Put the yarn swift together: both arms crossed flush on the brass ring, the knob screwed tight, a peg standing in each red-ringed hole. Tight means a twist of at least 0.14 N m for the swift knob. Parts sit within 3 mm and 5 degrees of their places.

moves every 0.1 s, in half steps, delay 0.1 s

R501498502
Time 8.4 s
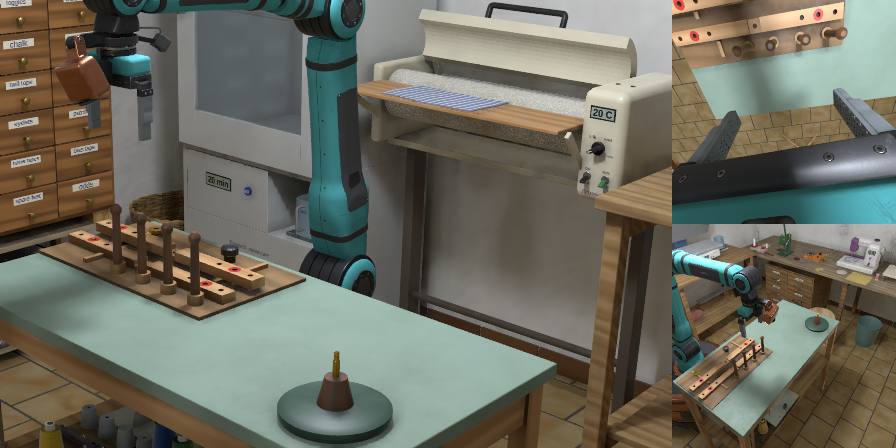C519 R417613699500600500579500439110

E490505
E469516
E445529
E434535
E445529
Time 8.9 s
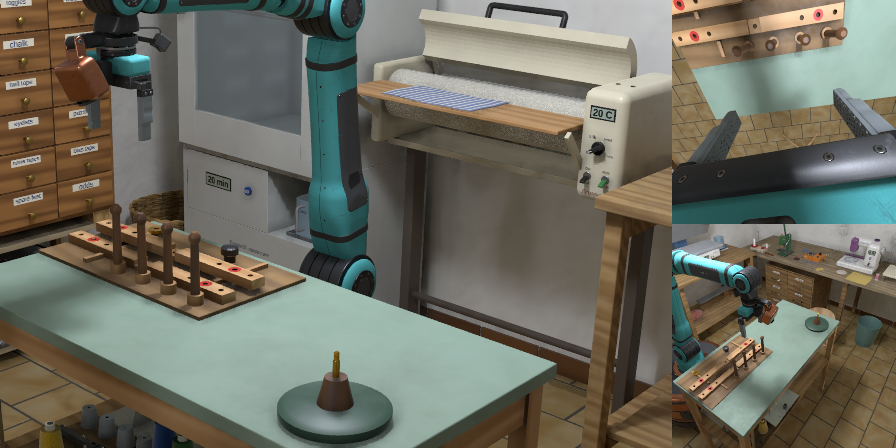C519 R417613699500600500579500439110

hold
hold
hold
hold
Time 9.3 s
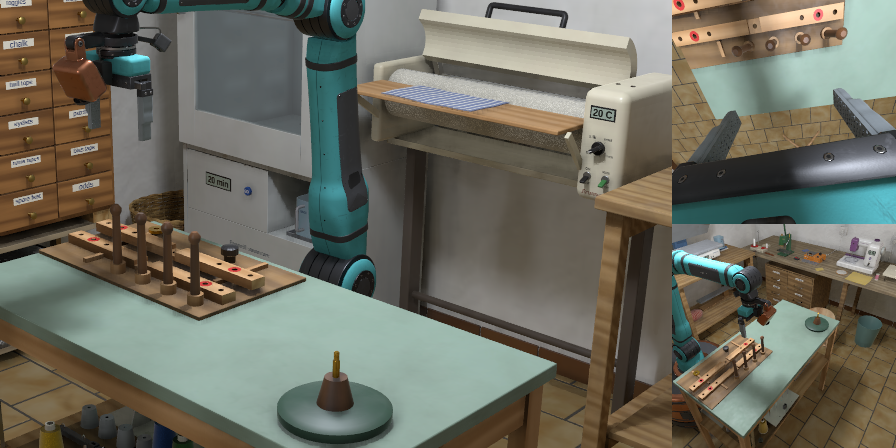C519 R417613699500600500579500439110

hold
hold
R503510528500500500460
R502524556500500500460
R504542595500500500460
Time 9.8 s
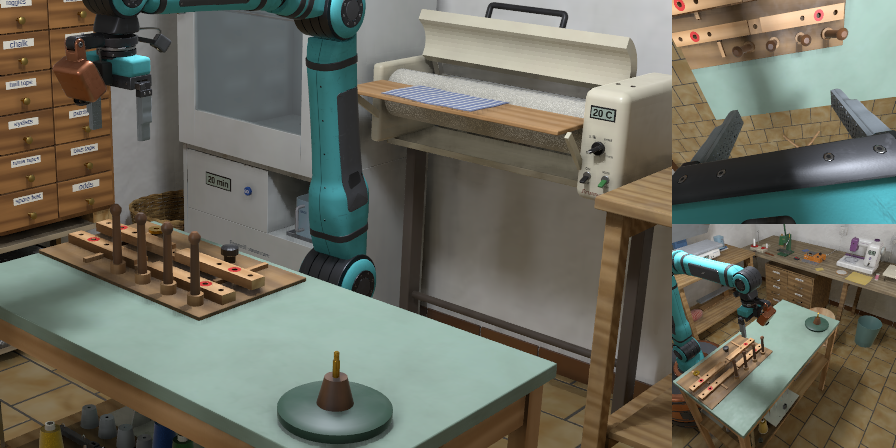C519 R417614700500600500579500439094

R504554620498500501461
R504568638
R505574642
R506580644
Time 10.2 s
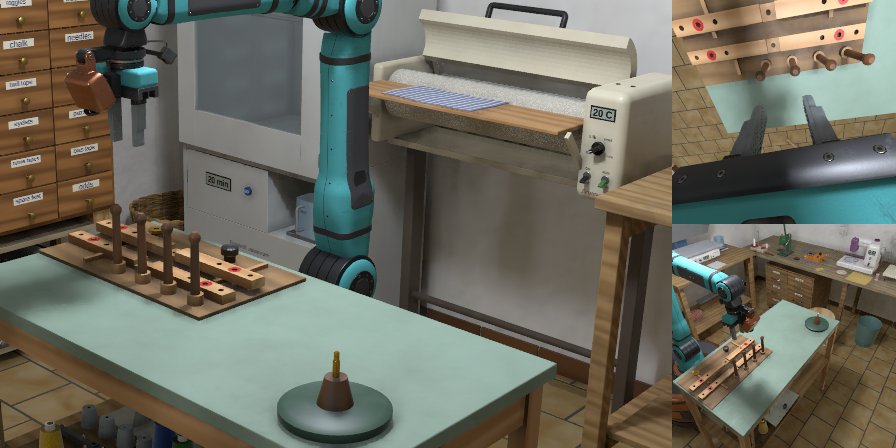C519 R417622718500600500579500439044

R507582641
R507586641
R506588639
R506592639
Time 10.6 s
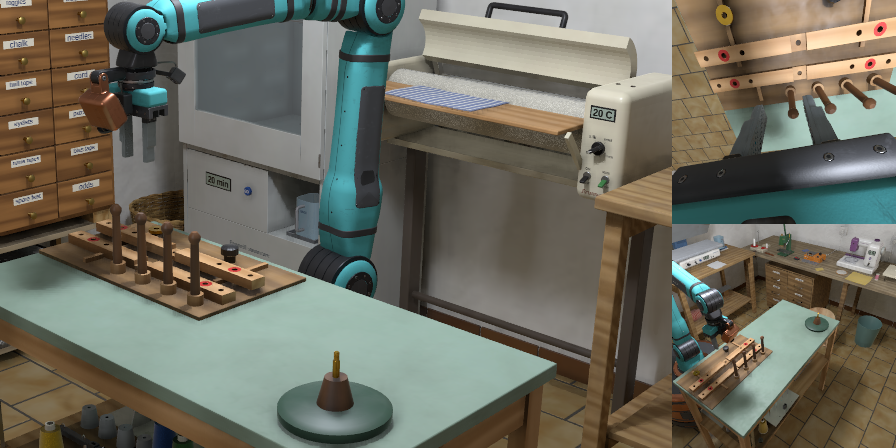C519 R418636740500600499579499439044

R504594638
R505596632
R506596626
R505586609
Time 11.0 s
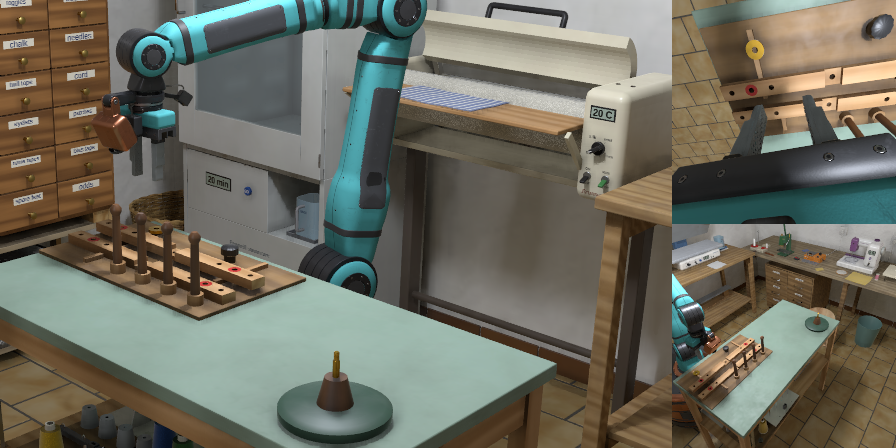C519 R418650761500600499579499439044

R504572588
R502556559
R500544533
R501528514
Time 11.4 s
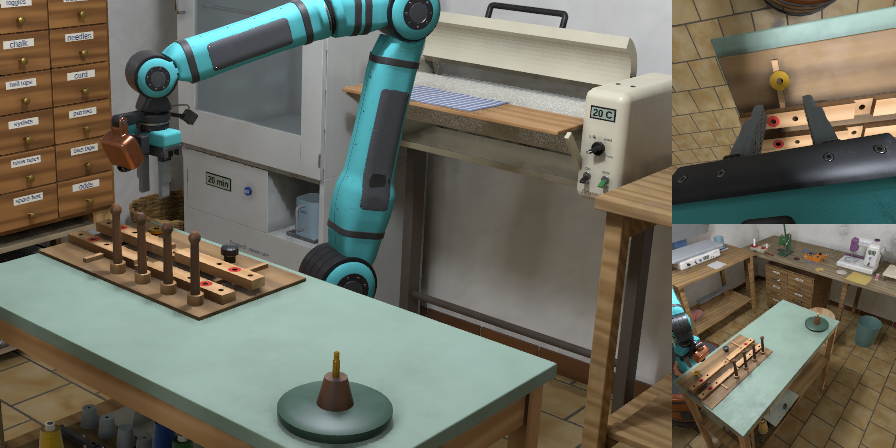C519 R419662774500600499579499439044

hold
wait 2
R501498502
hold
hold
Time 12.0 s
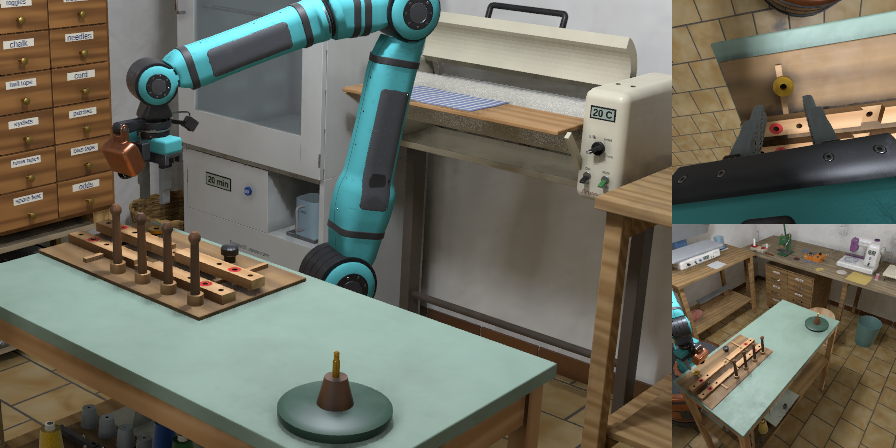C519 R419665775500600500579500439044

hold
hold
R501496502
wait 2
R502520503
R502542503
R502568503
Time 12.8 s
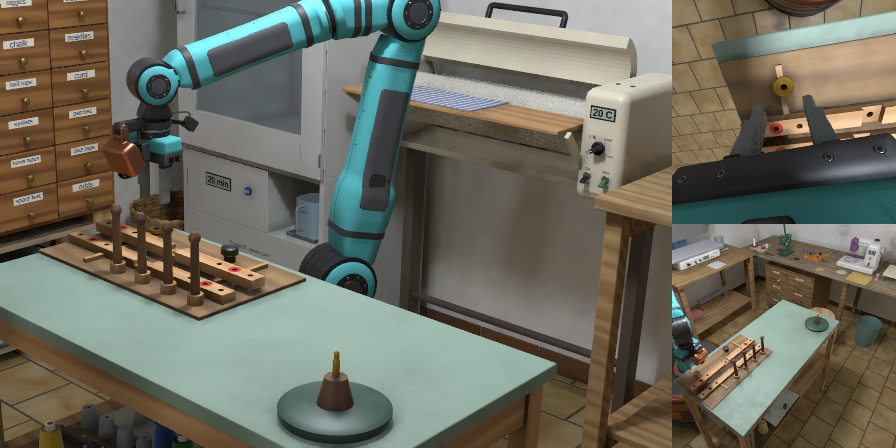C519 R419666775500600500579500439044

R502576503
R504572502
R504558502
R504536502
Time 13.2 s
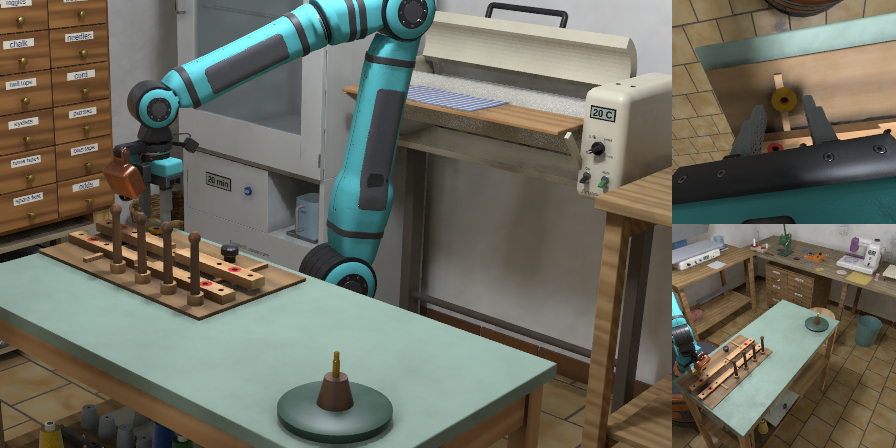C519 R419677775500600500579500439044

hold
R501504502
hold
R501498502500500500481
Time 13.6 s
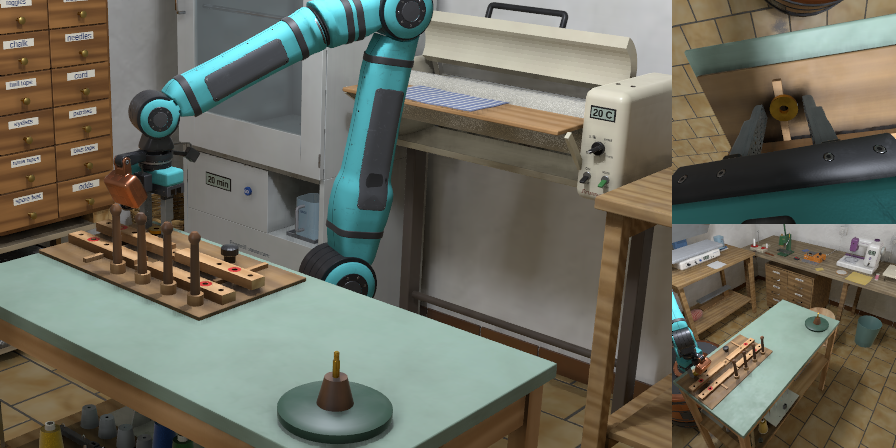C519 R419681775500600500579500439044

hold
R501498502
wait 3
R502472496
R507448487500502500500
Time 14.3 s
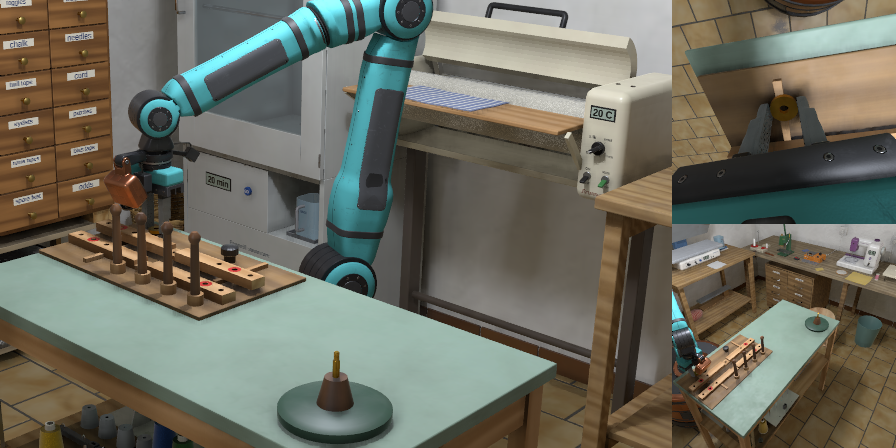C519 R419681775500600500579500439031

R525432453500506500500
R544432416500510500500
R560438382500514500500
R569442365500516500500
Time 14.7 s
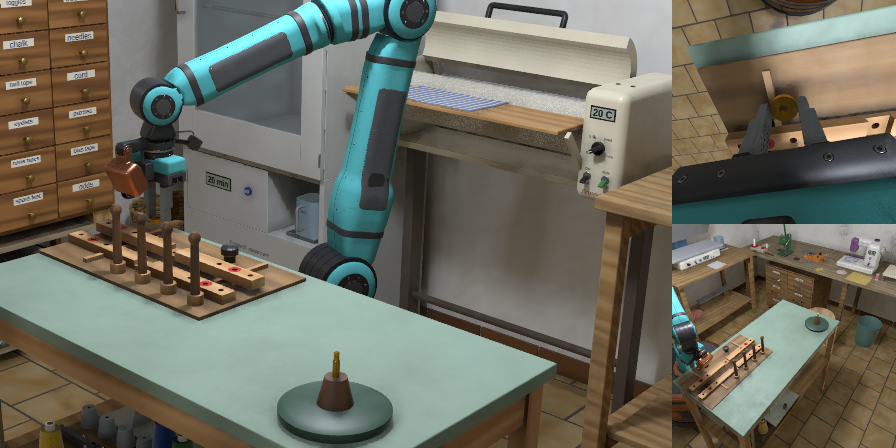C519 R422672770500600500578500437031

R573442359499516498500
R574442356499516498500
R575442354499518499500
R578444352499518499500
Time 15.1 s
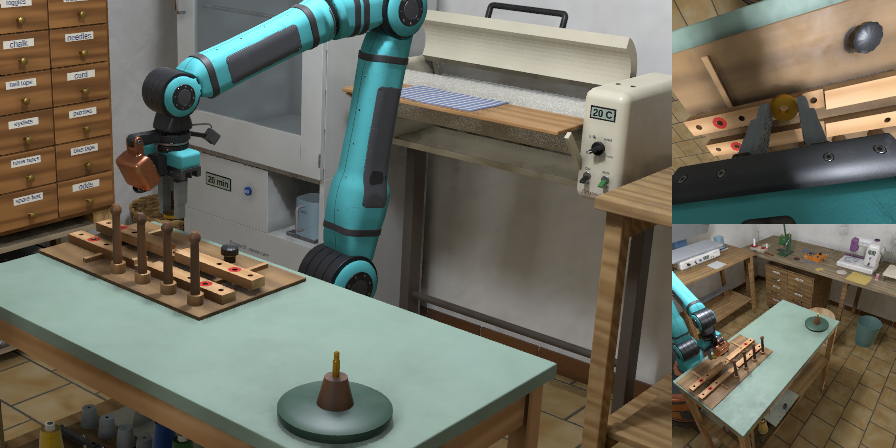C519 R432664749499600501572501431031

R579448349499520499500
R579454346496520499500
R579462345497522497500
R579468344498522499500
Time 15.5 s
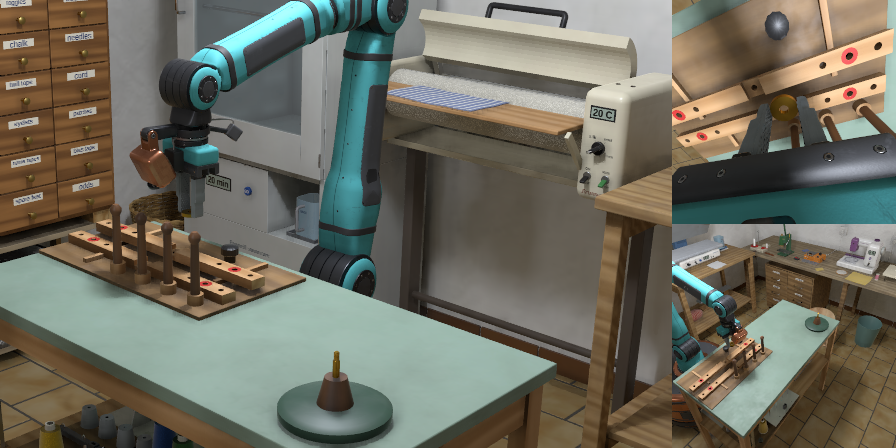C519 R443656726499600501565501424031

R579476343498524499500
R579482341498524499500
R579484342498526499500
R580486344498526499500
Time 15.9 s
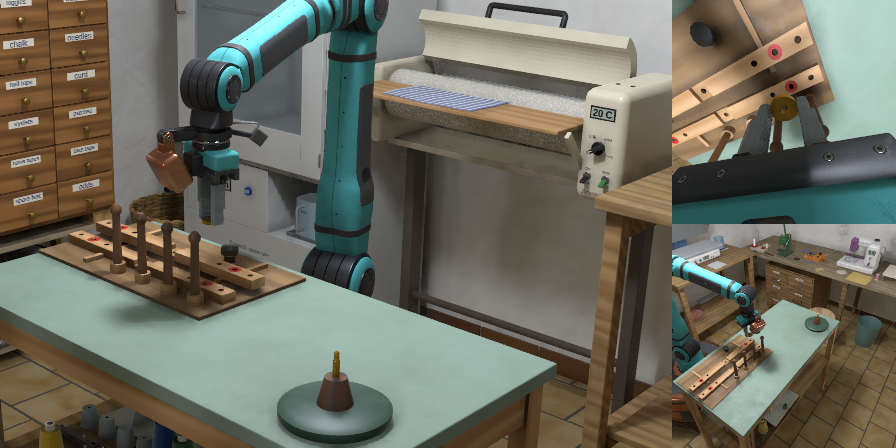C519 R455651702499600501555501417031

R580486345498526499500
R580486345498526499500
R579486343498526499500
R579488343498526499500
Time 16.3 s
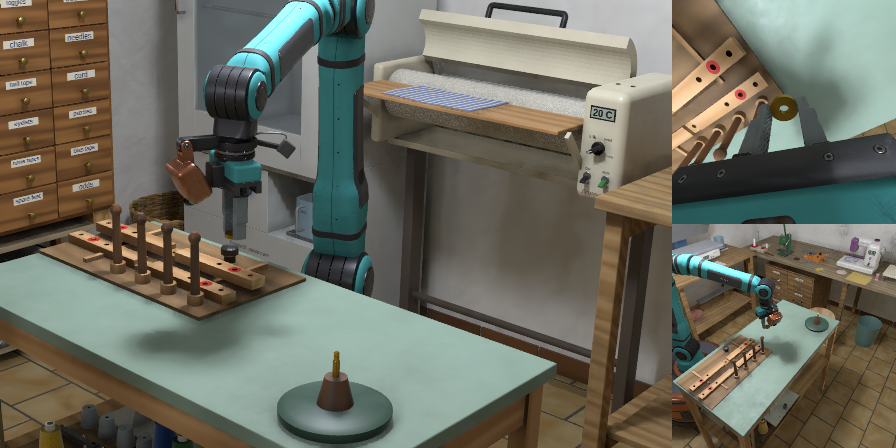C519 R467649678499600500544501410031

R577492342498524499500
R578496344498522499500
R576500345499522497500
R577506346499520497500
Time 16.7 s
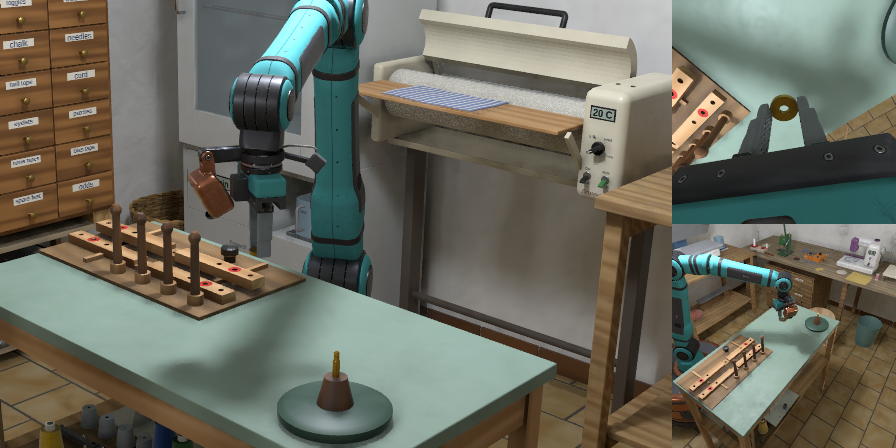C519 R479648654499600500531500405031

R576510345499520498500
R577514347498518499500
R577514346500518500500
R577514347500516500500
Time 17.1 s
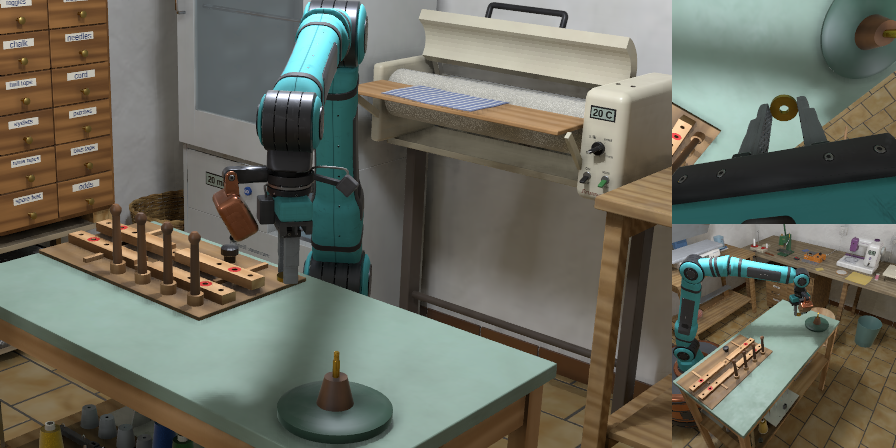C519 R491649630500600500521500402031

R573514353498516500500
R568516365498514500500
R554516395498512500500
R538516426
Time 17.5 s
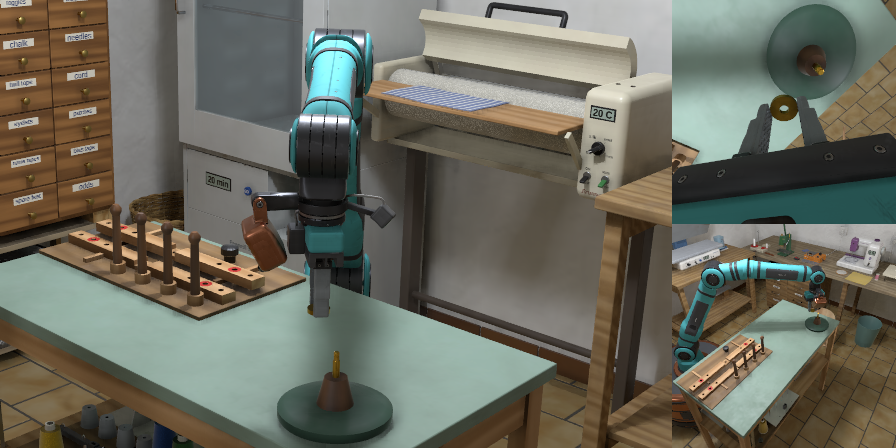C519 R502652606500600500513500401031

R523518460
R510518483498502498500
R503516494
hold
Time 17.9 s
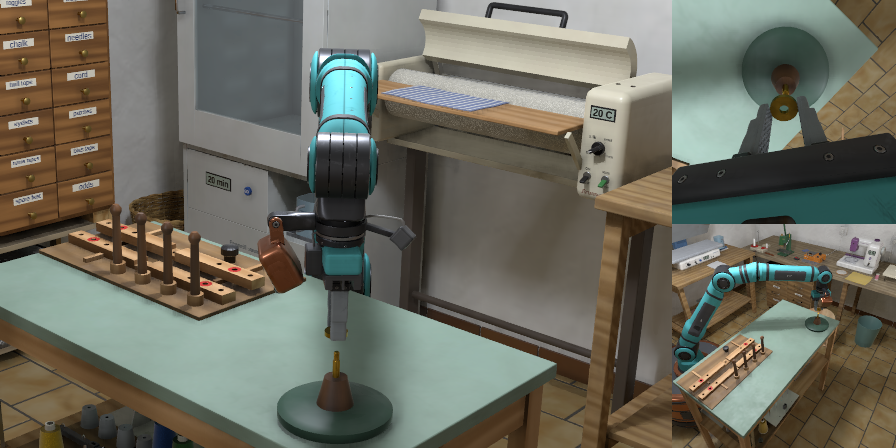C519 R507655597500600500509500400031

hold
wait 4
R500494504
hold
hold
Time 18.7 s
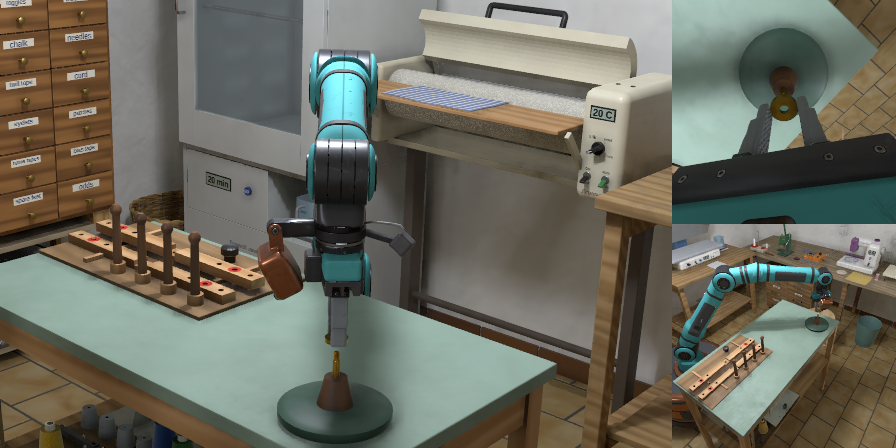C519 R507656596500600500509500400031

R500508504
R500522504
R500530504
R500532504
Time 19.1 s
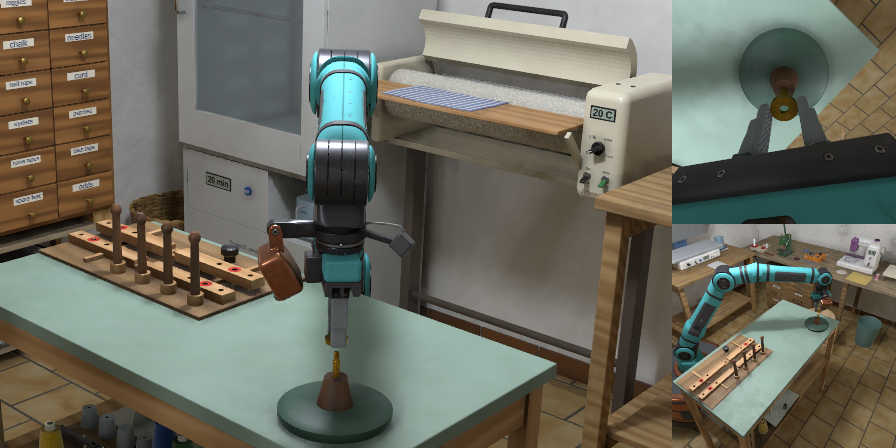C519 R507657596500600500509500400031

R500536502
R500544502
R502548502
R502544502
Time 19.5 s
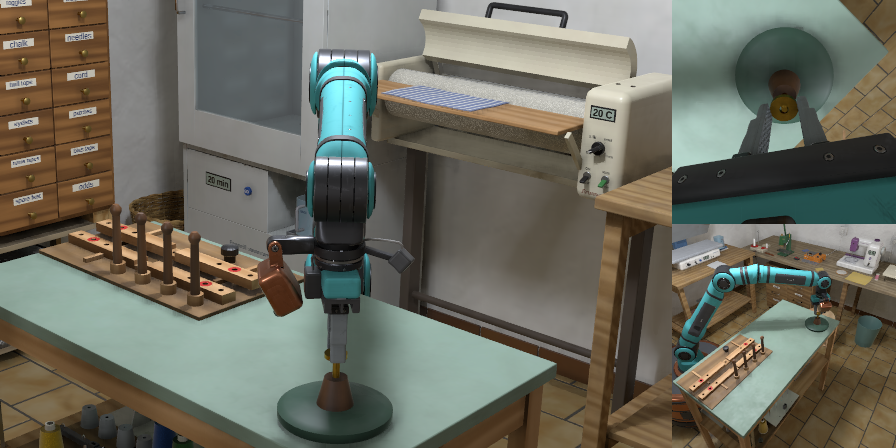C519 R507664597500600500509500400031

R500528504
hold
R500502502
hold
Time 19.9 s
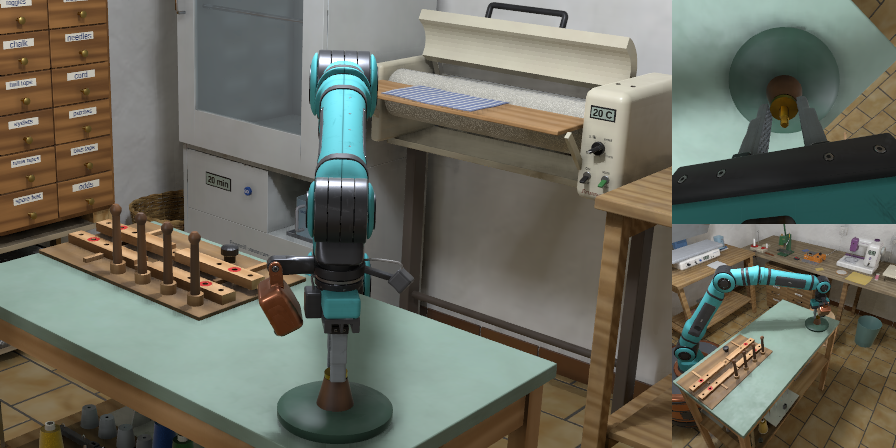C519 R508670596500600500509500400031

hold
R500498502500500500514
R500498502500500500513
hold
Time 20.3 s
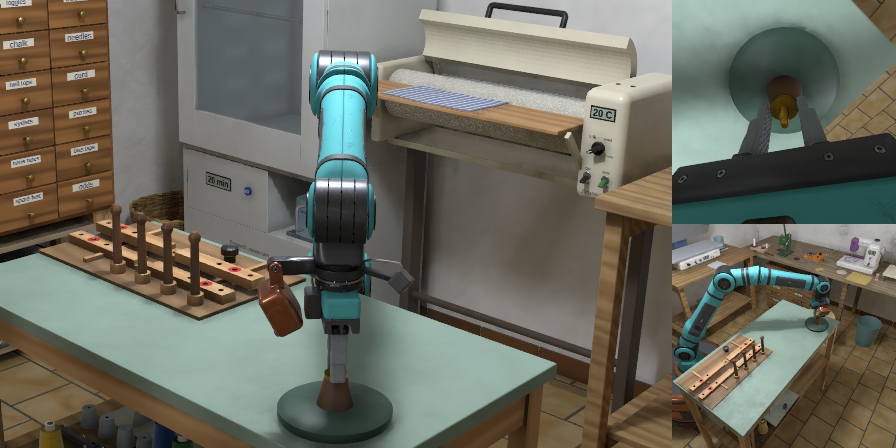C519 R508670596500600500509500400039

hold
R500482502
R500456502
R495432508
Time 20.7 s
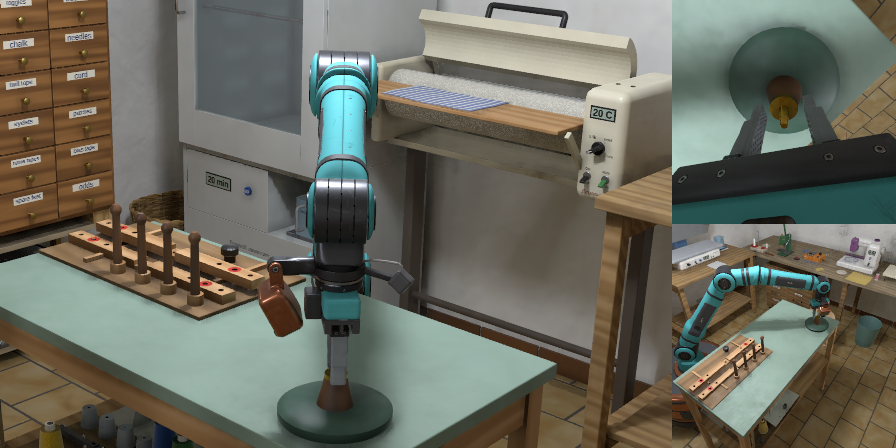C519 R508669596500600500509500400044

R488416519500502500500
R472416546500506500500
R451422576500510500500
R433434607500512500500
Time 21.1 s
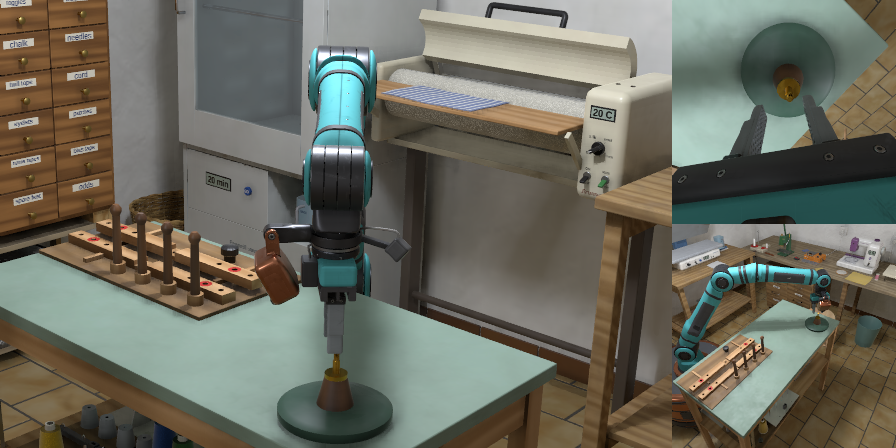C519 R505658600500600500507500400044

R419442627500514500500
R411454638500518500505
R405464641500520502500
R402476643500522502497
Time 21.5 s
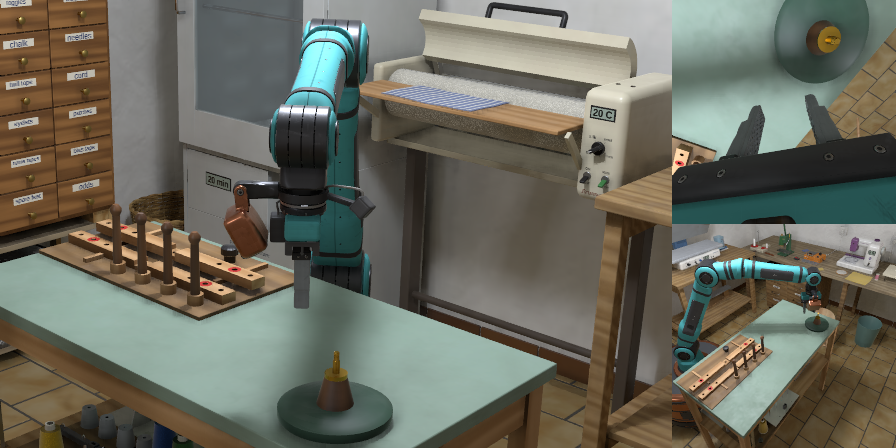C519 R493649618501600500499500400049

R403482644500524502500
R403488645500524500500
R403490644502526500500
R404490646502524500500
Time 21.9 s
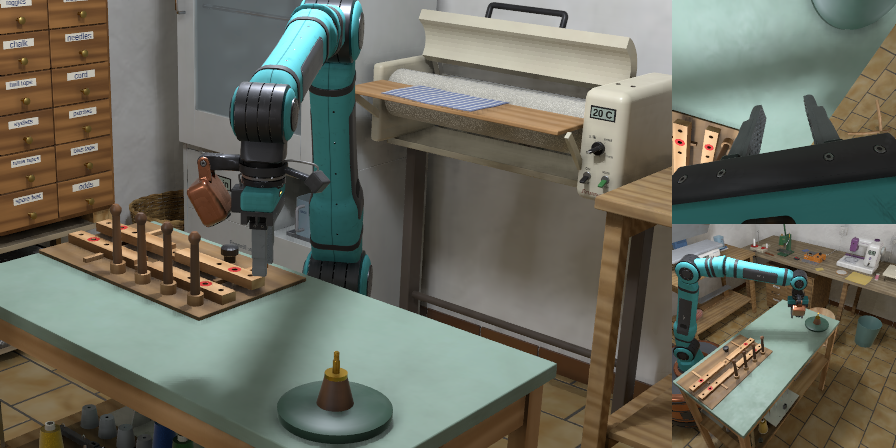C519 R478647640500600499487499401046

R404490645502526502500
R405490646500526502500
R404490644500526502500
R402490643500524502500
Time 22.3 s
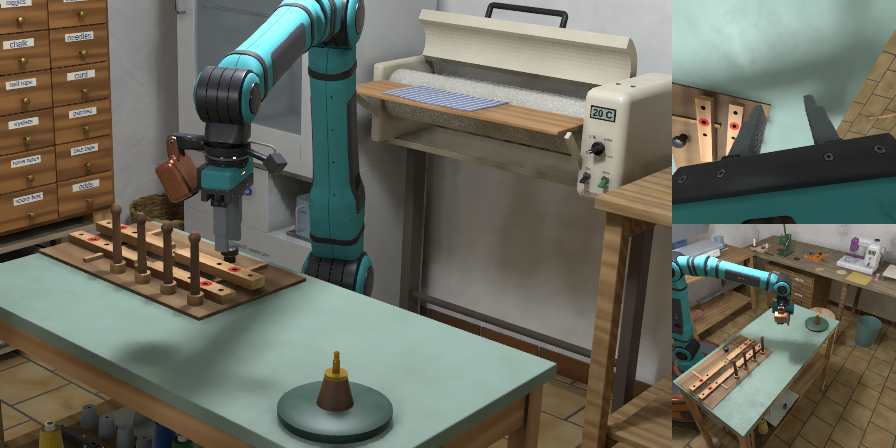C519 R463646662500600499473500404046

R400490642501524502500
R400490644501524502500
R401490644503526501500
R403490645503526501500
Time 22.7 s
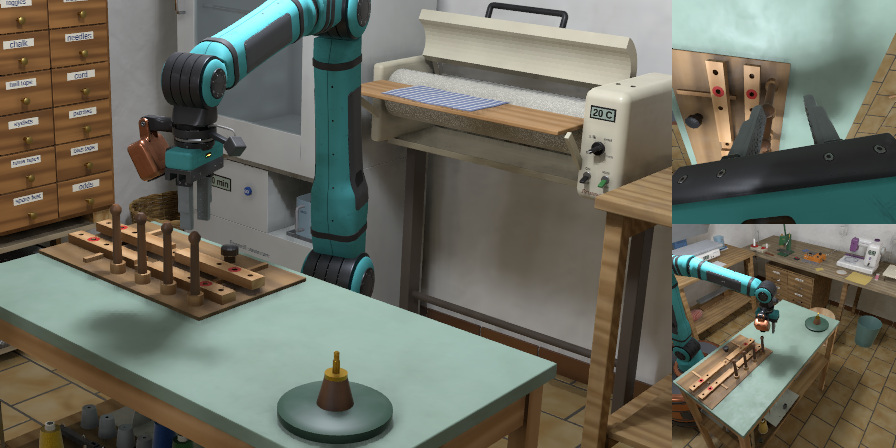C519 R448645683500600499461499408046

R402492644503526501500
R403494643501526502500
R403492642501526502500
R404492643501526502500
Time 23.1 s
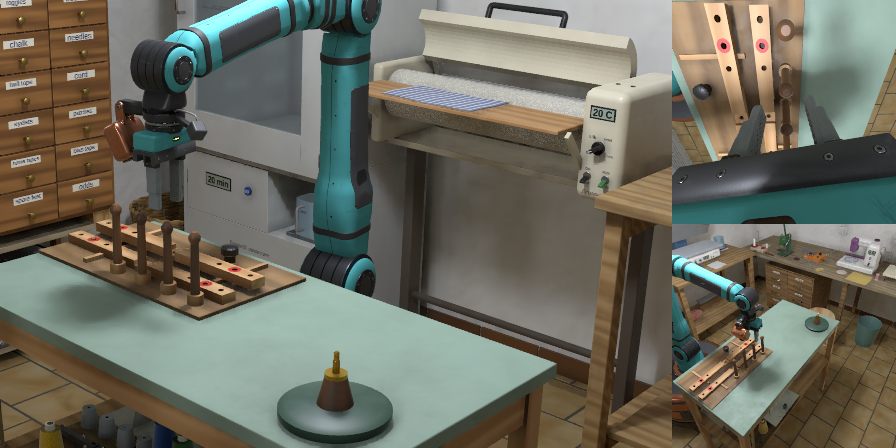C519 R433644705500600499448500414046

R404488645501524502500
R405502641501524502500
R408524635501522502500
R421558614501518502500
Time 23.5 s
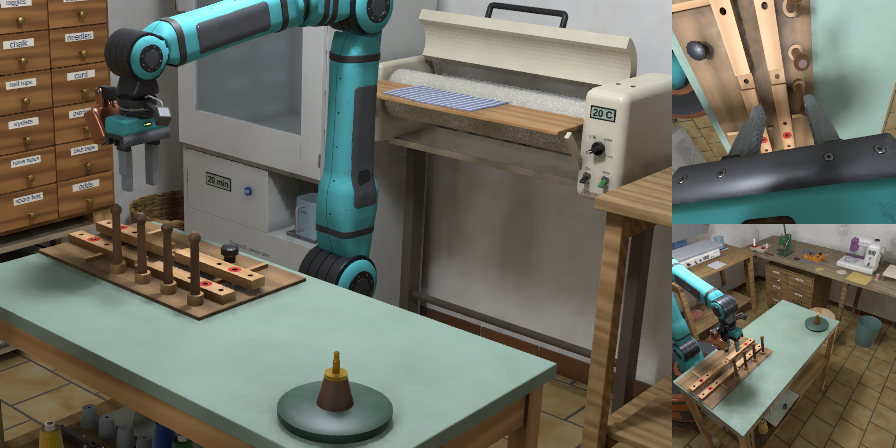C519 R419643727500600499438499422046

R440594585
R462610554501506502500
R480610529
R491594514
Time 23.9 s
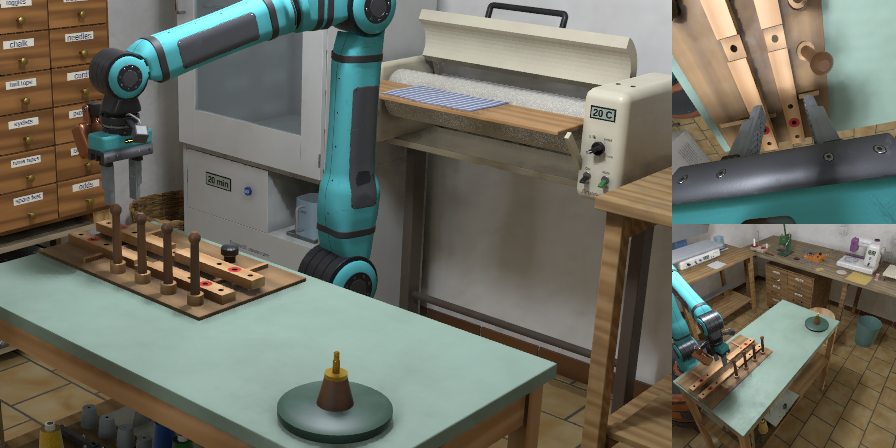C519 R409657740500600499433499426046

R497572506
R500548503
hold
hold
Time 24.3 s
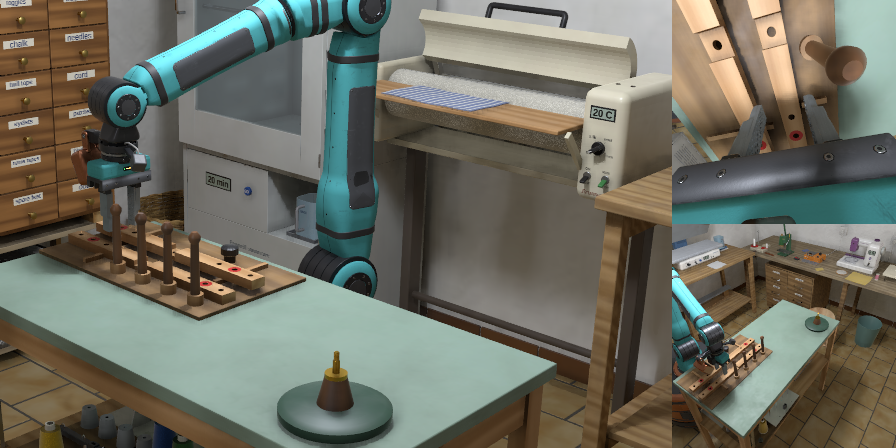C519 R408668741500600500432499426046

hold
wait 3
R503500500
R504500499
hold
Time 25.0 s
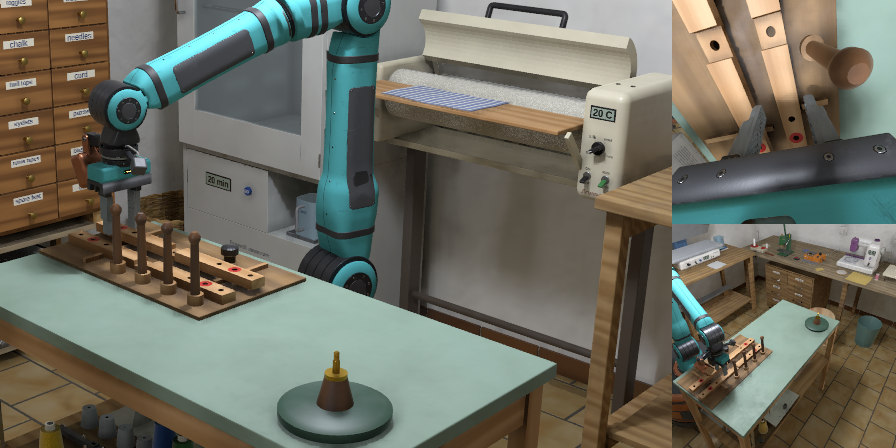C519 R408669741499600500432499426046

hold
hold
hold
R500516500
R499536499501500499500
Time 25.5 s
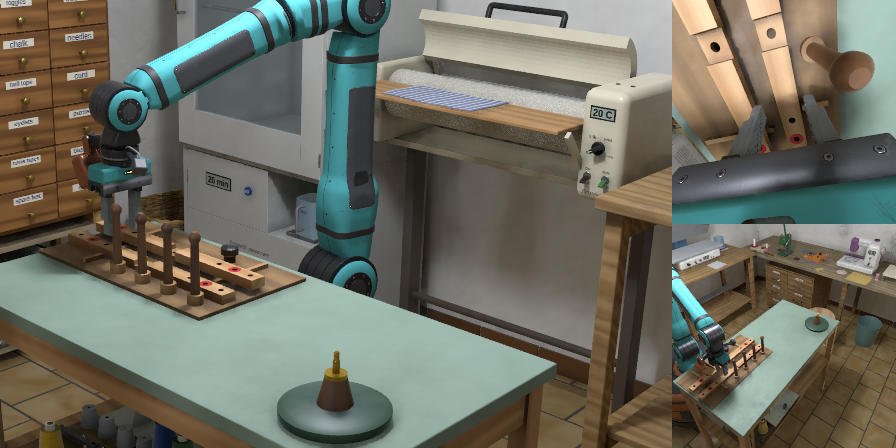C519 R409670741499600500432499426046

R497554500
R499560499
R500554500
R501544501
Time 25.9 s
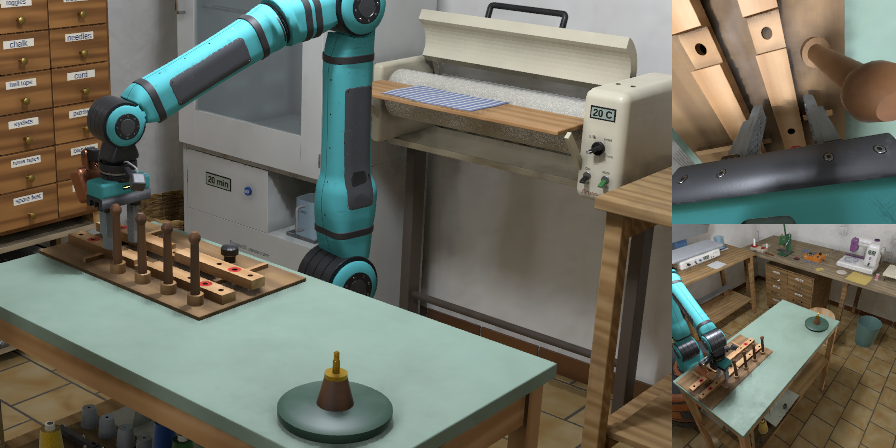C519 R408678740500600500432501426046

R501528501
R501514501
hold
hold
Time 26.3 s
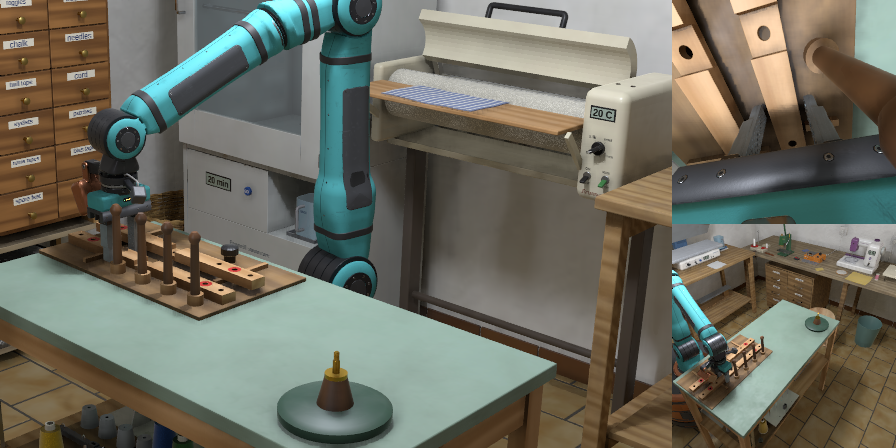C519 R408682740500600500432500426046

R501498501500500500460
R501498501500500500460
R501498501500500500468
hold
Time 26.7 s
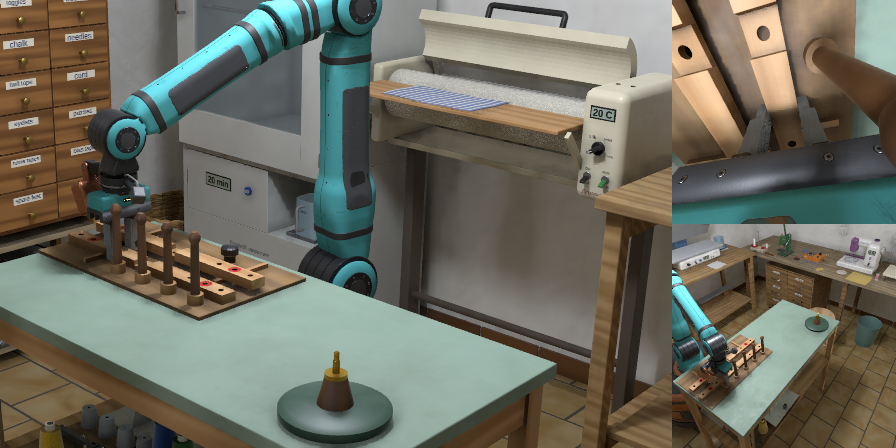C519 R408682740500600500432500426031

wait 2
R500472500
R500442500
R501408499
R503386500
R503370500
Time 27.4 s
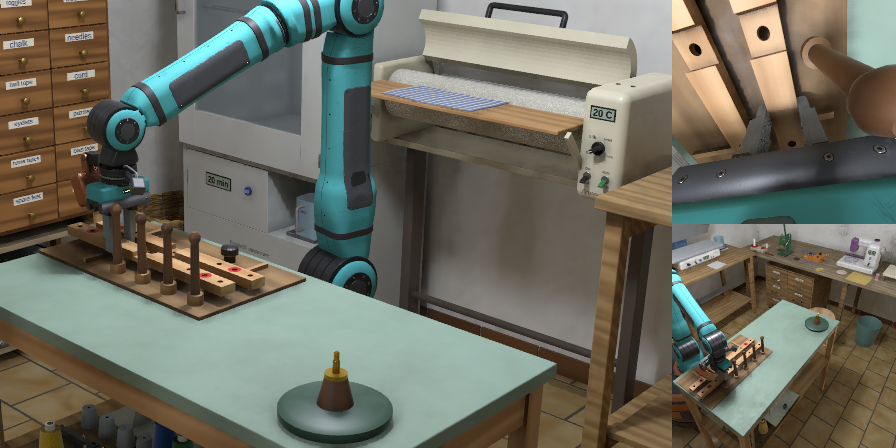C519 R408676740500600501432500426031

R507366496
R521374476
R538388449
R559412416
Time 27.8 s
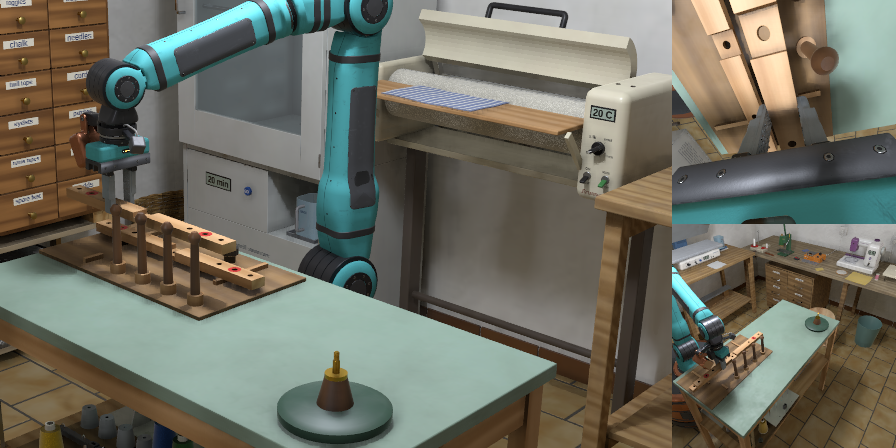C519 R409657739500600500432500426031

R576432390499502499500
R588454371
R595468358
R597482355499502499500
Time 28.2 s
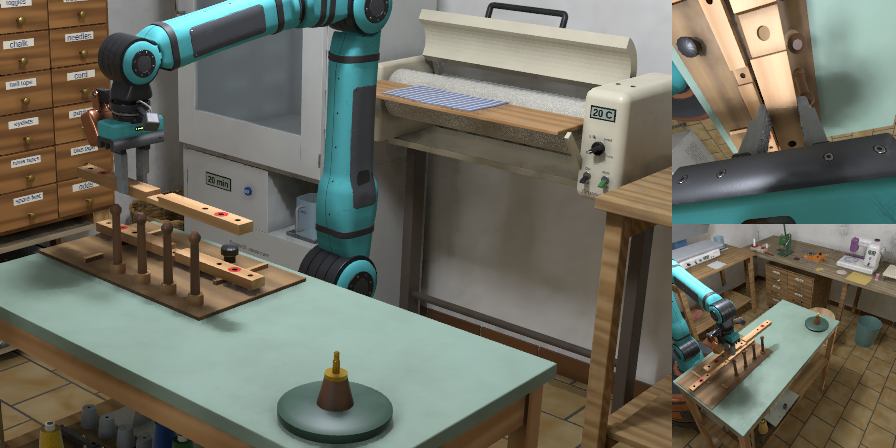C519 R418645725499600501432500427031

R597490352
R597496352
R599496352
R599498351497502497500
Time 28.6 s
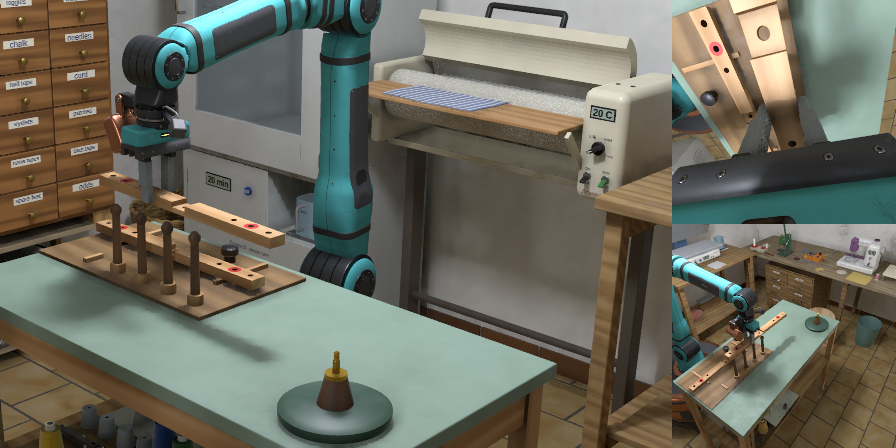C519 R433643702499600501431500428031

R599498351
R599498351
R599498352499502499500
R602500352
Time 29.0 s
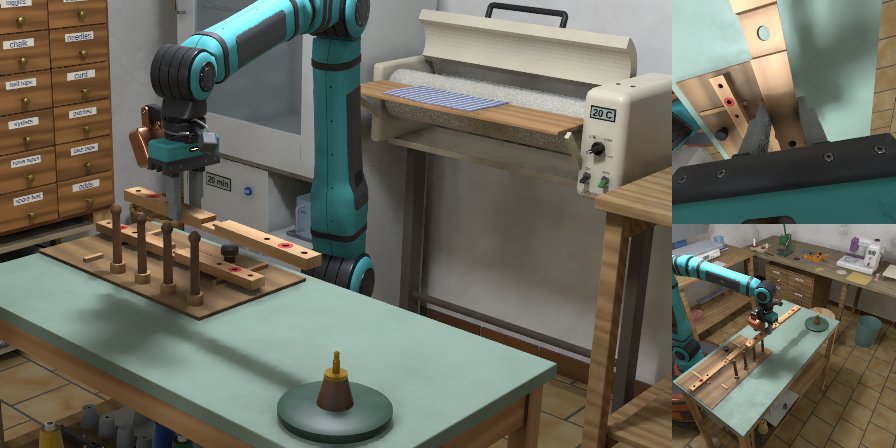C519 R448642680500600501430500428031

R601504352
R599510353
R598516354499502499500
R598522354
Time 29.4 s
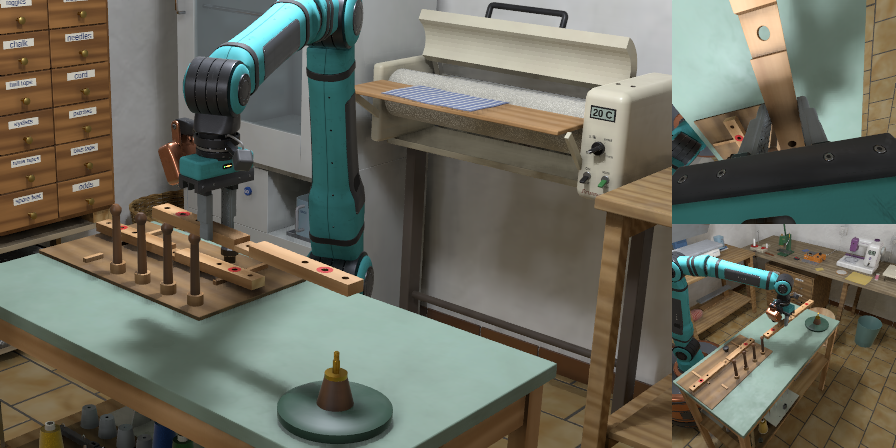C519 R463643657499600501430500429031

R597528354
R595534355
R594538359
R591538364497502497500
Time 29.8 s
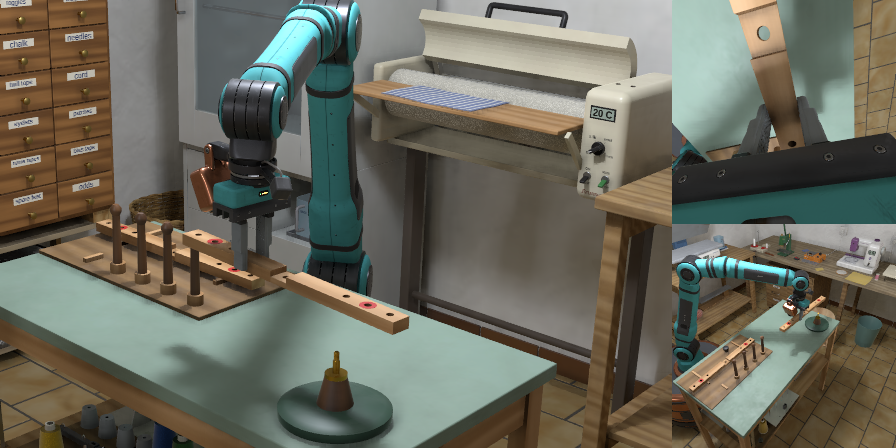C519 R478647634499600501429500430031

R585536376
R566532402
R546528433
R525526463
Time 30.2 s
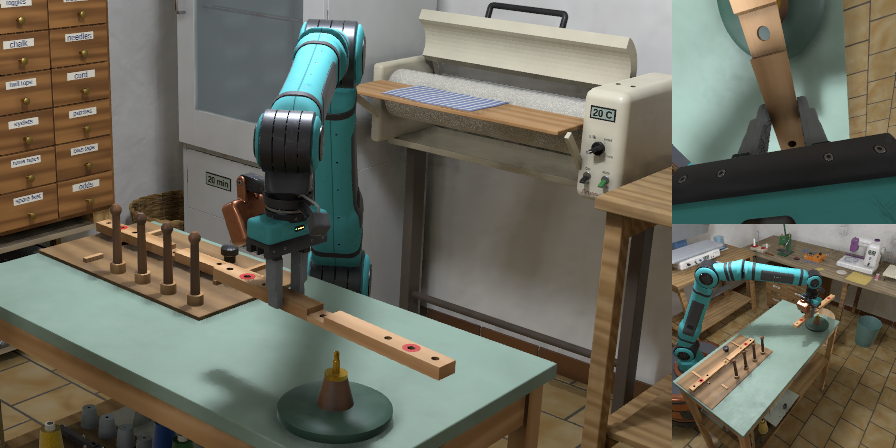C519 R491652614500600501428501430031

R513522484
R504516496
R501508501
hold
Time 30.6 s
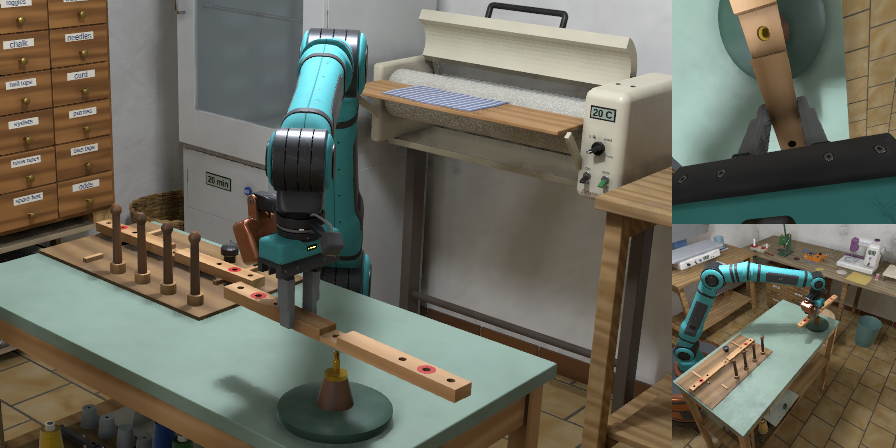C519 R494657609500600501428501430031

hold
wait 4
R497494503
hold
hold
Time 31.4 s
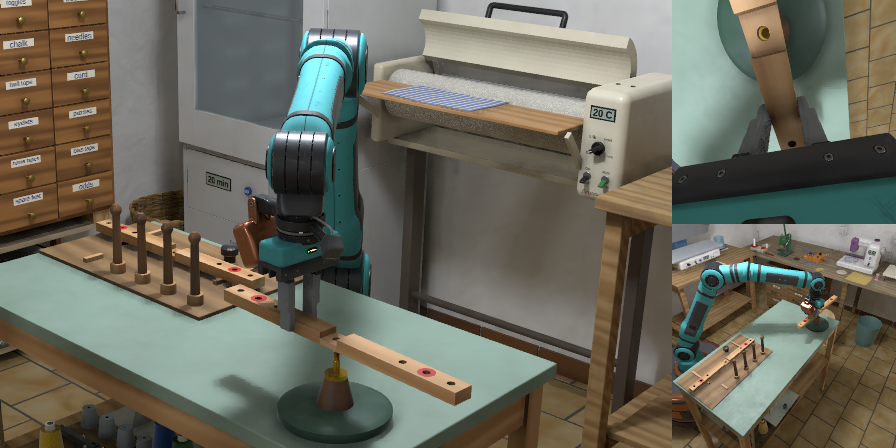C519 R494657609500600501428501430031

R500502503
R501510504497500500500
R501518504
R501522504
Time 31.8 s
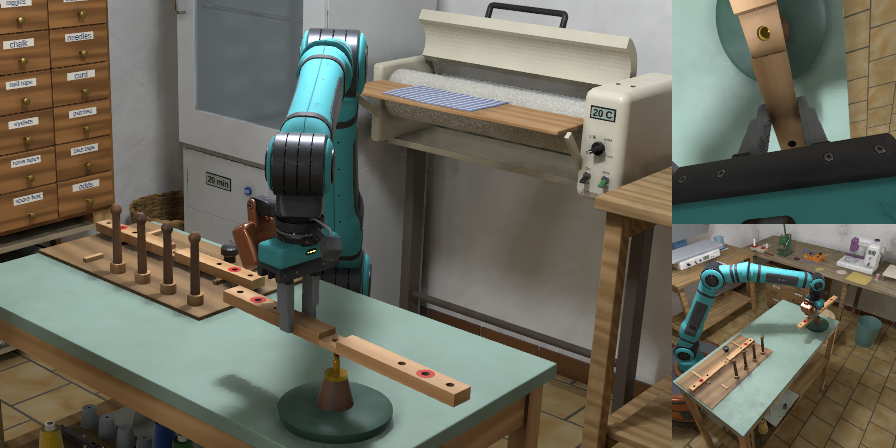C519 R494658610500600500428500430031

R501524504
R500524503
R500518503
R499512501
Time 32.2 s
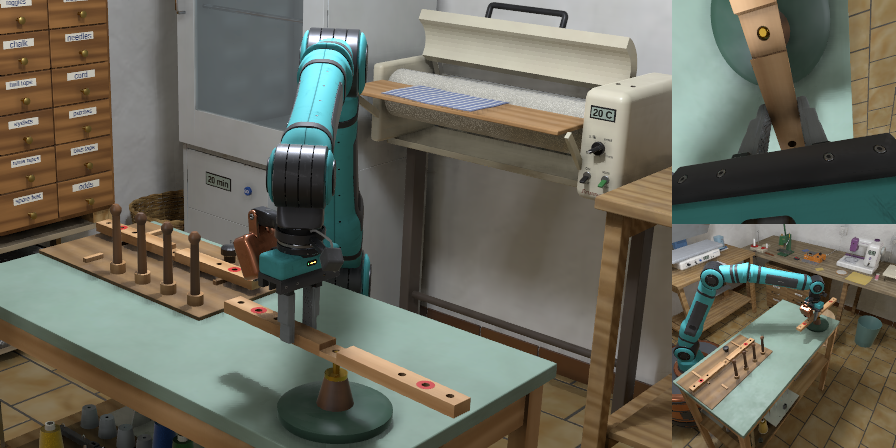C519 R494663610500600500428500430031

R500506503
hold
hold
hold
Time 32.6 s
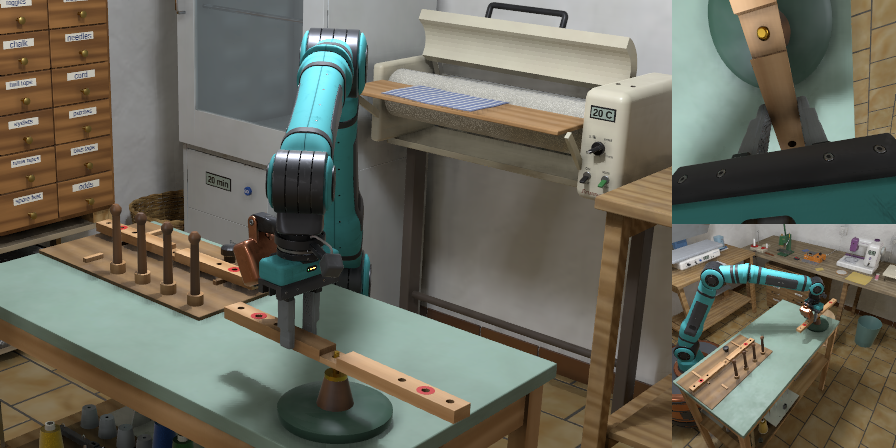C519 R494664610500600500428500430031

hold
R500502503
R500510503
R500516503
R500518503
hold
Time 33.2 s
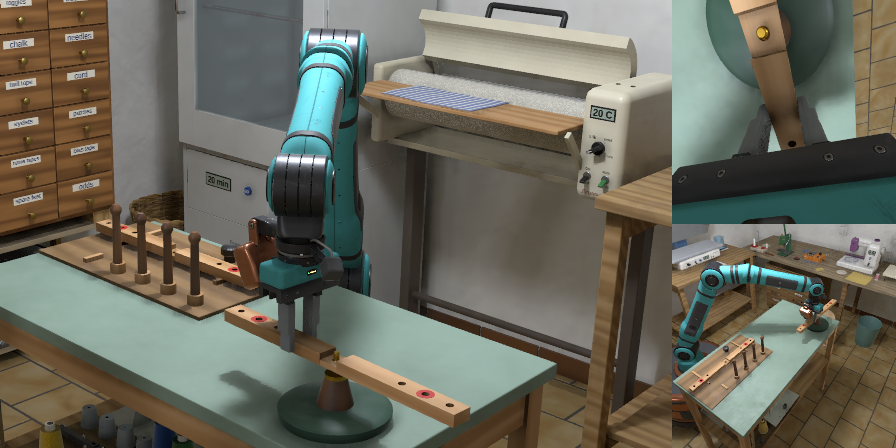C519 R494666610500600500428500430031

R500504503
hold
hold
hold
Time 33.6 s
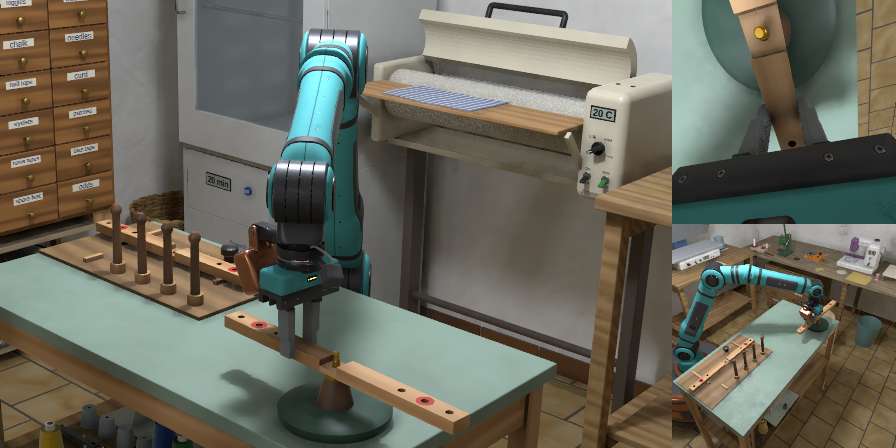C519 R494668610500600500428500430031

R500498503500500500514
hold
hold
hold
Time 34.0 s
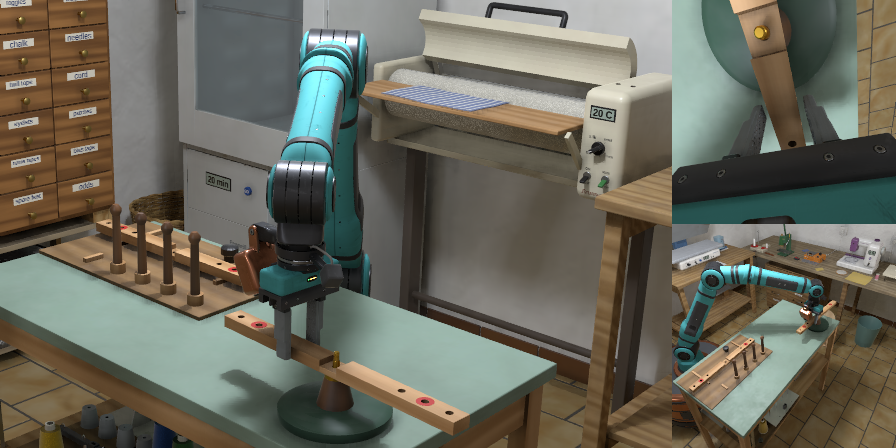C519 R494668610500600500428500430045

R499482504
R499458504
R487436521
R471426550503500497500
R451424584504498496500
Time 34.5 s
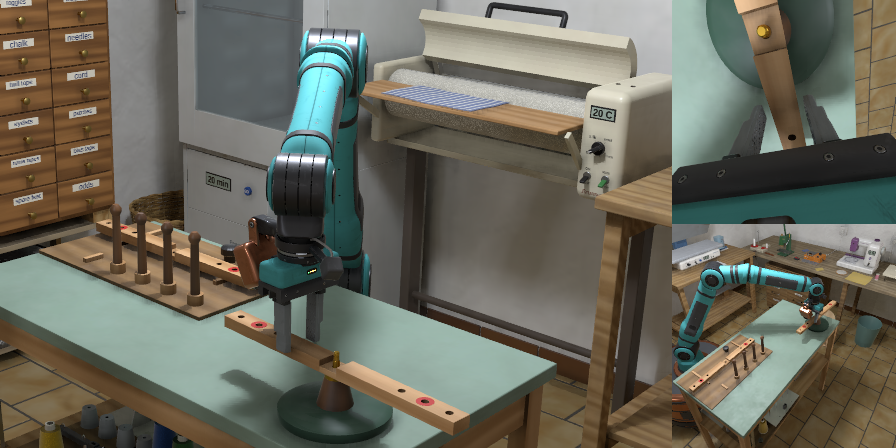C519 R494664610500600500428500430045

R436426611506498494500
R429424624506498494500
R424426633508498494500
R422430637508498494500
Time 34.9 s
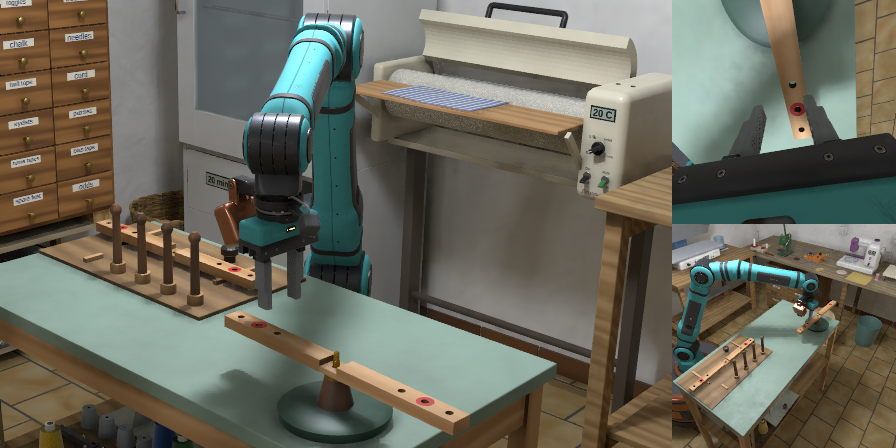C519 R486653624503600502429503430045

R419436640510498493500
R417446644510498493503
R415456648509498492500
R415470651511498492494
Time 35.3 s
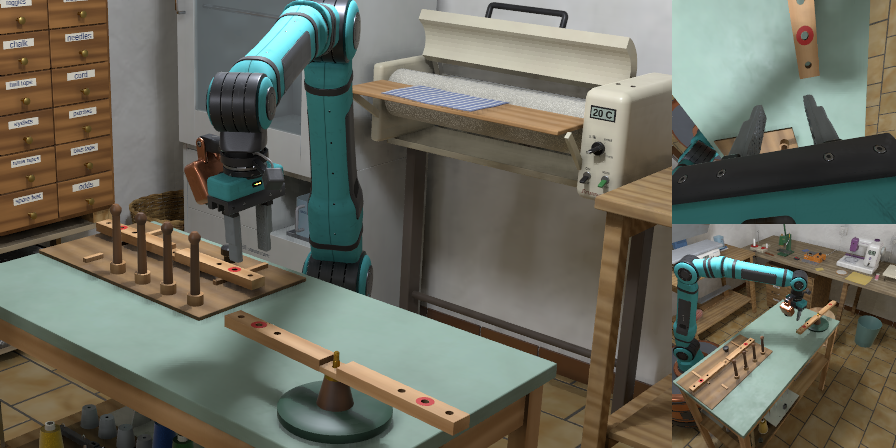C519 R473643645506600506430509429048

R413484655511498492500
R414494653511498492500
R414502653511498492500
R415506651510498490500
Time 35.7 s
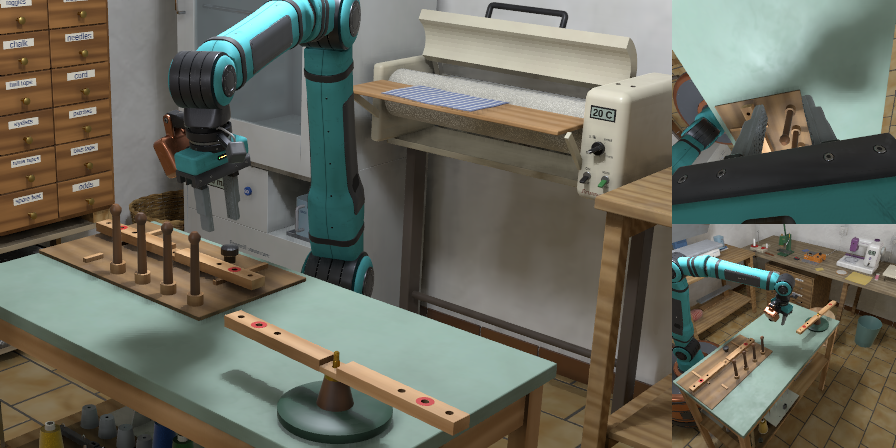C519 R460640668511599511431516429042

R415508651510498490500
R416510652512498492500
R415508652512498492500
R416508653512498492500
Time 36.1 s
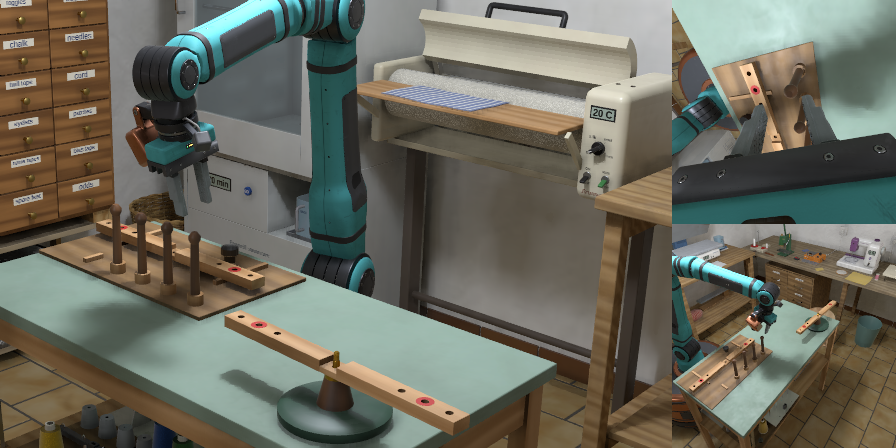C519 R447641691516597516433523429042

R415510652512498492500
R413510653513498491500
R412512653513498491500
R412516650513498491500
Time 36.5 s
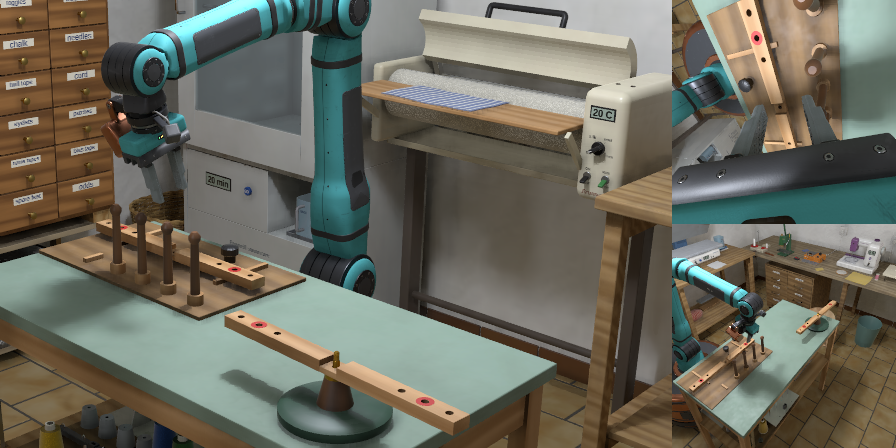C519 R434642714521595522435530430042

R416524648512498492500
R424548636512498492500
R438584613510498493500
R455608584509498495500
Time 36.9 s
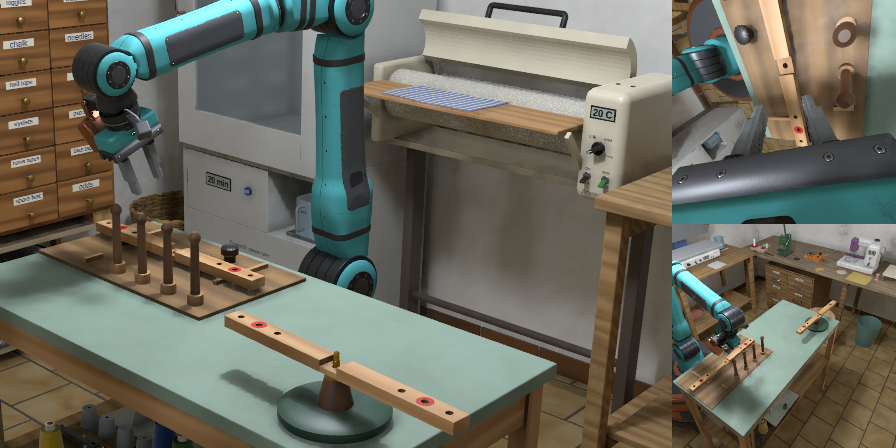C519 R421646736526593527437537432042

R472612558
R484594539504498499500
R496570525
R502546514
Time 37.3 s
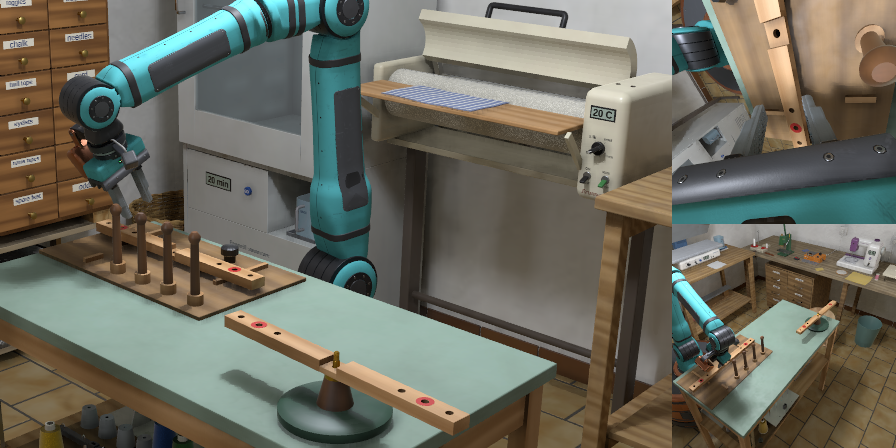C519 R415662748529591530439542433042

hold
hold
R503502503
hold
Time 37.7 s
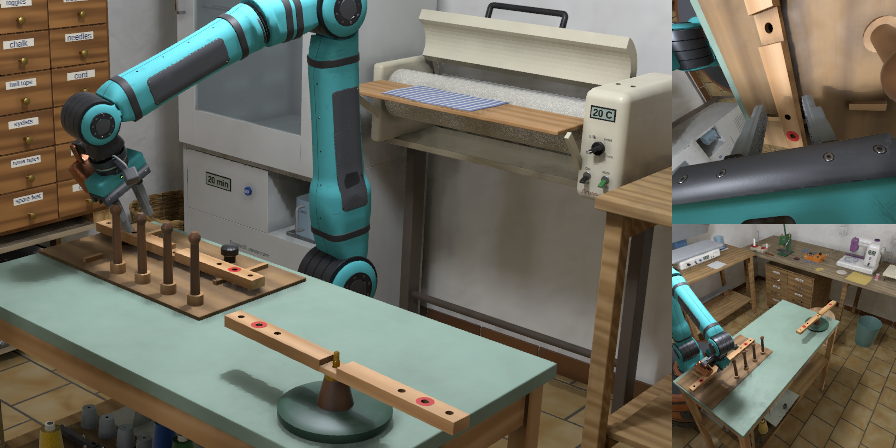C519 R415668749528591531439542433042

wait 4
R503498500
R504500499
hold
hold
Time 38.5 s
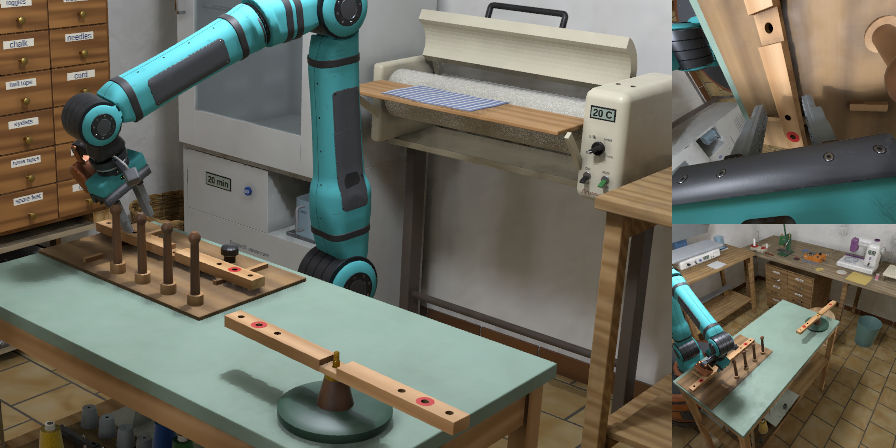C519 R416668750528591531439542433042

hold
hold
R507514505
R514532509
R518548514
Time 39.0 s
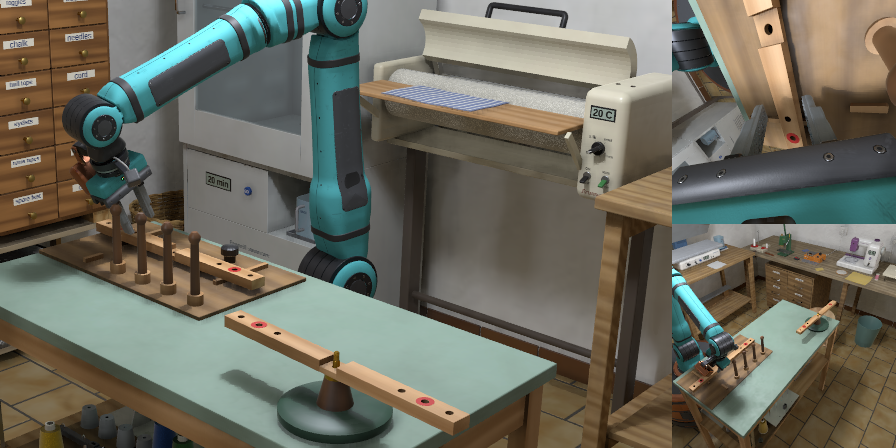C519 R416669750528591531439542433042

R519552515
R518546517
R515538514500500500500
R511524512
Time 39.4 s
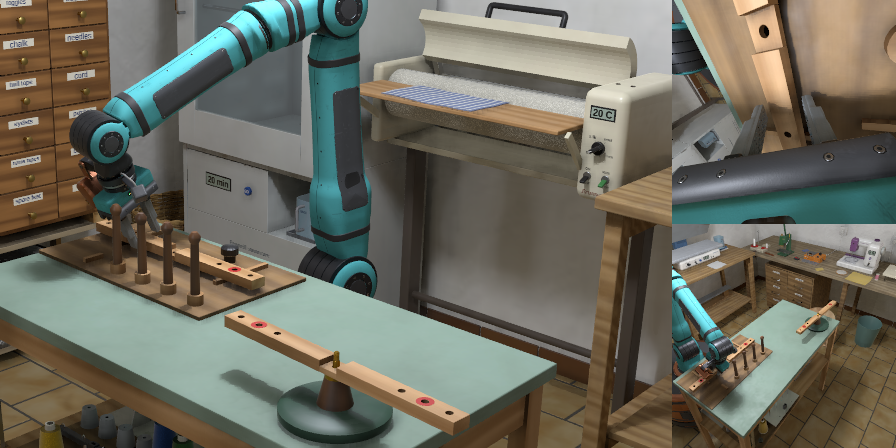C519 R419677752528591531439542433042

hold
hold
hold
R503498500500500500460
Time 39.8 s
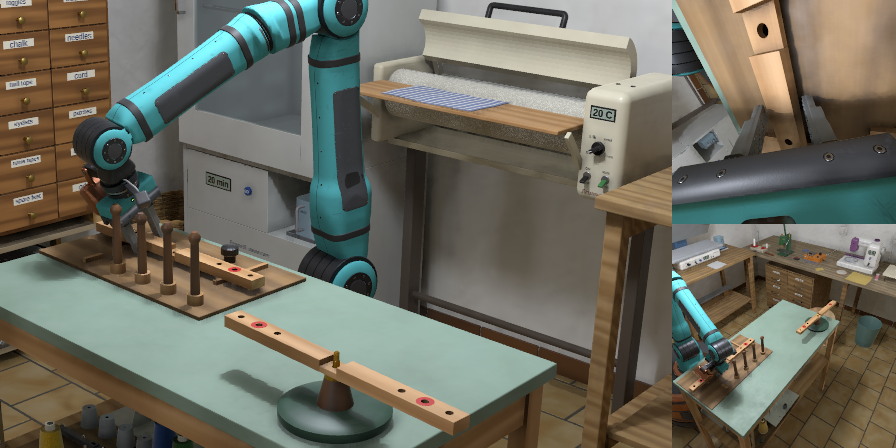C519 R419680753528591531439542433042

R503498500500500500460
R503498500500500500464
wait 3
R500494500491500508500
R500490500479500519500
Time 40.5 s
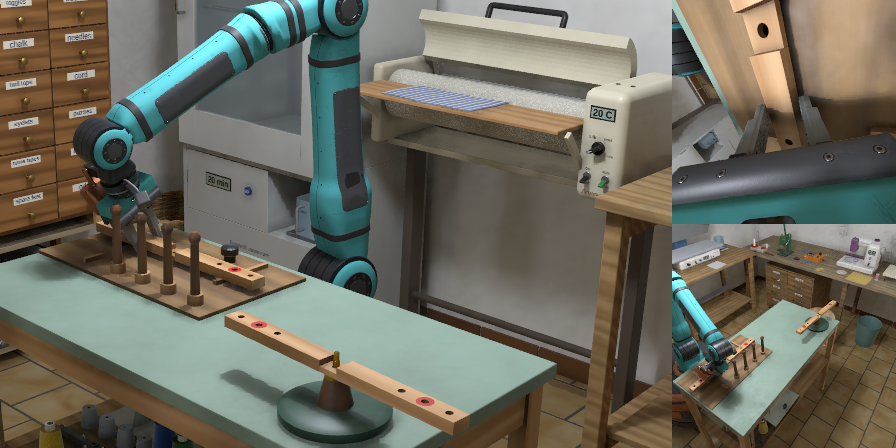C519 R419680753528591531439542433036

R500486500466500531500
R501482499454500541500
R500484497446500548500
R499486496444500551500
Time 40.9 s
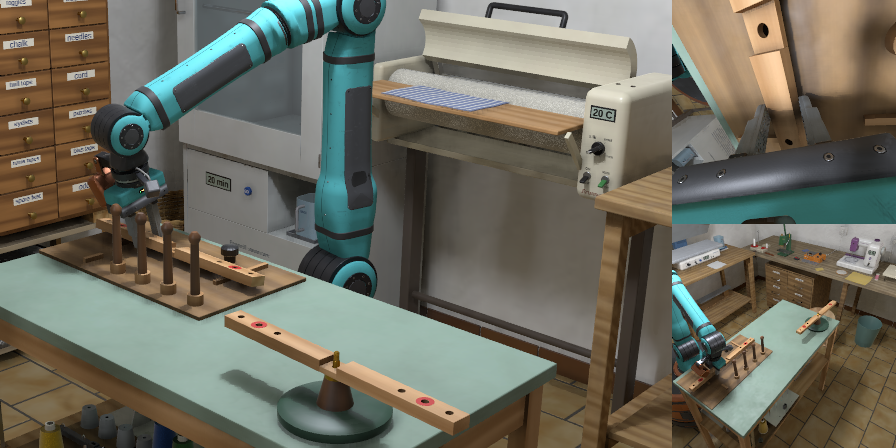C519 R419678753514598515434521428036

R497488494442500552500
R496490496442498552500
R497492494441498554500
R497494494440500553500
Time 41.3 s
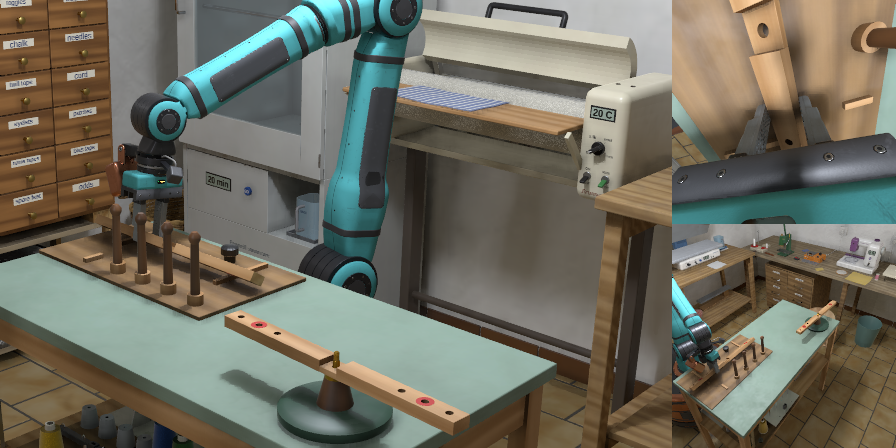C519 R419677752487598486434481427036

R497492497442500552500
R499492499445500549500
R499494501452500543500
R500498503461502534500
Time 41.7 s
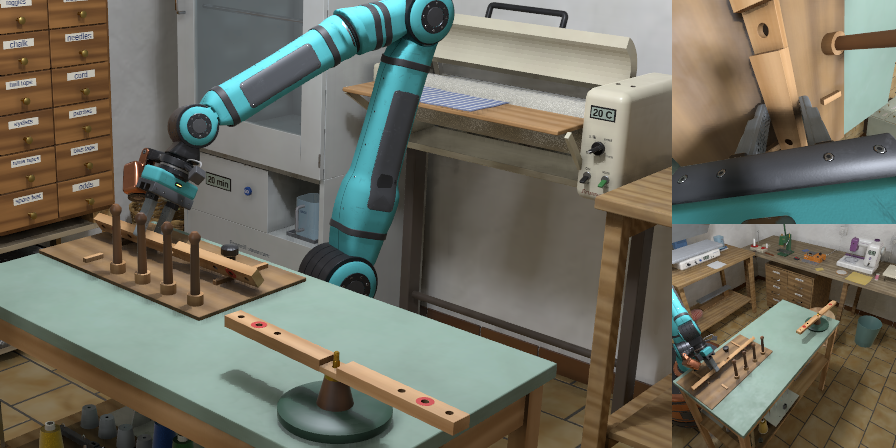C519 R418677750463583458445444438036

R498498504475502523500
R498500504487502512514
R501496504497500503512
R504496504504500496500
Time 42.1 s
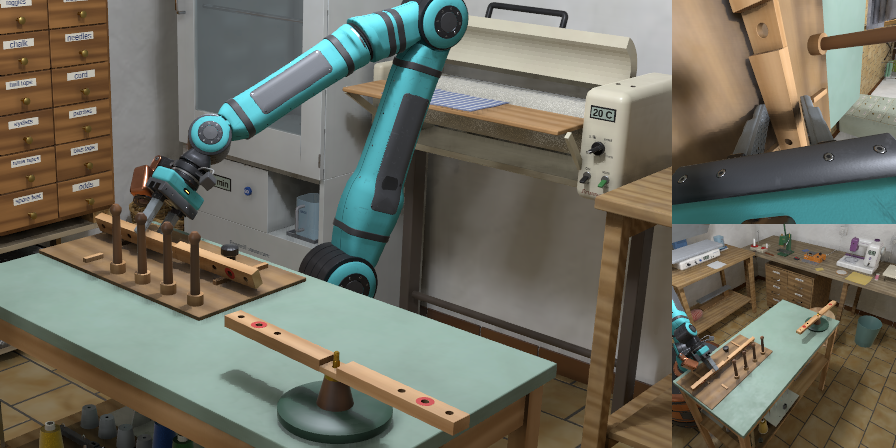C519 R418677751453571447452430447049

hold
R504496504504500496500
R504498504510500491500
R505496506519500483500
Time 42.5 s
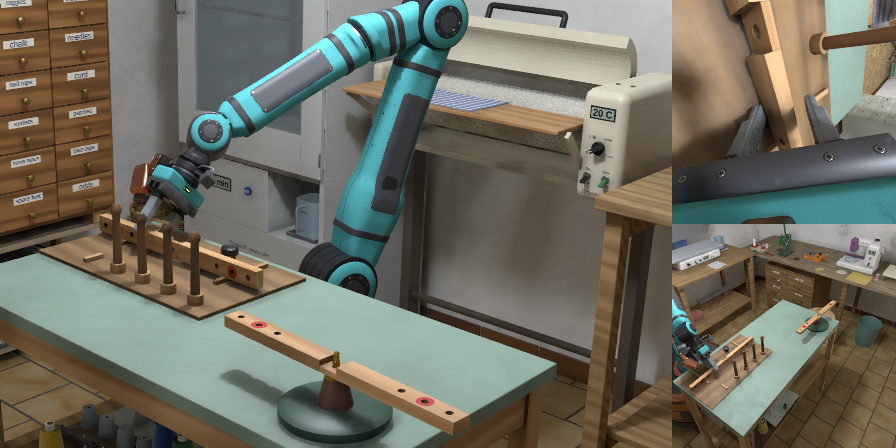C519 R418677751455573449451432446048

R505496506531500472500
R505496506542500463500
R504498507549500456500
R501498507552500453500
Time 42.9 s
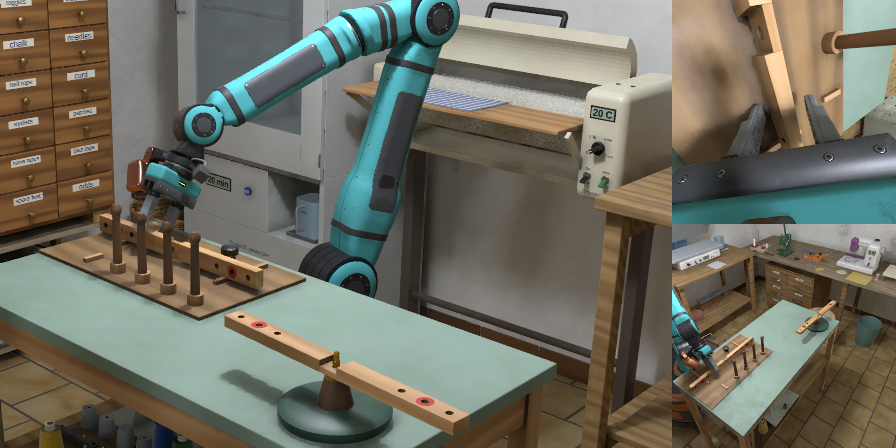C519 R419677752467586462442449436048

R500498506555500454500
R500498503552500456500
R501498501545500460500
R501498501534500469500
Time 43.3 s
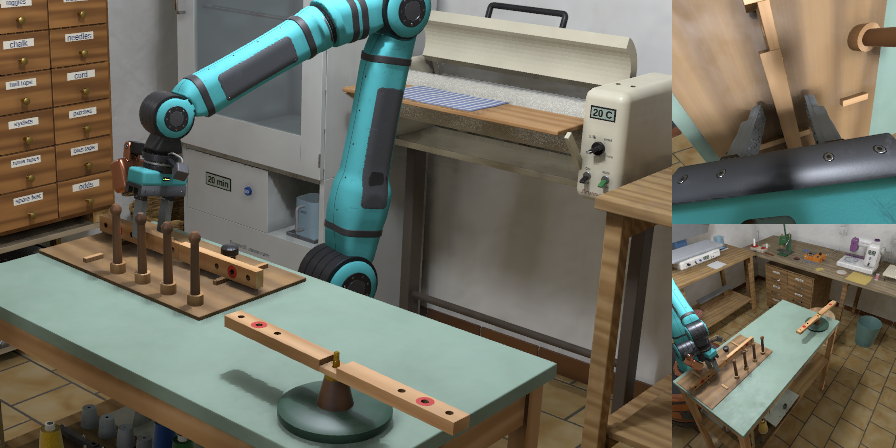C519 R419676752489599487434483427048

R501498501522500480500
R501498501512500489460
R503498500506500495460
R501498501501500499460
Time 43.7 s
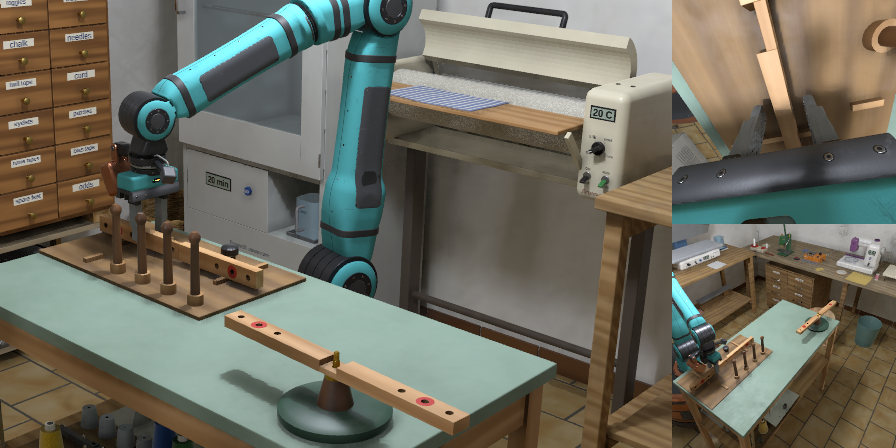C519 R419676753500600500433500426034

R500498500500500500477
hold
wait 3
R501496499491500508500
R501494499481500517500
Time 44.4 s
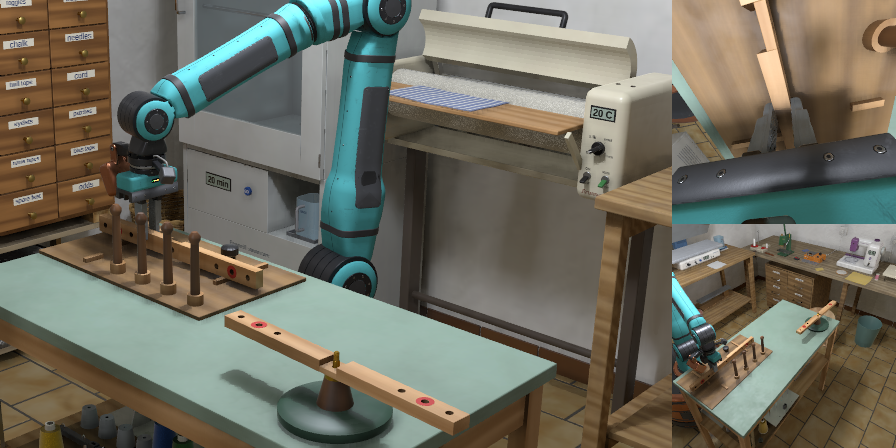C519 R419676753500600500433500426017

R500492497466500531500
R499490496455500540500
R496492496448500547500
R496492496443500548500
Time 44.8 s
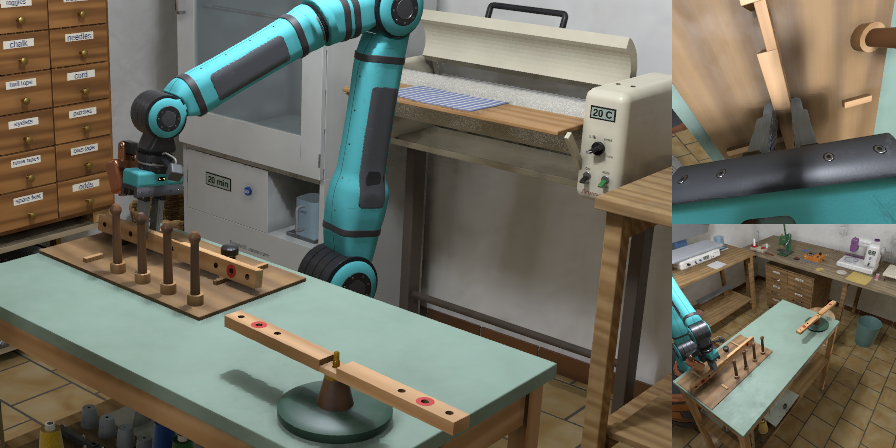C519 R419676752488598487434482427017

R497494497443500548500
R497496497446500548500
R497498500455500543500
R499500501464502535500
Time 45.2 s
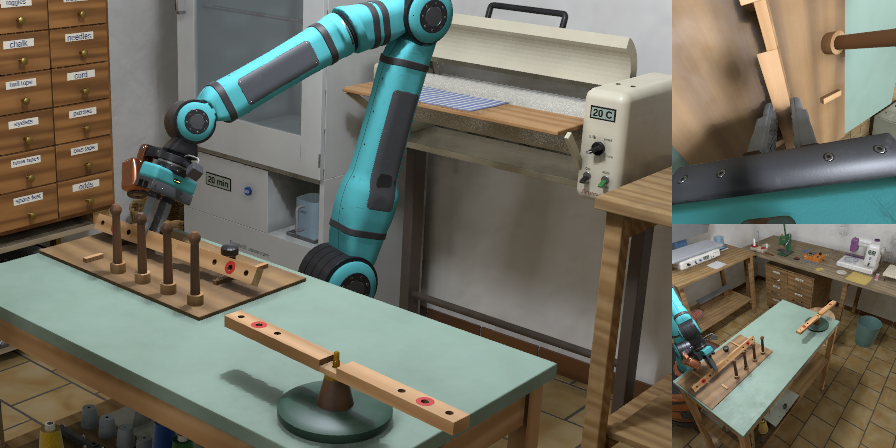C519 R418676751466585460443447437017

R500500506477502523500
R501500504487502512538
hold
hold
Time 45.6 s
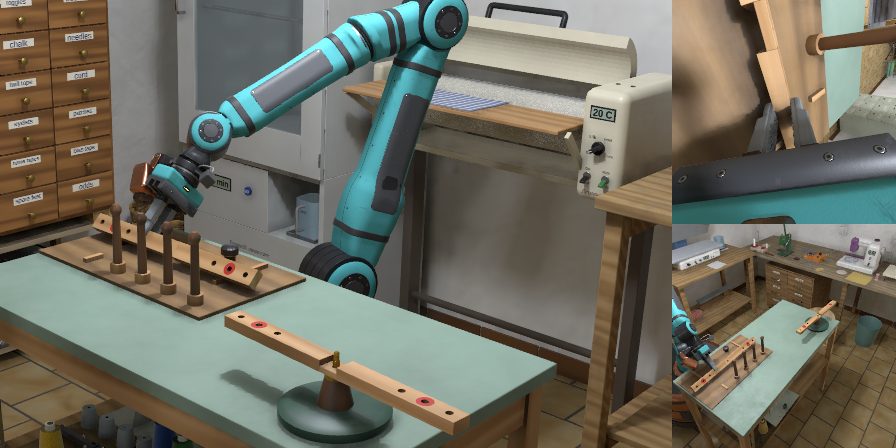C519 R418676751453572448452430447017

hold
hold
hold
R501498501501500499500
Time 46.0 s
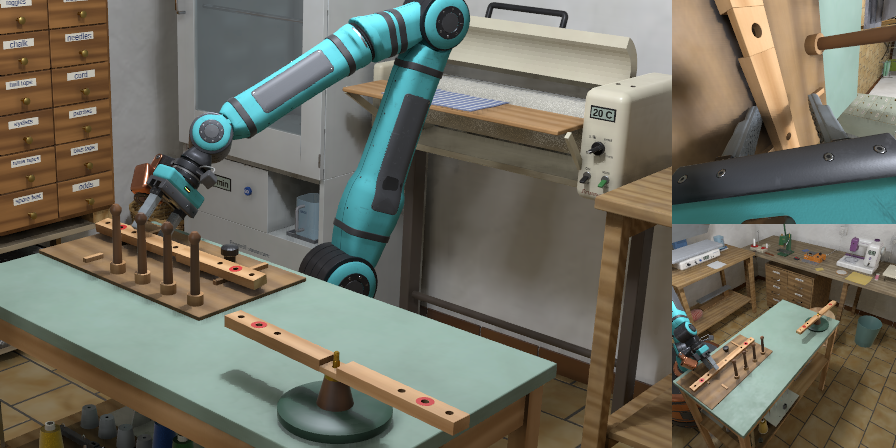C519 R418676751453571447452429448056

R505498506504498496500
R509496510510498491500
R509496510521498481500
R507496505533500471500
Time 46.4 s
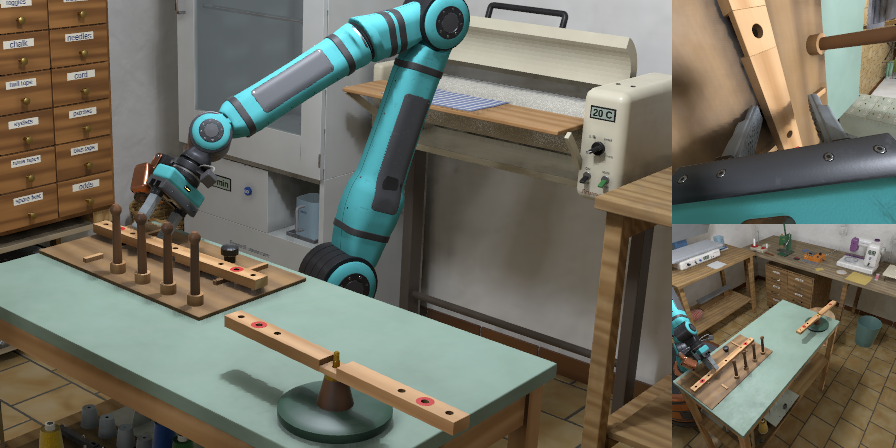C519 R418676751454572448452431446055

R503494500543500462500
R503492497549502456490
R510490491552502454500
R521486484554502452500
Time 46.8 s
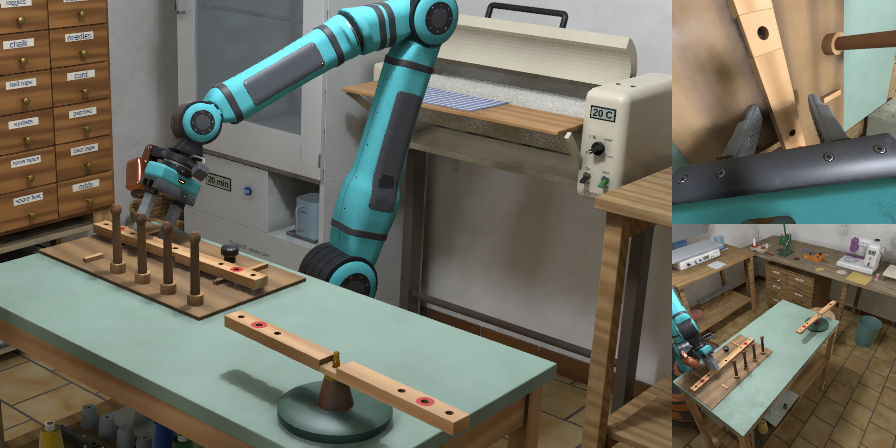C519 R419675751468587463442451435050

R537482469554500455500
R553482455550500457500
R574486436537500467500
R588494424524500479500
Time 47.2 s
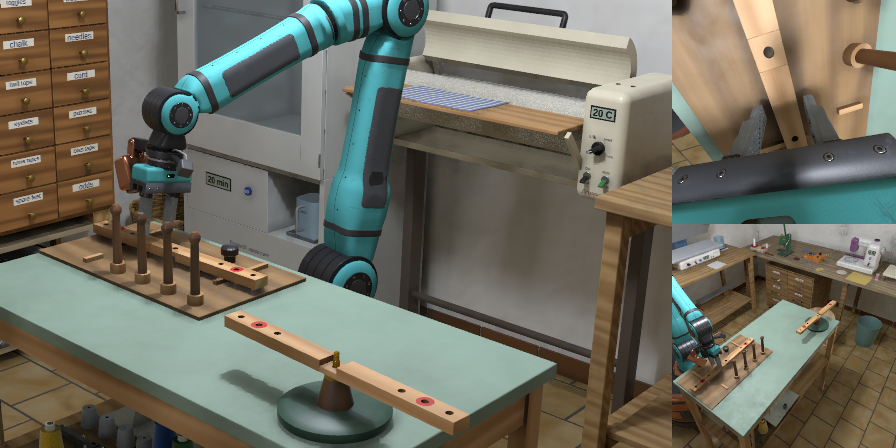C519 R424673748490599490434486427045

R587498424
R578500435
R553500457
hold
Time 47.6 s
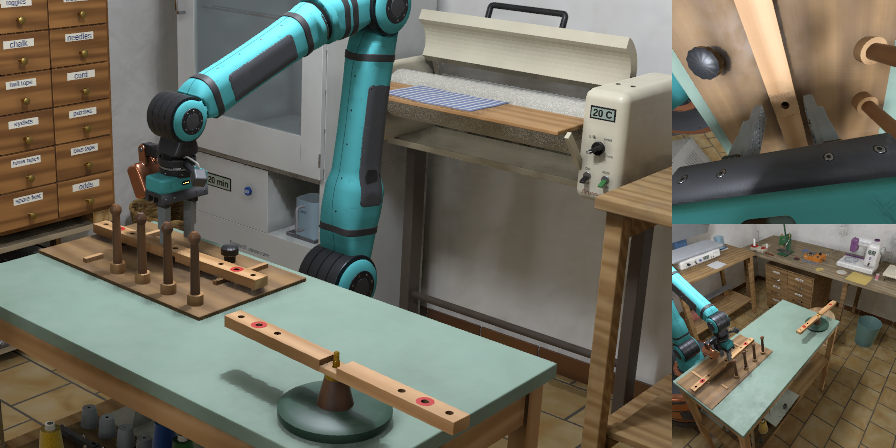C519 R436673737499600500433500426045

R513500491
hold
hold
hold
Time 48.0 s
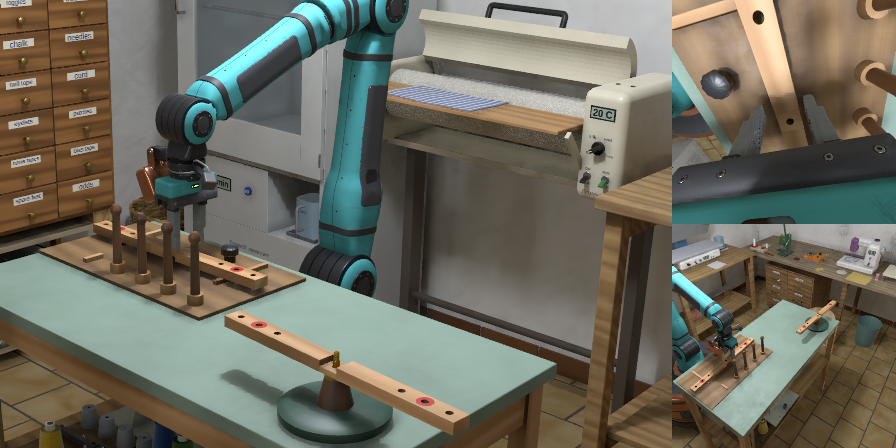C519 R440673734499600500433500426045

R504518499499496499500
R506536497499492499500
R506546497
R504544499
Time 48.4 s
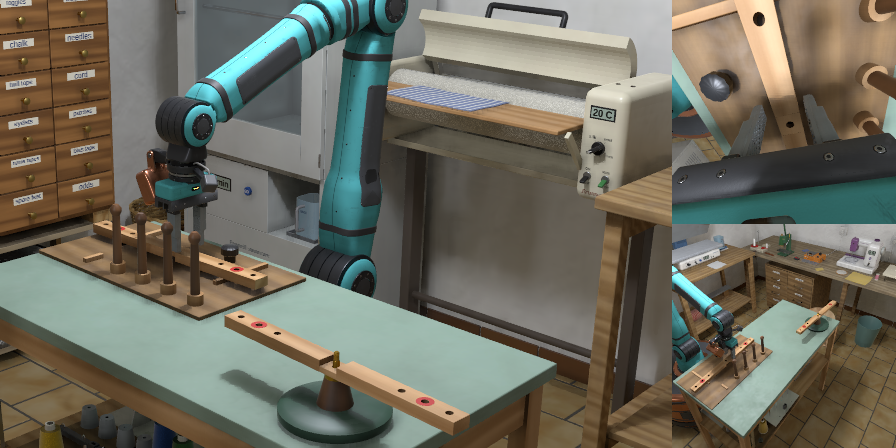C519 R440675733500600500434500425045

R503530500
hold
hold
hold
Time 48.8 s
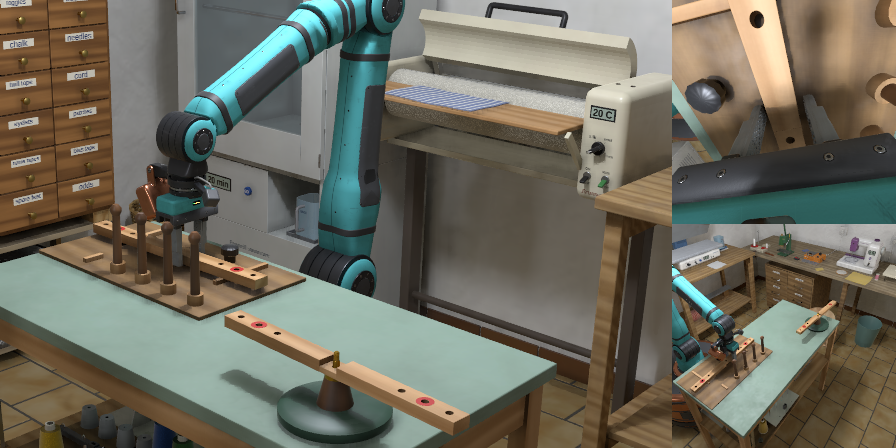C519 R440681733500600500436500423045

R501498502500500500460
R501498502500500500460
R501498502500500500460
R501498502500500500490
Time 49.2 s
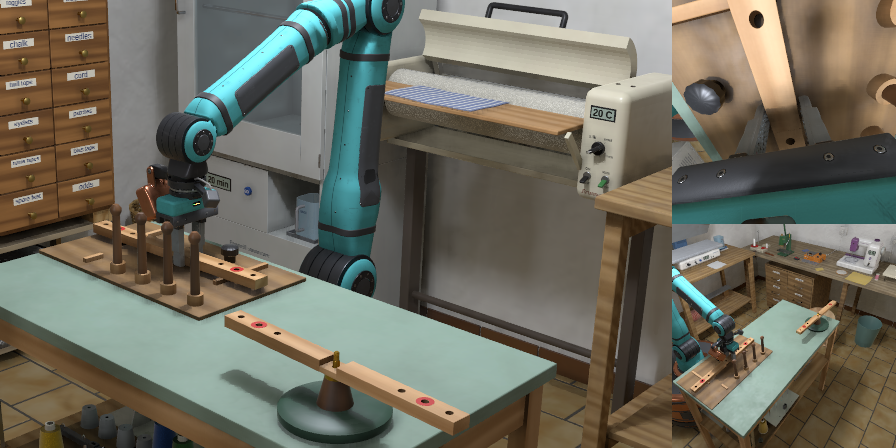C519 R440681733500600500436500423032

R501498502500500500490
R501498502500500500490
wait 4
R500470500
R502440496500498500500
R512404480500490500500
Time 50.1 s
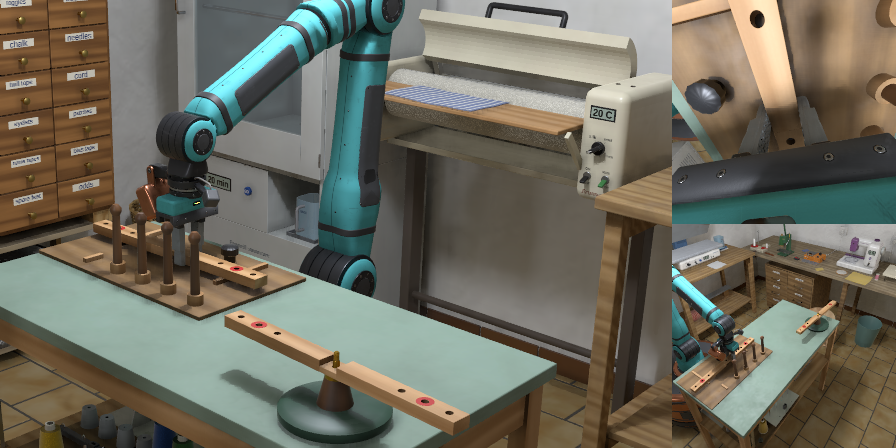C519 R440680733501600500436500423031

R524380460500482500500
R537366438500474500500
R548360422500468500500
R557362407500462500500
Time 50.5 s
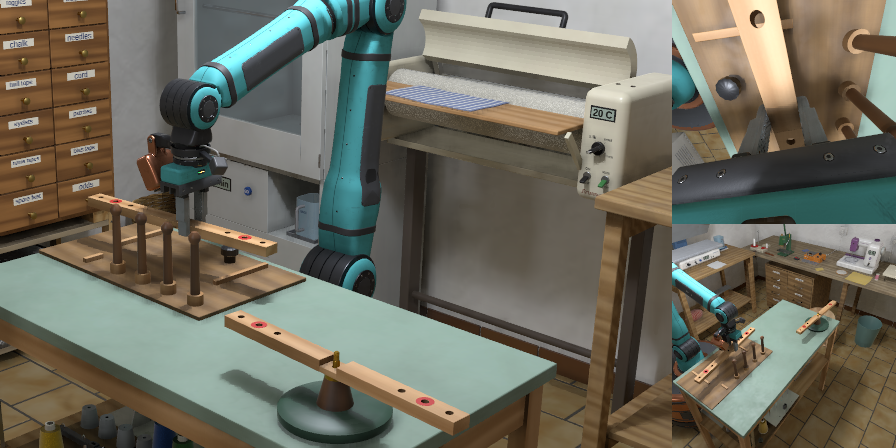C519 R444662727500600500443500418031

R564374393499458498500
R571398377499452498500
R580426362499450498500
R586460351499448498500
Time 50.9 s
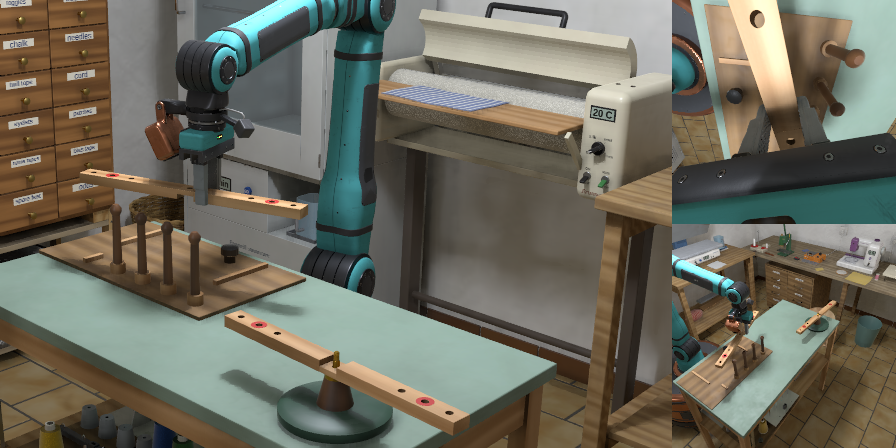C519 R453644710500600500463500407031

R590486347499446498500
R590502346499446498500
R590510343498446498500
R591512341498446498500
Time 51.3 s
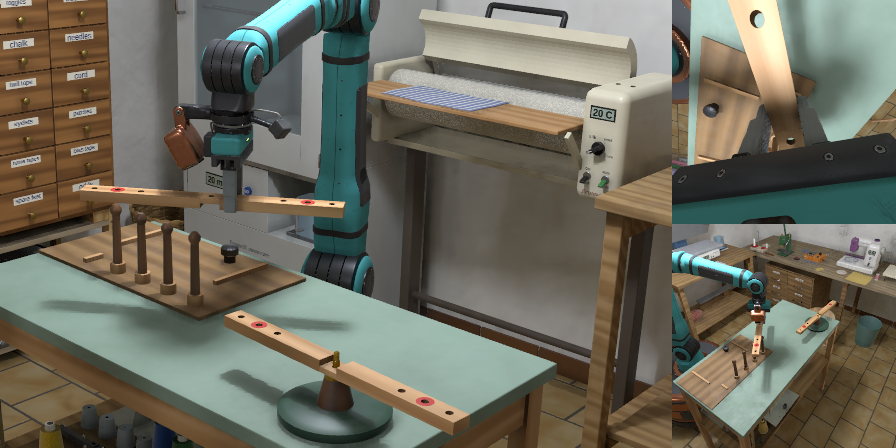C519 R466641687500600501491501400031

R591512341498446498500
R591514344498446498500
R590516346498448500500
R592518347498448500500
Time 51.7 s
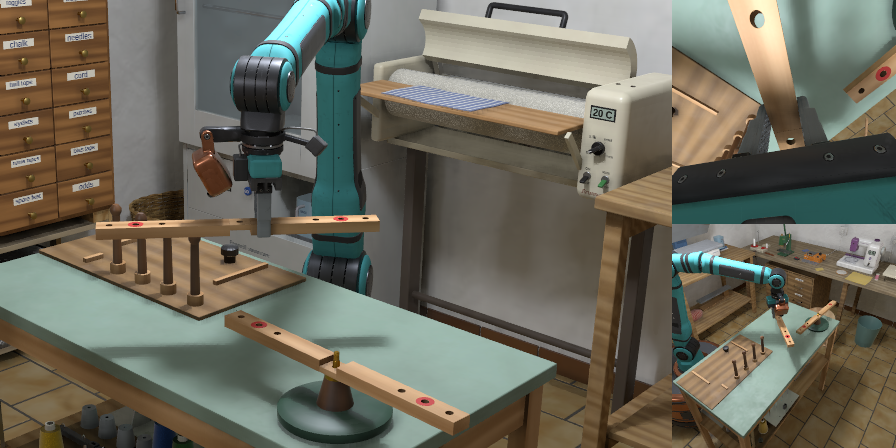C519 R480643663501600501520501402031

R592522345498450500500
R591528344498454499500
R588532345498456499500
R587536346498460499500
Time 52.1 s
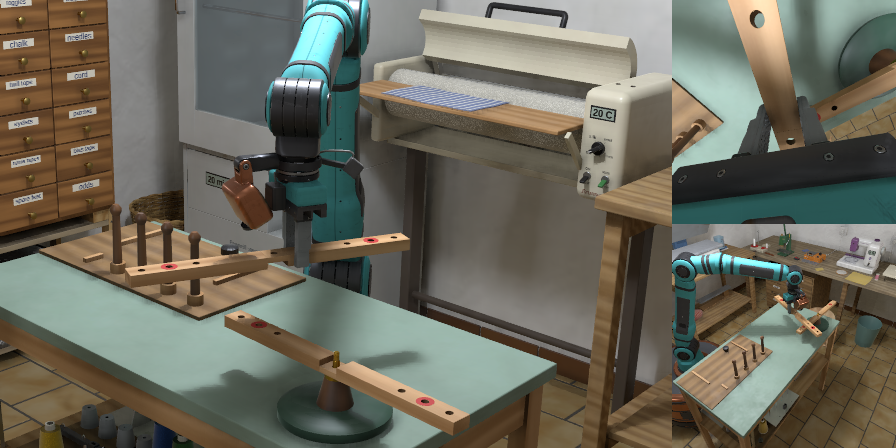C519 R494647639500600501544501410031

R587538347498462499500
R584540352498464499500
R579540363498466499500
R564536393498474499500
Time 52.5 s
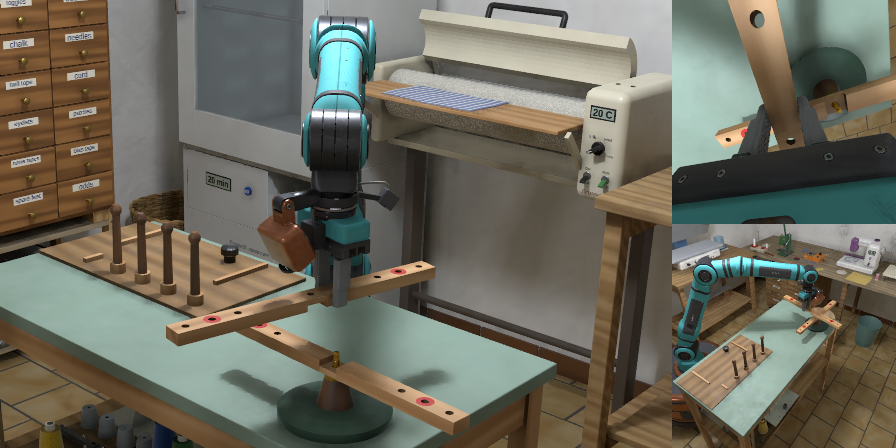C519 R507652615500600501562501421031

R544530425498482499500
R525526458499490499500
R511522480
R503516491
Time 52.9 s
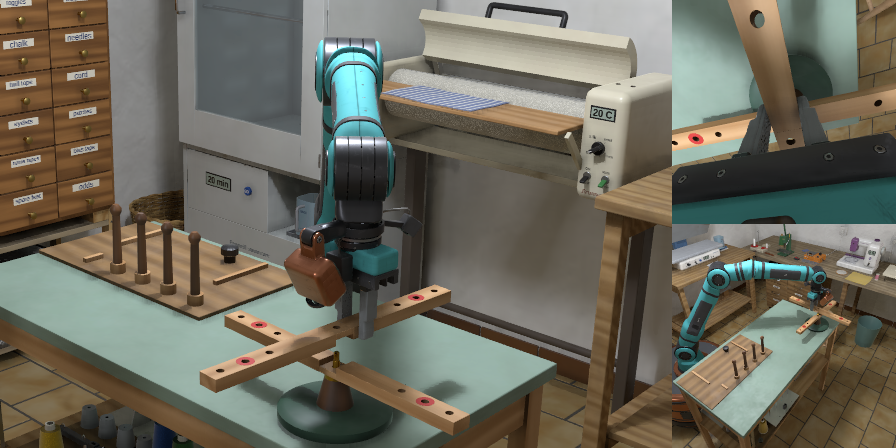C519 R514658603501600501570500428031

hold
hold
hold
R500496503
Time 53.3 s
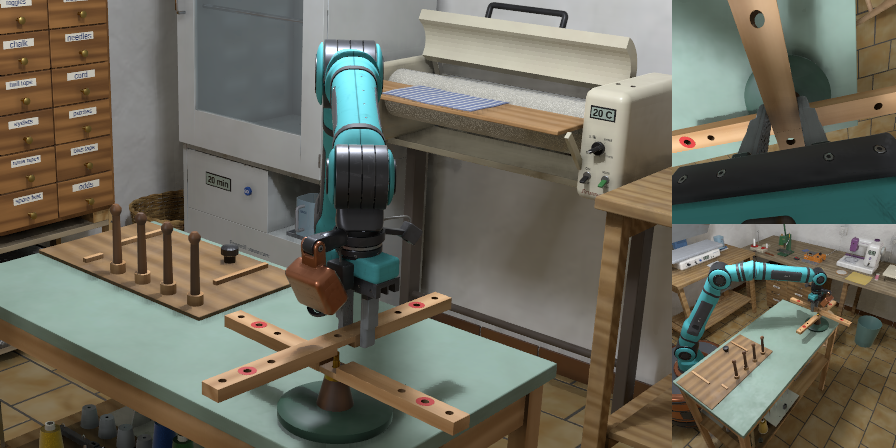C519 R514660602501600501570500429031

hold
hold
hold
R499494504
R497494506
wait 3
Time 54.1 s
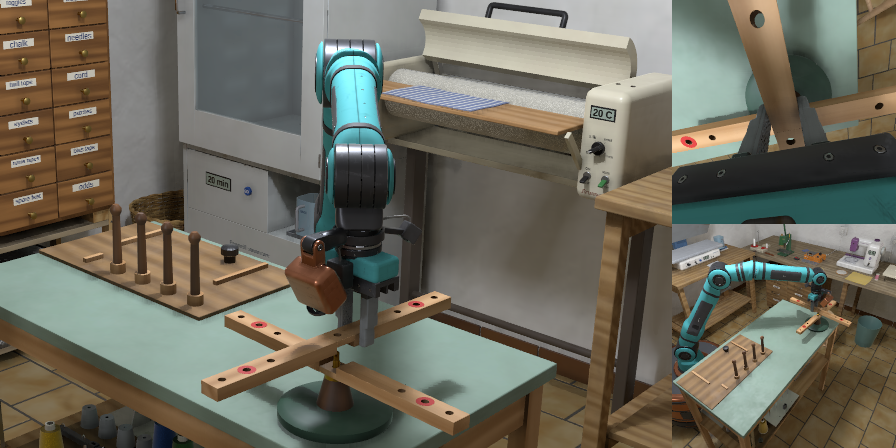C519 R514659603501600501570500428031

hold
R499504501
R499512501
R499518501499500501500
R500518503
R500518503
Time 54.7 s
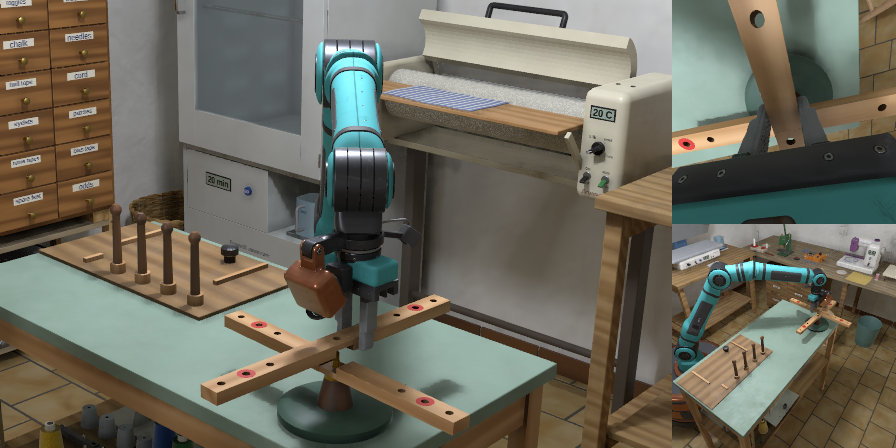C519 R514661603501600501570500429031

R500516503
hold
hold
hold
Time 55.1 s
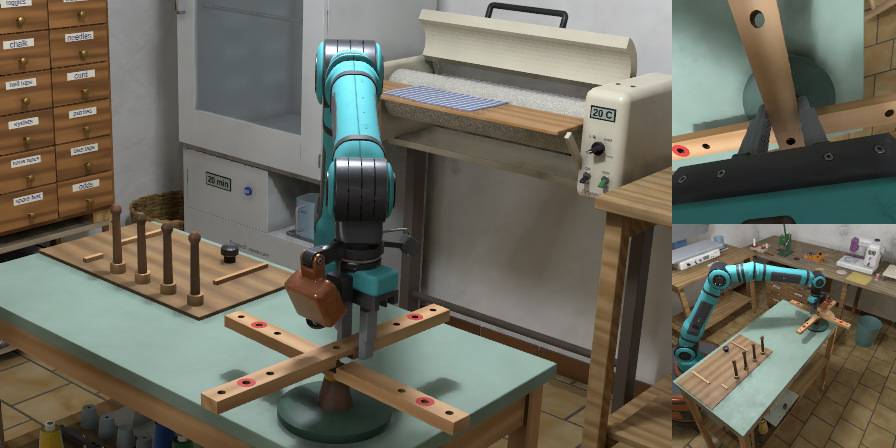C519 R514665603500600500570500429031

hold
R500500503
R500506503499500499500
R500510503
R500510503
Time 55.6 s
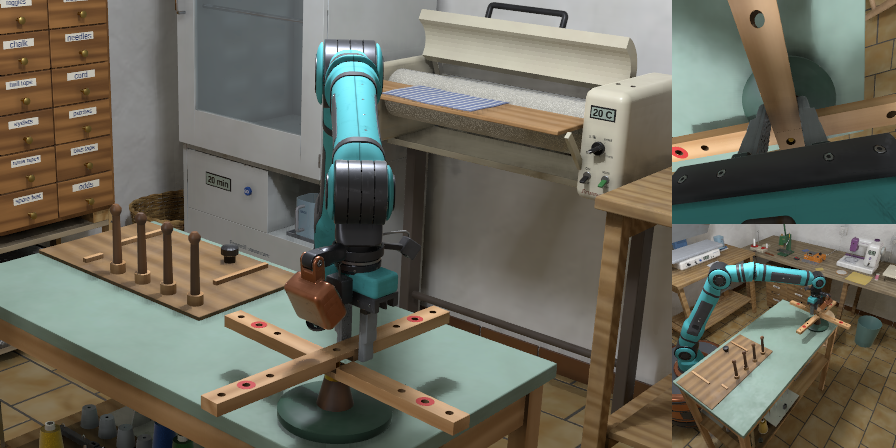C519 R514665603501600500570500429031

hold
hold
hold
hold
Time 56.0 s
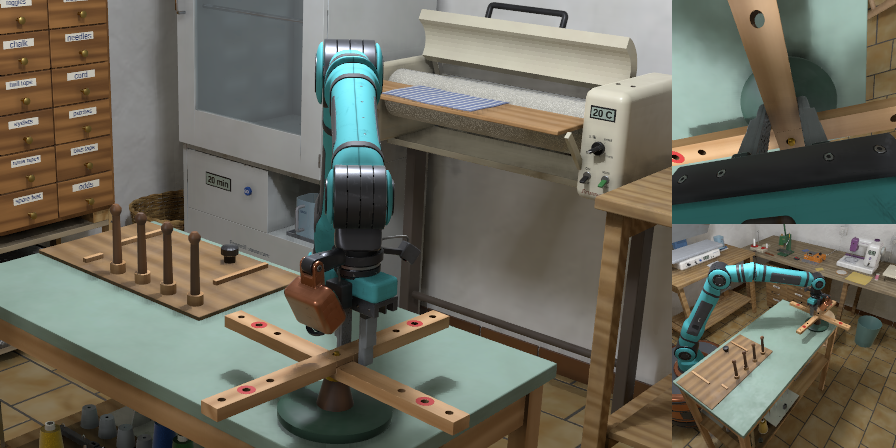C519 R514667603501600500570499429031

R500500503
R500502503
hold
hold
R500508503
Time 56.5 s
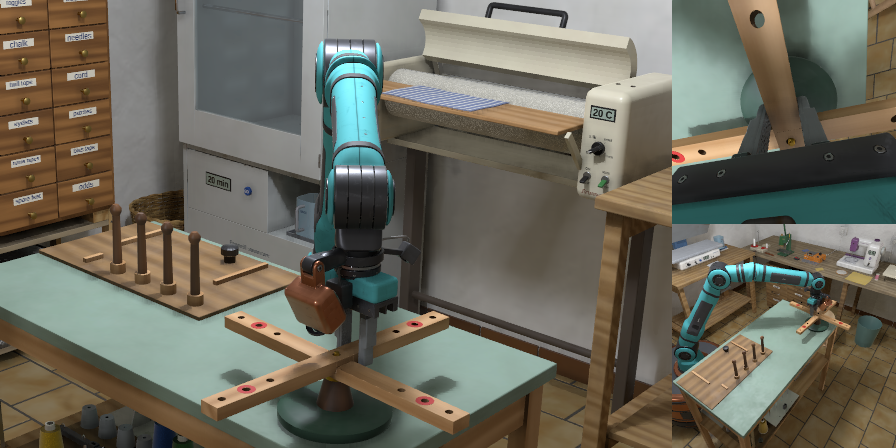C519 R514667603500600499570499429031

R501514501
hold
hold
R500504503
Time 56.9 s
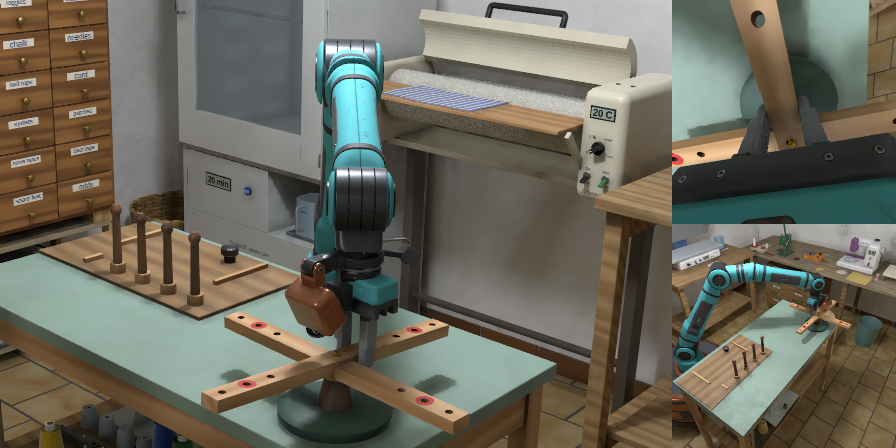C519 R514668603500600499570499428032

hold
hold
R500496503500500500514
hold
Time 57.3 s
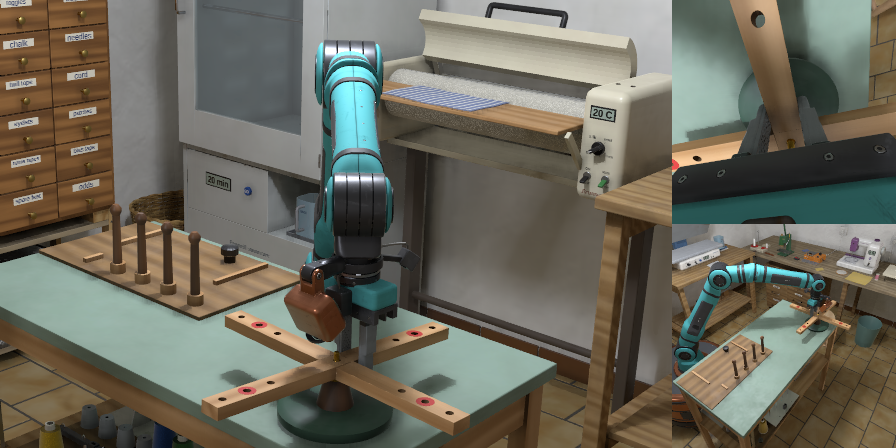C519 R514669603501600500570499429031

hold
hold
R499484504
R499458504
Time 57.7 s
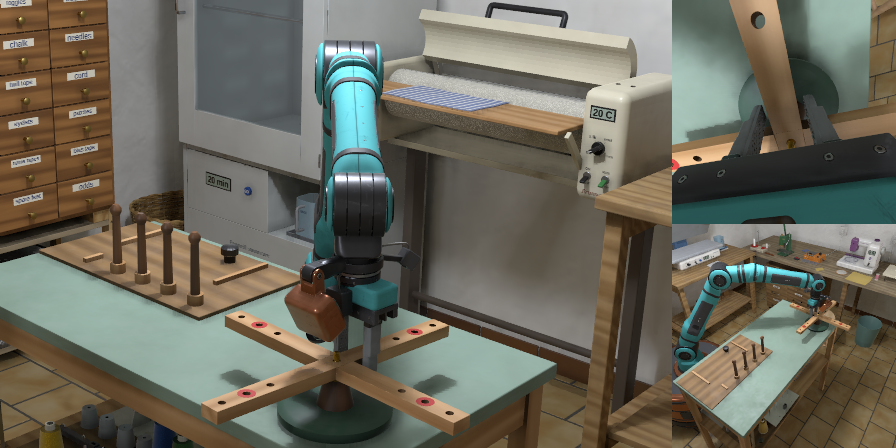C519 R514669603501600500570499429045

R493430521500496500500
R483412545500490500500
R469420579500480500505
R457444607500466500500
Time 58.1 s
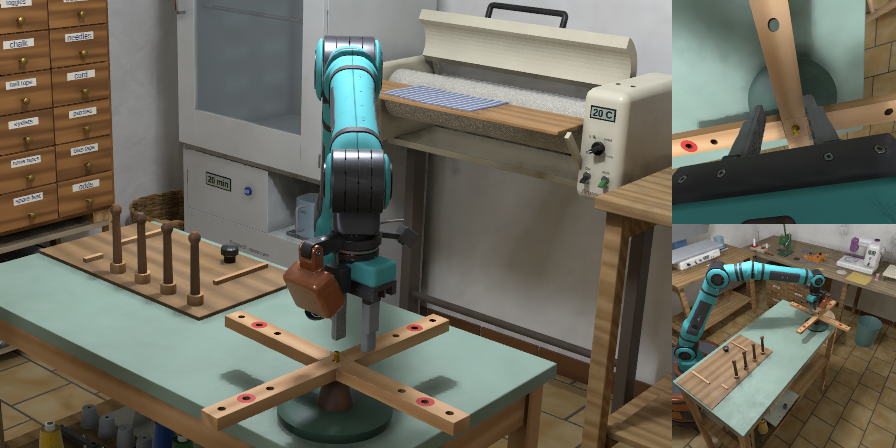C519 R513660606501600500572499430045

R450470626500454500500
R447488635500446500500
R443496638498442501500
R444498638498442501500
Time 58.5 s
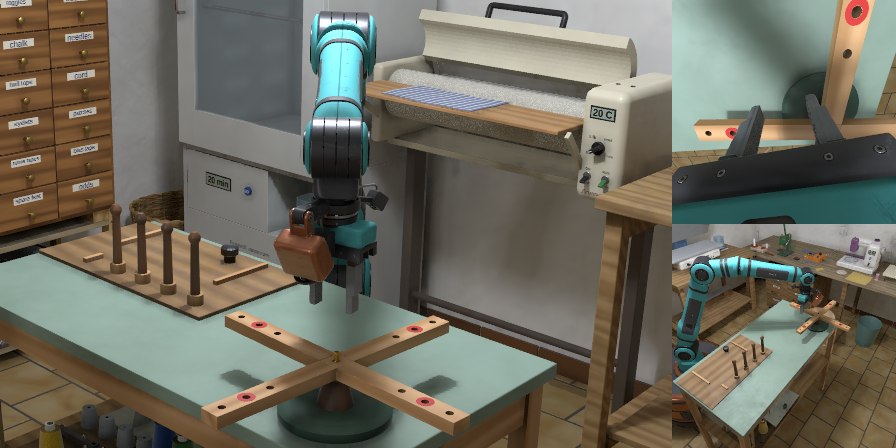C519 R505655624501600500586499449050

R443500639500440500500
R443500638500442500503
R443500640500442500500
R443502641500442500494
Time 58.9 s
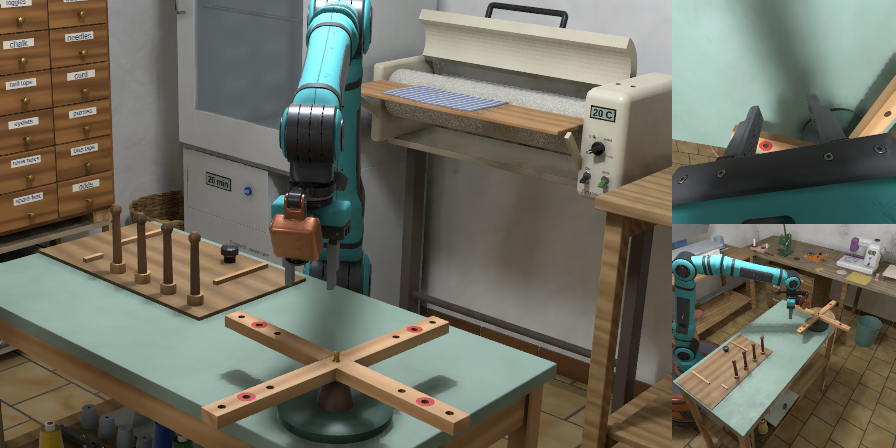C519 R496656645501600500598499479053

R444502642500442502500
R443502642500442502500
R444502641500442502500
R445502641500442500500
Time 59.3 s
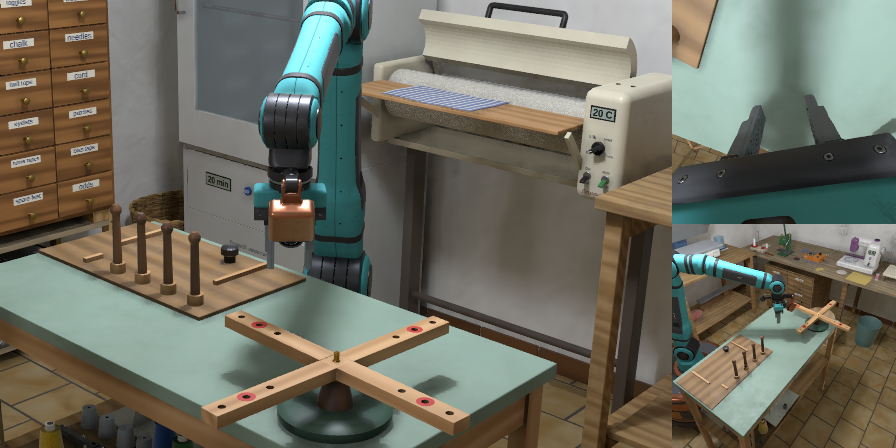C519 R487656667501600500600499510048

R446504642500442500500
R445506646500442500500
R442508650499442502500
R439512655501442503500
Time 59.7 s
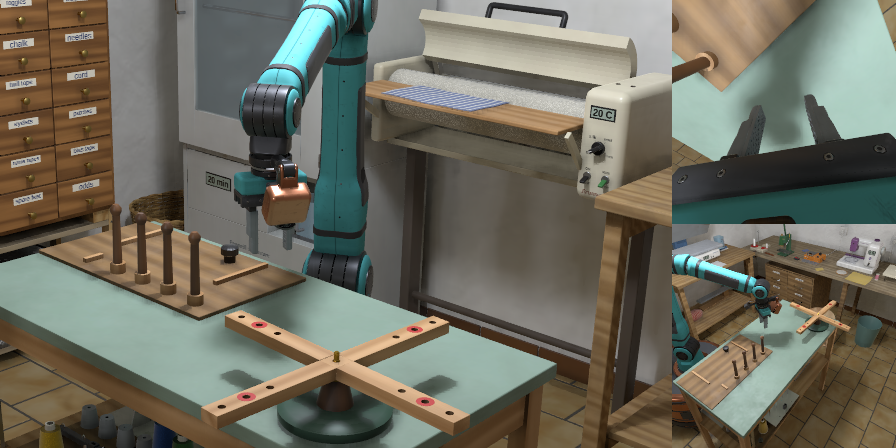C519 R479657688501600499592499540048

R438518659501442503500
R437522663502444501500
R437524663502446501500
R435526661502448501500
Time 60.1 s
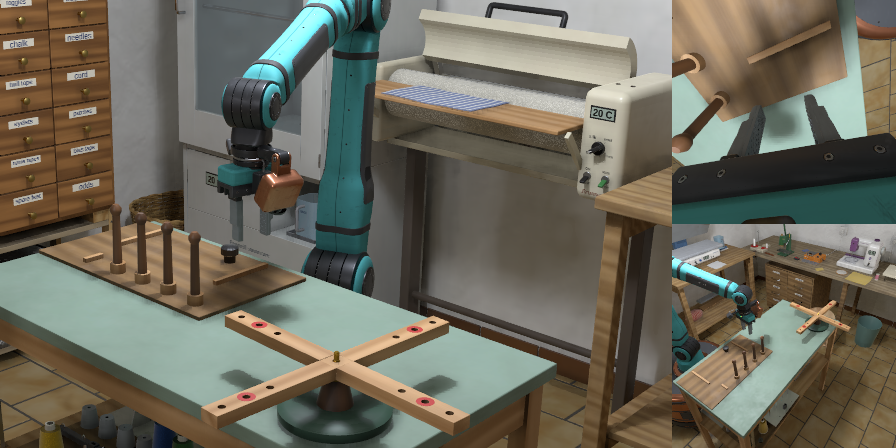C519 R469660712501600499575500566048

R439526652501452501500
R447526632501458501500
R462526602501470502500
R475528565501480502500
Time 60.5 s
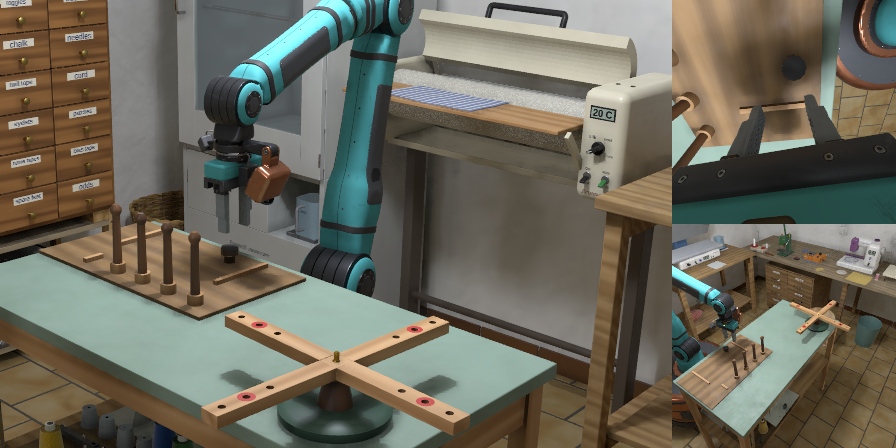C519 R460665735501600499556500583048

R487526535
hold
R499508505
hold
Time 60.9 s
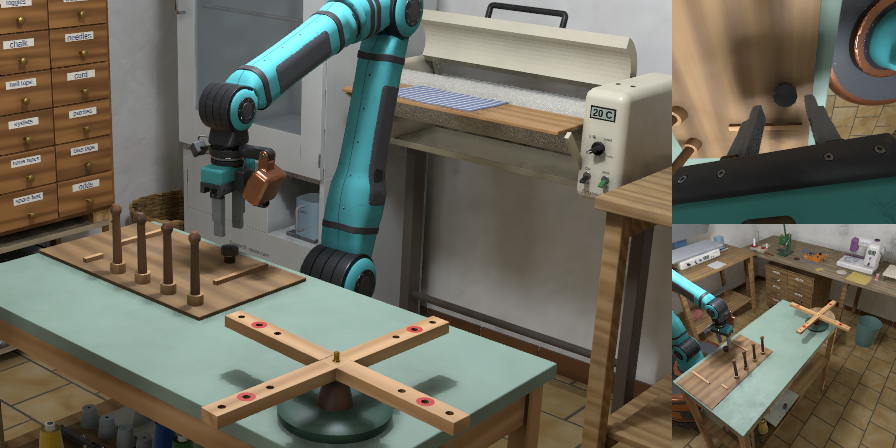C519 R458669741500600500551500586048

hold
hold
R501498502
hold
R503500501
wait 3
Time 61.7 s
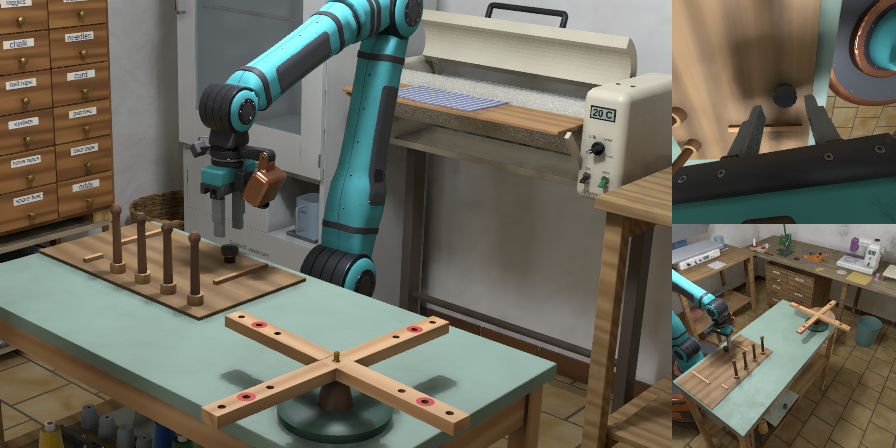C519 R458669741500600500551500586048

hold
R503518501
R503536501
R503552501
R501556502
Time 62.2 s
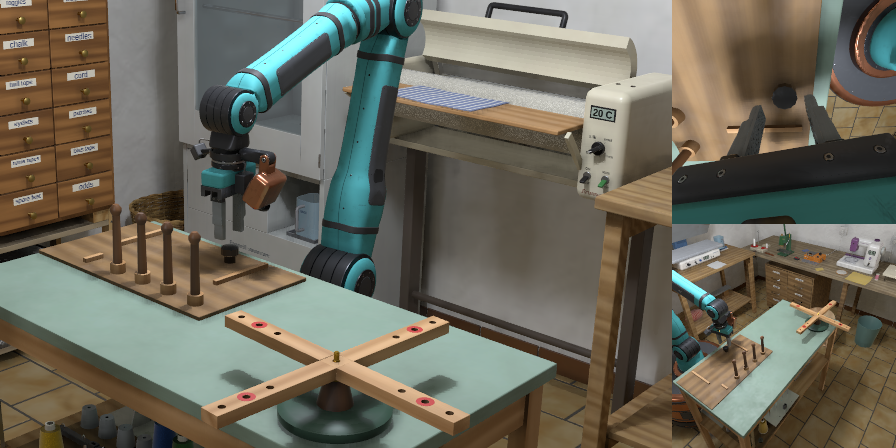C519 R458671741500600500551500586048

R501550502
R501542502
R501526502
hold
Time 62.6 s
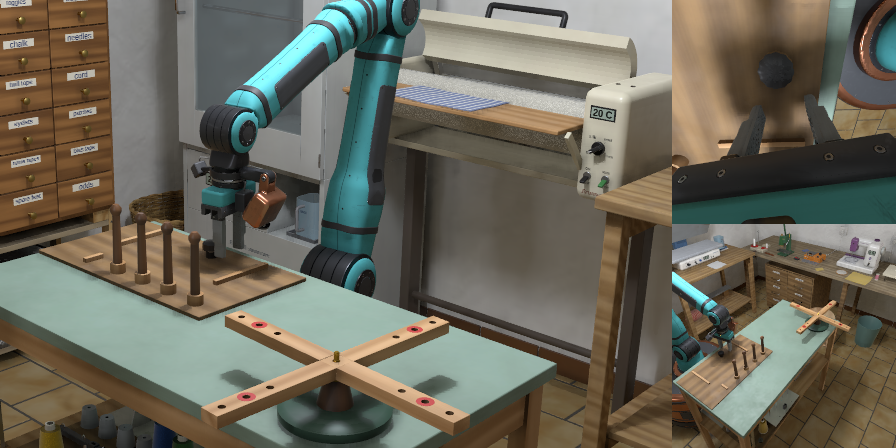C519 R458679741500600500551500586048

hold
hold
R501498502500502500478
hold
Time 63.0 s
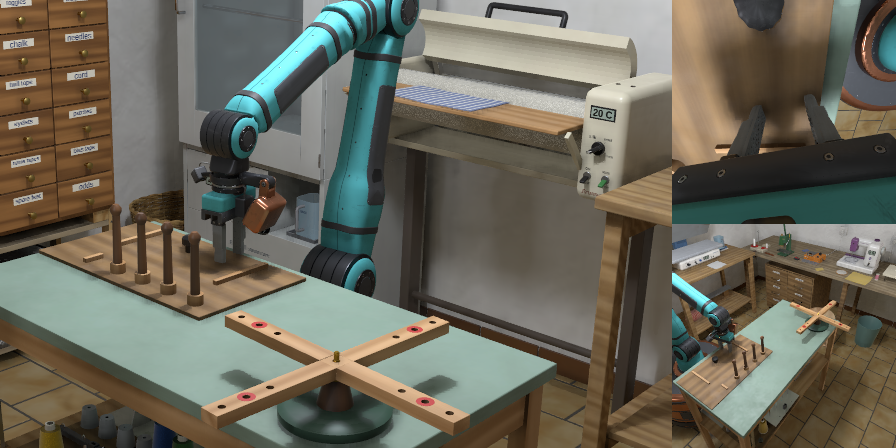C519 R458681741500600500551500586048

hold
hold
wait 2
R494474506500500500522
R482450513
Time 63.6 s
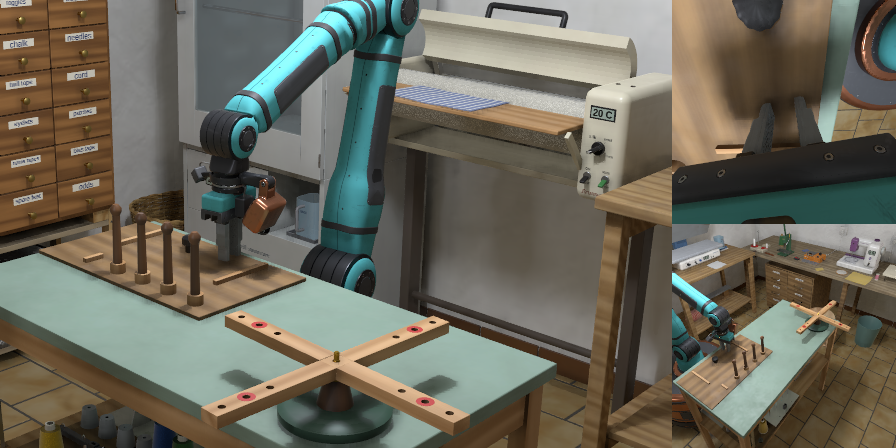C519 R458681741500600500552500586026

R451428534
R420422553
R402432566
R402450563
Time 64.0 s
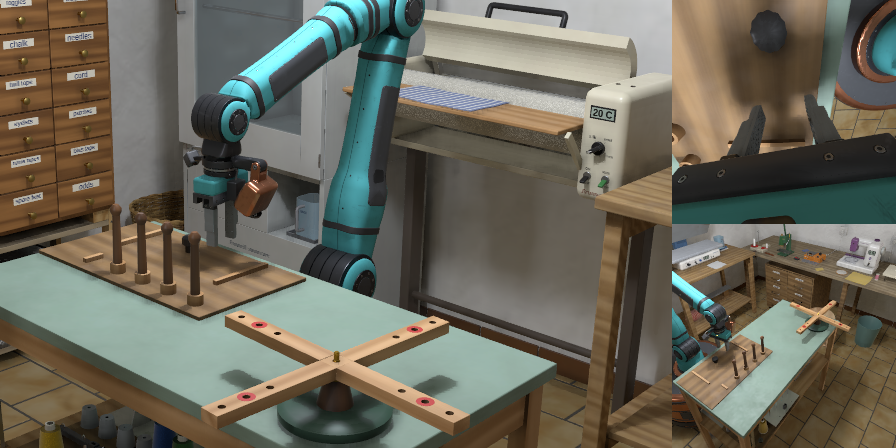C519 R452673744500600500551500586048

R426478548
R454502532
R478512518
R492510510
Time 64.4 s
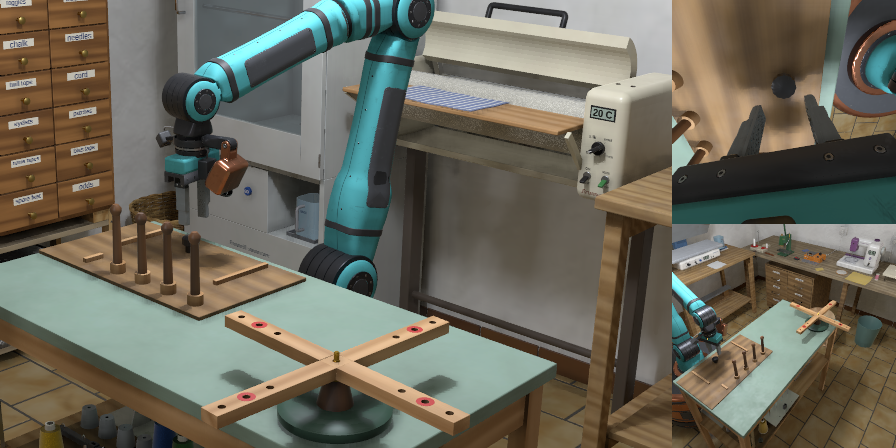C519 R440667752501600499552500586048

hold
hold
hold
R501518502
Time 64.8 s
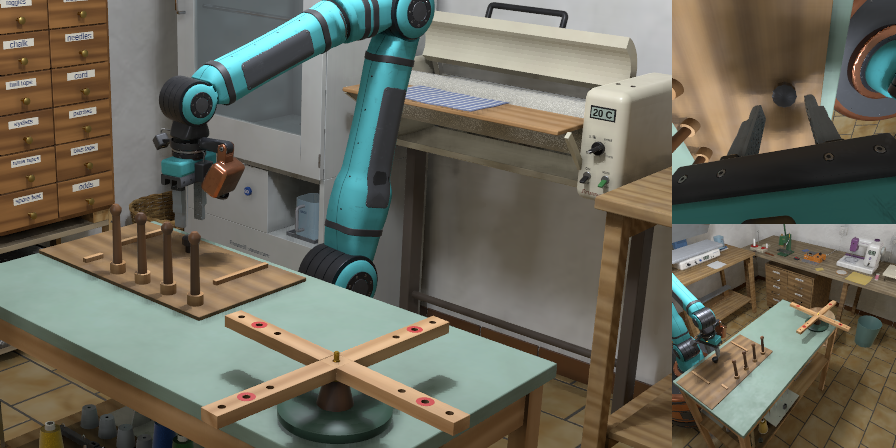C519 R438669753500600500551500586048

R501536502501498502500
R501552502
R501554502
R501550502
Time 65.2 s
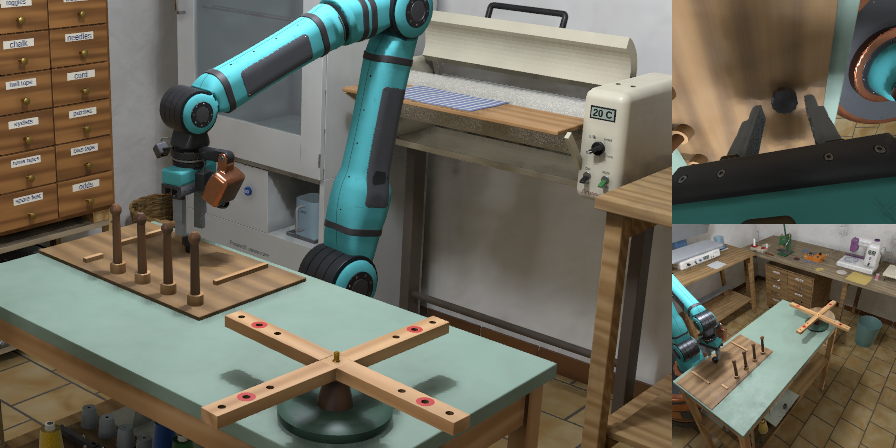C519 R438674753500600501551500586048

R501542502
hold
hold
hold
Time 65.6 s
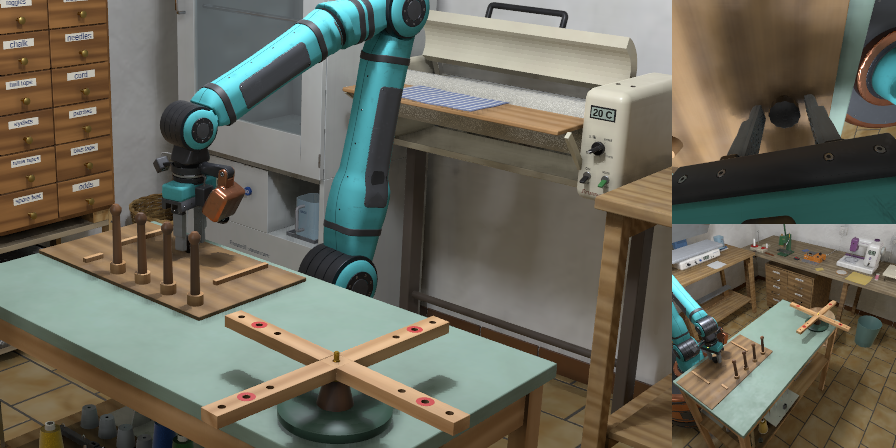C519 R438681753500600501551500586048

hold
R502500499498500501478
hold
hold
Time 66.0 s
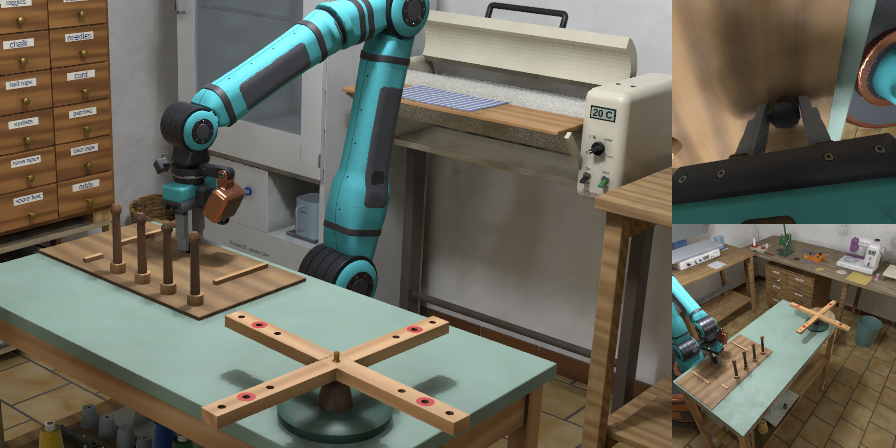C519 R438681753499600500551500586033

R501498502
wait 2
R503474498500498500504
R509450488500496500500
R524436454500486500500
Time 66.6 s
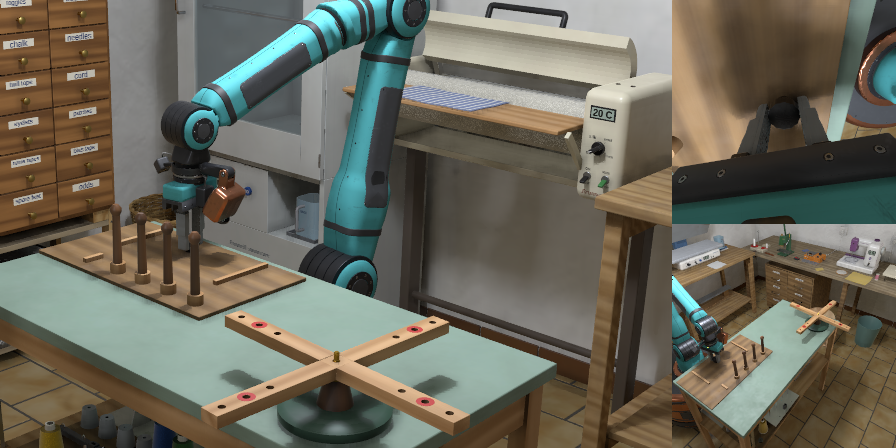C519 R439680753499600500550500586032

R542438416500476500500
R553446381500466500500
R562450362499460498500
R568450355499456498500
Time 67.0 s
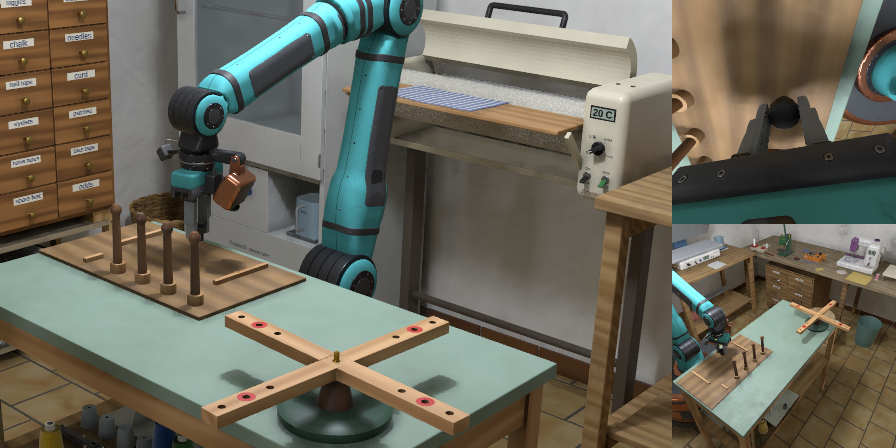C519 R444670741499600501540500592033

R570452350499456498500
R572454348499454498500
R571456347499452498500
R570460349500450498500
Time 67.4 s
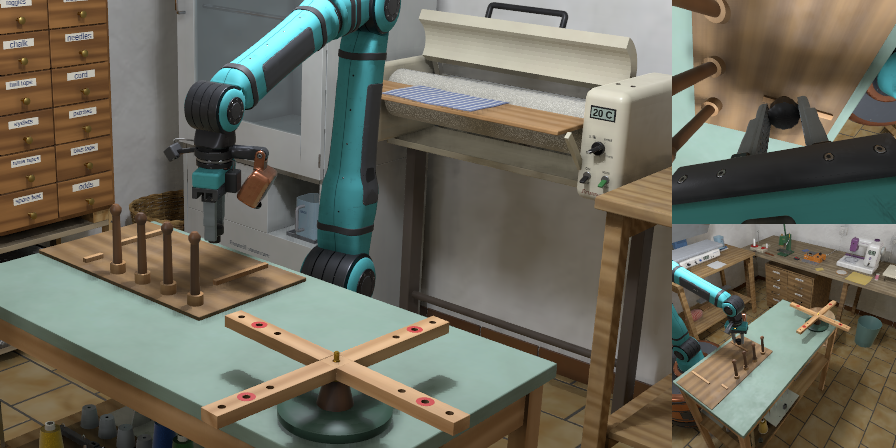C519 R454663718499600501517500599033

R567464352498448498500
R563470359498448498500
R560474364498446498500
R557476370500446500500
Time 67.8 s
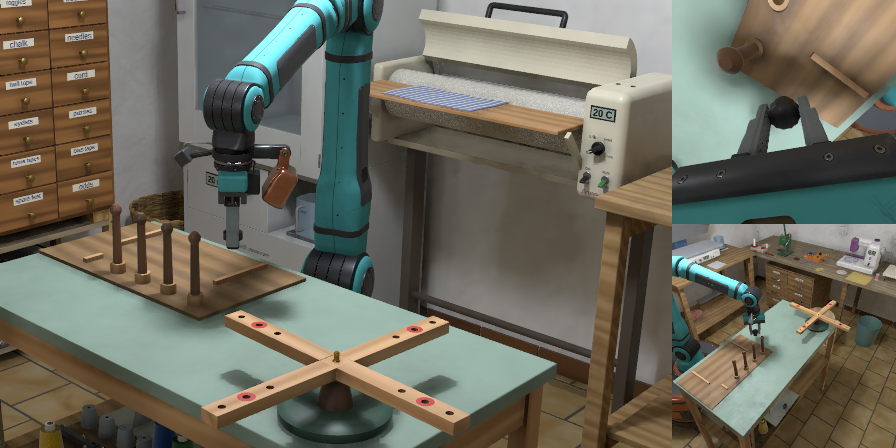C519 R464658695499600500490500599033

R556478373500448500500
R556480375500448500500
R555482376498448499500
R554482375498448499500
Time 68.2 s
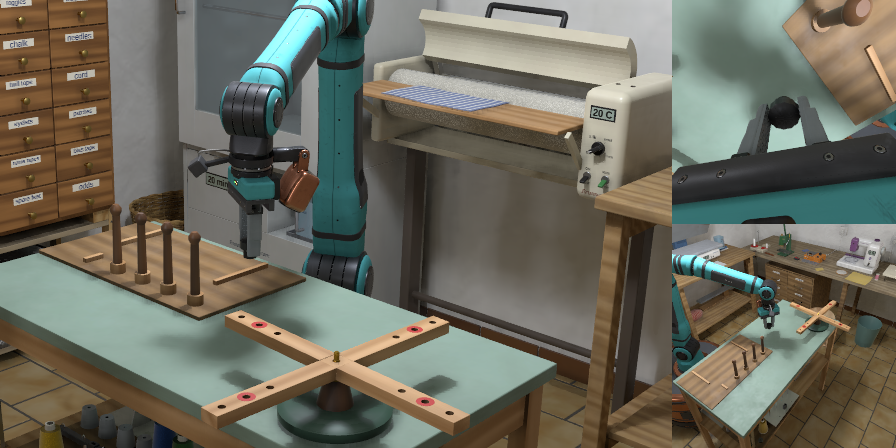C519 R473655675499600501463499593033

R557482374498448499500
R558484370498448499500
R560484368498448499500
R563486360500448500500
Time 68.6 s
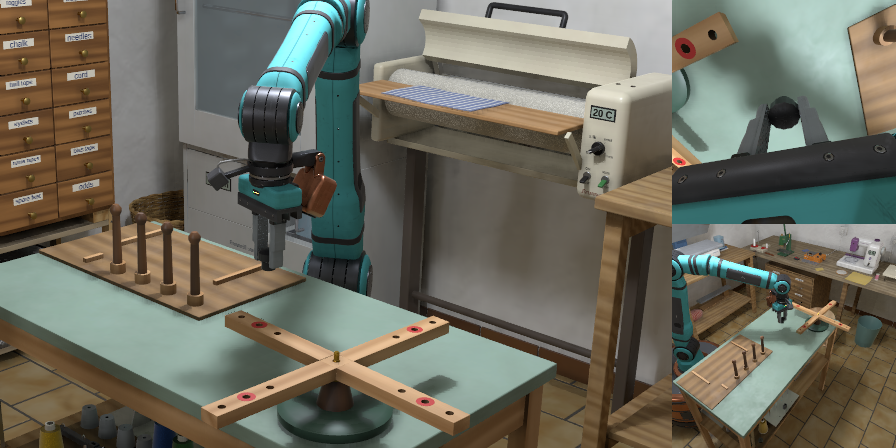C519 R482652655499600500438499579033

R565488356500450500500
R567492348500450500500
R568496345499452499500
R569500345499454498500
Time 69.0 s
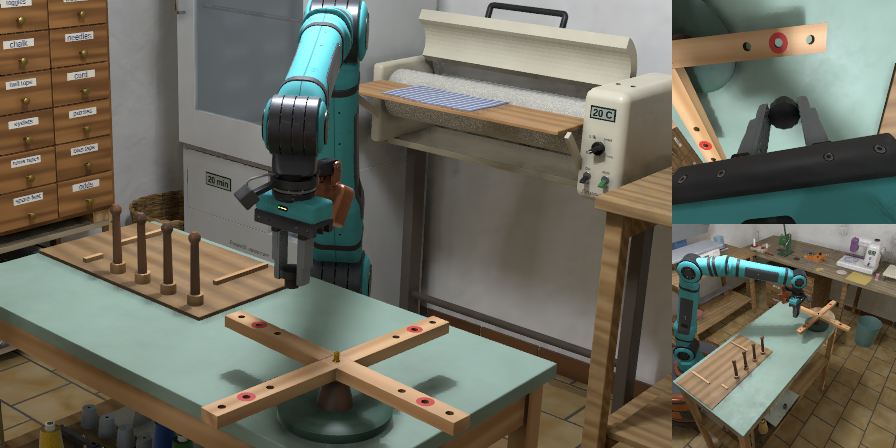C519 R492651632499600501419499559033

R570502346499456498500
R566502352499458498500
R563502364497462499500
R547506394497470499500
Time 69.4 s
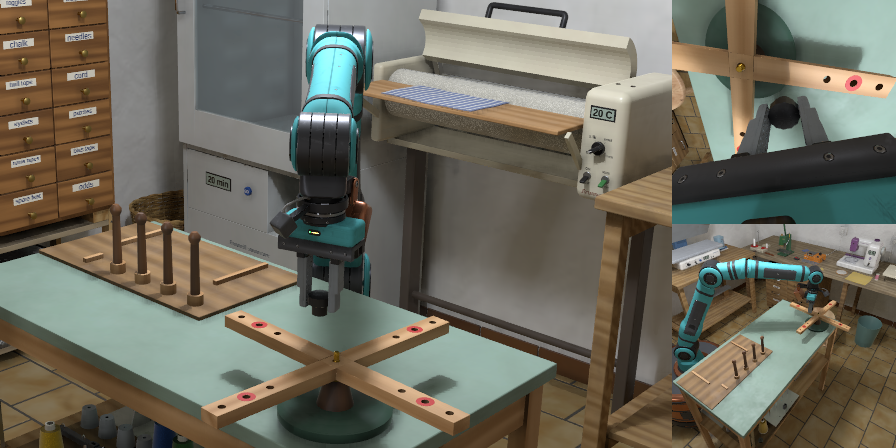C519 R503651608500600501408499538033

R534510427498480501500
R518516460498488501500
R509518483
R503514495
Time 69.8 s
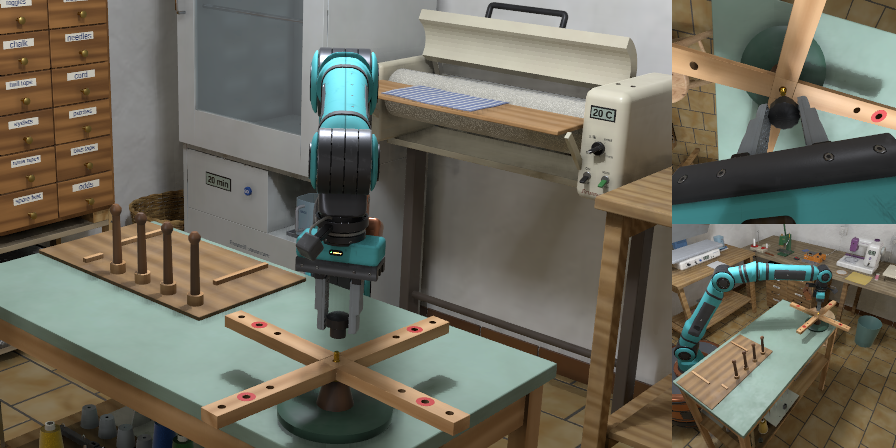C519 R508654596499600500404499528033

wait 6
R499496502
hold
hold
R497504503
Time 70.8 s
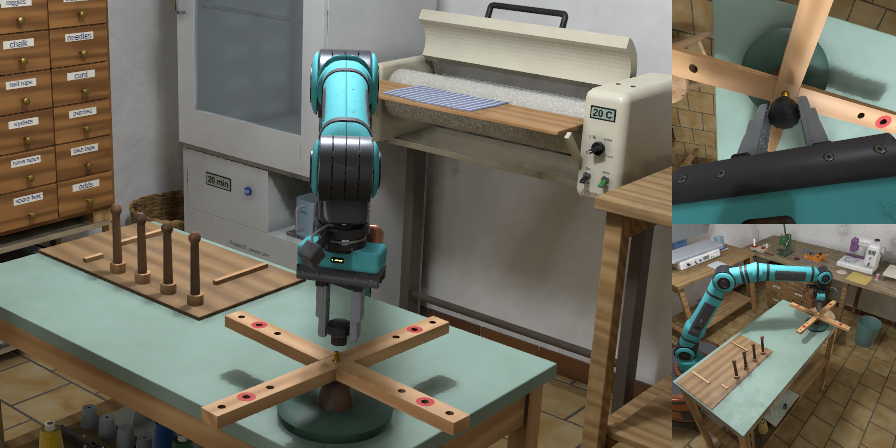C519 R508655596499600500404499527033

R495510505
R495516505
R497516505
R499514502
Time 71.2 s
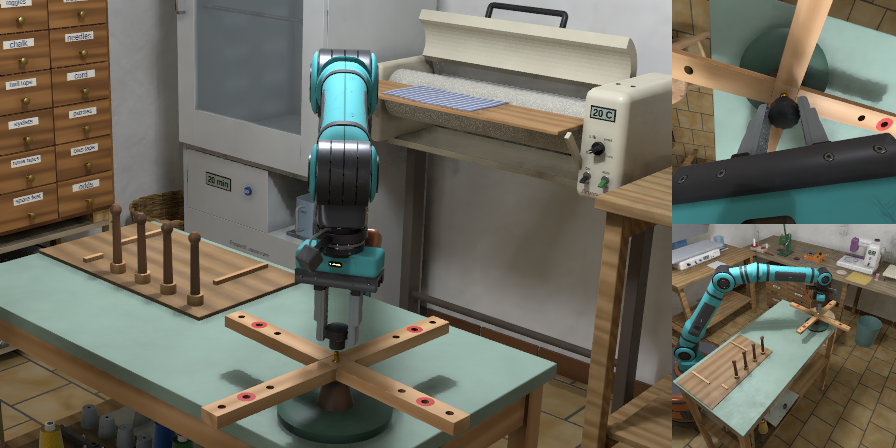C519 R508657596499600500404500527033

R499512502
hold
hold
hold
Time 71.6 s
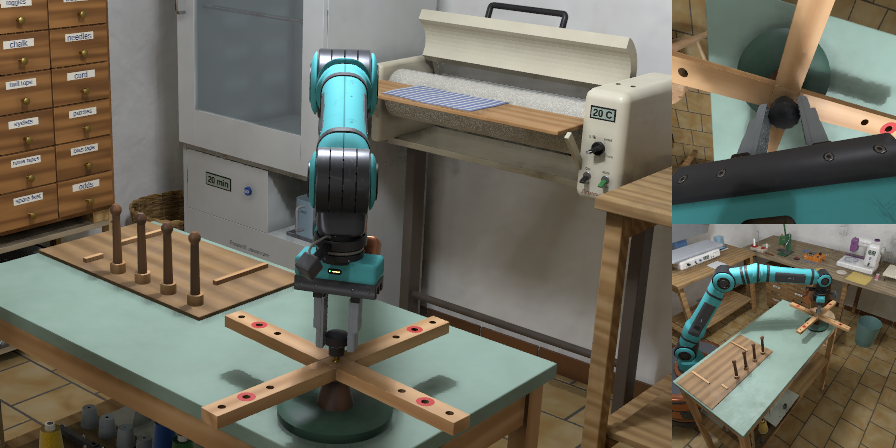C519 R507660596499600499404500527033

hold
R501502502500500500490
R501506502500508500500
R499506504500544500500
R499502504502588499500
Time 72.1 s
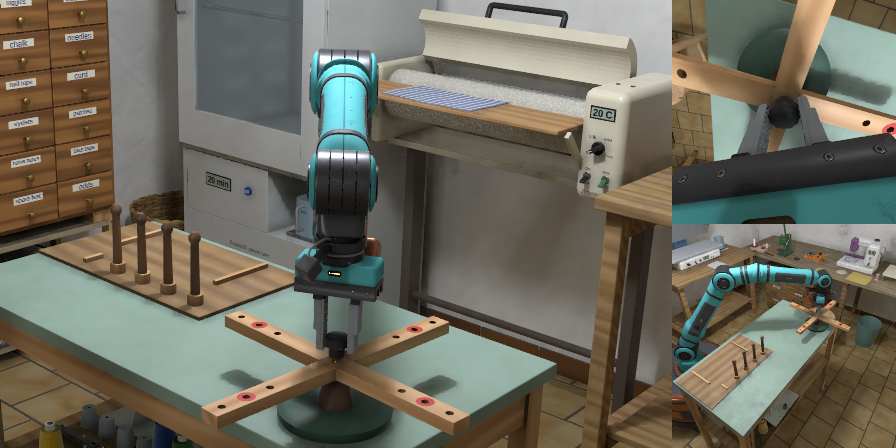C519 R507660596499600499404500529032

R499500504500626500500
R498500505502644499500
R499500506500650500500
R500500506501652499500
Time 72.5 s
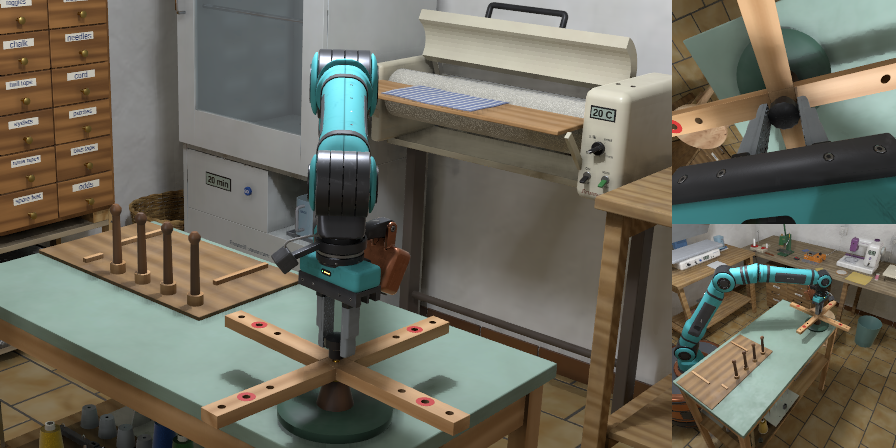C519 R507660596499600500439500579032

R500500504500652500500
R500500504500652500500
R499500506500652500500
R500500506502654500500
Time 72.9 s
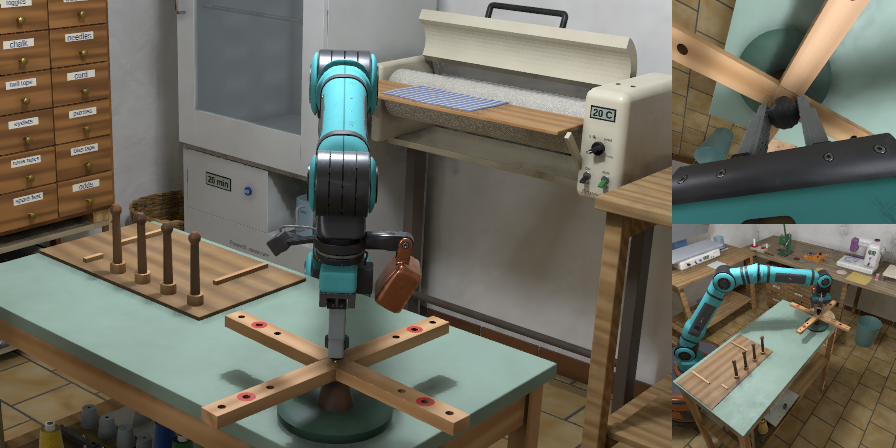C519 R507660596499600500515500599032

R499500504502654500500
R500500504502654499500
R501500504500652500500
R500500506500652500500
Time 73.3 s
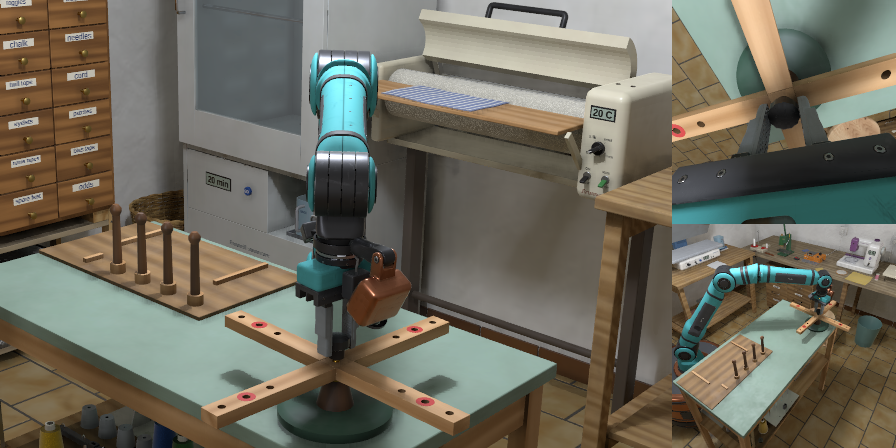C519 R507661596500600501582499557032

R500500504500652500500
R501500504500654500500
R500500504500654500500
R500500504500654500500
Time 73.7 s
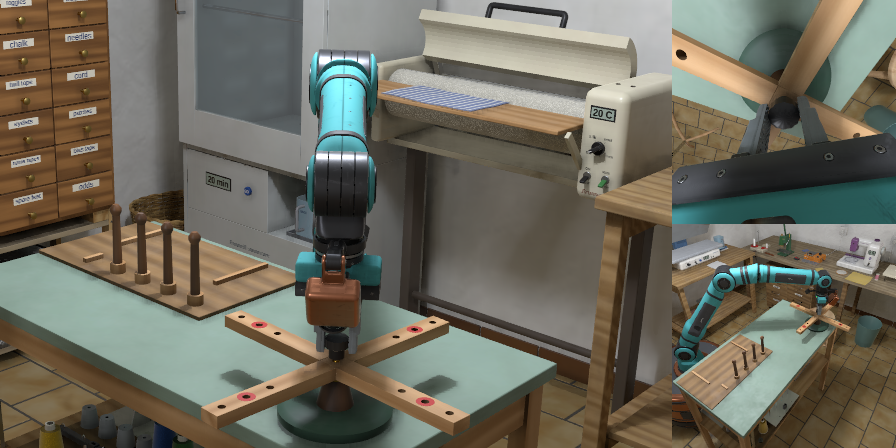C519 R507661596501600500598500480032

R499500504500652500500
R500500504500652500500
R498500504500652500500
R499500504500652500500
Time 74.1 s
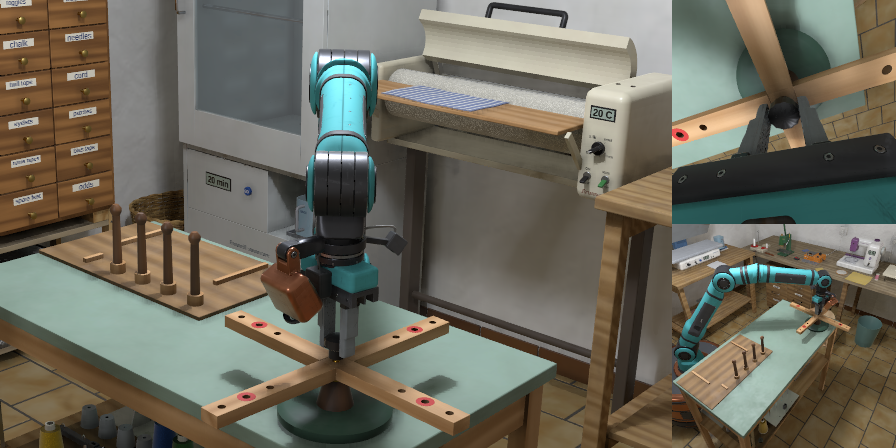C519 R508661596501600500554499416032

R498500504500652500500
R499500504500654500500
R500500504500654500500
R499500504500654500500
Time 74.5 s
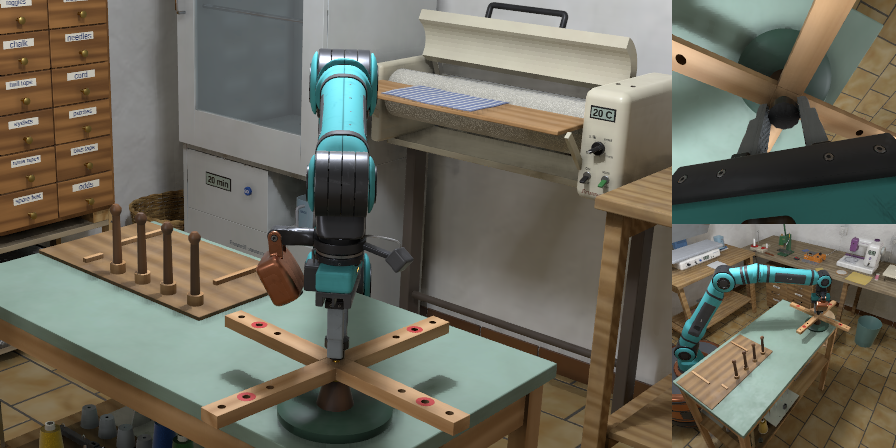C519 R508661596500600499476499403032

R499498504500652500500
R499498505500652500500
R498498504500632500500
R499498504500590500500
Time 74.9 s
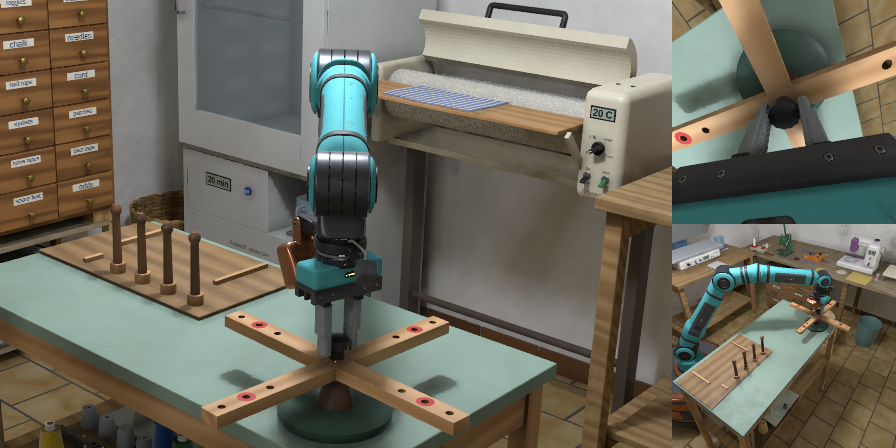C519 R508661596500600499413499450032

hold
hold
R498498506500506500500
hold
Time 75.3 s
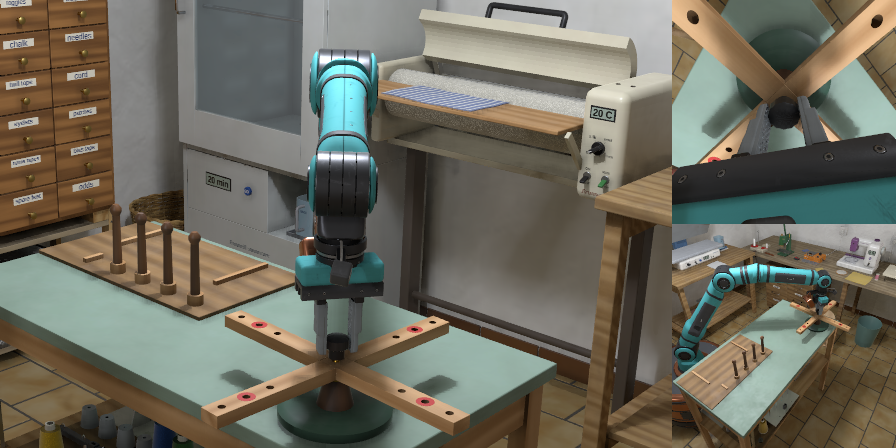C519 R508661596500600499403500477032

hold
R499498506500500500514
R499498506500500500512
R499498504
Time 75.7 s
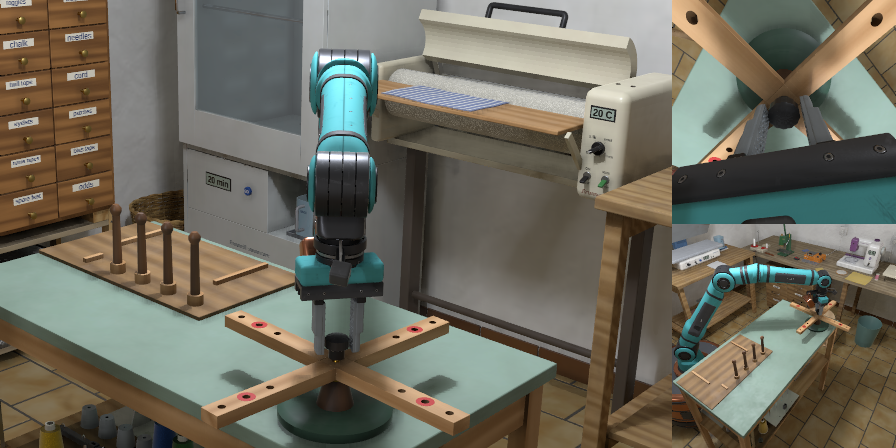C519 R507661596500600499403500478046

hold
hold
hold
R501496504502482499500
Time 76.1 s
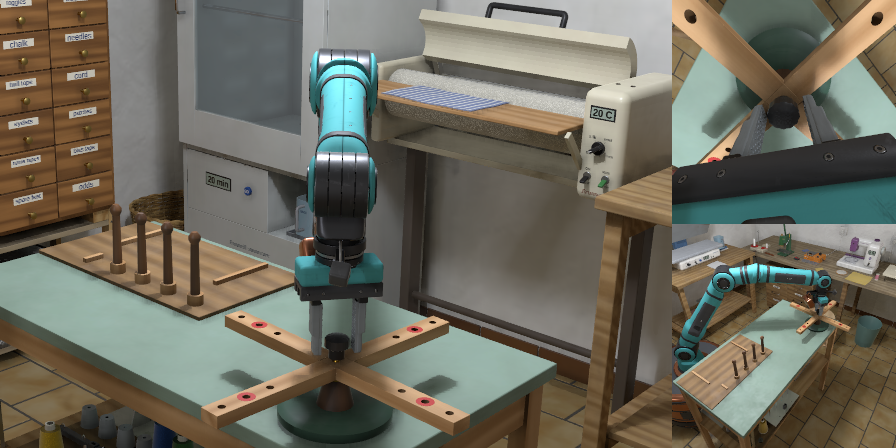C519 R507661596500600499403500478044

R501496504502440499500
R499496504500400500500
R499496502500372500500
R499496502498360499500
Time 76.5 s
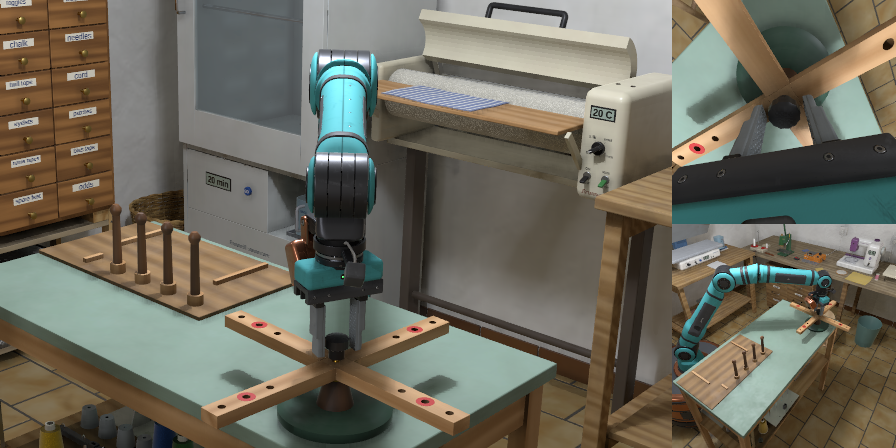C519 R508661596500600500414500449044

R500498503500356500500
R500498503500356500500
R499496503498356501500
R499496503497356499500
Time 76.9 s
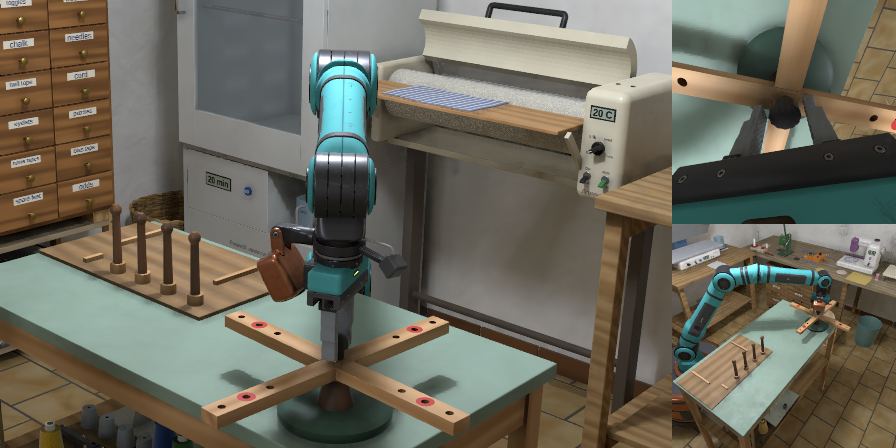C519 R508661597500600501473501404044

R500496502498356498500
R500496504500356500500
R499496504500356500500
R501496503500354500500
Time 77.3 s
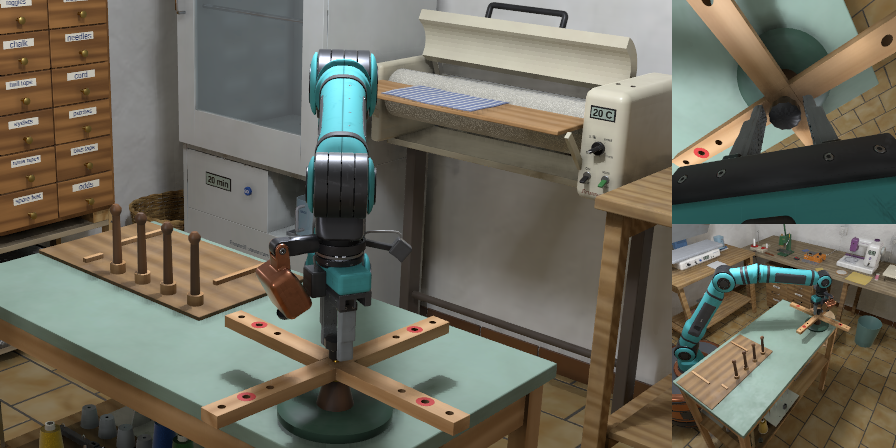C519 R507661597500600500548500412044

R499496502498354499500
R500498503499354499500
R499496503499356498500
R499496503499356498500
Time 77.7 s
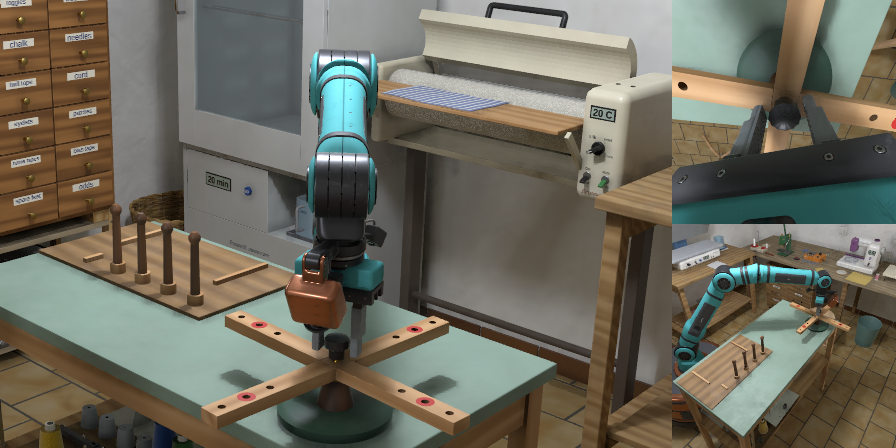C519 R507661597500600501596500471044

R498496502500356500500
R500498502500356500500
R500496502498356500500
R501496503498356499500
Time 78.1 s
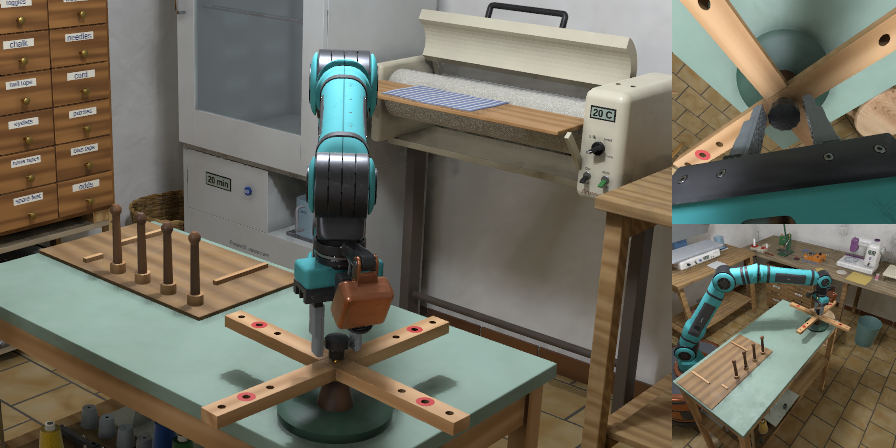C519 R507661597500600501589500546044

R499496502498354499500
R500496503500354500500
R499496503500354500500
R499496503500356500500
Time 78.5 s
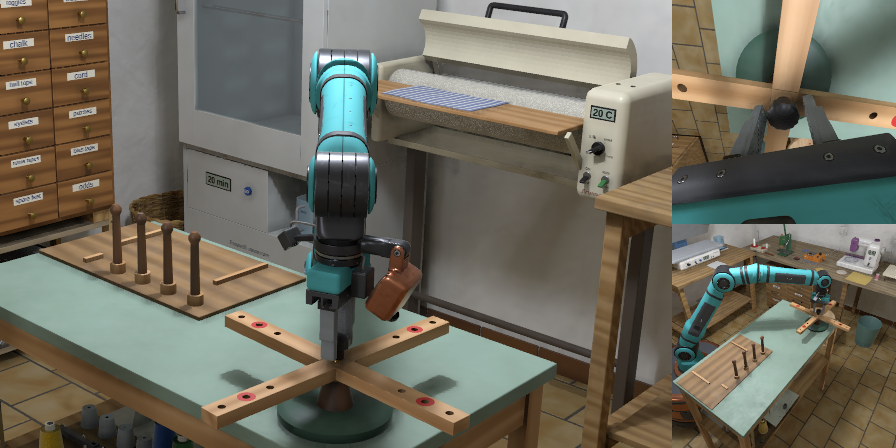C519 R507661596500600500531500595044

R498496502500356500500
R500496502500376500500
R500498502500416500500
hold
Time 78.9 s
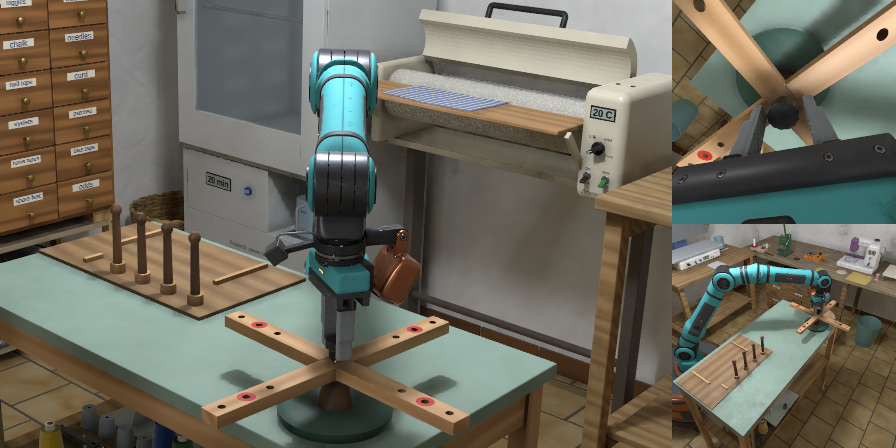C519 R507661596500600500459500591044

R501498503500484500500
R501496503500496500480
hold
hold
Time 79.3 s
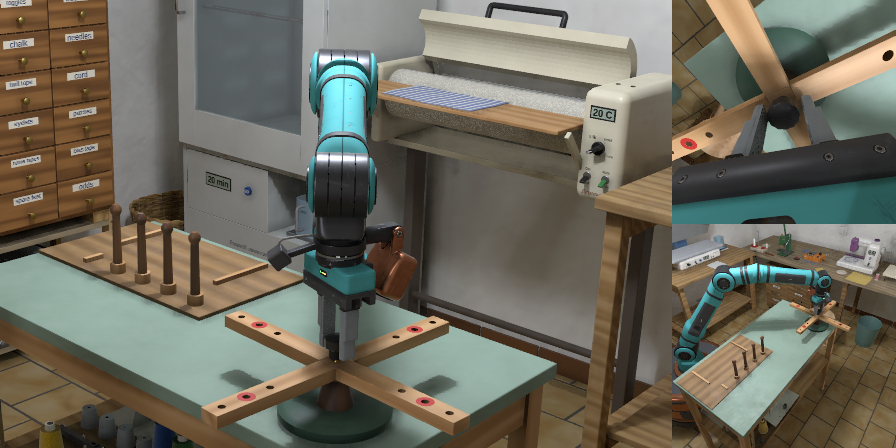C519 R507661596500600500448500586033

R498496503500500500500
R498496503500520500500
R498496503500560500500
R498496503500600500500
R498496504500628500500
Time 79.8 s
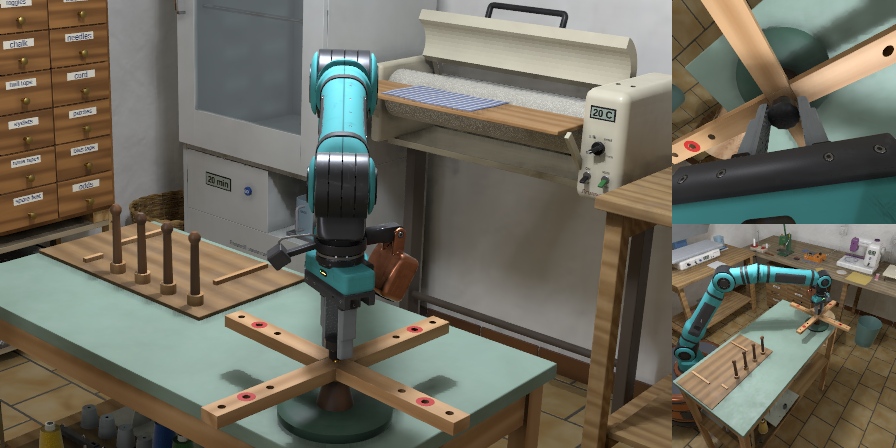C519 R507661596500600500456500590032

R499496504502640501500
R499496504502646500500
R498496504500646500500
R499496504500646500500
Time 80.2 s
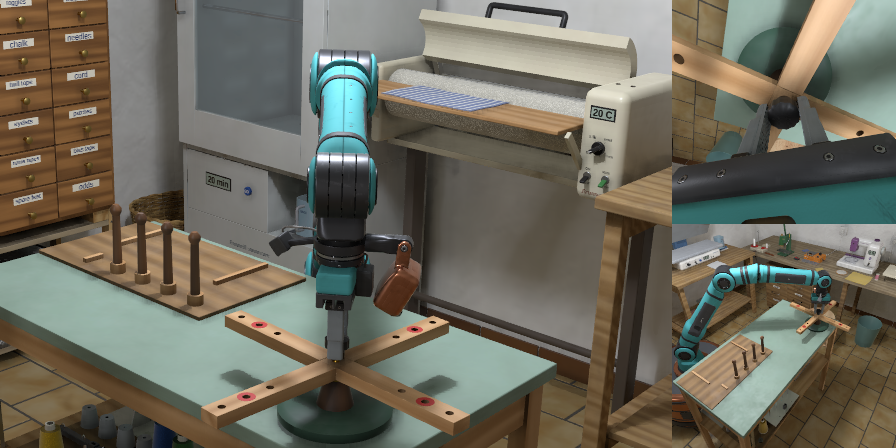C519 R507661596500600500524500597032

R498496505500646500500
R499496506502646499500
R499496507501646499500
R498496506500646500500
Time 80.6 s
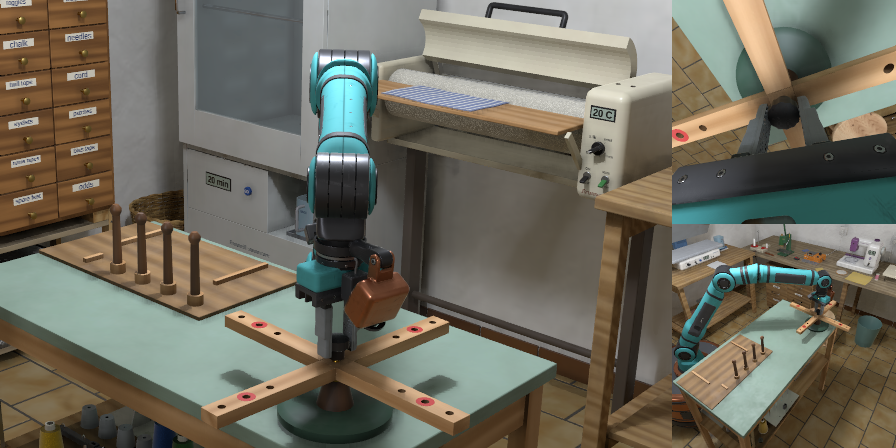C519 R507661596500600500585500553032

R500496506500646500500
R499496506500646500500
R500496506500648500500
R499496506502648500500
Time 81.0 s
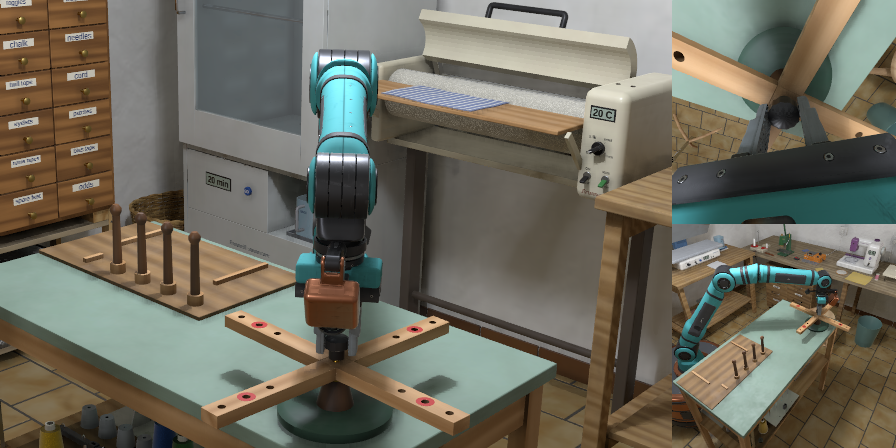C519 R507661596500600500598500479032

R501496506502646499500
R501496504500646500500
R500494506500646500500
R501494506500646500500
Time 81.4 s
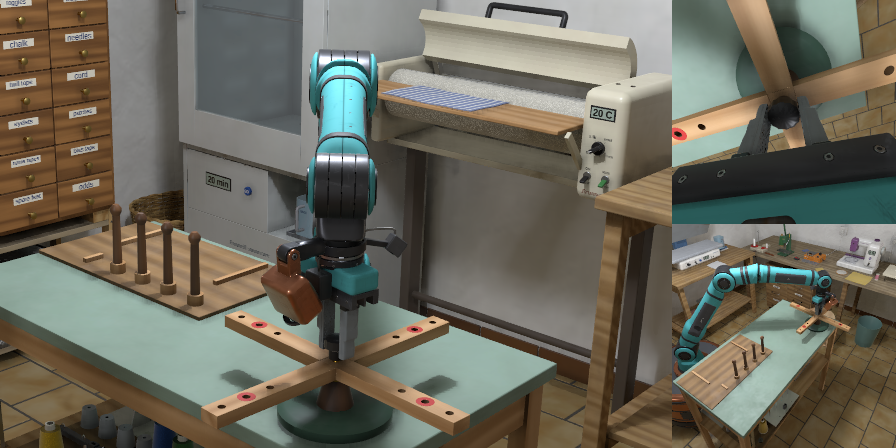C519 R507661596500600500555500416032

R500494504500646500500
R501494504500646500500
R500494504500646500500
R501494504500646500500
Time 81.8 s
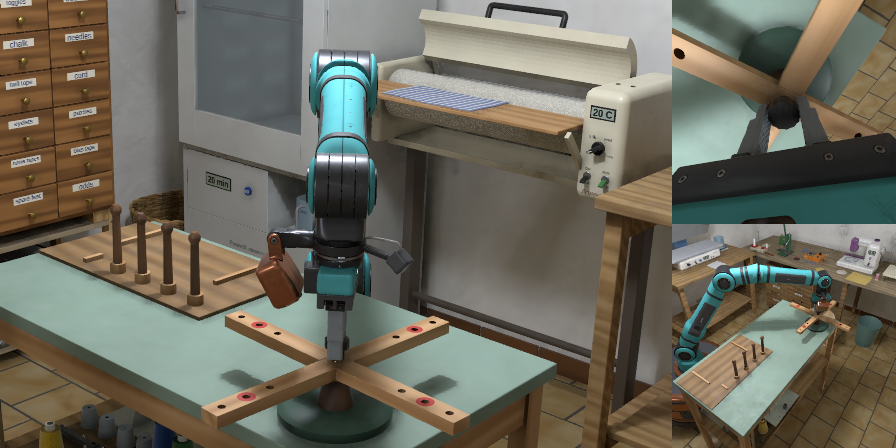C519 R507661596500600500481500402032

R500494504500646500500
R501494504500646500500
R500494503500628500500
R499494504500586500500
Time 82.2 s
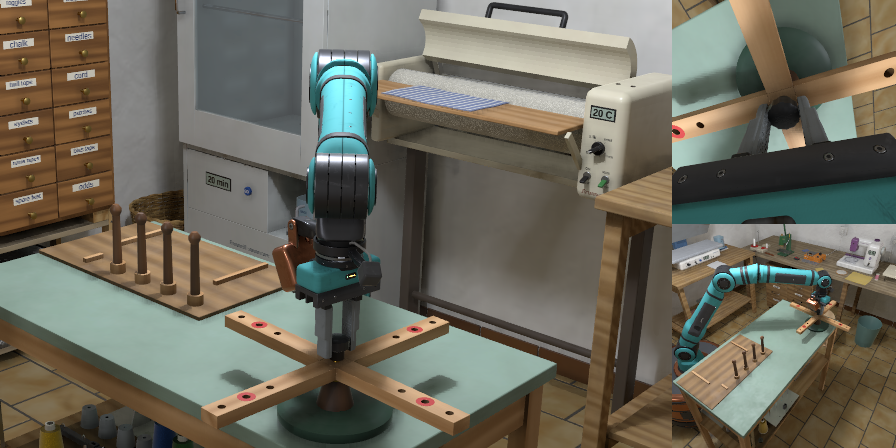C519 R508661596500600500418500443032

R500494504500546500500
hold
hold
hold
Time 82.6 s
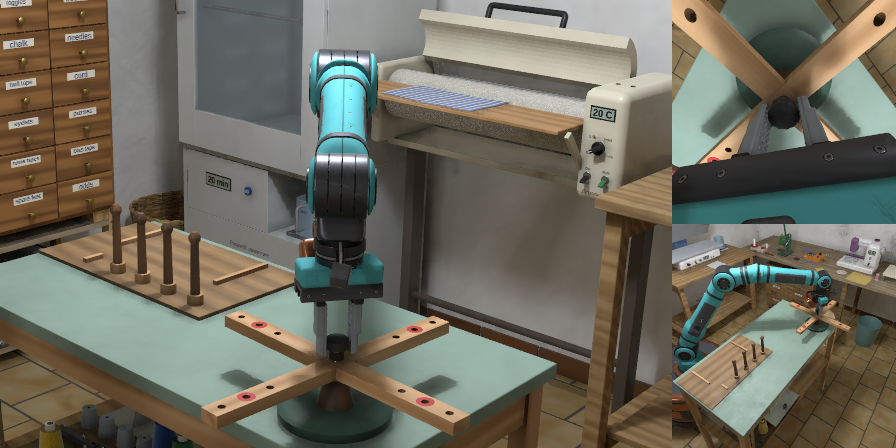C519 R508661596500600500403500478032

hold
R499494504500500500514
R499494504500500500512
hold
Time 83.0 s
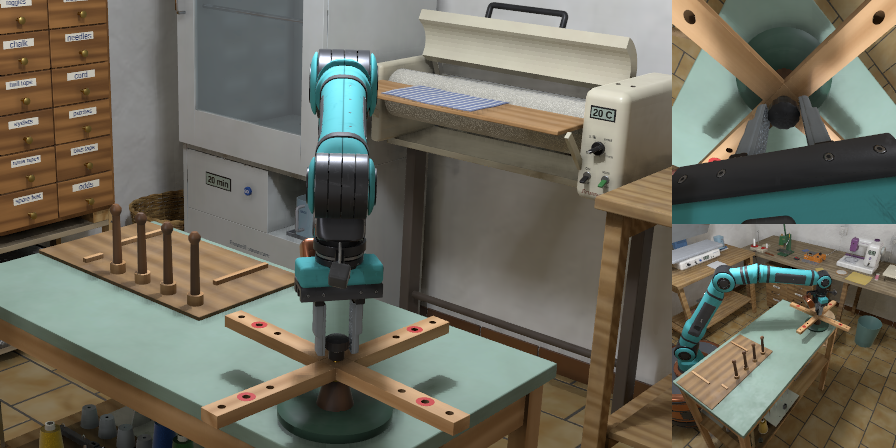C519 R508661596500600500402500478045

hold
R500498502500480500500
R500498502500440500500
R500496502500398500500
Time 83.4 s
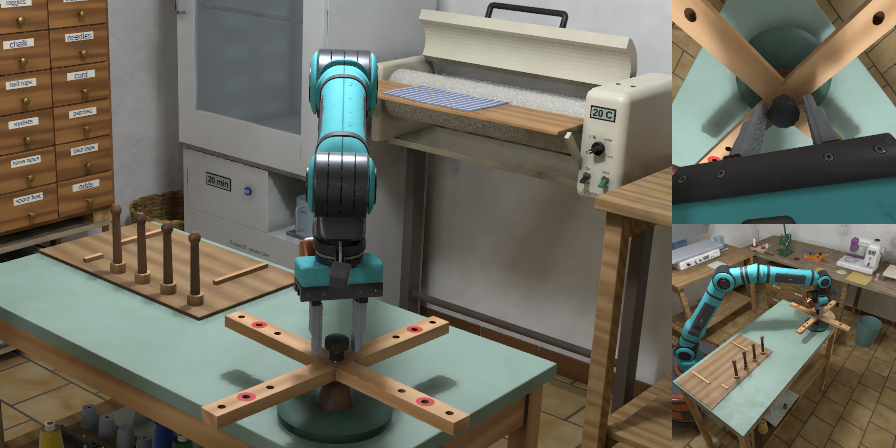C519 R507661596500600500403500474044

R499498502500370500500
R501496503500360500500
R500496503498356499500
R500496503499356499500
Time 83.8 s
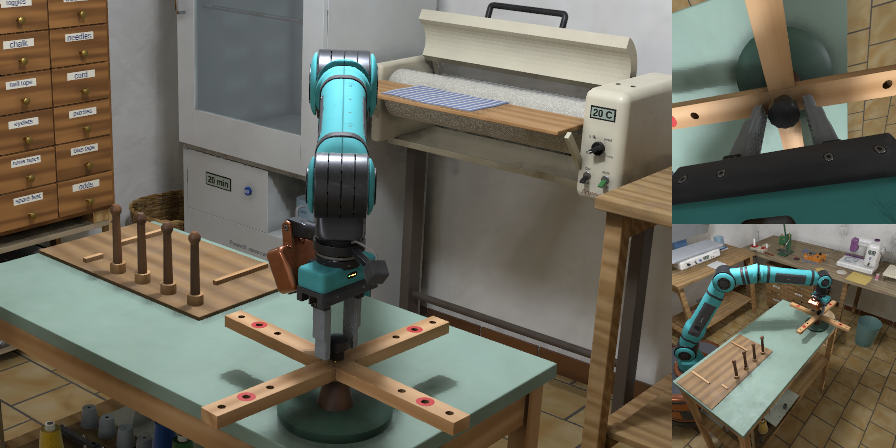C519 R507661597500600500439500421044

R499496503499356498500
R499496503498356501500
R500496502498356500500
R500496502498356500500
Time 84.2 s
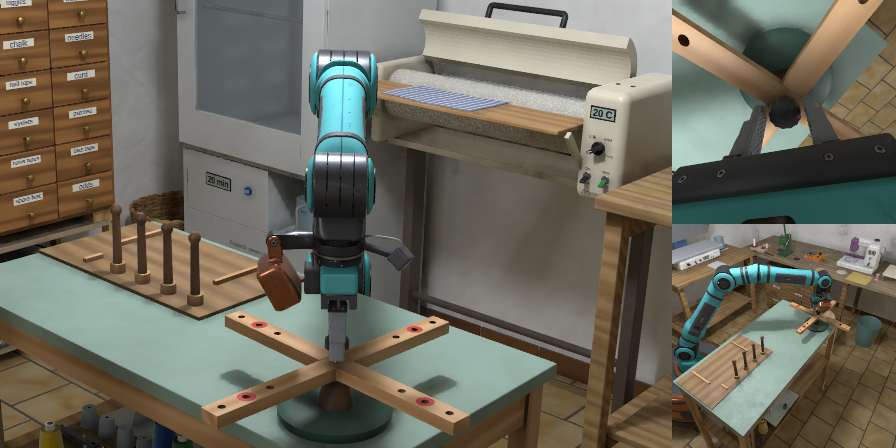C519 R507661597501600500512500401044

R499496504500354500500
R498498504500354500500
R499498502500354500500
R500496503499356499500
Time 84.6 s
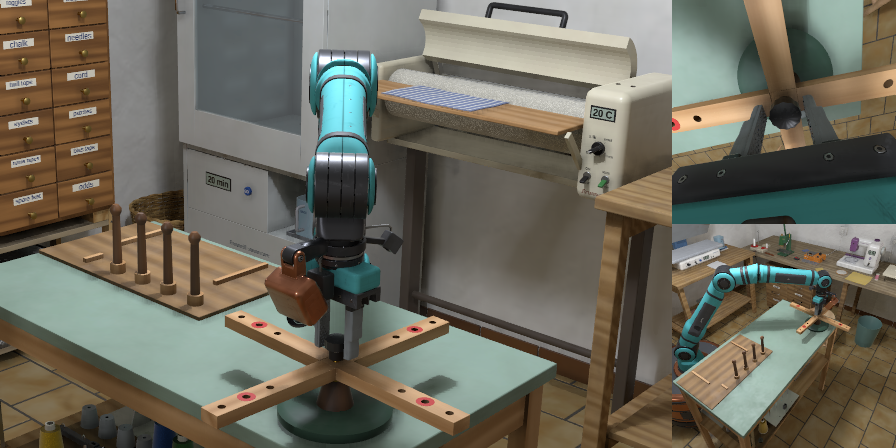C519 R507661597500600501578500437044

R499496503499356498500
R499496503499356498500
R498496502500356498500
R500496502500356500500
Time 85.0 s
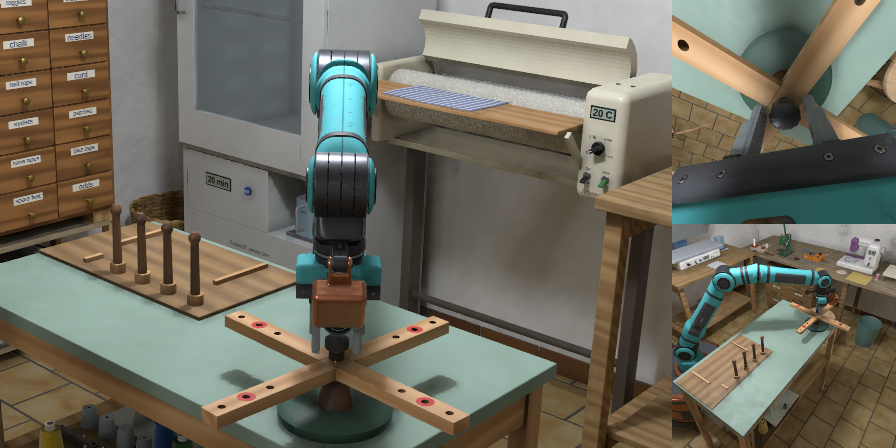C519 R507661597500600501600500509044

R502496502498356500500
R501496503498356499500
R501496503498354499500
R500498503500354500500
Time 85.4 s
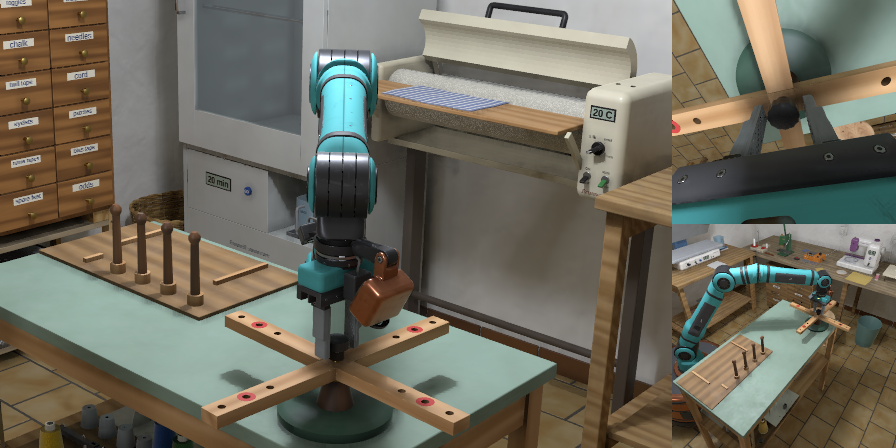C519 R507661596500600500565500576044

R499498503500354500500
R499496503500356500500
R498496502500356500500
R498496502500376500500
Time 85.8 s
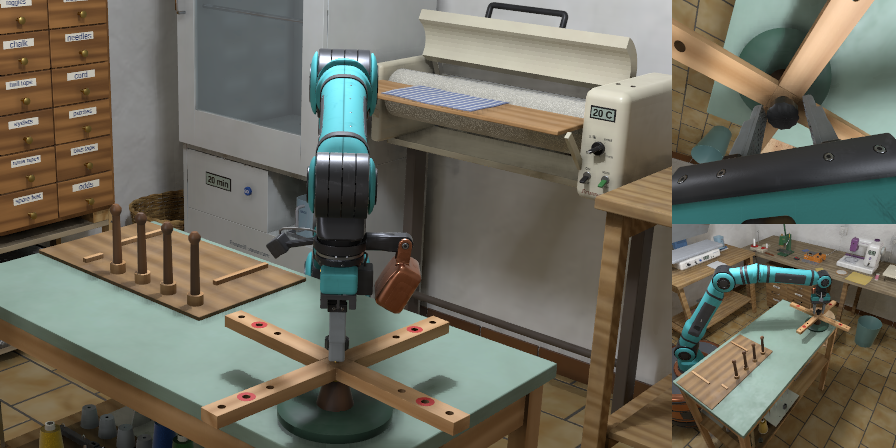C519 R507661596500600500493500600044

R500496502500416500500
hold
R501496503500484500500
R501496503500496500479
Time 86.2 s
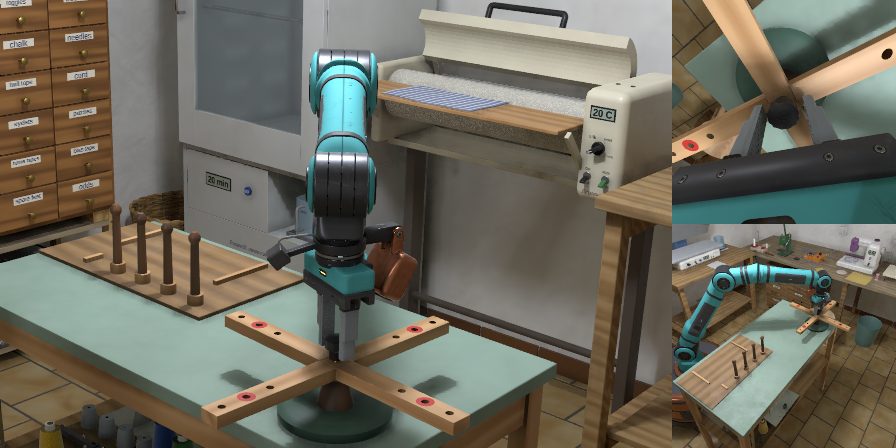C519 R507661596500600500449500586044

hold
hold
hold
R500496504500520500500
R500498504500560500500
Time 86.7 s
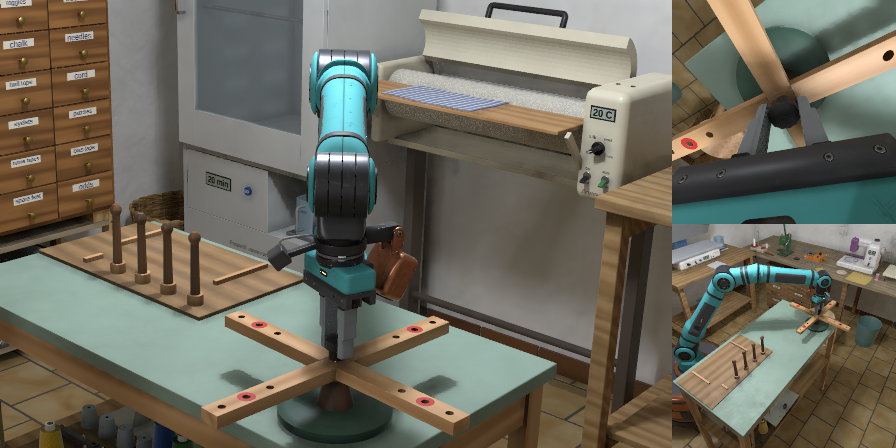C519 R507661596500600500449500586032

R498498503500600500500
R498498504500628500500
R499498504500640500500
R499498504502646500500
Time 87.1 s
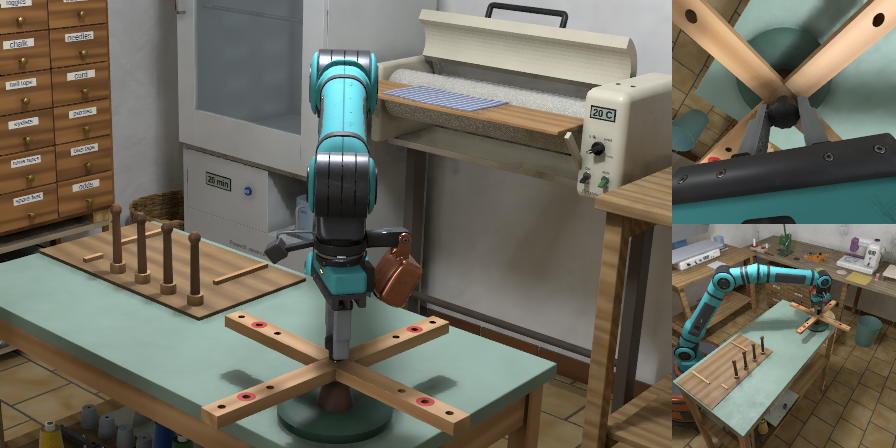C519 R507661596500600500486500599032

R498496504502646500500
R499496504500646500500
R500496504500646500500
R499496506500646500500
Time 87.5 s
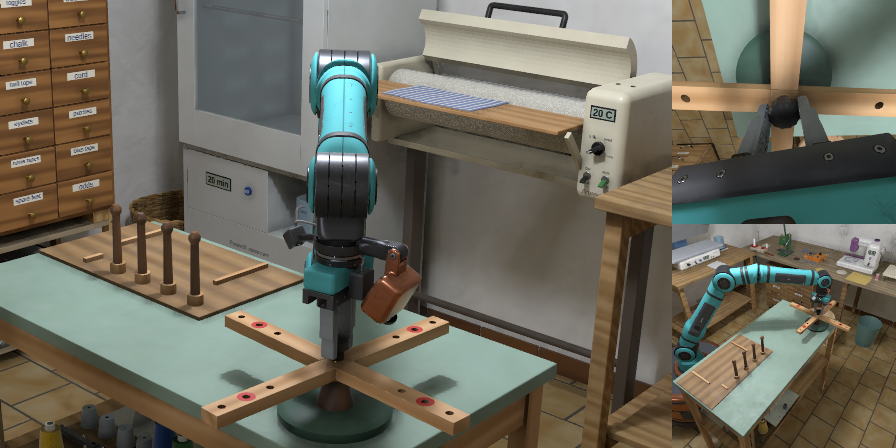C519 R507661596500600500558500581032

R500496506500646500500
R500496504500646500500
R500496506500646500500
R499496506500648500500
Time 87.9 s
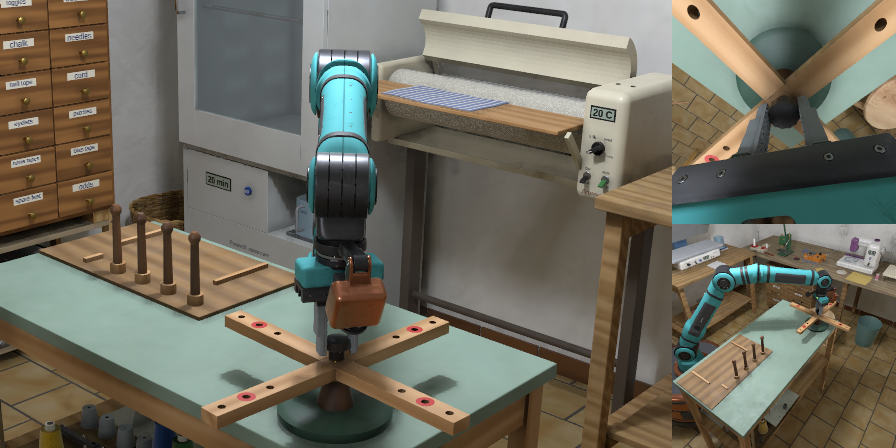C519 R507661596500600500598500517032

R500496506500648500500
R499496504502646500500
R500496504502646499500
R501496504500646500500
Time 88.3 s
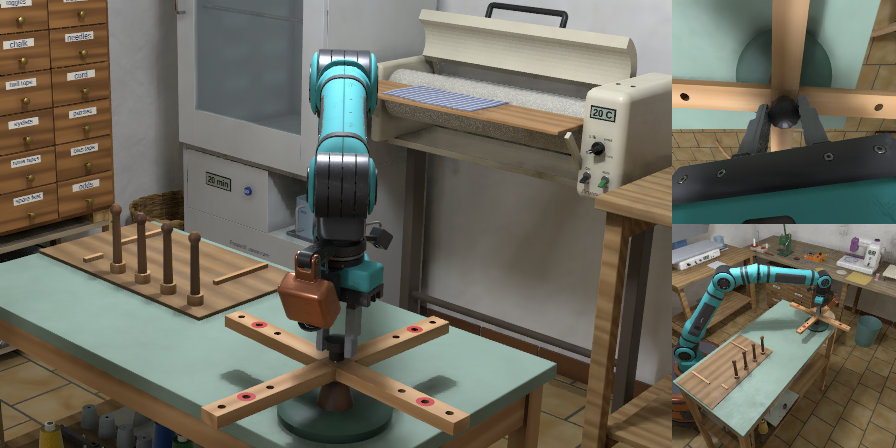C519 R507661596500600500582500443032

R500496506500646500500
R499496504500646500500
R500496504500646500500
R501496504500646500500
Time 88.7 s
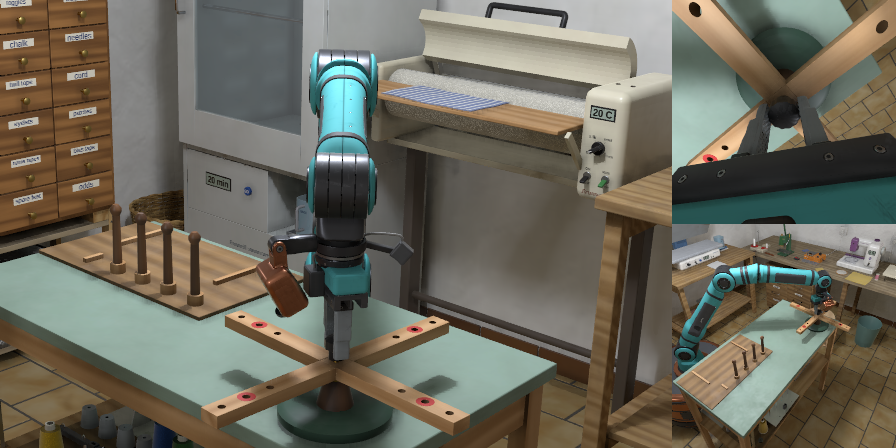C519 R507661596500600500519500402032

R500496504500646500500
R501496504500646500500
R500494504500646500500
R500494504500646500500
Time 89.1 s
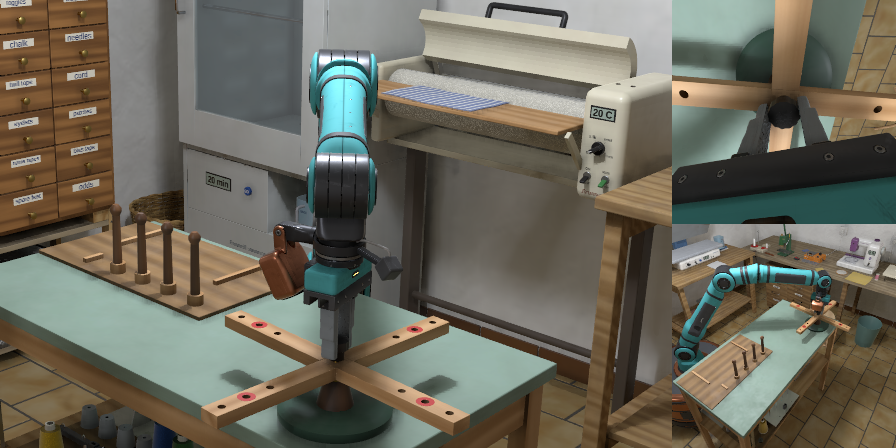C519 R508661596500600500445500416032

R499494504500628500500
R499494504500588500500
hold
hold
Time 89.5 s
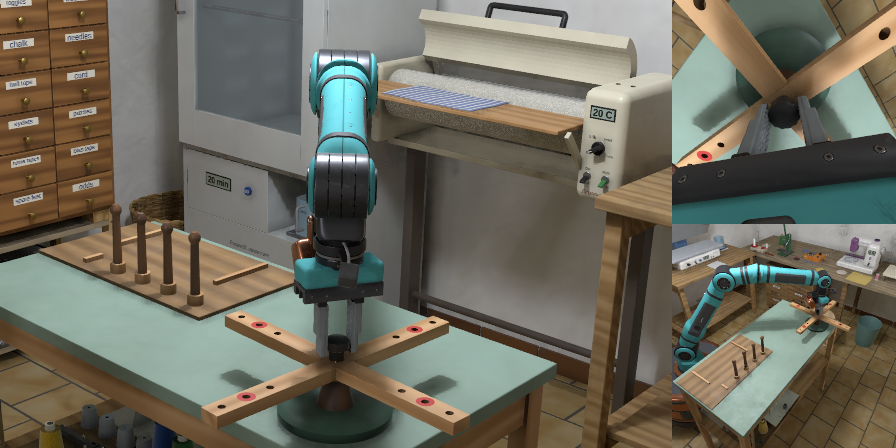C519 R508661596500600500404500470032

hold
hold
hold
R499494504500500500514
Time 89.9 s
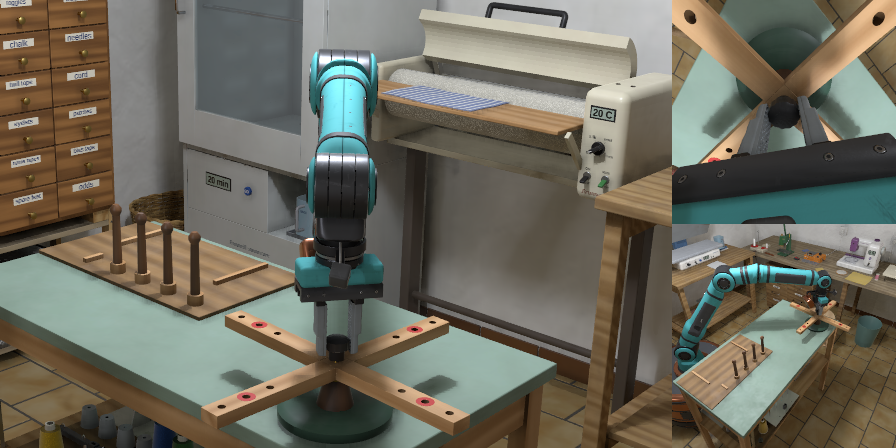C519 R508661596500600500402500478032

R499494504500500500512
hold
hold
R500498502500480500500
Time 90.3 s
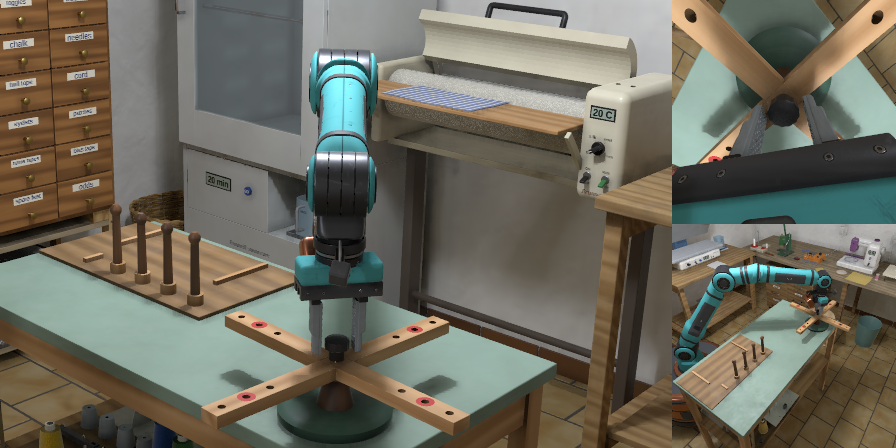C519 R507661596500600500402500478044

R500496502500440500500
R500496502500400500500
R501496503500372500500
R501496503500360500500
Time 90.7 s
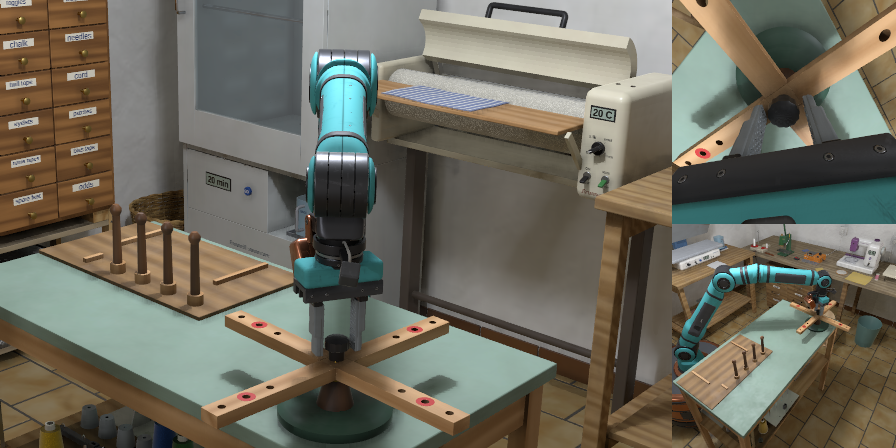C519 R507661596500600500410500456044

R500496503500356500500
R500498503499356499500
R499498503499356498500
R499498503499356498500
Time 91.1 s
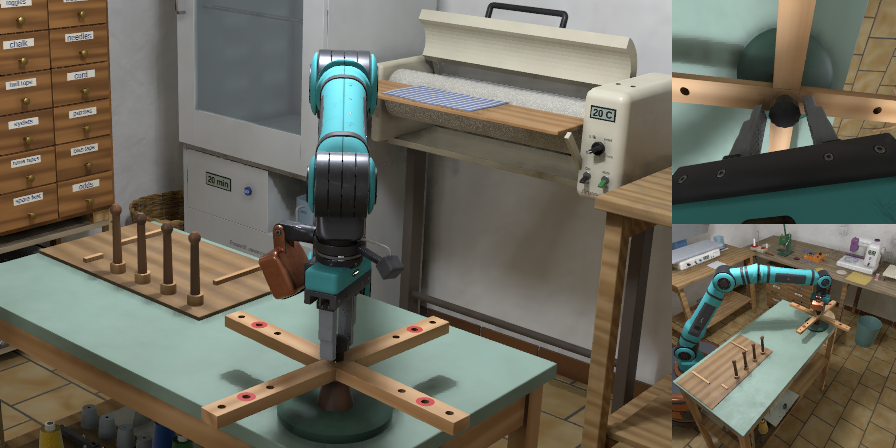C519 R508661597500600500464501407044

R498496502498356500500
R500496502498356500500
R500496502498356500500
R501496503498354499500
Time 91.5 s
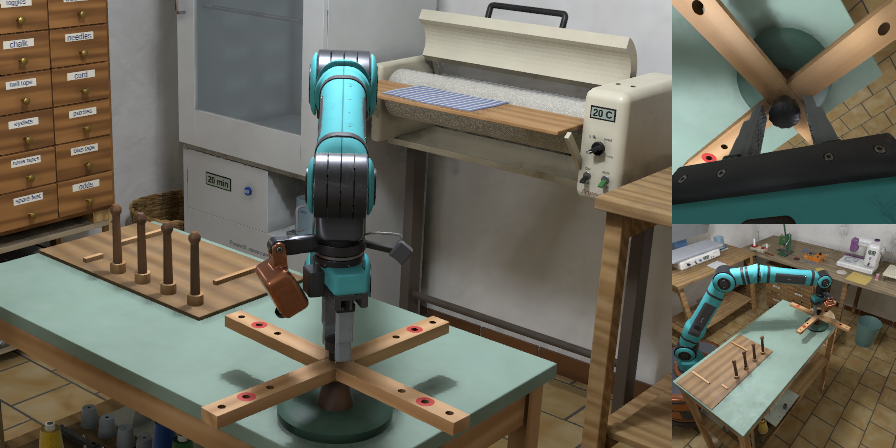C519 R507661597500600500539500408044

R501496503500354500500
R500496503500354500500
R499496503500356500500
R499496503499356498500
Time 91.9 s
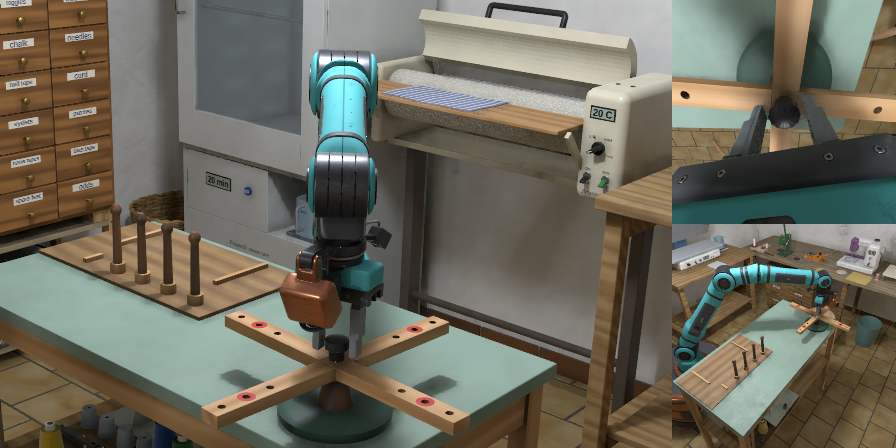C519 R507661597500600501593500462044

R498496502500356498500
R498496504498356498500
R499496504498356500500
R501496503498356499500
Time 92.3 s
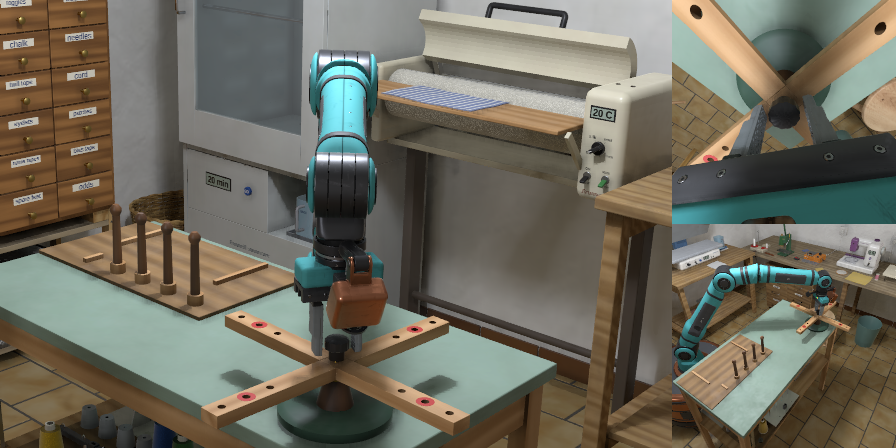C519 R507661596500600501593500538044

R501496503500356500500
R500498503500354500500
R499498503500354500500
R499496503500354500500
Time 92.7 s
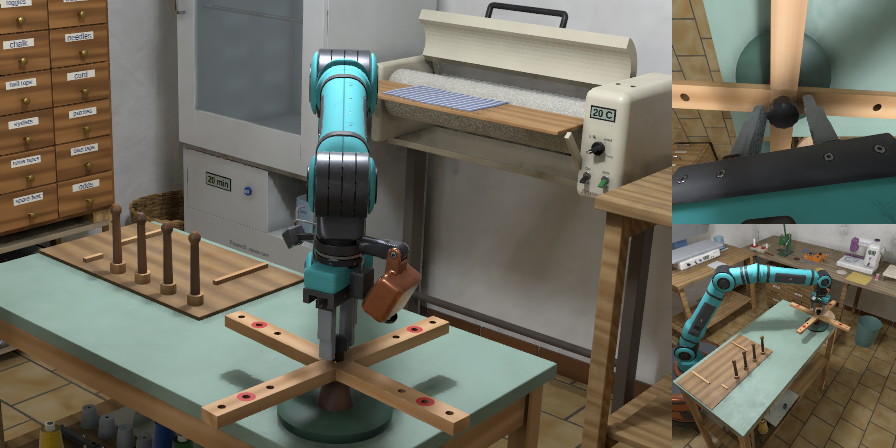C519 R507661596500600500540500592044

R498496502500356500500
R500496502500376500500
R500496502500416500500
hold
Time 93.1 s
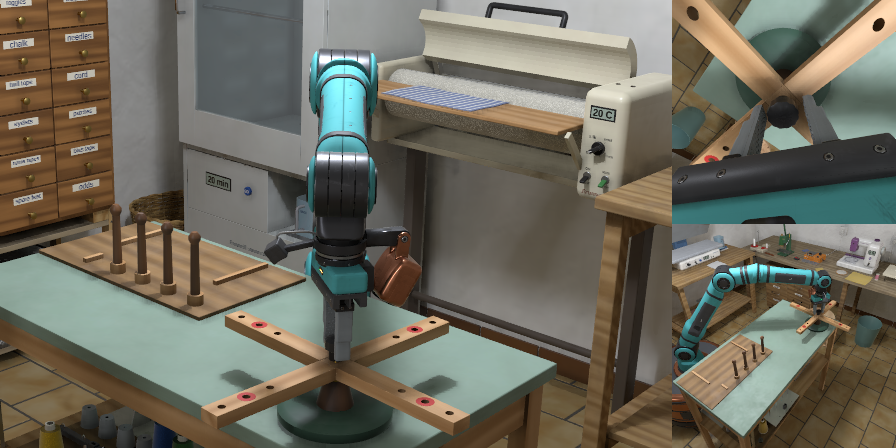C519 R507661596500600500466500594044

hold
R499498502500496500479
hold
hold
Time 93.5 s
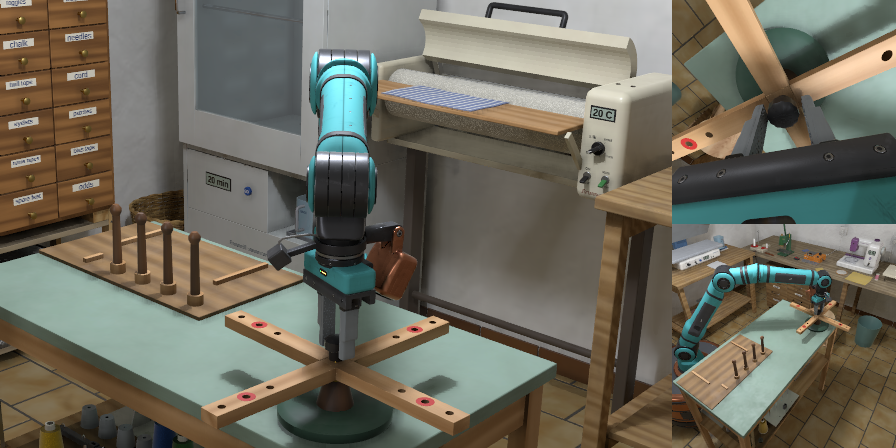C519 R507661596500600500448500586033

hold
R500498504500520500500
R500498504500560500500
R500498504500600500500
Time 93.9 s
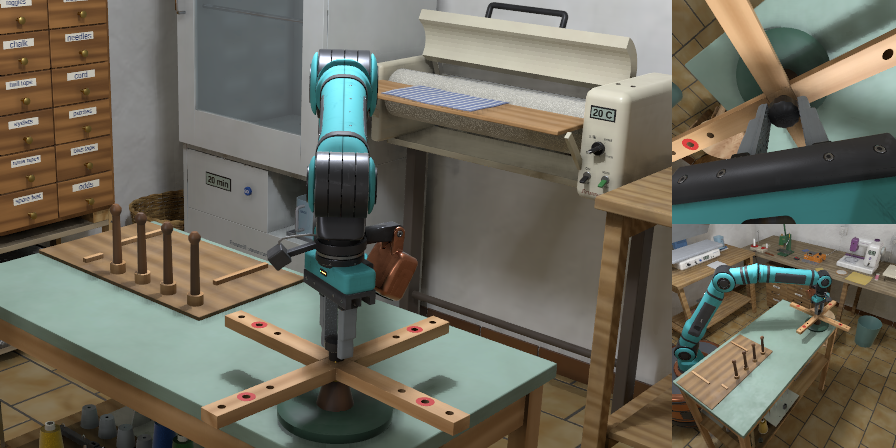C519 R507661596500600500452500588033

R500498504500628500500
R499498504500640500500
R499498504500646500500
R500496504500646500500
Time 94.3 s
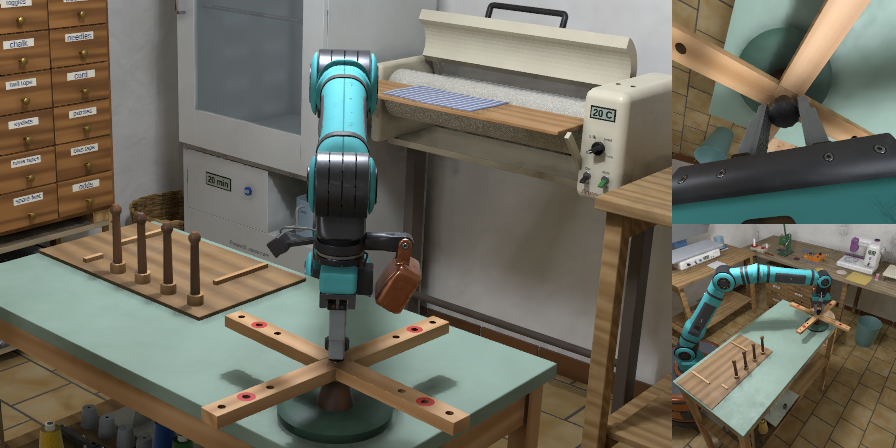C519 R507661596500600500514500599033

R499496504500646500500
R500496504500646500500
R499496506500646500500
R499496504500648500500
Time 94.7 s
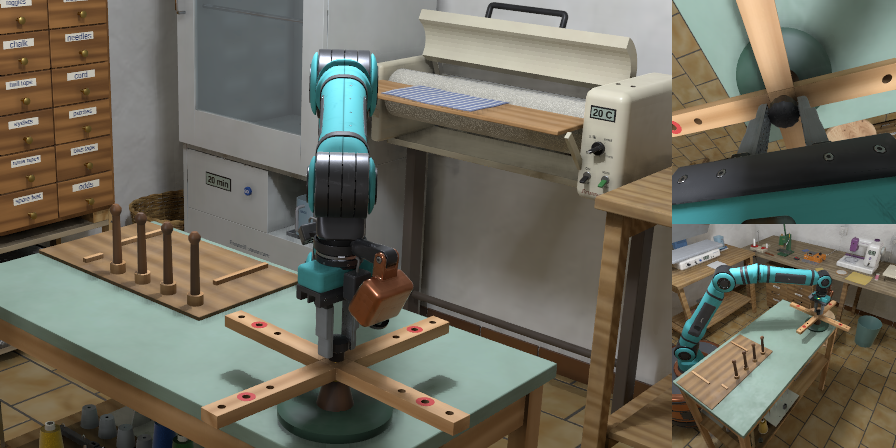C519 R507661596500600500579500561033

R500496504500646500500
R498496506500646500500
R499496506500646500500
R500496504500648500500
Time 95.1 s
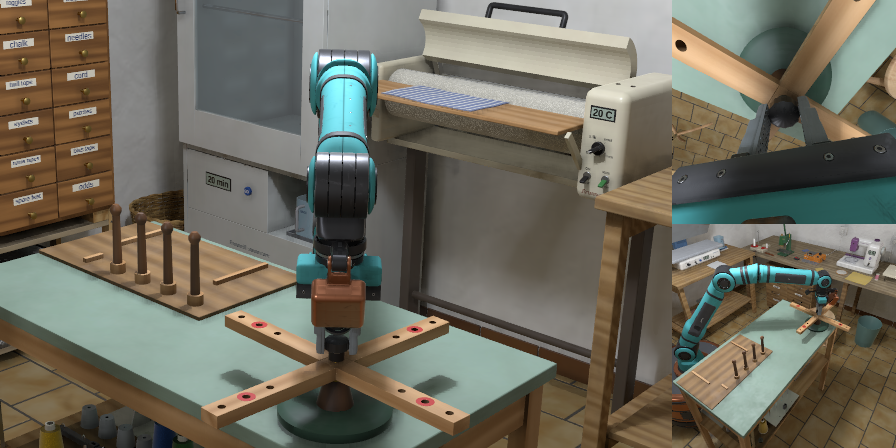C519 R507661596500600500599500488033

R499496504500648500500
R500496504500646500500
R501496504500646500500
R500496506500646500500
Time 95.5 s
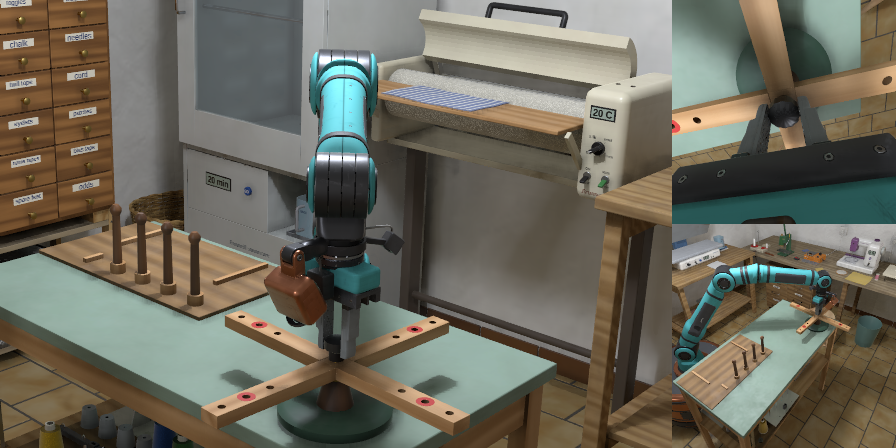C519 R507661596500600500563500422033

R499496504500646500500
R500496504500646500500
R499496504500646500500
R500496504500646500500
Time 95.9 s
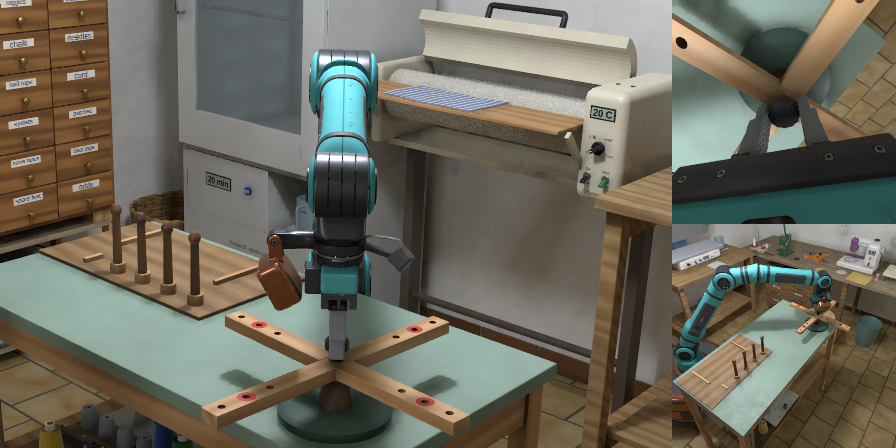C519 R507661596500600500491500400033

R501496504500648500500
R500496504500648500500
R500496504500646500500
R501496504500626500500
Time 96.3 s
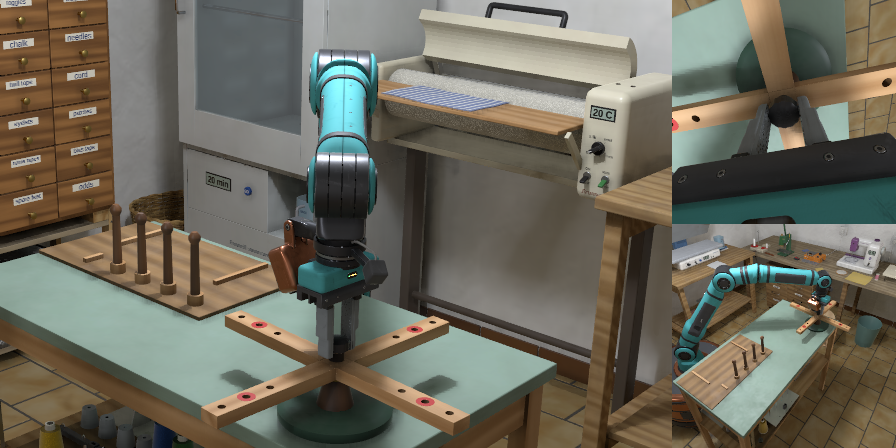C519 R508661596500600500423500436033

R499496504500586500500
hold
hold
hold
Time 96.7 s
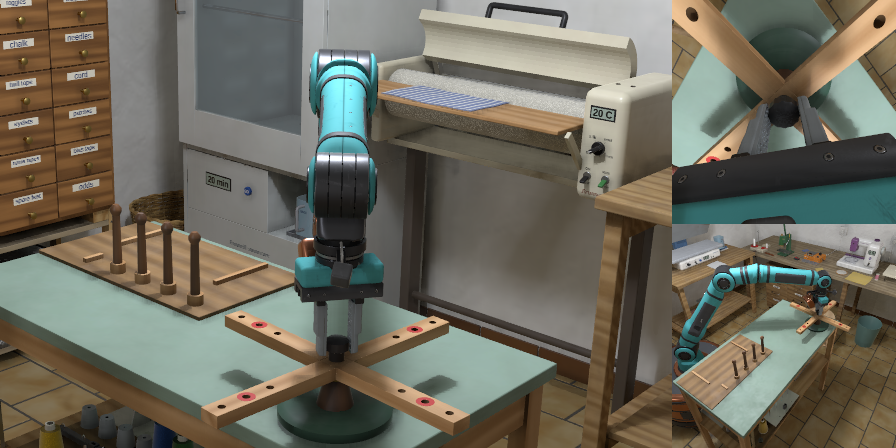C519 R508661596500600500403500476033

hold
hold
R501496504500500500514
R501496504500500500511
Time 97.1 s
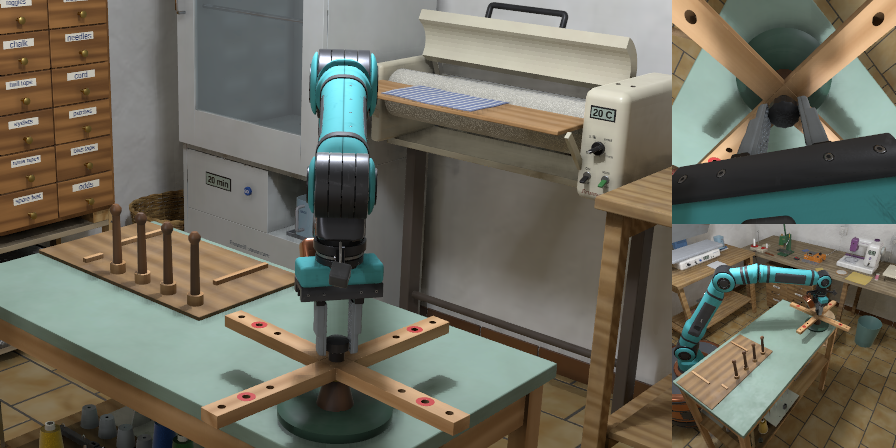C519 R508661596500600500403500478036

hold
hold
R500498502500482500500
R500496502500440500500
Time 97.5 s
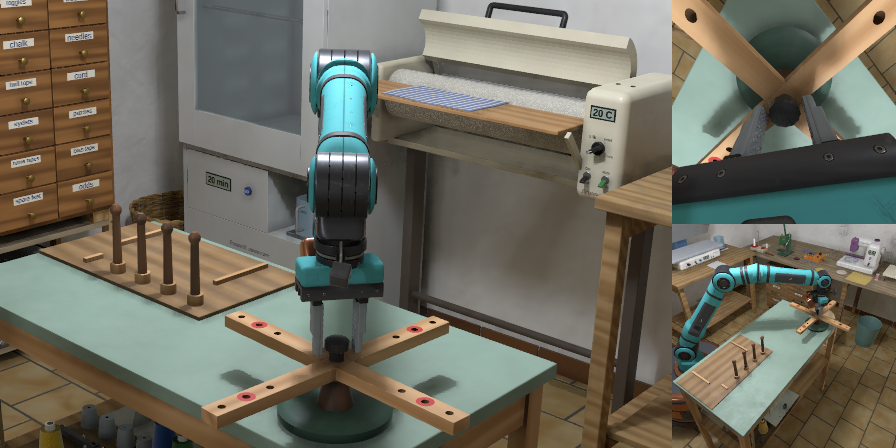C519 R508661596500600500403500478044

R500496502500400500500
R499496502500372500500
R499496502500360500500
R499496502500356500500
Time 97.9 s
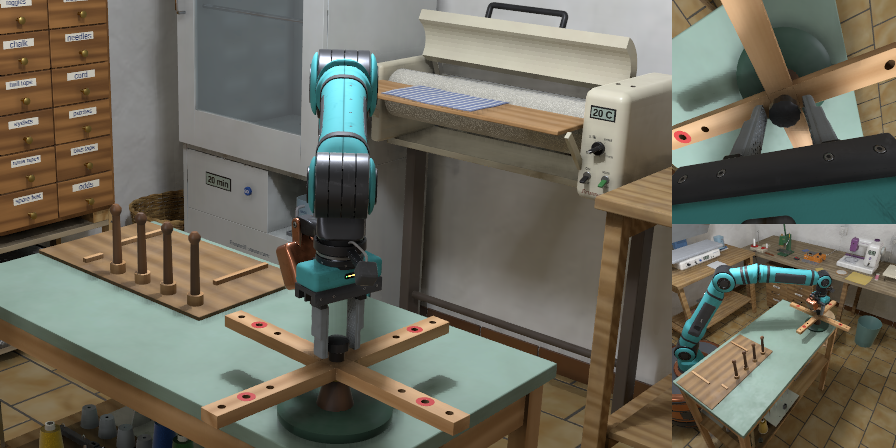C519 R508661596500600500425500434044

R500496503500356500500
R499496503499356498500
R499496503499356498500
R498496502498356498500
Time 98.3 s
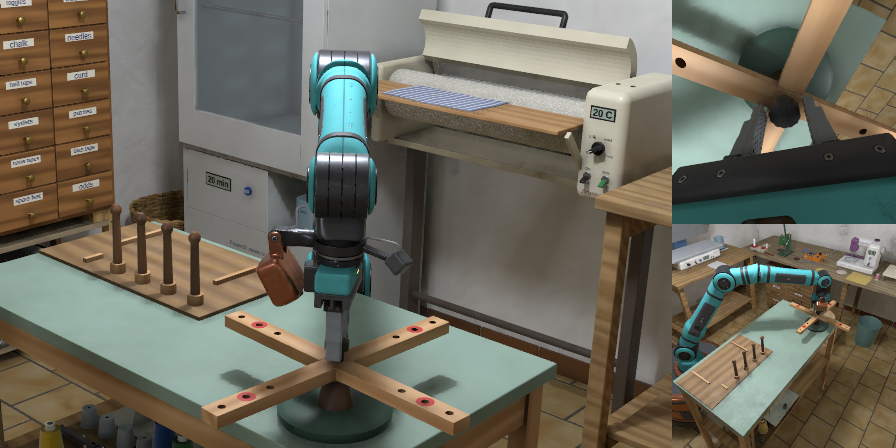C519 R508661597500600501492501400044

R500496504498356500500
R499496504498354500500
R500496504500354500500
R499496502500354500500
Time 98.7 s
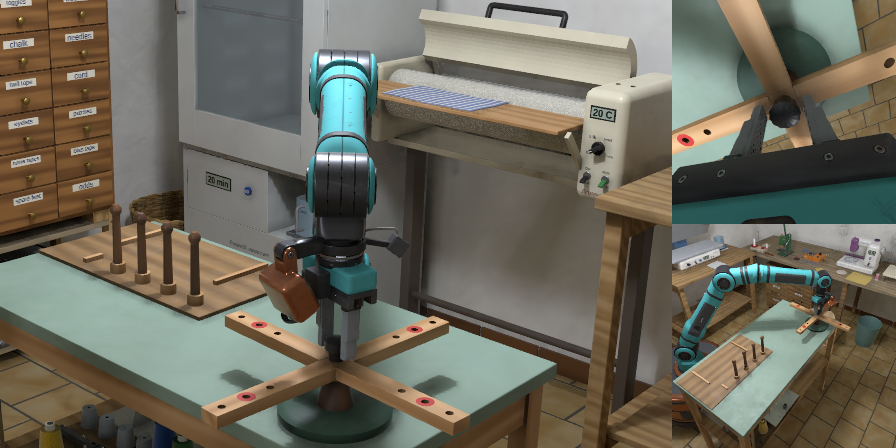C519 R507661597500600500564500423044

R500498503500356500500
R501496502499356498500
R501496502499356498500
R500496502498356498500
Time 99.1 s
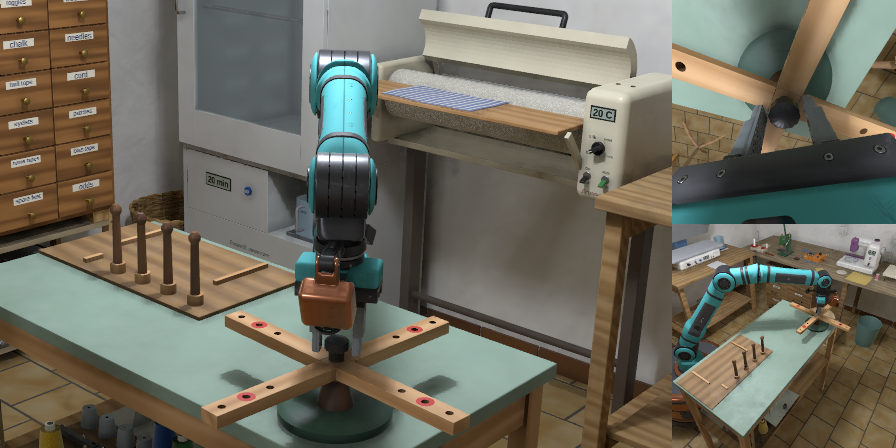C519 R507661597500600501600500490044

R498498502498356498500
R499496504498356500500
R498496504500356500500
R501496503500354500500
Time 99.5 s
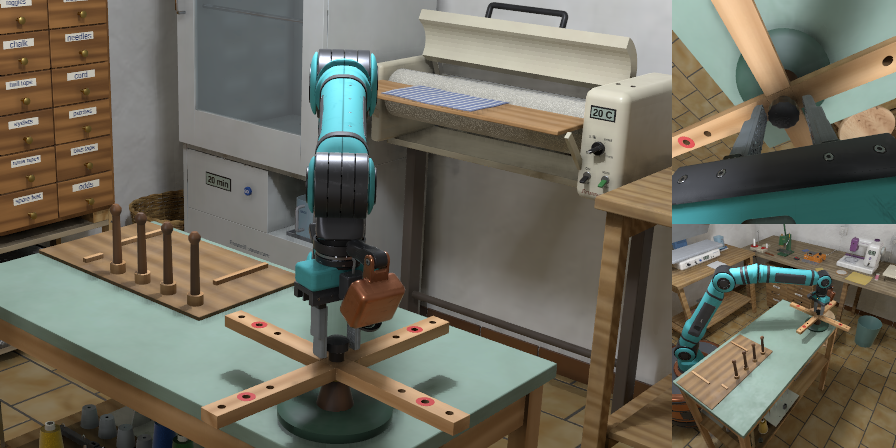C519 R507661596500600500578500562044

R500496503500354500500
R499498503500354500500
R499496503500356500500
R498496502500356500500
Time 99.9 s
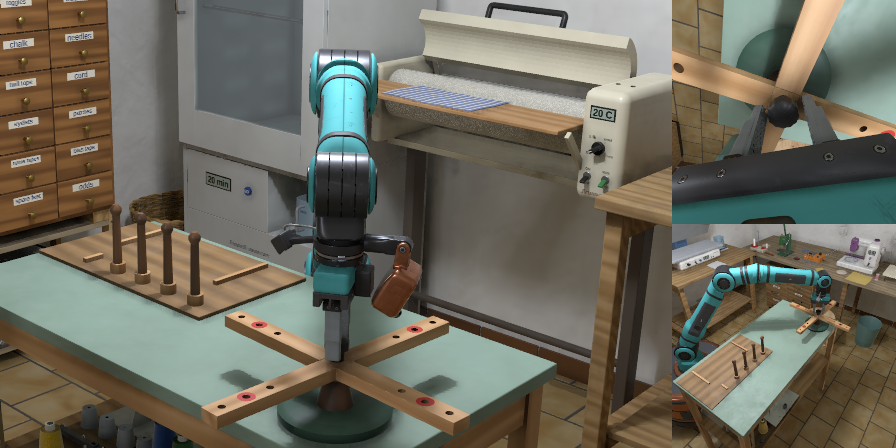C519 R507661596500600500512500599044

R500496502500376500500
R500496502500416500500
R499496502500456500500
hold
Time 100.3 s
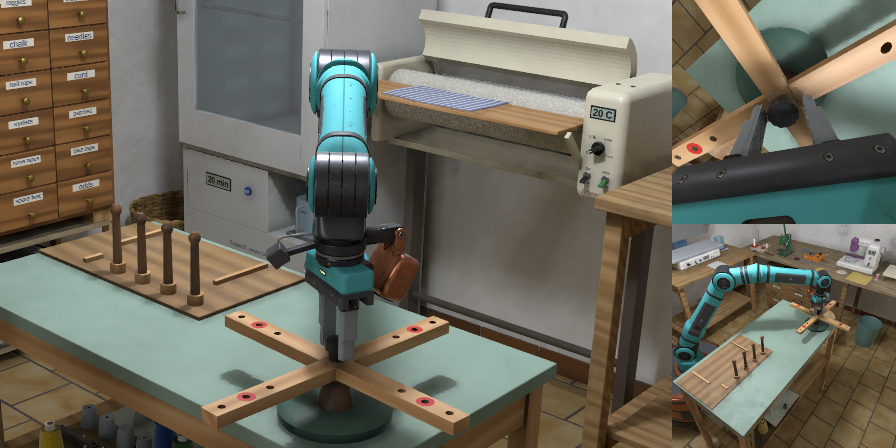C519 R507661596500600500452500588044

R501498503500496500480
hold
hold
hold
hold
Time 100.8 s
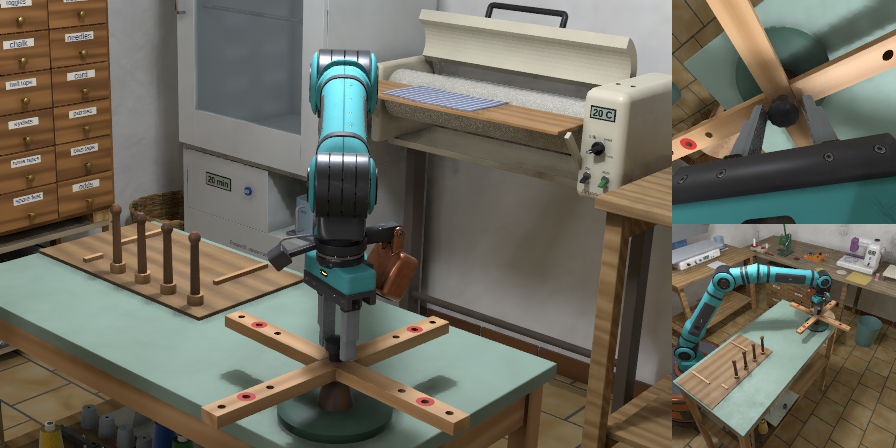C519 R507661596500600500449500586044

hold
hold
R498496503
R498496503500518500500
R498496503500560500500
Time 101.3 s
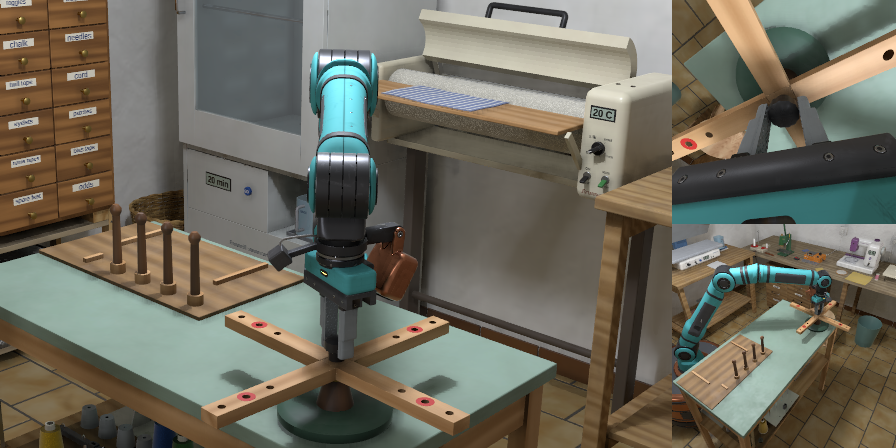C519 R508661596500600500449500586033

R498496503500600500500
R498496504500630500500
R499496504500640500500
R497496504500644500500
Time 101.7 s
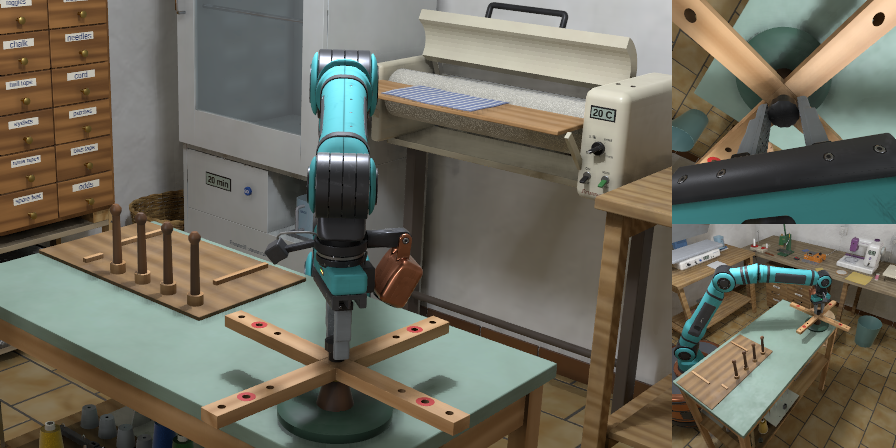C519 R508661596500600500486500599033

R498496504500646500500
R497496505500646500500
R498496505500646500500
R499496506500646500500
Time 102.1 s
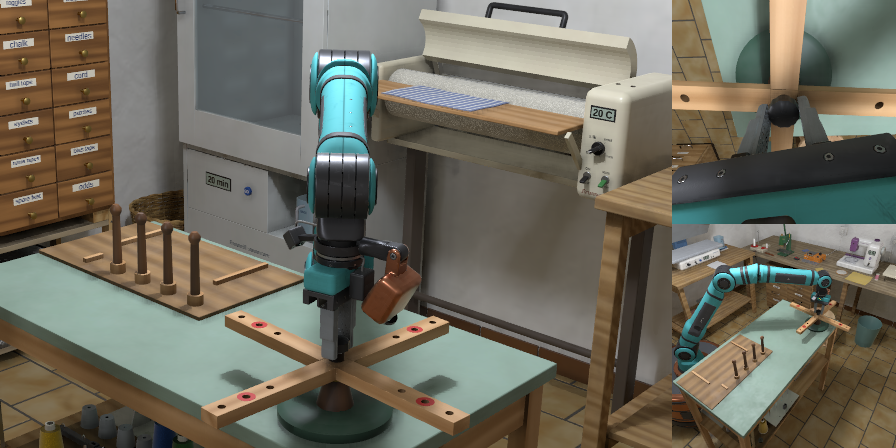C519 R507661596500600500559500581033

R499496507500646500500
R498496506500646500500
R500496506500646500500
R499496506502648500500
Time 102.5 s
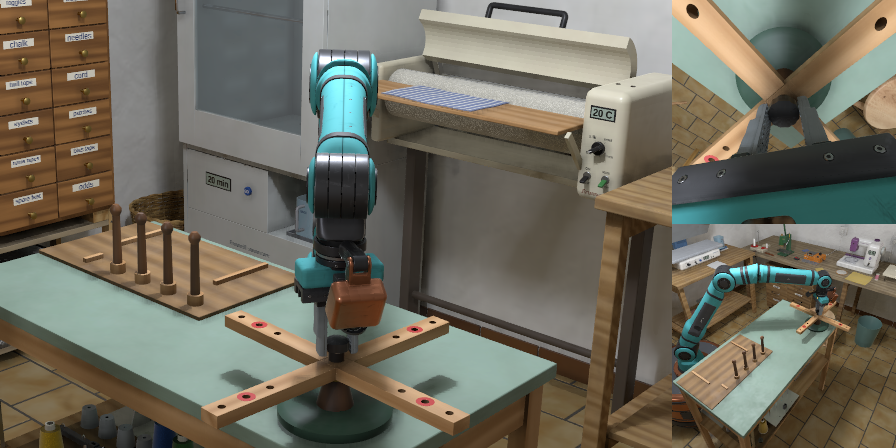C519 R507661596500600500598500517033

R500496506502648500500
R499496506502646500500
R501496506502646499500
R500496507502646499500
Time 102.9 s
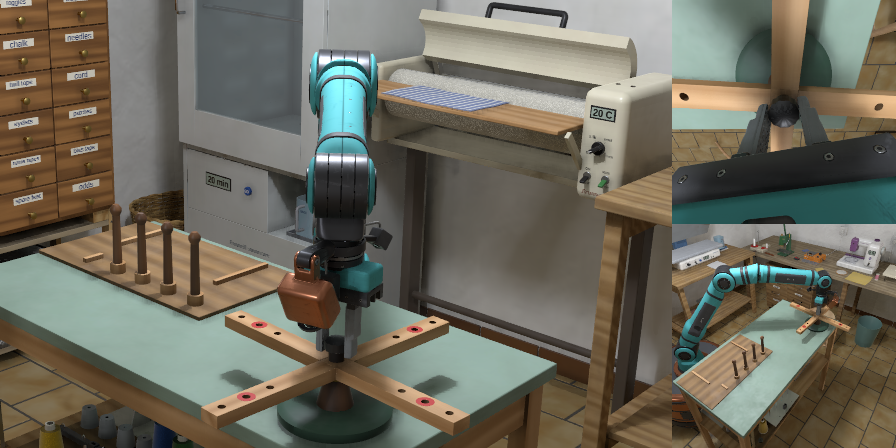C519 R507661596500600500582500443033

R500496506500646500500
R501496506500646500500
R500494504500646500500
R501494504500646500500
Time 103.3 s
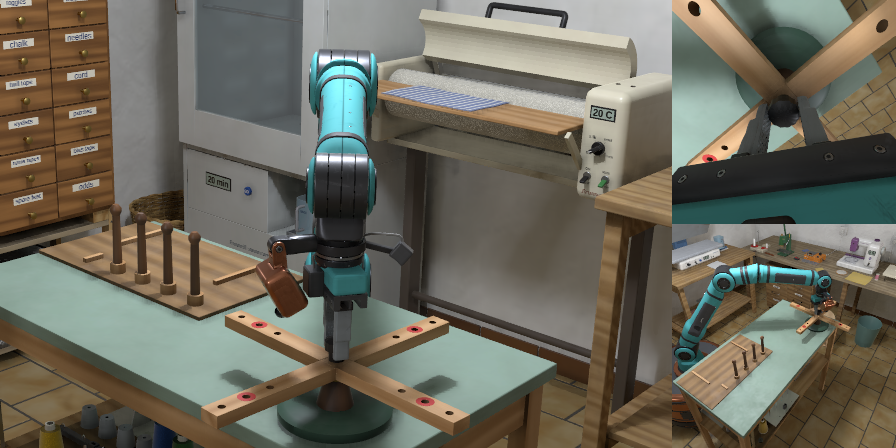C519 R507661596500600500519500402033

R500494504500646500500
R501494504500646500500
R501494504500648500500
R500494504500648500500
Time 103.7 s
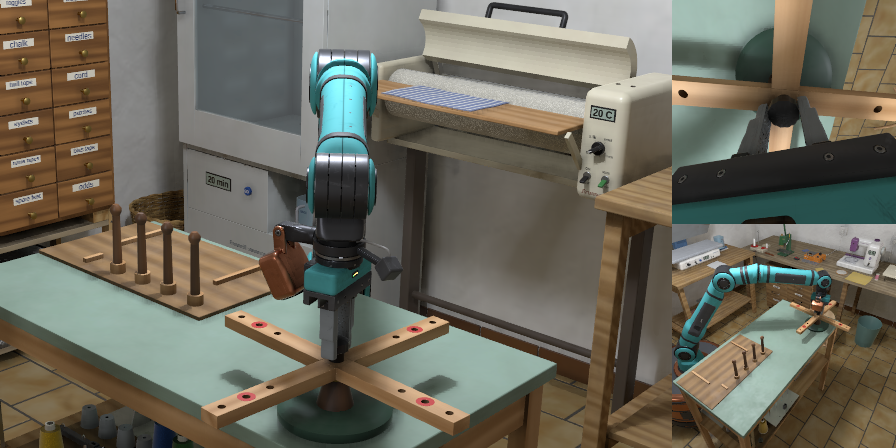C519 R507661596500600500445500416033

R500494503501628499500
R499496504501588498500
hold
hold
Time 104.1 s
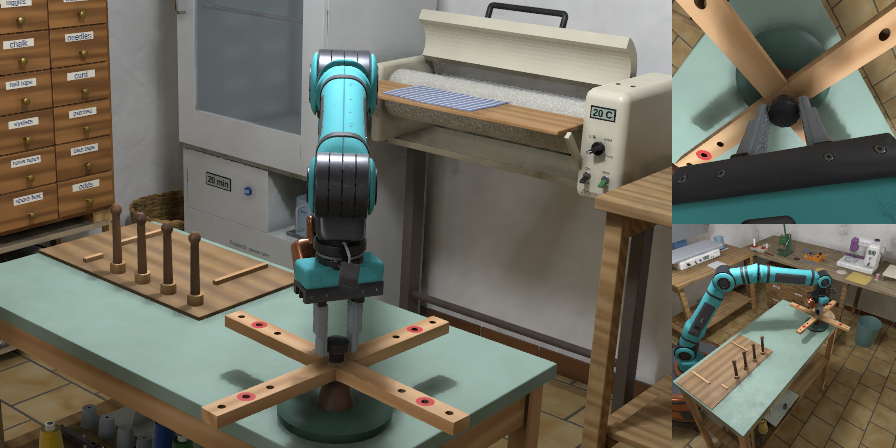C519 R508661596500600500405500469034

hold
R500496502500506500500
hold
hold
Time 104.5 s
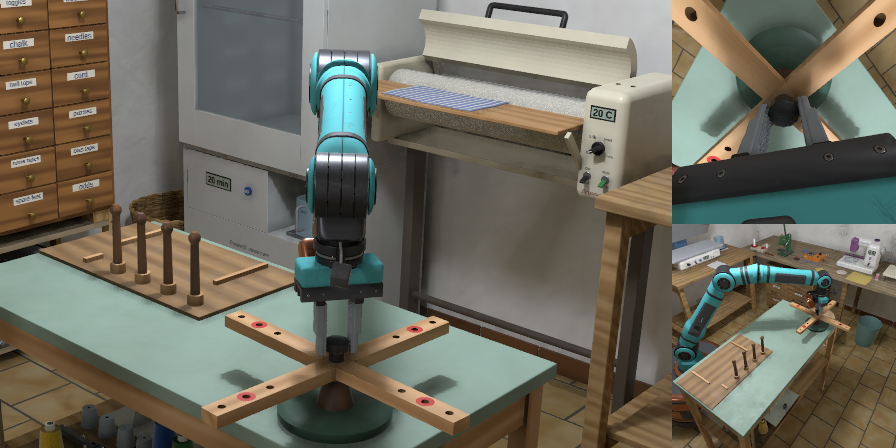C519 R508661596500600500403500476033

hold
R500496502500502500514
R500496502500502500512
hold
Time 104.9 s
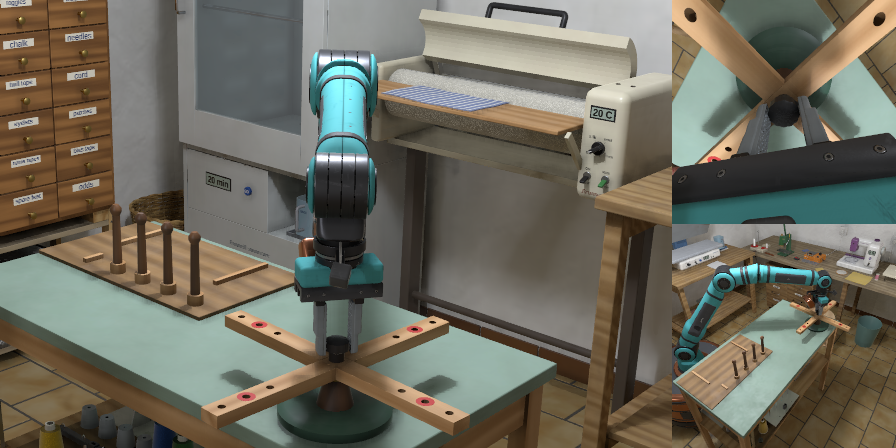C519 R508661596500600500403500477042

hold
R499484504
R496458507
R486436524500496500500
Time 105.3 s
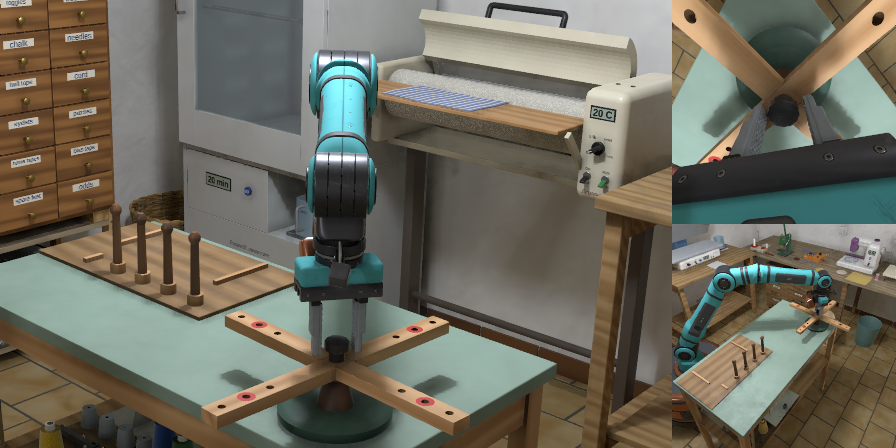C519 R507660596500600501403500478045

R466424556500486502500
R445428592501474504497
R428438620502464507507
R421450635504456507500
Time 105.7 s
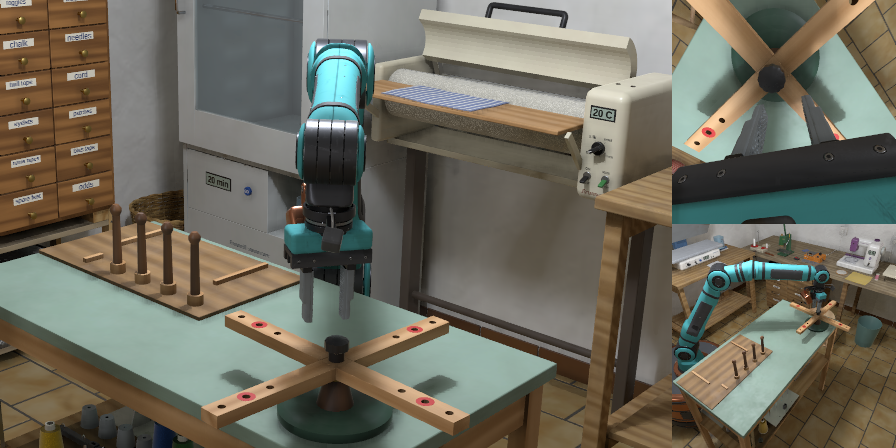C519 R502650604499600500405499470042

R419466637506450508500
R418476635505448509500
R421480633507446508500
R420482632507446509500
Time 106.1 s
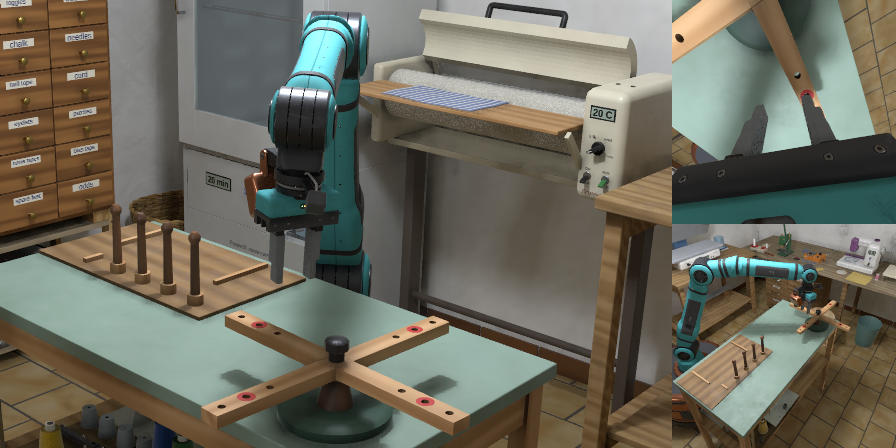C519 R490645625495600502416497446042

R422482631508446510500
R420484631507448511500
R421486631507448510500
R420488637508448509500
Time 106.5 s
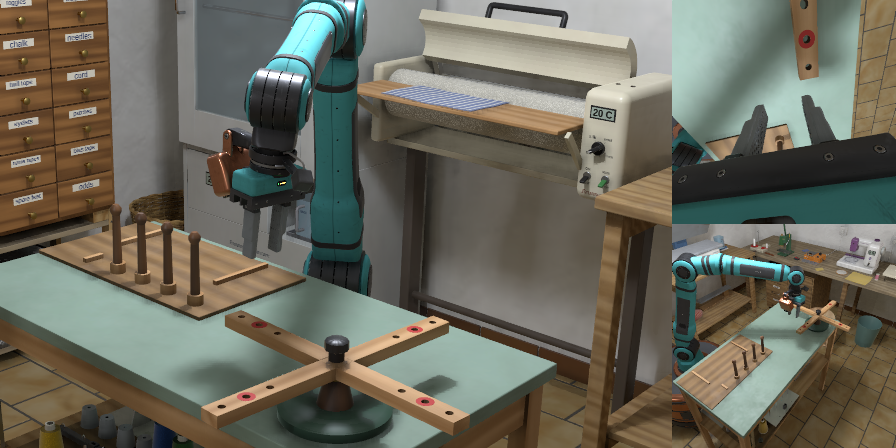C519 R478643645490599503434495425042

R416492645509446508500
R411496652508448509500
R406502655510450508500
R411506649508454507500
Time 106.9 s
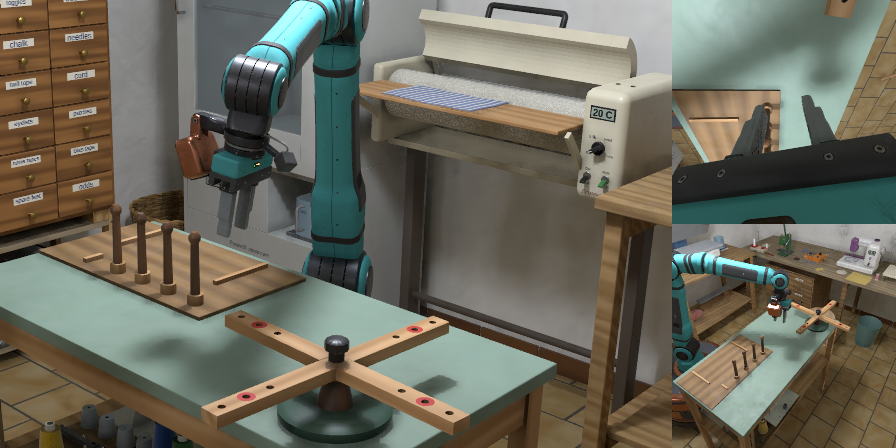C519 R465642667485599503458497409042

R420508635509460507500
R437512606506470506500
R455520571505480505500
R474524537
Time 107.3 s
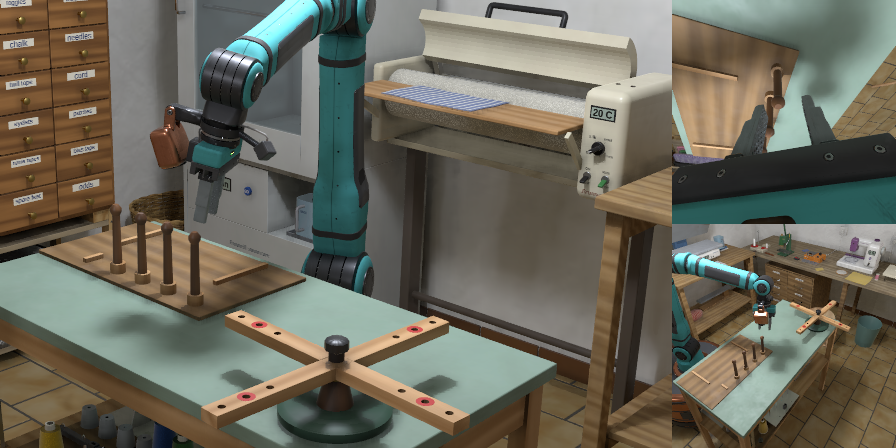C519 R452644687481598504478499402042

R487518517
hold
hold
hold
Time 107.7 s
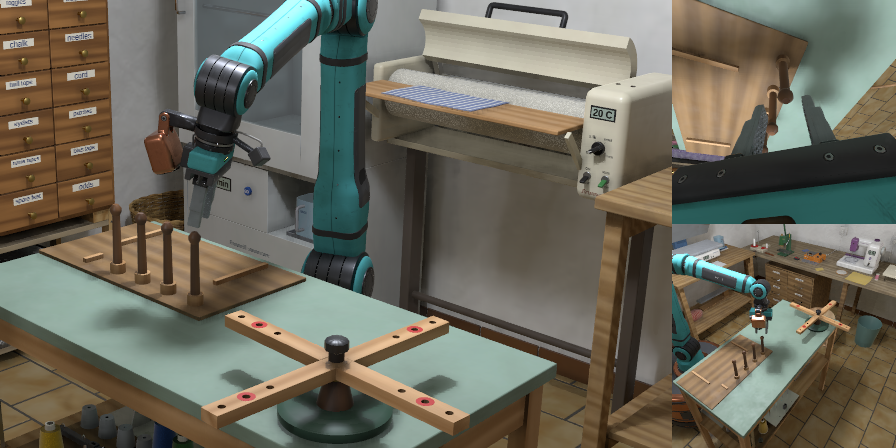C519 R450647690480598504481500402042

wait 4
R502498500
hold
hold
R500498502
hold
hold
R496514503
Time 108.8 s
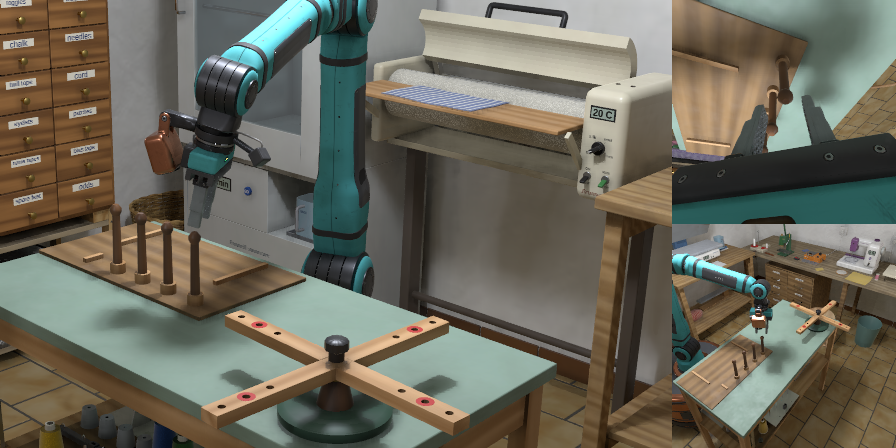C519 R450647689480598504481500402042

R492532501
R490548502
R488554502
R490548502
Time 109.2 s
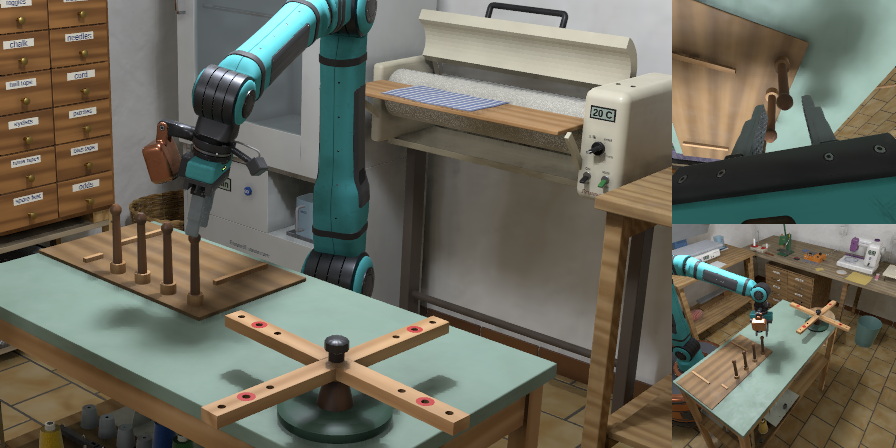C519 R449652689480598504481500402042

R491540504
R494526503
R496512503498500500500
hold
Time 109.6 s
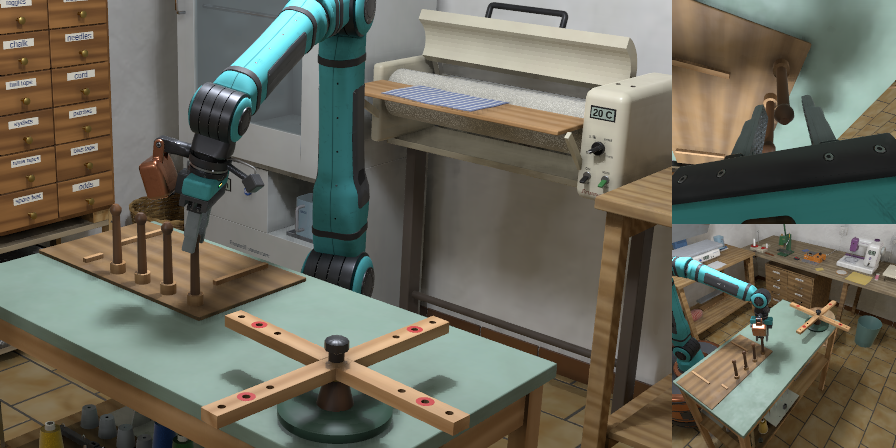C519 R448658689480598504481500402042

hold
hold
R502498502500500500460
R502498502500500500460
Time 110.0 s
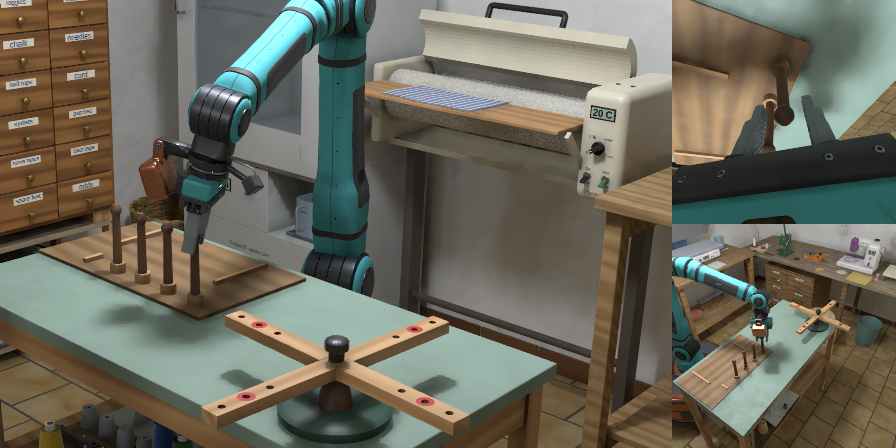C519 R447658689480598504481500402042

R500498502500500500461
R500498502
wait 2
R502472500
R507448493500498500500
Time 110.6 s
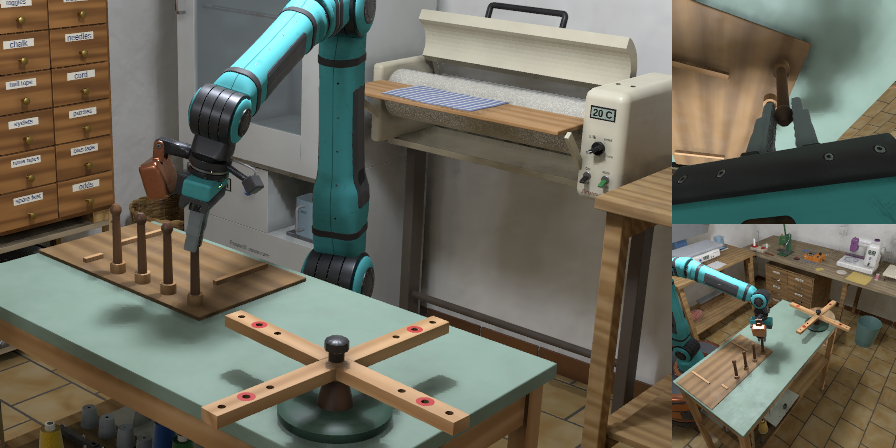C519 R448658689480598504481500402019

R524430467500492500500
R547426438500484500500
R569430407500478500500
R581434384500472500500
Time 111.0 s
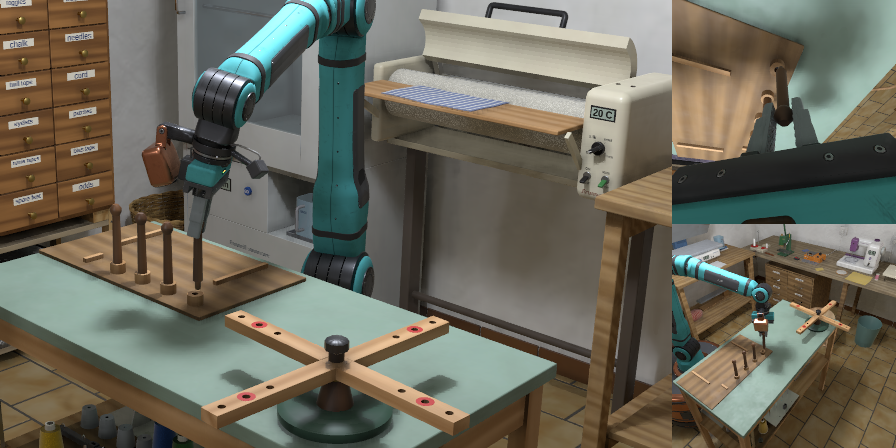C519 R450650686480598503484500401019

R589436372500470500500
R593438367498468498500
R596442364498466498500
R598450364498464498500
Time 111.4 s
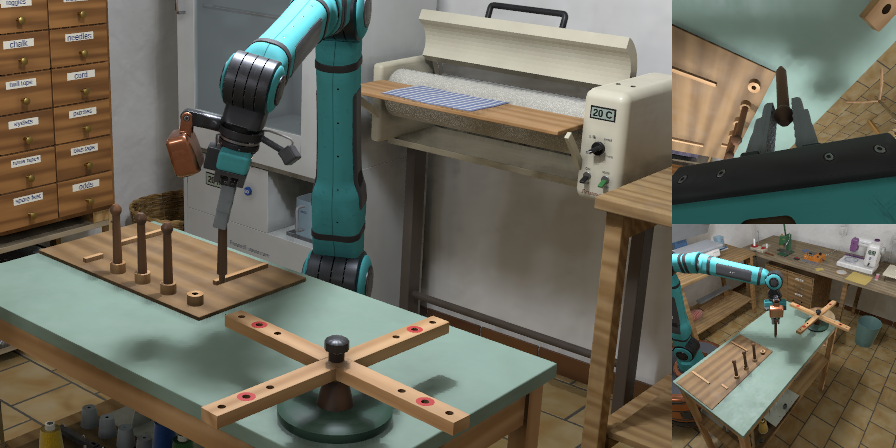C519 R463640667479598501499500400019

R600458362500462500500
R601466363500460500500
R603472361498458500500
R601478361498456498500
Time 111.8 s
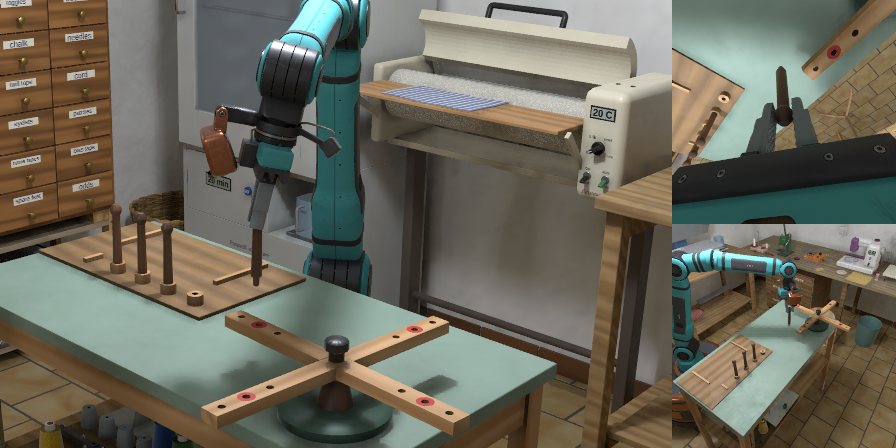C519 R478633646479598497519501402019

R602482361499456498500
R601484360498454499500
R603484360498454499500
R603482360498454499500
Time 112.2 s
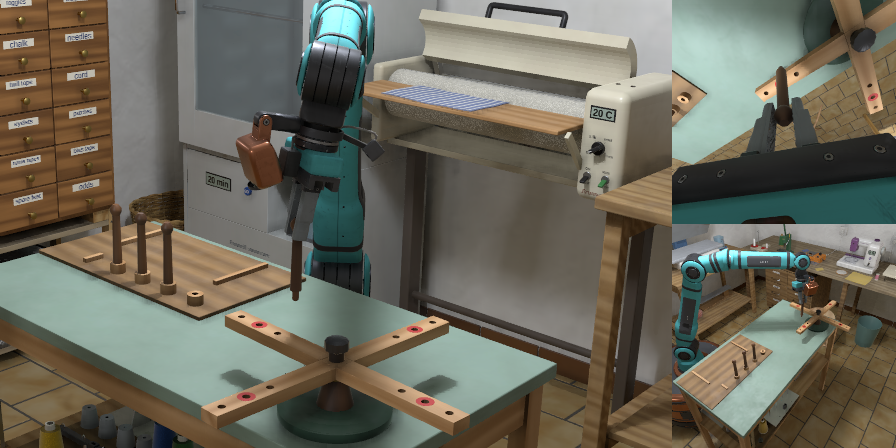C519 R494630624481598492541501409019

R602482360498456499500
R601482358498456499500
R599490359498456499500
R597500360498458499500
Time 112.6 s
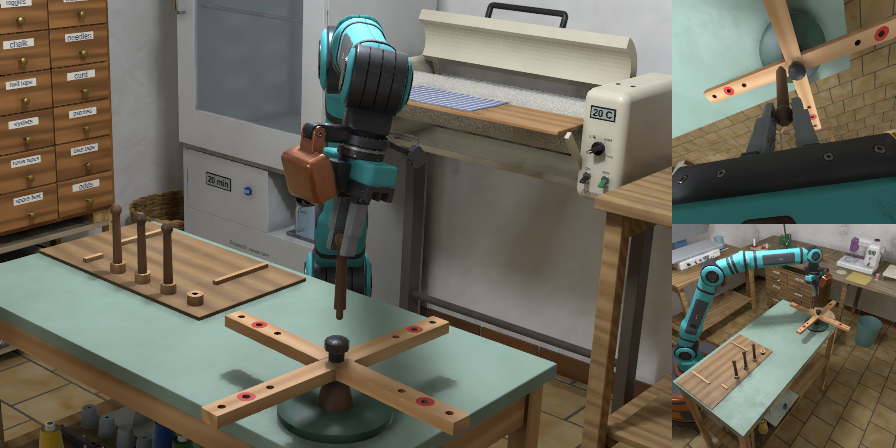C519 R510628602484598488562500421019

R597516361499462499500
R596528367499468499500
R585536383500474500500
R570536406500480500500
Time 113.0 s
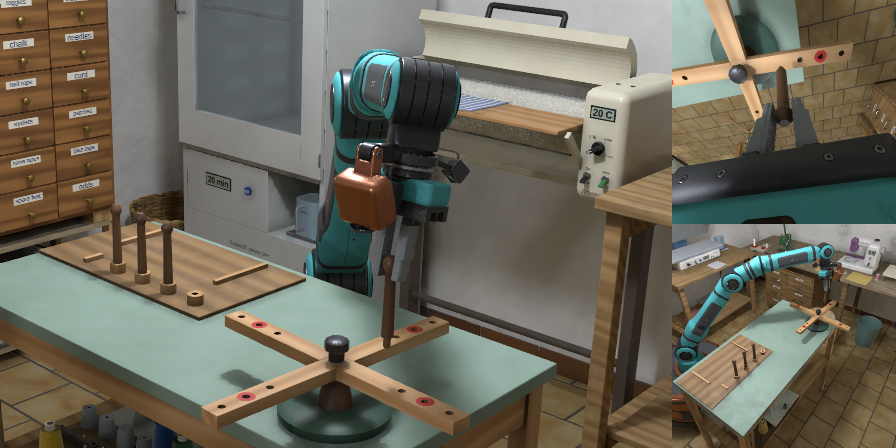C519 R525629580487598484577500436019

R545532437
R525524467
R511520488
R503516498499498498500
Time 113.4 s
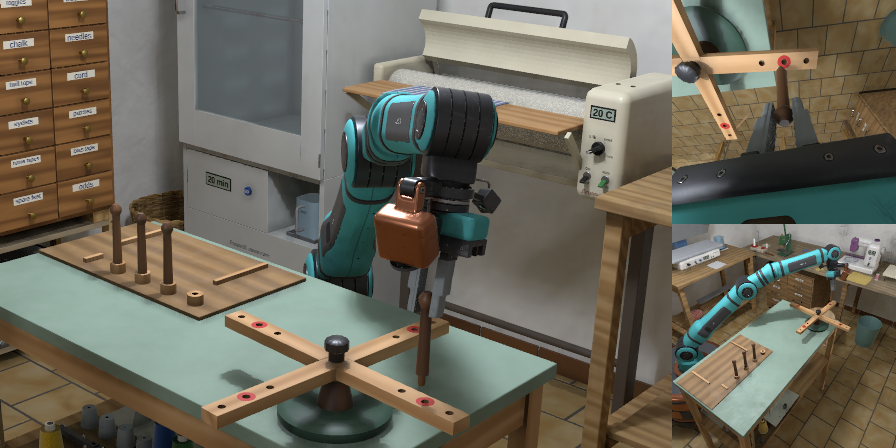C519 R534635567488598484582500443019

R500512500
hold
hold
hold
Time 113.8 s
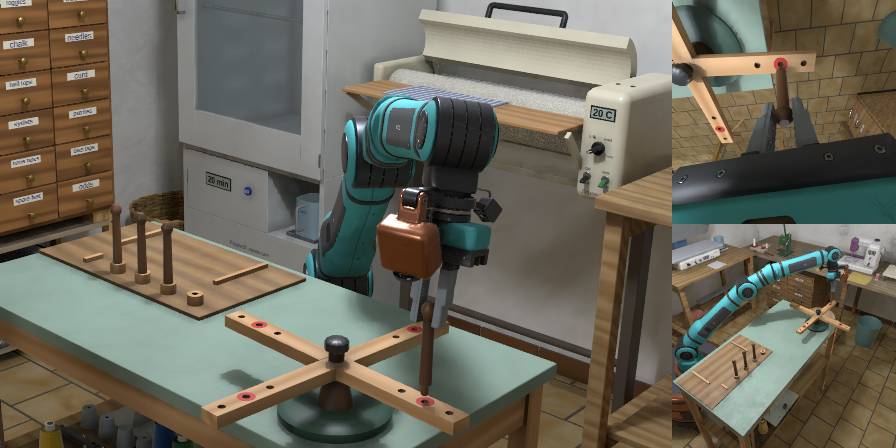C519 R534637567489598483583500444019

hold
hold
hold
R501496504
R499494506
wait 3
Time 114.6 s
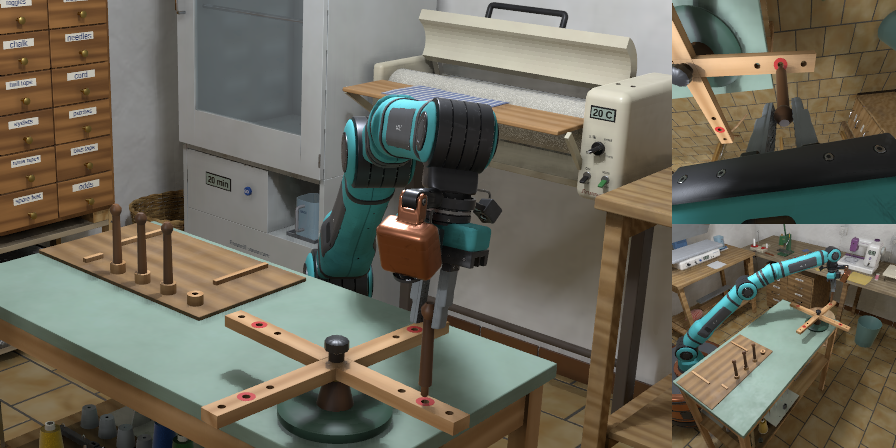C519 R534637567489598483583500444019

hold
R502504503
R504510507
R504514507
R502514506
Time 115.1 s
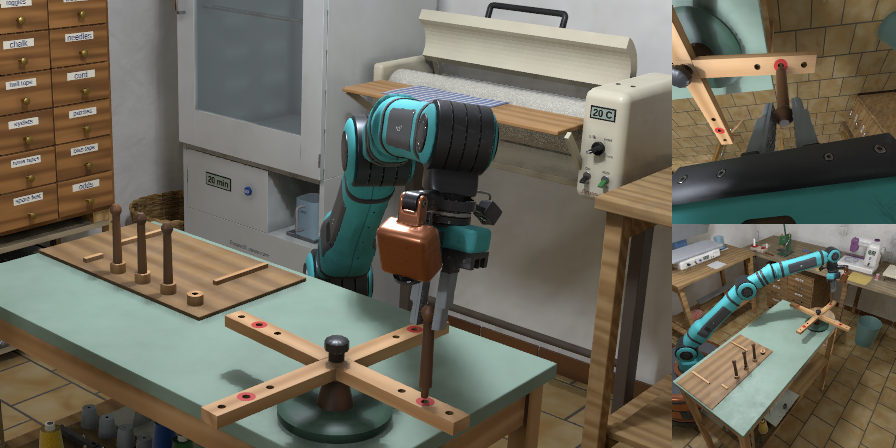C519 R535639567489598483583500444019

R501508504
hold
hold
hold
R499502503
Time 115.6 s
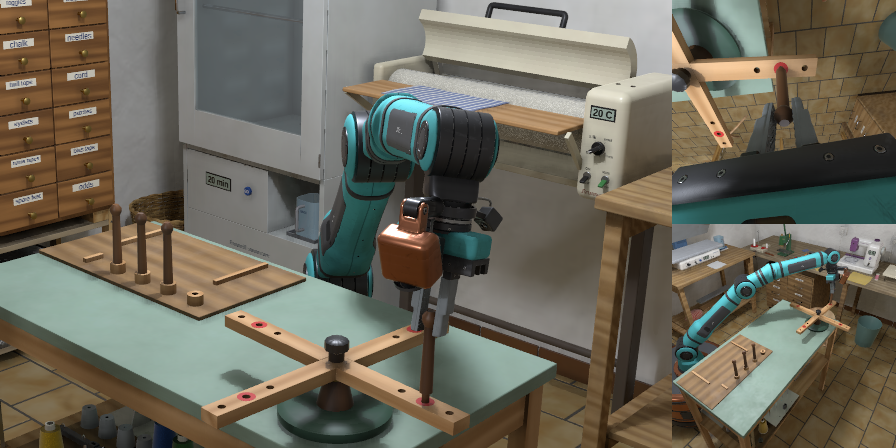C519 R535640567489598483583500444019

R499508503
R499516503
R499518503
hold
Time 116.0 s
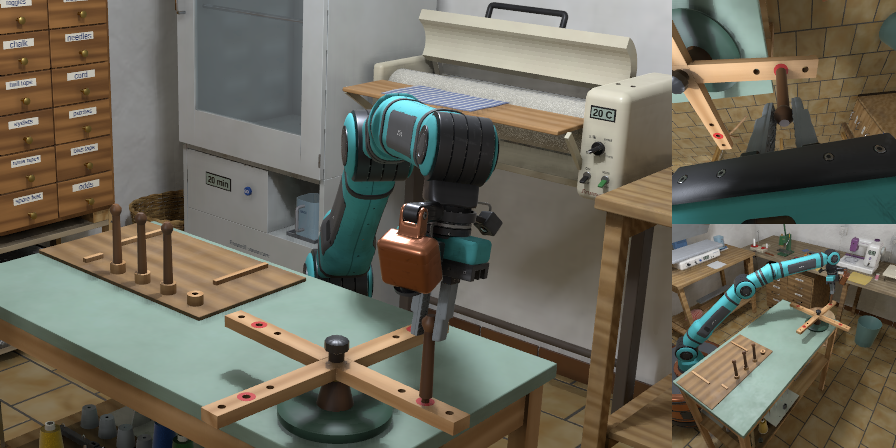C519 R535642567489598483583500444019

hold
hold
hold
R499498503498500501522
hold
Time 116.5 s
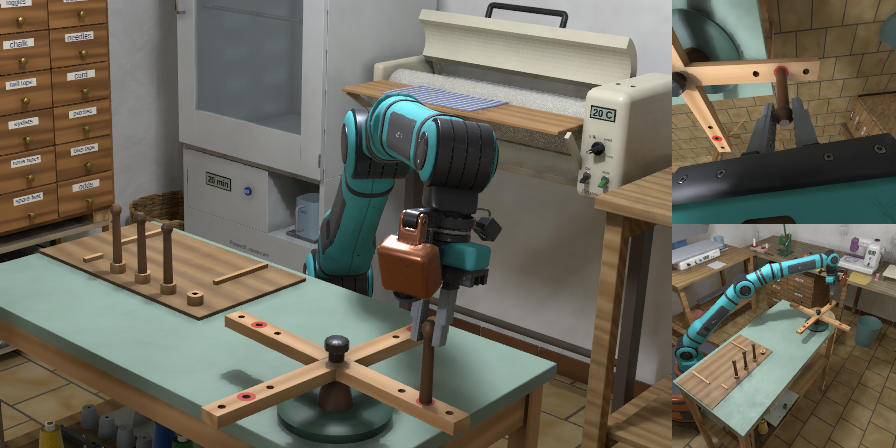C519 R535644567489598483583500444019

hold
R499496503500500500500
R499492503
R499470506
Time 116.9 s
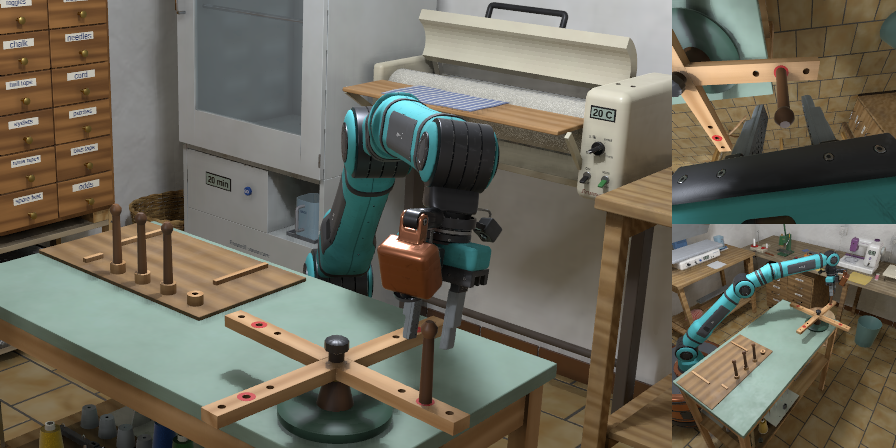C519 R535644567488598483583500444041

R497442509
R485414525
R470404545
R448420574502500499500
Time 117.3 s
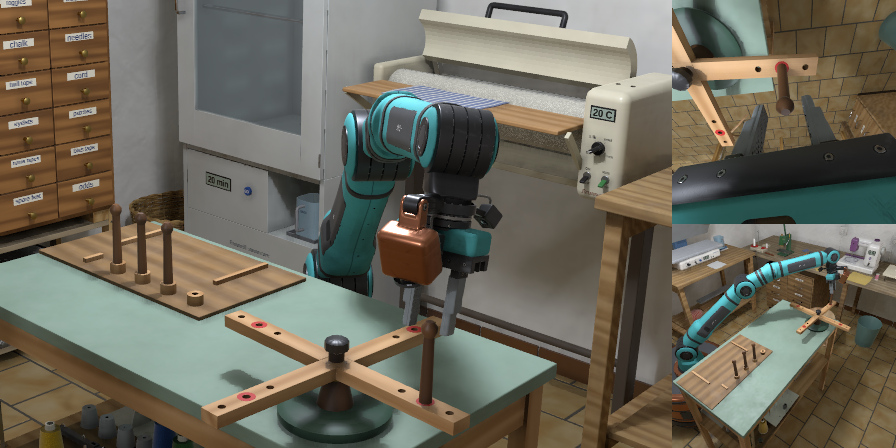C519 R535638568489598483583500444041

R431444598503500498500
R416472615505498497500
R406490629505498497500
R400500638505498497500
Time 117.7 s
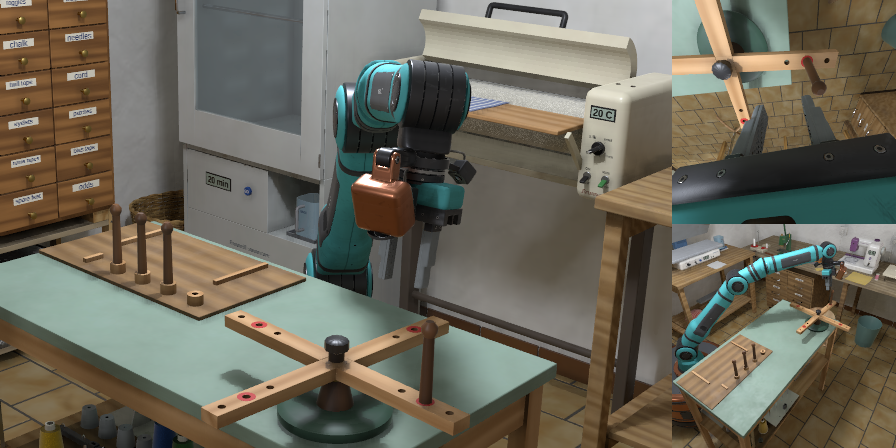C519 R525628580489598484583500444041

R395504645505500497500
R393506646505500497500
R391506647507498496500
R391508647
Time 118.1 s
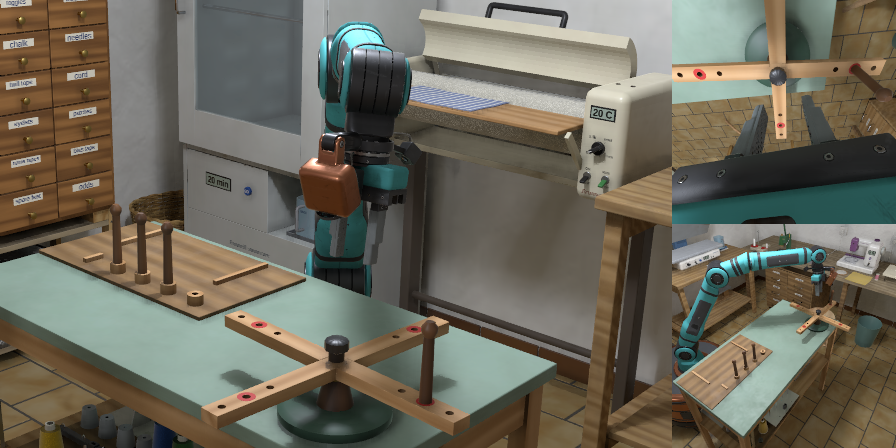C519 R510629601491599487583500444041

R391506647508498497500
R391506648
R393506647508500497500
R394506645507498496500
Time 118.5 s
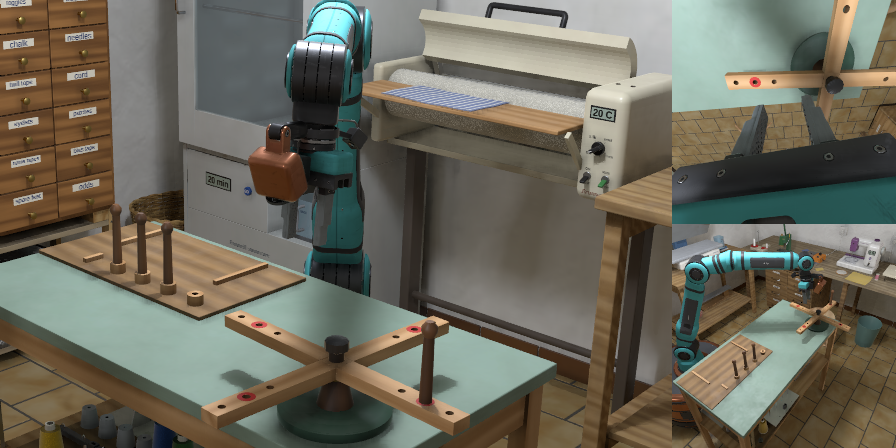C519 R493630623494599490584500445041

R392506646507498496500
R392510646507498496500
R394512649
R395516648506500498500
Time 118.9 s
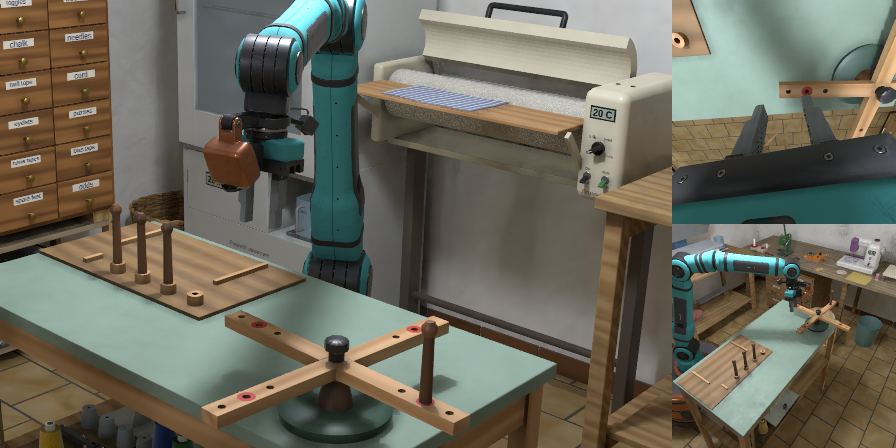C519 R476632645496600493584499446041

R395518648506500498500
R395524648506498498500
R396528645506498498500
R395532645506498498500
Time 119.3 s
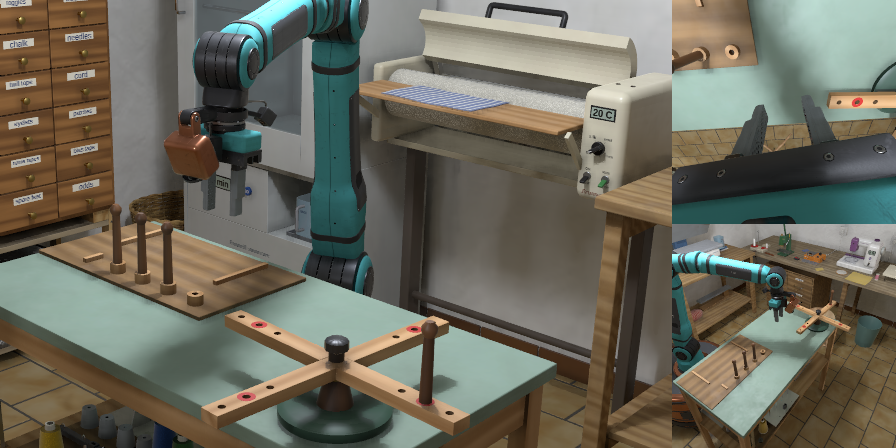C519 R460635668498600495584499446041

R396534643506500498500
R402532634506500499500
R413528618
R433528589
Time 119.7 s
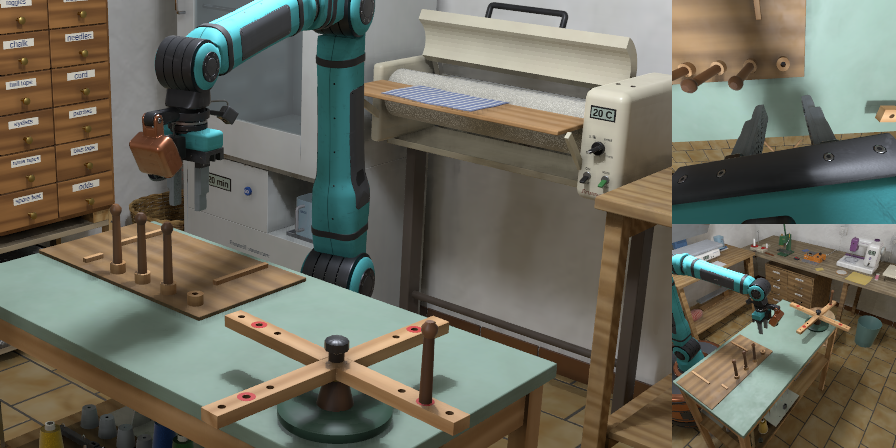C519 R444640690499600498585499447041

R457530555
R478526528
R493518511
hold
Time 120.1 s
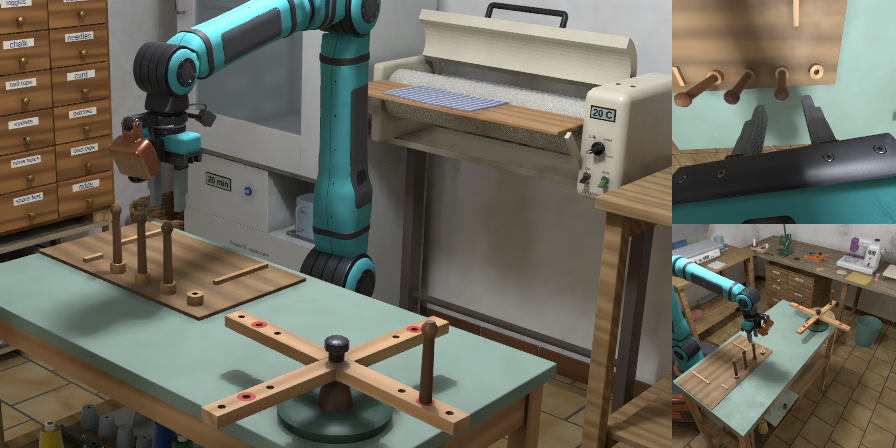C519 R436645701500600499585500447041

hold
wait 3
R500500500
R502500499
hold
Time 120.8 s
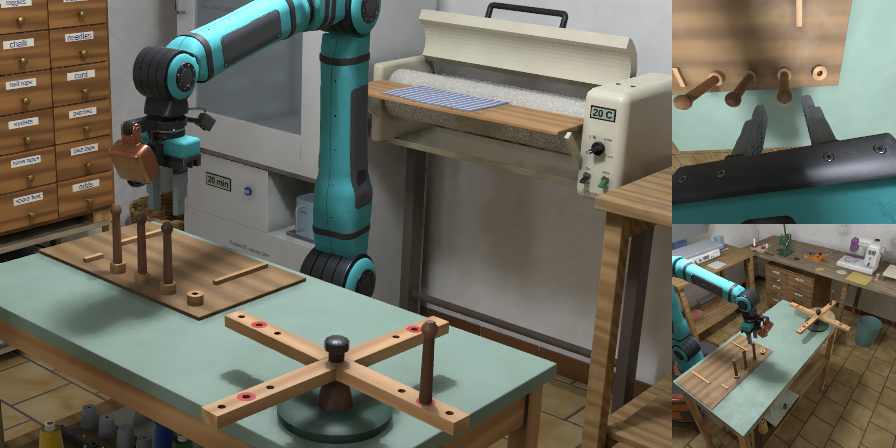C519 R435647701499600499585500447041

hold
hold
R501500502
R501514502501498497500
R499532503
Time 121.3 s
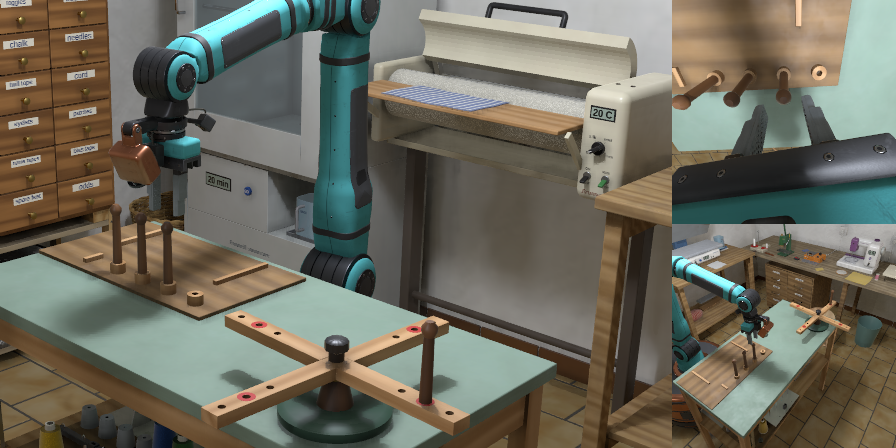C519 R435647701499600499585500447041

R499548503
R499554503
R502548503
R501540502
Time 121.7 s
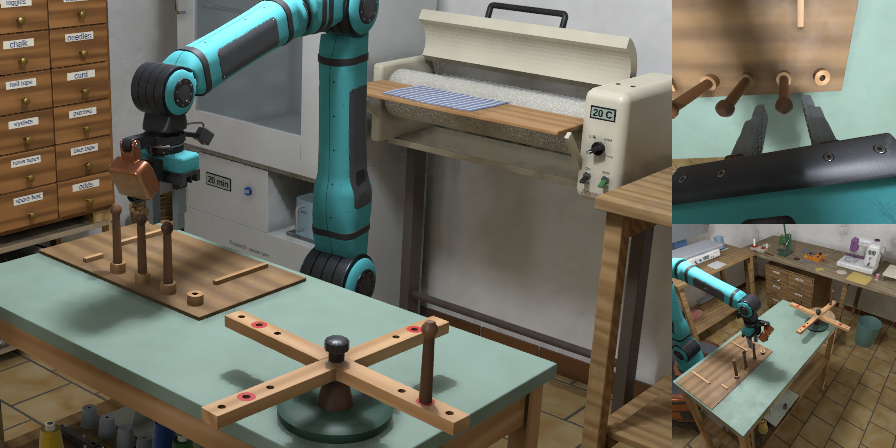C519 R435654701501600500585499447041

R501526502
hold
hold
hold
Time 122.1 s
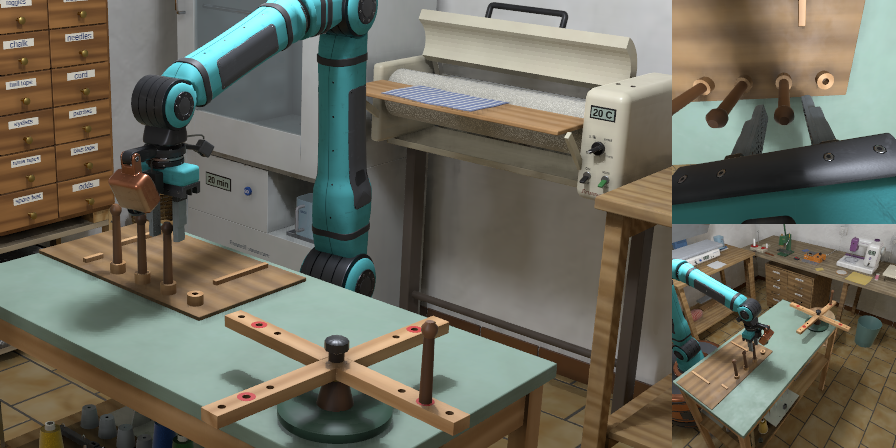C519 R435658701501600500585499447041

R501498502500500500460
R501498502500500500460
R501498502500500500464
hold
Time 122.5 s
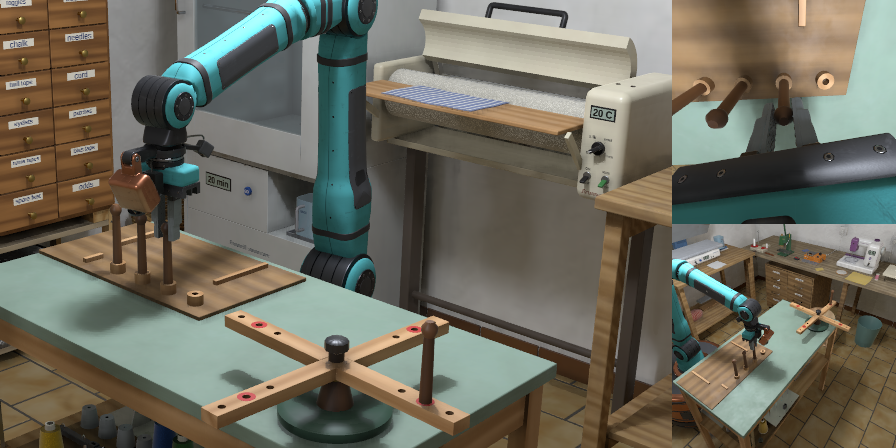C519 R435658701501600500585499447020

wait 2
R503472501
R507446493
R524430462
R544428426
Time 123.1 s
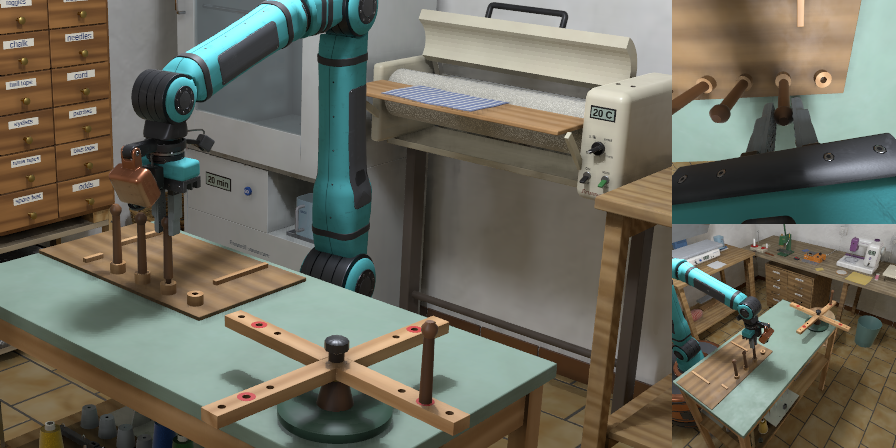C519 R436654700500600500585500447019

R564438390500498500500
R576442368
R585448359
R588450356499498498500
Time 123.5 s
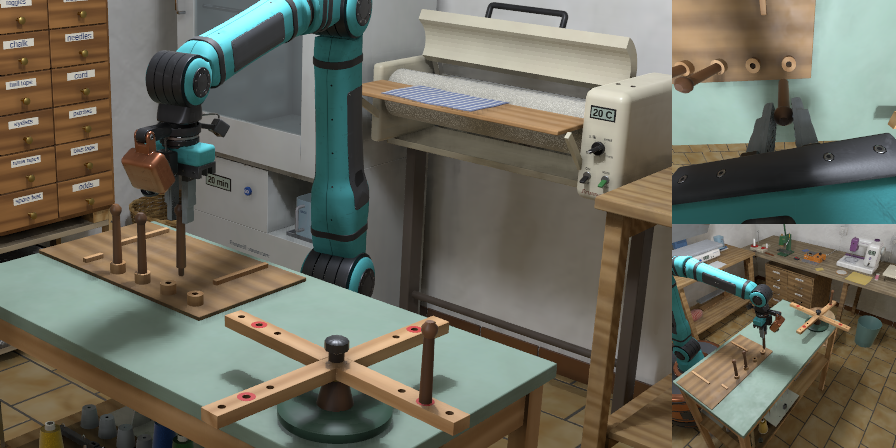C519 R445645684500600500585500448019

R589456353499496498500
R589460353
R590466354
R591472354499498498500
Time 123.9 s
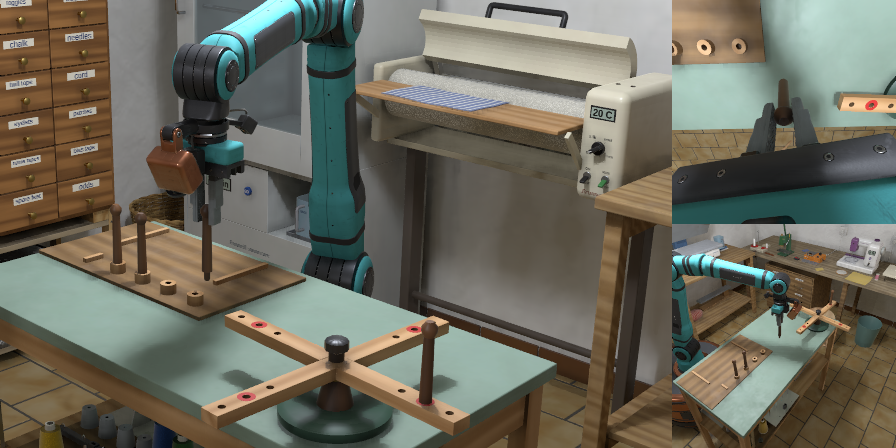C519 R458638662500600501586500449019

R590478353
R587484355499498498500
R580488366
R569494387
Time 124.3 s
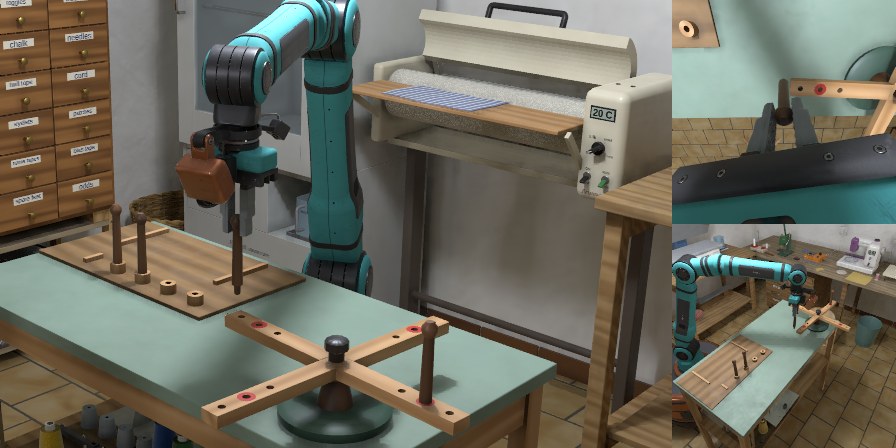C519 R472635639500600501587500450019

R549502420
R528508452
R512514480500498500500
R503516494
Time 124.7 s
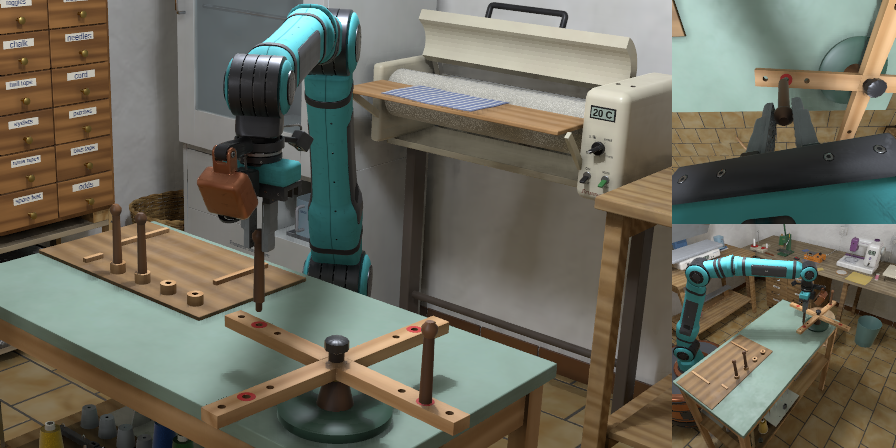C519 R479635626501600500587500450019

hold
hold
hold
hold
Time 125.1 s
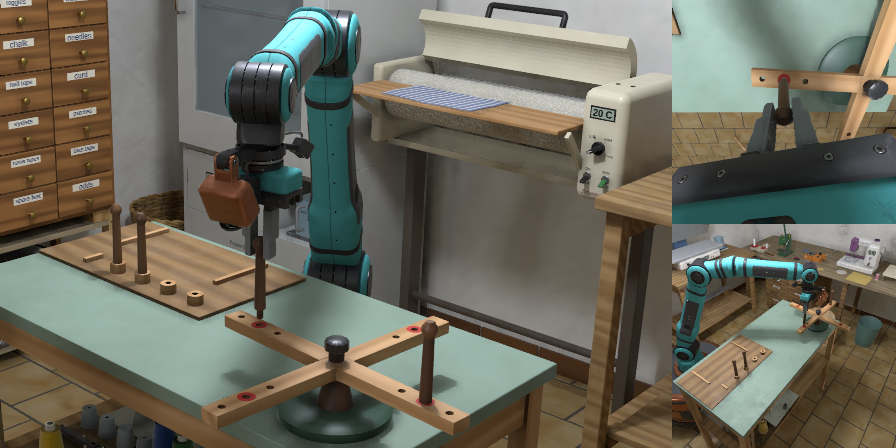C519 R480638625500600501587500451019

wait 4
R498496505
hold
hold
R498504501
R499510498
R498514497
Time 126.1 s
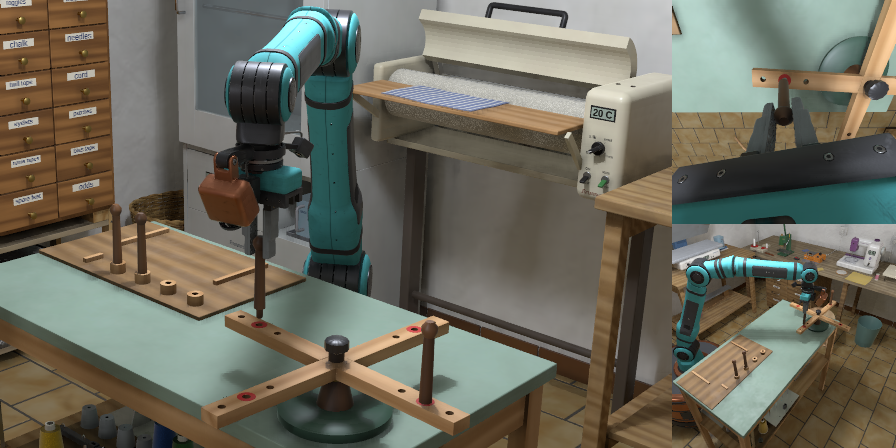C519 R479638625500600501587500451019

R499514498
hold
hold
hold
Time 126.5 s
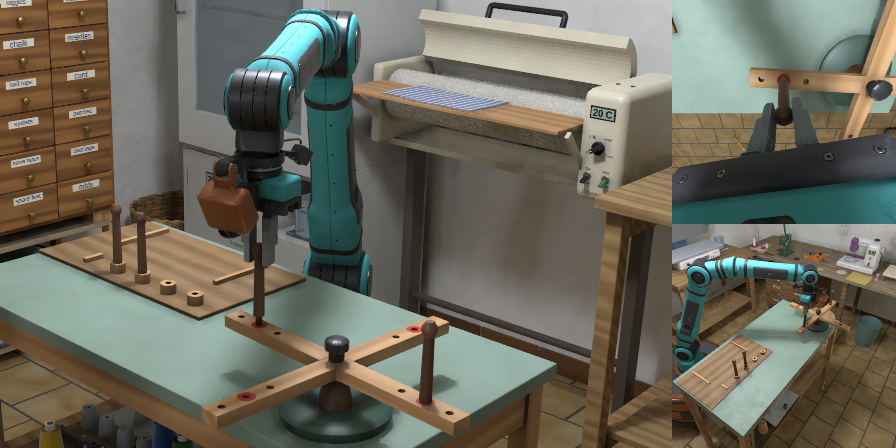C519 R479640625500600501587500451019

hold
R500504504
R500510504
R500516504
R499518503
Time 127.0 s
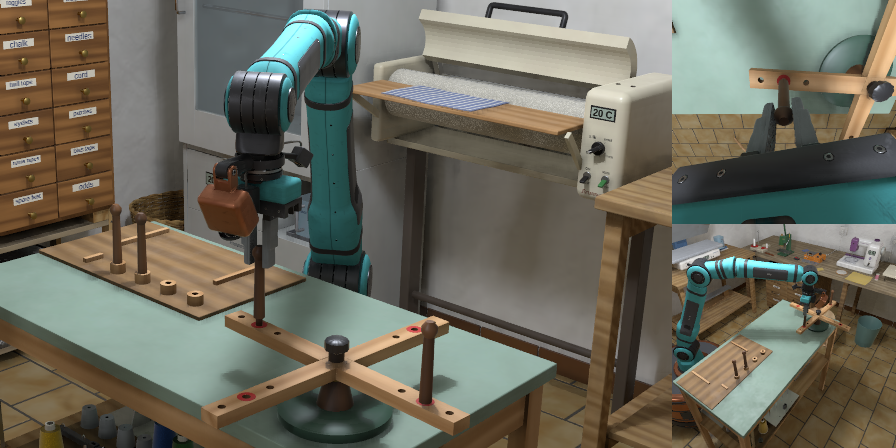C519 R479641625501600501587500451019

R499514503
hold
R499502503
hold
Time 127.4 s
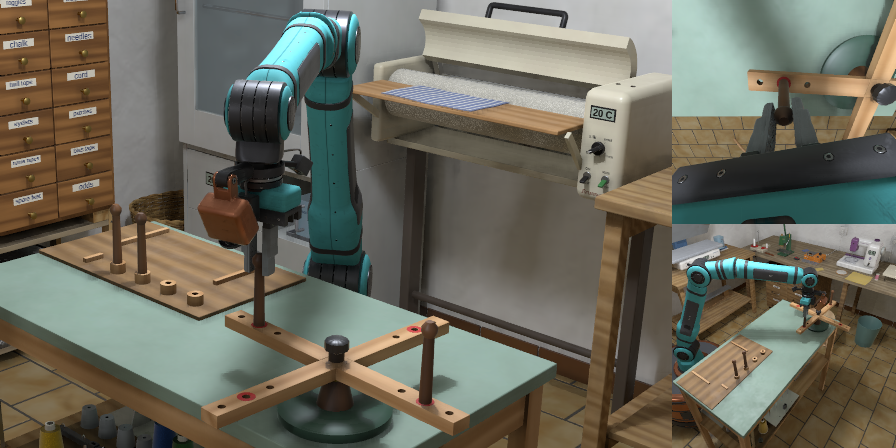C519 R479644625501600501587500451019

hold
R499498503498500501522
hold
hold
hold
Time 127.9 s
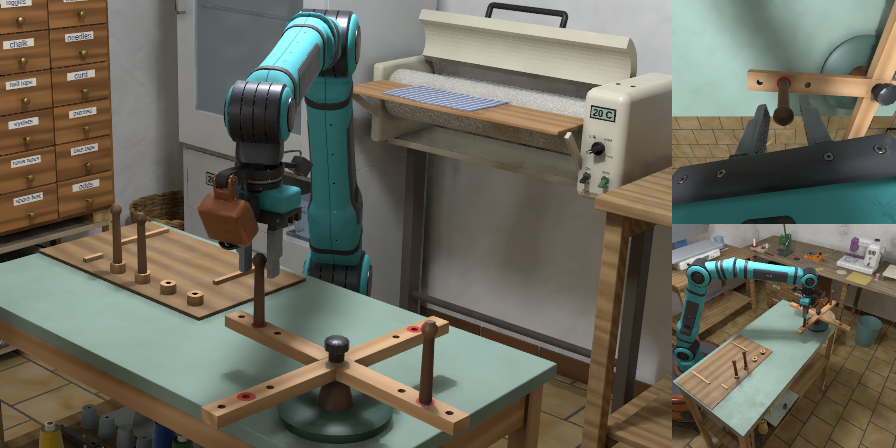C519 R479644625500600500587500451042

R501482502
R499456503
R493432513
R482416533
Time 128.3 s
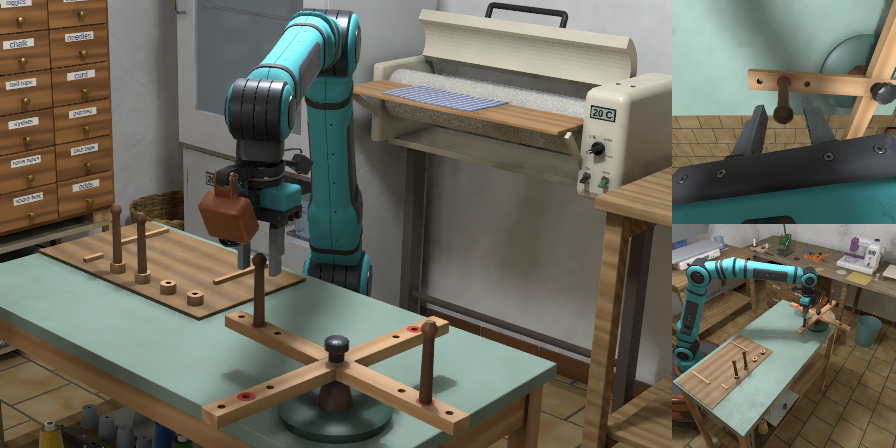C519 R479642625500600500587500451041

R462426564498500501500
R441454599495500503500
R424482627493500504500
R416502641491500505500
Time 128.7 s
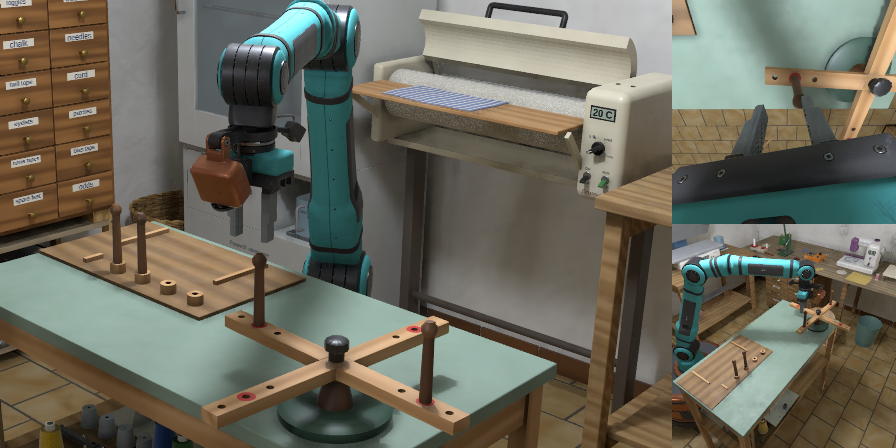C519 R475632632500600499587500451041

R411510645489500506500
R411512645489500506500
R410512648490498506500
R410510648489498506500
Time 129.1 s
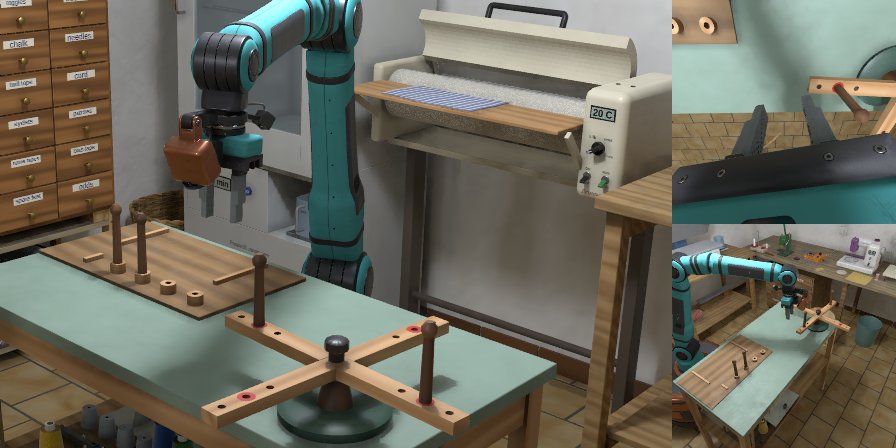C519 R462633653497600494587499451041

R408512649490498508500
R409514647492500507500
R410518649492500507500
R412522648492500507500
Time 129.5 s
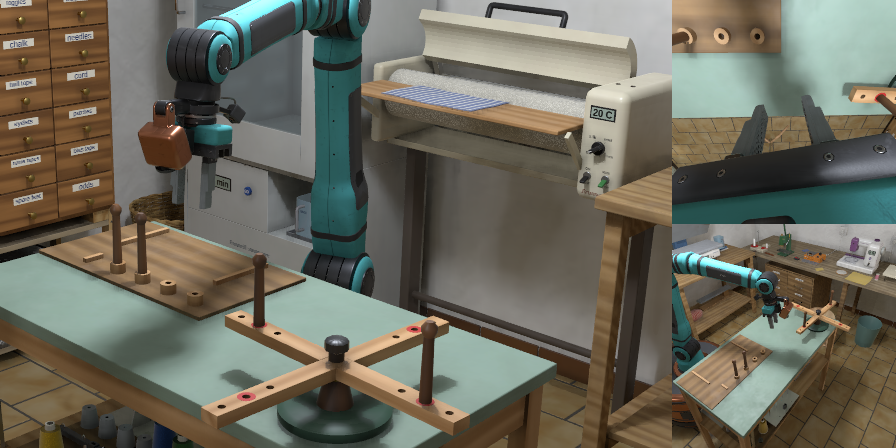C519 R447635676495599488588499452041

R412528648492500507500
R415532646494500506500
R421534636494500506500
R430532619
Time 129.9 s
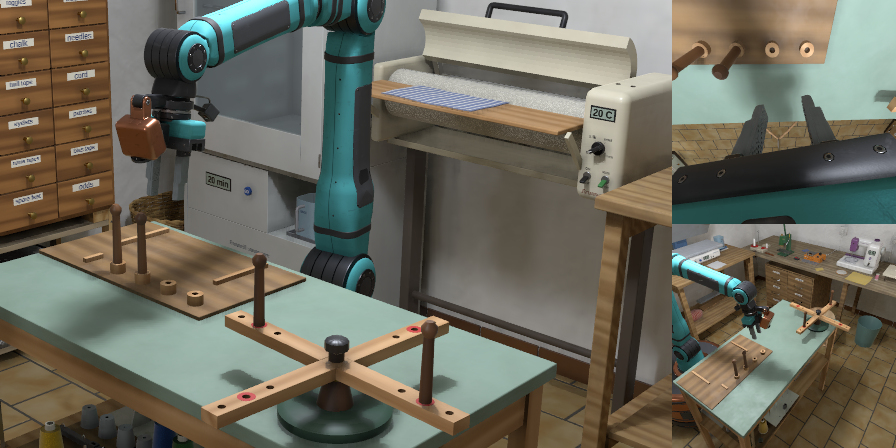C519 R434639698492598484588499452041

R445532588496500505500
R463532554
R481528524
R493518508
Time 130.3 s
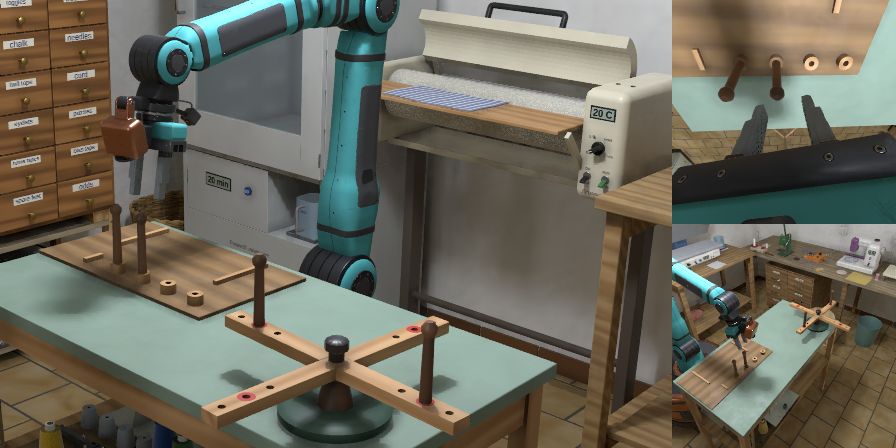C519 R424645714491598481588499452041

hold
R501502502500500500500
R501498502
hold
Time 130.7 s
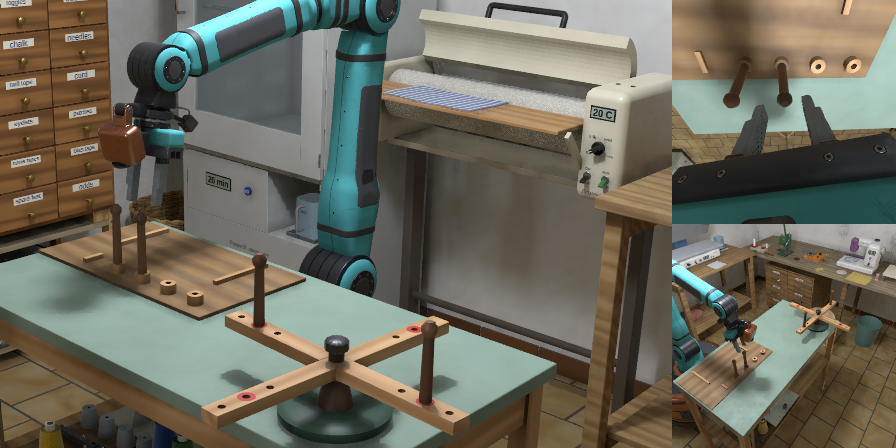C519 R423647715490598481588500452041

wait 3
R502498499
hold
hold
R499514494
R497530490502500499500
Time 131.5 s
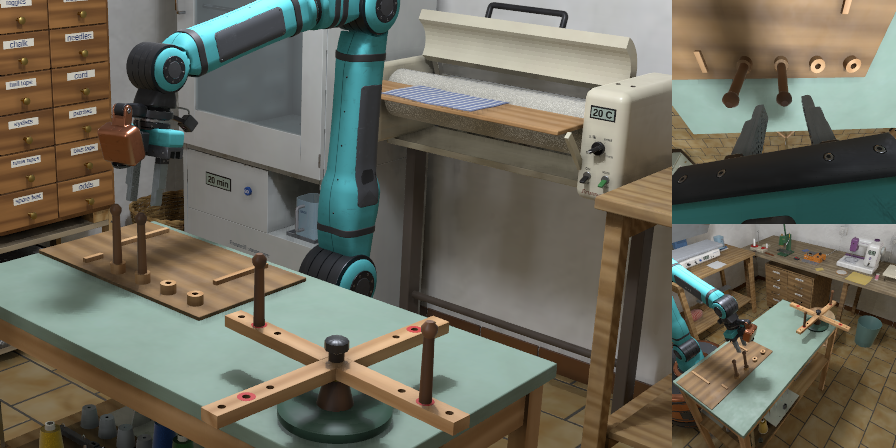C519 R423647714490598481588500452041

R495546487
R493552488
R495548491
R496540493
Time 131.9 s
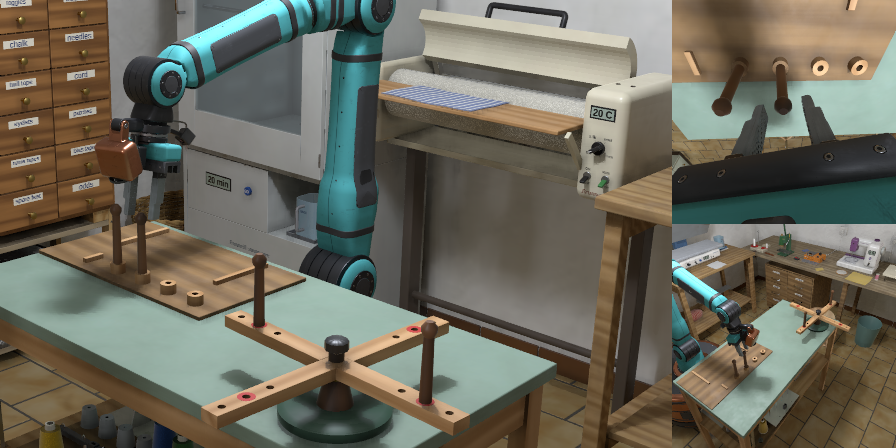C519 R422654712491598482588500452041

hold
R499512498
hold
hold
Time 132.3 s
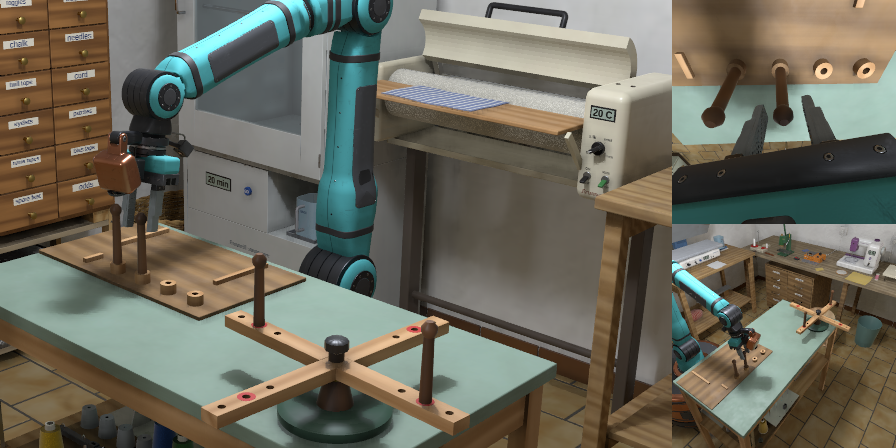C519 R422658711491598482588500452041

R501498502500500500460
R503498501500500500460
R503498501500500500460
R503498501500500500479
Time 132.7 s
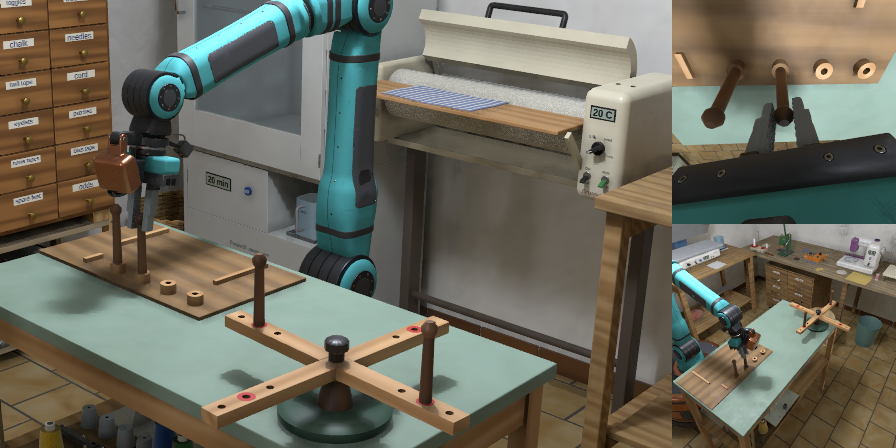C519 R422659711491598482588500452020

hold
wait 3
R502472499
R504448491
R516432457
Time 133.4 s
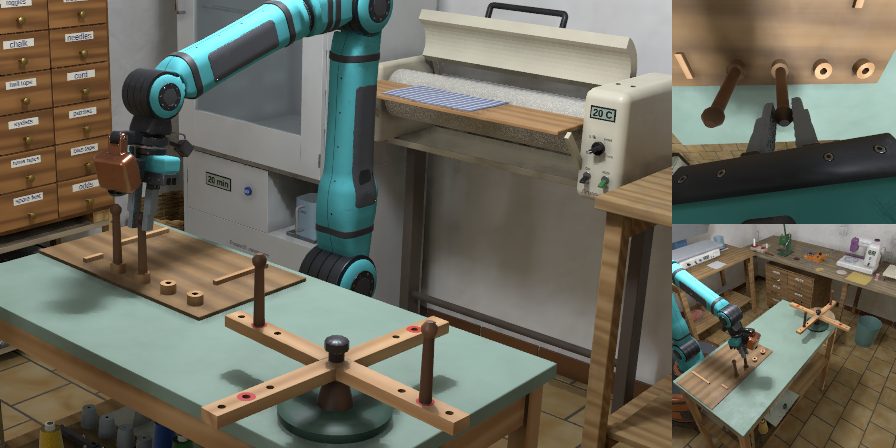C519 R422657711491598482588500452019

R533436421
R547444384
R555450361500498500500
R563450350
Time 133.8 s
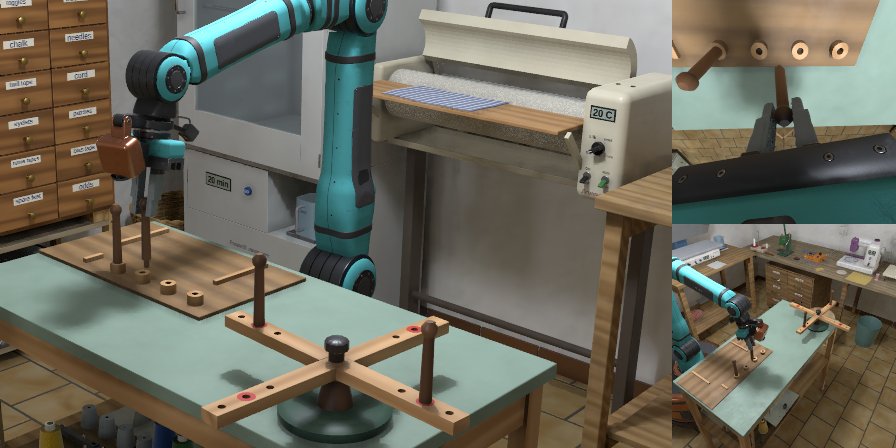C519 R426648699490598483588500452019

R566454344
R566458343
R565460341
R564464339
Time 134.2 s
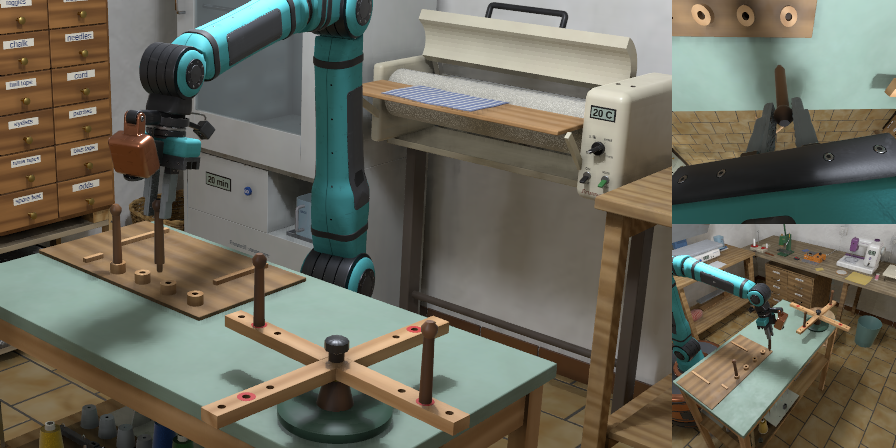C519 R436641676490598483588500453019

R564466339
R566470338
R566474338
R566478338
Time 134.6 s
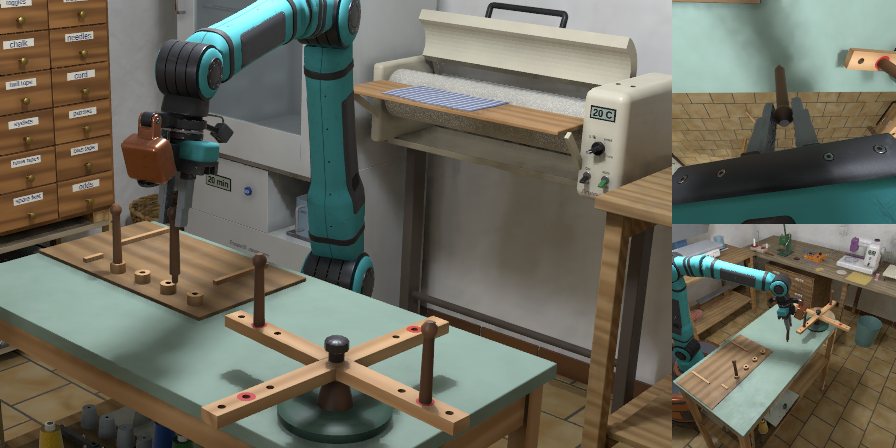C519 R446636650490598483588500453019

R564480339
R563484337
R563486337497498499500
R563490337
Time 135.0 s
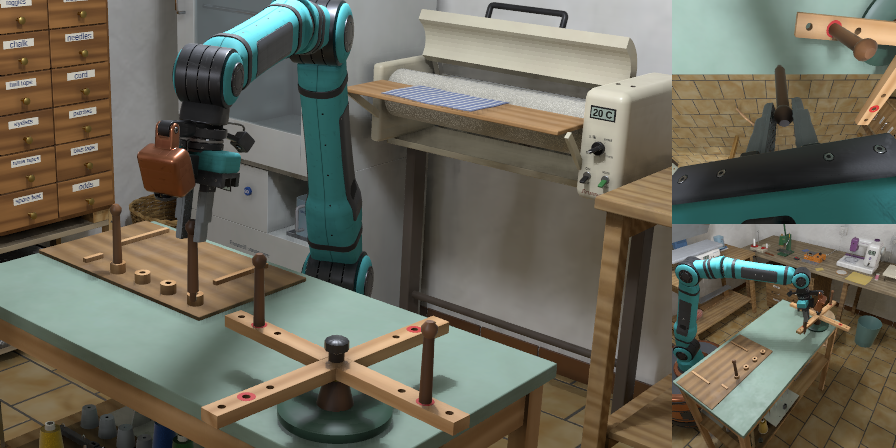C519 R456633625490598483588500453019

R564492338
R562496339
R562502337
R561504340
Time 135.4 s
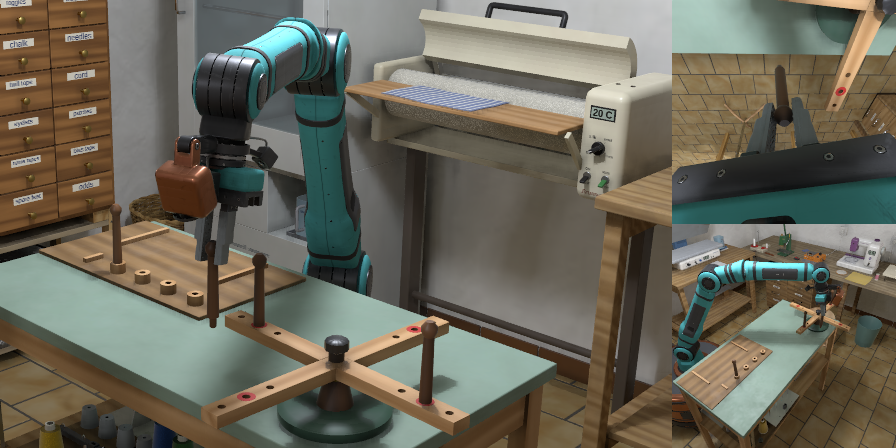C519 R465632600491598482589500454019

R561506344
R556508360
R549510382
R533512420
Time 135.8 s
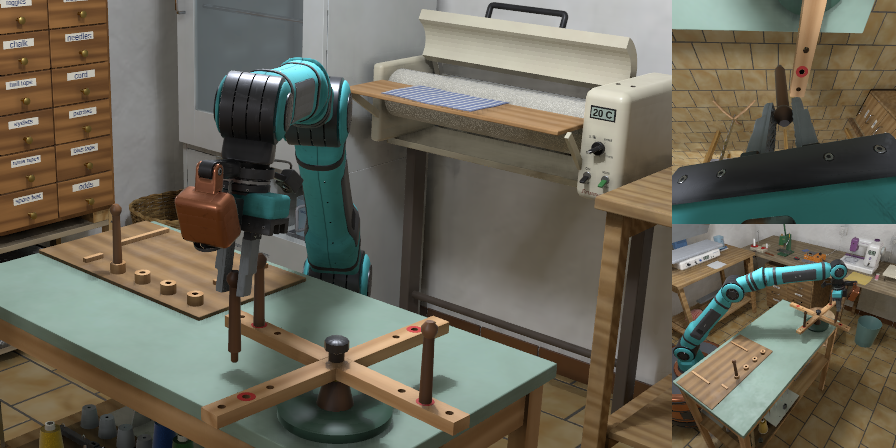C519 R475634576491598482589500454019

R519514454
R509514482
R502514495
R500512500
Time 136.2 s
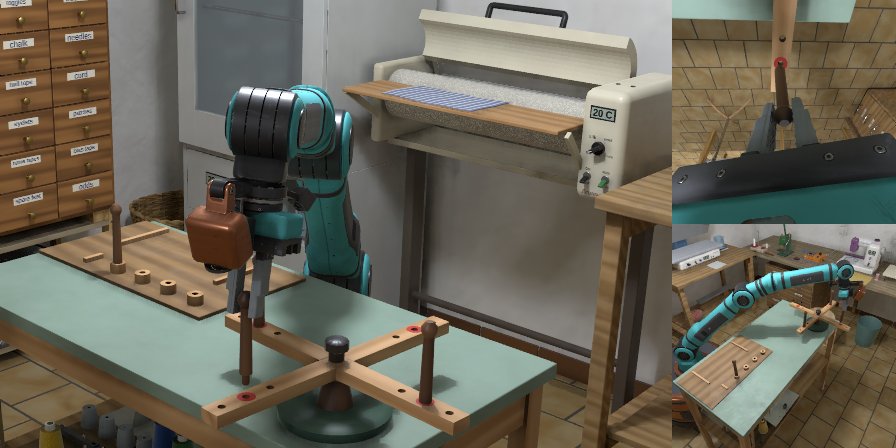C519 R478636567491598482589500454019

hold
hold
hold
hold
hold
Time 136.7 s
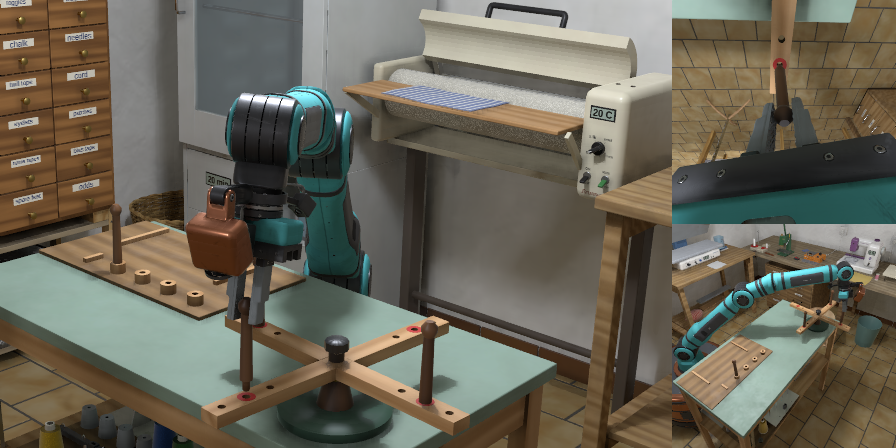C519 R478638567491598482589499454019

hold
hold
R498494505
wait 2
R501502502
R501508502
R503512501
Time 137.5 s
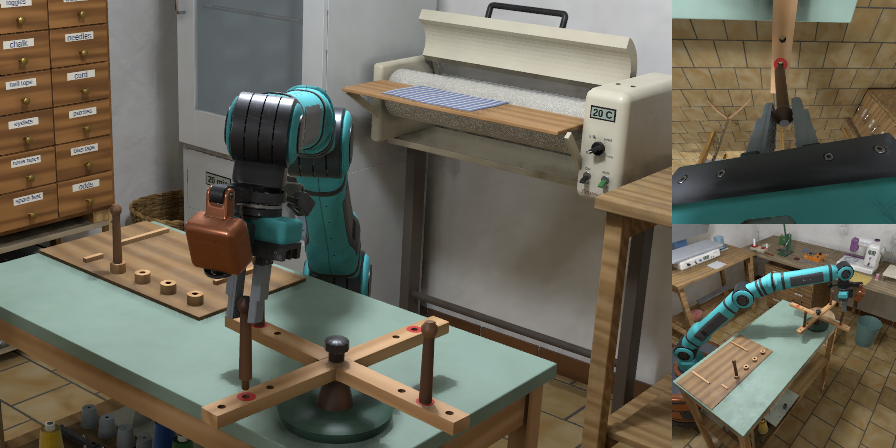C519 R478638567491598481589499454019

R501512502
hold
hold
hold
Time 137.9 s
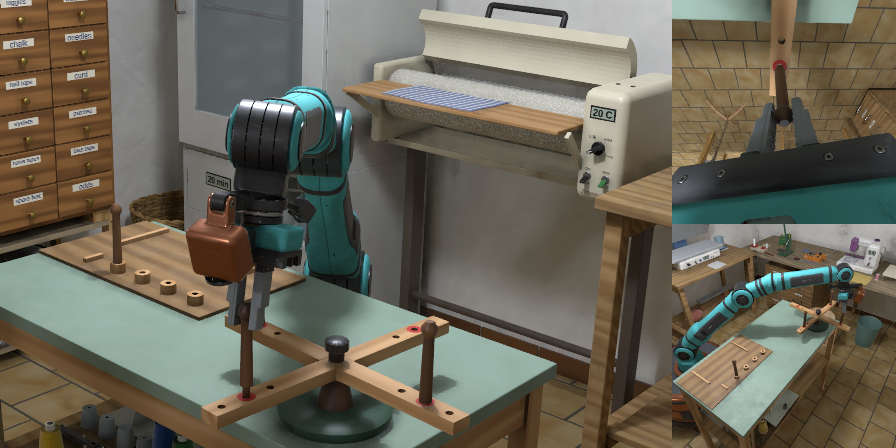C519 R478640567491598482589499454019

hold
R500504504
R500510504
R499518503
R499520503
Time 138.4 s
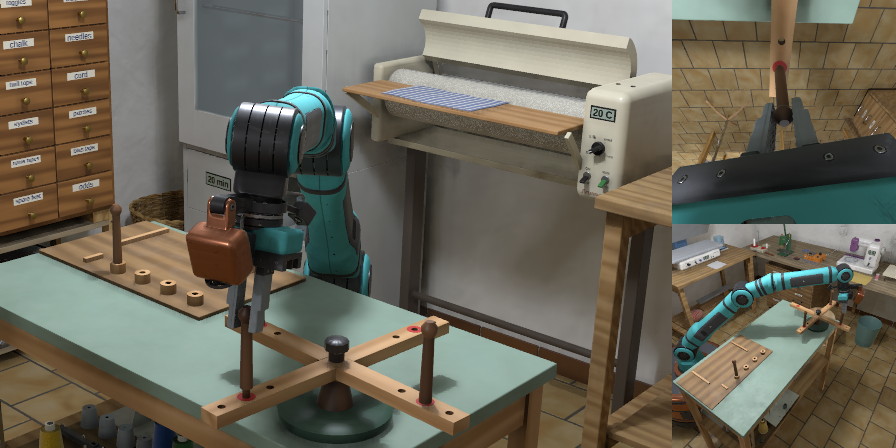C519 R478641567491598482589499454019

R499514503
hold
hold
hold
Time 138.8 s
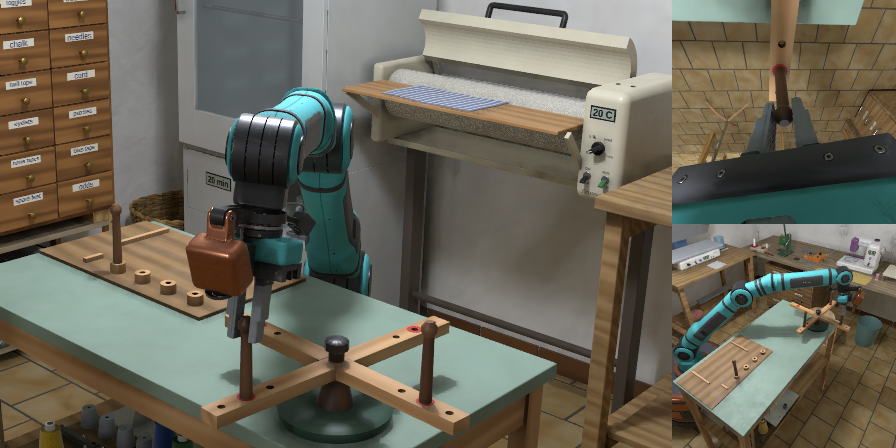C519 R478644567491598482589499454019

R499496503500500500522
hold
hold
hold
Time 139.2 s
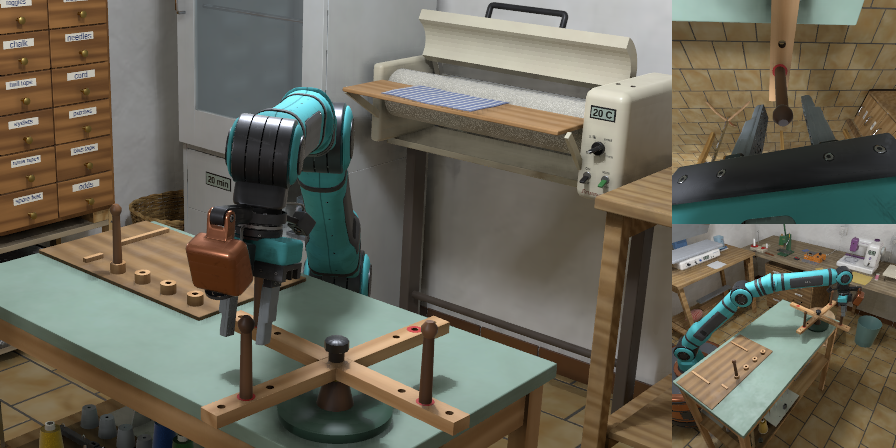C519 R478644567491598482589500454041

R499492503
R500472504
R497446508
R489428531
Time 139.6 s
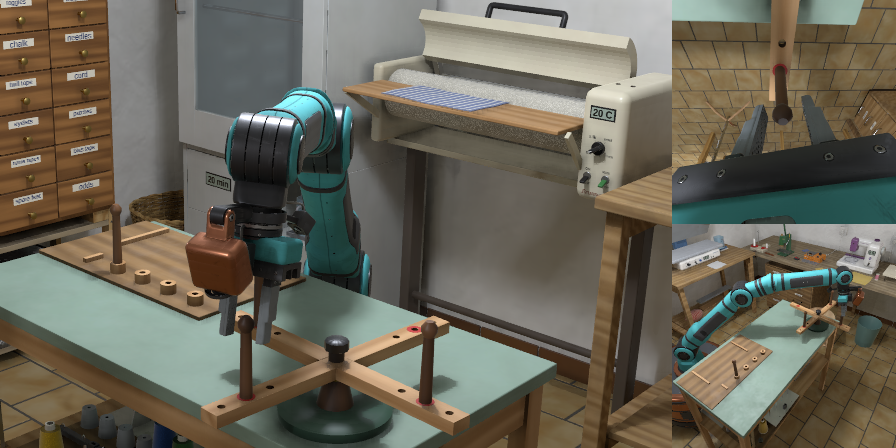C519 R478643567491598482589500454041

R477420555
R460420593502500499500
R447424620504500498500
R438436641
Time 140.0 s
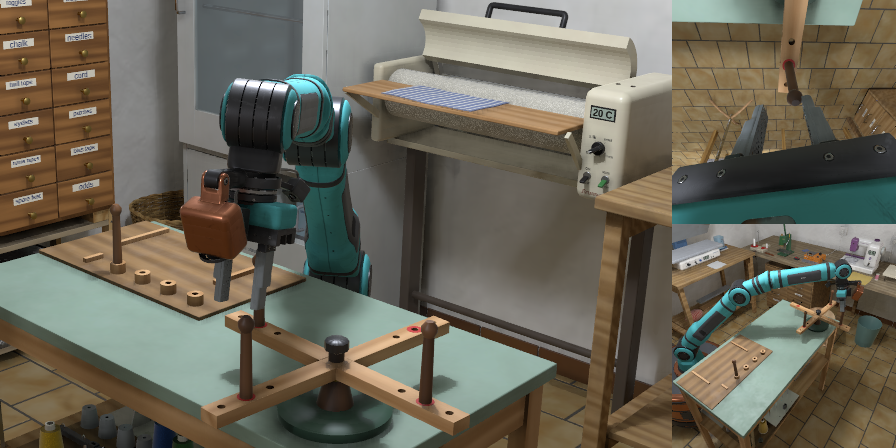C519 R475633573491598482589500454041

R432452650505500497500
R430472656505500497500
R431488658505502497500
R432502659506502499500
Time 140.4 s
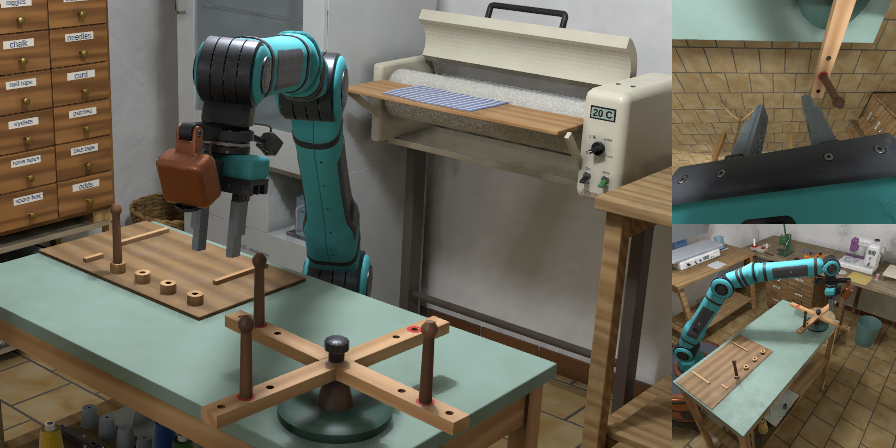C519 R465625595492598484589499454041

R432508659508502498500
R433512660
R431514661507502496500
R433514660507502496500
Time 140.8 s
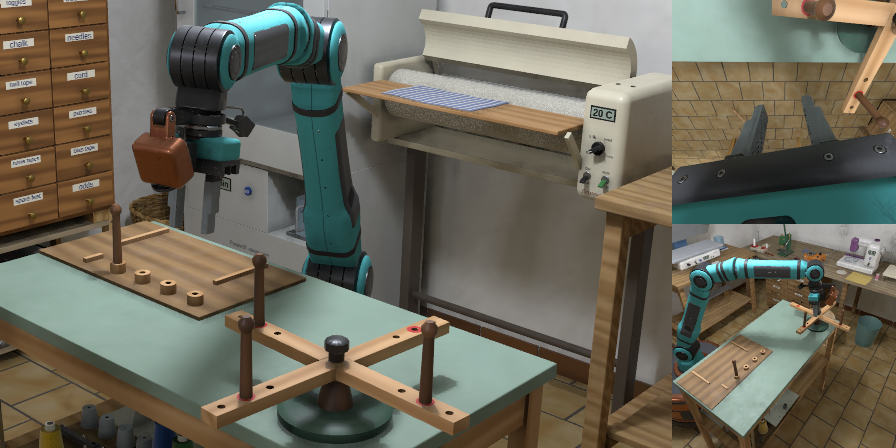C519 R455626619493599487588500453041

R432514658507502496500
R432516657507502496500
R432514660
R432514660506502499500
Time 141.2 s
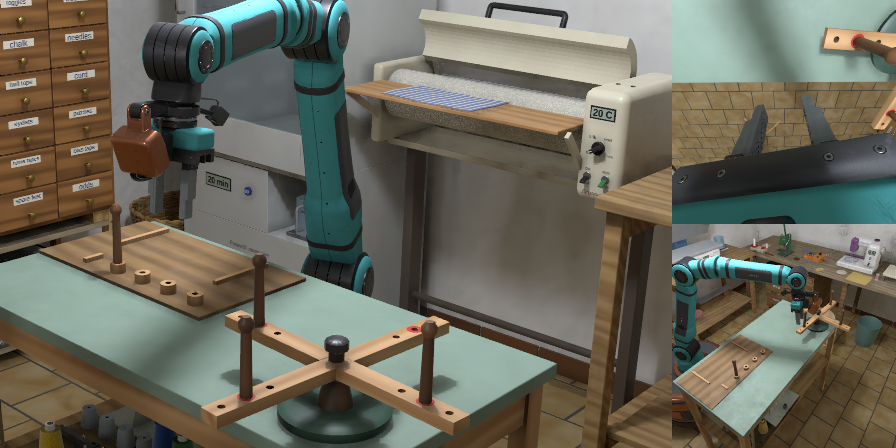C519 R444629643495599491588499452041

R431514663506502499500
R431518661508500498500
R430520659508500498500
R431522660507500496500
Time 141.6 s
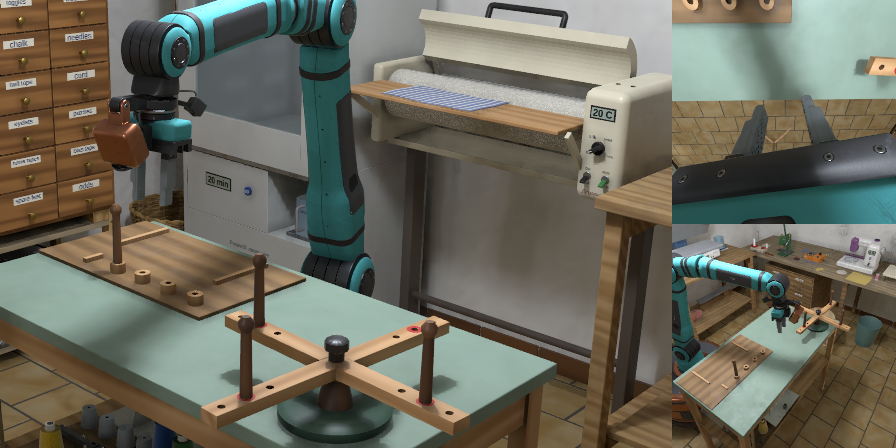C519 R434631667497600493587500451041

R432524658
R432528658506502499500
R432530659506502499500
R433532656
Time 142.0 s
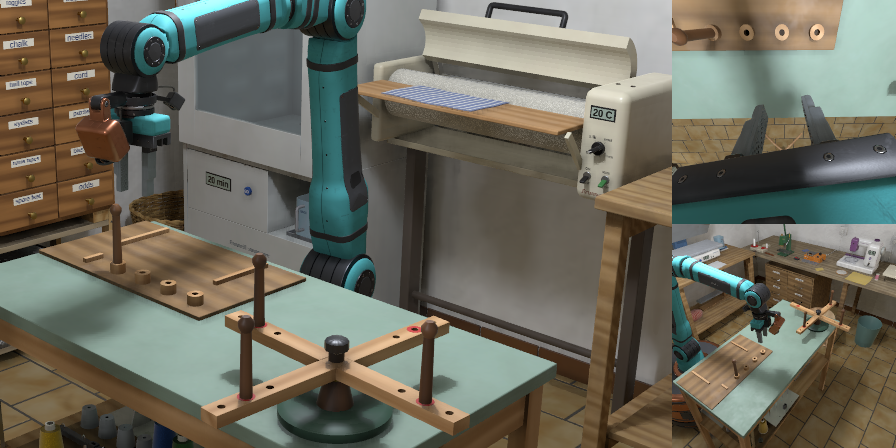C519 R423635691499600496587499451041

R435530653506502499500
R441528636
R451526613504500500500
R466528574
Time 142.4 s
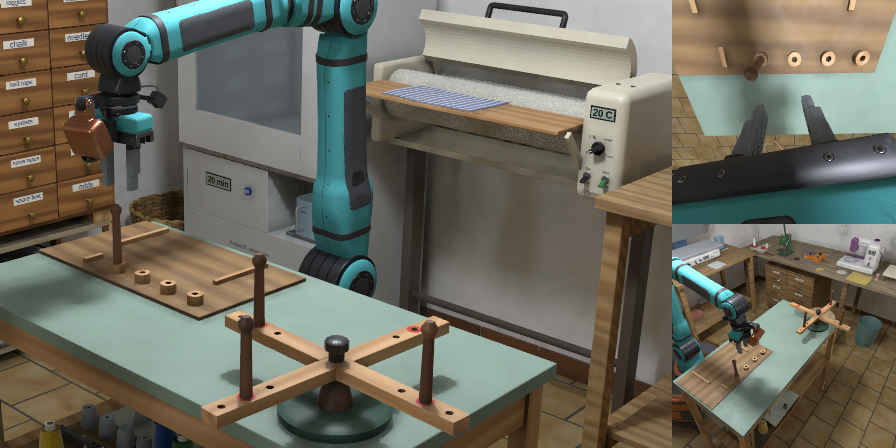C519 R413641715500600499587500450041

R481530543
R492524518
hold
hold
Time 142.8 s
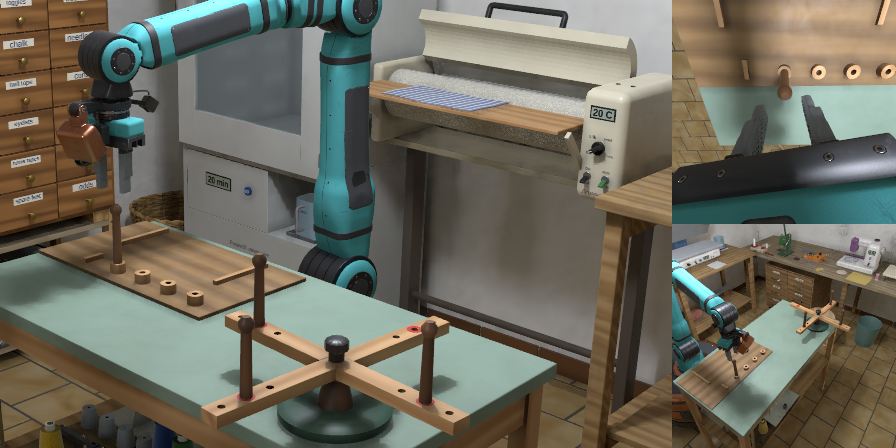C519 R408645724500600500587500451041

R501498502
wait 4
R503498498
hold
hold
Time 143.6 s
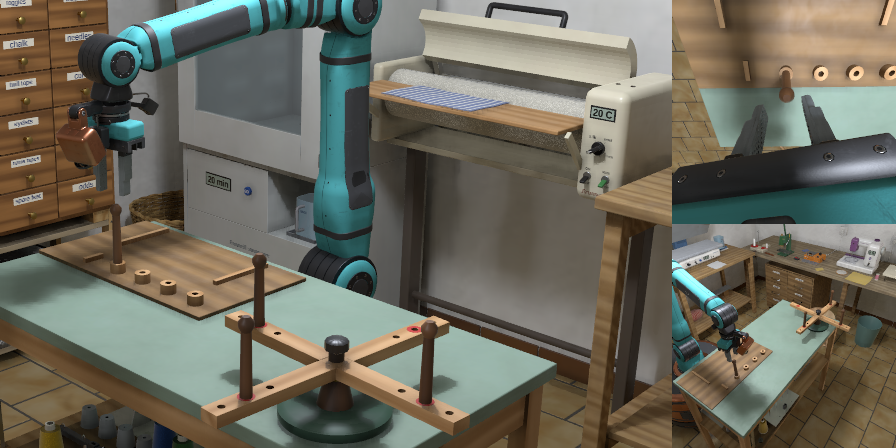C519 R408646725500600500587500450041

hold
hold
R503516501
R504536500502502499500
R505552502
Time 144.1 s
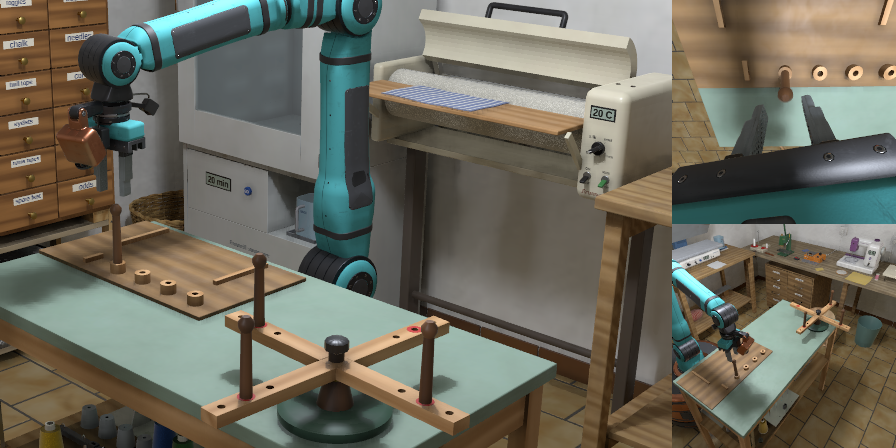C519 R409646724500600500587500450041

R503558501
R504552502
R501542502
R501528502
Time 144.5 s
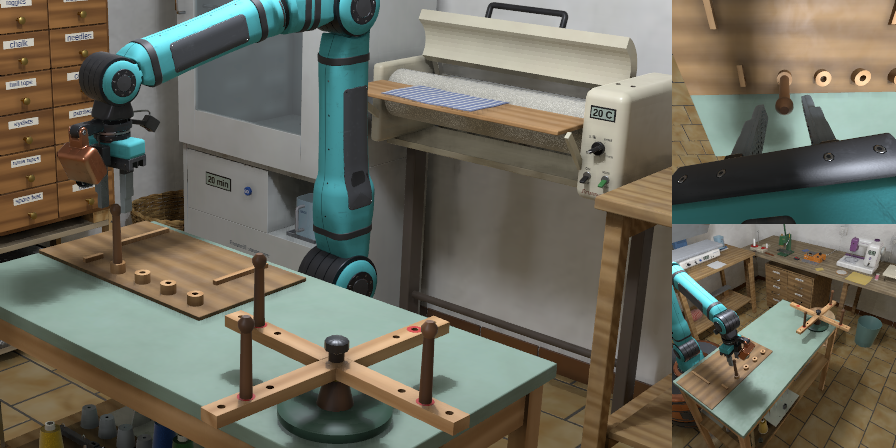C519 R409655724500600501586500450041

hold
hold
hold
R503498501498500501460
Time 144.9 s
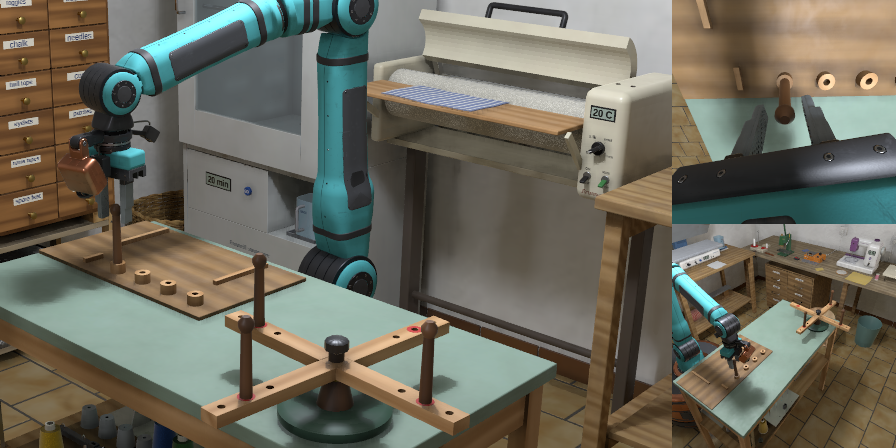C519 R409658724500600501586500450041

R503498501498500501460
R503498501500500500461
hold
hold
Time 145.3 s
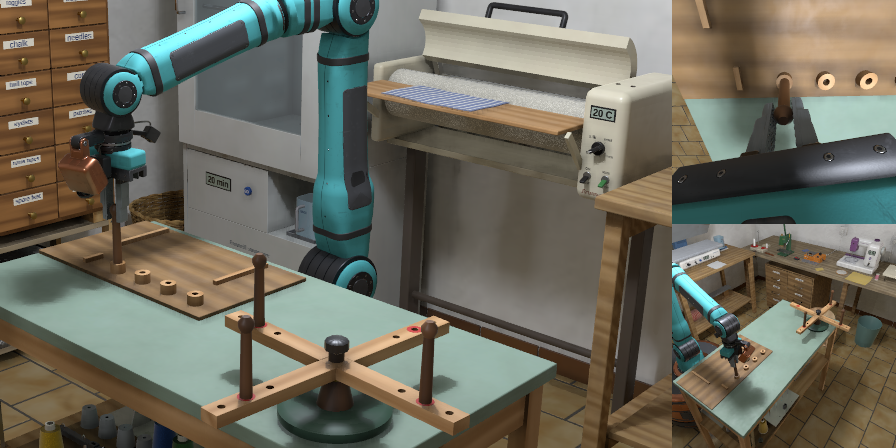C519 R409659724500600500586500450020

hold
R504470500
R512446493
R540432470
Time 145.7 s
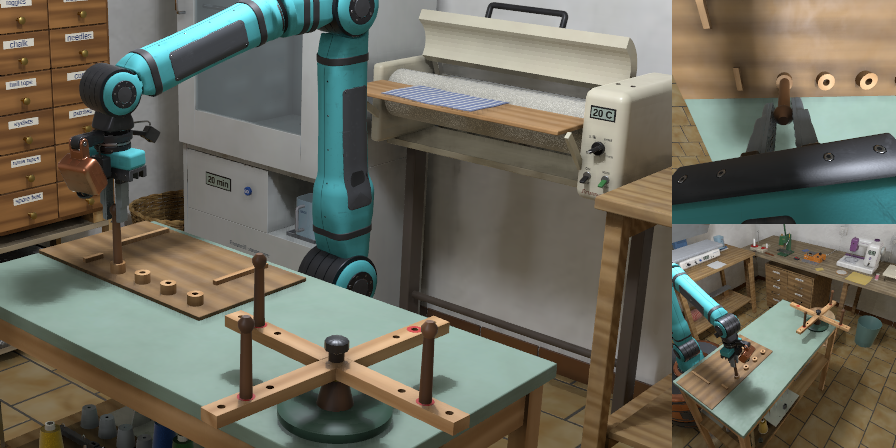C519 R409658724500600501586500450019

R575434443
R606444416
R625448400
R635452394
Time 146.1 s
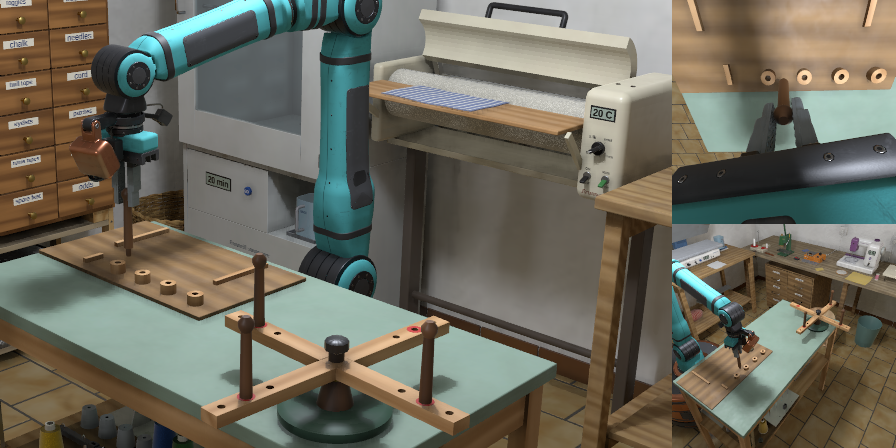C519 R417648717500600501586501450019

R640454391499502498500
R641458391
R642460390
R642466389
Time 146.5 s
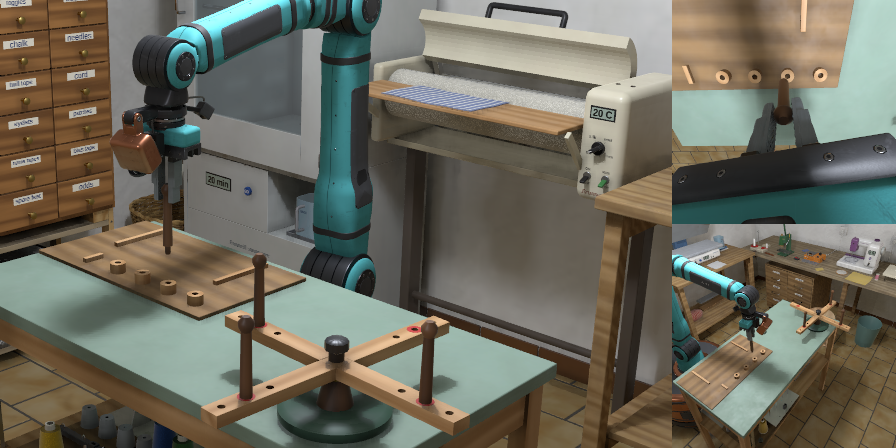C519 R438641701499600501586501449019

R641468389497502499500
R642474391
R644478390
R643482389499502498500
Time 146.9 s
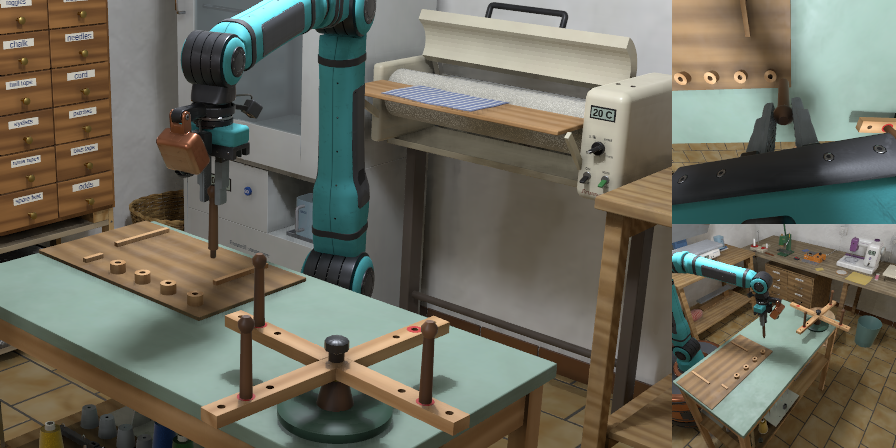C519 R459637684499600501586501449019

R645484388
R645484388
R644484387499502498500
R644488387
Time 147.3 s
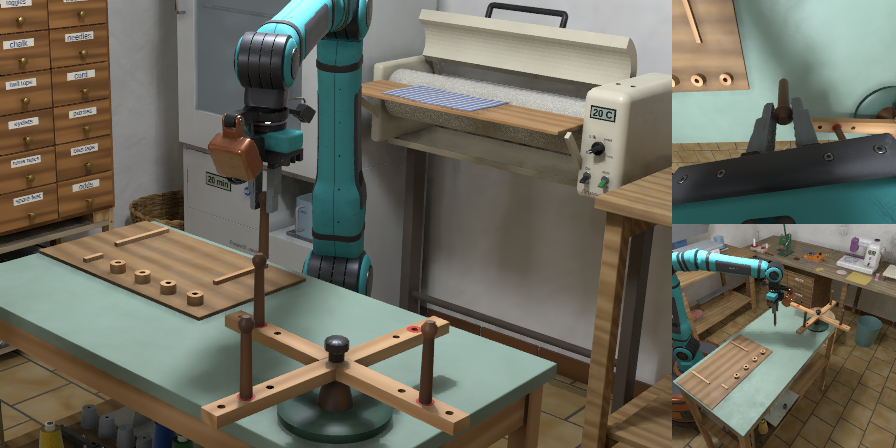C519 R481634666499600501585501448019

R644492387
R645498388499502498500
R643502389
R644506390
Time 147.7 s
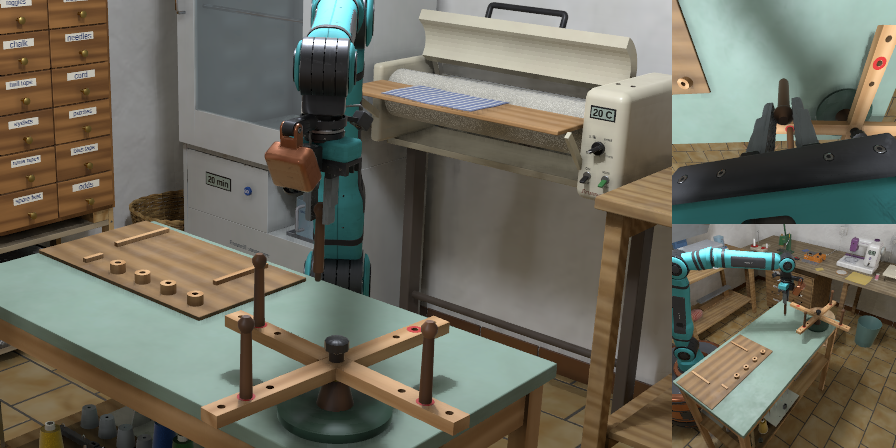C519 R503633649499600501585501447019

R642508391
R631510400
R613510413499502498500
R581510440
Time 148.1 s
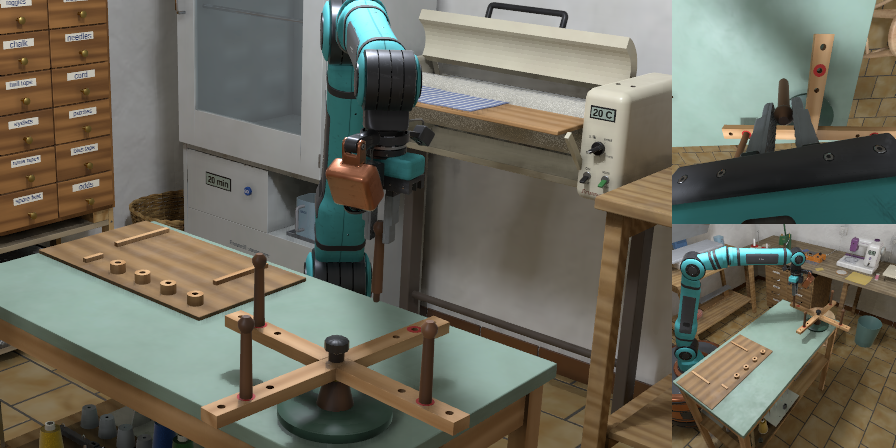C519 R525634632499600501585501447019

R550512464
R524516485
R511518495
R504514500
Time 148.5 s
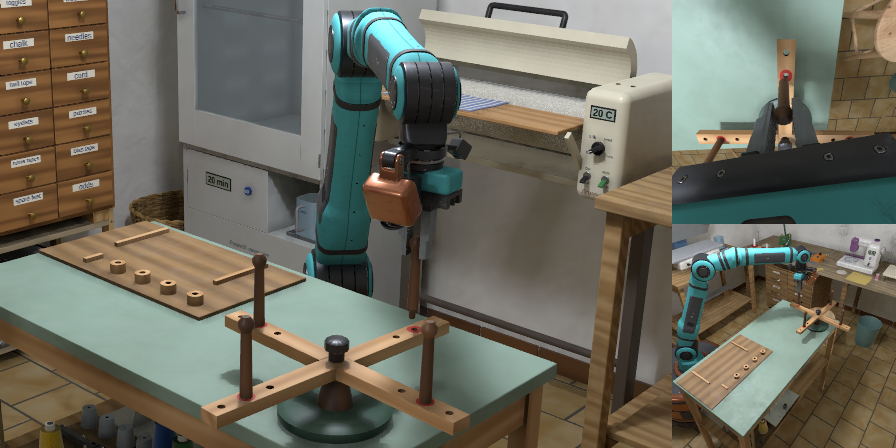C519 R535636624500600501584500446019

hold
hold
hold
hold
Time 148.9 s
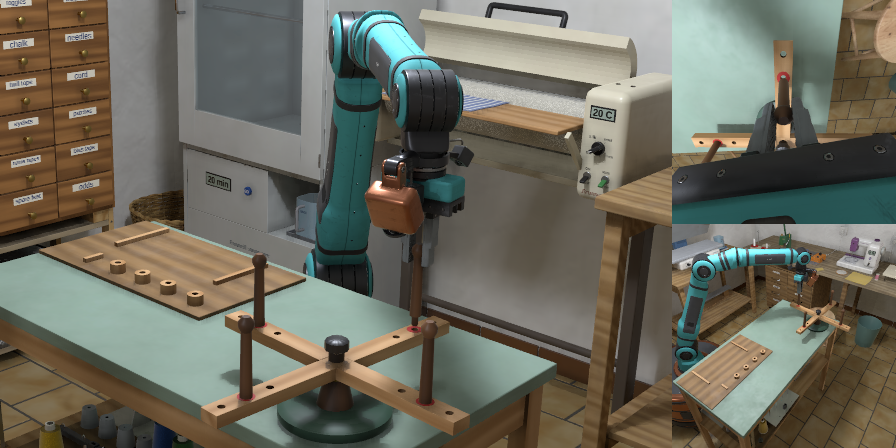C519 R536638623500600500584500446019

hold
hold
R498496504
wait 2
R499500506
R500506507
R500510507
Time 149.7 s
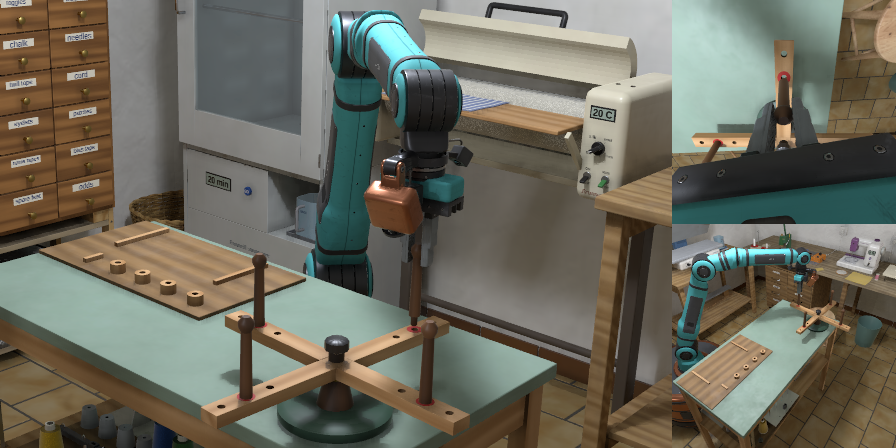C519 R535638624500600500584500446019

R502510506
R500508504
hold
hold
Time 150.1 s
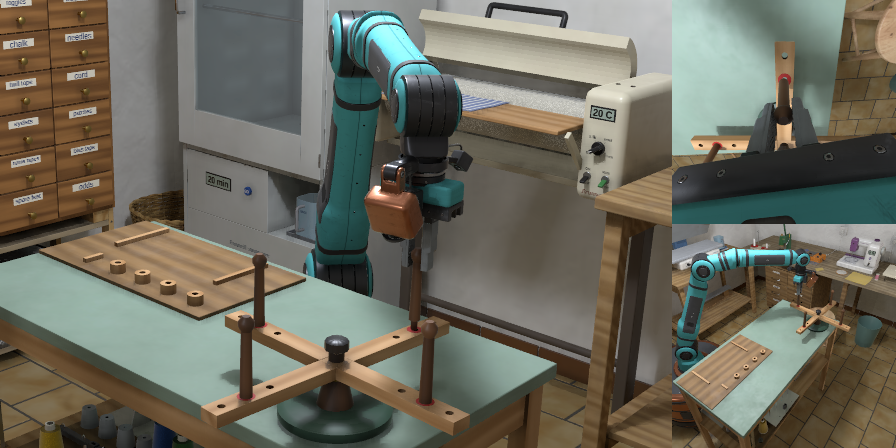C519 R536640624500600500584500446019

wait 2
R501494502
R504492502
R504494502
R502498503
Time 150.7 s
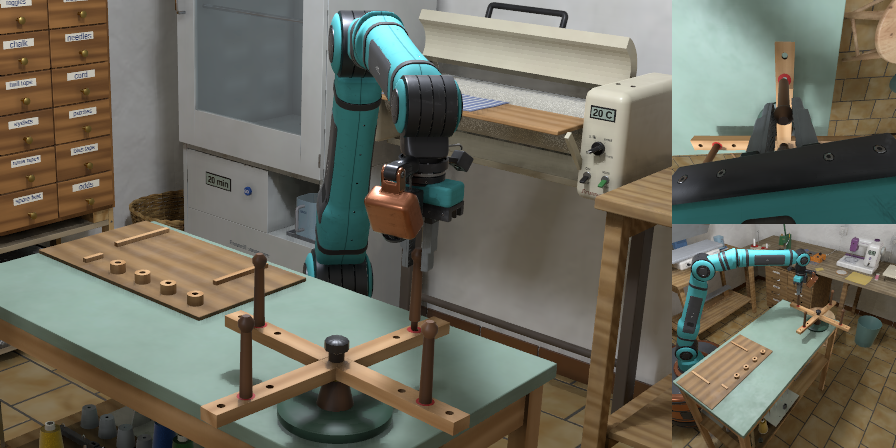C519 R536640624500600500584500446019

R499506503
R499512503
R499516503
R499518503
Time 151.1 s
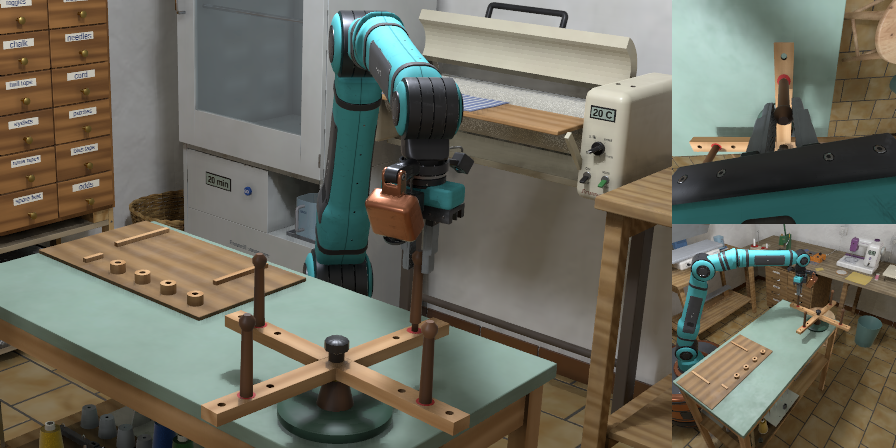C519 R536641624500600500584500446019

R499514503
hold
hold
hold
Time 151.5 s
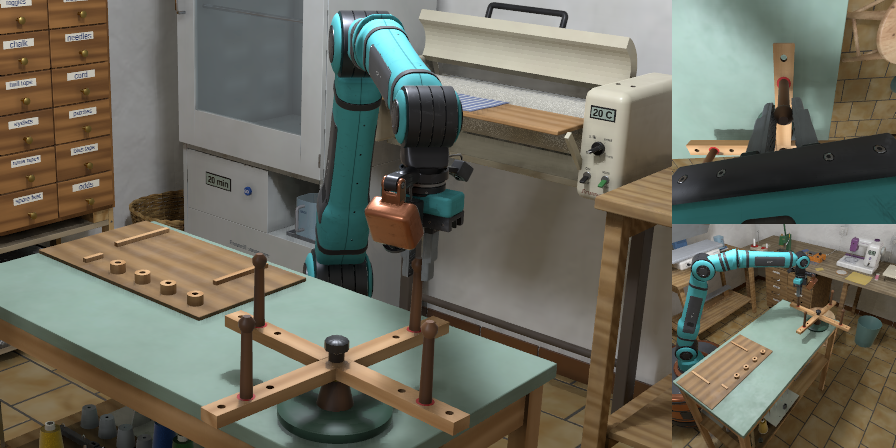C519 R536644624500600500584500446019

hold
hold
R499496503500500500522
hold
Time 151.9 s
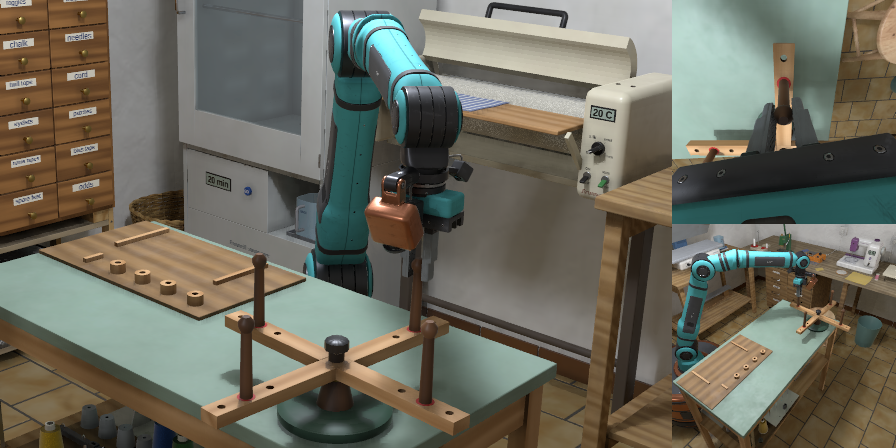C519 R536644624500600500584500446023

hold
hold
hold
R500478504
R500452504
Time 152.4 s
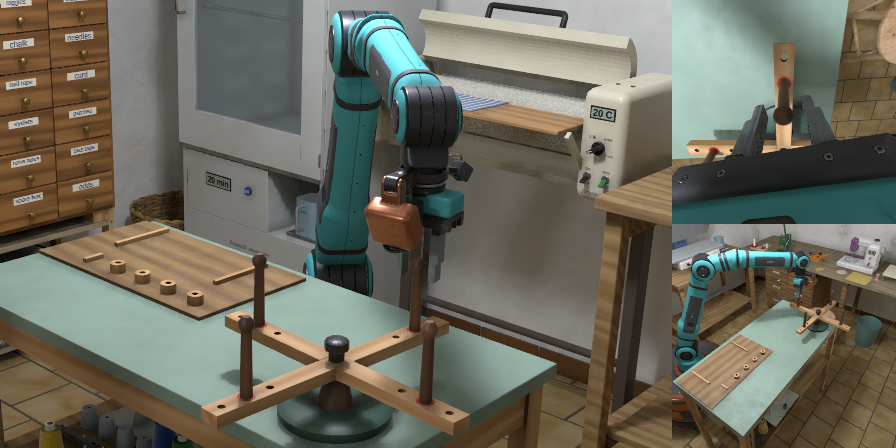C519 R536644624500600501584500446041

R501424509
R498406515500500500518
R496392527
R495382537
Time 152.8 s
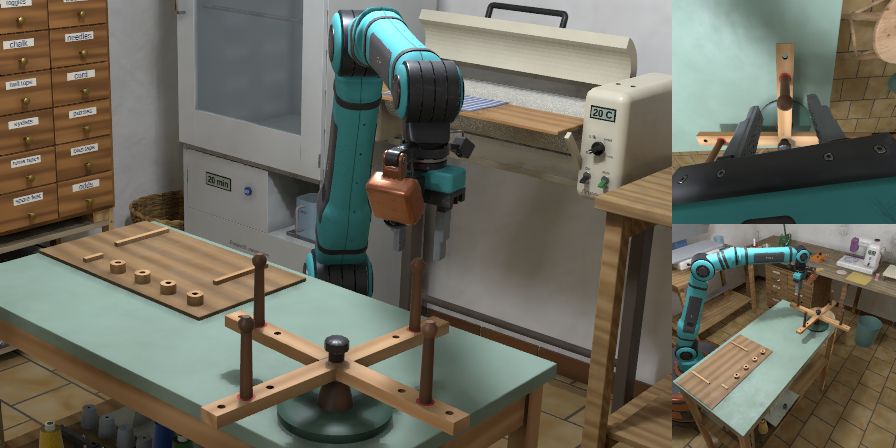C519 R536633625500600501584500446060

R494386539
R496400538
R497430528
hold
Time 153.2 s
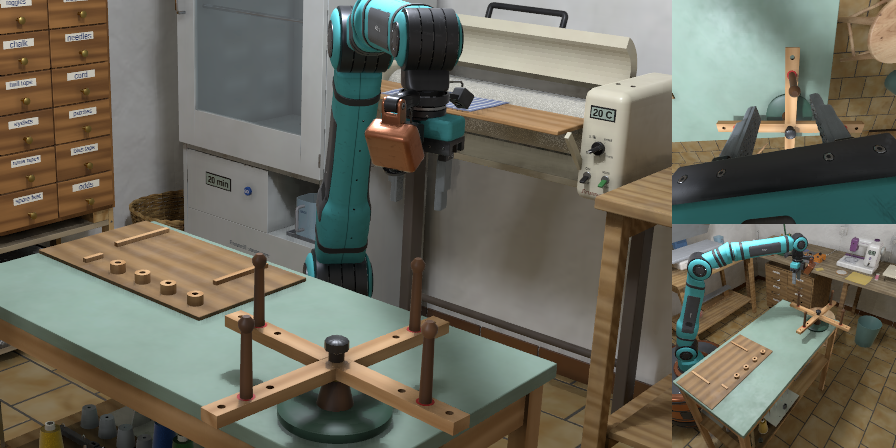C519 R535617631500600500584500446059

R498482508
hold
hold
hold
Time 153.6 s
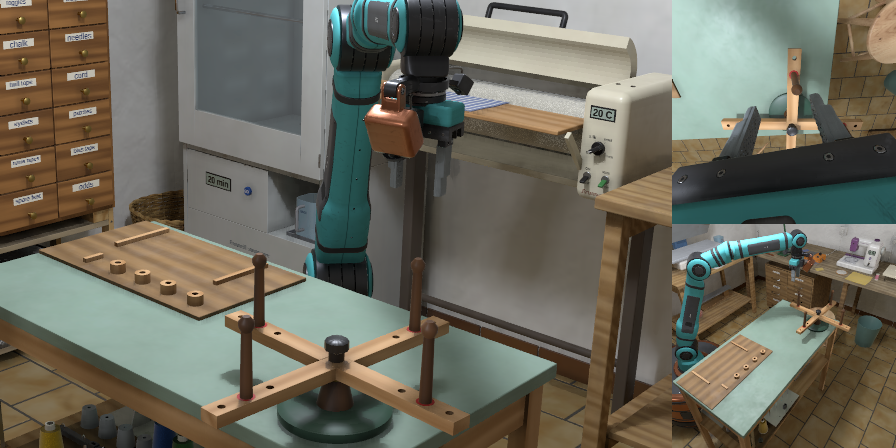C519 R535614632500600501584500446059

hold
hold
hold
hold
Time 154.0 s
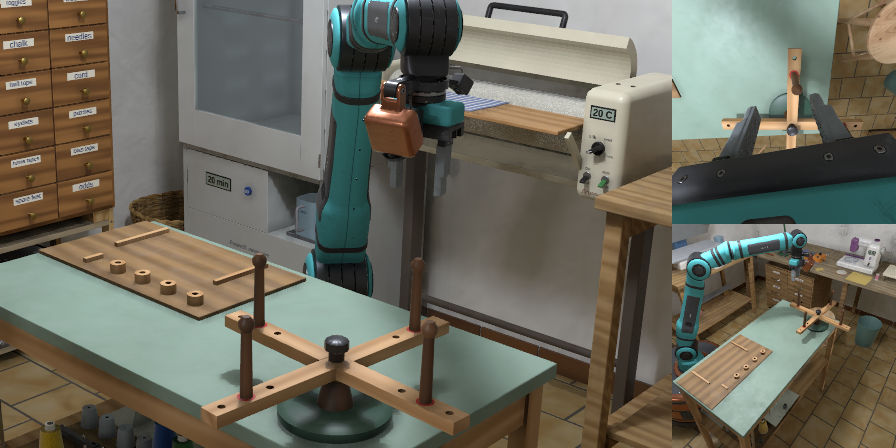C519 R535614632500600501584500446059

hold
hold
hold
hold
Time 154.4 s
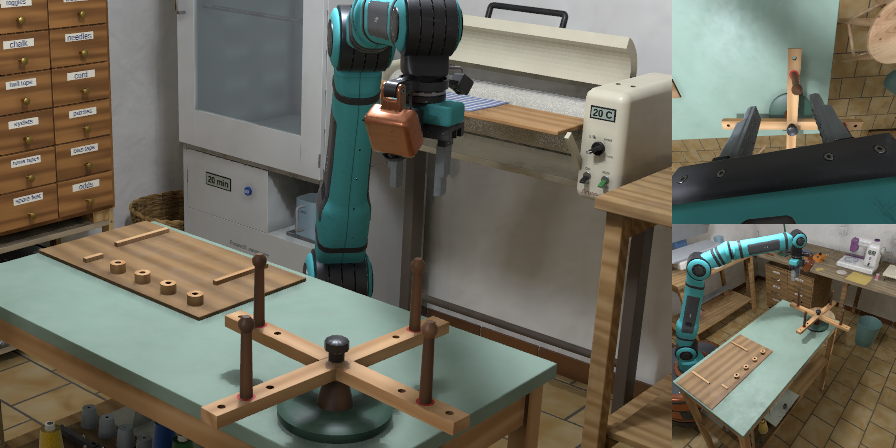C519 R535614632500600501584500446059

done
